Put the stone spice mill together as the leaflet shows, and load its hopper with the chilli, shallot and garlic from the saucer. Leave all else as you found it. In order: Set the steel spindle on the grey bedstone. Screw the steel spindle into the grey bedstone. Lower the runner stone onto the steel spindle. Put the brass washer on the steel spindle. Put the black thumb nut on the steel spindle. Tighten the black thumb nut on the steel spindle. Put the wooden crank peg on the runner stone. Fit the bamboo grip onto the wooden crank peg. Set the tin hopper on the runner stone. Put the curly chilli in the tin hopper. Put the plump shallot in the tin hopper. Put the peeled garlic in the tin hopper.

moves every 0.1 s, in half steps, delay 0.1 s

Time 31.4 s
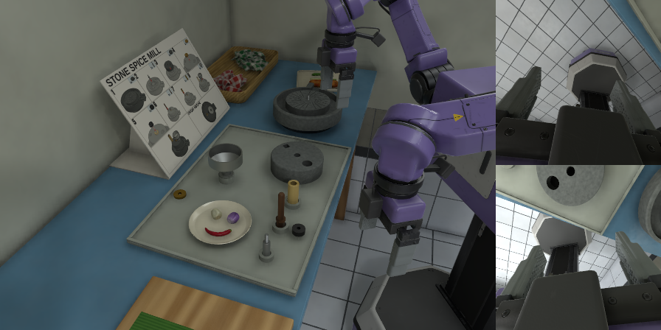C535 R553610478499600500480500598094e599562547 L554626367498600499480501598094e635551355

hold
R500496500 L500496500
R500486500e500486500 L500486500e500486500
R500470500e500470500 L500470500e500468500
R500452500e500452500 L500452500e500452500
R500436500e502442498 L500436500e502442502
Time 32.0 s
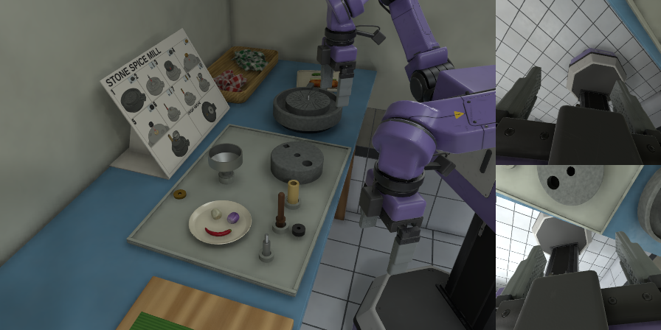C535 R553606478499600500480500598094e599559547 L554622367498600499480501598094e635547355

R500432500e502438498 L500432500e502440502
R500432500e503438496 L500432500e502440502
R502436500e502440498 L500436500e502442500
R500440500e502442498 L500440500e502442500
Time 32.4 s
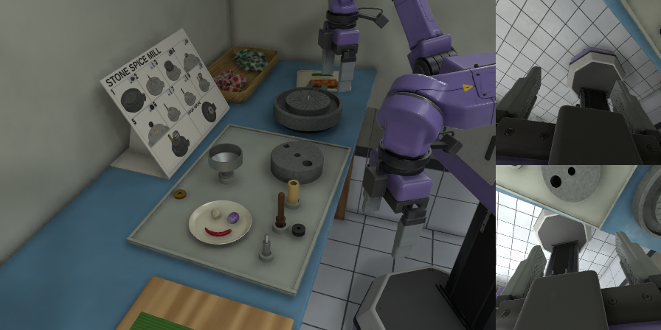C535 R553596478499600500480500598094e600549547 L554612367498600499480501598094e635538356

R500442500e500442500 L500442500e500444500
R500444500e500444500 L500444500e500442500
R500444500e500444500 L500444500e500442500
R500444500e500444500 L500444500e500442500
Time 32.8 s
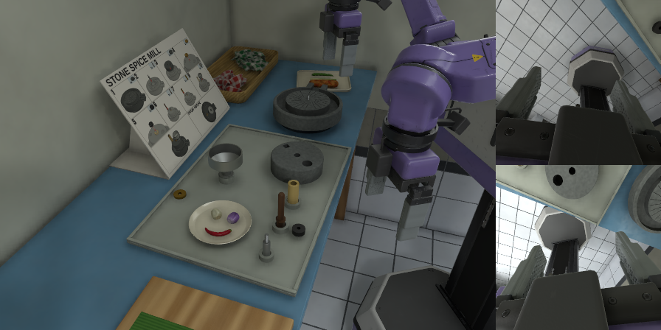C535 R553587478499600500480500598094e600541547 L554603367498600499480501598094e635529356

R500444500e500444500 L500444500e500442500
R500448500e498444502 L500448500e498444498
R500460500e495450503 L500460500e497448495
R500476500 L502476500e496464497
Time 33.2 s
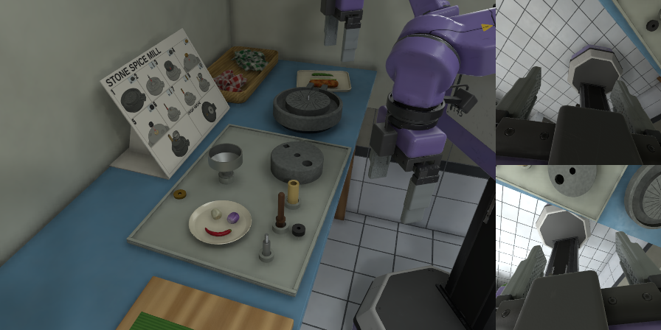C535 R553580478499600500480500598094e600532547 L554596367498600499480501598094e635521356

hold
R500496500 L500496500
hold
hold
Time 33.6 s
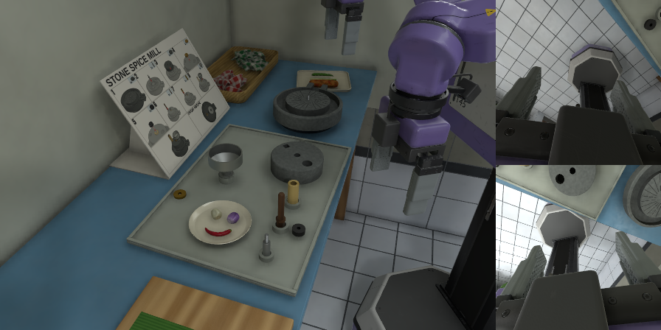C535 R553578478499600500480500598094e599530547 L554594367498600499480501598094e635518355

B503500503
B513500511
B527501524
B540501536
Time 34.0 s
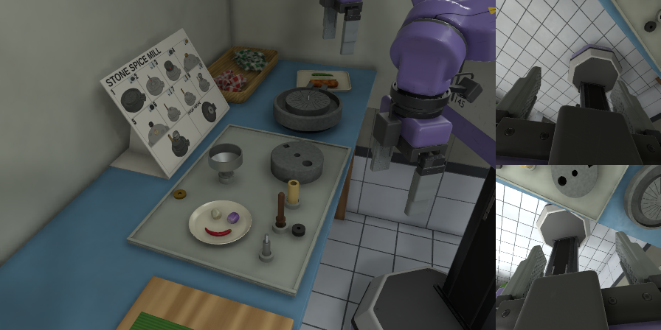C535 R548577475498600499477500597094e591530544 L553593364498600498477501597094e633518354

L491506493 B551502545
R493502493 B559503552
R499500496 B564503557
B564503556
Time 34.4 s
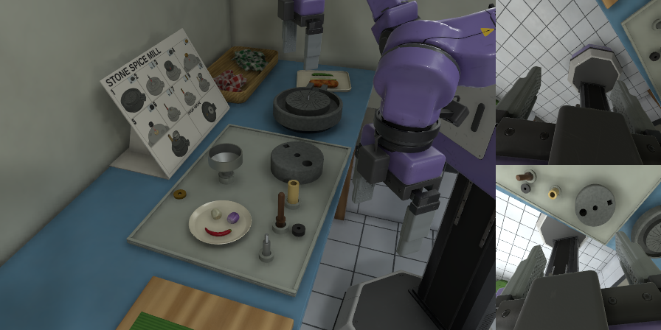C535 R522578452499600499463500593094e555530528 L543594343499600498463501593094e624518345

B561503553
B554503548
B544502539
B532501527
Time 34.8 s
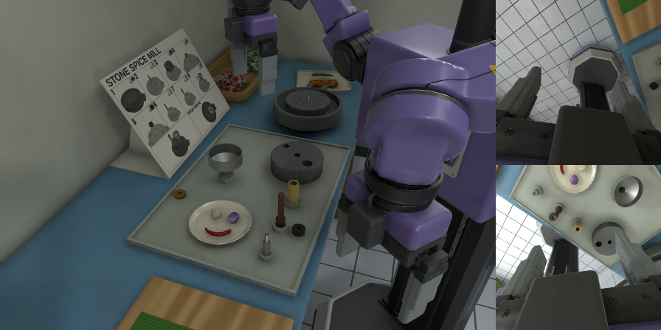C535 R500578426499600500450500587094e523530507 L536594322499600499450501587094e617518336

B518501514
R507496509 L505496507
L503496506
hold
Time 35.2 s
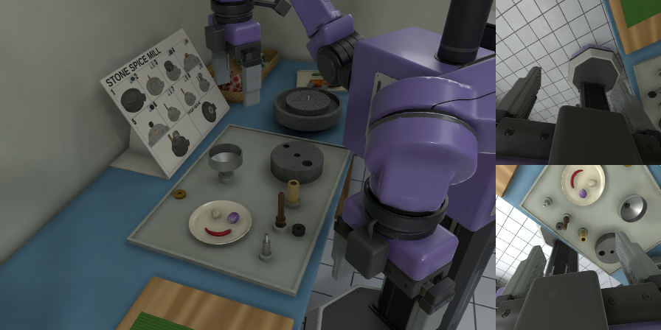C535 R497578422499600499448500585094e517530502 L535594318499600498448501586094e615518334

R500500500
hold
hold
hold
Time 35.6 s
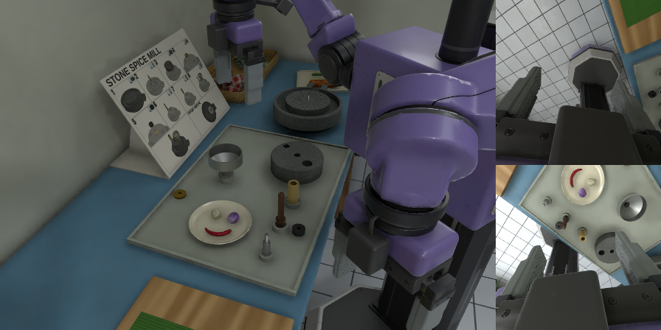C535 R497578422499600500448500585094e517530503 L535594318499600498448501586094e615518334

hold
hold
L500500500
hold
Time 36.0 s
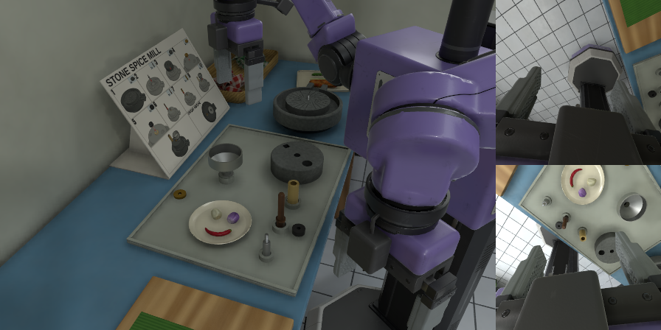C535 R497578422499600499448500585094e517530503 L535594318499600498448501586094e615518334

hold
hold
R511506479500494500500e482504485
R520516456500488500500e462512471
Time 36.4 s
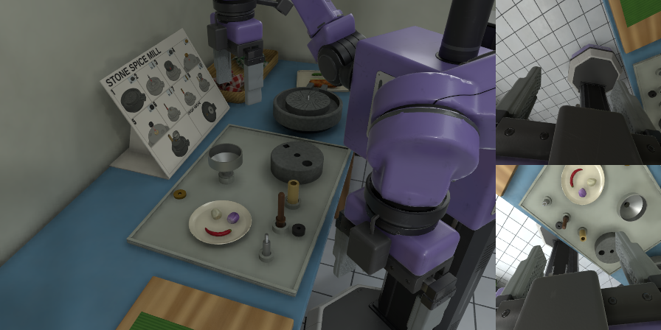C535 R497578421499600499447500585094e517530502 L536594318499600498448501586094e615518334

R526544441500476500500e435530461
R527572439500466500500e423544459
R525602447500458500500e425550461
R524622455498454500460e432550462
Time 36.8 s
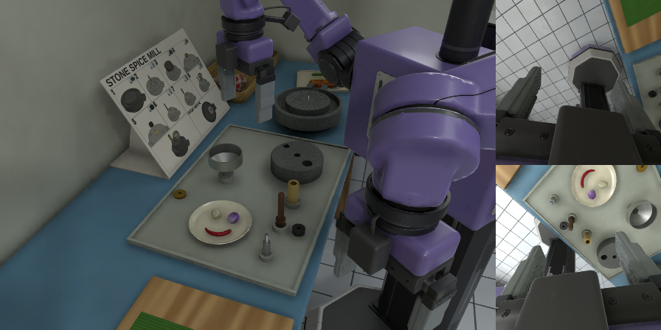C535 R501587413499600500436499576094e507535496 L536594318499600498448501586094e615518334

R522634459498450500460e439548459
R522640459498448500468e442550454
R522640459498448500500e445550448
R522638459498448500500e447554444
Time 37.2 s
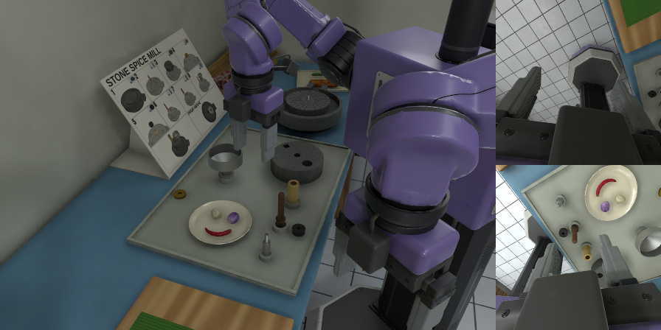C535 R504607407499600500418499557042e498542488 L536594318499600498448501586094e616518334

R522638461498448500500e450556441
R521638465498448500500e452560439
R519630466498456500500e458558440
R516614470498464500500e467554445
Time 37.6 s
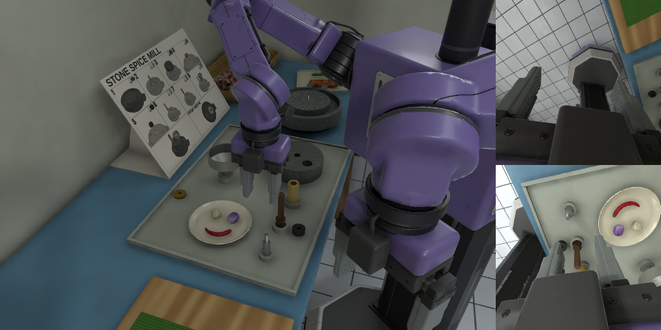C535 R507628401500600500406500533042e490550478 L535594318499600498448501586094e615518334

R513586478
R510560485
R505534493498494500500
hold
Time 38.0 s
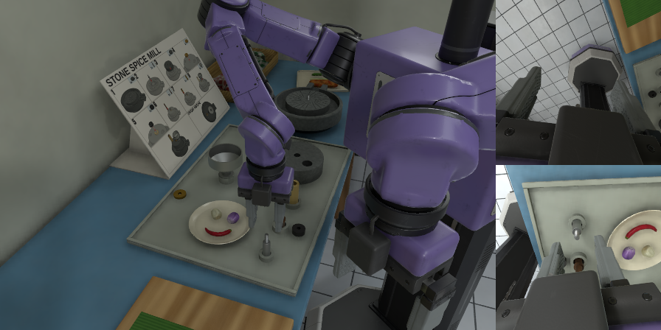C535 R508640398500600499403500524042e488556473 L535594318499600498448501586094e616518334

hold
hold
hold
R500522500
R500544500
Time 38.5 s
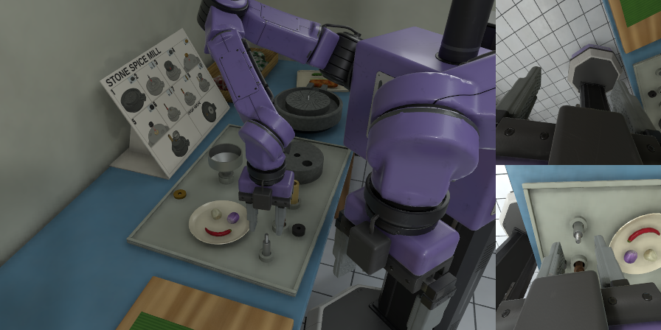C535 R508641398500600499403500524042e487556472 L535594318499600498448501586094e616518334

R500560500e489528480
R500562500e487532480
R500550500e490528484
R502538500500500502500e493520489
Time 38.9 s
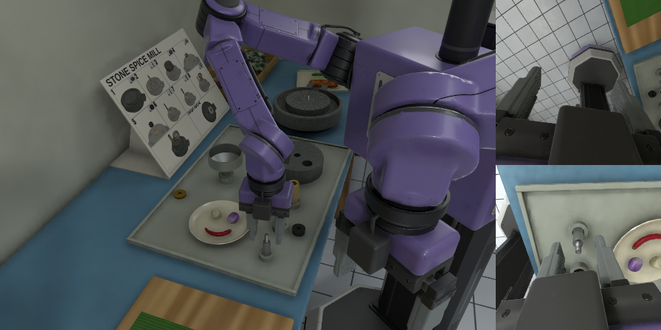C535 R508650398500600499403500524042e485560470 L535594318499600498448501586094e615518334

R502524502
R500514502
R500508502
hold
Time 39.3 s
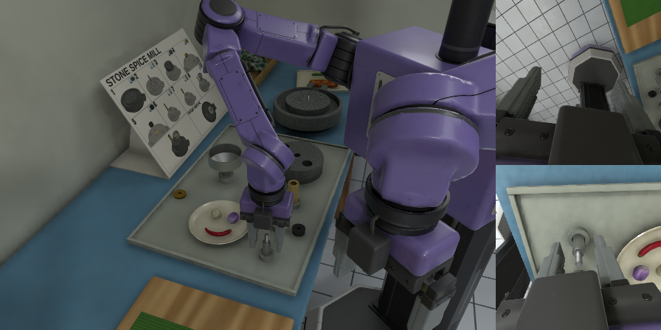C535 R508653398499600499403500524042e485562469 L536594318499600498448501586094e615518334

hold
R500500500500500500460
R500500500500500500460
R500500500500500500475
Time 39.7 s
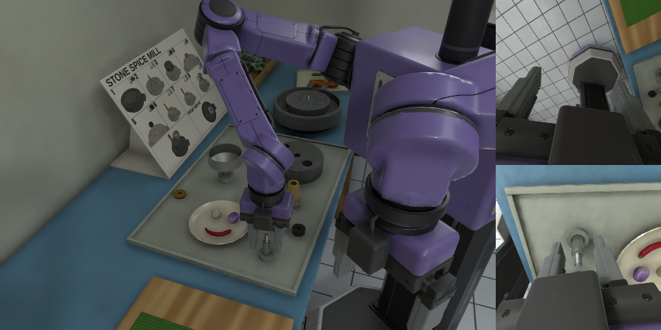C535 R508653398499600499403500524015e485562469 L535594318499600498448501586094e615518334

R500500500
R500496500
R500474500
R500450500
R500432500
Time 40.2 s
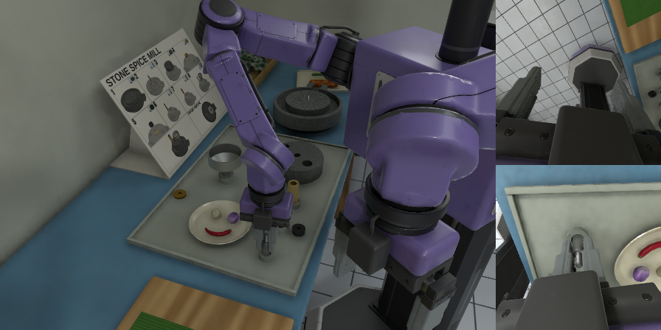C535 R508652398499600499403500524015e486561470 L535594318499600498448501586094e615518334

R502430500e511470520
R502448500e508480513
hold
hold
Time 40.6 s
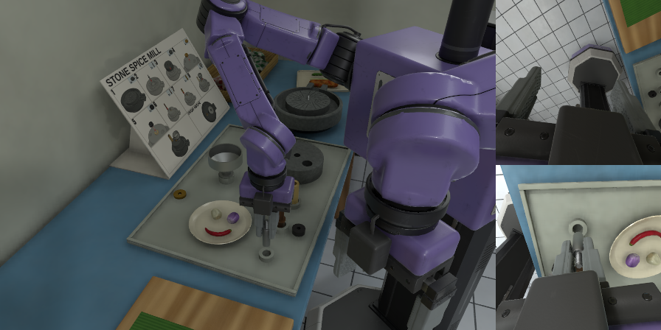C535 R509642398499600499403500524015e487557472 L536594318499600498448501586094e615518334

hold
hold
R500480500
R500460500
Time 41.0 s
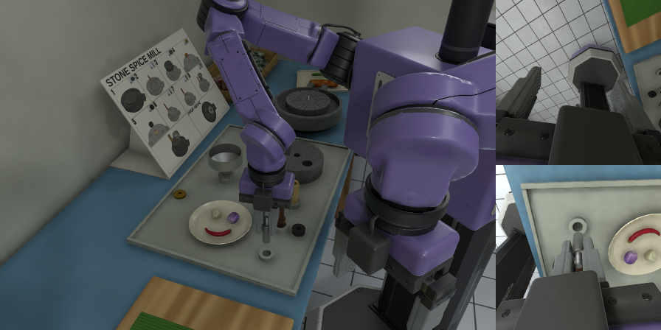C535 R508640398499600499403500524015e487556472 L535594318499600498448501586094e615518334

R500432500
R500414500e517464521
R500414500e517466521
R500424500e516472516
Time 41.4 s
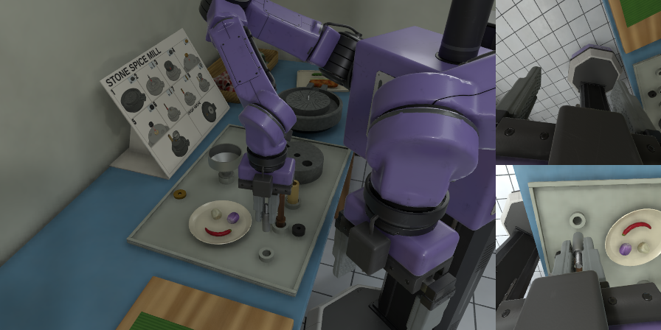C535 R508630398499600498403500524015e489551475 L535594318499600498448501586094e615518334

R500442500
R500458500
hold
hold
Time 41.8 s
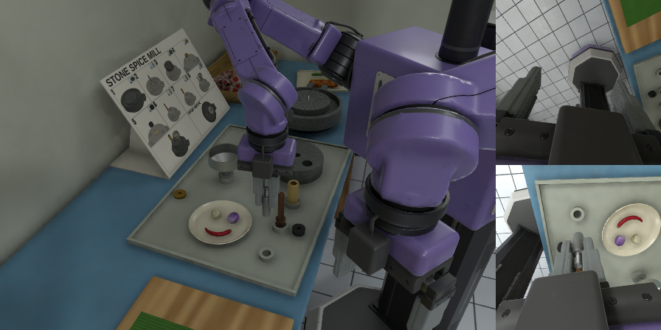C535 R508622398499600499403500524015e491548477 L535594318499600498448501586094e615518334

hold
R500498500
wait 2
B500500498
B500500492
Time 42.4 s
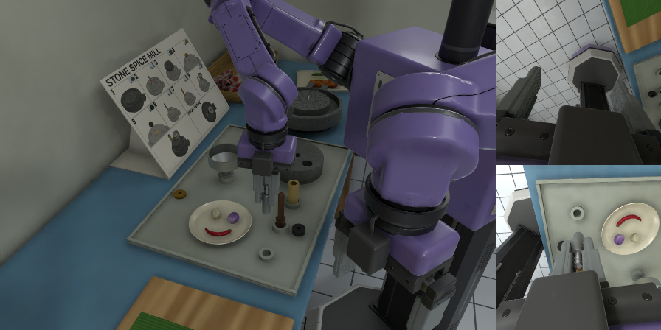C535 R508622398499600499403500524015e492548477 L535594318499600498448501586094e615518334

B500500483
B500500472
B500500463
L497500504 B500500455
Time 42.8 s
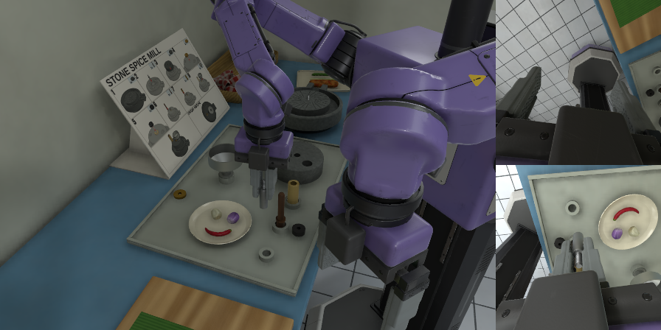C535 R506622405499600499405500531015e495548485 L528594323499600499455501589094e609518334

R500500502 B500500448
B500500441
B500500434
R499498504 B501500428
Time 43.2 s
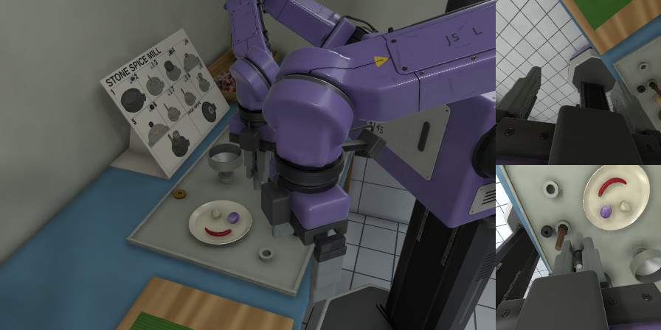C535 R504622421499600499411500546015e507548502 L511594337499600499470501595094e593518334

L500498502 B501500423
B501500419
B501500417
R502500500 B501500415
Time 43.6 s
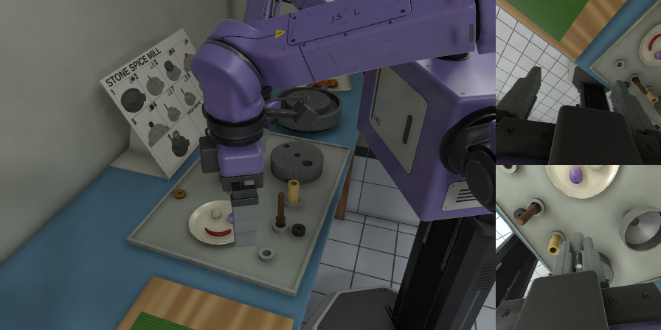C535 R505622444499600499424500565015e526548522 L493594361498600499493501600094e572518339

L500500500 B501500414
B501500415
B501500417
B501500419
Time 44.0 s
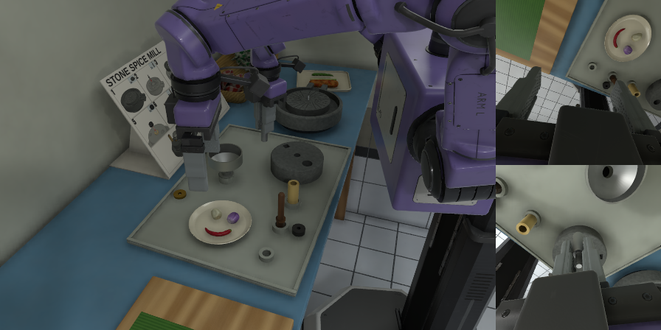C535 R514622470499600500445500584015e552548538 L479594393498600500520501598094e551518349

B501500422
B501501427
B501501432
B501501439
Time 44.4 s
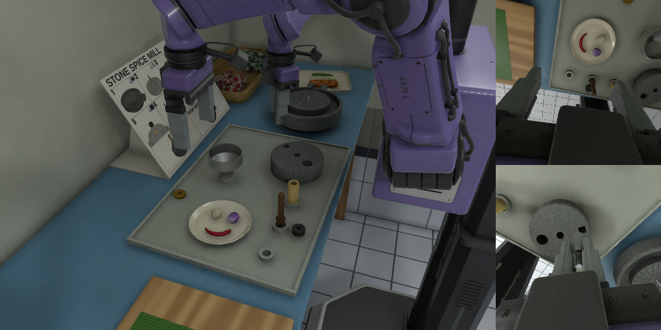C535 R523622485499600500461500592015e577548546 L475594417498600500538501592094e535518362

B501501446
L500500498 B501501454
R500498498 B501501462
L501500496 B501501471
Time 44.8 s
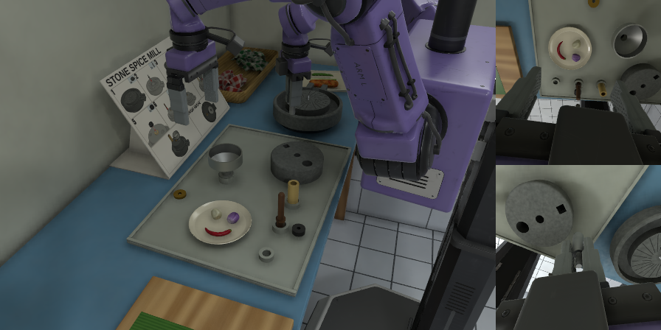C535 R532622496499600500475500597015e593548548 L474594434498600500551501586094e526518372

R498498498 B501501481
B500501490
B495501493
B483501488
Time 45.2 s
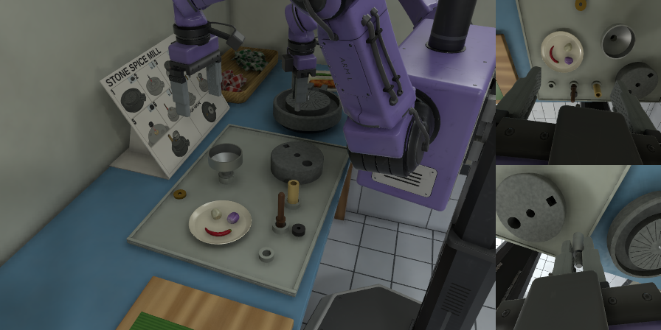C535 R535622499499600500479500598015e599548548 L475594440498600500555501584094e524518375

B467501480
B454501476
B447501472
B447501470
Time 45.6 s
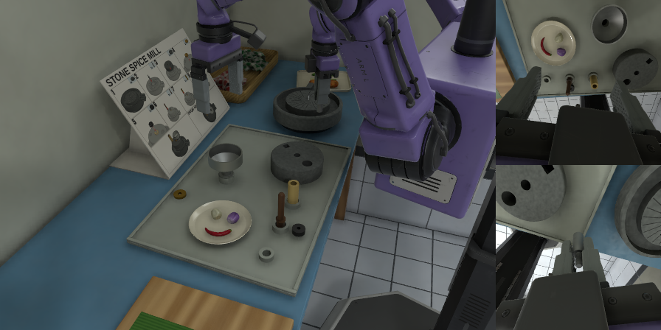C535 R556621495499600500488500599015e624548538 L491594441498600500562501578094e534518372

B454501474
B468500483
R494504503 L494504503 B485499496
L492504503
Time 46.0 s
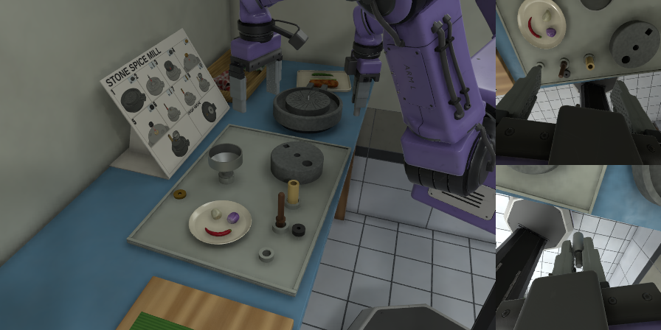C535 R573621488498600501494499600015e642548528 L504593439497600501567501574094e542518368

hold
hold
hold
hold
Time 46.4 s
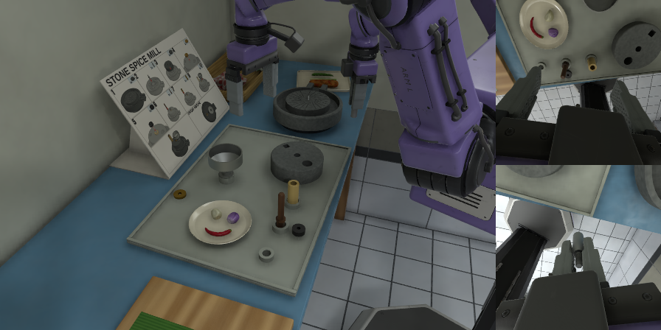C535 R571622488499600500494500600015e641548528 L503594439498600501566501575094e542518367

hold
hold
hold
hold
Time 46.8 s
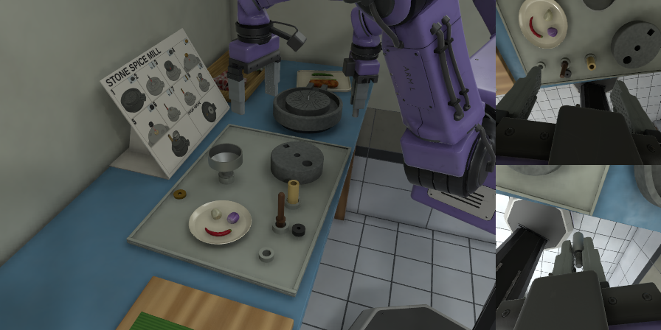C535 R571622489499600500494500600015e641548528 L503594439498600501567501575094e542518367

R502498500
hold
hold
hold
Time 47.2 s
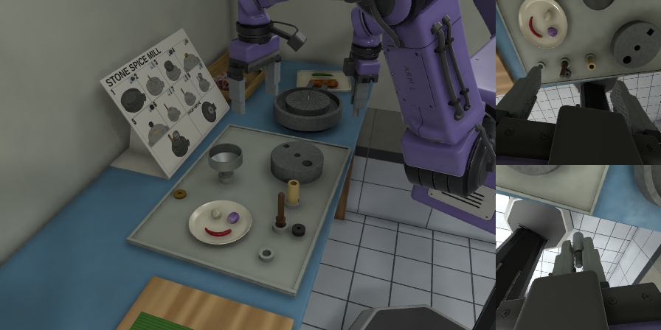C535 R571622489499600500494500600015e642548528 L503594439498600501567501575094e542518368

R491490523500496500500 B500500500
R481482550500490500500
R468484586500480500500
R458494611500472500500e503536521
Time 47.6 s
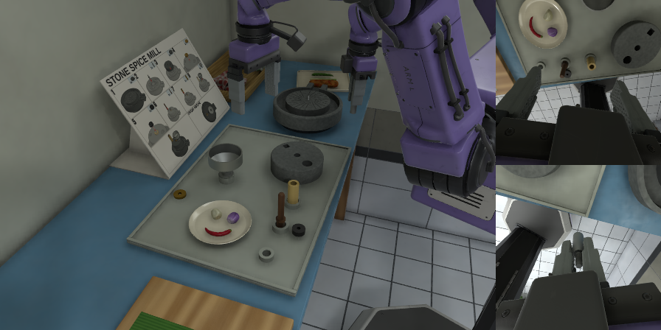C535 R569620494499600500490500599015e642549529 L503594439498600501567501575094e542518368

R452510629500466500500e495548524
R449520636500464500500e487554522
R449528638502462500500e479554519
R449532636502462500500e472552514
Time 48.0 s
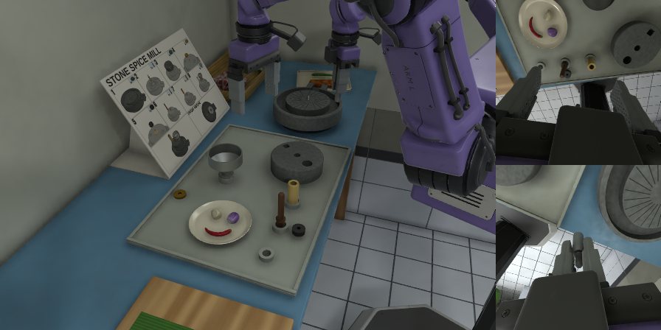C535 R560622517499600499469501595015e641556532 L503594439498600501567501575094e542518368

R447534634502462500500e464552511
R448536632502462500500
R451536622502466502500
R457536607502472502500
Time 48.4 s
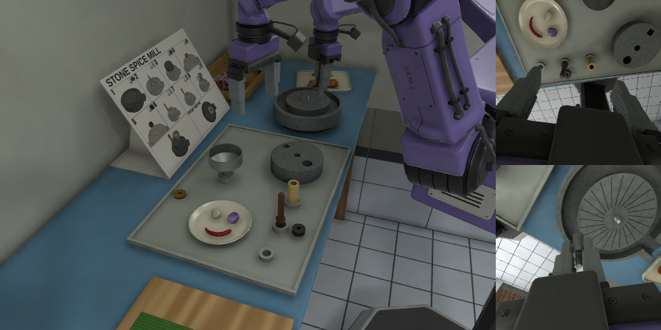C535 R552627535500600499453501588015e635564533 L503594439498600501567501575094e542518368

R469530580502480502500
R478522556
R486512530
R492504515502496500500
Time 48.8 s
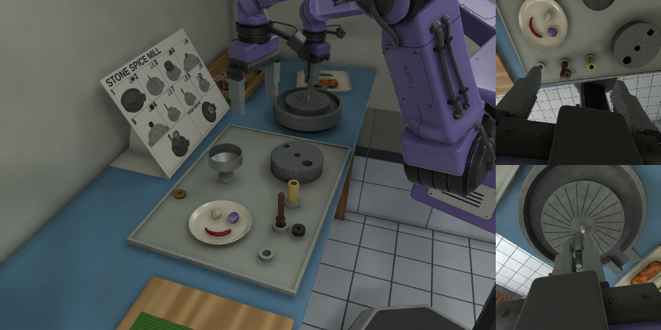C535 R548631546499600499446500584015e630568533 L503594439498600501567501575094e542518368

hold
hold
R500500500
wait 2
R498504498
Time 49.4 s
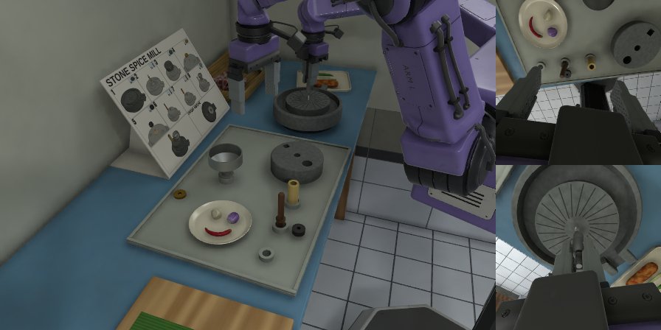C535 R548631546499600500445500583015e629568533 L503594439498600501567501575094e542518368

R499510496
R499514496
R498516498
R500516498e502514502
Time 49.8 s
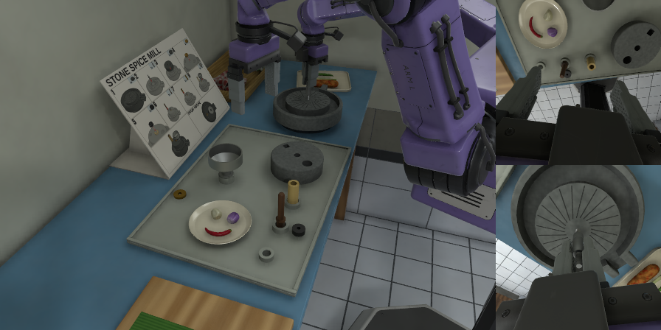C535 R548633546499600500445500583015e629569533 L503594439498600501567501575094e542518368

R500518500
hold
hold
hold
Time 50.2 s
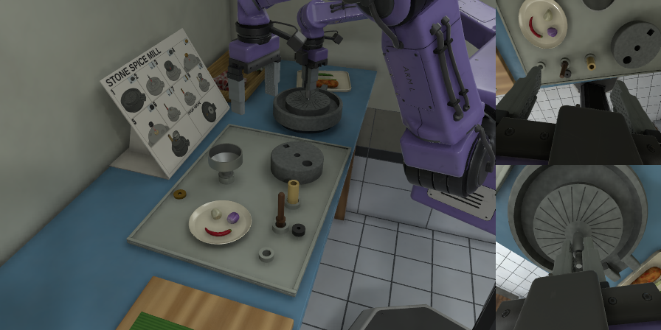C535 R547636546499600500445500583015e629571533 L503594439498600501567501575094e542518368

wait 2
R502506500
R502512498500508500500
R502514498500546500500
R500508498500590500500e497486495
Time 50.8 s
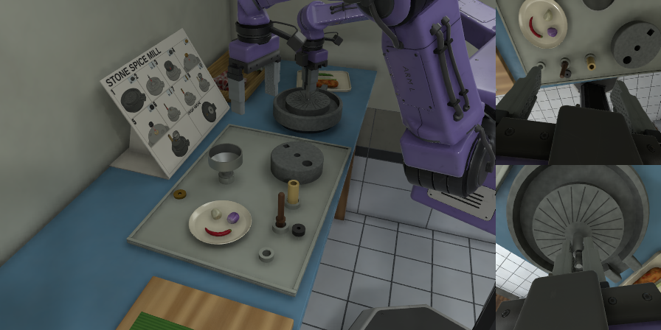C535 R548637546499600500449500586015e629571533 L503594439498600501567501575094e542518368

R500506498500624500500e495478493
R500506500500642500500e493474491
R500506500500648500500e491470489
R500506500500652500500e491468489
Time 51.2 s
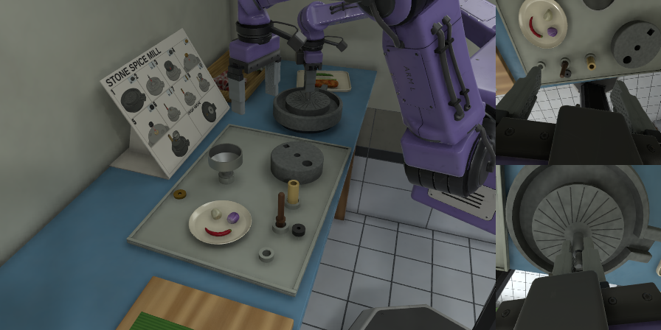C535 R548637545499600501515500599015e628567532 L503594439498600501567501575094e542518368

R500506500500654500500e490468486
R500506502500654500500e488466484
R500506502500654500500e486466482
R502506502500654500500e486466482
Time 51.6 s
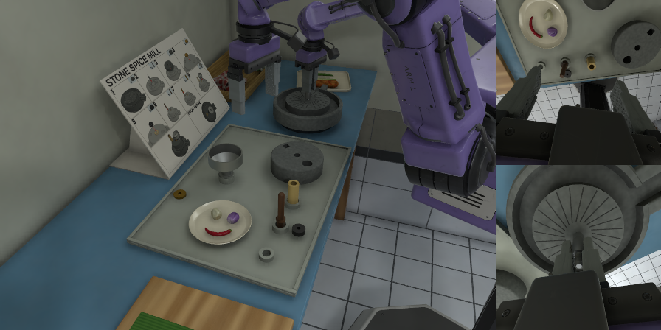C535 R547637544499600501582500557015e626562529 L503594439498600501567501575094e542518368

R501504504500654500500e485466480
R501504504500654500500e485466478
R501504504500654500500e481466475
R501504504500654500500e479466473
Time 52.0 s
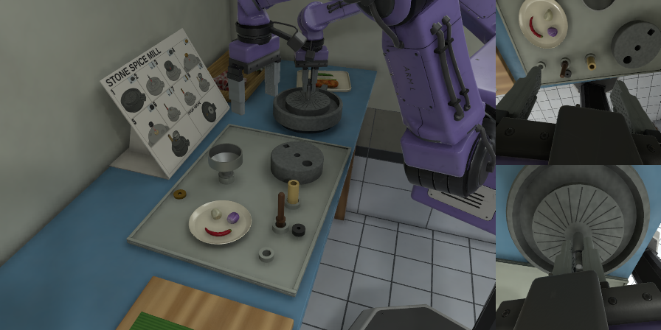C535 R546637544500600501598500480015e624556526 L503594439498600501567501575094e542518368

R501504504500654500500e479466473
R502504502500654500500e476464466
R504504501500652498500e461454448
R504504503500646498500e447448428
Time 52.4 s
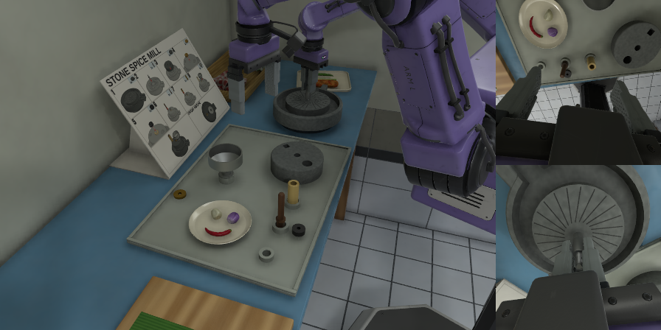C535 R545637545500600500553500415015e620551521 L503594439498600501567501575094e542518368

R504504503500608498500e452458437
R504504503502566498500
hold
hold
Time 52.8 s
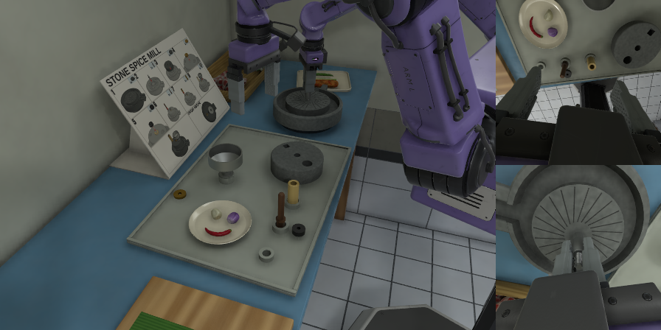C535 R545637545500600500509500400015e615545513 L503594439498600501567501575094e542518368

hold
hold
R504504503500500498514
R504504503500500498511
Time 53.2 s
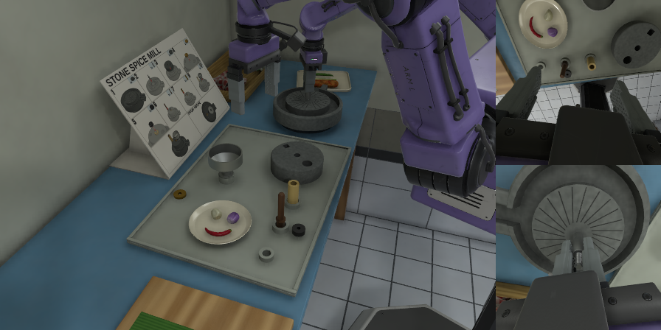C535 R545637545501600500508500400029e614545513 L503594439498600501567501575094e542518368

R502502500500496500500
R500500498500484500500e499498496
R498498498500464500500e497498495
R498498498500428500500
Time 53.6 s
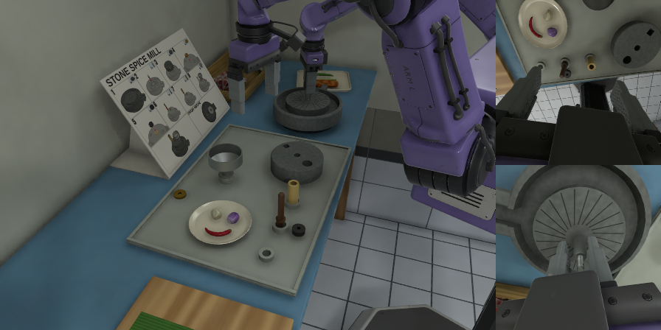C535 R545637545501600500518500402026e614545513 L503594439498600501567501575094e542518368

R498498500500394500500
R500500500500368500500
R500500500500356500500e527522536
R500500500500352500500e529526538
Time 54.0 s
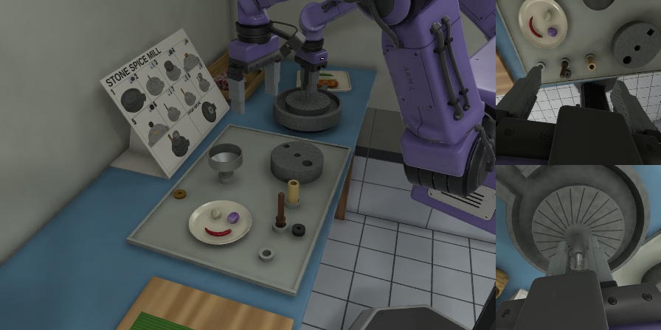C535 R545637545501600501569500427026e616547516 L503594439498600501567501575094e542518368

R500502500500350500500e529530538
R500500500500350500500e527530536
R500500500500350500500e526532534
R500500500500350500500e524532532
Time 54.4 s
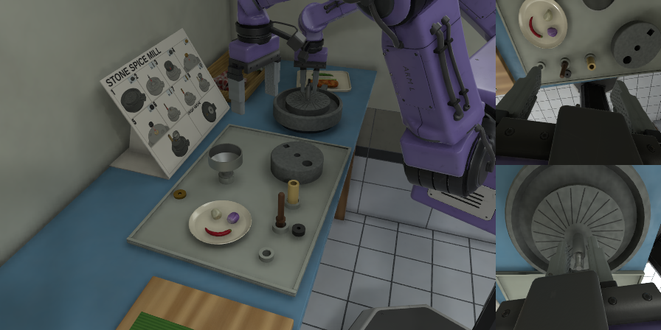C535 R546637544500600501600500499026e620552522 L503594439498600501567501575094e542518368

R500500500500350500500e522534529
R500500502500350500500e521534527
R500500502500350500500e519534525
R502500502500350500500e519534525
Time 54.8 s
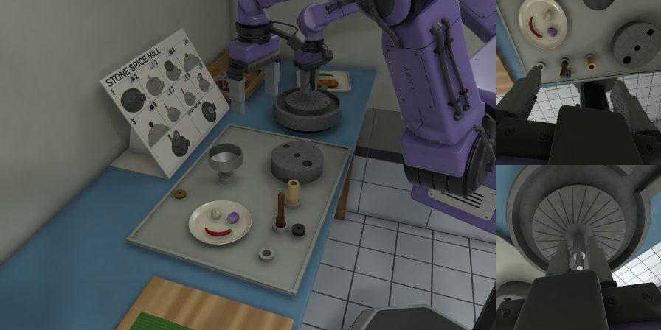C535 R547637544499600501570500571026e624557526 L503594439498600501567501575094e542518368

R502500502500350500500e517534523
R502500500500350500500e515536520
R500500500500350500500e514536518
R500500500500350500500e512534516
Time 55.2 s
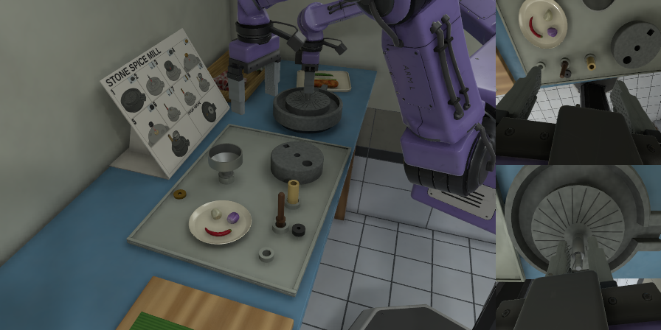C535 R548637545499600500498500600026e626562530 L503594439498600501567501575094e542518368

R500500500500350500500e510534514
R500500500500350500500e511532512
R500500500500350500500e511534512
R500500500502350500500e509532511
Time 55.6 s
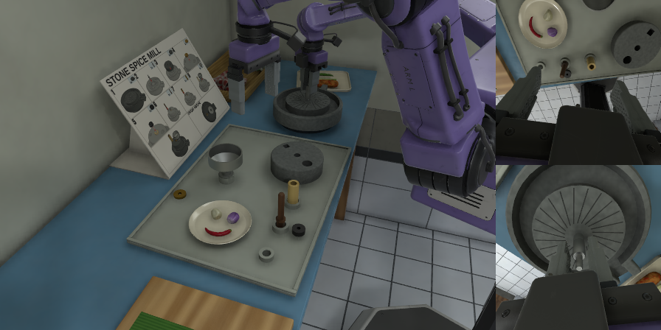C535 R547637546499600499427500568026e628567532 L503594439498600501567501575094e542518367

R500500500500350500500e509532509
R500500500500350500500e507532509
R500500500500348500500e507534509
R500502500500348500500
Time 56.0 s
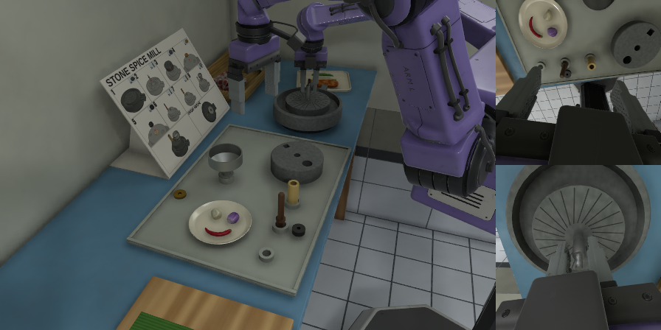C535 R546637546500600499400500495026e629572533 L503594439498600501567501575094e542518368

R500502500500350500500
R500502500500350500500
R500500500500350500500e503530505
R500500498500350500500e503532505
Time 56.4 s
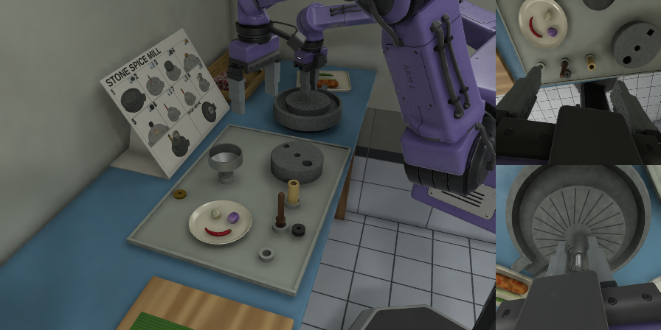C535 R545638546501600499435500424026e629576534 L503594439498600501567501575094e542518368

R500500498500350500500e505540505 Le502504500
R500498500500350500500e504538503
R500500500500356500500e504536503
R500498500500394500500
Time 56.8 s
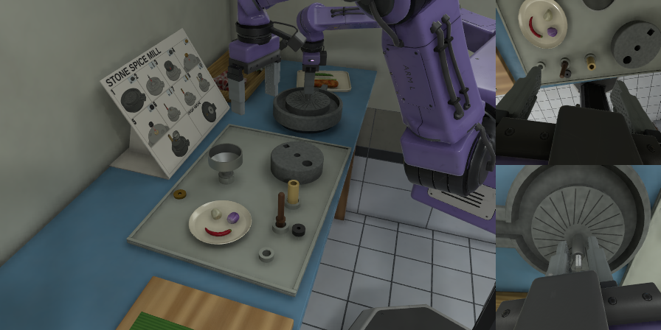C535 R545637545501600501508500400026e630582534 L503594439498600501567501575094e542518368

R500500500500436500500
hold
R500500500500490500474
hold
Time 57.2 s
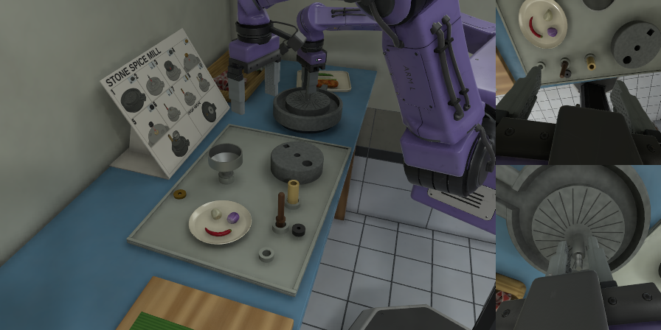C535 R545637545501600501535500406019e630584534 L503594439498600501567501575094e542518368

hold
hold
R500500498500508500500
R500500498500546500500
R500500498500590500500e498484500
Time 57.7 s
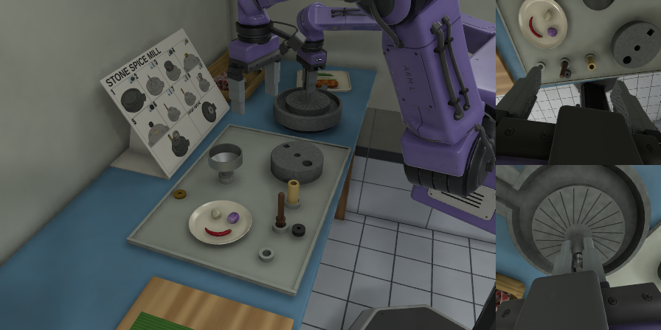C535 R545637545501600501534500406015e630583534 L503594439498600501567501575094e542518368

R500500500500626500500e500478498
R500500500500644502500e500476500 Le500500500
R500500500500652502500e502474498
R500500500500654500500e500472498 Le498496500
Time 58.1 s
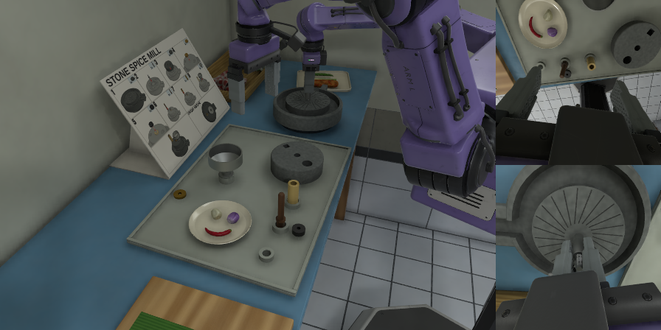C535 R545637546501600500472500404015e629580534 L503594439498600501567501575094e542519368

R500500500500654500500e499470496
R500500500500654500500e497470495
R500500500500654500500e497470495
R500498500500654500500e497470495
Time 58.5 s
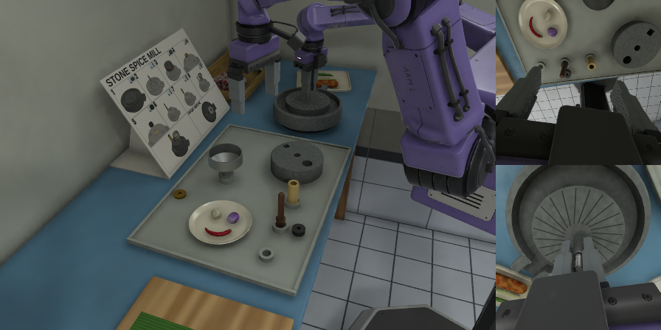C535 R546638546500600499410500456015e629575534 L503594439498600501567501575094e542519367

R500498500500654500500e495468493
R500500500500654500500e495468493
R500500500500654500500e495468491
R500500500500654500500e493466491
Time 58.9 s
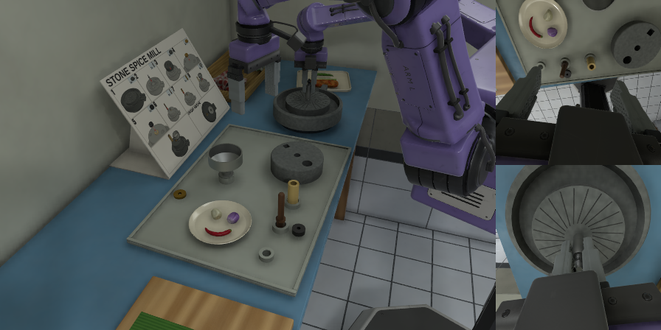C535 R547638546500600499406500535015e628571533 L503594439498600501567501575094e542518368

R500500500500654500500e491466489
R500500500500654500500e491466489
R500500500500654500500e490466486
R500500500500654500500e490466484
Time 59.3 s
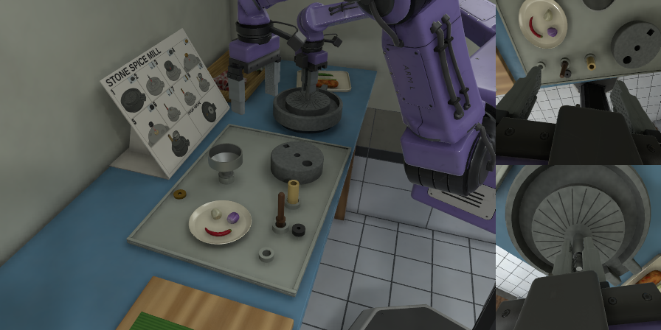C535 R547638546499600500462500592015e627565531 L503594439498600501567501575094e542518368

R500498500500654500500e488466482
R500498500500654500500e488466482
R500498500500654500500e487464480
R500498500500654500500e485464480
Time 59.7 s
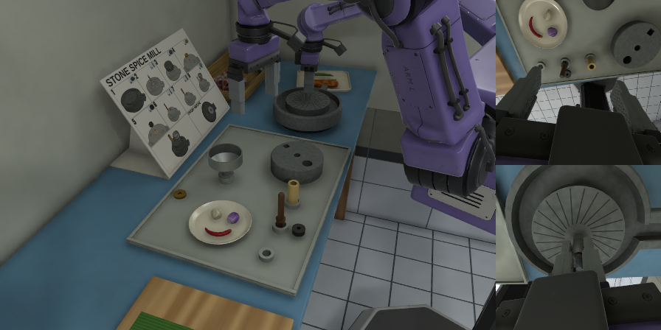C535 R547638545499600500542500591015e625560528 L503594439498600501567501575094e542518368

R500498500500654500500e483464477
R500498500500654500500e481464475
R500498500500654500500e481464473
R502498500500654500500e480466471
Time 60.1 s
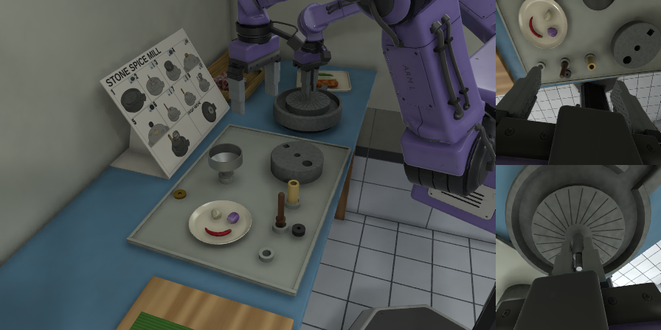C535 R547638544500600501595500532015e622555525 L503594439498600501567501575094e542518368

R502498500500654500500e478466469
R502498500500654500500e476468466
R500498498500654500500e475468464
R500498498500654500500e473470462
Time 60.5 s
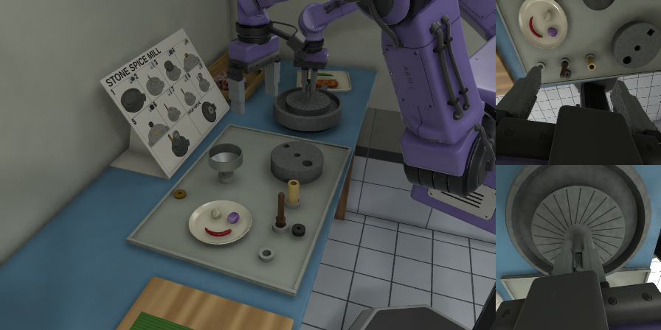C535 R546638544500600501588500452015e619550520 L503594439498600501567501575094e542518368

R500498498500654498500e464468451
R500498498500646498500e452466435
R500496498500608498500e458474442
R500496498502564498500
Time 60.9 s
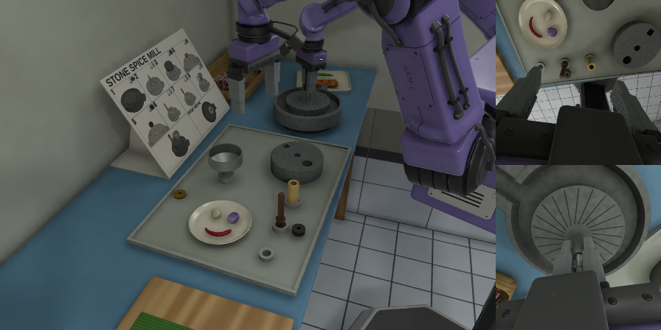C535 R545638545501600500527500404015e613545512 L503594439498600500567501575094e542518368

hold
hold
hold
R500496500500500500500
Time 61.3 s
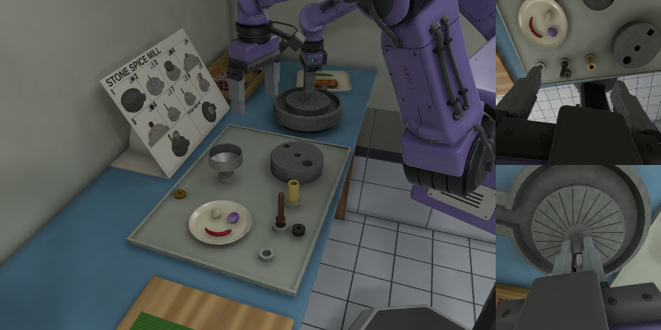C535 R545638545501600500508500400015e611544509 L503594439498600500567501575094e542518368

hold
hold
R500496498500500500514
R500496498500500500510
hold
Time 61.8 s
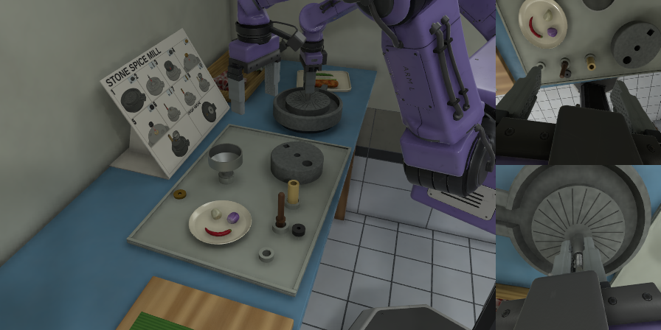C535 R545637545501600500508500400025e611544509 L503594439498600501567501575094e542518368

hold
R502502500500492500500
R502502502500454500500e500500500
R502500502500410500500
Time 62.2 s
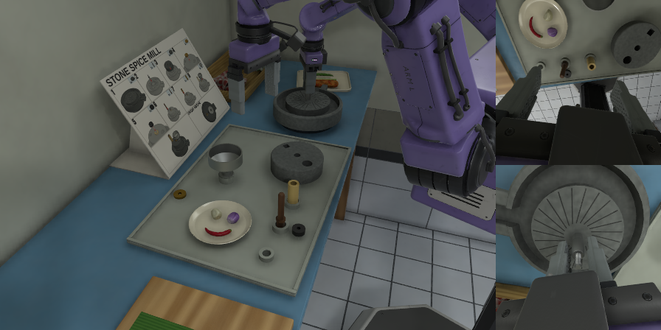C535 R545637545501600500518500402025e611544509 L503594439498600501567501575094e542518367

R500500500500374500500
R500500500500356500500
R500500500500350500500e529518540
R500500502500348500500e532522543
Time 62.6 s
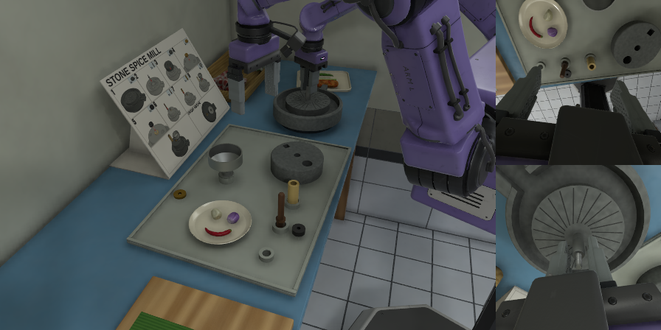C535 R546637544501600501574500433025e614545513 L503594439498600501567501575094e542518367

R500500502500346500500e532526543
R502498502500346500500e531526539
R500500500500346500500e529528536
R500498500500346500500e527530536
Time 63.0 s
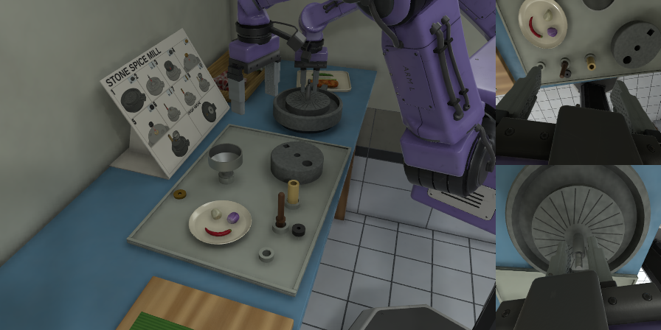C535 R546637544500600501600500508025e619549519 L503594439498600501567501575094e542518367

R500500500500346500500e524532534
R500500500500346500500e524534532
R500502500500348500500e520534529
R500500500500348500500e519536527
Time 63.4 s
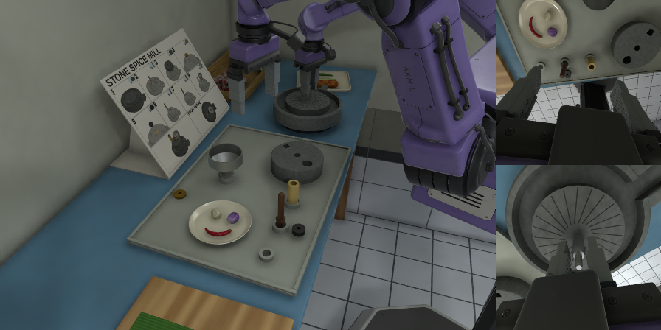C535 R547637544499600501562500579025e623554524 L503594439498600501567501575094e542518367

R500500500500346500500e519536525
R500500500500346500500e517536523
R500498500500346500500e515534522
R500500500500346500500e513534520
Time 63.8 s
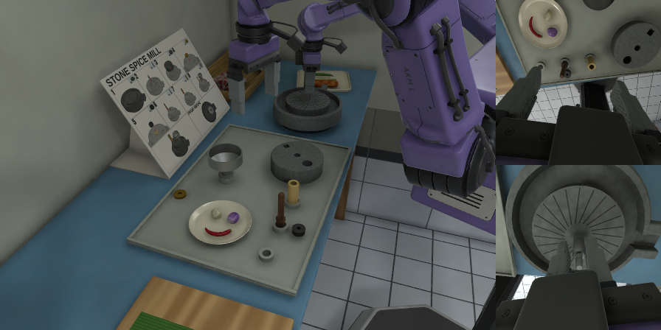C535 R547637545499600499475500597025e625560528 L503594439498600501567501575094e542518367

R500500500500346500500e514534518
R500502500500346500500e512536516
R500500500502348500500e512536514
R500500500502348500500e512534514
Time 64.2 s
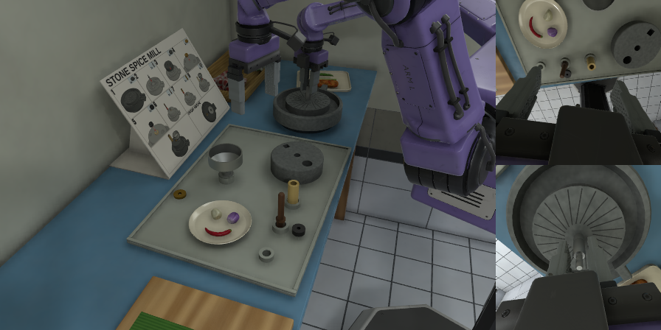C535 R547637546500600499417500556025e627565531 L503594439498600501567501575094e542518368

R500500500500346500500e511534512
R500498500500346500500e509532511
R500500500500346500500e507532509
R500500502500346500500e507534509
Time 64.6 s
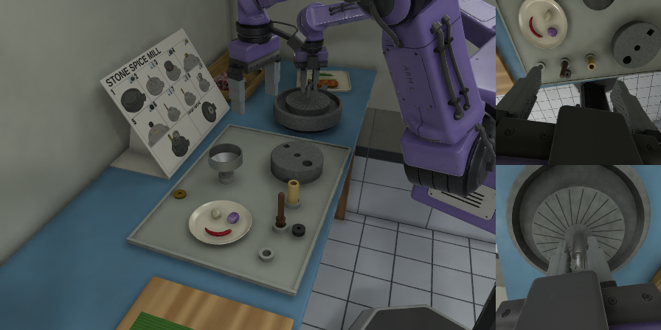C535 R546637546500600499402500478025e628570533 L503594439498600501567501575094e542518368

R500500500500346500500e507532507
R502498500500346500500e507530507
R502500500500346500500e505528505
R502500500500346500500e503536506
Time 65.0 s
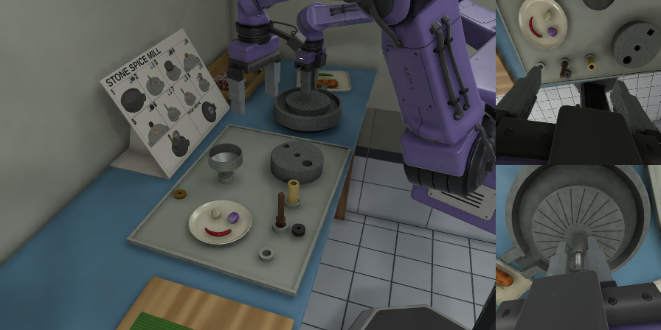C535 R545637546501600500450500414025e629575534 L503594439498600501567501575094e542518368

R500502500500346500500e503540505
R500500500500354500500e501538504
R500502500500392500500
hold
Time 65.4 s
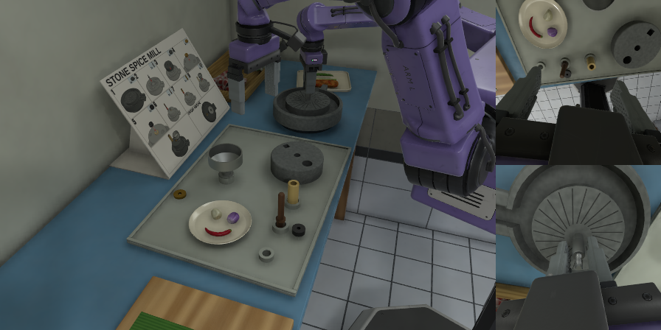C535 R545637545501600500528500404025e630581534 L503594439498600501567501575094e542518368

hold
R500500500500490500475
hold
hold
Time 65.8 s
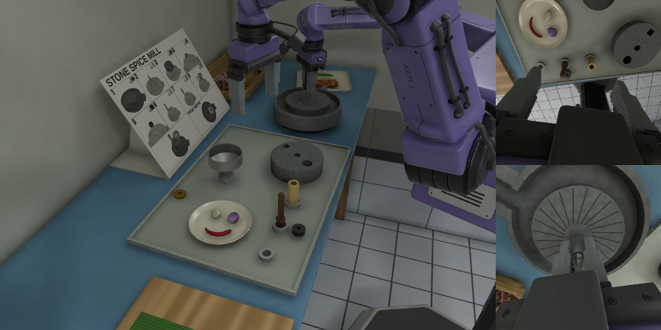C535 R545637545501600501535500406015e630581534 L503594439498600501567501575094e542518368

hold
R500500500500508500500
R500500500500546500500
R500500498500590500500
R500500500500626500500e500476498
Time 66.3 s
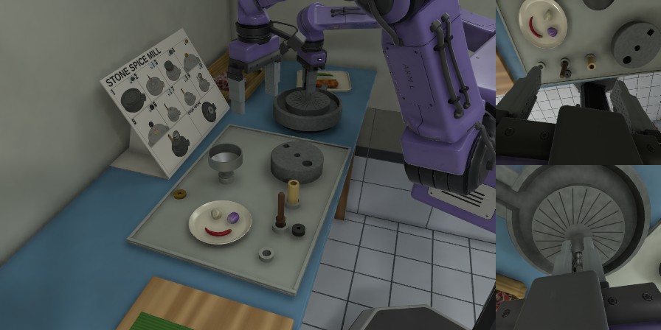C535 R545637545501600500518500402015e629580534 L503594439498600501567501575094e542518368

R500500500500644500500e496476497
R500500500500650500500e499474496
R500500500500654500500e499472496
R500500500500654500500e499472496
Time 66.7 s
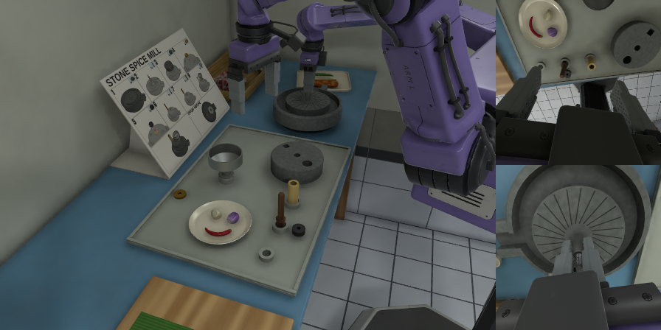C535 R545637546501600500453500412015e629576534 L503594439498600501567501575094e542518368

R502500500500654500500e499470496
R502500500500654500500e497468494
R502500500500654500500e497466492
R500500500500654500500e495466491
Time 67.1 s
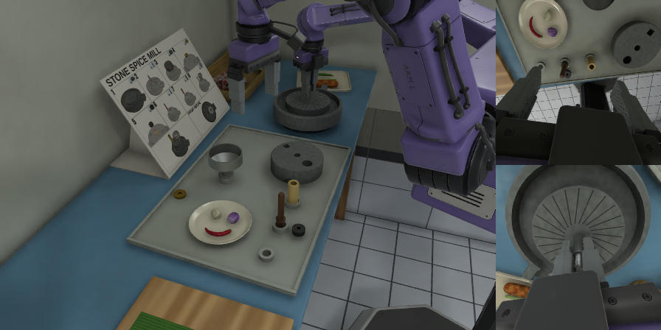C535 R546638546500600499403500474015e629571533 L503594439498600501567501575094e542518368

R500500498500654500500e493466489
R500500498500654500500e491466489
R500498500500654500500e492466487
R500498500500654500500e490466486
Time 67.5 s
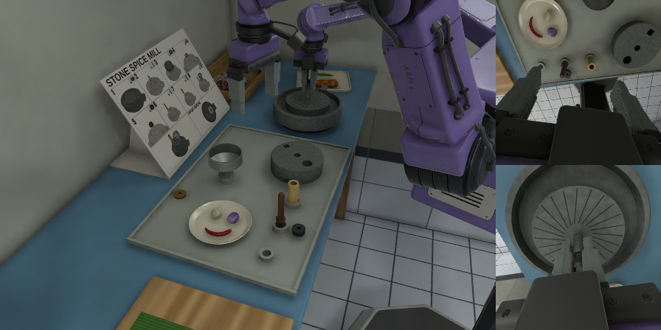C535 R547638546499600499415500553015e627566531 L503594439498600501567501575094e542518368

R500498500500654500500e488466484
R500498500500654500500e488466484
R500498500500654500500e486464482
R500498500500654500500e487464480
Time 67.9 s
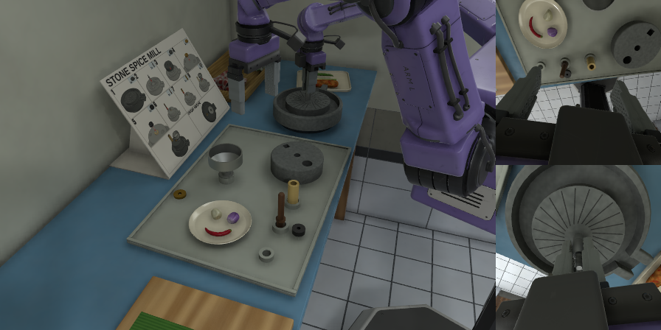C535 R547638545499600500481500598015e626561529 L503594439498600501567501575094e542518368

R500498498500654500500e483464477
R500498500500654500500e483464475
R500498500500654500500e481464473
R500498500500654500500e480466471
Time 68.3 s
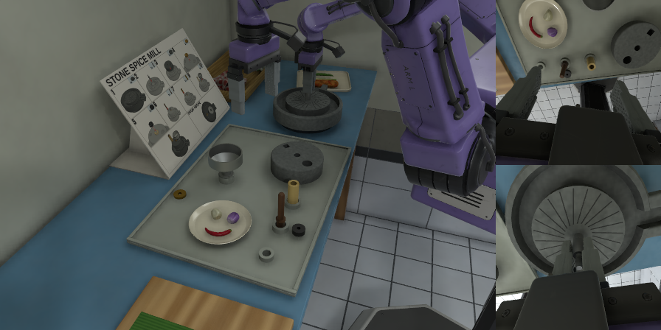C535 R547638544499600501559500581015e623556525 L503594439498600501567501575094e542518368

R502498500500654500500e478466471
R502498500500654500500e478468469
R502498500500654500500e476468466
R502498500500654500500e475470464
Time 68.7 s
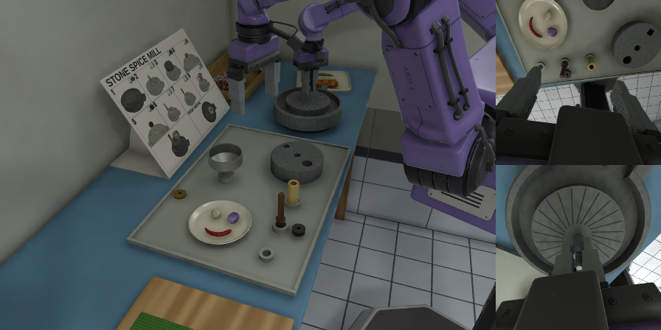C535 R546638544500600501599500512015e620551521 L503594439498600501567501575094e542518368

R502498500500654500500e473472462
R502498500500654500500e471474462
R502498500500654500500e471476460
R500498500500654500500e469478459
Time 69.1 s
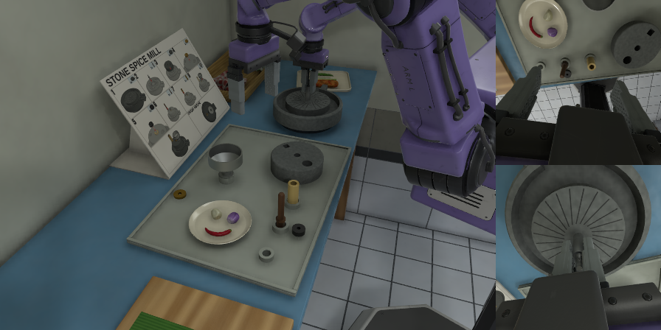C535 R545638545500600500569500428015e615546515 L503594439498600501567501575094e542518368

R500498500500646500500e461478448
R500496500500608500500
R500496500502564498500
hold
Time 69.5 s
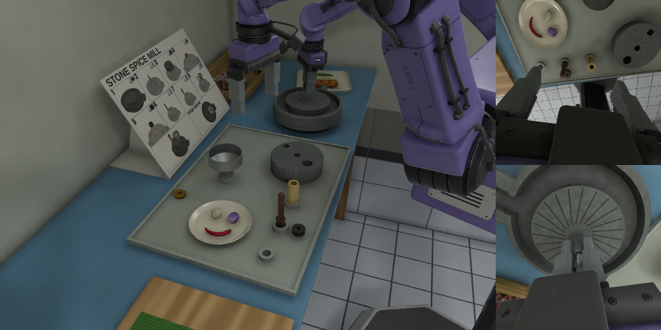C535 R545638545501600500515500401015e611544508 L503594439498600501567501575094e542518368

hold
hold
R502496500500500500500
hold
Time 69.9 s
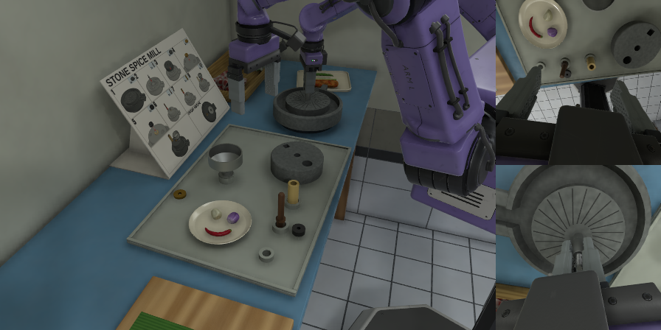C535 R545638545501600500508500400015e610544508 L503594439498600501567501575094e542518368

hold
R502496500500500500514
R502496500500500500511
hold
hold
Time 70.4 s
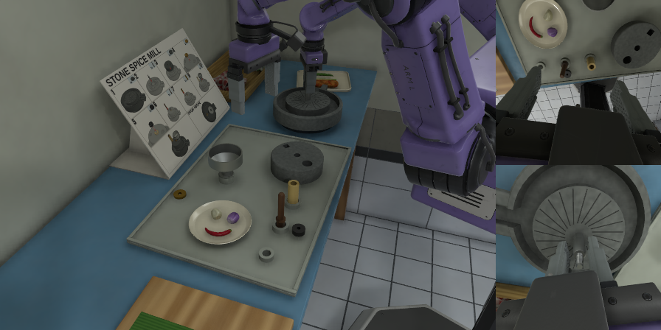C535 R545637545501600500508500400026e610543508 L503594439498600501567501575094e542518368

R498502500500492500500
R500502500500454500500e498502498
R500500500500410500500
R502500498500374500500
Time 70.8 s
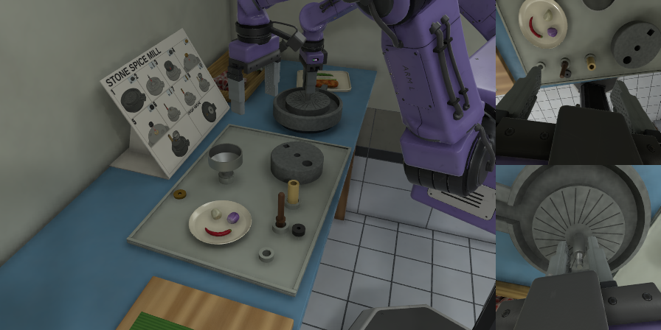C535 R545637545501600500526500403026e610544508 L503594439498600501567501575094e542518368

R500500498500356500500
R500500500500350500500
R500500500500348500500e530518543
R500500500500348500500e532522543
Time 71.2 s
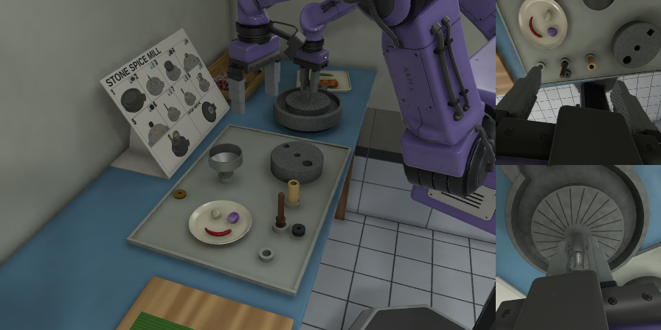C535 R546637544501600501586500449026e614545513 L503594439498600501567501575094e542518367

R500500500500346500500e532524543
R500500500500346500500e529526540
R500500500500346500500e527528538
R500500502500346500500e527530536
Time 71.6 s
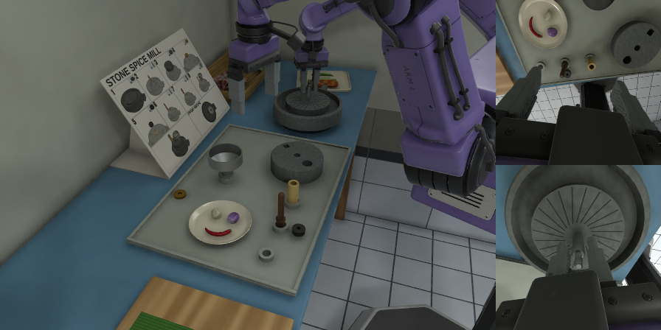C535 R547637544500600501596500528026e619549519 L503594439498600501567501575094e542518368

R500500502500348500500e526532534
R500498502500348500500e524534532
R500500500500348500500e522534529
R500500500500346500500e521536527
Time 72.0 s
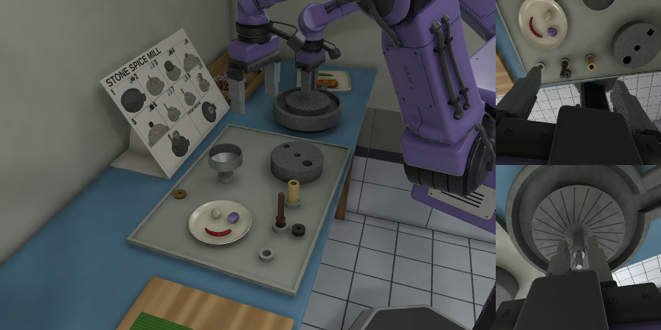C535 R547637545499600500545500589026e622554524 L503594439498600501567501575094e542518368

R500500500500346500500e521536525
R500500502500346500500e519536523
R500500502500346500500e517534521
R500500500500346500500e515534520
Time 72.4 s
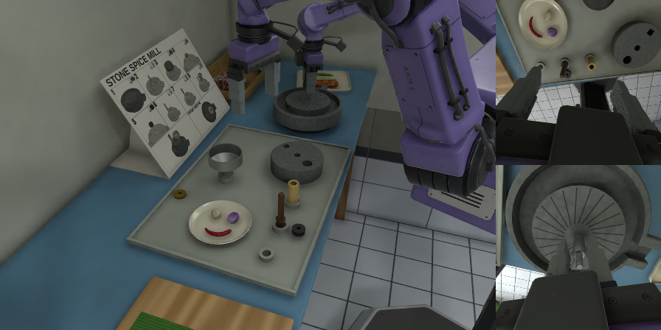C535 R547637546499600500465500594026e625560528 L503594439498600501567501575094e542518367

R502500500500346500500e516534518
R500500500500346500500e514534516
R500500500500346500500e512534514
R500500500500346500500e510534514
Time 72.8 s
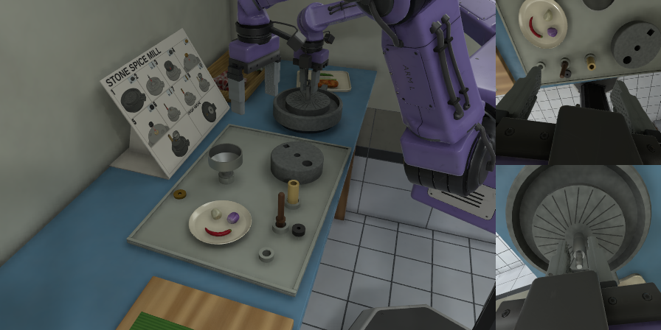C535 R547637546500600499408500538026e627565531 L503594439498600501567501575094e542518368

R500500500500348500500e511534512
R500500500500348500500e511536512
R500500500500346500500
R502500500500346500500
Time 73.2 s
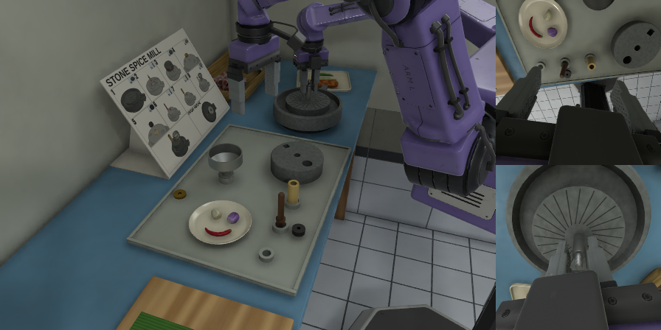C535 R546637546501600499409500459026e628571533 L503594439498600501567501575094e542518368

R502500500500346500500
R500500500500346500500e505532507
R498500500500346502500e507542507
R500500500500346500500e505544507
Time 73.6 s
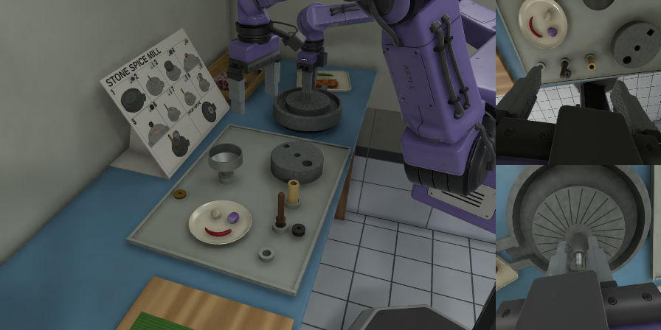C535 R545637546501600500468500405026e629575534 L503594439498600501567501575094e542518368

R500500500500354500500e503538505
R500498500500392500500
R500500500500436500500
hold
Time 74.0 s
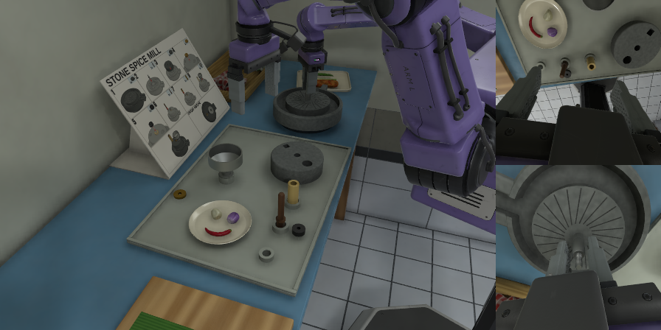C535 R545637545501600501533500406026e630580534 L503594439498600501567501575094e542518367

R500500500500490500474
hold
hold
hold
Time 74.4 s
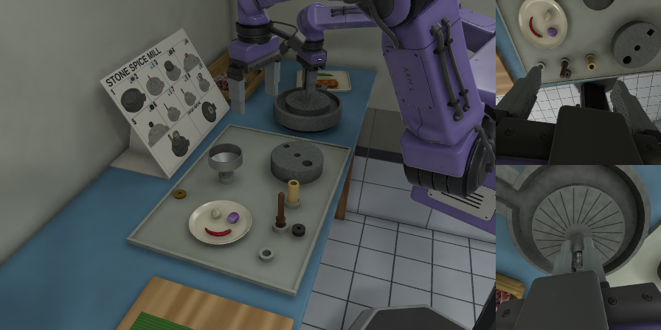C535 R545637545501600501535500407015e630580534 L503594439498600501567501575094e542518367

R500500500500508500500
R500500498500546500500
R500500498500590500500
R500500498500626500500e498478498
R500500498500644500500e496476497
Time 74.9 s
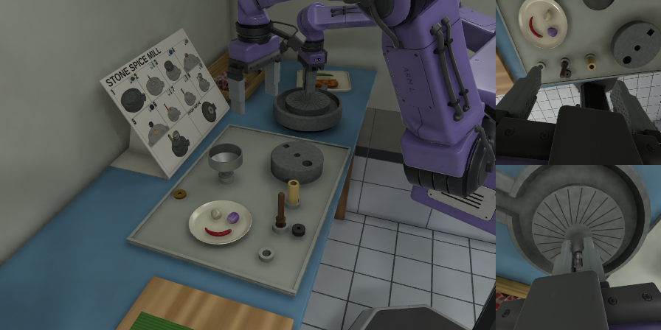C535 R545637545501600500510500400015e629578534 L503594439498600501567501575094e542518367

R500500498500650500500e497476495
R500500498500654500500e497472495
R500500500500654500500
R500500500500654500500
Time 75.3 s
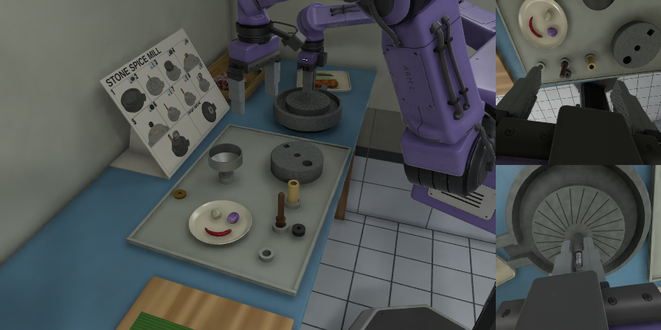C535 R546637546501600500436500423015e629574533 L503594439498600501567501575094e542518368

R500500500500654500500
R500500498500654500500e495468491
R500500498500654500500e495470491
R500500498500654500500e495470489
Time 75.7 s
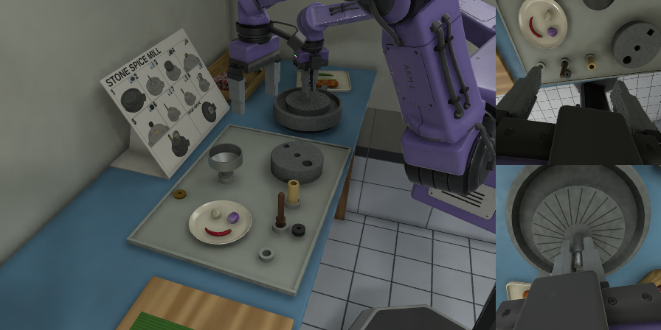C535 R546637546500600499400500495015e628568532 L503594439498600501567501575094e542518368

R500500498500654500500e492468487
R500500498500654500500e490466486
R500500498500654500500e488466484
R500500500500654500500e488466482
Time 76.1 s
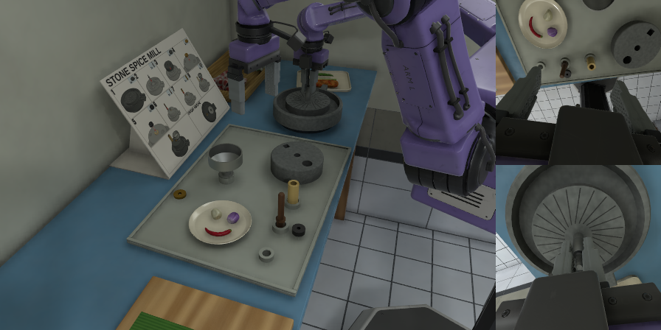C535 R547638546499600499428500569015e627563530 L503594439498600501567501575094e542518368

R500500500500654500500e487466480
R500500500500654500500e485466480
R500500500500654500500e483464477
R500500500500654500500e481464475
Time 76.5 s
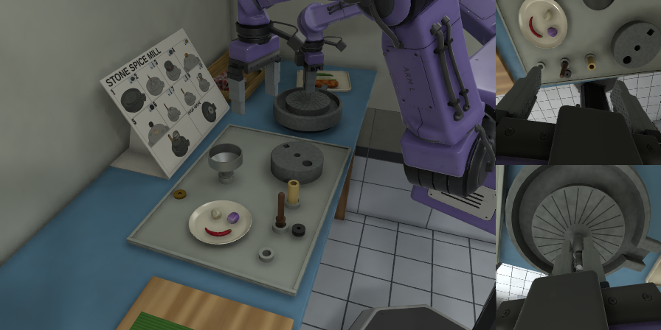C535 R547638545499600500502500600015e624558527 L503594439498600501567501575094e542518368

R500500500500654500500e479464473
R500500500500654500500e479466473
R500500500500654500500e478468471
R500500500500654500500e478468469
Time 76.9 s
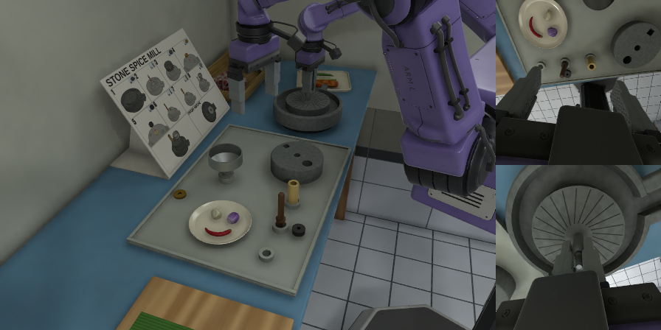C535 R547638544499600501574500567015e621553523 L503594439498600501567501575094e542518368

R500500500500654500500e476470466
R500500500500654500500e475470464
R500500500500654500500e473472462
R500498500500654500500e471474460
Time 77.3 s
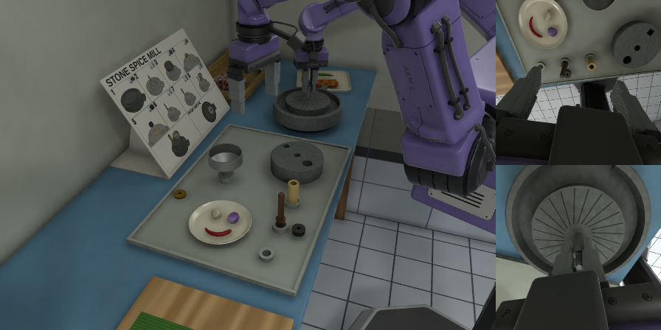C535 R546638544500600501600500491015e617548518 L503594439498600501567501575094e542518368

R500498500500654500500e470476457
R502498500500654500500e470478457
R502498500502654498500e468482457
R500498500500646498500e461484448
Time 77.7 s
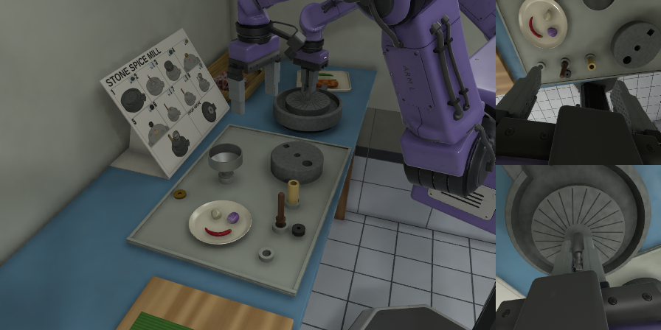C535 R545638545500600500561500421015e613545511 L503594439498600501567501575094e542518368

R500498500500608498500e466488455
R500498500502564500500
hold
hold
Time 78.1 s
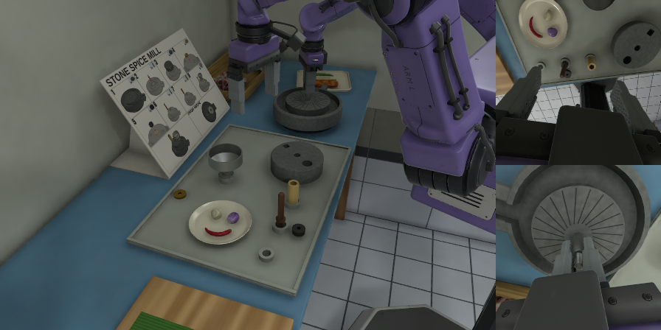C535 R545638545501600500510500401015e609543506 L503594439498600501567501575094e542518368

hold
hold
R500498500500500500514
R500498500500500500510
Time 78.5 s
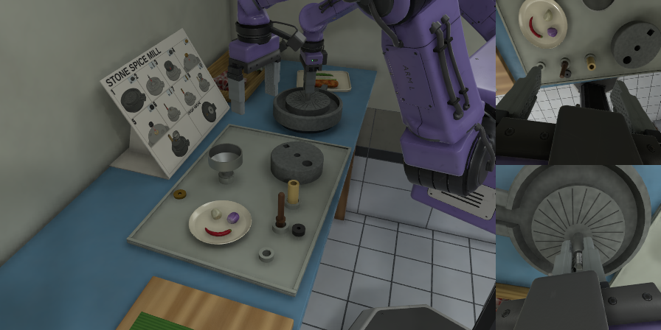C535 R545638545501600500508500400030e609543506 L503594439498600501567501575094e542518368

hold
hold
R502500500500492500500
R502500500500458500500
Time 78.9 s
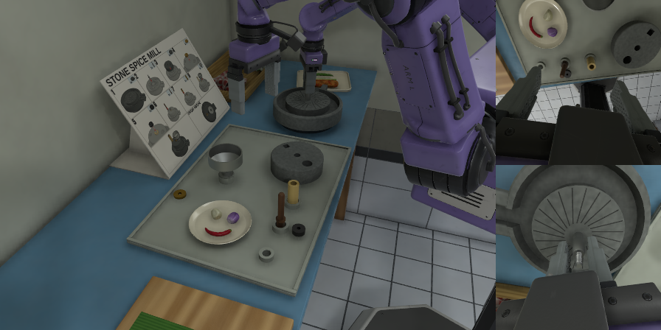C535 R545637545501600500508500400025e609543506 L503594439498600501567501575094e542518368

R500500500500418500500
R500500500500386500500
R500500500500368500500e527512536
R502500500500362500500e531514541
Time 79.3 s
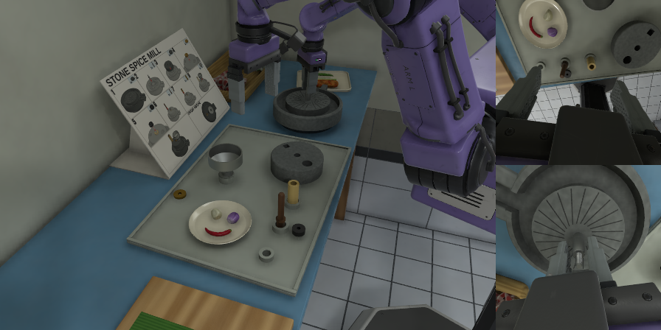C535 R545638545501600501547500412025e611544509 L503594439498600501567501575094e542518368

R502500500500360500500e531516541
R502500500500360500500e531518539
R500500500500360500500e529522538
R498500500500360500500e527524536
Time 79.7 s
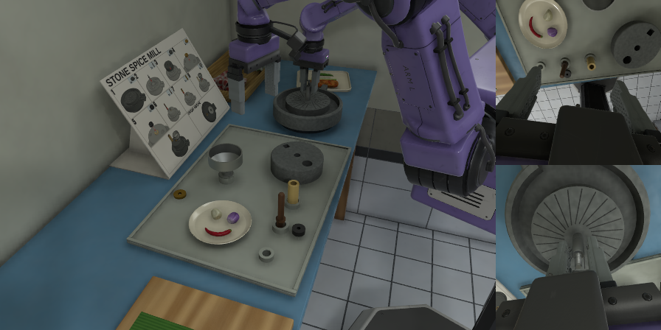C535 R546638544500600501597500476025e616547515 L503594439498600501567501575094e542518368

R498500500500360500500e525524536
R500500500500360500500e524526534
R500498500500360500500e524528532
R500500500500358500500e522530529
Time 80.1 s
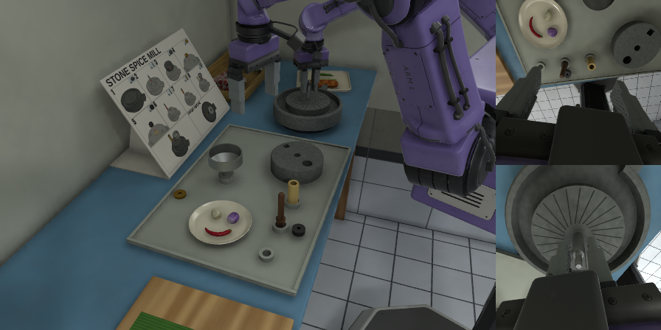C535 R547638544499600501592500540025e620551521 L503594439498600501567501575094e542518368

R498498500500366500500e521528527
R500500500500400500500e515522520
hold
R500500500
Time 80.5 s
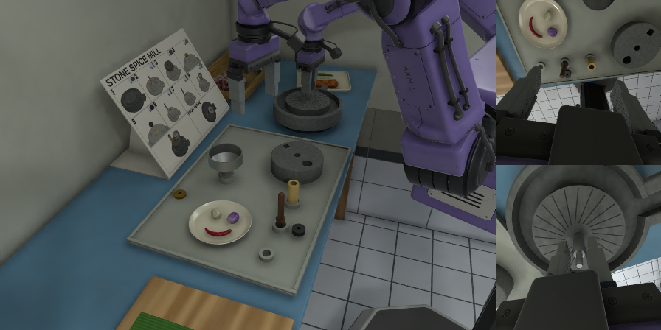C535 R547637545499600500548500588025e622554524 L503594439498600501567501575094e542518368

R500498500500492500475
hold
hold
hold
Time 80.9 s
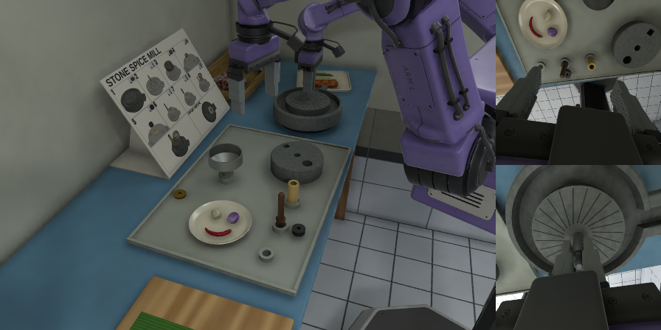C535 R547637545499600500542500591015e622555525 L503594439498600501567501575094e542518368

R500500500500508500500
R500500500500542500500
R500500500500582500500
R500500500500614500500
R500500500500632500500e479474473
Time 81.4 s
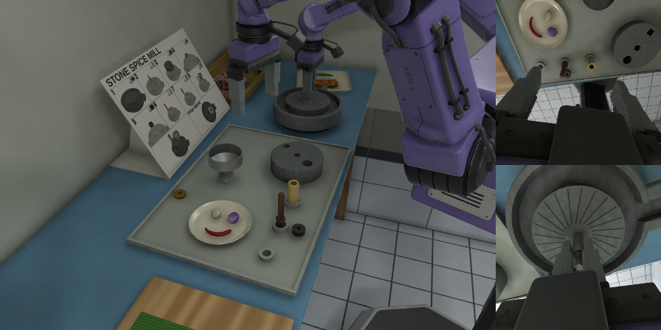C535 R547637544499600500569500573015e621552522 L503594439498600501567501575094e542518368

R500500500500638500500e480474471
R500498500500640500500e478476469
R500498500500640500500e476476466
R500498500500640500500e475476464
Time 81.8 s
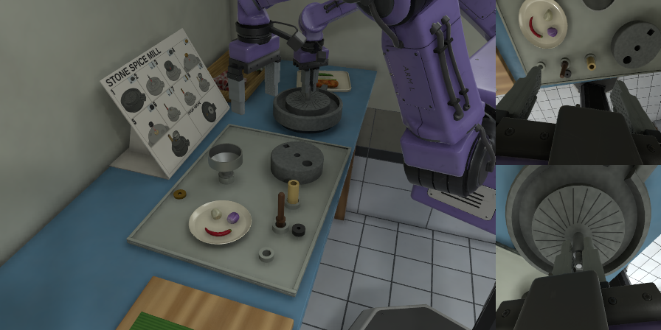C535 R546638544500600501600500507015e618548518 L503594439498600501567501575094e542518368

R500498500500642500500e473478464
R500498500500642500500e471480462
R500498500500642498500e471482462
R500500500500640498500e471484462
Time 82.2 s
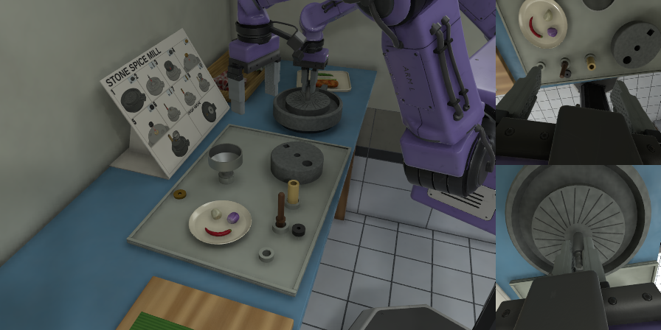C535 R546638544500600500583500445015e613545512 L503594439498600501567501575094e542518368

R502500500502640498500e471486462
R502500500502634500500e470488457
R502500500500600500500e475492464
R502500500500560500500
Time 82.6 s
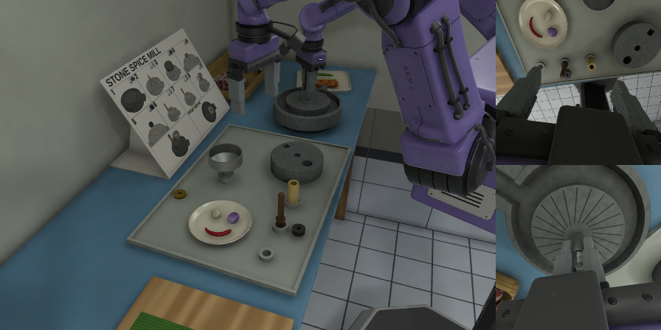C535 R545638545501600500526500403016e609543506 L503594439498600501567501575094e542518368

hold
hold
hold
hold
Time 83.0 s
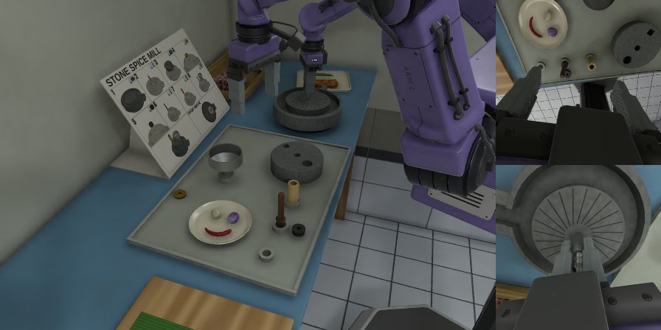C535 R545638545501600500508500400015e608543505 L503594439498600501567501575094e542518368

R500500500500500500514 L500500500500546500500
R500500500500494500500 L500500500500592500500
R500500500500454500500 L500500500500632500500e434544463
R500500498500410500500 L502500502500640500500e423556459
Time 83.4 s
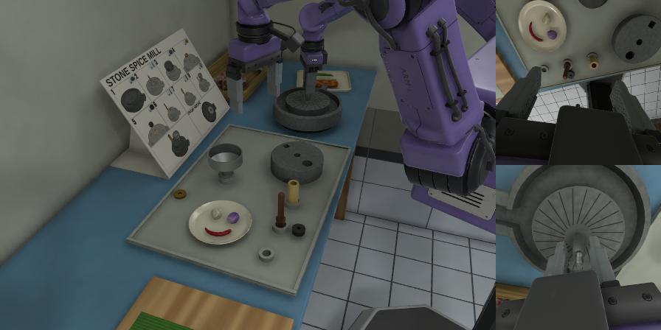C535 R545638545501600500510500400029e608543505 L503594440498600501584501555094e537521365

R500500498500372500500 L518504515502610500500e425558470
R500500500500354500500 L536512531506570501500e437550485
R500500502500348500500 L549538541510542501500e448542497
R500498502500346500500 L553570544514530500500e455538504
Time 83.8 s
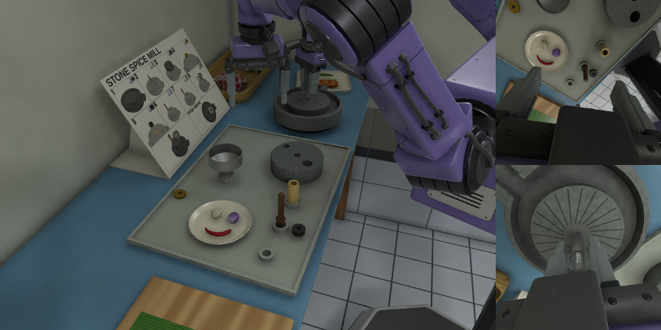C535 R545638544501600501575500433029e612545511 L507596444499600504600501499094e527529361

R500498500500346500500 L549602539516528498500e455542504
R500498500500344500500 L546622535519530497500e453546506
R500498500500344500500 L544632532521530495500e452552512
R500500502500344500500 L544634532521532495500
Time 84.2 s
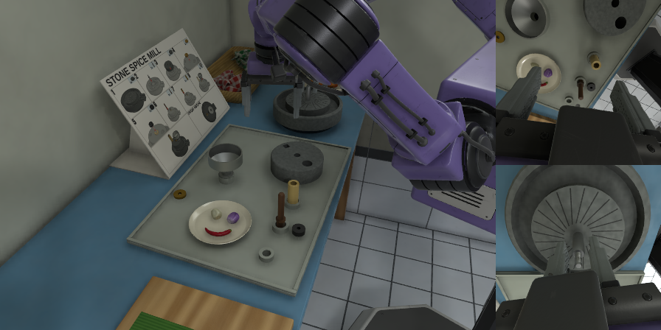C535 R546637544500600501600500500029e617548517 L513610449501599511599501485094e520536363

R502500502500344500500 L546634533521532495500
R500496502500352500500e526528534 L546634531521530495500
R500474500500390500500e523512523 L541626526517524494500
R500448498e521494509 L533612521513518496500
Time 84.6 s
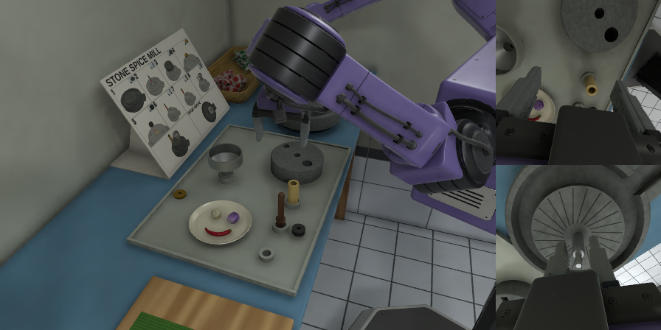C535 R547637544499600501569500572029e621552522 L520630454506598520595501469094e513543367

R499424490502470500500e521474495 L522586515
R497414475502484502500 L515560508
R497428451501478504500 L508534503
R500454427503468506500 L504518501
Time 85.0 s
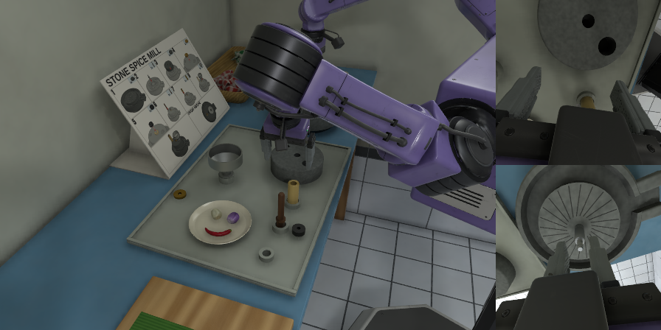C535 R547627543498600501552500585029e625547521 L524644457509597524593501463094e510547373

R502478409503460506500
R505496402505454509540
R505510402503452510540
R505524404503452510540
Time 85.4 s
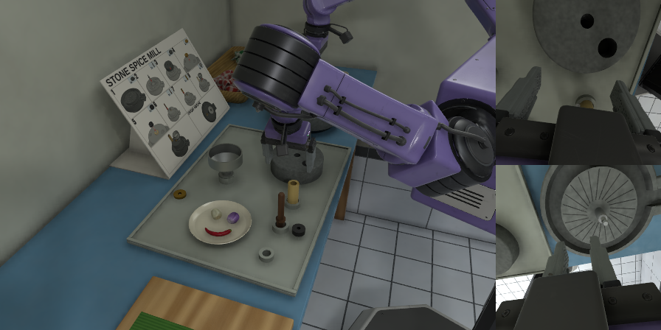C535 R548623530494600503533500594061e629542520 L524645457509597524593501463094e510548373

R503534407501452510524e515502510
R502542409501450510500
R503546407501450510500
R503546407498450512500
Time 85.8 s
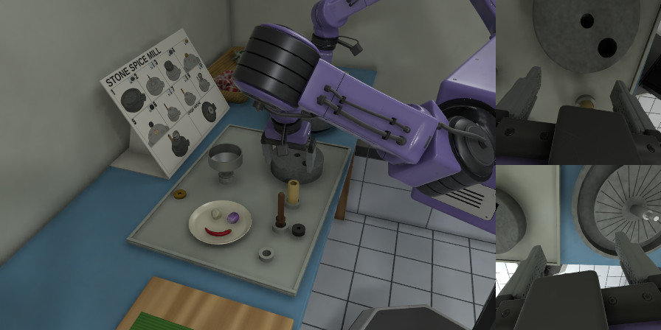C535 R548628516488599501508500600094e631542521 L524645457509597524593501463094e510547373

R501546403498452512500
R501548403498452512500
R501548403496452512500e485524508
R501548405496452512500e483528510
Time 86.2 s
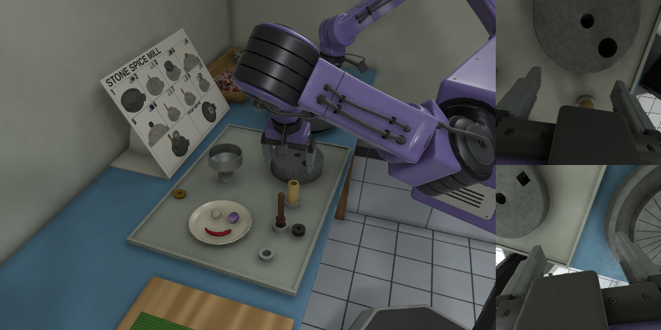C535 R549635502482598497482500598094e629544522 L524645457509597524593501463094e510547373

R502546411495454509500
R503540418497458510500
R503532434497468508500
R505524450
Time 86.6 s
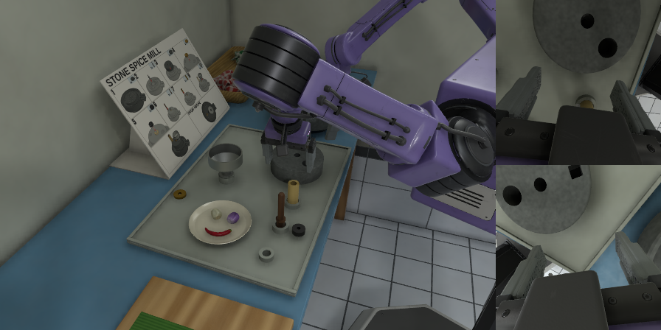C535 R549642488479597490459500591094e625548522 L524645457509597524593501463094e510547373

R502514470498490502500
hold
R501502494
hold
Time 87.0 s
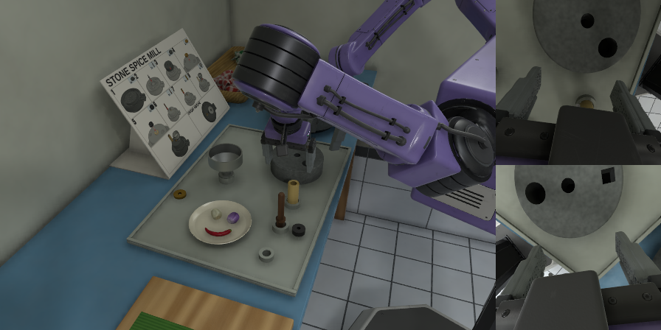C535 R550645483478597488453500588094e624549522 L524645457509597524593501463094e510547373

hold
R500518500 L500518500
R498536502 L500538502
R496552499 L499554506
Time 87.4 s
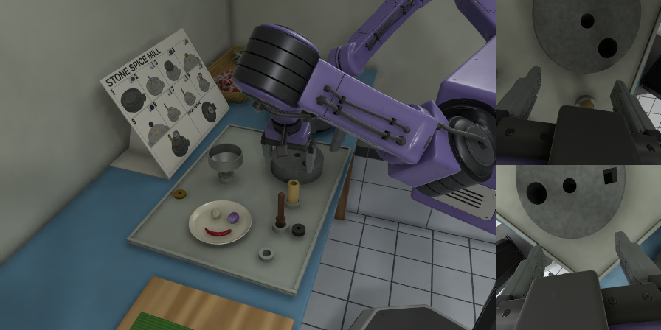C535 R549648483478597488453500588094e623549522 L524648457509597524593501463094e510548374

R490556499e472528500 L500556512
R486546496e472526498 L502546514
R485534494e474522496 L506532515
R485520492e478514495 L510520516
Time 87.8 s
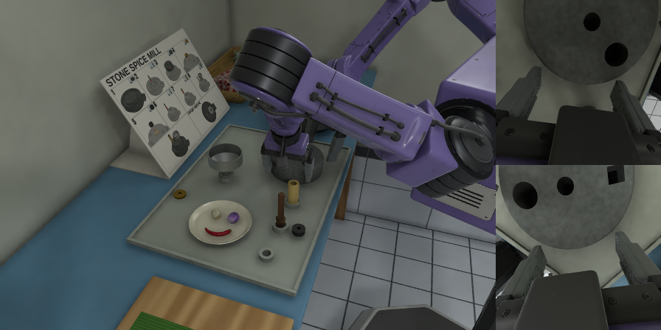C535 R547655483478597488453501588094e618553522 L524655459509597524593501463094e509551380

R485512490500500502494 L512510516502500500494
R486506486 L514506516
R486502486 L513504520
R481494491 L512498528
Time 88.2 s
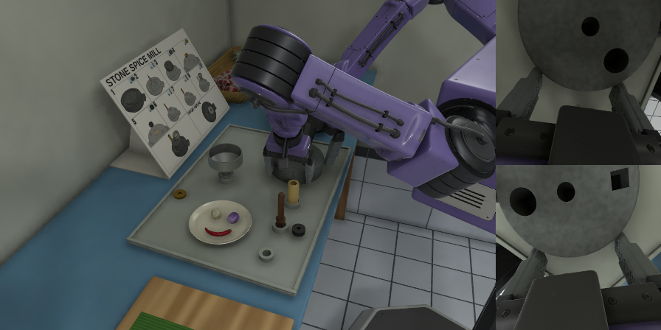C535 R547656482479597489453500588092e617554521 L525656459507597523593502463091e509550383

R480486501 L509490538
R478474513 L507478549505502497507
R476462525495500505506 L506464561
R475442535 L506442572
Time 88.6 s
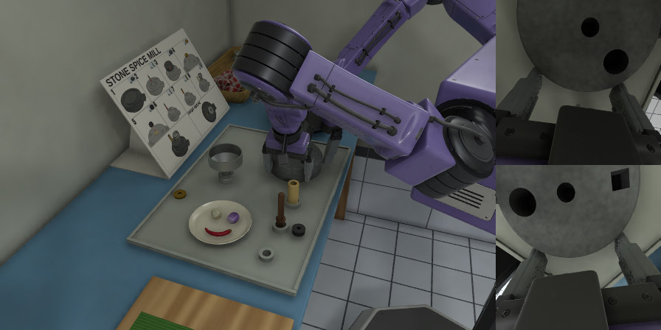C535 R545654487481598490453500589092e617554521 L523654465507598521593501463091e510550386

R476426541 L507426582
R473418551e543498524 L504416589
R470414556495498509500e541500522 L501416595509500495500
R469414560e540500520 L499416599
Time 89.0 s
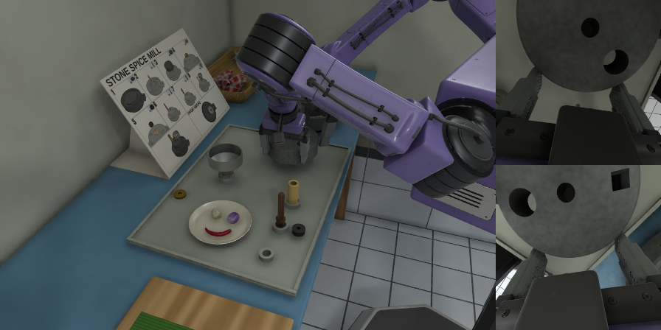C535 R543643498481598490454500589092e623553524 L521644475507598520593501463091e511548391

R472412559e536498515 L501416599
R474410557e533498513 L503412597
R474410557e527498512 L503410595
R474412557e521500509 L503410595
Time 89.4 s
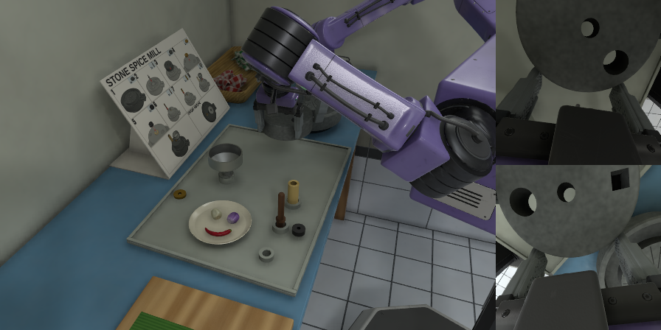C535 R541633508481598491454500589092e628552526 L519634486507598519593500463091e514548397

R474414559e513500506 L503414595
R474416559e510500503 L501416595
R473416561e504502503 L501420593
R473434561 L501436595
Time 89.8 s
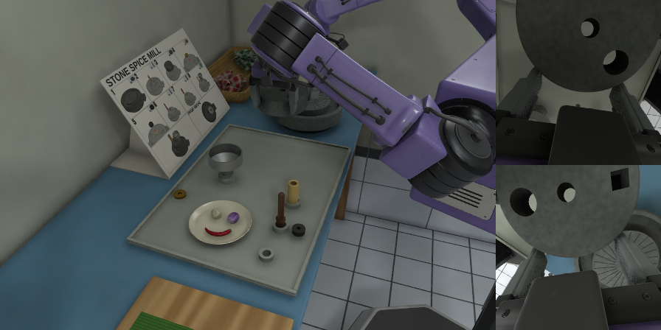C535 R538622521481598490454500589092e630552527 L516623498508598520593500463091e518549406

R474456559 L503458593
R477478547 L505478581
R479490533 L507490566
R484494512 L512494544
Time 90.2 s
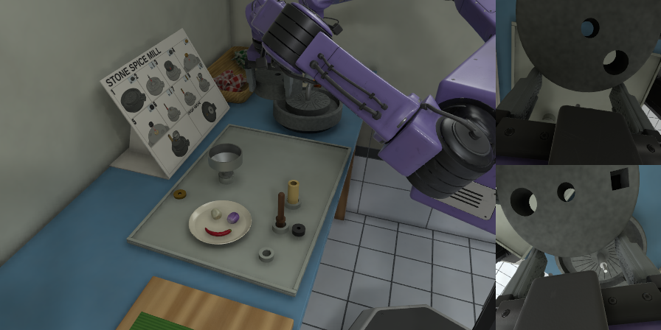C535 R536619532480598490454500589092e628554527 L514620509508598520593500463091e522553416

hold
hold
hold
hold
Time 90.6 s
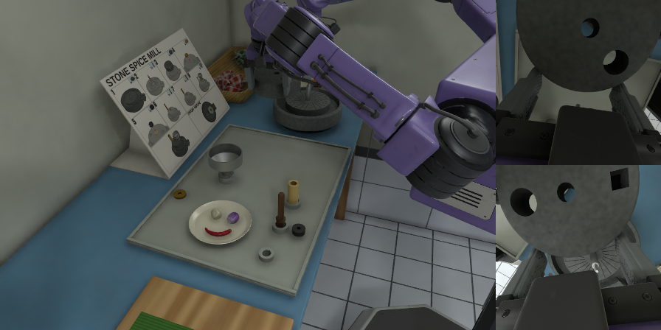C535 R536619534480598490454499589092e628555527 L513620511508598521593501463092e523555417

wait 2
B500500498
B500500495
B500500491
B500500489
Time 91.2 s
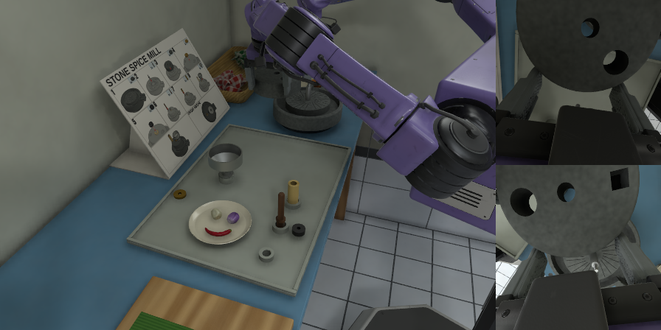C535 R536619535480598490454499589092e629555527 L514620512508598521593501463092e523555419

L518486513 B500500487
B500500485
B500500484
B500500483
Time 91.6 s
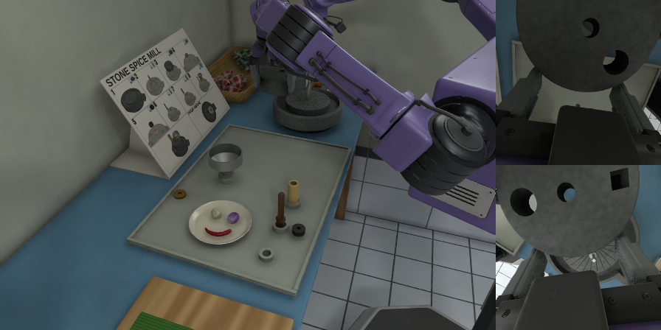C535 R542619538480598491458500591092e634555527 L518620516508598520591501459092e523555423

B500500483
B500500482
B500500483
B500500484
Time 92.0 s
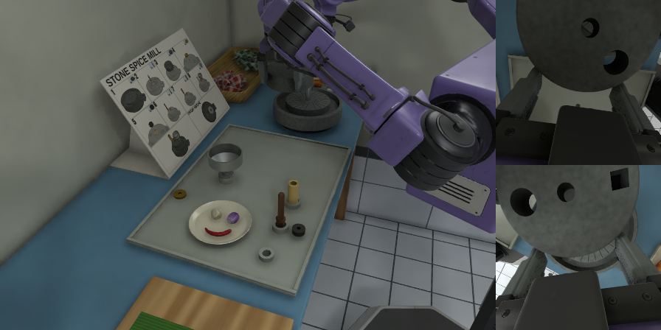C535 R548619542479598492463500593092e640555526 L524620522509598520589501454092e524555428

B500500486
B500500487
B500500489
B500500491
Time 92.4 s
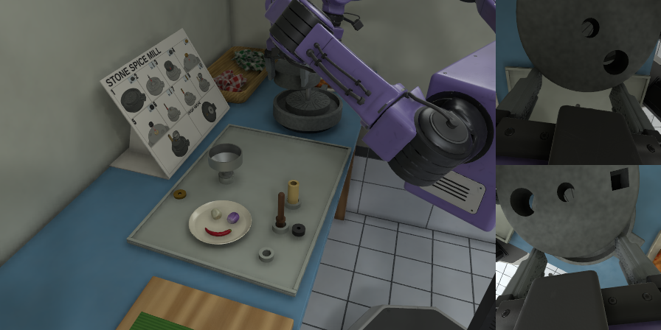C535 R554619546479598493467500594092e644555526 L529620526510598519587501450092e525555432

B500500494
hold
B500500498
B500500495
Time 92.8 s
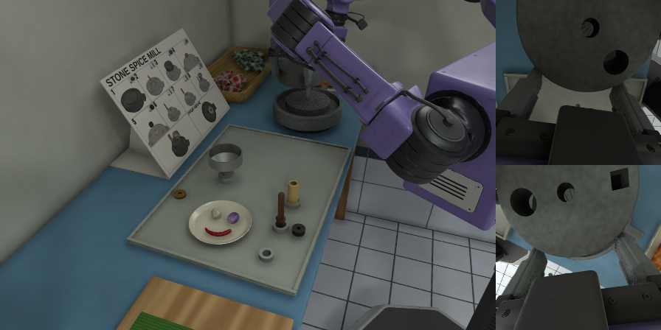C535 R556619547479598493468500595092e646555526 L530620527510598519586501449092e525555433

B500500490
B500500487
B500500486
B500500487
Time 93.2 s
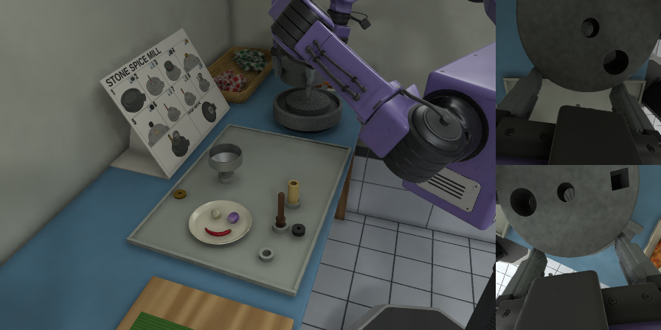C535 R560619548479598494471500596092e650555525 L534620530511598519585501447092e526555437

B500500490
B500500495
hold
hold
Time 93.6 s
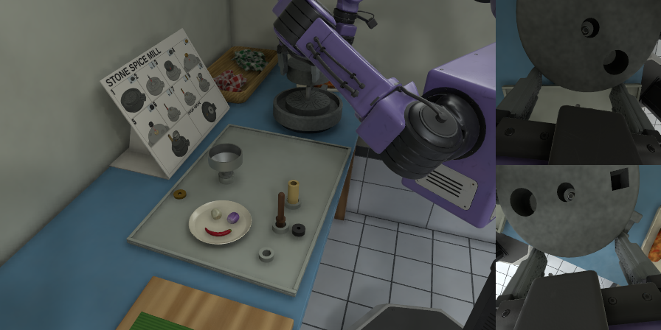C535 R563619550479598494473500596092e652555524 L537620532511598519583501445092e527555439

R485500480 L517500506
R485514478496498512500 L517512506506500499500
R487526478 L518522504506500501500
R489528478494496513500 L519522507506500501500
R489520478 L519516507506500499500
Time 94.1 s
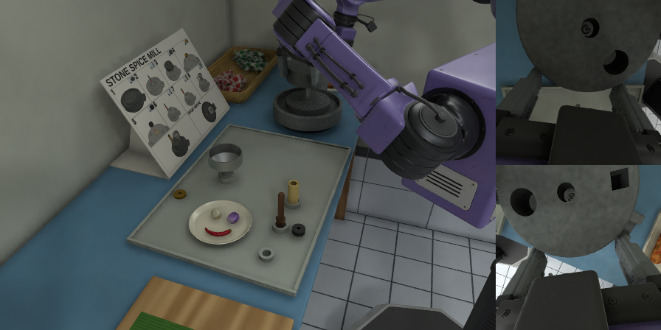C535 R563624550477597494473499596092e653556525 L537625532510598518583502445092e527556439

R489510480 L519508507
R487500480 L517500506
R487494480497496508500
hold
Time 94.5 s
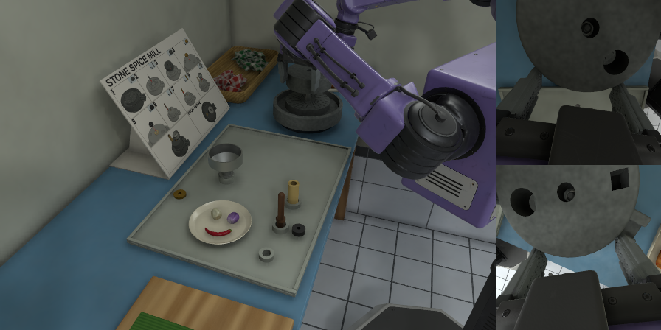C535 R563627550476597494473500596092e653558526 L537627532509598518583503445092e527556440

hold
hold
R488490482 L519492509
R488496484 L519496511506500497500
R486500484497496510500 L519500511
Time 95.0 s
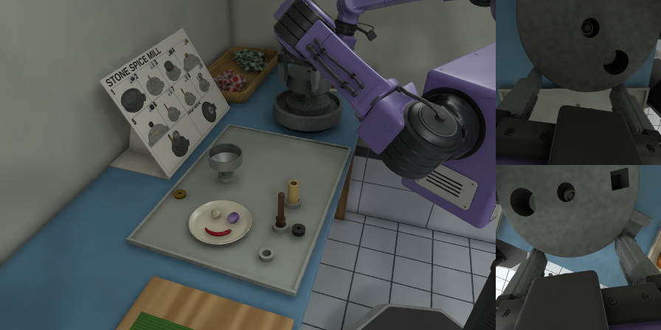C535 R563627550476597494473500596092e653558526 L537628532509598518583503445092e527557440

R486504484 L519502511
R486504484 L521504509
R486502484 L521504507
R486498482
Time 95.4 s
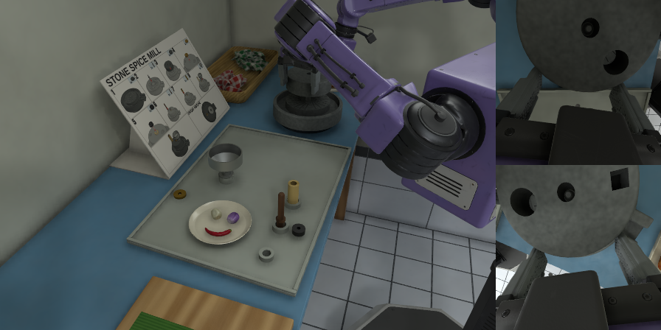C535 R563630550475597493473500596092e653559526 L537630532508598518583503445092e527557441

R486492482
hold
hold
R486498482 L521500507
R486510482 L519512507
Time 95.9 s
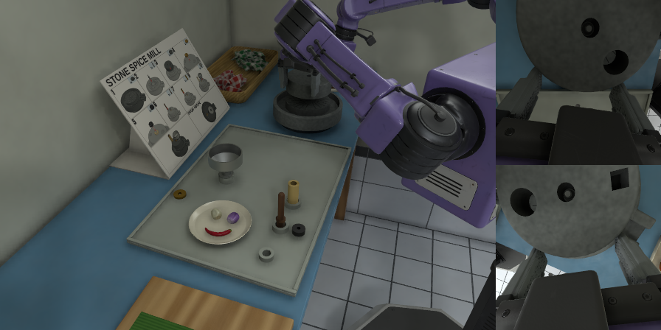C535 R563631550475597493473500596092e653559527 L537631532508598518583503445092e527558441

R488524482 L519526507
R486530482 L519530509
R486530482e499524508 L519532507
R485526480 L517528506
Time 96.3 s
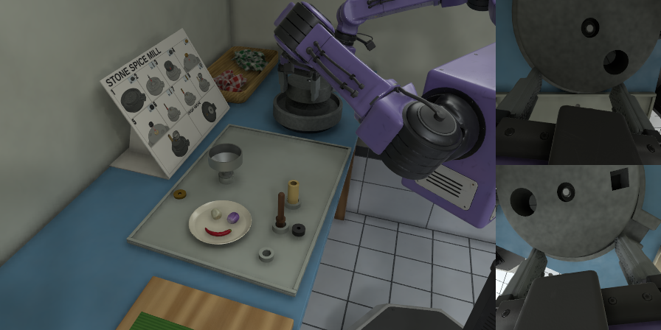C535 R564637550475597493473500596092e652562527 L537636532508598518583503445092e527560442

R487516480 L519520507
R488508482497496508514 L517510506507500495514
R496500487 L512502502
R503500494 L501502494
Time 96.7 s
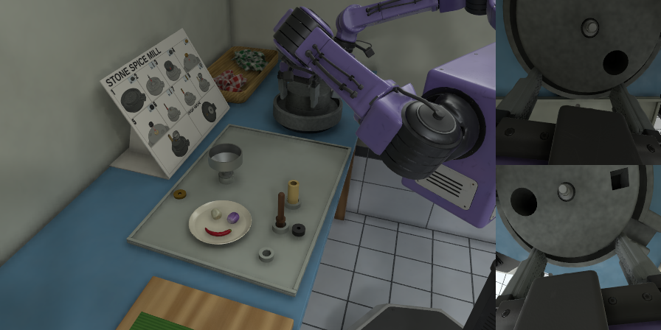C535 R563640550474596493474500597094e652564528 L537640532508598519584503446094e527561442

R510498501 L489502488e476502483
R515494506 L480498483
R515470506 L480472485
R507442505 L487446492
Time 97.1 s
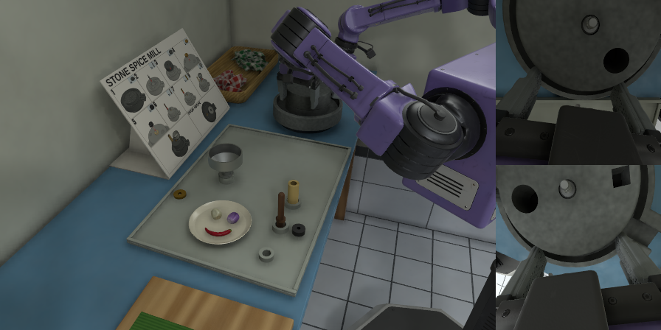C535 R565640550472596492472500596094e655564528 L536641531510597520584503445094e524561439

R502418502 L496420497
R500408500 L500412498
R500418500 L502420498
R500436500e505480493 L499438496
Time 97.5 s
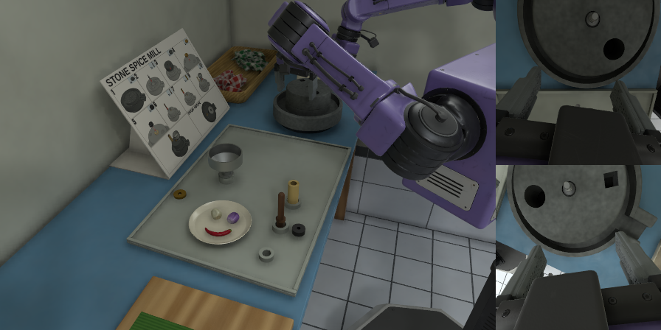C535 R565628550472596492472500596094e656559527 L535629530510597521583503445094e524556437

R500462500e505492497 L491454477498498502500
L483462449496496501500
L474462414494490503500e463448428
L467458384489484505500e460438408
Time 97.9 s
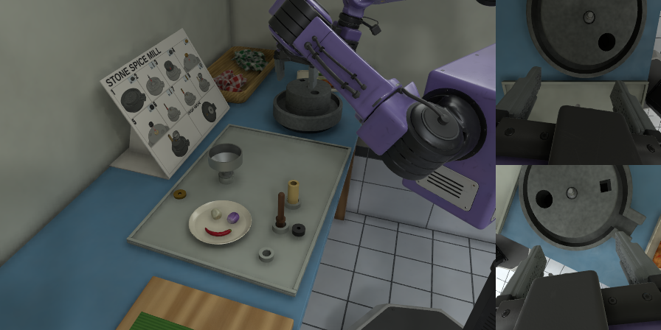C535 R565622551472596491471500596094e657558526 L533621524509598520584503447094e522550432

L462454364487480506500e462434396
L461454355485478506500
L462454353483478506500
L462456353483478504500
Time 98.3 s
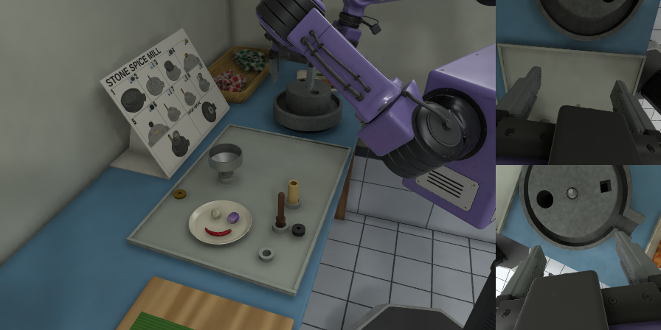C535 R565622550472596491471500596094e657557526 L528615506504599515589503455094e517540415

L461458355483478504500
L463462356483478504500e487470385
L466476366483480504500
L470492383486484502500
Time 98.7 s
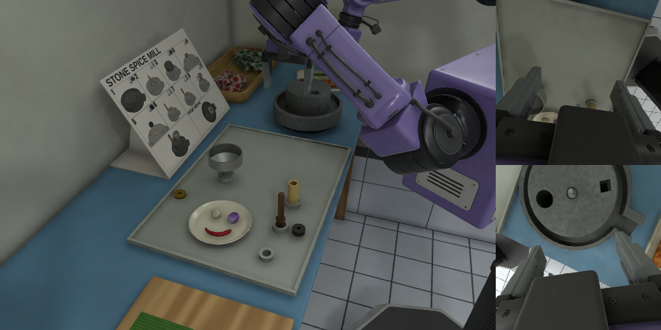C535 R565622550472596491471500596094e657557526 L522609484501600508594502465094e515534396

L476506410488488500500
L482512439
L491510464
hold
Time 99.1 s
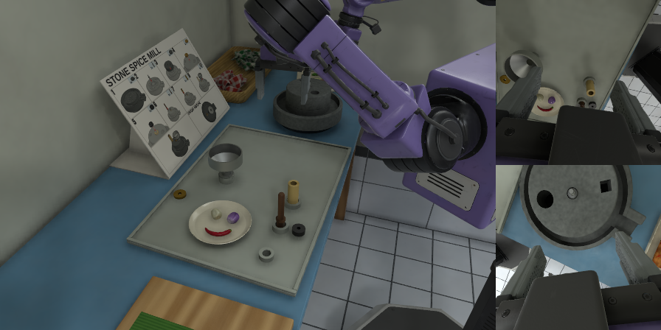C535 R565622550472596491471500596094e657557526 L519609470500600503596501471094e514534387

L499502494
hold
hold
B500500502
B500500508
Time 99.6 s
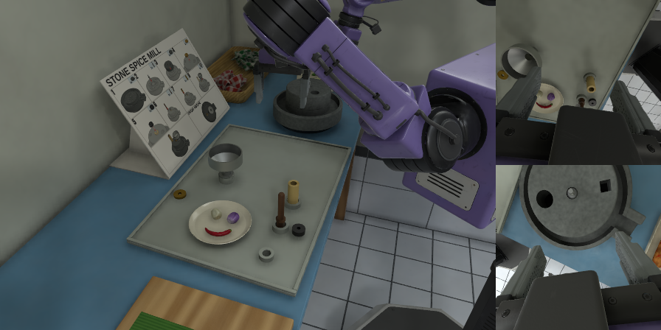C535 R565622551472596491471500596094e657557526 L518609469500600502596500471094e514534387

B500500517
B500500528
R498500498 L498500498 B500500538
R496500497 B500500546
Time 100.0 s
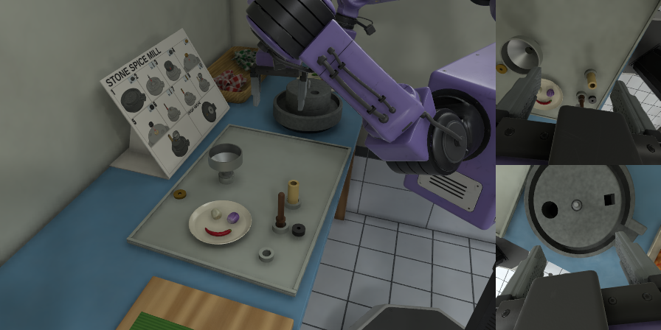C535 R557622547472596490466500594094e648557528 L515609463500600502597500477094e516534379

L499500496 B500500554
B500500561
R498498498 B500500568
L498500498 B500500573
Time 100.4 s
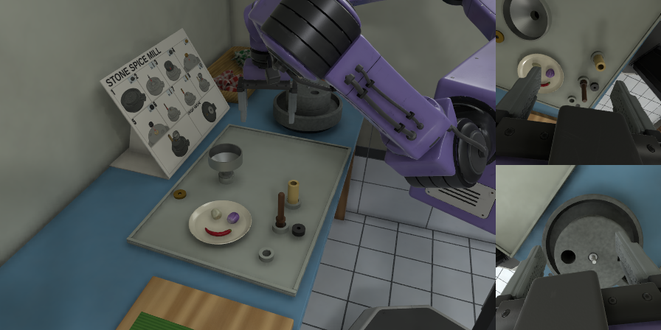C535 R536622534474596485451500587094e627557530 L508609444500600502600500493094e522534360

B500500577
B500500581
R500500498 B500500583
B500500585
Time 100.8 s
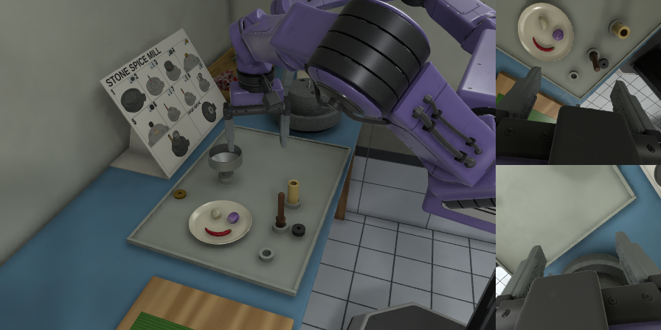C535 R509622509478596480433500574094e599557527 L503609416499600502599500516094e536534337

B500500585
B500500584
B500500582
B500500578
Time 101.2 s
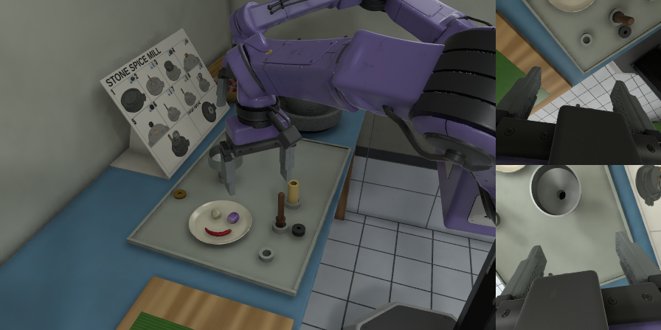C535 R488622478484596476417500555094e571557516 L504610385499600502592500539094e556534317

L502498500 B500500574
B500500568
B500500563
B500500555
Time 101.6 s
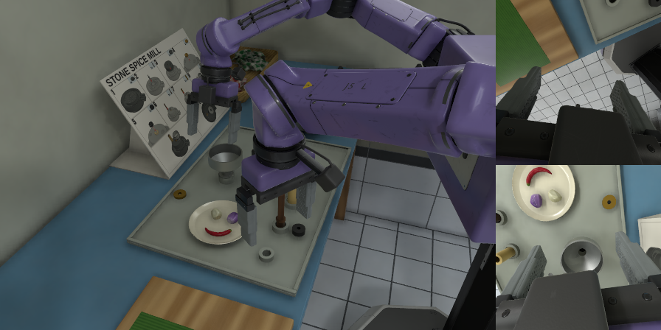C535 R477622447489596473407500537094e550557503 L512609360499600501582500558094e576534305

B500500547
R501500504 L500500502 B500500538
B500500530
B500500520
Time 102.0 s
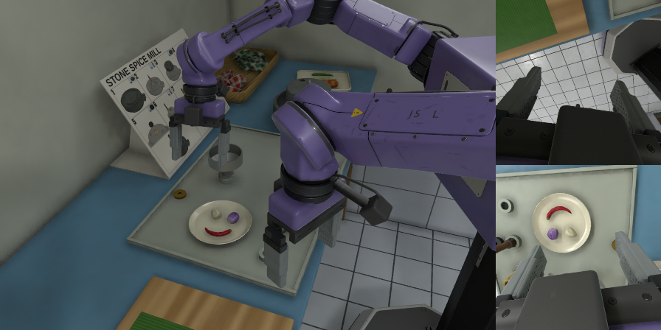C535 R473622427493596472403500524094e540557493 L520609346498600501574500568094e589534300

B500500510
R499500504 L499500504
hold
hold
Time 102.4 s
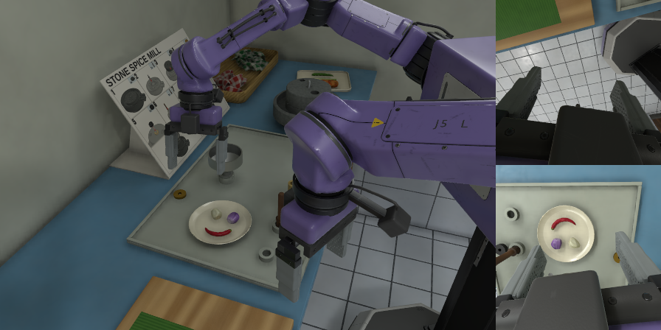C535 R473622423494596471402500522094e538557492 L521609343498600501572500570094e591534299

hold
hold
hold
Re497518508
Re492536515
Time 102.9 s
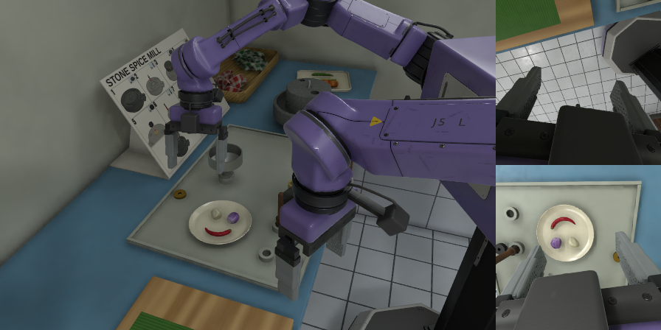C535 R473622424494596471402500522094e538558492 L521609343498600501572500570094e590534299

Re489552519
Re489556519
Re490558517
Re492548513
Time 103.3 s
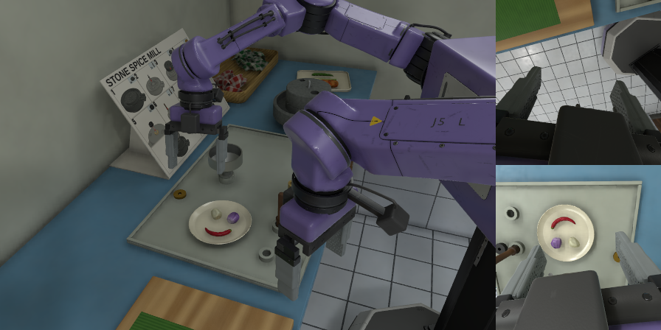C535 R473622424494596471402500522094e537566495 L521609343498600501572500570094e590534299

hold
hold
hold
hold
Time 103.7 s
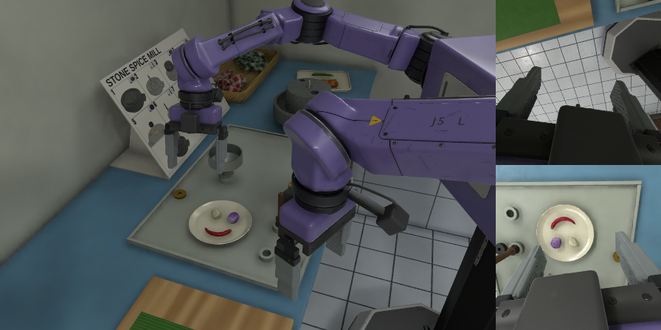C535 R473622424494596471402500522094e536569496 L521609343498600501572500570094e590534299

hold
R485504524504500499500
R467512548508500497460
R454540570517500496460
R448572582525500495460e485528476
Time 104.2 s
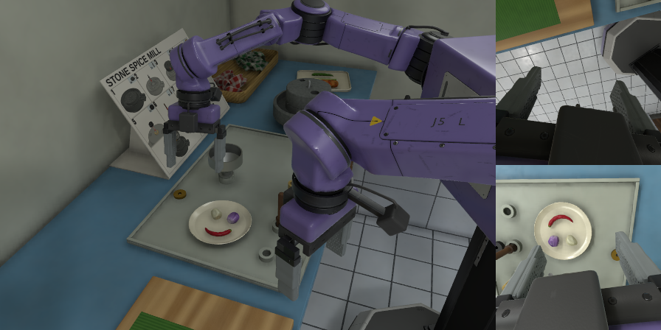C535 R469624429495597475402500522059e536570495 L521609343498600501572500570094e590534299

R446600585529500494489e481540465
R446614587531500492500e478548455
R450610582531500494500e477550450
R456598573527500496500
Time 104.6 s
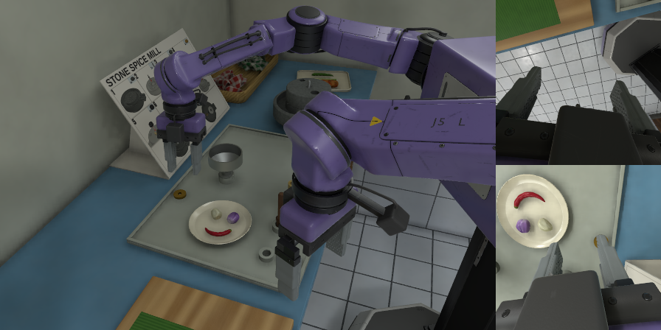C535 R462637440498599488402501522048e532577489 L521609343498600501572500570094e591534299

R466576556521500497500
R476552539
R487530520
hold
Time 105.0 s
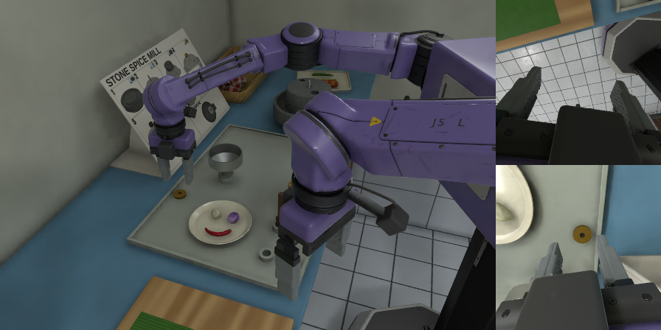C535 R456649449500600498402501522048e530582483 L521609343498600501572500570094e591535299

hold
hold
hold
R502520500
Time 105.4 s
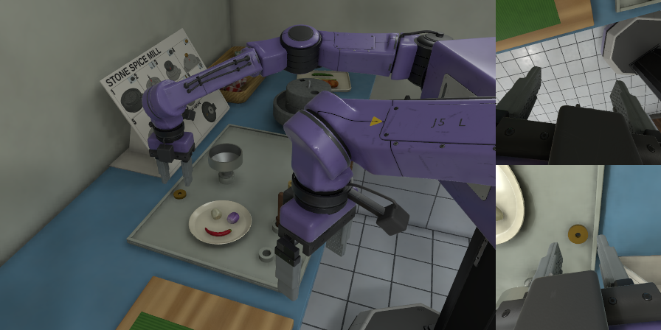C535 R456650449500600499402500522048e530582483 L521609343498600501572500570094e591535299

R502538500
R502550500
R500548500
R500540500
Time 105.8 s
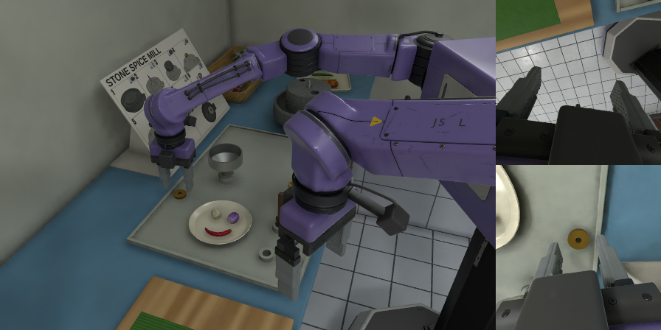C535 R456657450500600499402500522048e530585482 L521609343498600501572500570094e591535299

R500530498
R500520500
R500512500
hold
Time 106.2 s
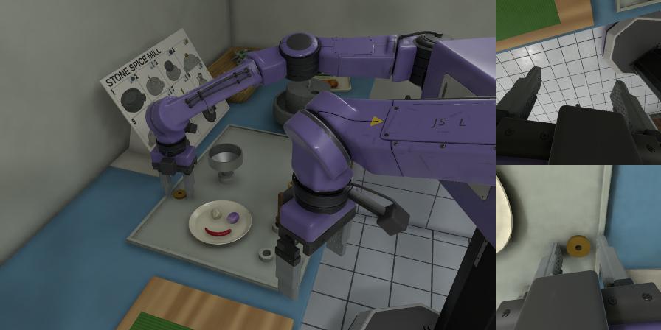C535 R456659449500600499402500522048e530586482 L521609343498600501572501570094e591534299

hold
R500510500500500498460
R500510500500500498460
R502510500500500498461
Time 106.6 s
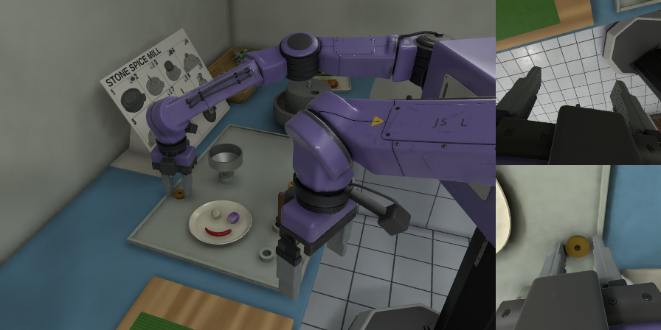C535 R455659449499600499402499522013e530586482 L521609343498600501572500570094e591534299

hold
R502506502
R500488502
R500466502
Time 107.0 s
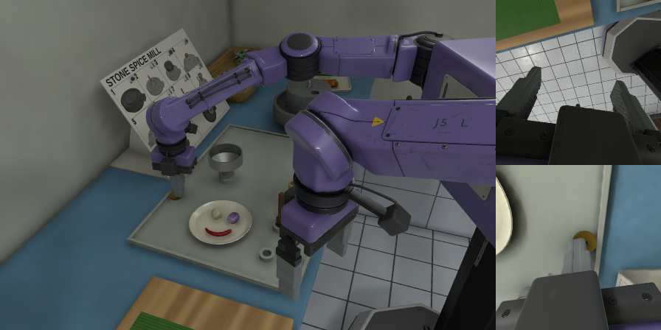C535 R456659449500600499402500522000e530586482 L521609343498600501572500570094e591535299

R500448502
R502440500
R502456500e505486511
hold
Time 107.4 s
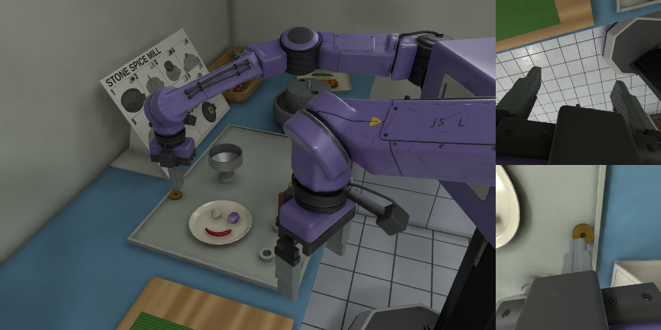C535 R456651449499600499402500522000e530582483 L521609343498600501572500570094e591534299

hold
R500498502
hold
hold
hold
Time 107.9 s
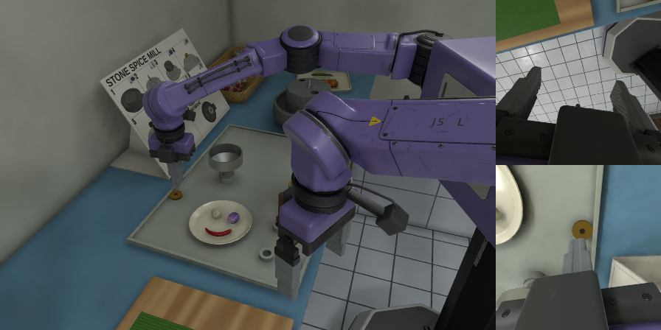C535 R456650450500600499402500522000e530582484 L521609343498600501572500570094e591534299

hold
R500500500500462500540
R500498500500422500540
R500498498500390500540
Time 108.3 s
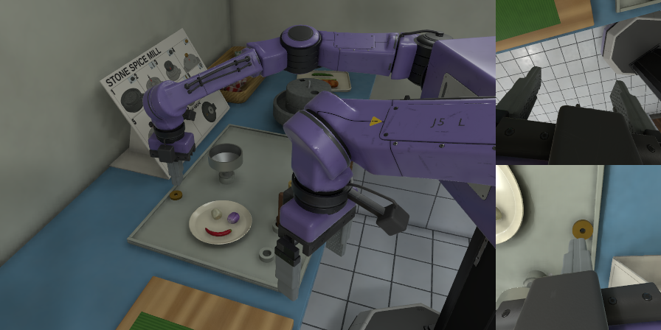C535 R456650450500600499401500514021e531583484 L521609343498600501572500570094e591534299

R500498498500376500512
R500500500500372500500e501516504 Le498500500
R500500500500370500500e501520504
R502500500500370500500e501520506
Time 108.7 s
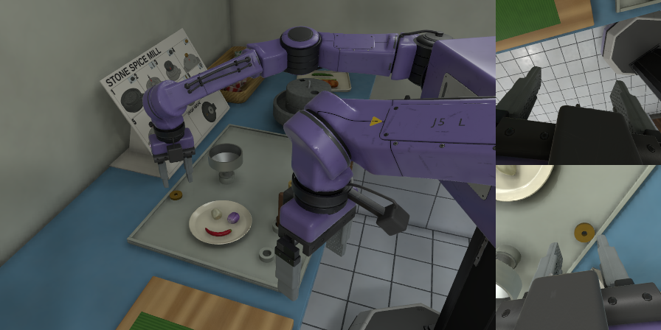C535 R455650449500600499413500452048e531584484 L521609343498600501572500570094e590534299

R500500500500376500500
R502500500500408500500
R500500500
hold
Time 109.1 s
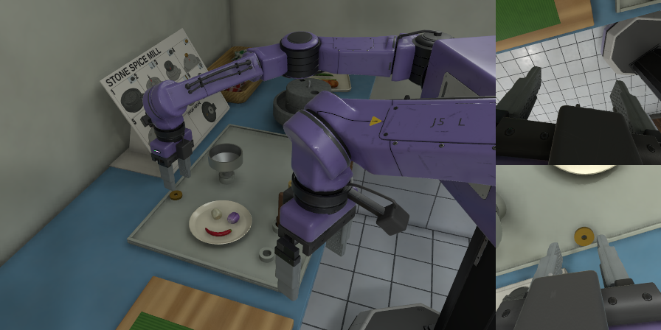C535 R455650449501600500456500410048e531586485 L521609343498600501572500570094e590534299

hold
hold
hold
R494518499
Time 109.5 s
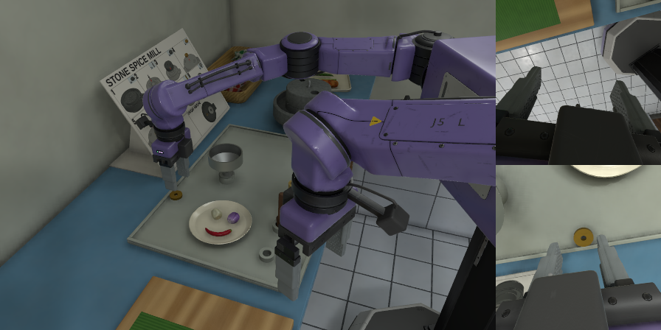C535 R455650449501600500461500408048e531586485 L521609343498600501572500570094e590534299

R488536496
R487548494
R489548494
R492538497
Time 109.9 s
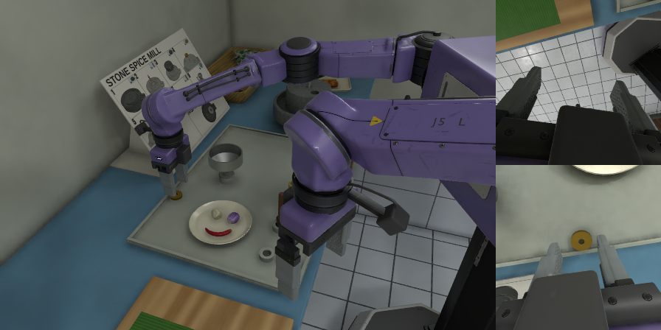C535 R453656448501600500461500408048e530589481 L521609343498600501572500570094e590534299

R494528497
R496518499
R498512498
R498508500
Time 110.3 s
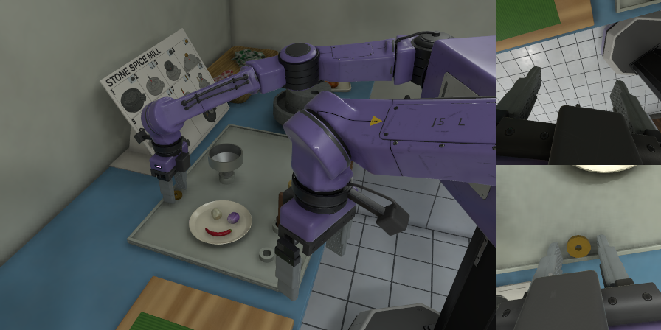C535 R452660448501600500461500408048e530591478 L521609343498600501572500570094e590534299

hold
hold
R500500500500500500460
R500500500500500500460
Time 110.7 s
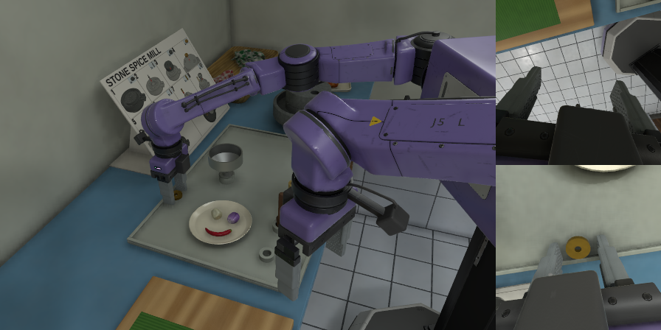C535 R452660448501600500461500408041e530591478 L521609343498600501572500570094e590534299

R500500500500500500460
hold
R500496500
R500478500
R500456500
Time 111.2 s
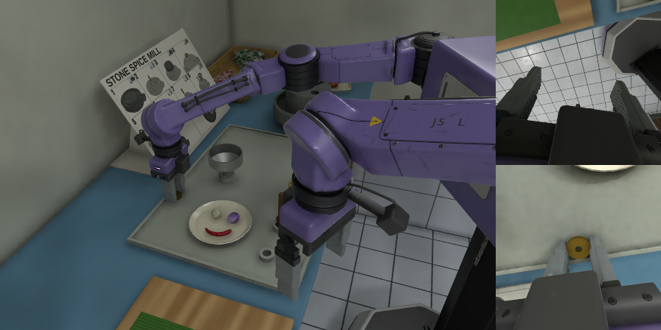C535 R452660448501600500461500408031e530591478 L521609343498600501572500570094e590534299

R500442500
R500440500e502478512
R502456500
hold
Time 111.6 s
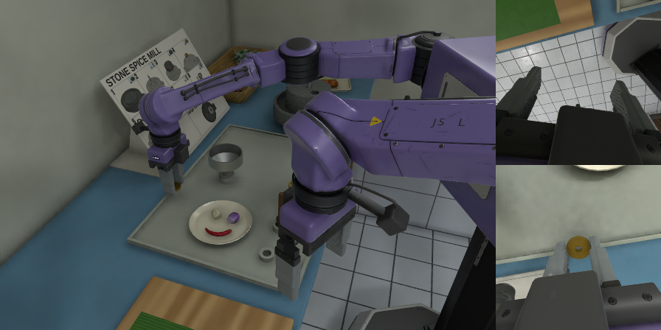C535 R452651448501600500461500408031e530587480 L521609343498600501572500570094e590534299

hold
hold
hold
R516478516
R532456533500502500500
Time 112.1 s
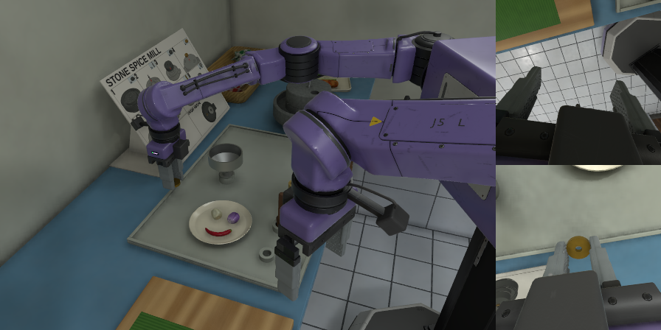C535 R452650448501600500461500408031e530587481 L521609343498600501572500570094e590534299

R553428552500504500500
R569412568500506500500
R583416584500508498500e560458625
R594428598500508498500e575470629
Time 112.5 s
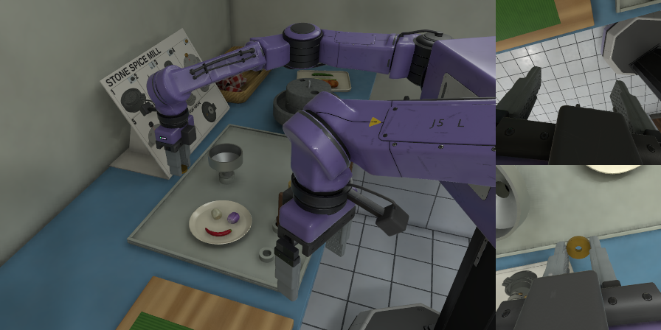C535 R459640456500600500459500409030e536580498 L521609343498600501572500570094e590534299

R603448605499508496500
R608464610499508496500
R614474613501508496500
R616480613500510498500
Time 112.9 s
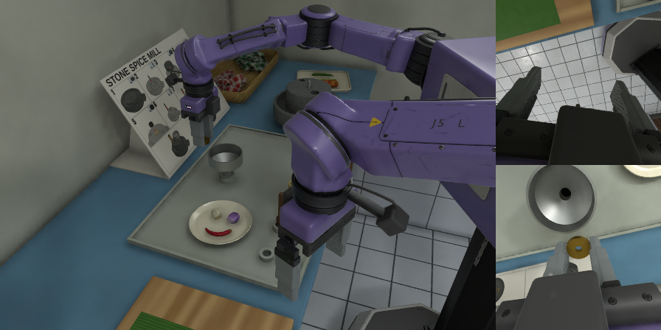C535 R474632472500600499455499411030e549577518 L521609343498600501572500570094e591535299

R616484613500510498500
R615486615500510498500
R613486616500508498500
R613486616500508498500
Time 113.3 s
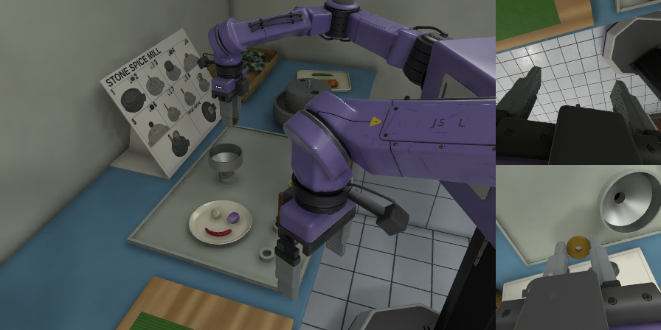C535 R491629490500600500450500413030e569579532 L521609343498600501572500570094e591535299

R613486615500508498500
R614488611500508498500
R616488611501508496500e636534527
R614488611500508498500
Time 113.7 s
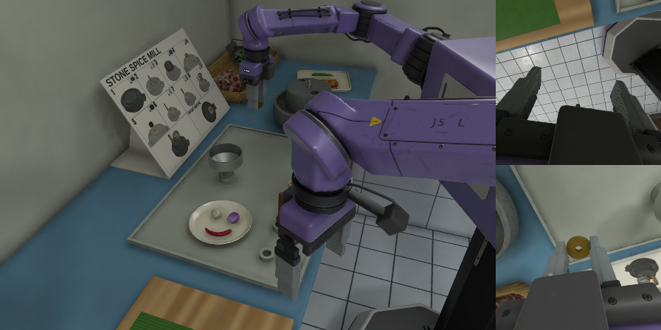C535 R508627508500600499447499415030e590585539 L521609343498600501572500570094e590534299

R613488615501510496500
R613488616500510498500
R613486616500510498500
R611484616500508498500
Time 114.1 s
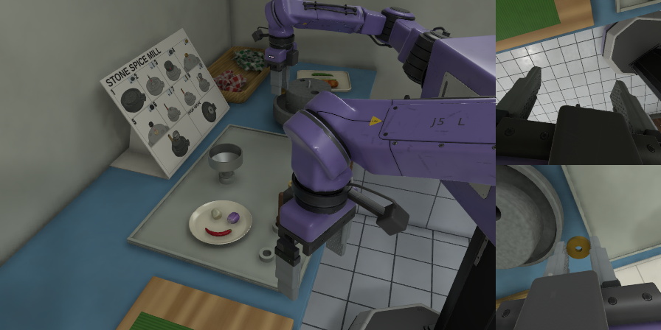C535 R525625525500600499443499418030e609590539 L521609343498600501572500570094e590534299

R604494607500508498500
R592504595500506498500
R571514574
R549516551
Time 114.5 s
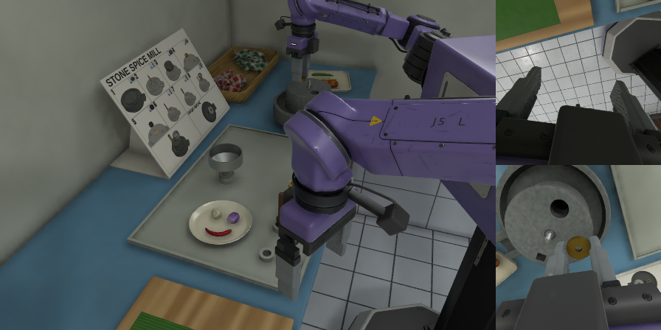C535 R541624542500600499439499420030e623594536 L521609343498600501572500570094e590534299

R528512528500502498500
hold
R505502505
hold
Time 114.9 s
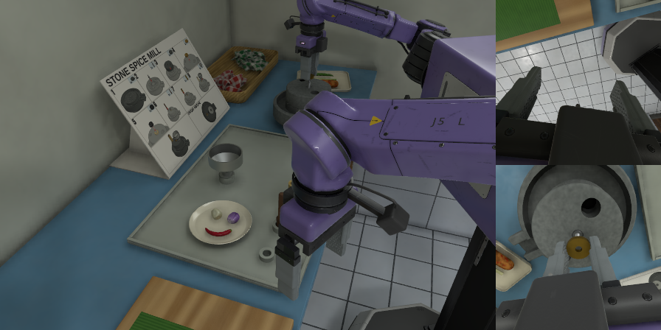C535 R545626546501600499439500421030e626596535 L521609343498600501572500570094e590534299

hold
hold
R500504498
R498506498
R499510496
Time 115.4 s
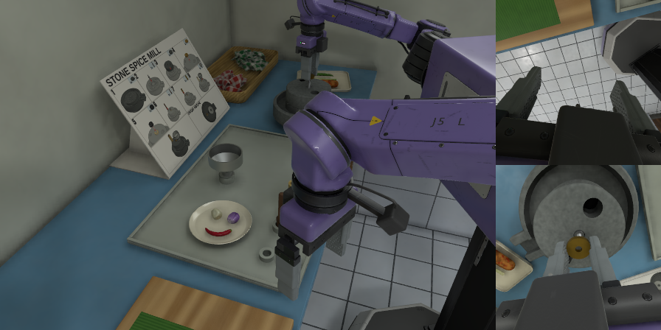C535 R545627546501600499439500421030e626596534 L521609343498600501572500570094e590534299

R498512498
R500516498
R500518500
hold
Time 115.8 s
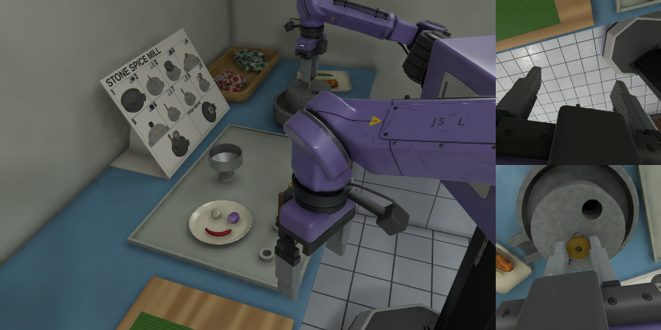C535 R545628546501600499439500421030e626597534 L521609343498600501572500570094e590534299

hold
hold
hold
R500510500
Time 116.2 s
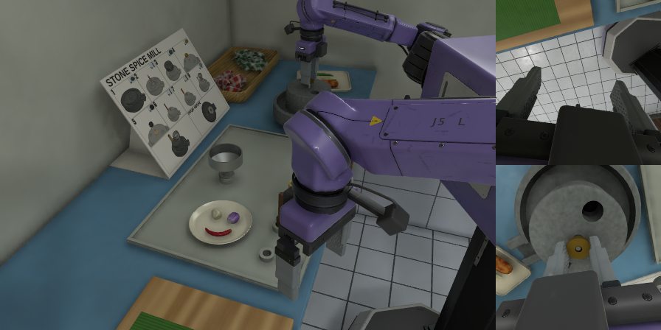C535 R545630546501600499439500421030e626597534 L521609343498600501572500570094e590534299

R500520500
R500526500
R500524500
hold
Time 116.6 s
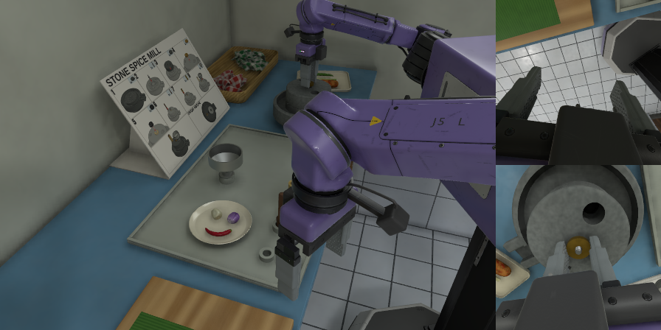C535 R545633546501600499439500421030e626599534 L521609343498600501572500570094e590534299

R500508500502500502515
hold
hold
R500500500500500500500
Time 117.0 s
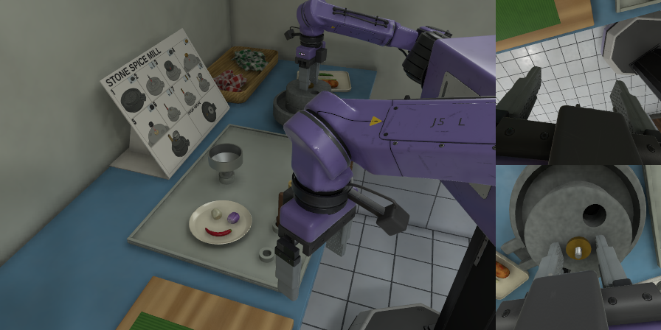C535 R545634546500600500439500421045e627600533 L521609343498600501572500570094e590534299

R500494498
R500470498
R497446492
R488436472500498500500
R477442444
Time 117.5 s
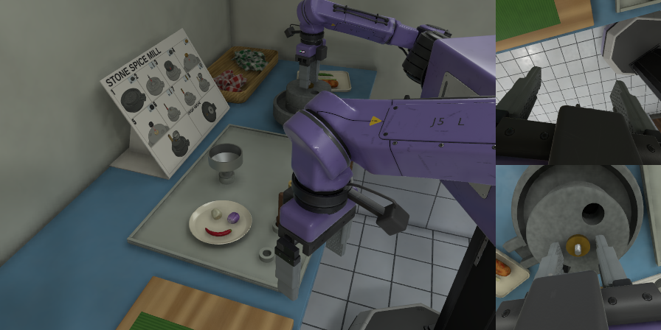C535 R545629546501600500439500421045e626596534 L521609343498600501572500570094e590534299

R462462410500494500500
R452482380500494500500
R446496363500492500500
R445504355498492500500
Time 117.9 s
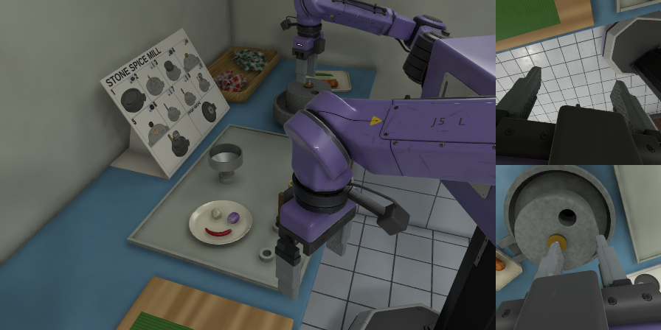C535 R538623529501600500441500419045e620591537 L521609343498600501572500570094e590534299

R448506352498490500500
R452508352498490500500
R458510349498490500500
R462510347498492500500
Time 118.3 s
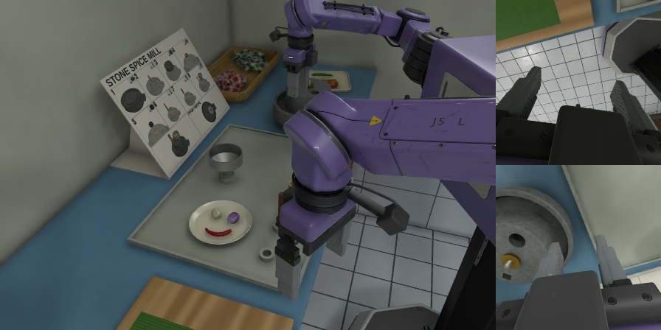C535 R531624510501600500445501417045e607587540 L521609343498600501572501570094e590534299

R467510344500492500500
R471510343500492500500
R473510343500490500500
R477512343498490502500
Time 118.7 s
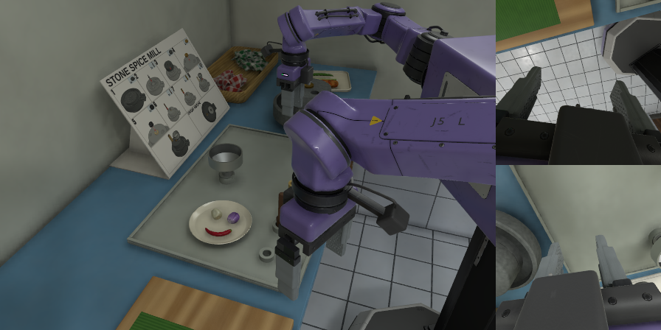C535 R526626486501600500448501414045e587583538 L521609343498600501572501570094e590534299

R481512344498490502500
R487514345498492502500e364480445
R492512341498492502500e364478431
R496514338498492500500e364480417
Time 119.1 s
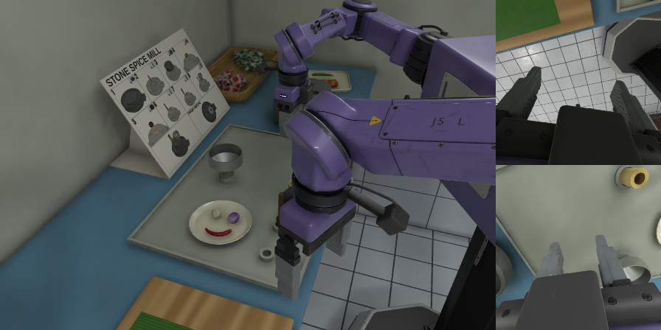C535 R524628462501600501453501412045e566579531 L521609343498600501572501570094e590534299

R500512338498490500500e370478401
R502510339498490500500e378480390
R506512341498490502500e389484380
R507518346498492502500e402492376
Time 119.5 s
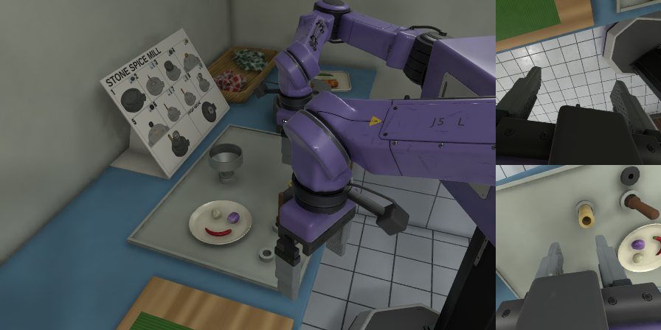C535 R524630434502600500458501409045e547576514 L521609343498600501572501570094e590534299

R508540366498494502500e421508386
R509564392498494502500e440526405
R506586430e462544438
R503596462e479554465
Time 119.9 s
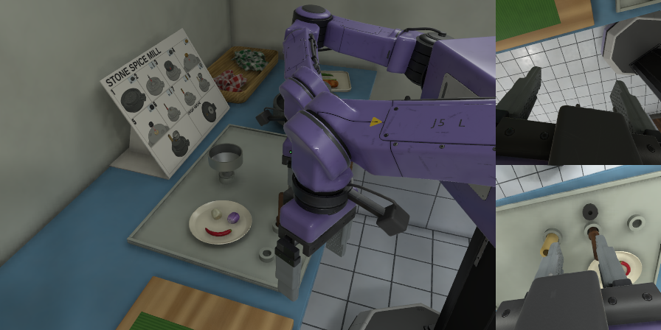C535 R526636417502600501461501408045e536578498 L521609343498600501572500570094e590534299

R500586484
R499564494
R498538498
hold
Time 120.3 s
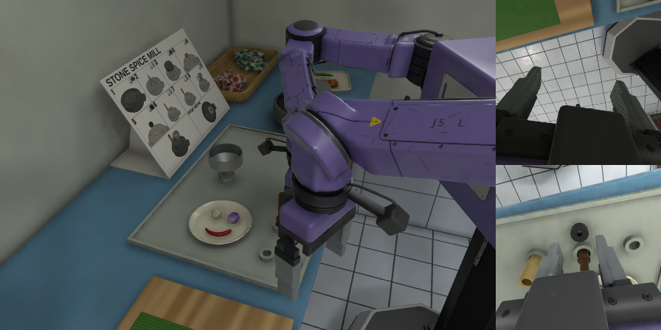C535 R526648414501600500461500408045e535584496 L521609343498600501572500570094e591535299

hold
hold
hold
R498520500
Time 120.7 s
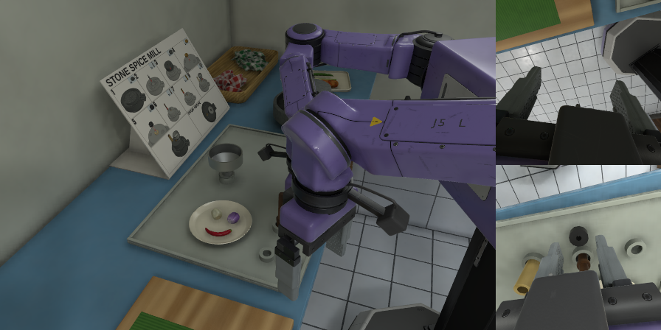C535 R526650414501600500461500408045e535585496 L521609343498600501572500570094e591535299

R498538500
R498550500
R498548500e501530496
R498538500e501526496
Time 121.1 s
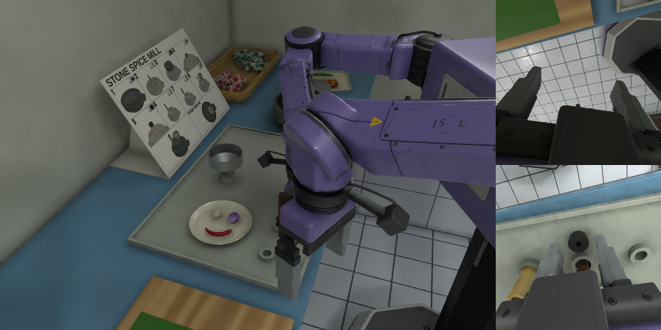C535 R525657414501600500461500408045e534588496 L521609343498600501572500570094e591535299

R500528500e501520496
R502520500e500514498
R500512500
hold
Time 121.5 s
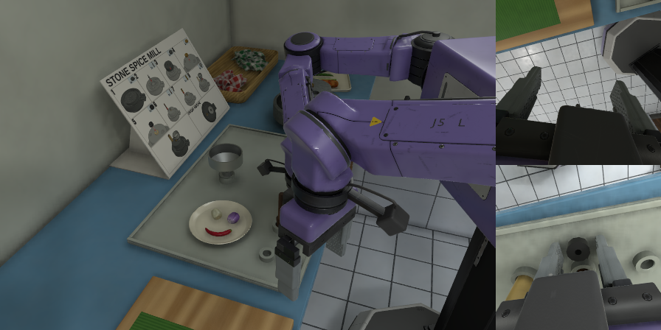C535 R525660414501600500461500408045e535590495 L521610343498600501572500570094e591535299

hold
hold
R502500500500500500460
R502500500500500500460
R500500500500500500468
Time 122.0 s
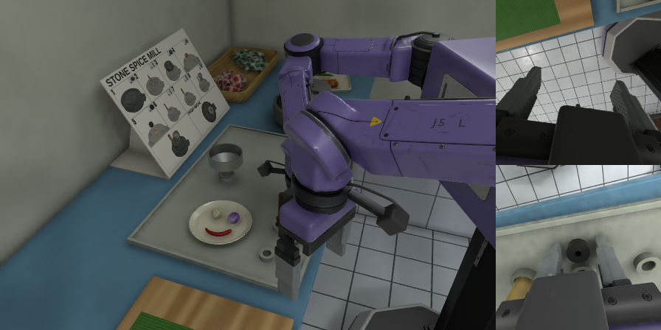C535 R526660414501600500461500408028e535591495 L521609343498600501572500570094e591535299

R500500500
R500488500
R502466500
R500446500
R500436500e500466502
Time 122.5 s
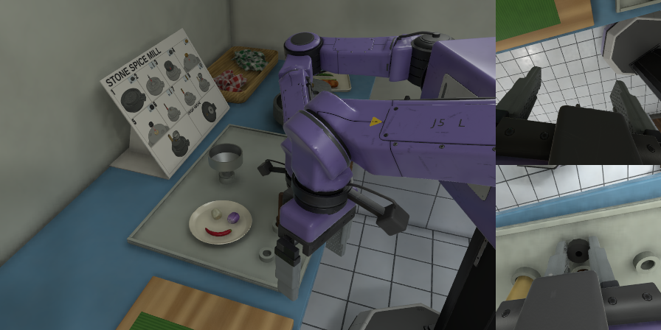C535 R526658414501600499461500408028e535588496 L521609343498600501572500570094e591535299

R498446500e500474500
R500466500
hold
hold
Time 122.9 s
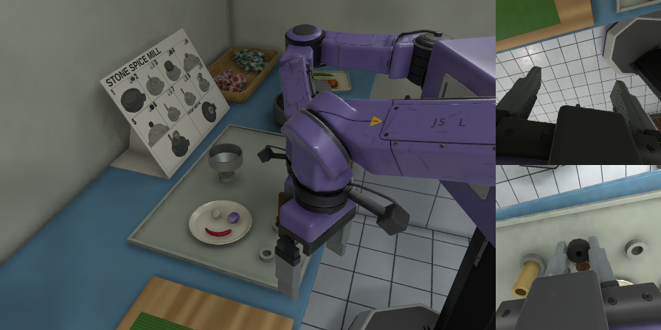C535 R526650414501600500461500408028e535585496 L521609343498600501572500570094e590534299

hold
hold
R500474502
R500446502
R499410504e505450507
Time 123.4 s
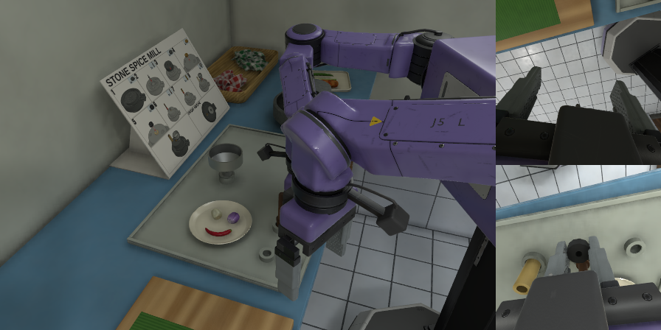C535 R525648414501600500461500408028e535583496 L521609343498600501572500570094e590534299

R501390508e509440509
R498400532500494498500e520450531
R494422562500488498500e533468553
R489452597500480498500e551492582
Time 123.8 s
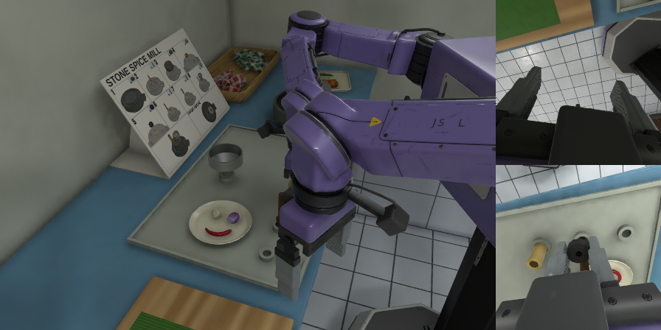C535 R525632417501600499463500407028e537575501 L521609343498600501572500570094e590534299

R489472624502474500500e569508602
R491484640502468500500e585518613
R496490647502466500500e600522613
R501492652502466498500e613520606
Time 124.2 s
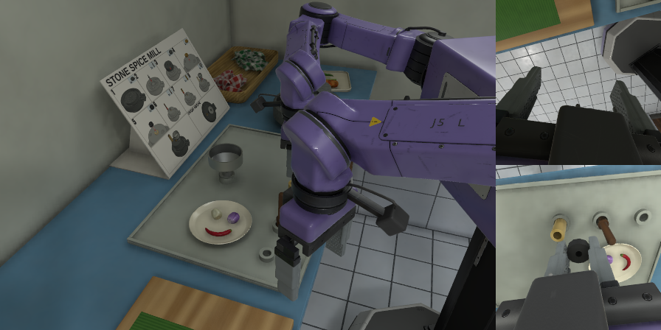C535 R523628434501600499475499403028e549577517 L521609343498600501572500570094e590534299

R505492654502466498500e622522597
R507490654502464498500
R509488653502464500500
R516490652502464500500
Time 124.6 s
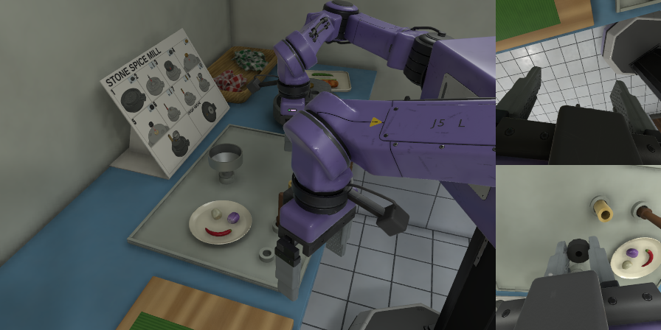C535 R523627457501600500494500400028e568580532 L521609343498600501572500570094e590534299

R520492650502464500500
R522494650502466498500
R526494651502466498500
R528494651502466498500
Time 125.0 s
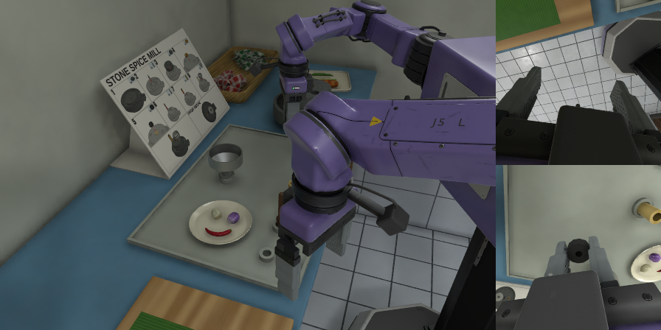C535 R525625480501600500512500401028e589583539 L521609343498600501572500570094e590534299

R532494650500464498500
R536494648500464500500e615518500
R542494647500464500500
R546494650502466500500
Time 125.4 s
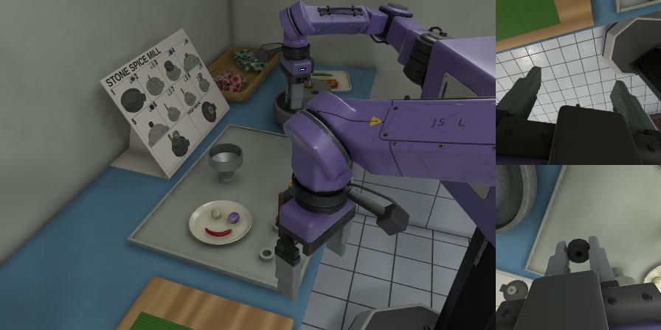C535 R530624502501600500530499405028e607587540 L521609343498600501572500570094e591535299

R550492648502466498500
R553492647502466498500
R553496641502466498500
R553504626502468500500
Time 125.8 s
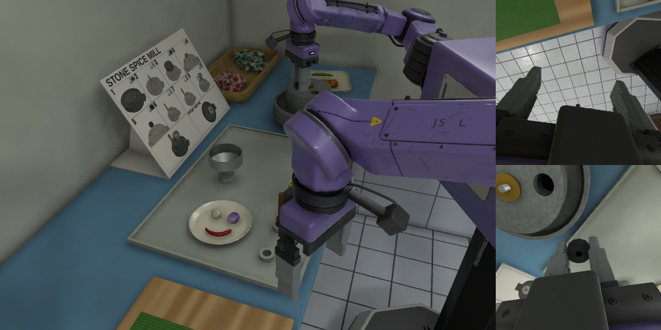C535 R537623524501600500547500412028e619590537 L521609343498600501572500570094e591535299

R550512610502472500500
R539516584
R528516560500488498500
R515512536
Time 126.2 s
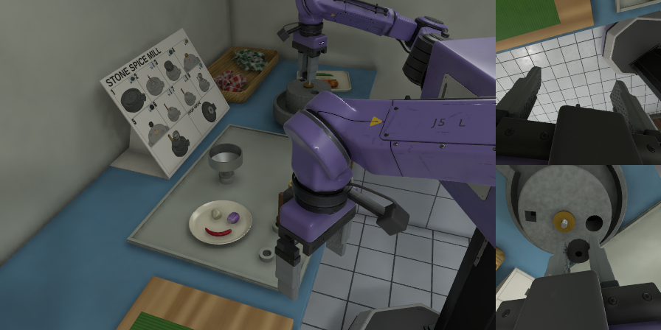C535 R544624541500600500559500419028e625595535 L521609343498600501572500570094e591535299

hold
hold
hold
hold
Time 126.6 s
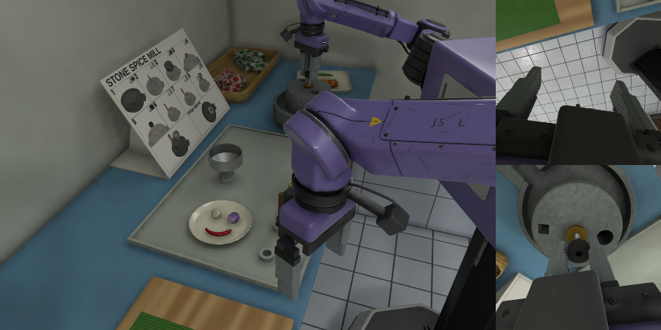C535 R545625544501600501560500420028e626596535 L521609343498600501572500570094e591535299

R502506502
R501510506
R501514506
R499514504
R500516500
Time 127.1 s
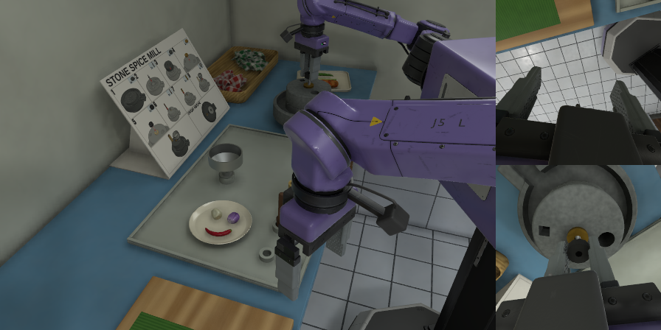C535 R545627545501600501560500420028e626596534 L521609343498600501572500570094e591535299

R498516500
R500514500
R500510500
hold
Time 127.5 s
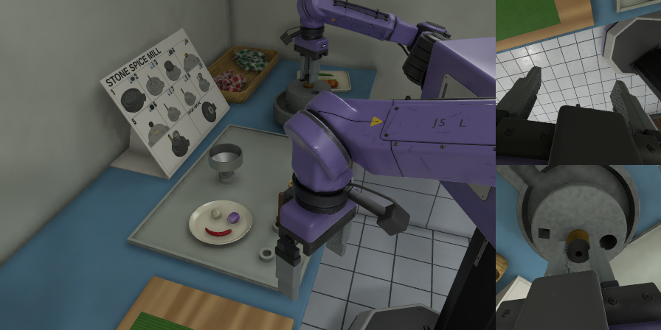C535 R545629545501600501560500420028e626597534 L521609343498600501572500570094e591535299

hold
hold
hold
R498504500
R498508500502508500500
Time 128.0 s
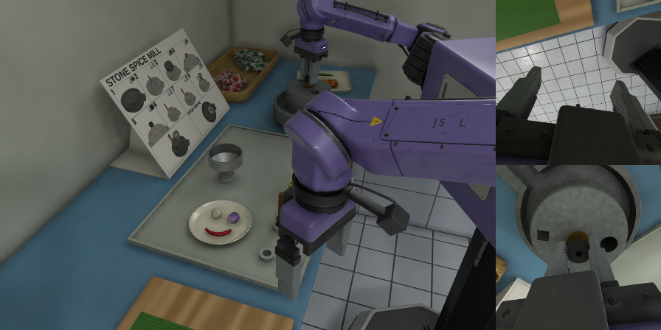C535 R545630545501600501560500420028e626598534 L521609343498600501572500570094e591535299

R498510500502546500500
R498508500500592500500
R498504500500628502500
R496502499500646502500
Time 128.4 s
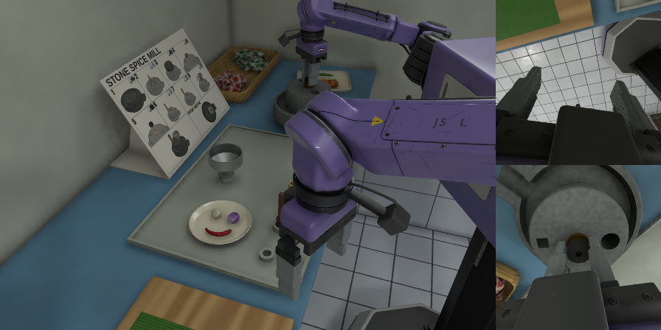C535 R545631545501600500528500404028e627595534 L521609343498600501572500570094e591535299

R496502499500652502500
R496502499500656500500
R496502499500656500500
R496502499500656500500e506460499
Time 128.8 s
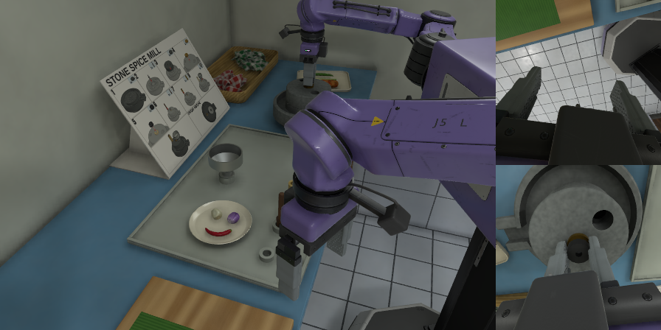C535 R545631546501600500449500414028e628587535 L521609343498600501572500570094e591535299

R496502499502656502500e504462499 Le498496502
R498502500502658502500
R498502500500658500500
R498502502500658500500
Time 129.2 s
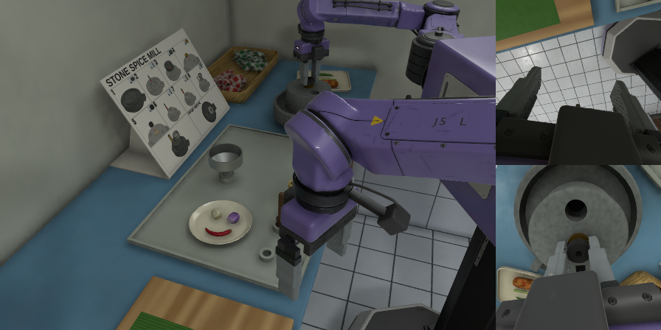C535 R546631546500600499401500490028e629581534 L521609343498600501572500570094e590534299

R498502502500656500500
R498502502500656500500
R498502502500656500500
R498502502502656500500
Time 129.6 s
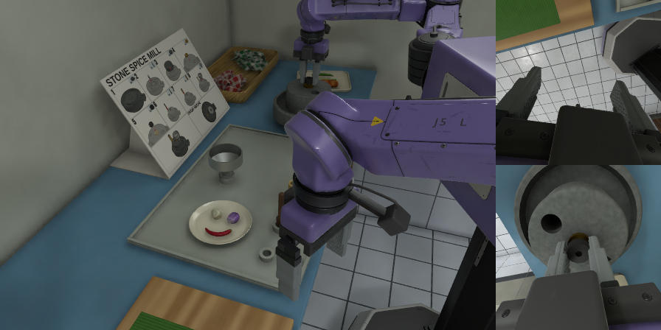C535 R547631546500600499419500559028e629574534 L521609343498600501572500570094e590534299

R498502502502656500500
R498502502502658500500
R498502502500658500500
R498502502500656500500
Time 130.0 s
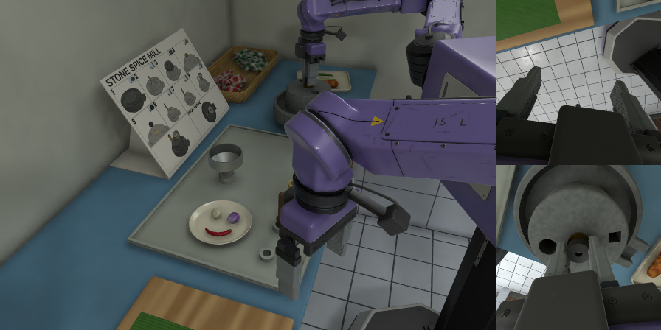C535 R547631545499600500489500599028e628566532 L521609343498600501572500570094e590534299

R498502502500656500500
R498502500502656500500e489452488
R498502500502656500500
R500502500500656500500
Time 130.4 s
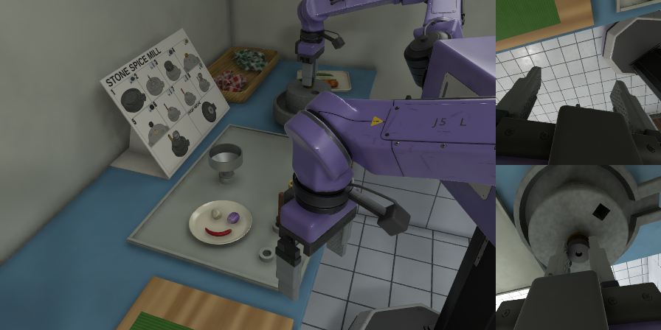C535 R547631544499600501566500575028e627558530 L521609343498600501572500570094e590534299

R500502500500656500500
R500502500500656500500
R498500500500656500500
R498500502500656500500
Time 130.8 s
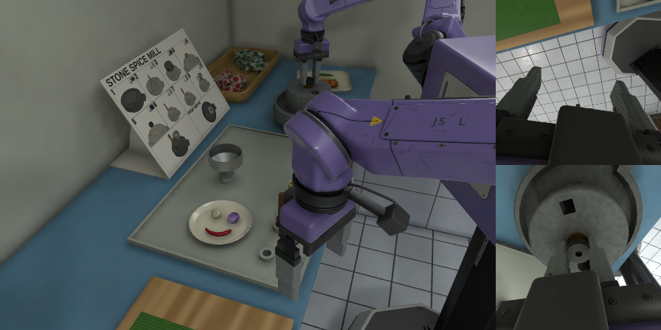C535 R546631544500600501600500502028e624549527 L521609343498600501572500570094e590534299

R498500502500658500500
R498500502500656500500
R498500500500656500500
R498500500500648500500e457444464
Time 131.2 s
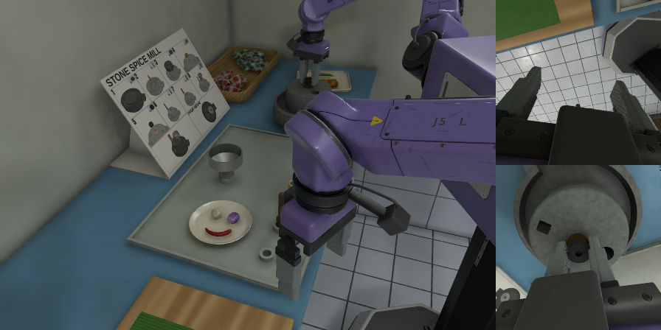C535 R545631545501600501568500427028e618539523 L521609343498600501572500570094e590534299

R498500500500610500500
R498500500500566500500
hold
hold
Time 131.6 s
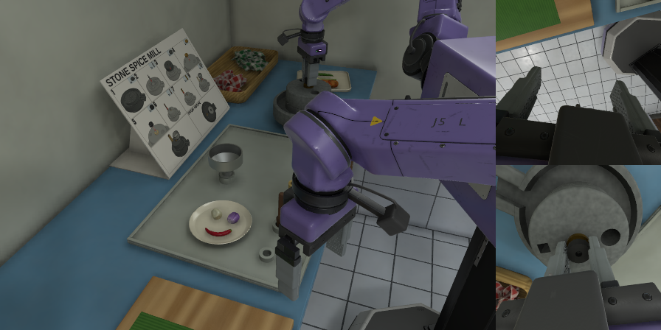C535 R545631545501600501527500404028e614534519 L521609343498600501572500570094e590534299

hold
hold
R498500500500498500514
R498500500500498500512
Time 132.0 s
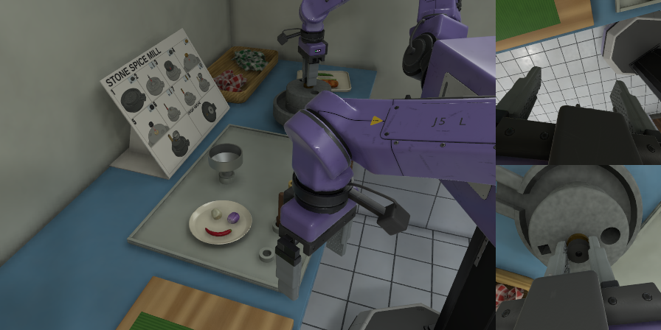C535 R545631545501600501525500403043e613534519 L521609343498600501572500570094e591534299

R500500500
hold
R502498500500496500500
R502498500500484500500
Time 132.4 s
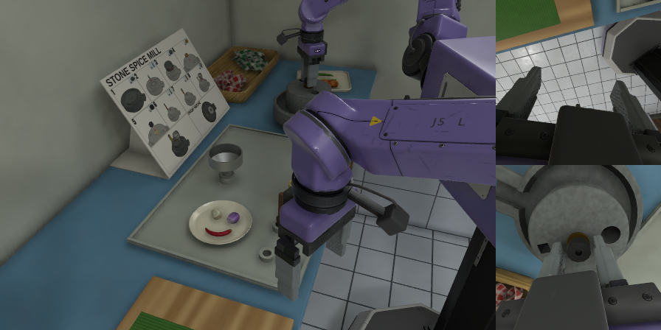C535 R545631545501600501527500404040e613534519 L521609343498600501572500570094e591534299

R502498500500464500500
R502498500500428500500
R500498500500392500500
R500498500500366500500
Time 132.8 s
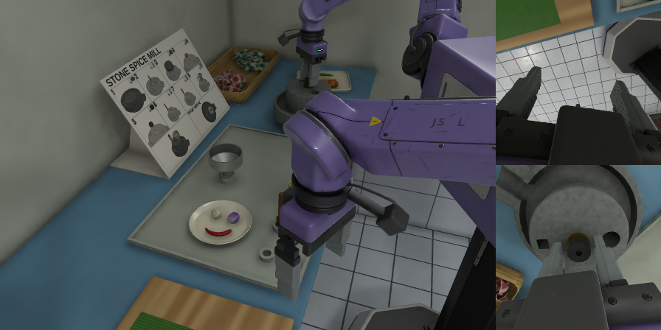C535 R545630545501600501554500416040e617537521 L521609343498600501572500570094e590534299

R500500500500354500500e541564536
R500500500500350500500e540566534
R500500500500348500500e534566531
R500500500500348498500e526564528
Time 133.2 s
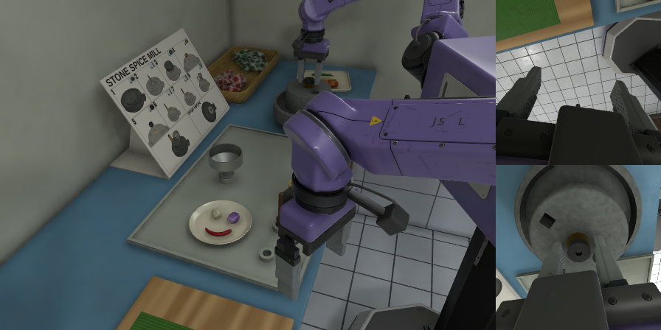C535 R546630544500600501598500479040e623547526 L521609343498600501572500570094e590534299

R500500500500348498500
R498500500500348500500
R498500500500346500500
R500500500500346500500
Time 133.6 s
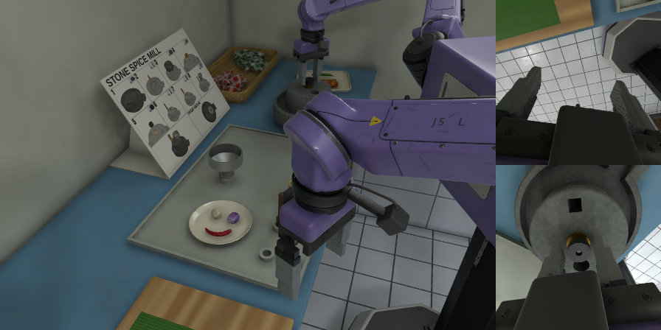C535 R547630544499600501583500556040e626556530 L521609343498600501572500570094e590534299

R500500500500346500500
R500500500502348500500
R500500500502348500500
R500500500500348500500
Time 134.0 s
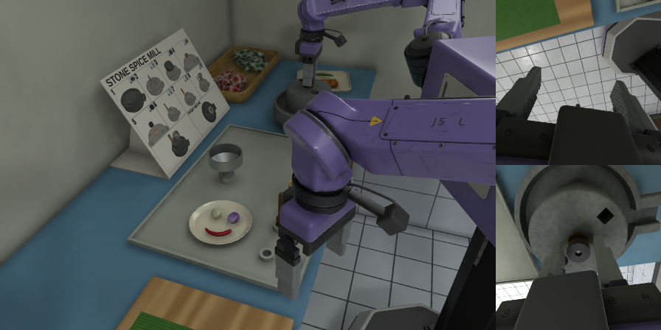C535 R547630545498600500516500599040e628564532 L521609343498600501572500570094e590534299

R500500500500348498500
R500500500500348498500
R500500500502346500500
R500500500500346500500
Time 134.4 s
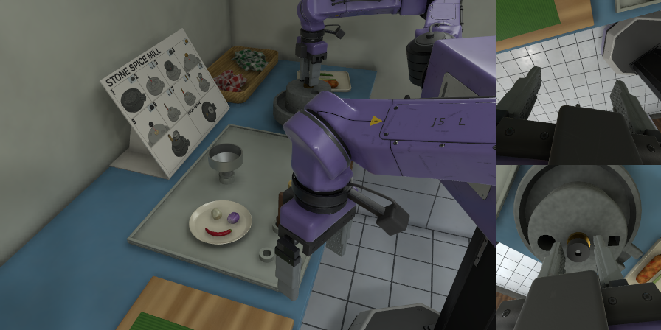C535 R547630546499600499439500579040e629572533 L521609343498600501572500570094e590534299

R500500500500346500500
R500500500500348500500
R502500500500348500500
R500500500502348500500
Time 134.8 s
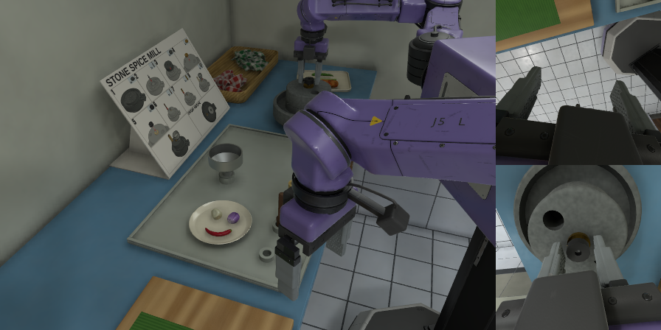C535 R546630547500600499400500510040e629579534 L521609343498600501572500570094e590534299

R500500498502346500500
R500500498500346500500e496550501
R500498500500346500500e494550501
R500498500500348500500e492550501
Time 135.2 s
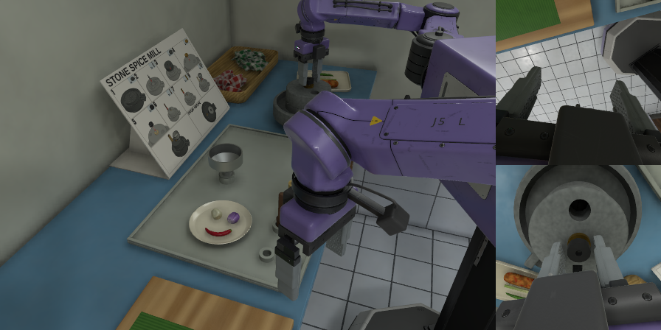C535 R546630546501600499425500434040e629586534 L521609343498600501572500570094e590534299

R500500500500348500500
R500500500500348500500
R498500500500346500500
R500500500500346500500
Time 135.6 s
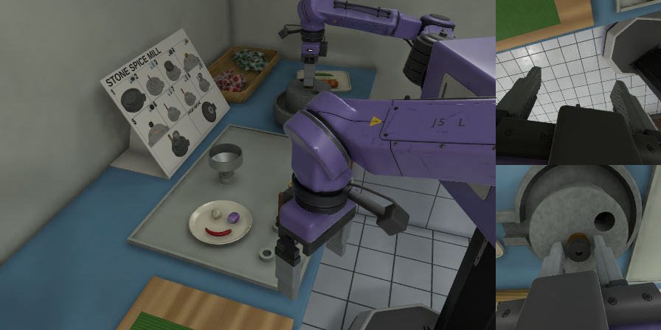C535 R545630545501600500496500400040e628593534 L521609343498600501572500570094e591534299

R500500500500354500500
R500500500500392500500
hold
hold
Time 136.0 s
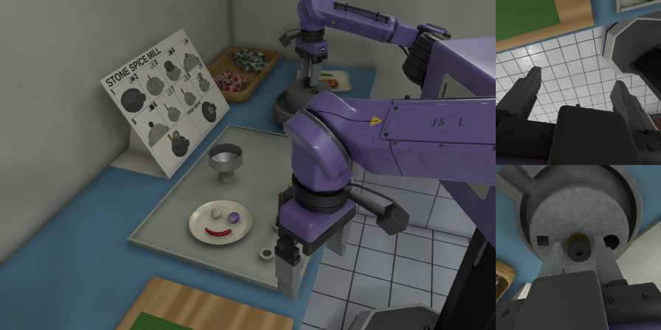C535 R545630545501600500557500418040e626599534 L521609343498600501572500570094e591534299

R500500500500492500460
hold
hold
R500500502502500500500
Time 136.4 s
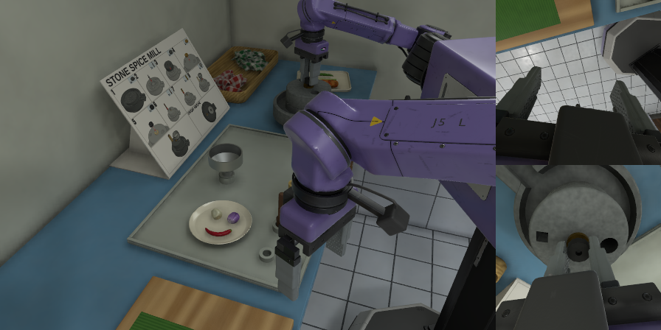C535 R545630545501600500560500420029e626599534 L521609343498600501572500570094e591534299

R500500502502508500500
R500500500502546500500
R500500500500592500500
R500500500500628500500
R500500500500646500500
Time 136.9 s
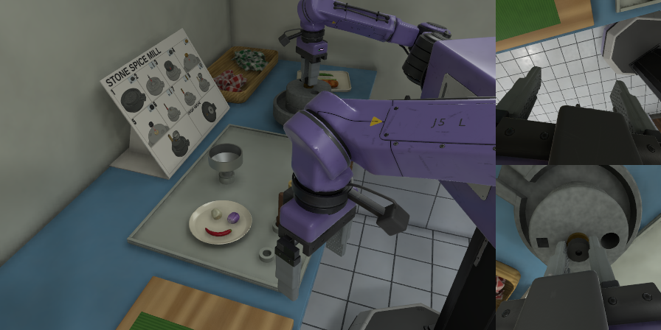C535 R545630545501600500528500404029e627596534 L521609343498600501572500570094e591534299

R500500500500652500500e508458501
R498500500500654500500e508458501
R498500500500656500500e506458501
R498500500500656500500
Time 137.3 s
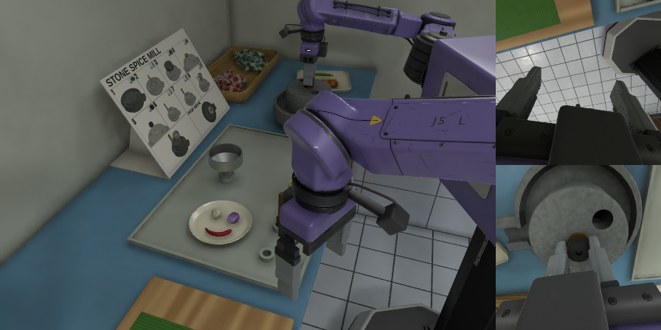C535 R545630546501600499449500414029e629589534 L521609343498600501572500570094e590534299

R498500500500656500500
R500500500500656500500
R500500500500656500500
R498500500500656500500
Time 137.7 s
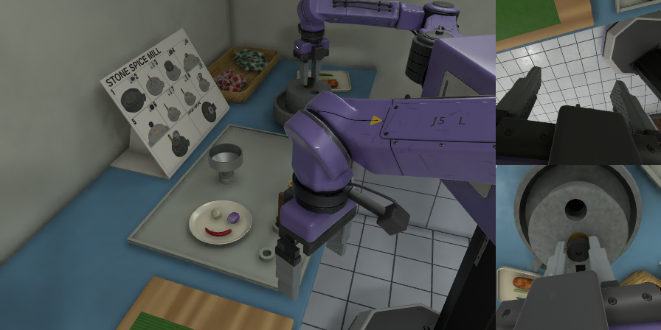C535 R546630547500600499402500480029e629582534 L521609343498600501572500570094e590534299

R498500500500656500500
R498500500500656500500
R498500500500656500500
R498500500500656500500
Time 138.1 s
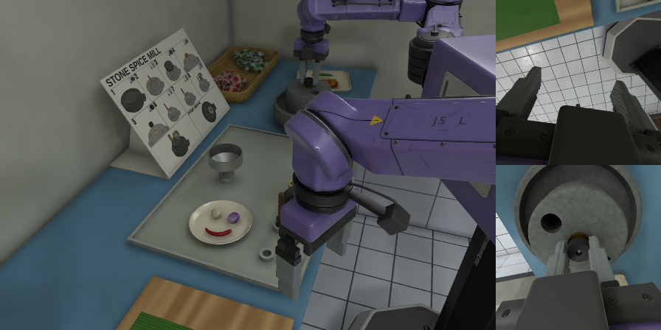C535 R547631546500600499419500559029e629574534 L521609343498600501572500570094e590534299

R498500500500656500500
R500500500500658500500
R498500500500658500500
R498498500500658500500
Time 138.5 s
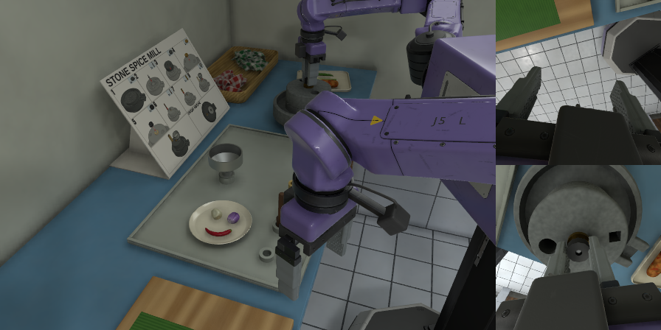C535 R548631545499600500489500599029e628566532 L521609343498600501572500570094e590534299

R498498500500656500500
R498498500500656500500
R498498500502656500500e488452484
R498498500502656500500
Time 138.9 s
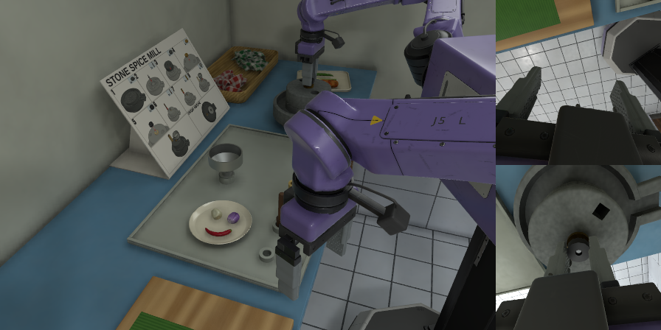C535 R547631544500600501566500575029e627558530 L521609343498600501572500570094e590534299

R498498500502656500500
R498498500500656500500
R498498500500656500500
R498498500502656500500
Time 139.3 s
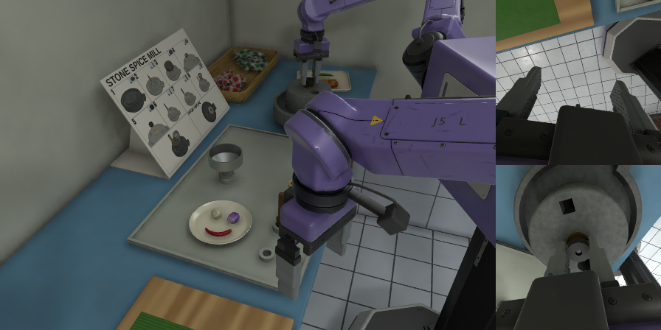C535 R546631544500600501600500491029e624550527 L521609343498600501572501570094e591534299

R498498500502656500500
R498498502502656500500
R498496500500656500500e460438466
R498496500500648500500e460442466
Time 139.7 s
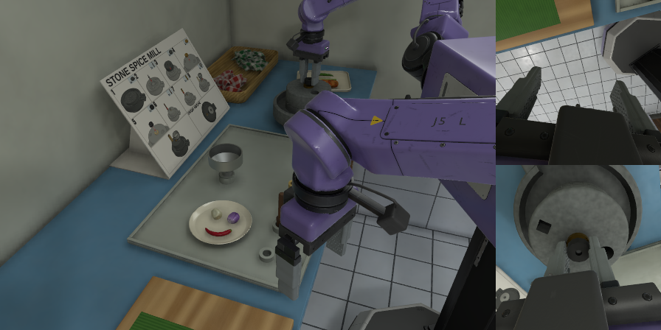C535 R545631544501600501568500427029e618540522 L521609343498600501572501570094e591534299

R498496500502610500500
R498496500502566500500
hold
hold
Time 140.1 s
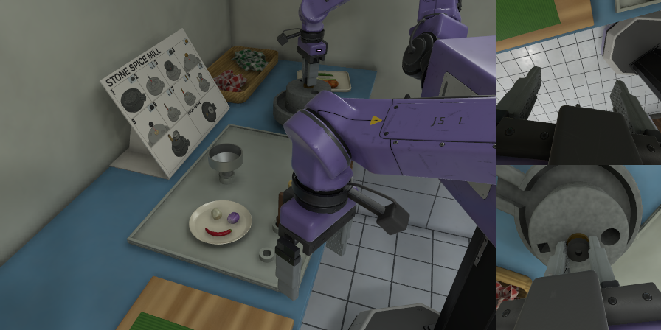C535 R545631545501600500526500403029e614534519 L521609343498600501572501570094e590534299

hold
hold
R500496500500498500514
R500496500500498500511
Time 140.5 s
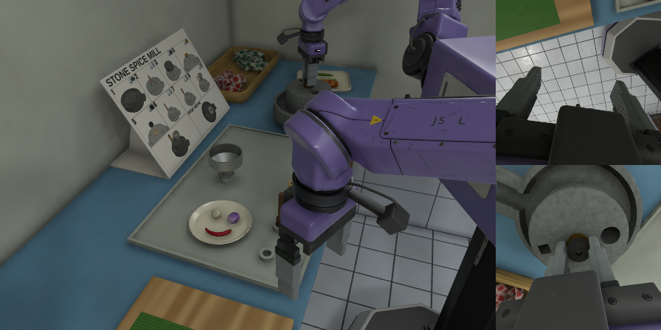C535 R545630545501600500525500403042e614534519 L521609343498600501572500570094e590534299

hold
hold
R500500502500492500500
R500500500500454500500
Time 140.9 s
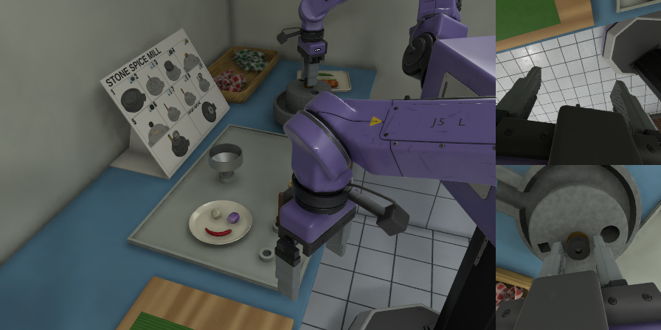C535 R545630545501600500527500404040e614534519 L521609343498600501572500570094e590534299

R500500500500408500500
R500500500500372500500
R502502500500354500500
R500502500500348500500e542568534
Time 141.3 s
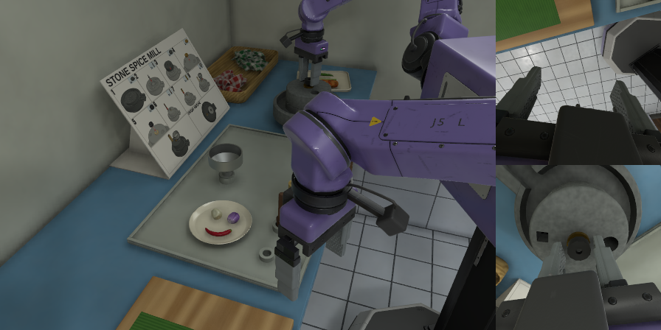C535 R545630545501600501573500432040e619540523 L521609343498600501572500570094e590534299

R500502500500344500500
R498500500500344500500
R500500500500344500500
R500500500500344500500
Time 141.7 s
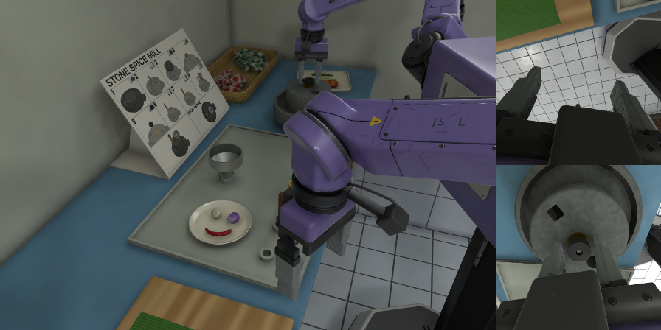C535 R546630544500600501600500508040e624551528 L521609343498600501572500570094e591534299

R500500500500344498500
R500500500500344498500
R500500500500344500500
R500500500500344500500
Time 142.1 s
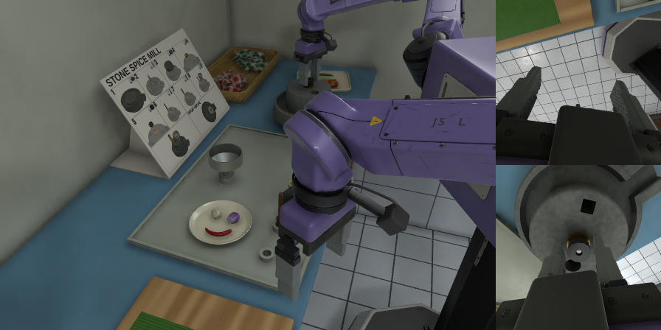C535 R547630545499600500561500579040e627560531 L521609343498600501572500570094e591534299

R500500500500344500500
R500500500502344500500
R500500500502344500500
R500500500500344500500
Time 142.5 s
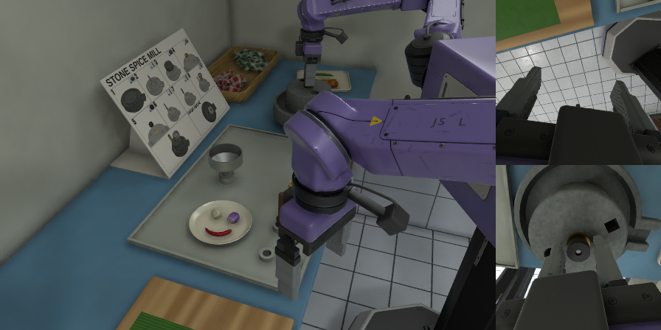C535 R547630546499600500482500598040e629568532 L521609343498600501572500570094e591534299

R500500500500344498500
R500500498500344498500
R500500498500344500500
R500500498500344500500
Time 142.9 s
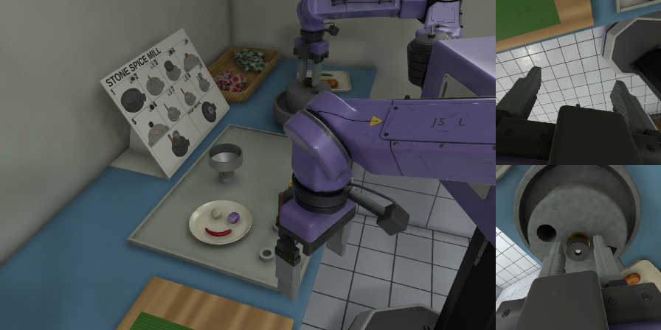C535 R547631546500600499415500553040e629575534 L521609343498600501572500570094e591534299

R500498500500344500500
R500500500500344500500
R498500500500344500500e495552503 Le498500500
R498500500500344500500
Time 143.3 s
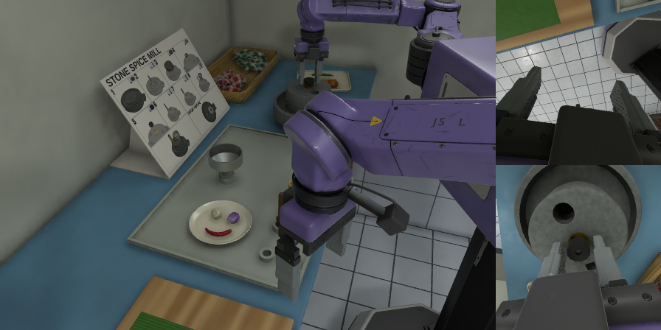C535 R546630546500600499404500473040e629582534 L521609343498600501572500570094e591534299

R500500500500344500500
R500500500500344500500
R500500500500344500500
R500500500500342500500
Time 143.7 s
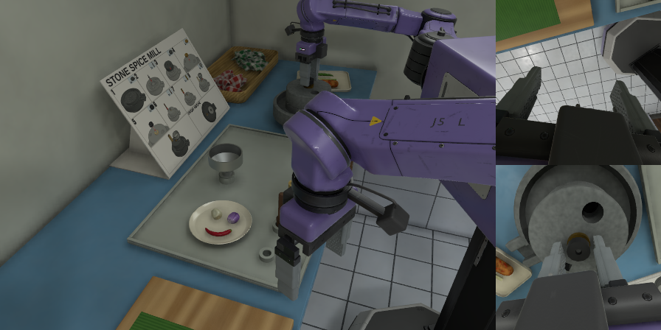C535 R545630546501600500455500411040e628590534 L521609343498600501572500570094e590534299

R500500500500342500500
R500500500500344500500
R500500500500352500500
R500500500500390500500
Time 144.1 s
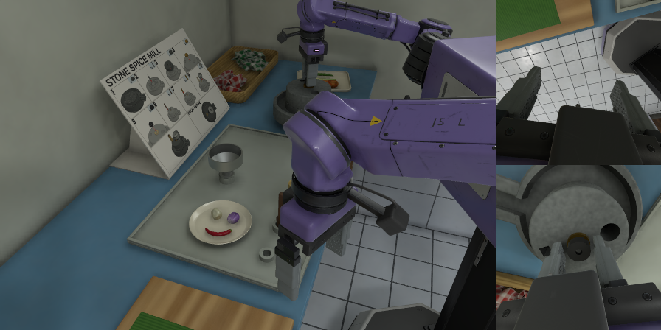C535 R545630545501600500535500406040e627596534 L521609343498600501572500570094e590534299

hold
R500500500500472500500
R500500500500490500460
hold
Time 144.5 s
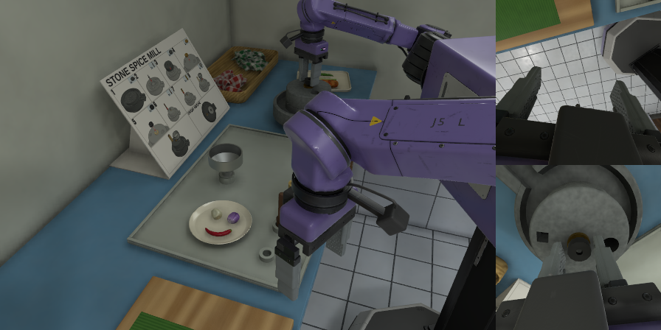C535 R545631545501600501560500420038e626599534 L521609343498600501572500570094e590534299

hold
hold
R500500500500508500500
R500498500500546500500e502492500
R500498500500592500500
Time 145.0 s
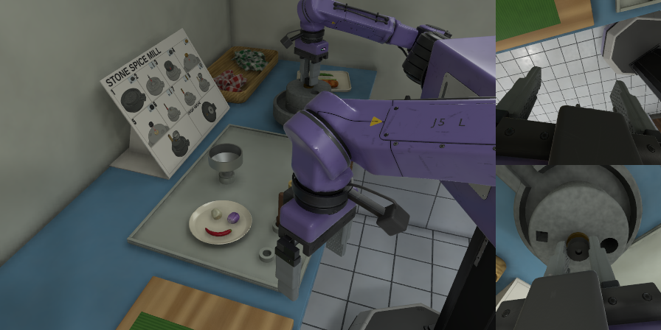C535 R545631545501600501559500419029e626598534 L521609343498600501572500570094e590534299

R500500500500628500500
R500500500500646500500
R500500500500654500500
R500500498500656500500
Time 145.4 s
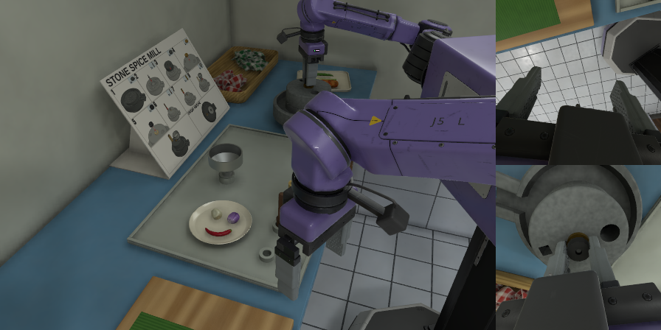C535 R545631545501600500499500400029e628593534 L521609343498600501572500570094e590534299

R500500498500656500500
R500500498500656500500
R500500498500656500500
R500500498500656500500
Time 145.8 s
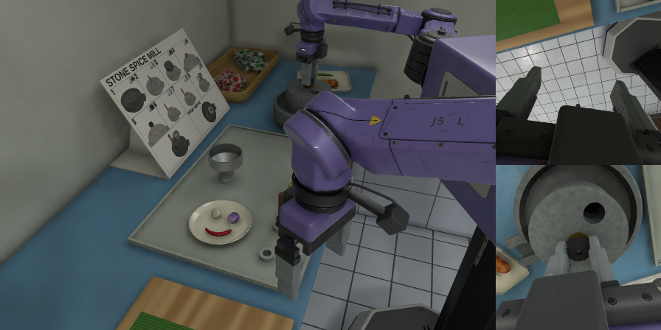C535 R545631546501600500425500434029e629585534 L521609343498600501572500570094e590534299

R500498498500656500500e502460498
R500498498500656500500
R500498498500656500500
R500498498500656500500
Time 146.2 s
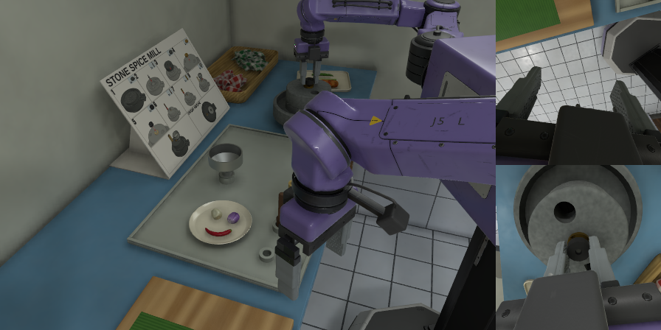C535 R547631547500600499401500511029e629578534 L521609343498600501572500570094e590534299

R498498498500656500500
R498498498500656500500
R498498498500656502500
R498498498500656502500
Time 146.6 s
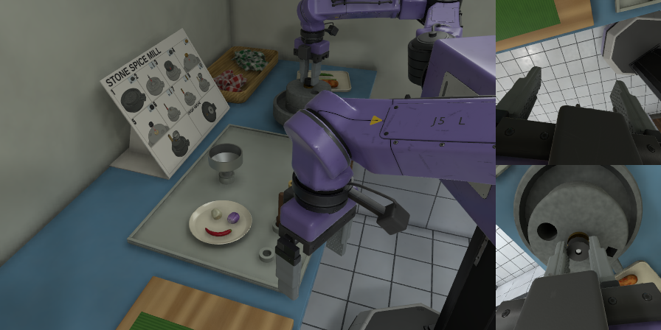C535 R547631546500600499441500581029e629571533 L521609343498600501572501570094e590534299

R498498500500656500500
R498498500500658500500
R498498500500658500500
R498498502500658500500
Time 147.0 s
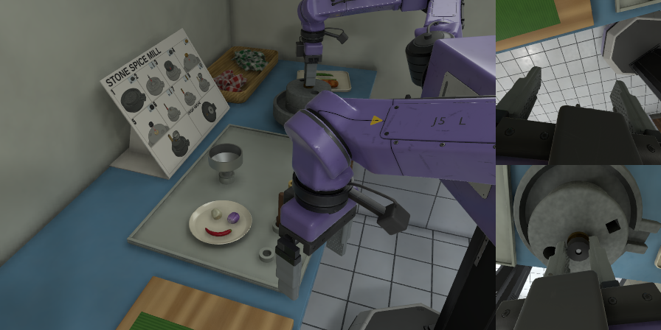C535 R548631545499600500530500595029e628563532 L521609343498600501572501570094e590534299

R498498502500656500500
R498498502500656500500
R498498502502656500500e482446481
R498498502502656500500
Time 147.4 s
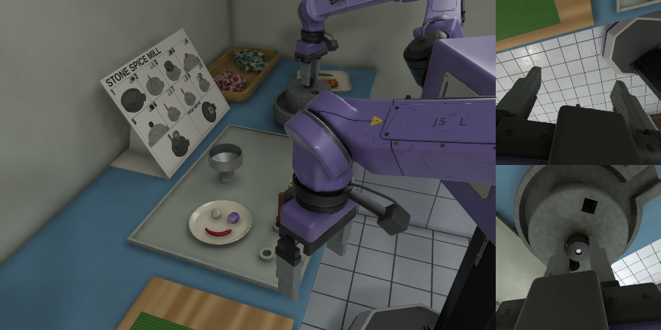C535 R547631544499600501586500551029e625554529 L521609343498600501572501570094e590534299

R498498502500656500500
R498498502500656500500
R498498502500656500500
R500496502500656500500
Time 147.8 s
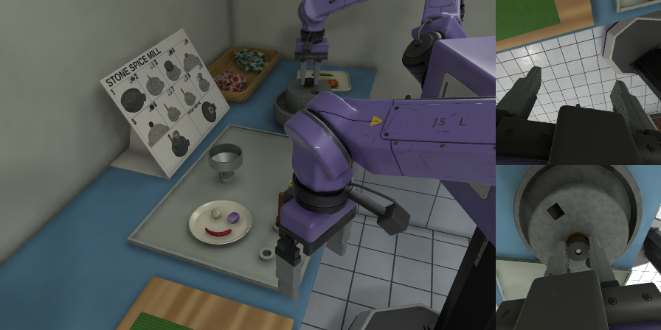C535 R546631544500600501596500471029e621545525 L521609343498600501572501570094e590534299

R500496502500658500500e460438464
R500496502500650500500e459442464
R500496500500610498500e467458473
R500496500500564498500
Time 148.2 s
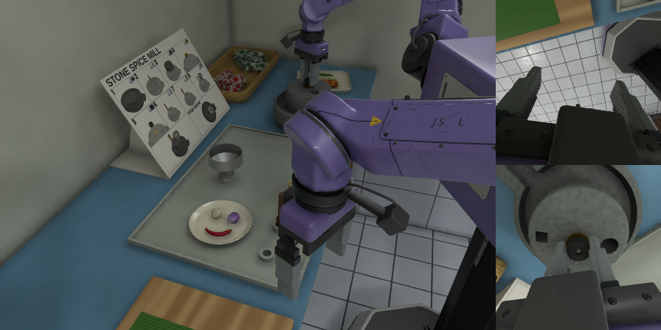C535 R545631545500600500538500407029e616536520 L521609343498600501572500570094e591534299

R500496500500528498500
hold
hold
hold
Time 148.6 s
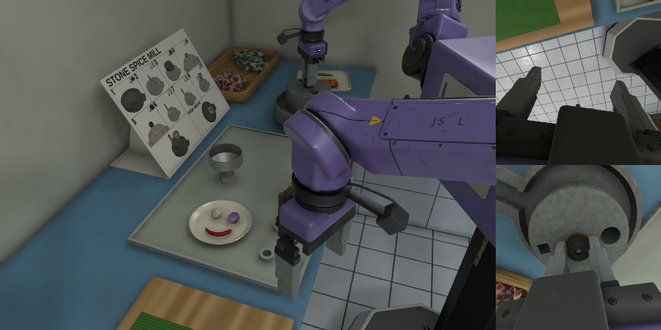C535 R545631545501600500526500403029e614535519 L521609343498600501572500570094e590534299

R500496500500500500515
R500496500500500500511
hold
hold
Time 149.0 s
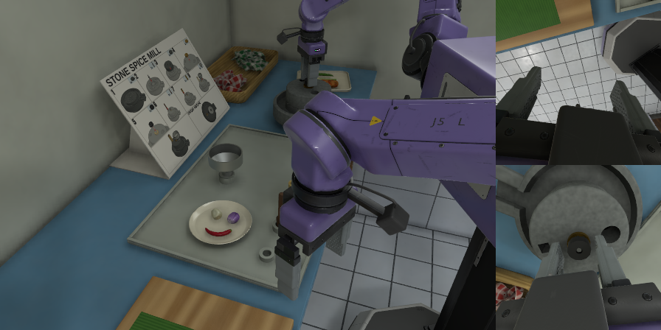C535 R545630545501600500526500403040e614535519 L521609343498600501572500570094e590534299

R502502500500492500500
R502502500500454500500
R500500500500410500500
R500500500500374500500
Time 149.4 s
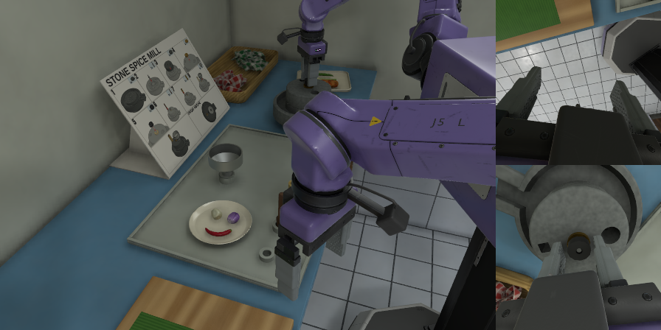C535 R545630545501600500536500407040e616537521 L521609343498600501572500570094e590534299

R500500500500356500500
R500500500500350500500
R498500500500348500500
R498500500500348500500e530566530
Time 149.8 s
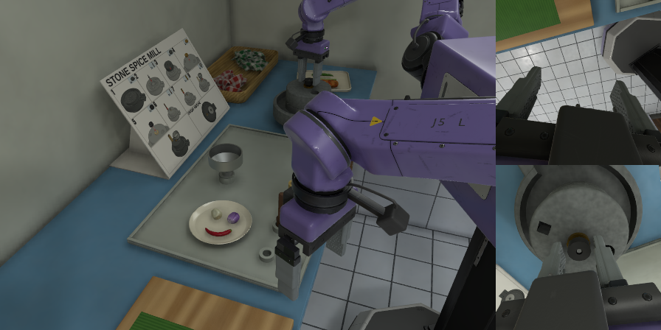C535 R546630544500600501590500456040e622546525 L521609343498600501572500570094e590534299

R500500500500346500500e528566528
R500500500500346500500e525564524
R502500500502346498500e519560521
R500500500502346500500
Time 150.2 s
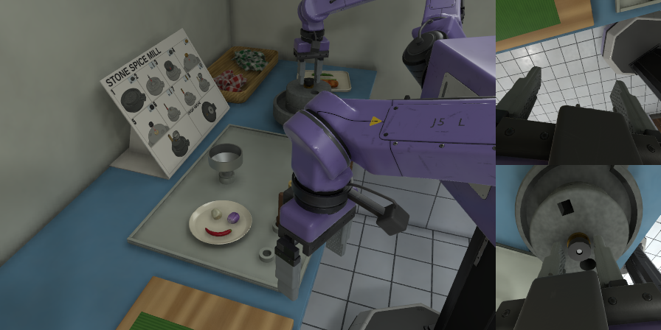C535 R547630544499600501589500545040e626555529 L521609343498600501572500570094e590534299

R500500498502348500500
R500500498500348500500
R500498500500348498500
R500498500500346498500
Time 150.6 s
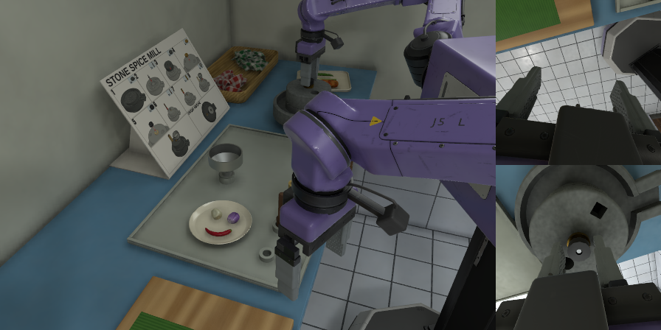C535 R547630545498600500538500592040e628564532 L521609343498600501572500570094e590534299

R500500500500346498500
R500500500500346500500
R500502500500346500500
R500502500500346500500
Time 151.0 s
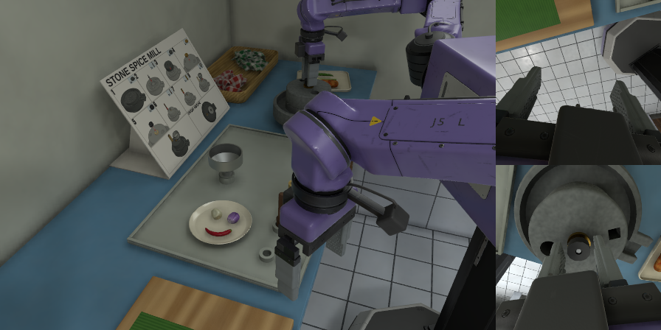C535 R547630546499600499458500591040e629571533 L521609343498600501572500570094e590534299

R500502500500346500500
R500500500500346500500
R498500500500346500500
R498498500502346500500
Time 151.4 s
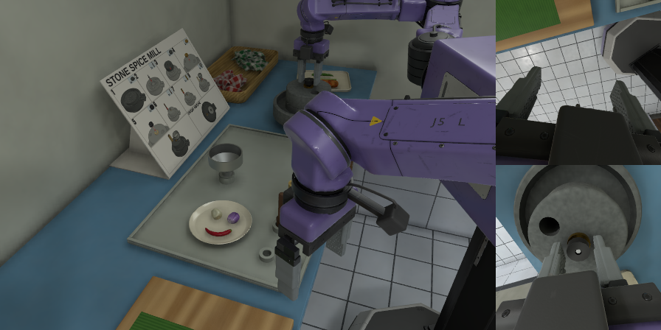C535 R547631546500600499405500531040e629578534 L521609343498600501572500570094e590534299

R498500500502348500500
R500500500500348500500
R500500500500346500500e494550501
R500500500500346500500e492552501
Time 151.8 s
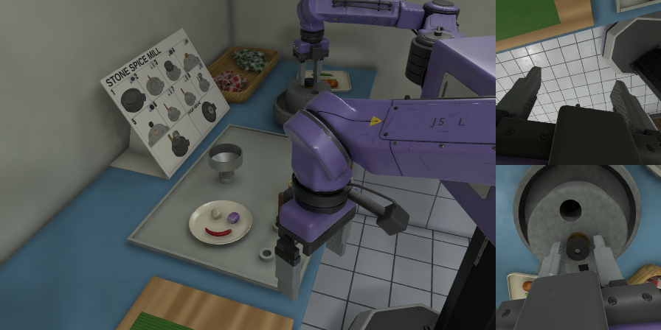C535 R546631546501600499412500452040e629585534 L521609343498600501572500570094e590534299

R500500498500346500500
R500500498500346500500
R500498498500354500500
R500500500500392500500
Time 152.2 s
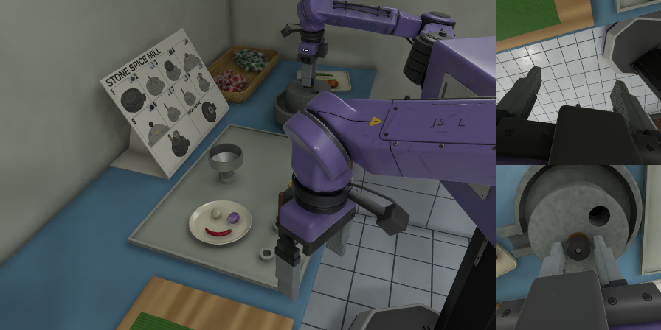C535 R545631546501600500475500403040e628593534 L521609343498600501572500570094e590534299

R500500500
R500500500500472500500
R500500500500490500460
hold
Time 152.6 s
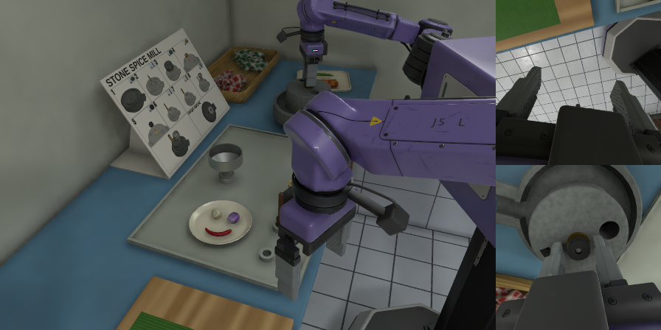C535 R545630545501600500512500401040e627595534 L521609343498600501572500570094e591534299

hold
hold
R500500500500508500500
R500500500500546500500
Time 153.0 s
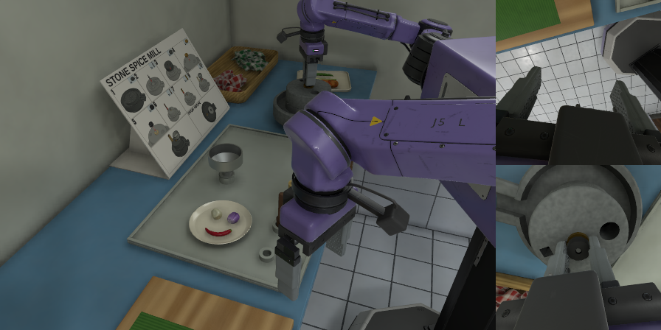C535 R545630545501600500512500401029e627595534 L521609343498600501572500570094e591534299

R500500500500590500500
R500500500500626500500
R500500500500644500500
R500500500500650500500
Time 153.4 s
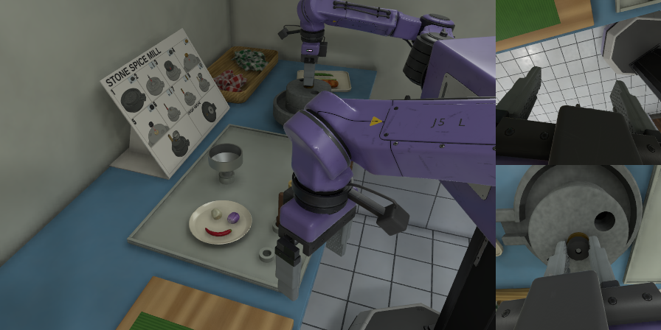C535 R545631546501600500459500409029e628590534 L521609343498600501572500570094e590534299

R500500498500652500500
R500500498500654500500
R500500498500654500500e504460499
R498498498500654500500
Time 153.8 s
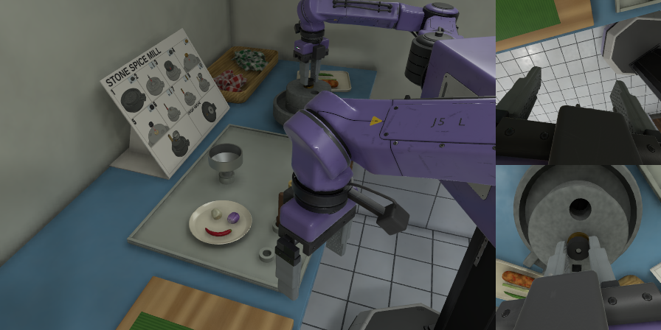C535 R546631547500600500405500468029e629583534 L521609343498600501572500570094e590534299

R498498498500654500500
R498498498500654500500
R496498497500654502500
R496498497500652502500
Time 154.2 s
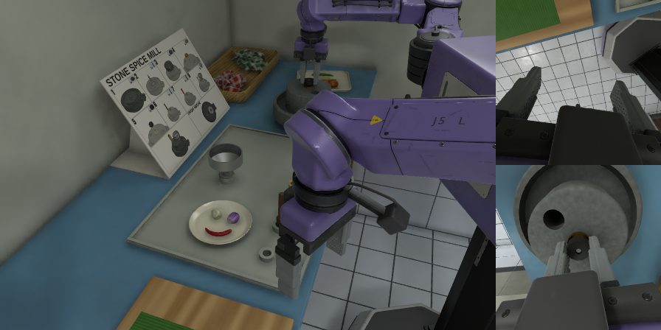C535 R547631546500600500412500547029e629576534 L521609343498600501572501570094e590534299

R496498497500652502500
R496500497500654502500
R496500497500654502500
R496498497500654502500
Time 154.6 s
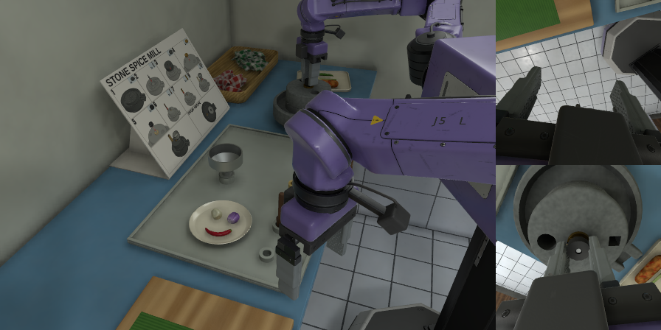C535 R548631546499600500474500597029e629568533 L521609343498600501572501570094e590534299

R496498499500654502500
R496498499500654500500
R496498499500654500500
R498498502500654500500
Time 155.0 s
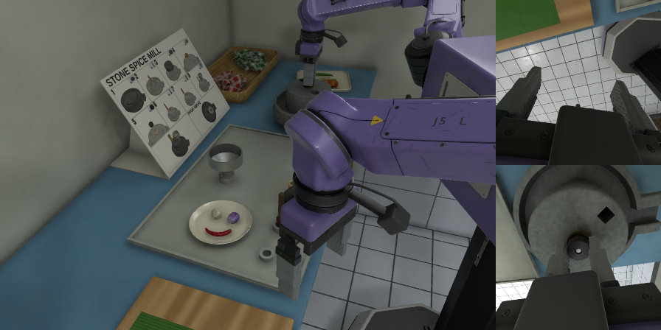C535 R547631544500600500553500585029e627560531 L521609343498600501572501570094e590534299

R498498502502654500500
R498498502502654500500e484448482
R498498502502654500500
R498498502502654500500
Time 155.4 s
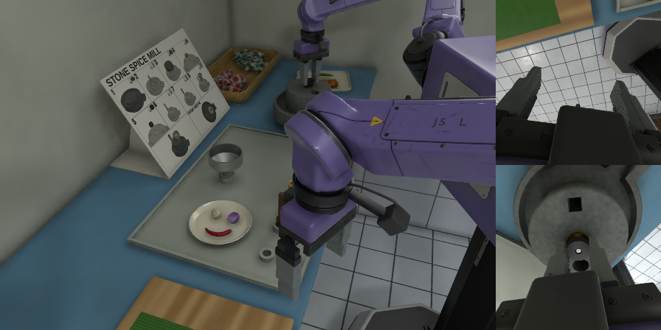C535 R546631544500600501600500509029e625552528 L521609343498600501572500570094e590534299

R500498502502654500500
R500498502502654500500
R500498502502654500500
R500498502500654500500
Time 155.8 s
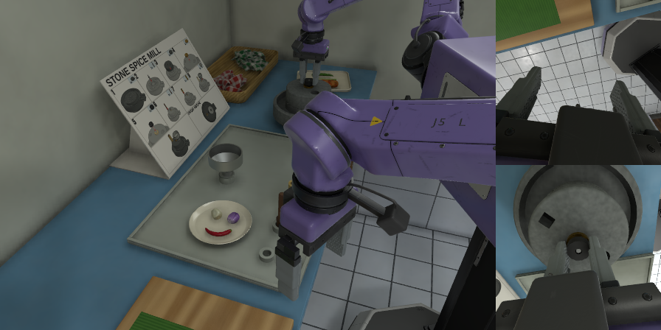C535 R545631544501600501581500442029e620543524 L521609343498600501572500570094e590534299

R500496500500646500500e458442466
R500498500500610500500e469460474
hold
hold
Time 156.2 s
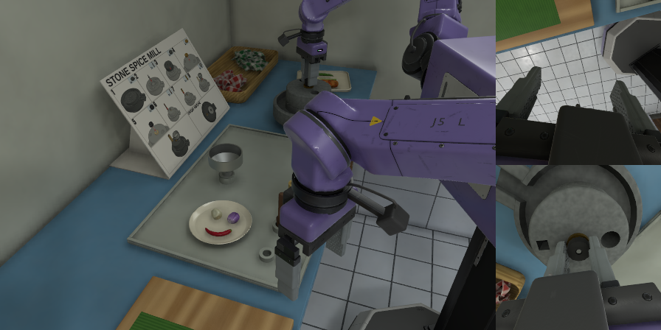C535 R545631545501600500531500405029e615536520 L521609343498600501572500570094e590534299

R500498500
hold
hold
R500498500500502500515
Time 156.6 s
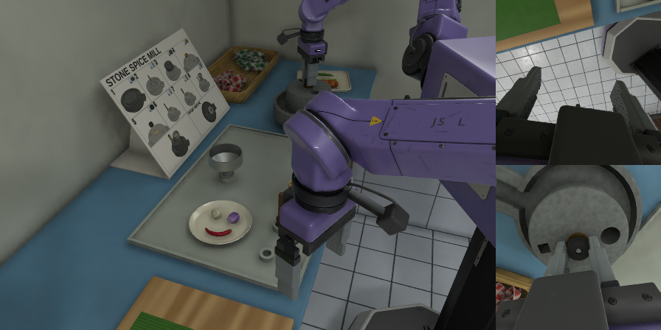C535 R545631545501600500527500404029e614535520 L521609343498600501572500570094e590534299

hold
hold
hold
R500500500500494500500
R500500500500456500500
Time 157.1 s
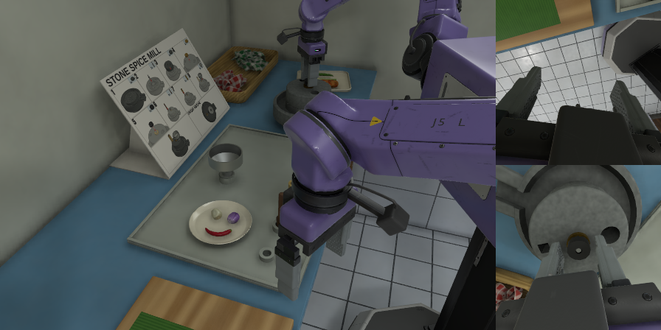C535 R545630545501600500527500404044e614535519 L521609343498600501572500570094e590534299

R502500500500410500500
R502500500500372500500
R500500500500354500500
R500500502500348500500
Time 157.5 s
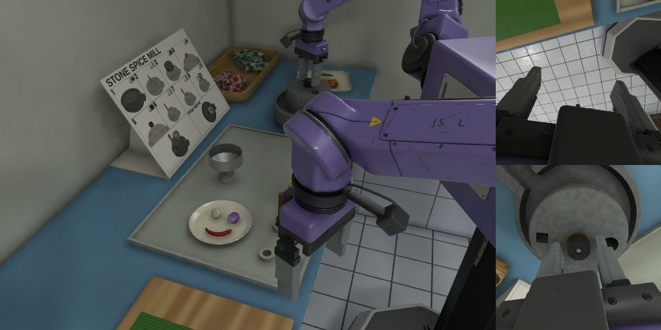C535 R545630545501600501573500432044e619541523 L521609343498600501572500570094e590534299

R500500500500346500500e536568533
R498500500500344500500
R500500498500344500500
R498500500500344500500
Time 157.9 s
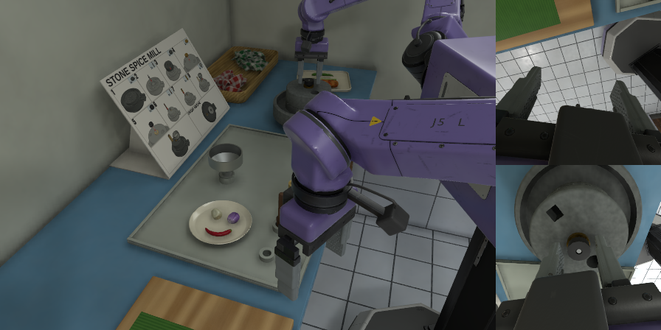C535 R546630544500600501600500508044e625551528 L521609343498600501572500570094e590534299

R500500500500344500500
R500500500500344500500
R500500500502344500500
R500500500502344500500
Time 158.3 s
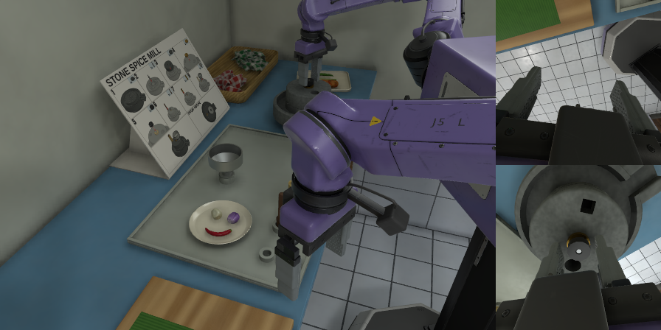C535 R547630545499600500561500579044e627560531 L521609343498600501572500570094e590534299

R500500500502344500500
R500500500500344498500
R500496498500352498500
R499474494500390498500
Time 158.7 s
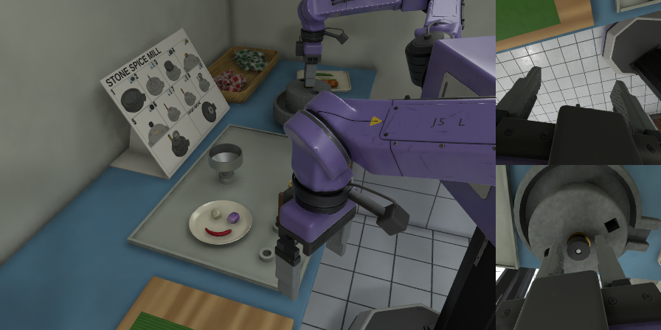C535 R547630545499600500484500599044e629568533 L521609343498600501572500570094e590534299

R498454484500432500500
R490448456500462500500
R482458423500470500500
R473476389500468500500
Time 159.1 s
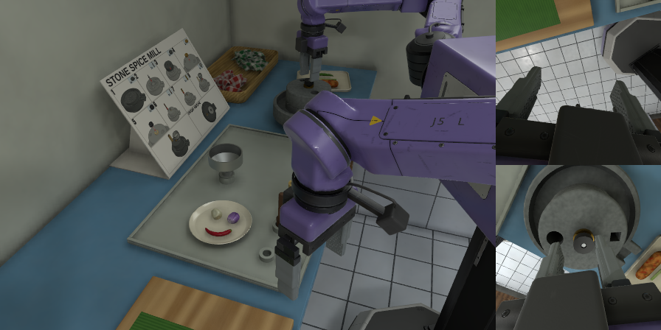C535 R546624541499600499453500588044e629569533 L521609343498600501572500570094e590534299

R466490366500462500500
R464498354500460500500
R462504347500458500500
R463508345500456500500
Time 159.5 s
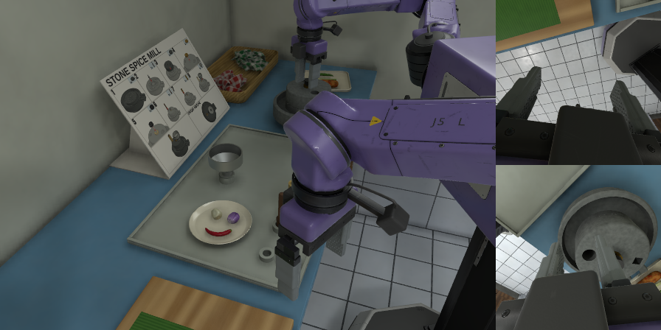C535 R541623520499600500436499577044e622569535 L521609343498600501572500570094e590534299

R463510345498456500496
R463510345498456500500
R464508348498456500500
R465508346498456500500
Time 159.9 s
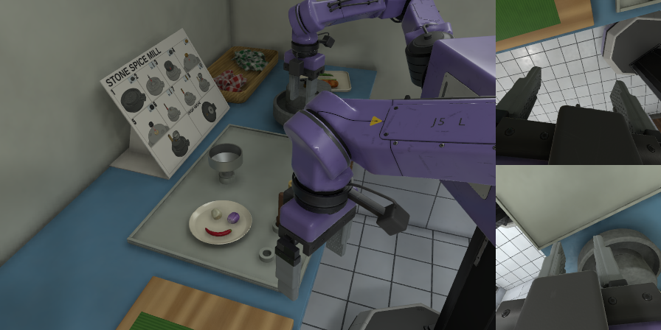C535 R535624496500600500420500560040e606573539 L521609343498600501572501570094e590534299

R465508344498456500500
R465508342498456500500
R467508342500456500500
R467506342500456502500
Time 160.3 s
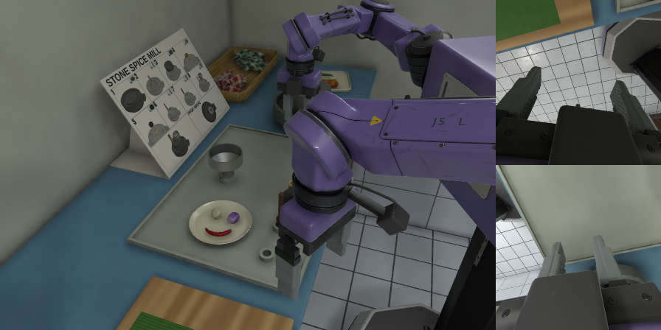C535 R530625472500600499408501539040e580585537 L521609343498600501572501570094e590534299

R467506342500456502500
R467508344500456502500
R467510344498456502500
R464510348498456502500
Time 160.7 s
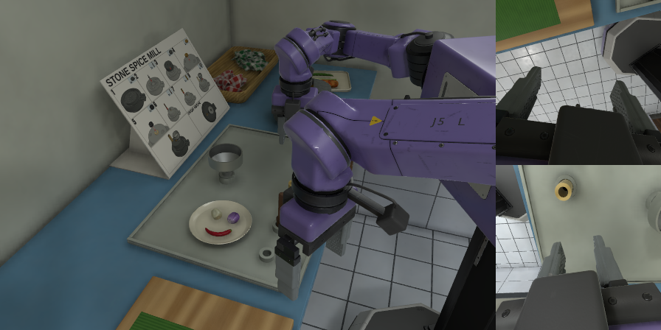C535 R525627449500600500401500517040e555593522 L521609343498600501572501570094e590534299

R464512350498456502500e392528376
R466516364500460500500e412530379
R470522381500464500500
R476524410500476500500
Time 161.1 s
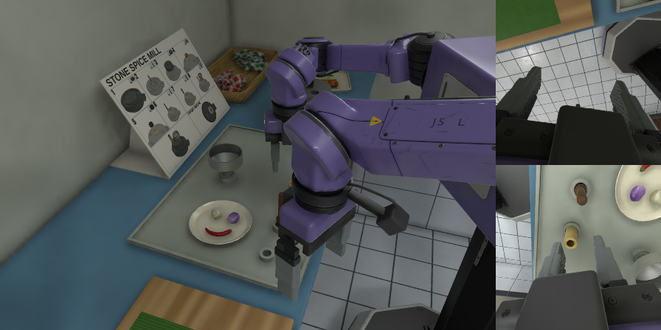C535 R519629425501600500400501492040e540597503 L521609343498600501572500570094e590534299

R482522437498484502500
R489514466
R494508485
hold
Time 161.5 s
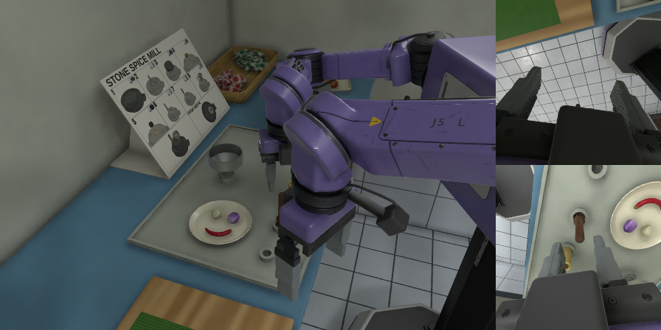C535 R517631419500600500401500488040e537599496 L521609343498600501572500570094e590534299

hold
hold
R500524500
R498548500e510538499
R500564500e514552498
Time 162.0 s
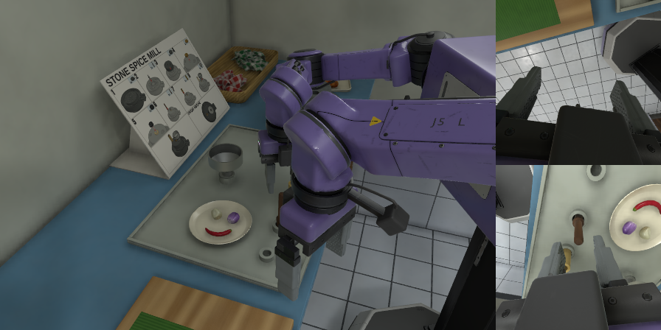C535 R517633419500600499401500488040e537601496 L521609343498600501572500570094e590534299

R500566500
R500554500
R500540500
R500524500
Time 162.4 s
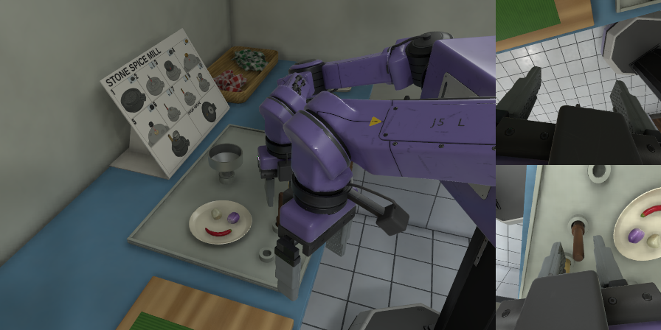C535 R517643419500600499401500488040e539608496 L521609343498600501572500570094e590534299

R500514500
R500508500
hold
hold
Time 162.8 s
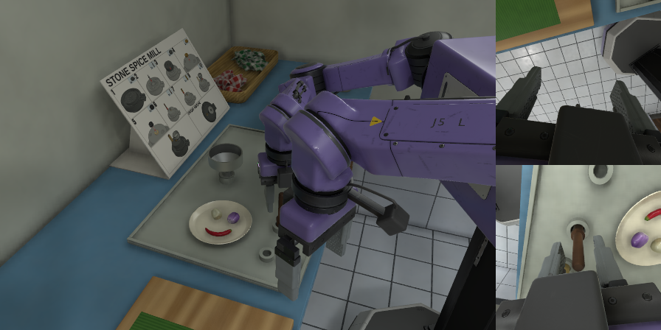C535 R517645419500600499401500488040e540609496 L521609343498600501572500570094e590534299

R500500500500500500460
hold
hold
hold
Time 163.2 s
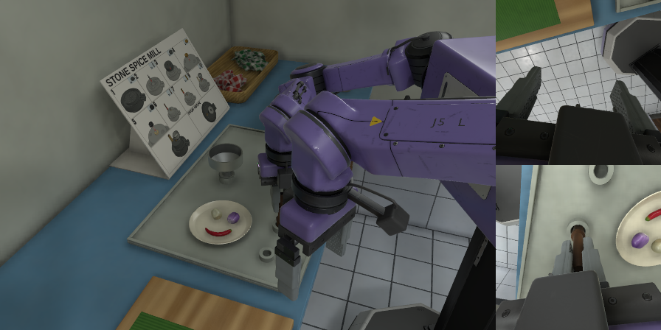C535 R517645419500600499401500488013e540609496 L521609343498600501572500570094e590534299

R500496500
R502474498
R502450498e486468498
R502432500e484456498
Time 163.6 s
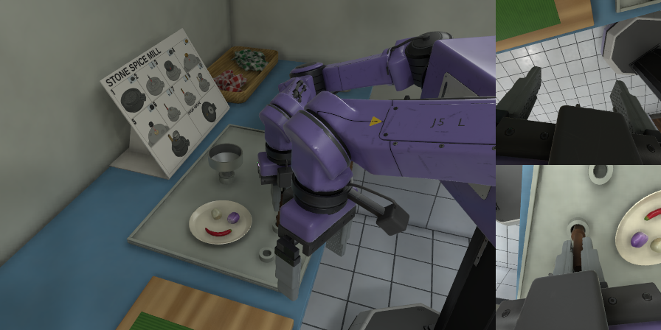C535 R517642419500600499401500488013e539607496 L521609343498600501572500570094e590534299

R500432500
R500450502
hold
hold
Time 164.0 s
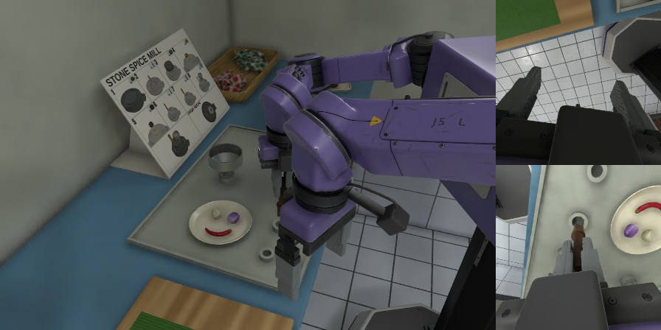C535 R517634419500600499401500488013e537602496 L521609343498600501572500570094e590534299

R500496500
hold
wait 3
R505482521500504500500
R510462546500508500500
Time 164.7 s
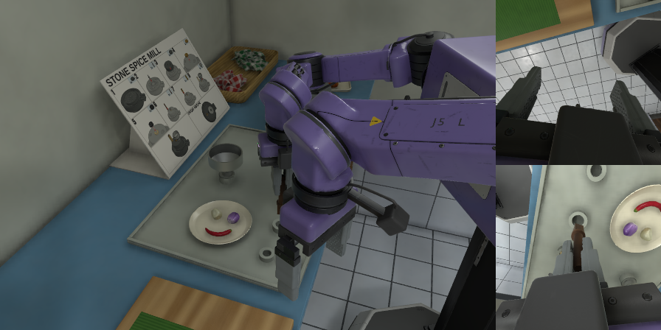C535 R517633419500600499401500488013e537601496 L521609343498600501572500570094e590534299

R515444579500514500500e529456571
R522438606500520500500e546452591
R525446627500524498500e568458606
R527460639500526498500e587462613
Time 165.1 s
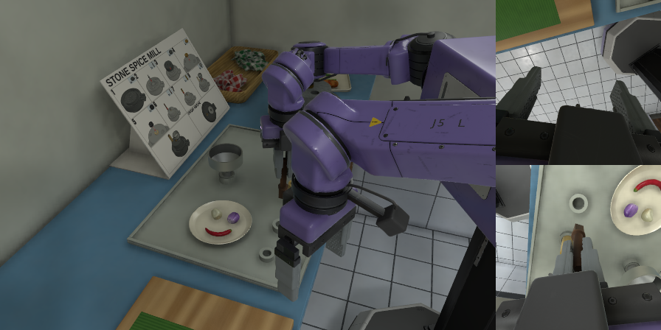C535 R519625430499600499400499495013e543594509 L521610343498600501572500570094e591534299

R530470647500526498500e607468616
R532478652502526498500
R531478656502528498500
R531476656502528498500
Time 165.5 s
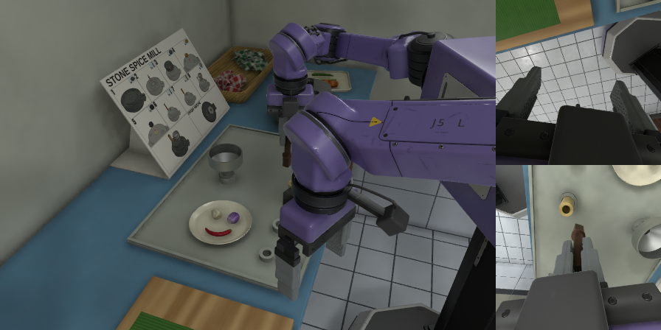C535 R523621453499600498400499509013e560589527 L521610343498600501572500570094e591535299

R531476654502528498500
R533478654502528498500
R534478652500528498500
R534476650500528500500
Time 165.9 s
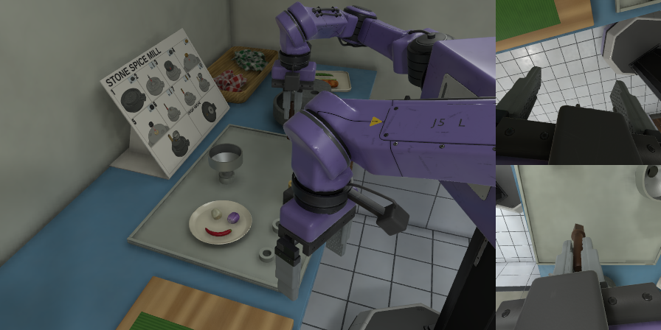C535 R527617476500600499403500524013e583582538 L521609343498600501572500570094e591535299

R532474650500528500500
R530472651502526500500
R530472651502526498500e611476497
R530474651502528498500e598478491
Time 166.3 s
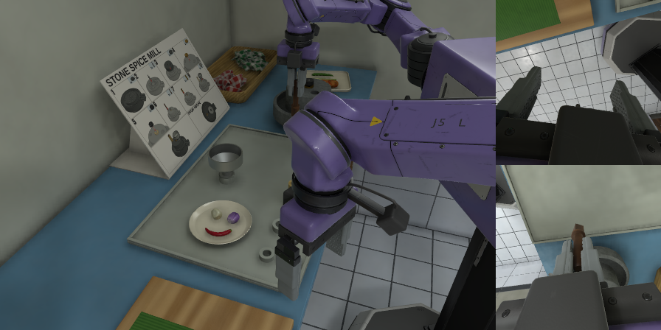C535 R532613499499600499407500537013e604578540 L521609343498600501572500570094e591534299

R530474651500528498500
R530476651500528500500
R530476651500528500500
R529480653502528500500
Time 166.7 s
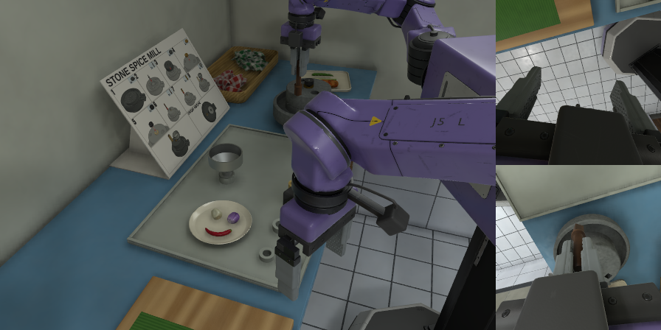C535 R536609522499600498414500550013e616576538 L521609343498600501572500570094e590534299

R531488654502528500500e534492490
R531500654502526500500
R528520637502524500500
R521538612502520500500
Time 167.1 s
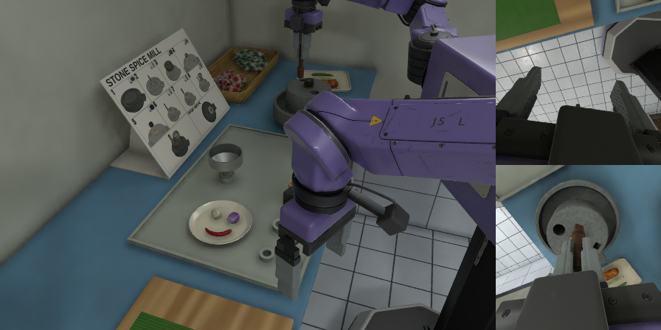C535 R541608548499600498423500564013e621576537 L521609343498600501572500570094e590534299

R516546577
R510544548
R505530523
hold
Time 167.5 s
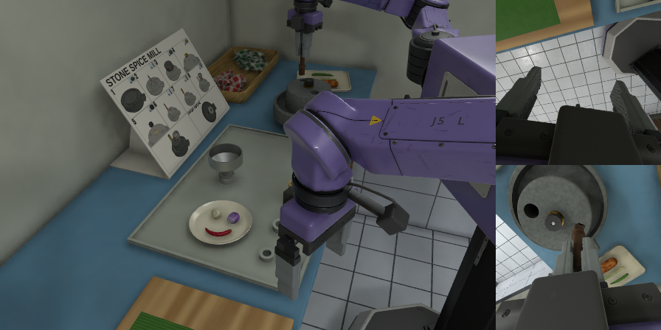C535 R543614557499600499426500568013e622578537 L521609343498600501572500570094e590534299

R502506502
hold
hold
R502508502
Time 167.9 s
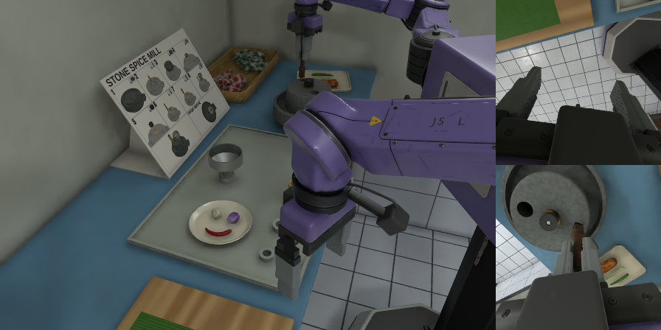C535 R543615558499600499426500568013e622578537 L521609343498600501572500570094e590534299

R502516502
R502520502500502500500
R502518500
R500518498
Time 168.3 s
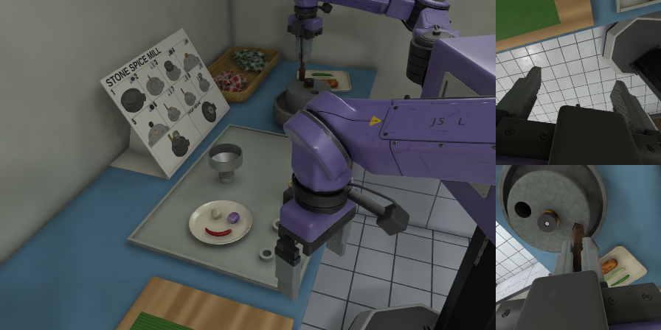C535 R543618558499600499427500568013e622579537 L521609343498600501572500570094e590534299

R500520498500500500500
R500516498
hold
hold
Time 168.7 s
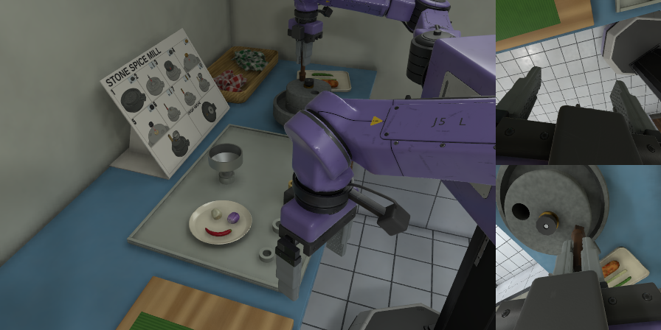C535 R543620558499600499427500568013e623580537 L521609343498600501572500570094e590534299

hold
hold
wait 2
R500512500
R500522500
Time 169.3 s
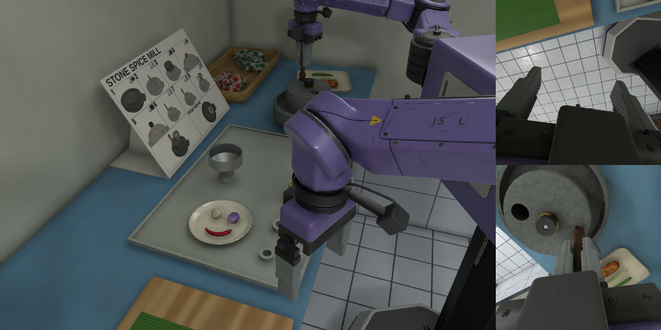C535 R543621558499600499427500568013e623580537 L521609343498600501572500570094e590534299

R500528500
R500524500
R500516498
R500508500500500500515
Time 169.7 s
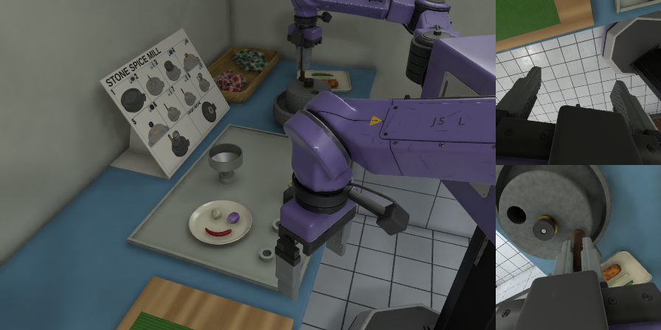C535 R543625558499600499427500568013e623581536 L521609343498600501572500570094e590534299

hold
R500502500
hold
R500496500
R502470500
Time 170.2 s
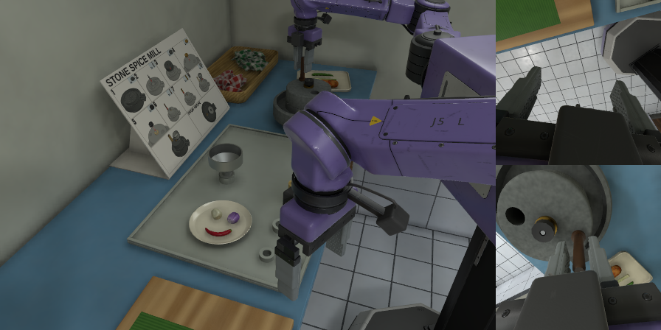C535 R543625558499600499427500568028e623581536 L521609343498600501572500570094e590534299

R502442498
R499416490
R496410473500502500500
R490430438500506500500
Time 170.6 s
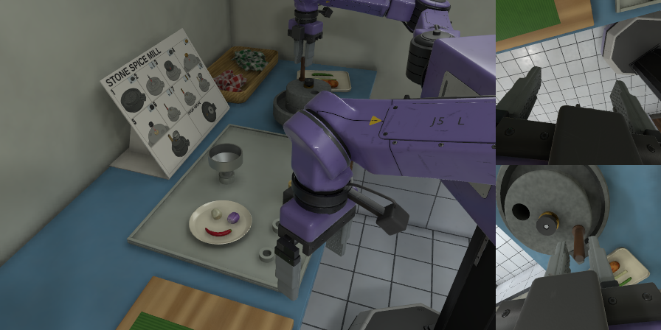C535 R543617557499600499427500568028e622578536 L521609343498600501572500570094e590534299

R485460403500512500500
R481492374500516498500
R479514358500518498500
R479530348500520500500
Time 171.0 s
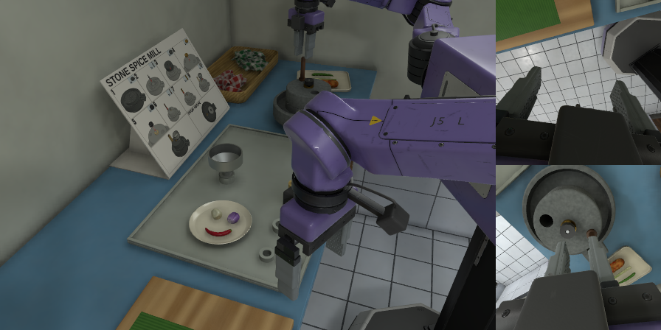C535 R541610543499600500431499572028e622574536 L521609343498600501572500570094e590534299

R479538344498520500520
R477542341498520500500
R475544341498520500500
R473546341498520500500
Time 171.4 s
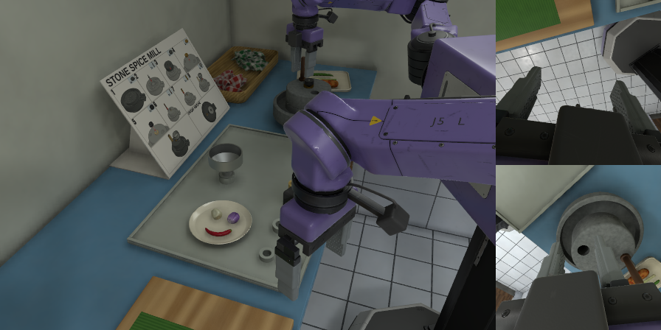C535 R538616519499600500439499579048e617573537 L521609343498600501572500570094e590534299

R473546343498520500500
R475546345498520502500
R479546348498520502500
R479546348498520502500
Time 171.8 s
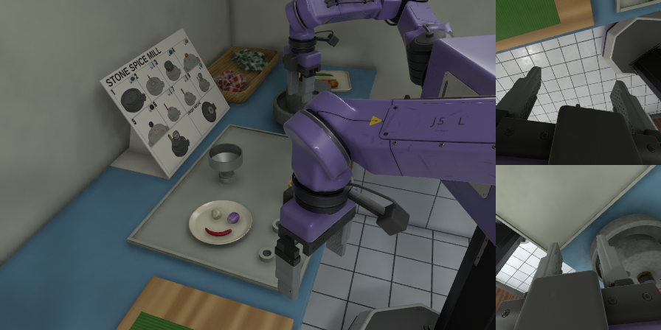C535 R534624493499600501449499586048e601576539 L521609343498600501572501570094e590534299

R476546349498520502500
R474546349498520500500
R475546347498520502500e343580454
R475546345498520502500e343582436
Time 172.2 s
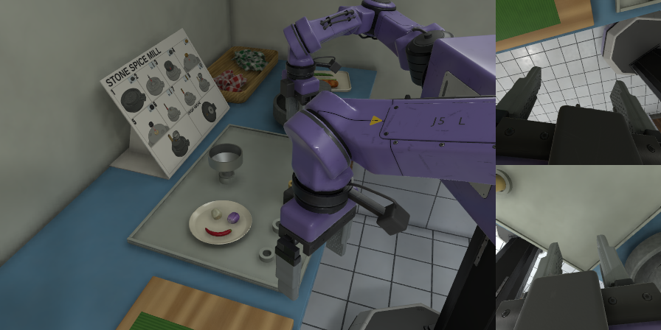C535 R531630473500600500457500590048e579585536 L521609343498600501572501570094e590534299

R475544347498518502500e351578421
R475544357500518502500e367564413
R479542372500516502500e391552414
R487536401e421538429
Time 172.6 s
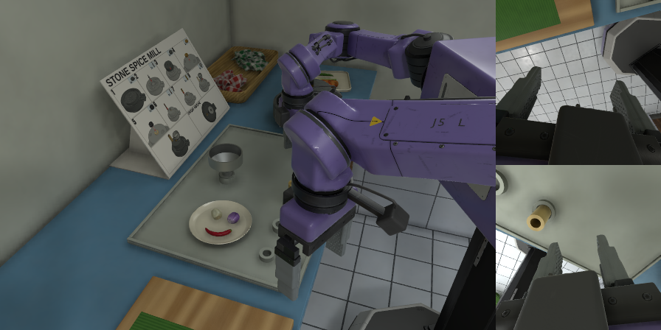C535 R527637450499600500467500594048e557596524 L521609343498600501572501570094e591534299

R493528430
R498518459
R499508480498502500500
hold
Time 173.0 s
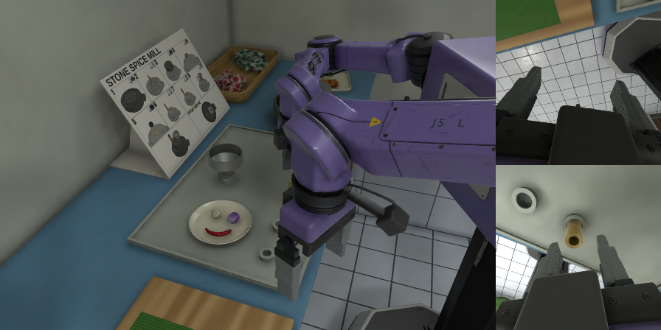C535 R526641439499600500470500595048e551599517 L521609343498600501572500570094e590534299

hold
hold
R502522500
R504544503
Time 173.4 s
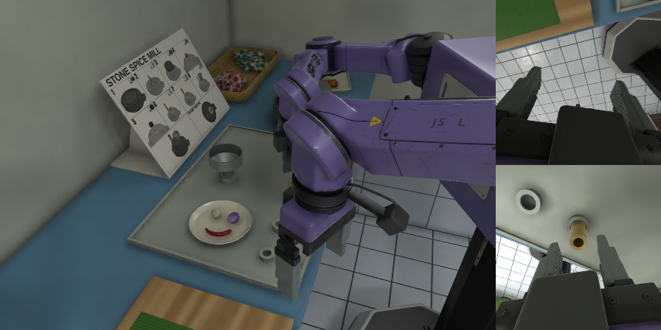C535 R526641438499600500471500596048e551599517 L521609343498600501572500570094e590534299

R504558503
R502558502e514532500
R500546500
R500534500
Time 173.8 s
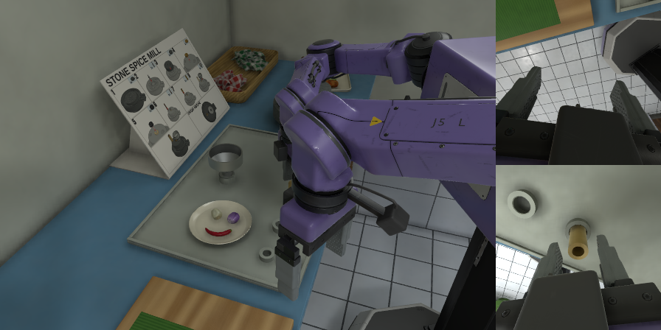C535 R527649439500600500471500596048e553604517 L521609343498600501572500570094e590534299

R500524500
R500516500
R500510500
hold
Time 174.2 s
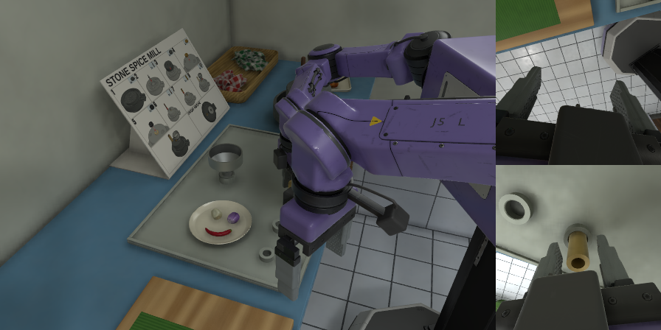C535 R527653439499600500471500596048e553605517 L521609343498600501572500570094e590534299

hold
R500500500500500500460
R500500500500500500460
R500500500500500500463
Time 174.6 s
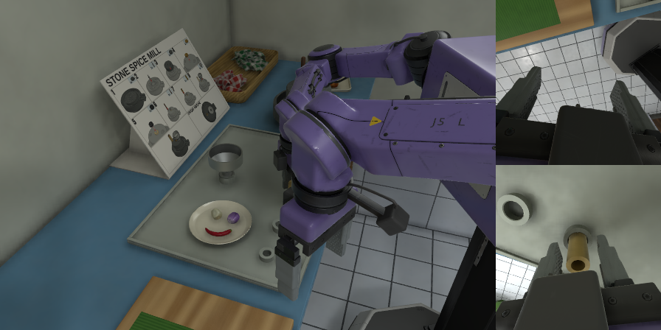C535 R527653439499600500471500596026e553605517 L521609343498600501572500570094e590534299

hold
R500494500
R500472500
R498448500
R498432500e486470500
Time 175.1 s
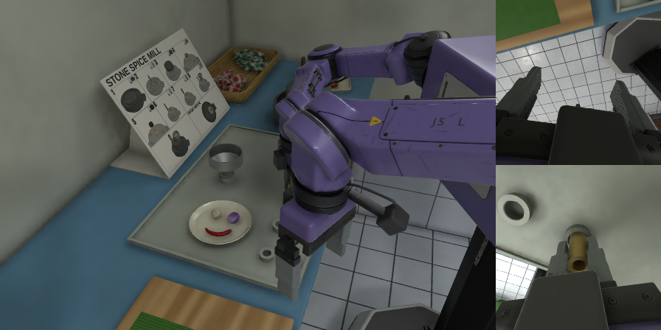C535 R527652439499600499471500596025e553604517 L521609343498600501572500570094e590534299

R498432500e486470498
R500450500
hold
hold
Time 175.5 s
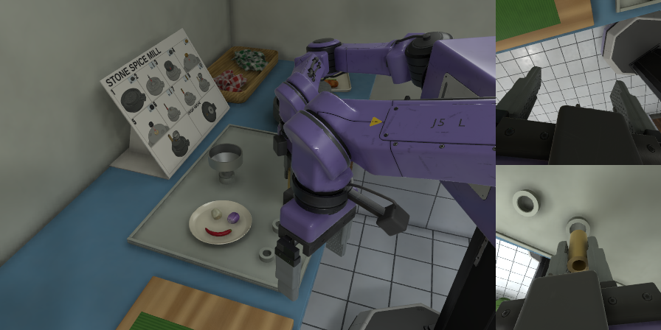C535 R526642439499600500471500596025e551600517 L521609343498600501572500570094e590534299

hold
hold
R504490527
R509478556
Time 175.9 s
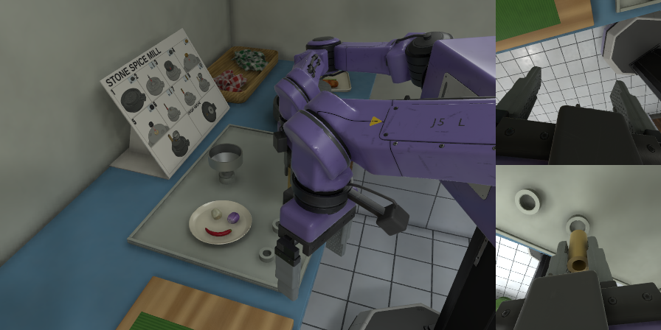C535 R526641439499600500471500596025e551599518 L521609343498600501572500570094e590534299

R515462593
R520452620e602452581
R524448636
R525446643
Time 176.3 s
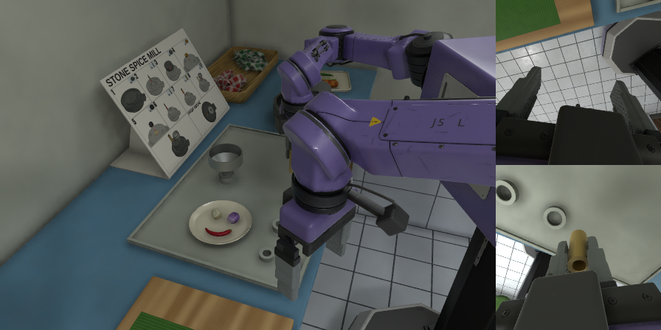C535 R529634458499600499471501596025e565592529 L521609343498600501572500570094e590534299

R526448647
R528448649
R526448649
R524448649
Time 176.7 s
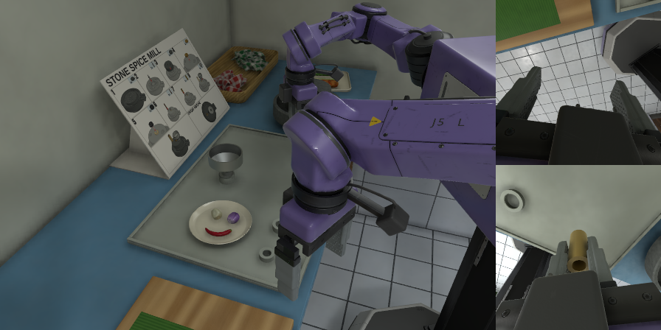C535 R532627478499600499471501596025e588581539 L521609343498600501572500570094e590534299

R522446646
R525446645e622458495
R525446645
R525446645
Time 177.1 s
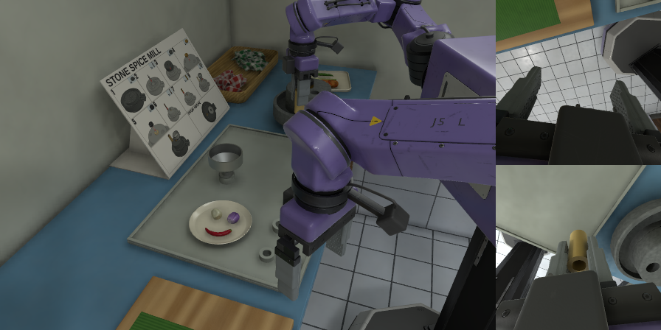C535 R535619500499600499471501596025e608574539 L521609343498600501572500570094e590534299

R525446645
R524444647
R524446649
R522448648
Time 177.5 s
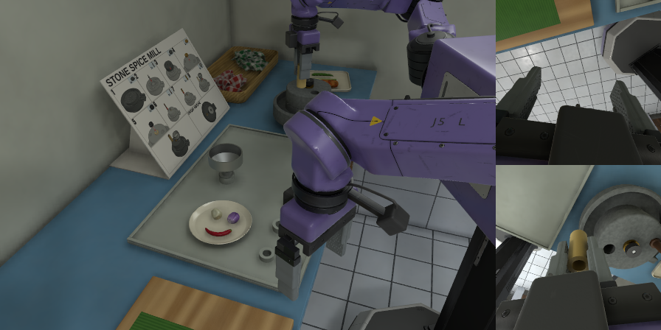C535 R538610522499600499471501596025e618572537 L521609343498600501572500570094e590534299

R522450648502500500500
R522454646
R522470636
R520488622
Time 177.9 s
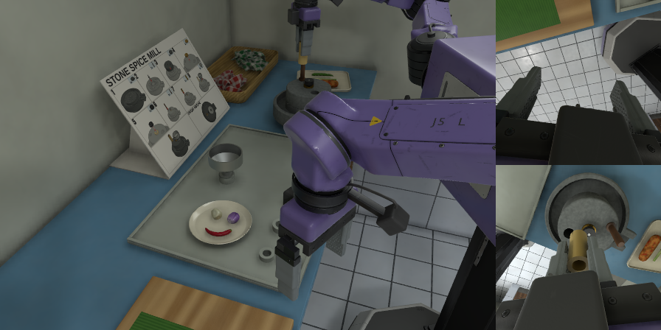C535 R542603547499600499471501596025e621572536 L521609343498600501572500570094e590534299

R515504593
R511510566
R507510537
hold
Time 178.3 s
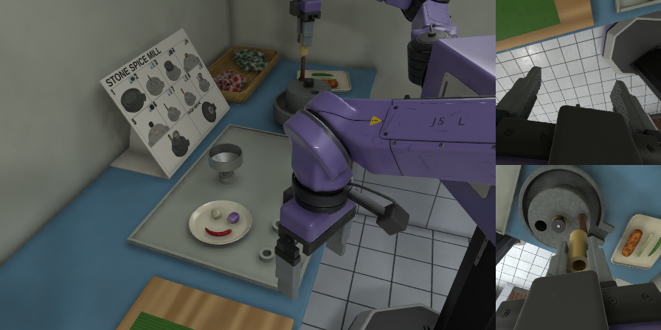C535 R543604557499600499471500596025e620573536 L521609343498600501572500570094e590534299

R501502506
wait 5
R498498500
hold
hold
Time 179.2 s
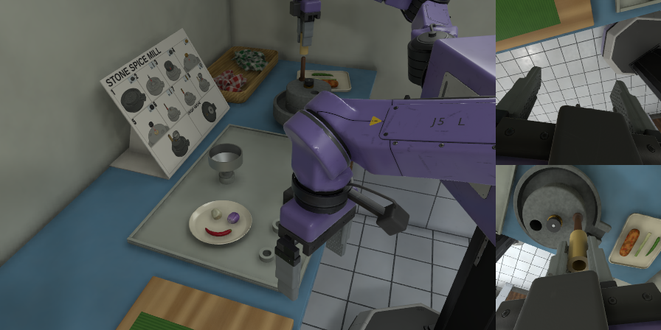C535 R543604558499600500471500596025e620573537 L521609343498600501572500570094e590534299

hold
hold
R500508498
R502516498
R502518498
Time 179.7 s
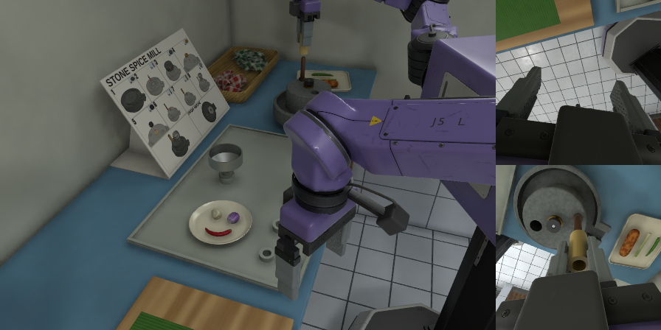C535 R543605557499600500471500596025e620573537 L521609343498600501572500570094e590534299

R502518500
R502518500
R502520500
hold
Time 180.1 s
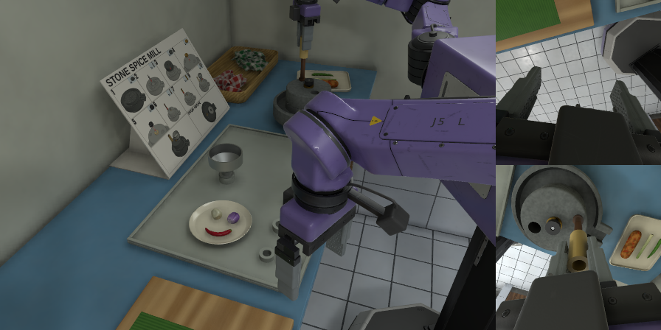C535 R544608557499600500471500596025e621575536 L521609343498600501572500570094e590534299

R500510498
hold
hold
hold
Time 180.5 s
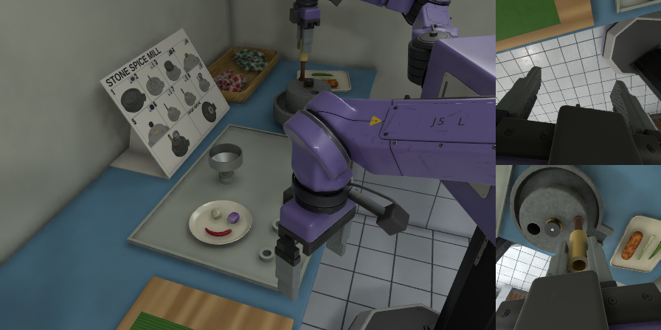C535 R544609557499600500471500596025e621575536 L521609343498600501572500570094e590534299

R500524500
R500548500
R500572500
R500578500
R500572500
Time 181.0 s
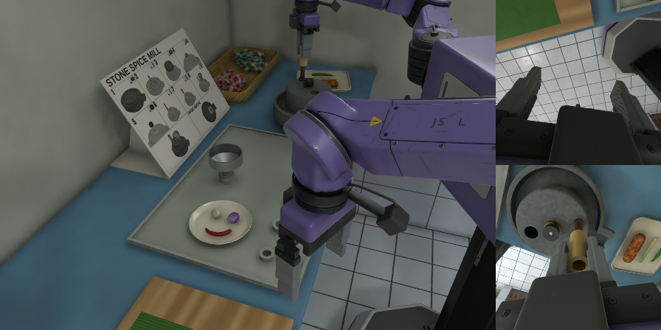C535 R544616557499600500471500596025e623577536 L521609343498600501572500570094e590534299

R500556500
R500536500
R500518500500500500515
hold
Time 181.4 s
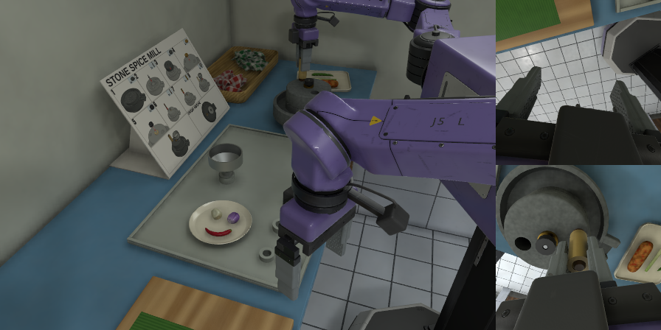C535 R544625557499600500471500596027e623579536 L521609343498600501572500570094e590534299

hold
hold
R500496500
R500472500
R498446500
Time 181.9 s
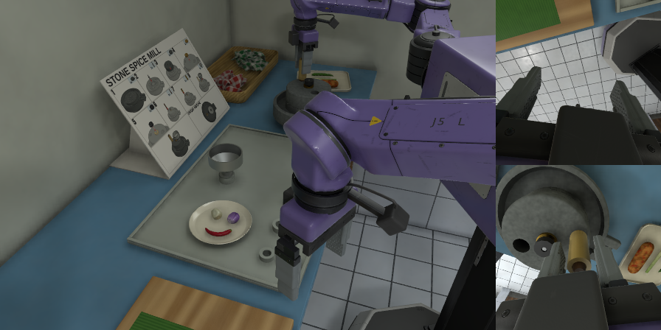C535 R543625557499600500471500596040e623579536 L521609343498600501572500570094e590534299

R495418495
R488406484
R473422458
R459448432
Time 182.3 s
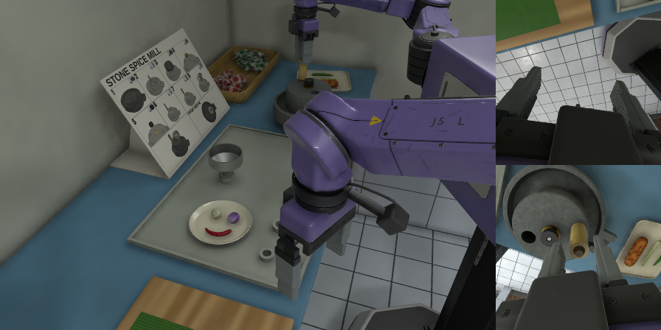C535 R543613556499600500471500596040e621575537 L521609343498600501572500570094e590534299

R440476405
R429496387
R424514379
R422526376500500502540
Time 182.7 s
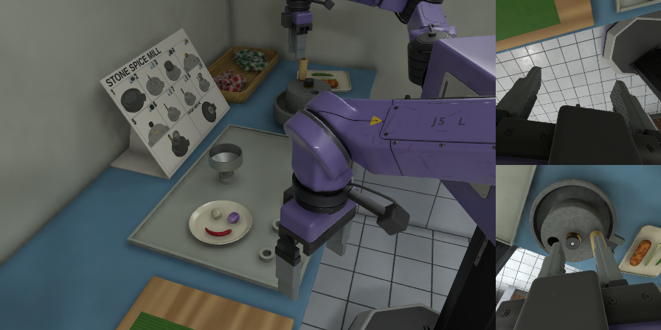C535 R532610540499600500471500596040e613574538 L521609343498600501572500570094e590534299

R424532375500500502540
R424534375500500502540
R427534373
R426536375
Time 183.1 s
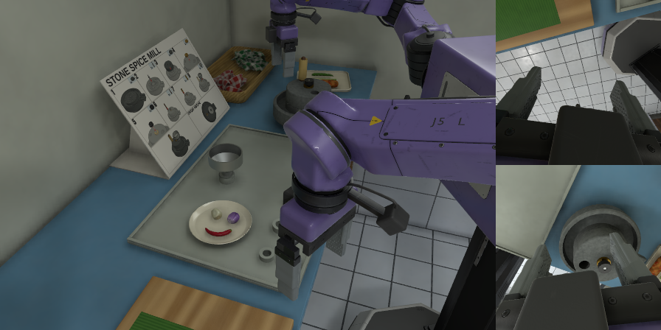C535 R522614523499600500471499596094e600577539 L521609343498600501572501570094e590534299

R426538377
R426540379
R424540380
R422540380
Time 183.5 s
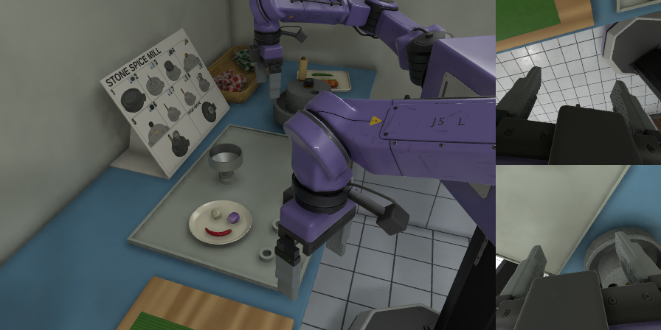C535 R511620504499600500471499596094e582583537 L521609343498600501572501570094e590534299

R422538378
R422540378e383546444
R424538377e388544436
R426538379e395542429
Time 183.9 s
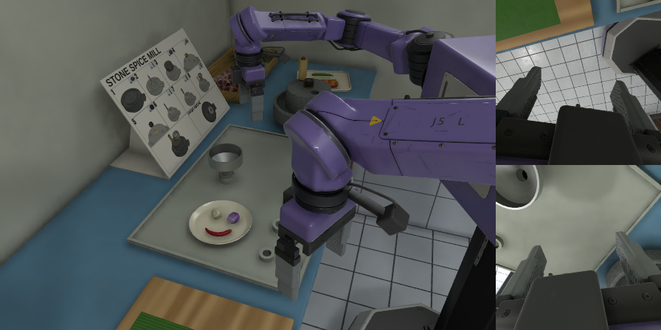C535 R499626485499600500471500596094e564590529 L521609343498600501572501570094e590534299

R432536390e407534429
R440534405e424528433
R453530429
R468524451
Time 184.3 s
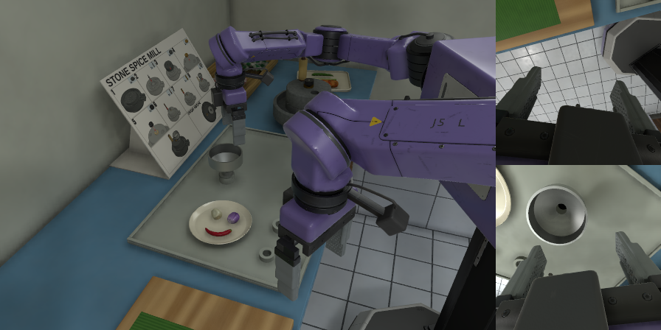C535 R489632468499600500471500596094e551594519 L521609343498600501572500570094e590534299

R481516473
hold
hold
hold
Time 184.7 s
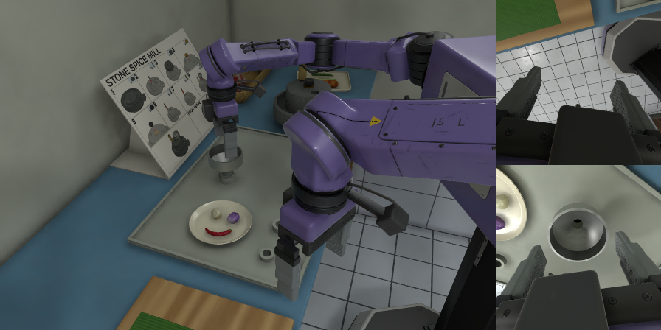C535 R486634464499600500471500596094e549595516 L521609343498600501572500570094e590534299

hold
R498512500
R498524500
R498538500
R498542500
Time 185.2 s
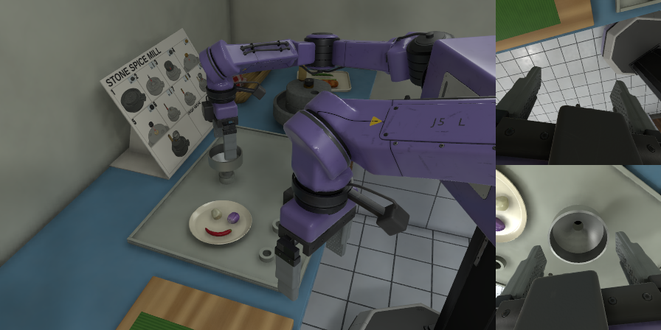C535 R486636464499600500471500596094e549596516 L521609343498600501572500570094e590534299

R500542500
R500536500e504520499
R500528500
R500520500
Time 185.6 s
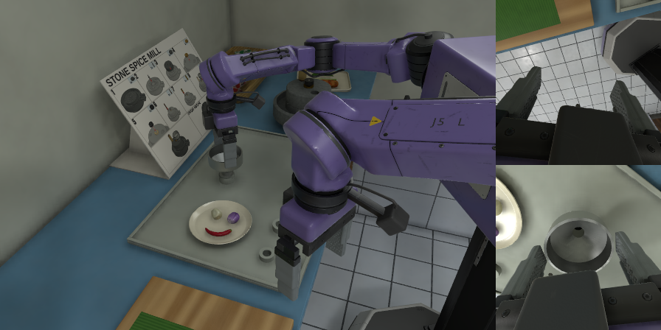C535 R486643464499600500471500596094e549599516 L521609343498600501572500570094e590534299

hold
hold
hold
R500500500498500500460
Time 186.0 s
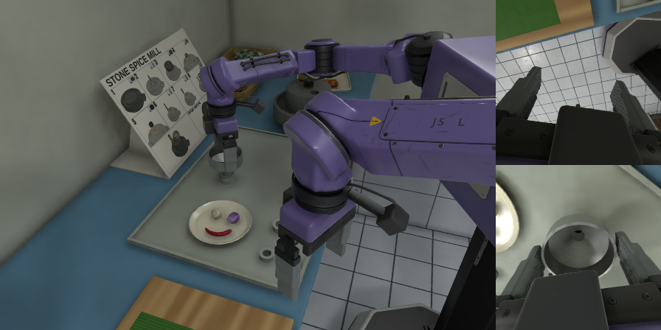C535 R486644464499600500471500596094e550600515 L521609343498600501572500570094e590534299

R500500500498500500460
R500500500500500500460
R500500500500500500490
R500496500500500500490
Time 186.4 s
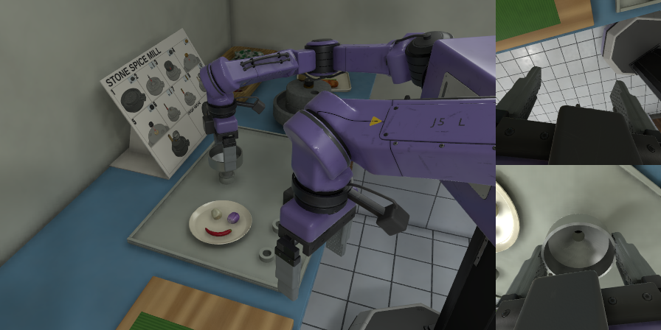C535 R486644464499600500471500596085e550600516 L521609343498600501572500570094e590534299

R500472500500500500490
R500446500
R502430500
R502428500e492472499
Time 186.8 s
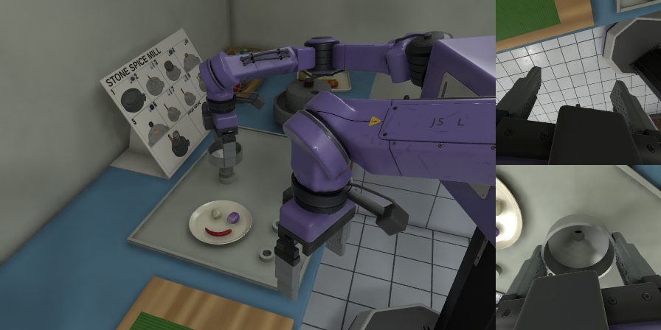C535 R486639464499600499471500596085e549597516 L521609343498600501572500570094e590534299

R502448500
R500470500
hold
hold
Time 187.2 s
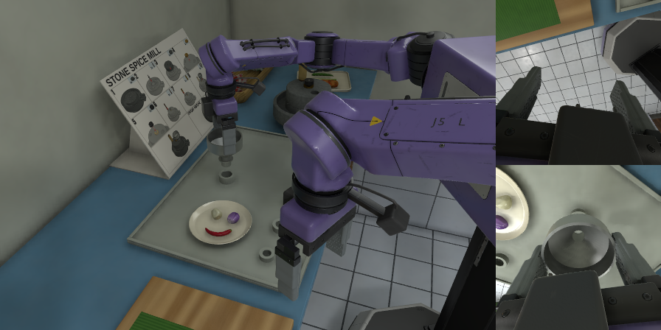C535 R486632464499600500471500596085e548595516 L521609343498600501572500570094e590534299

hold
hold
R517490521500494500500
R539480542500486500500
R563466569500474500500
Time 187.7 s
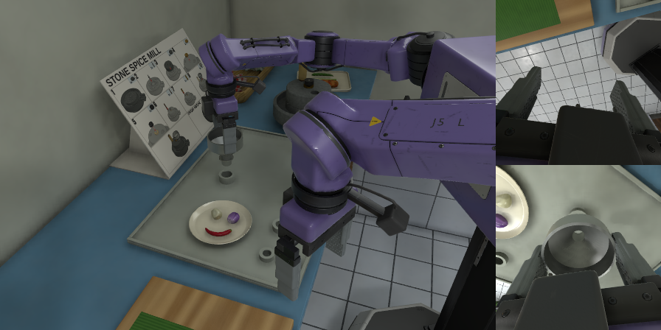C535 R487631466499600500468500595085e550594518 L521610343498600501572500570094e590534299

R583458586500464500500e585476572
R595456600500456498500e603472577
R602454607500452498500
R604454611502452498500
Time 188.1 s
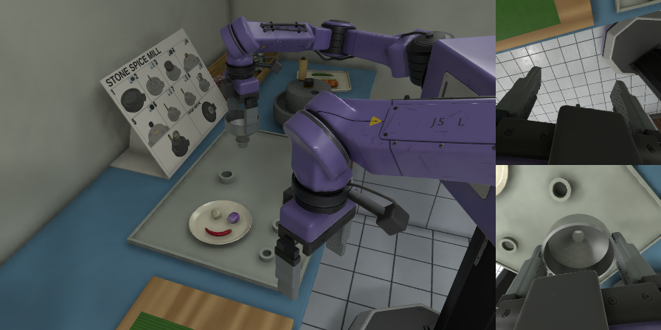C535 R500625480498600499450500586085e565590530 L521609343498600501572500570094e590534299

R606454613502452498500
R606456613500452498500
R604456611500450498500
R602456609500450498500
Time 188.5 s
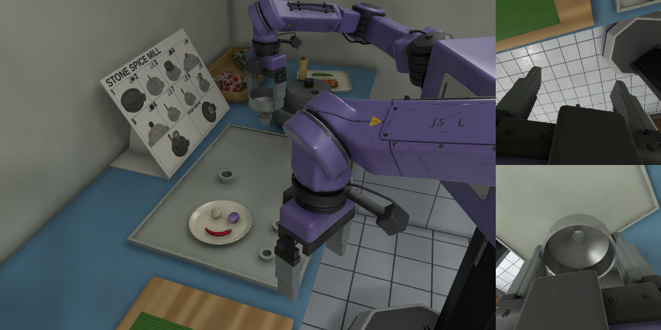C535 R517617500498600499427499568085e586582538 L521609343498600501572500570094e590534299

R600458607500450498500
R602458607500450498500
R606460607500450498500
R608464610500450498500
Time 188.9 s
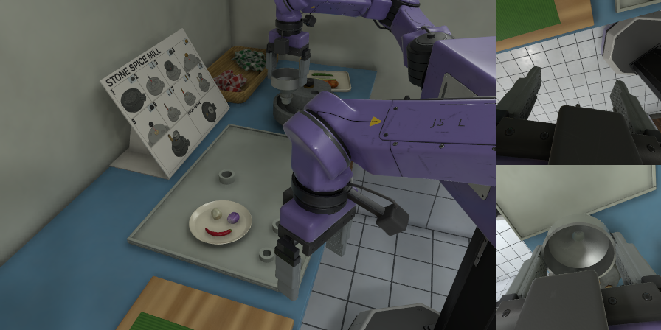C535 R530611515499600499413499550085e608576539 L521609343498600501572500570094e590534299

R608474608500452498500
R597500600500458498500
R583524584500466498500
R558540560500476498500
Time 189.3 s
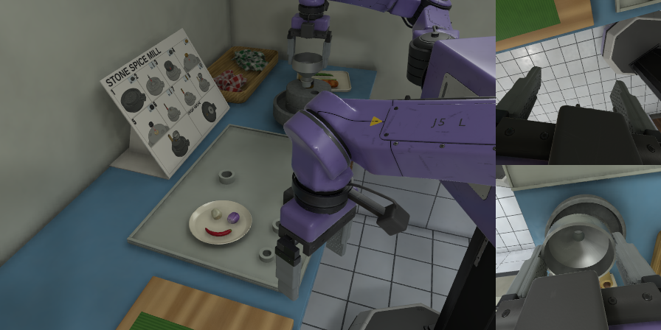C535 R545609531499600498404500528085e626578535 L521609343498600501572500570094e590534299

R536540535
R518530517
hold
hold
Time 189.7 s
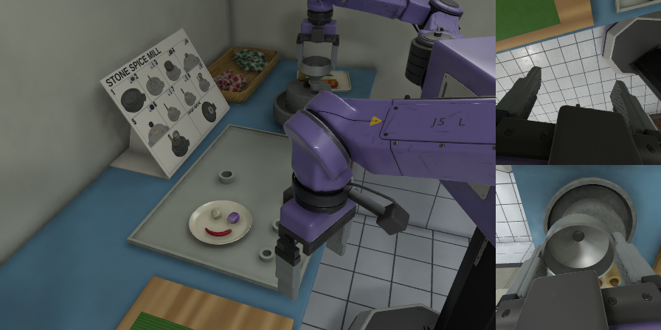C535 R550615535500600498403500522085e630582534 L521609343498600501572500570094e590534299

hold
hold
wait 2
R500506502
R502512502
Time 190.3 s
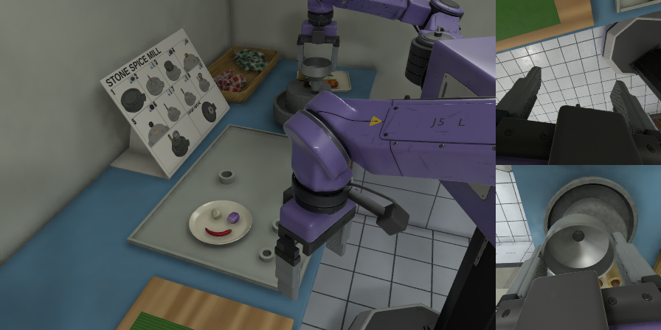C535 R550615535500600499403500522085e631582534 L521609343498600501572500570094e590534299

R502516502
R502516500
R500516500
R498518502
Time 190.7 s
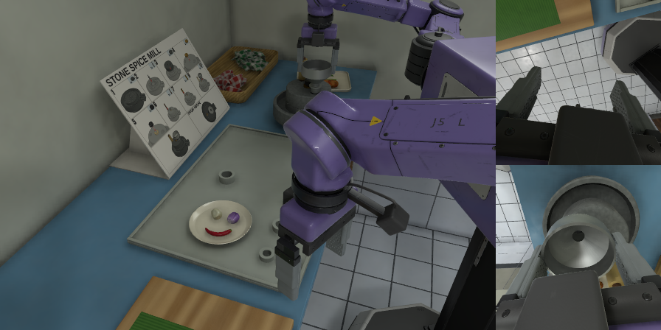C535 R550618536500600499403500523085e631583533 L521609343498600501572500570094e590534299

hold
hold
R500504500
hold
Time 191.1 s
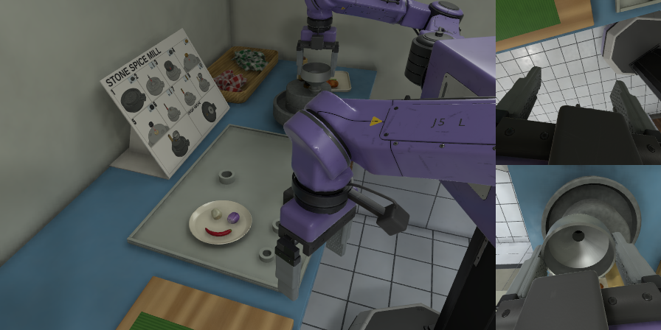C535 R550619536500600498403501522085e631584534 L521609343498600501572500570094e590534299

hold
hold
R500510500
R502520500
R502520500
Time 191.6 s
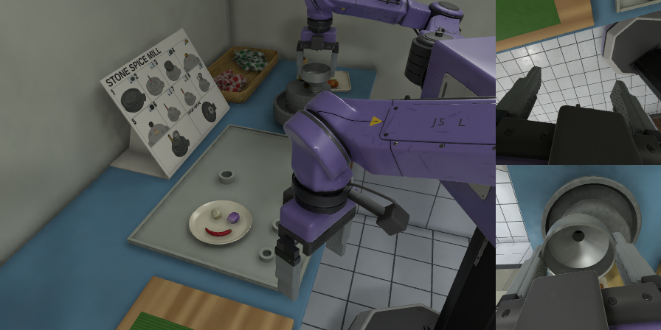C535 R550620536500600499403500522085e631584533 L521609343498600501572500570094e590534299

R500514500502500500514
hold
hold
hold
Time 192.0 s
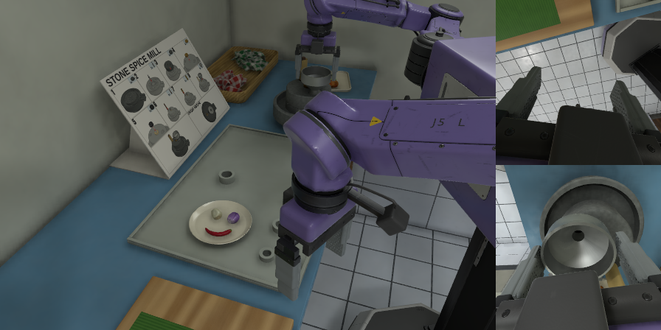C535 R550623536500600499403500523094e632585533 L521609343498600501572500570094e590534299

R500494498
R500472498
R499448496
R489436480500506500500
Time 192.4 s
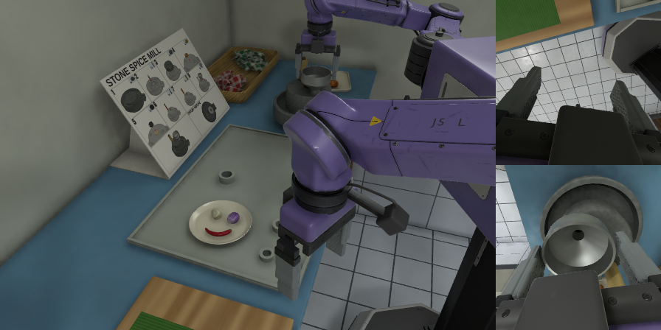C535 R550619536500600499403500522094e631584533 L521609343498600501572500570094e590534299

R475440458500512500500
R456458425498524500500
R441476399498534500500
R431492382498540500500
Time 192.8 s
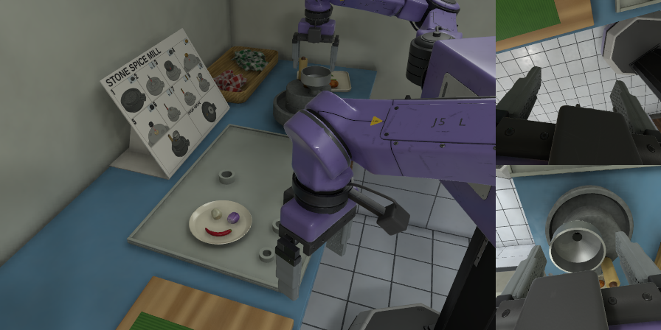C535 R545612527500600499405500532094e625578536 L521609343498600501572501570094e590534299

R428502375500544500500
R427510373500546500500
R427516371500546502500
R427524371498546502500
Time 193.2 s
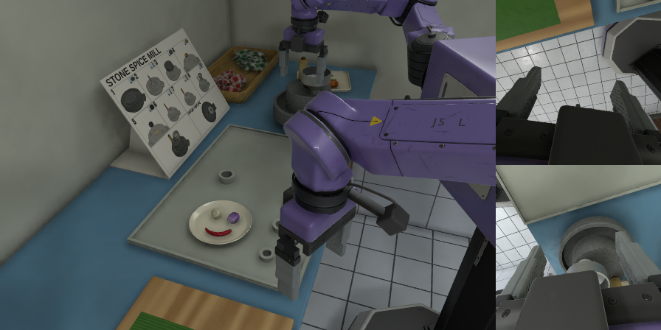C535 R534612507500600500416500554094e608575539 L521609343498600501572501570094e590534299

R427530371498546502460
R427532369498548502460
R427530367498548502460
R425528367500548502467
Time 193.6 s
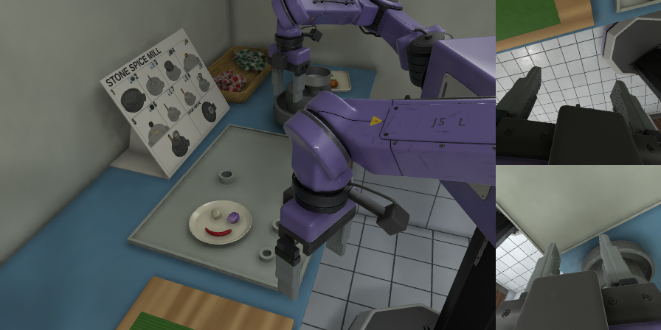C535 R523617487500600499432500573034e585582538 L521609343498600501572501570094e591534299

R425526369500546502500e348546445
R423526370500546502500e358538434
R425526373500546502500e371526426
R427526373500546502500e378520417
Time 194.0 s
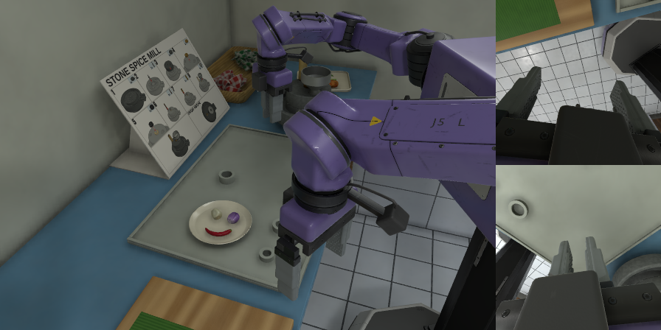C535 R512621467500600499452500588021e563589529 L521609343498600501572501570094e591534299

R429528373500546502500e387518408
R429528371500546502500e396516403
R429528371500548502500e405512396
R427530373500548502500e414510391
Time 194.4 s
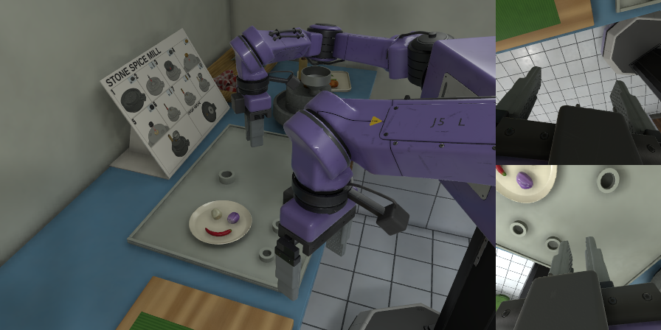C535 R502626447500600499475501597021e546591514 L521609343498600501572501570094e591534299

R425532373502548502500e423508384
R425532373502546502500e430508375
R427530373502546502500e441506373
R431530384499542504500
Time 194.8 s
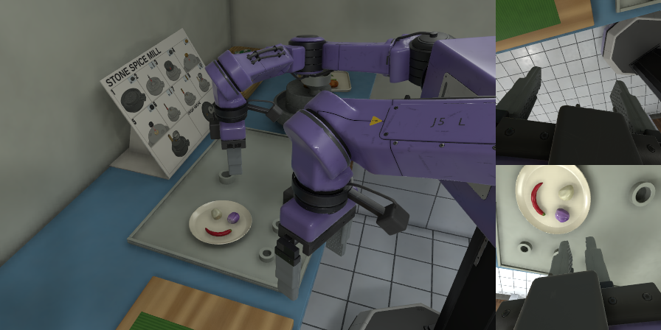C535 R491630427501600500500500600021e535592495 L521609343498600501572501570094e590534299

R441532399499536504500
R456528425499524504500
R470522452499514504500
R481512475
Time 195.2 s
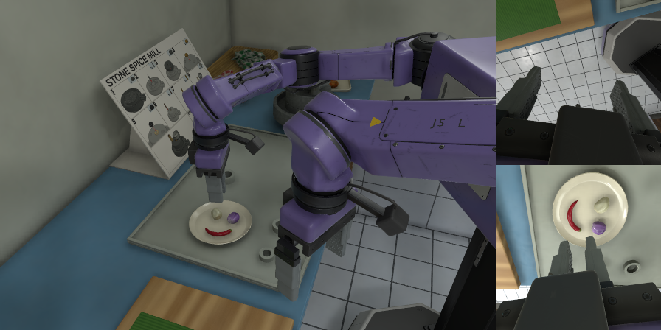C535 R483635413500600500516500599021e530593480 L521609343498600501572500570094e591534299

R489506490
hold
hold
hold
R499526504500498500500e504520501
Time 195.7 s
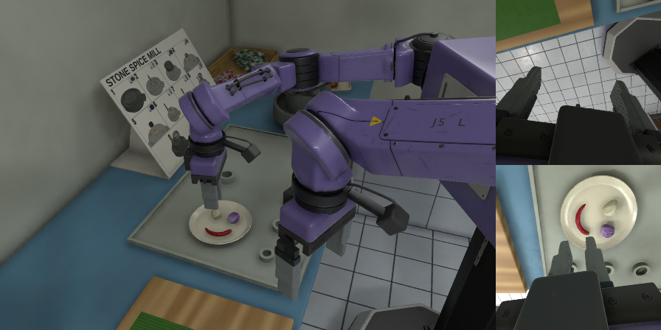C535 R482636411499600500517500599021e530593479 L521609343498600501572500570094e591534299

R501552506500494500500e506534503
R503580505500492500500e510548503
R503594505500490500500e510552501
R502592500500490500500e510550499
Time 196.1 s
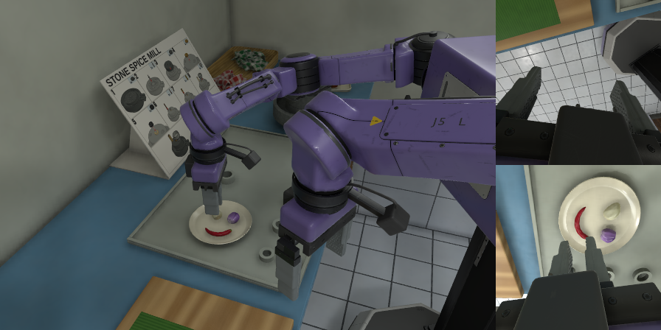C535 R482643412499600500514500599021e531599479 L521609343498600501572500570094e590534299

R502584500500492500500e510544497
R502566500e508534497
R502548502
R502530502
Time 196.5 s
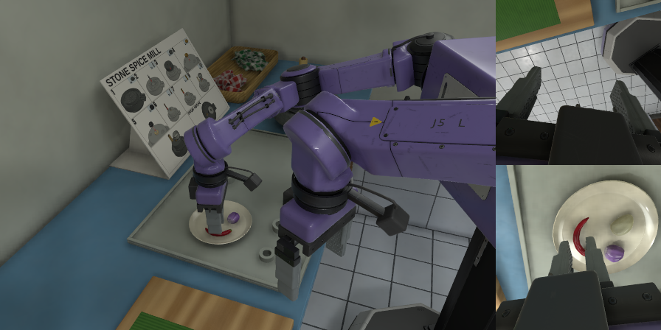C535 R483657412499600500510500600021e533605479 L521609343498600501572500570094e590534299

R500518502
R500510500
hold
hold
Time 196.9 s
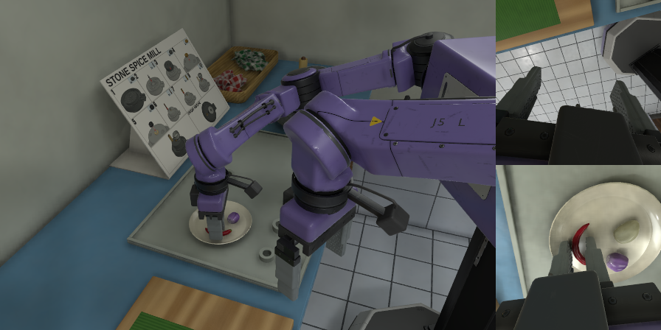C535 R482659412499600500510500600021e533606479 L521609343498600501572500570094e590534299

R500500500500498500495
hold
R500500500500500500495
hold
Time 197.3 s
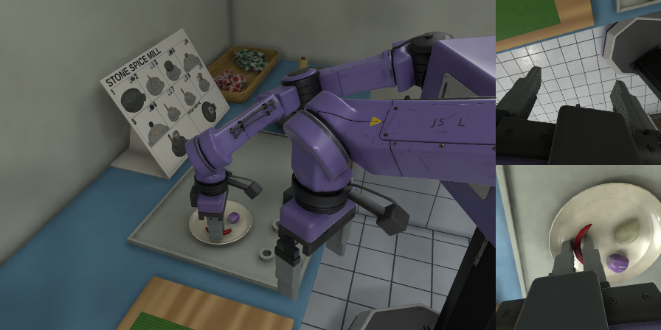C535 R482659412499600500509500600012e533606479 L521609343498600501572500570094e590534299

R500500500500500500496
hold
R502496500
R502476500
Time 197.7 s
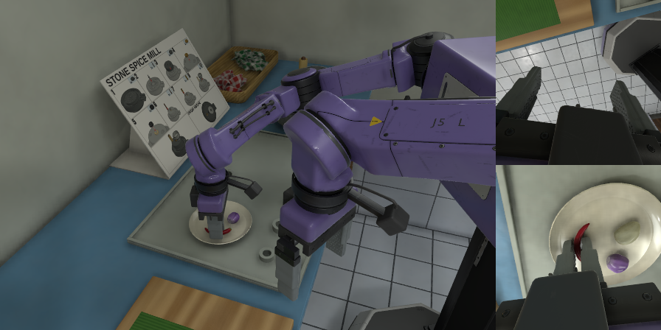C535 R482659412499600500509500600012e533606479 L521609343498600501572500570094e590534299

R502454500e495482505
R500440500e494474503
R498438500e494474501
R500456500
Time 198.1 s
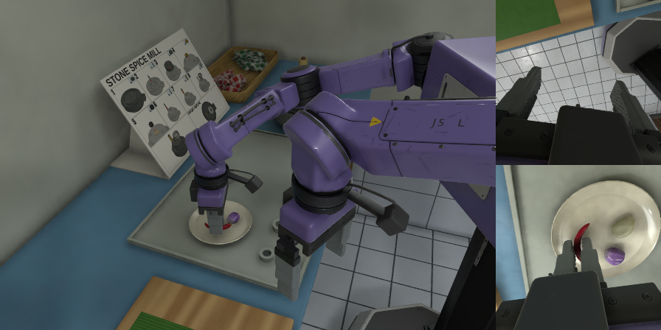C535 R483653412499600500509500600012e532602479 L521609343498600501572500570094e590534299

hold
R500490500
hold
hold
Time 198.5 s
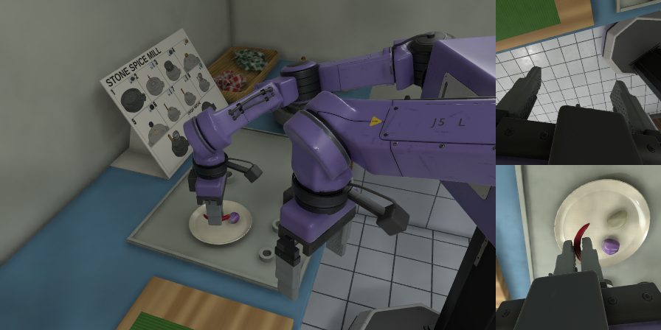C535 R483649412499600500509500600012e532601479 L521609343498600501572500570094e590534299

hold
hold
hold
R502500498
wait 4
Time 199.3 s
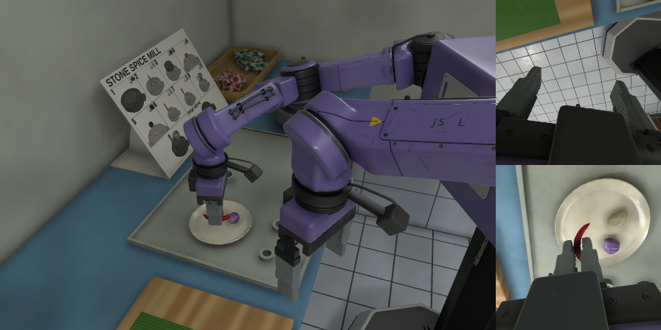C535 R483649412499600500509500600012e532601479 L521609343498600501572500570094e590534299

R513490522
R528478548
R545468581e525488594
R558460605e537484616
R569456618e549480626
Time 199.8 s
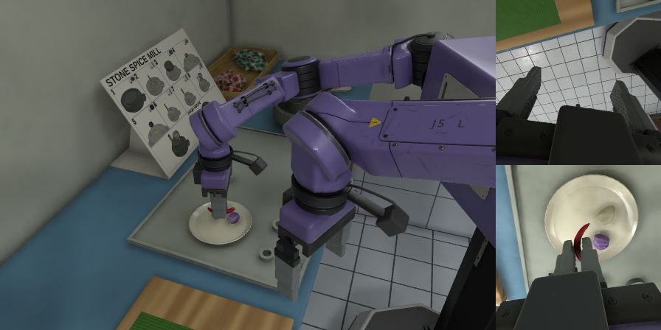C535 R487646419498600500509500600012e534599491 L521609343498600501572500570094e590534299

R574452623e560474625
R576450625e568470620
R576450625e579468616
R578454626e588466611
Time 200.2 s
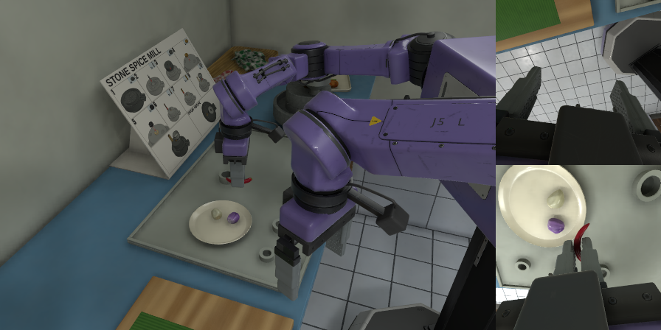C535 R497638438498600499509501600012e544595510 L521609343498600501572500570094e590534299

R576454625e597464604
R576456625e606464597
R576454625e613462588
R574456625
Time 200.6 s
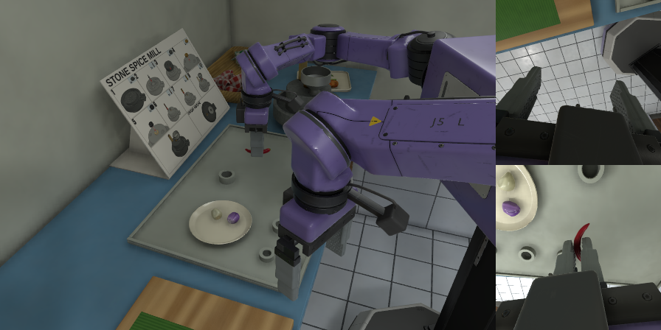C535 R508631457498600500509501600012e559590526 L521609343498600501572500570094e590534299

R574456625
R574454623
R576452623
R576452623
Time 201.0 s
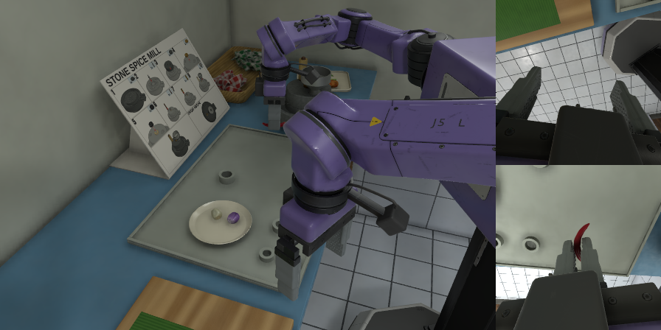C535 R519625477498600500509500600012e580584537 L521609343498600501572500570094e591534299

R576454625e648462522
R574454625e648464510
R574456625e643470500
R574456625
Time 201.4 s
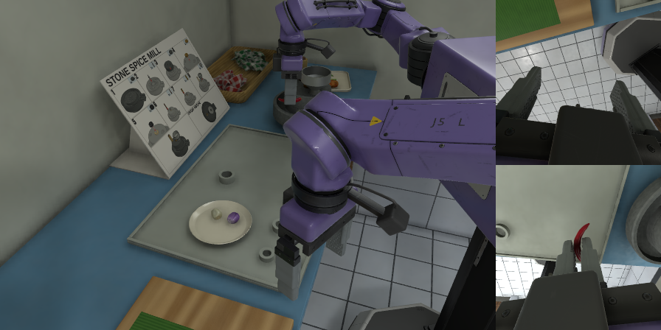C535 R532617498499600499509501600012e602578540 L521610343498600501572500570094e590535299

R574458625
R573466627
R573480629
R568502620
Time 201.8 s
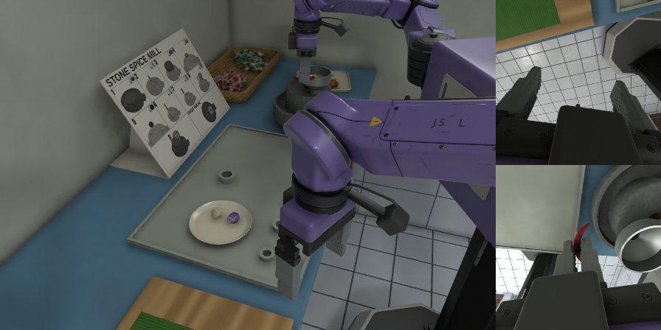C535 R541612515499600500509500600012e621577537 L521609343498600501572500570094e591535299

R563526603
R545554573
R525570540
R510568517
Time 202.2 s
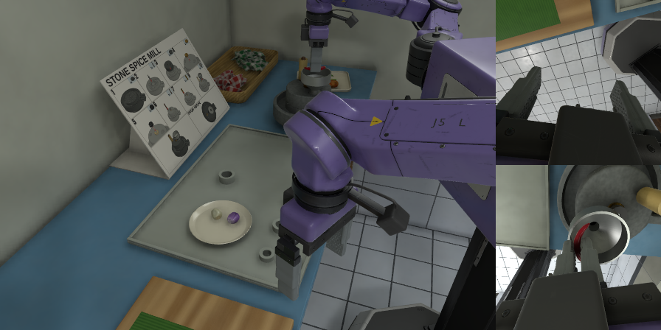C535 R550616530499600500509500600012e631581533 L521609343498600501572500570094e591535299

R505556505
R502534500e508524497 Le500498500
R502518498e504516499
hold
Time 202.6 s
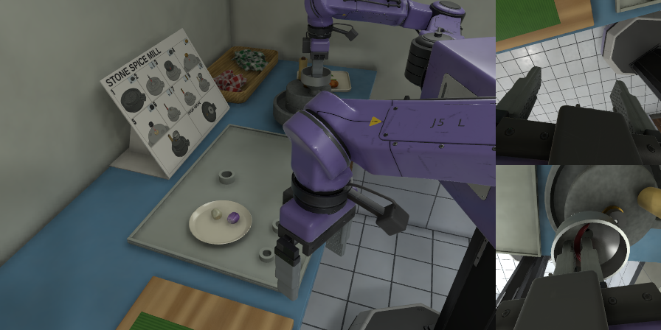C535 R551624531499600500509500600012e632584533 L521609343498600501572500570094e591534299

hold
hold
hold
R500500500500500500514
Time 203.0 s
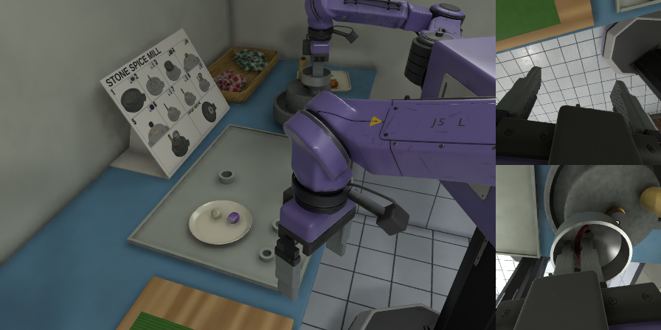C535 R551625531499600500509500600012e632585533 L521609343498600501572500570094e591534299

R500500500500500500508
hold
hold
R500496502
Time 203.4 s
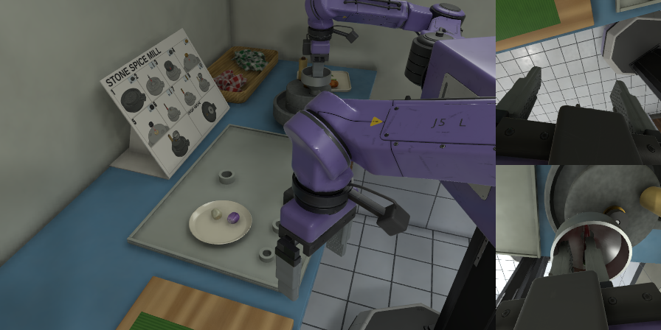C535 R551625531499600500509500600020e632585533 L521609343498600501572500570094e591534299

R500472502
R498444500
R490428483
R477430459
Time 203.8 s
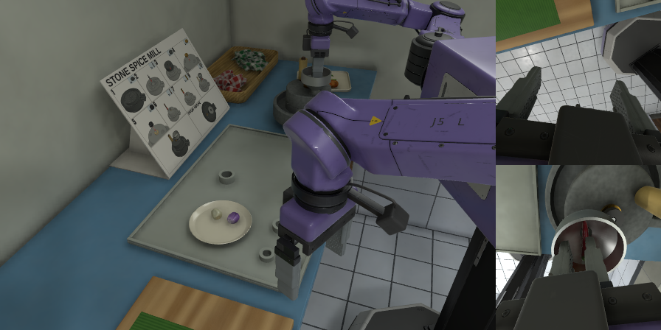C535 R551618531499600500509500600020e631582533 L521609343498600501572500570094e590534299

R458450426
R439474397
R428498377
R423514366
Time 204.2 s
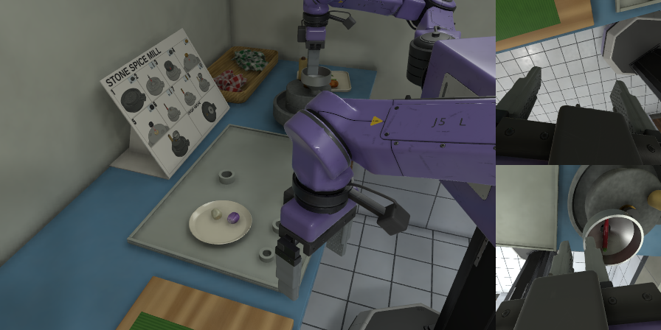C535 R541613515499600501509499600020e621577537 L521609343498600501572501570094e591534299

R424526362
R426536361498500502520
R426542363
R426544365
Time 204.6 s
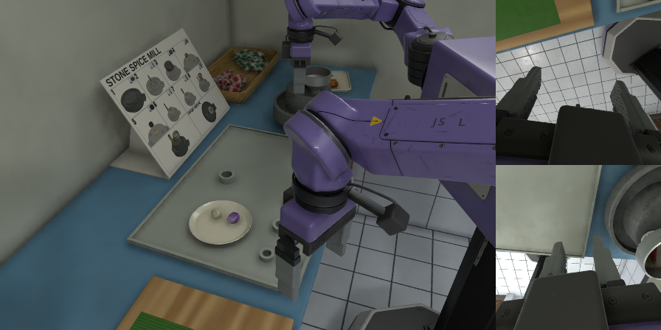C535 R532617497500600500509500600040e601578540 L521609343498600501572501570094e591534299

R425544369
R425544369500500502500
R425542369
R425542367
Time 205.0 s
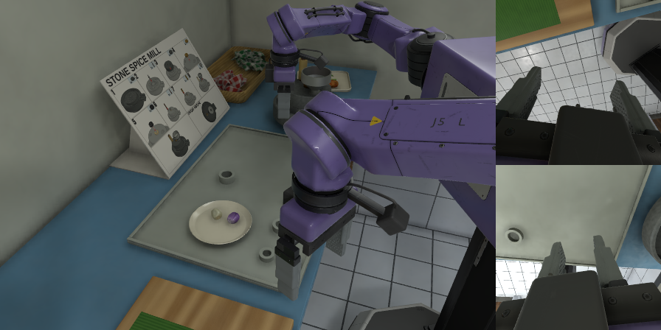C535 R520624477500600500509500600040e577585536 L521609343498600501572501570094e591534299

R426540365
R424542364
R424542364e376536404
R421542366e387536396
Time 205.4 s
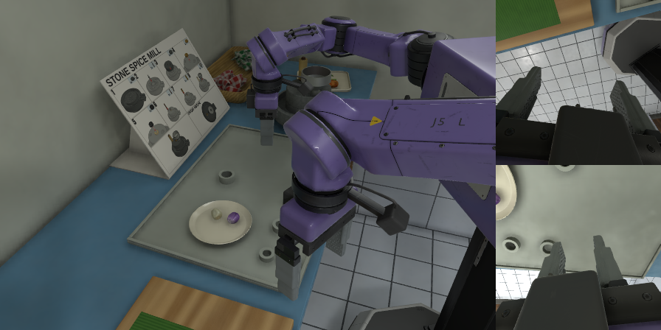C535 R509630456500600500509500600040e556590523 L521609343498600501572501570094e591534299

R421542366e398536389
R425544369e409534383
R432544378e425530387
R442542391e441526397
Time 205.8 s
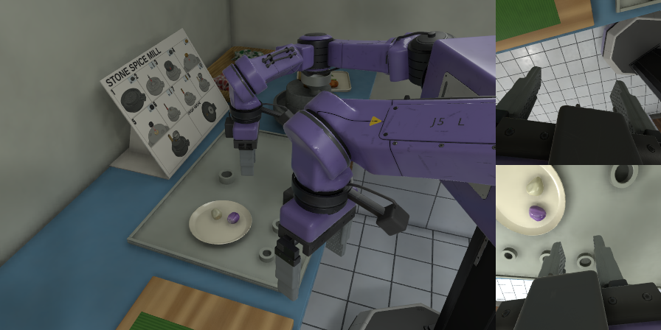C535 R498637436500600500509500600040e541595506 L521609343498600501572500570094e590534299

R455536415e461522420
R468528441
R480518467
hold
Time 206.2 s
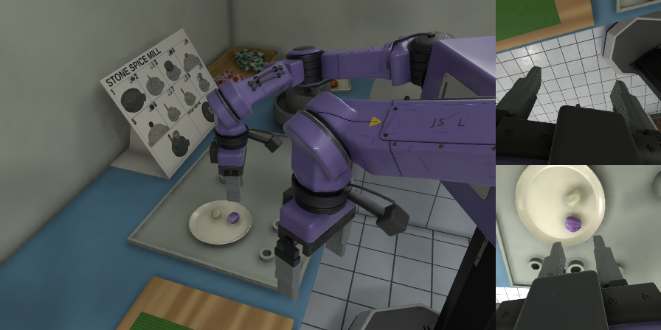C535 R492642424500600500509500600040e536598495 L521609343498600501572500570094e590534299

hold
hold
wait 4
R498498502
hold
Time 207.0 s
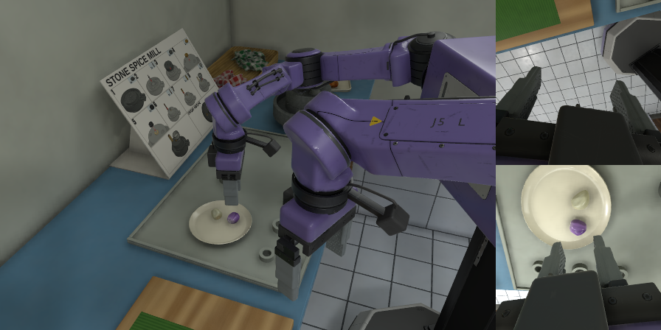C535 R492642424499600500509500600040e535598494 L521609343498600501572500570094e590534299

hold
hold
R500500500
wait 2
R500528500
R498554500e506530497
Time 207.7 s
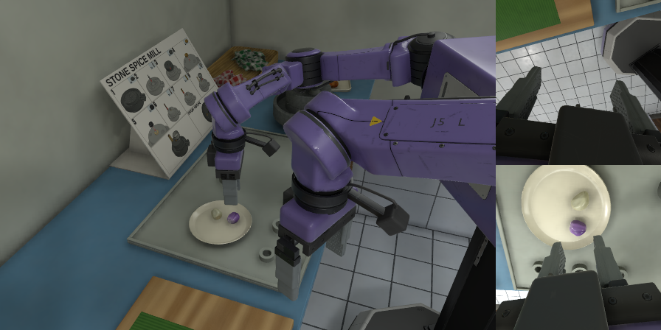C535 R491642424499600500509500600040e535599494 L521609343498600501572500570094e590534299

R500576500e509542495
R500578498e511544495
R502566498e508536497
R502550498e506526497
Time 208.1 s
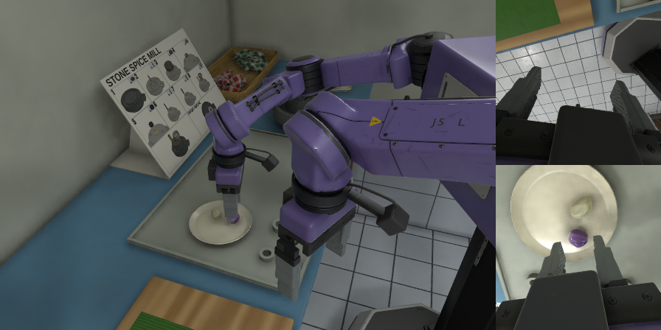C535 R491654424499600500509500600040e537605493 L521609343498600501572500570094e590534299

R502534498
R500522500
R500512500
hold
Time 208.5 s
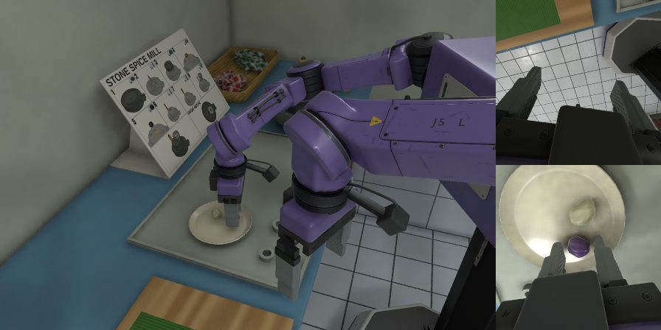C535 R491658424499600500509500600040e537607493 L521609343498600501572500570094e591534299

hold
R500502500500500500495
R500500500
R500500500500500500495
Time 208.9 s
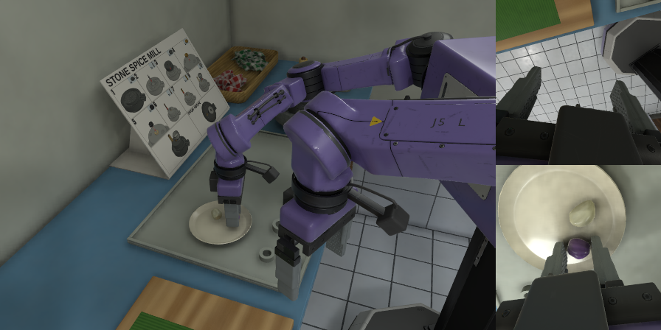C535 R491659424499600500509500600035e537607493 L521609343498600501572500570094e590534299

hold
R500500500500500500495
hold
R500496500
R500478500500500500505
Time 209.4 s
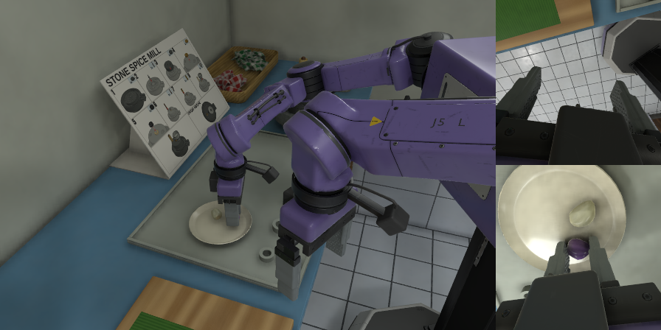C535 R491659424499600500509500600029e537607493 L521609343498600501572500570094e590534299

R502456502
R500442502e493474505
R502442502e494474503
R500458500e496484499
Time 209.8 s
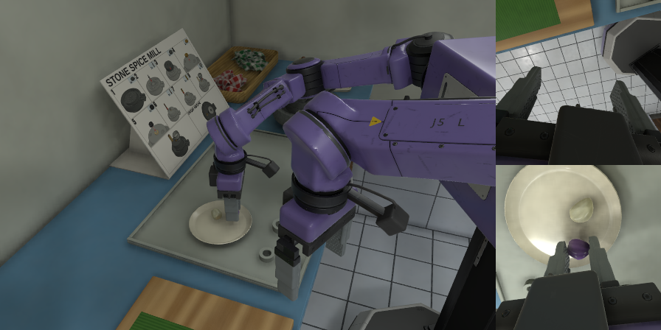C535 R491653424499600500509500600029e537603494 L521609343498600501572500570094e591534299

R500474500
hold
hold
hold
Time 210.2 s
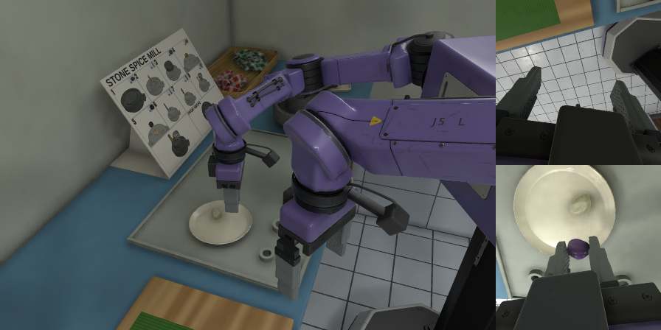C535 R491648424499600500509500600029e536602494 L521609343498600501572500570094e590534299

R500500500
R501498504
R511490524
R526478548
R542466578e536480580
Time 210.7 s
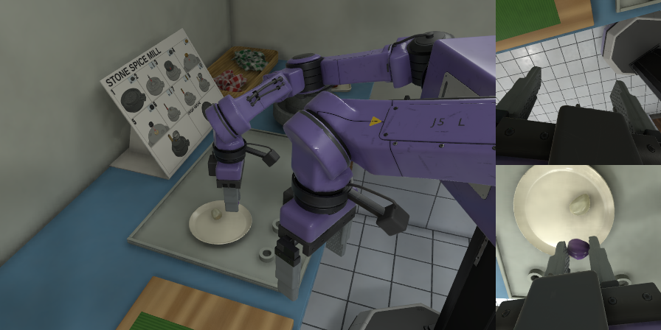C535 R492648425499600500509500600029e537601497 L521610343498600501572500570094e590534299

R557456601e551476596
R565450616e566470608
R570448623e580464610
R572448625e589460605
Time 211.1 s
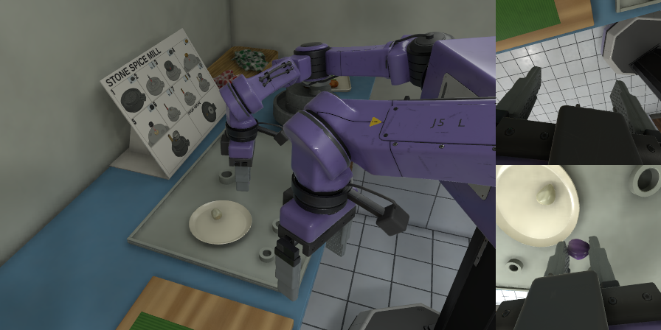C535 R500641440498600500509501600029e546597513 L521609343498600501572500570094e591535299

R572448623e598458598
R570448623e605456589
R570448621e610456580
R570450623
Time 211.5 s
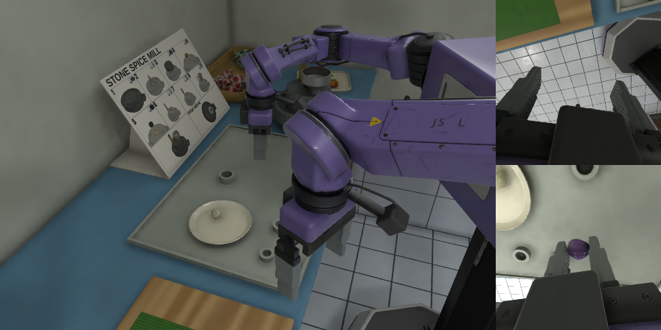C535 R511632461498600500509501600029e562591528 L521609343498600501572500570094e590534299

R570452625
R570450625
R570448623
R570448623
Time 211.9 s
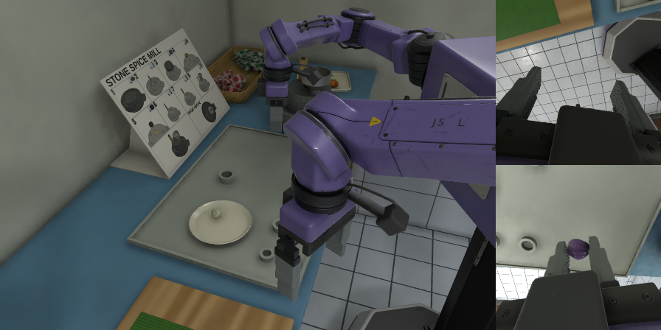C535 R520626478498600500509500600029e582583537 L521609343498600501572500570094e590534299

R570450625
R569450627e641462505
R569450627
R570450625
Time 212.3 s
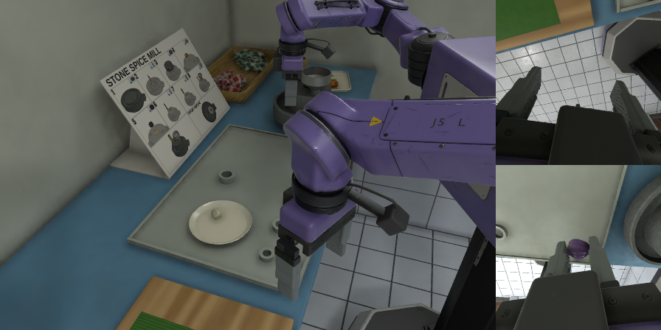C535 R531618497498600500509501600029e604578540 L521609343498600501572500570094e590534299

R572454625
R573464627
R575480629
R572502625
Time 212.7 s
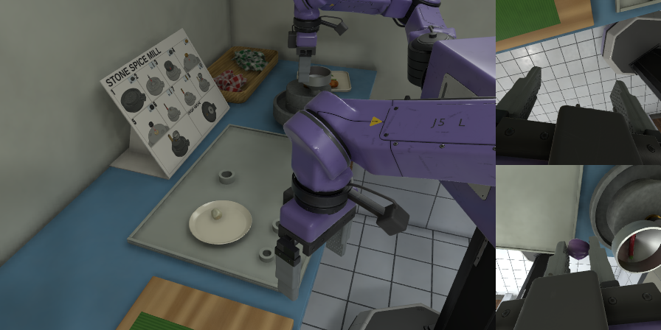C535 R541611517498600500509500600029e622576536 L521609343498600501572500570094e591534299

R563524614
R545548583
R525564552
R511564524
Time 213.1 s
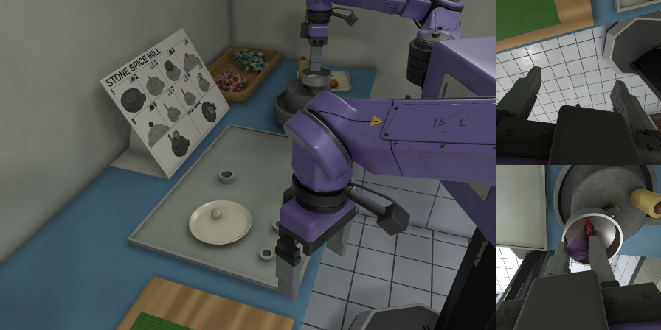C535 R550615533499600500509500600029e631579533 L521609343498600501572500570094e591534299

R503552508
R502534502
hold
hold
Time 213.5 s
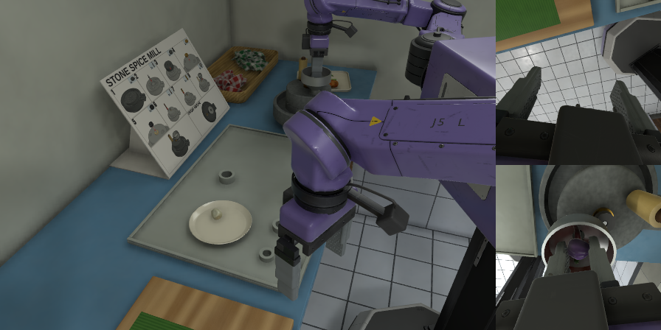C535 R551623535499600500509500600029e633582533 L521609343498600501572500570094e591534299

hold
hold
R500500500500500500514
R500500500500500500508
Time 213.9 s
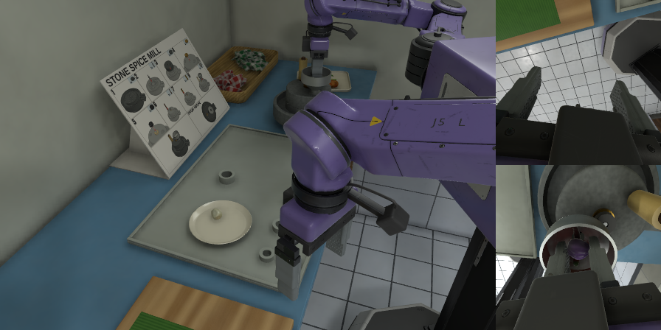C535 R551623535499600500509500600030e633582533 L521609343498600501572500570094e591534299

hold
hold
R500494500
R500472498e496496501
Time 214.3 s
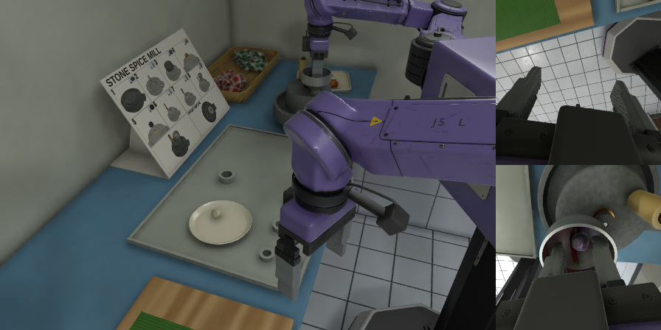C535 R551623535499600500509500600037e633582533 L521609343498600501572500570094e591534299

R499444496
R490426484500502500500
R480422471500506500500
R462440442500512500500
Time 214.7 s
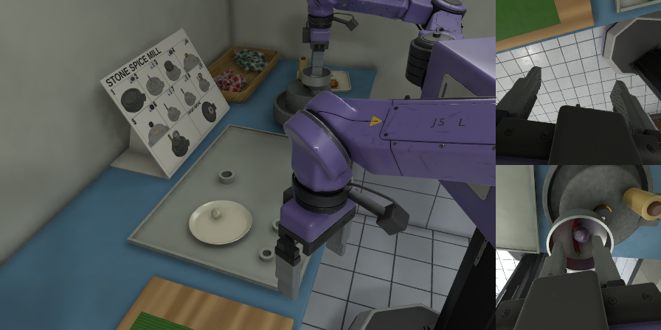C535 R550614533499600500510500599037e631579533 L521609343498600501572500570094e591535299

R443464415500520500500
R428490393500526500500
R419508382498530500500
R418522378498532500500
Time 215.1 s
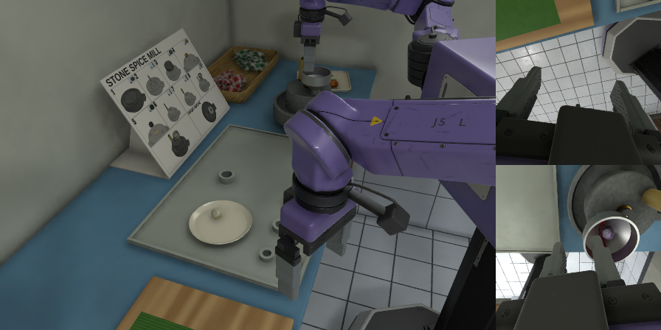C535 R539610516499600501524499597037e619574537 L521609343498600501572501570094e591535299

R418534376498532500503
R418540376498532502500
R418544376498532502500
R418546374500532502500
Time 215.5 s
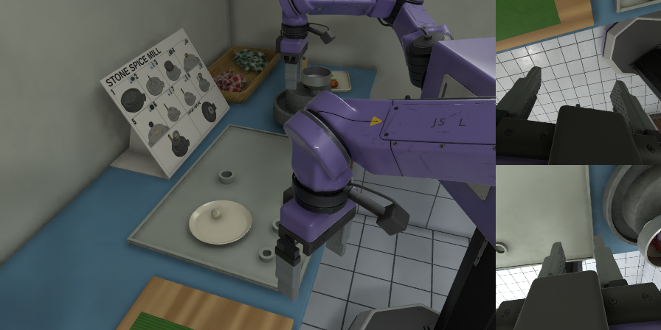C535 R526616497499600501540500592040e599576539 L521609343498600501572501570094e591535299

R418546374500532502500e349558481
R418544374500532502500e349558467
R418542374500532502500e357552454
R418544376500532502500e363550441
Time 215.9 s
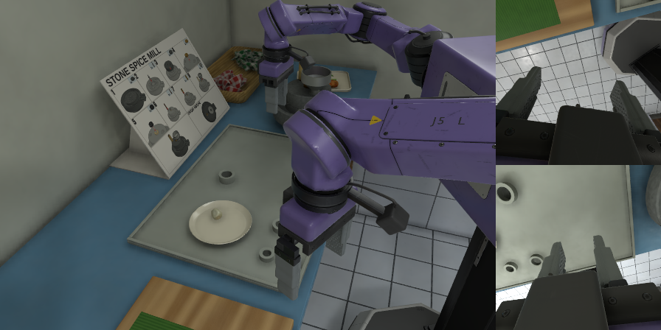C535 R515622480500600500553500584040e576586535 L521609343498600501572500570094e590534299

R418546378500532502500
R418546380500532502500
R416546379500532502500
R416544379500532502500e394532405
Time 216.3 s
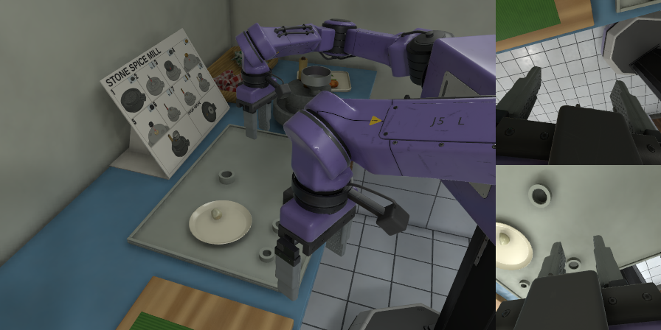C535 R501630459500600500569499573040e557592524 L521609343498600501572501570094e590534299

R416542377502532502500e401530398
R418542378502532502500e410528391
R420540380501532504500e420522388
R428540389499528504500e436520394
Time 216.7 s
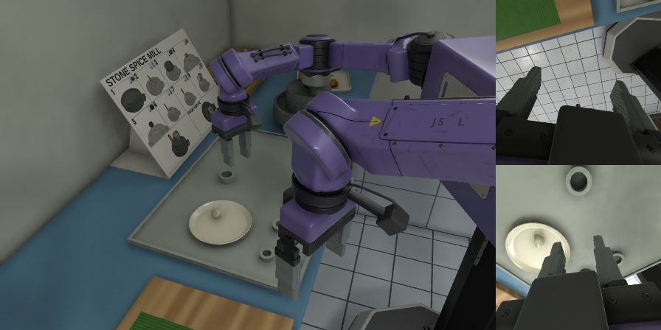C535 R489637440501600501580499560040e542596507 L521609343498600501572501570094e590534299

R439540403499524504500e451518404
R453534427499516504500
R465528449500510502500
hold
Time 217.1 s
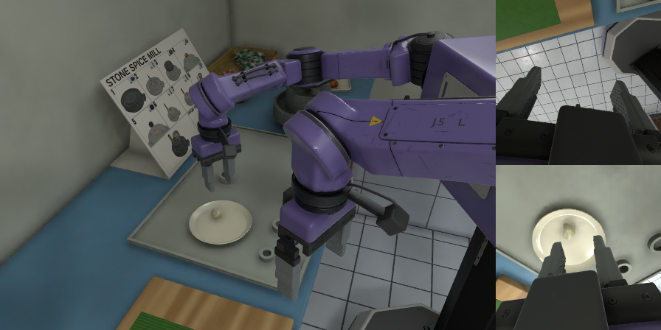C535 R482641429500600501585499553040e535598494 L521609343498600501572500570094e590534299

R488510486
hold
hold
hold
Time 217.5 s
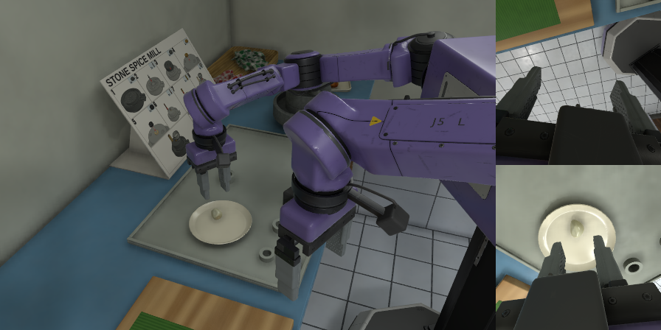C535 R481643427500600501585500552040e535599492 L521609343498600501572500570094e590534299

hold
R498524498
R499550496e505528495
R499574494e507540491
R497578494e507542491
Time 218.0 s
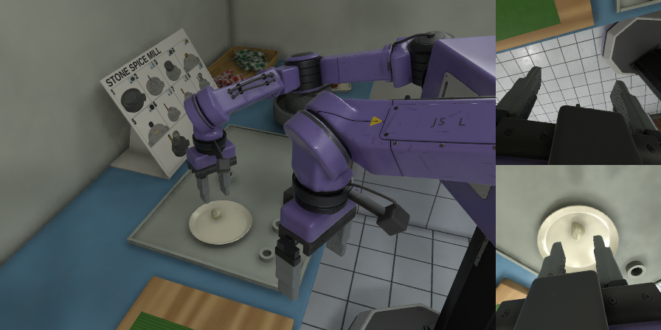C535 R481648427500600501585500552040e535602491 L521609343498600501572500570094e590534299

R499568496e507534493
R500550500e506524497
R500532500
R502520500500500502500
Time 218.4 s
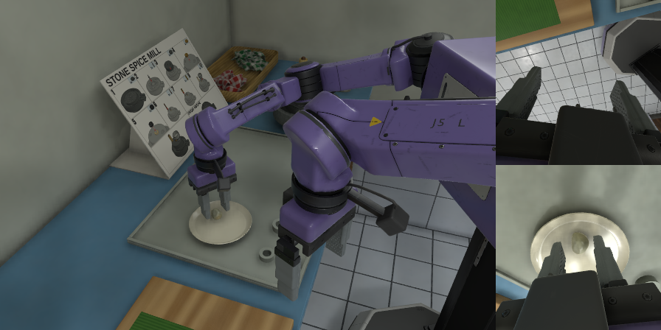C535 R480657426500600501585500552040e536606490 L521609343498600501572500570094e591534299

R502512500
hold
R500502500
R500500500500502500495
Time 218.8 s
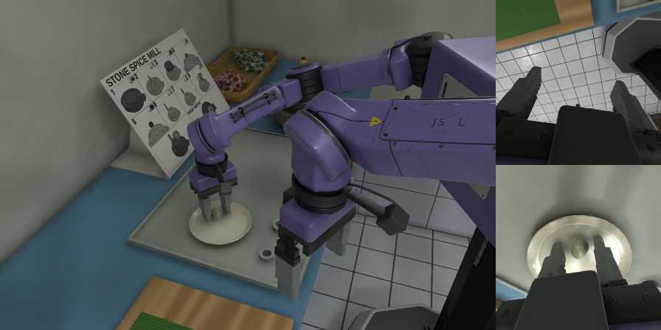C535 R481659426499600501585500552040e536607490 L521609343498600501572500570094e590534299

hold
hold
R500500500500500500500
hold
R500500500500500500495
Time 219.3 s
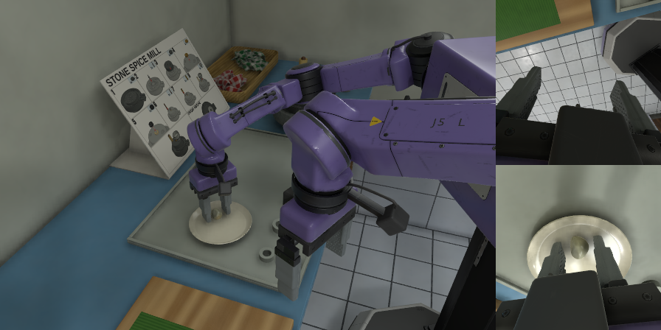C535 R481659426499600501586500551035e536607490 L521609343498600501572500570094e590534299

hold
R500500500500500500495
hold
R500500500500500500495
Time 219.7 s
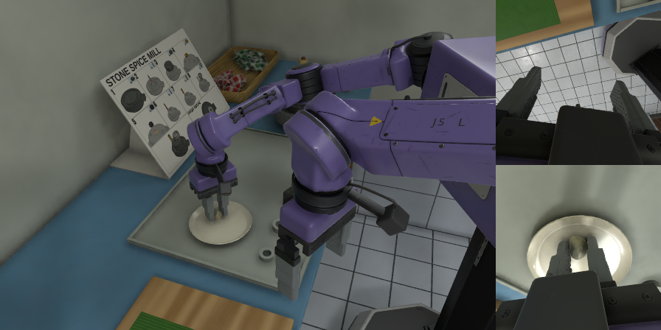C535 R481659426499600501586500551025e536607490 L521609343498600501572500570094e590534299

hold
hold
R500496500
R500476500500500500495
R500452500
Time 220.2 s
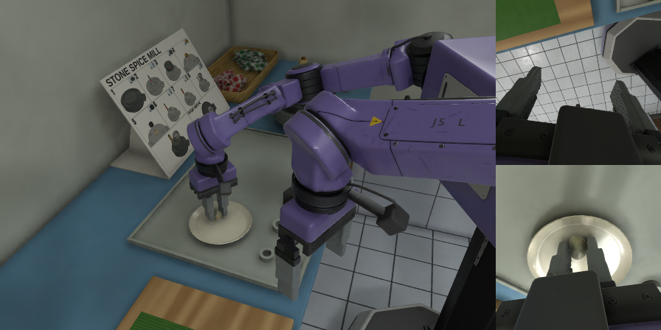C535 R480658426499600501586500551024e536606490 L521609343498600501572500570094e590534299

R500438500e494474503
R500438500e494476501
R500454500
hold
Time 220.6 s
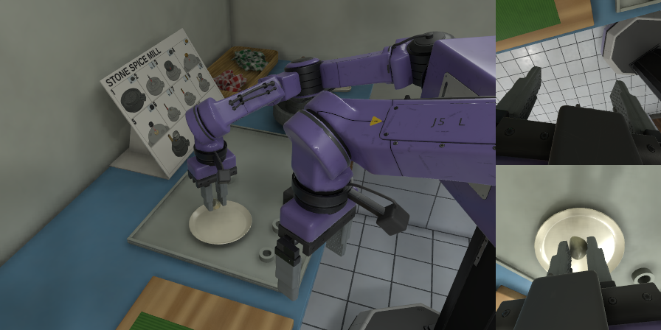C535 R480649426499600501586500551024e535603491 L521609343498600501572500570094e590534299

hold
hold
hold
hold
R515490520500498500500
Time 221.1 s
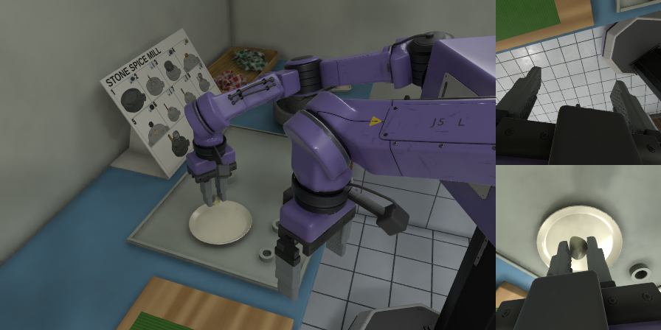C535 R480648426499600501586500551024e535602491 L521609343498600501572500570094e590534299

R530480543
R551466572500496500500
R564458594500494500500e549480600
R574452609500492498500e562476609
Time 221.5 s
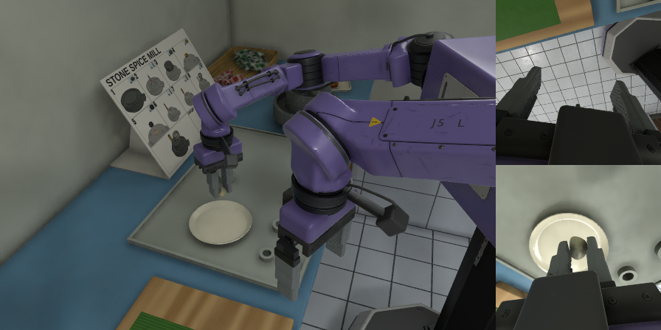C535 R486644435498600501585501553024e539600501 L521609343498600501572500570094e590534299

R577448616500492498500e572474609
R579448618500492498500e580468606
R578450620502492498500e589464601
R582450620502490498500e598460594
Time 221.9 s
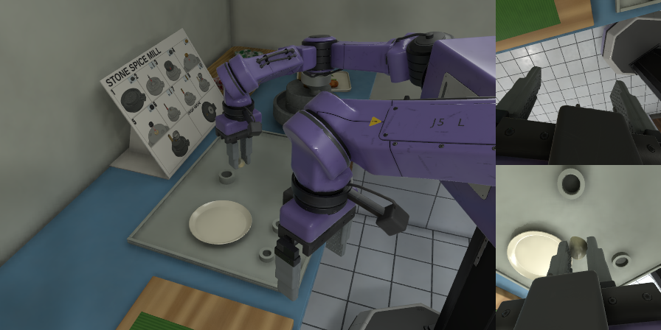C535 R499635455498600500582502557024e551595518 L521609343498600501572500570094e590534299

R585448619501490496500
R585448619501490496500
R583448618501492496500
R581448618500492498500
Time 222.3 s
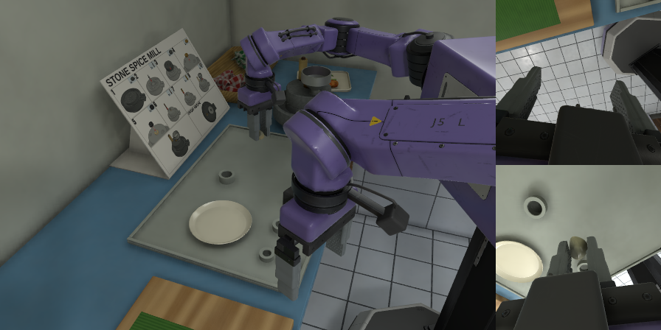C535 R510628471498600500579501561024e568588531 L521609343498600501572500570094e590534299

R581448618500492498500
R579448616500492498500
R577448616500492498500
R577448616502492498500e635458515
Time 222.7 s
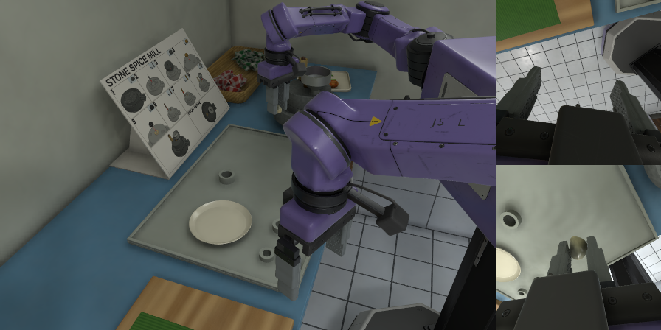C535 R523619492499600500576501565024e589581539 L521609343498600501572500570094e590534299

R577446616500492498500e635460504
R581448618500492498500
R584452621500490498500
R586462623
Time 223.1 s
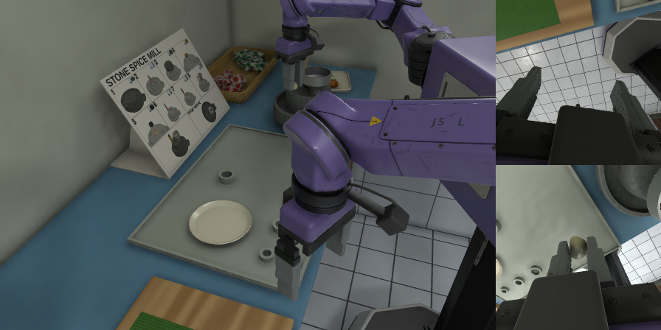C535 R533613507499600500574501568024e609576539 L521609343498600501572500570094e590534299

R584478625502492500500
R582500622500492498500
R575522613500492498500
R558546589500494498500
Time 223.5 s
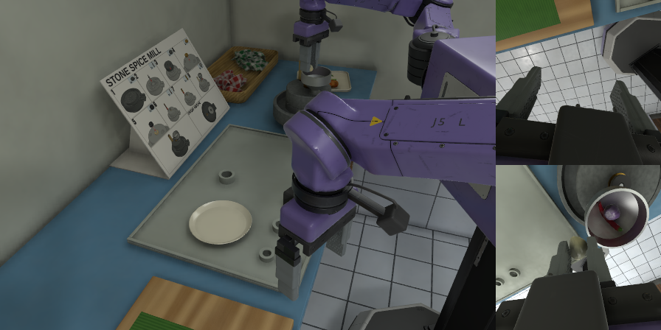C535 R547612528499600500570501571024e626576535 L521609343498600501572500570094e590534299

R538562558
R520560531
R508548513e513530496
R503530505e506522499
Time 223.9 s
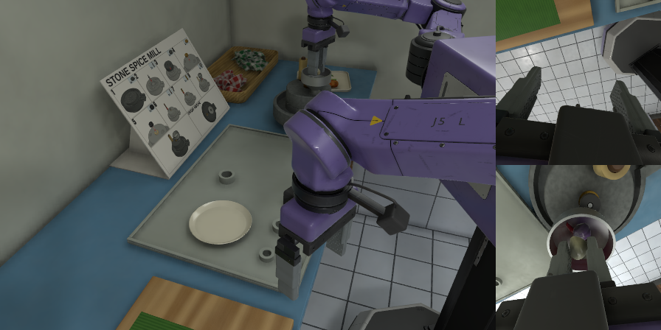C535 R550620534499600500570500572024e632581533 L521609343498600501572500570094e590534299

Re504514499
hold
hold
hold
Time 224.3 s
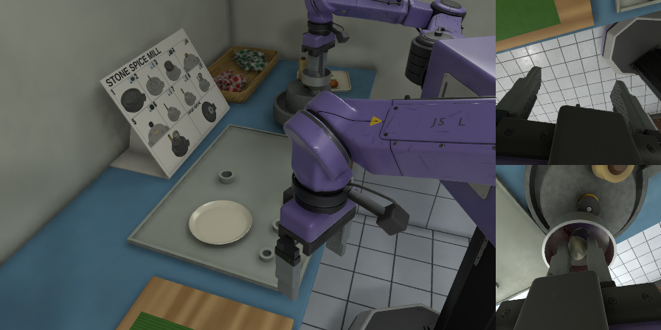C535 R550622534499600501570500572024e632582533 L521609343498600501572500570094e590534299

hold
R500500500500498500514
R500500500500498500508
hold
hold
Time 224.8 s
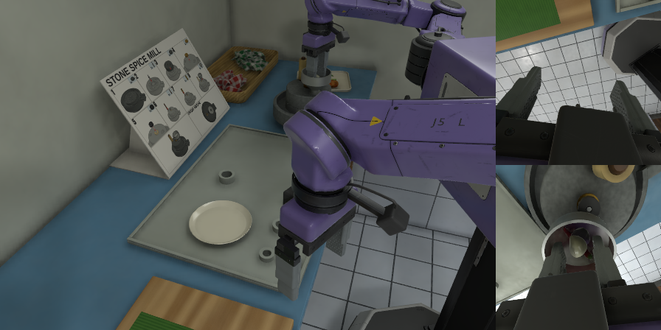C535 R550622534499600501569500572032e632582533 L521609343498600501572500570094e590534299

R500494500
R500470500
R502440500
R505402495
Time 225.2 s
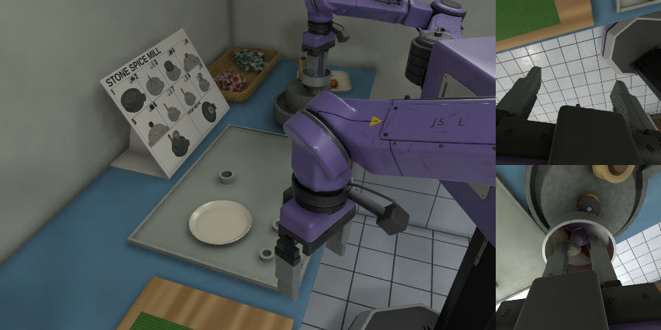C535 R550620534499600501569500572032e632581533 L521609343498600501572500570094e590534299

R513376482500502500540
R524372455500500500540
R536380428500500500540
R542398413500500500524e528436472
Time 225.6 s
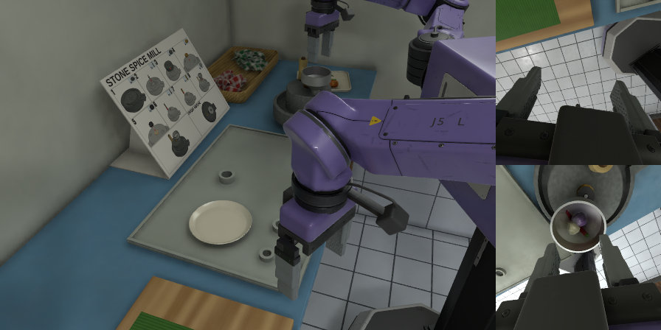C535 R553602531499600501569500572079e633571531 L521609343498600501572500570094e590534299

R542414413
R536438430
R525458451
R516476470
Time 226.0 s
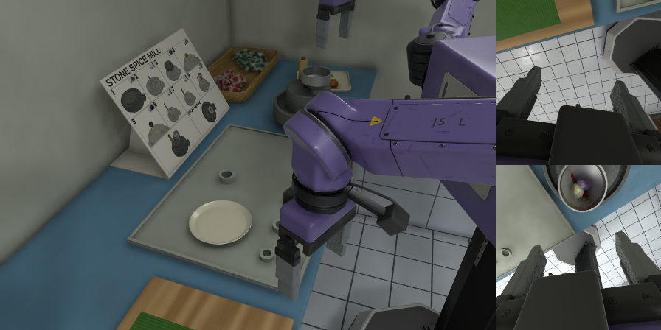C535 R559588518498600501569500572094e637563527 L521609343498600501572500570094e590534299

hold
hold
R500500498
hold
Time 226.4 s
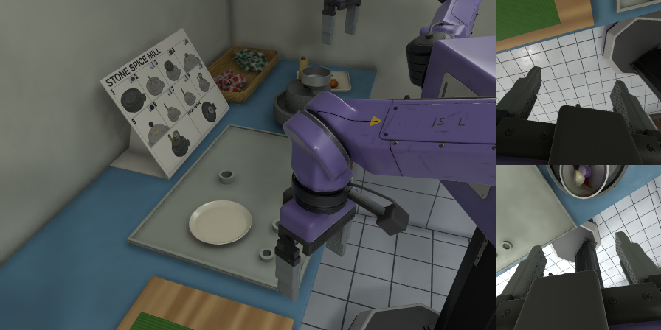C535 R560587516499600501569500572094e638562526 L521609343498600501572500570094e590534299

hold
R500500500
hold
hold
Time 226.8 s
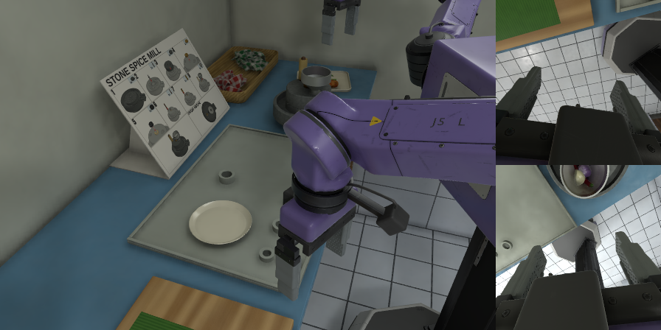C535 R560587516499600501569500572094e638562526 L521609343498600501572500570094e590534299

hold
hold
hold
hold
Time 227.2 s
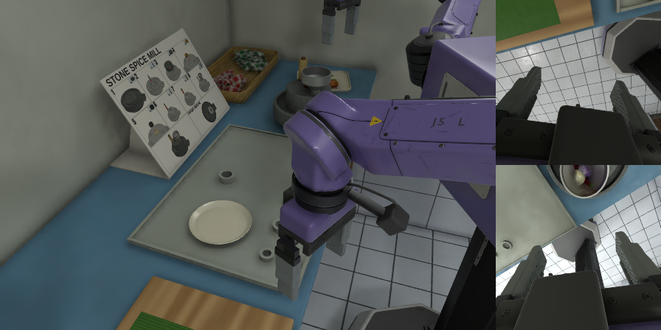C535 R560587516499600501569500572094e638562526 L521609343498600501572500570094e590534299

done
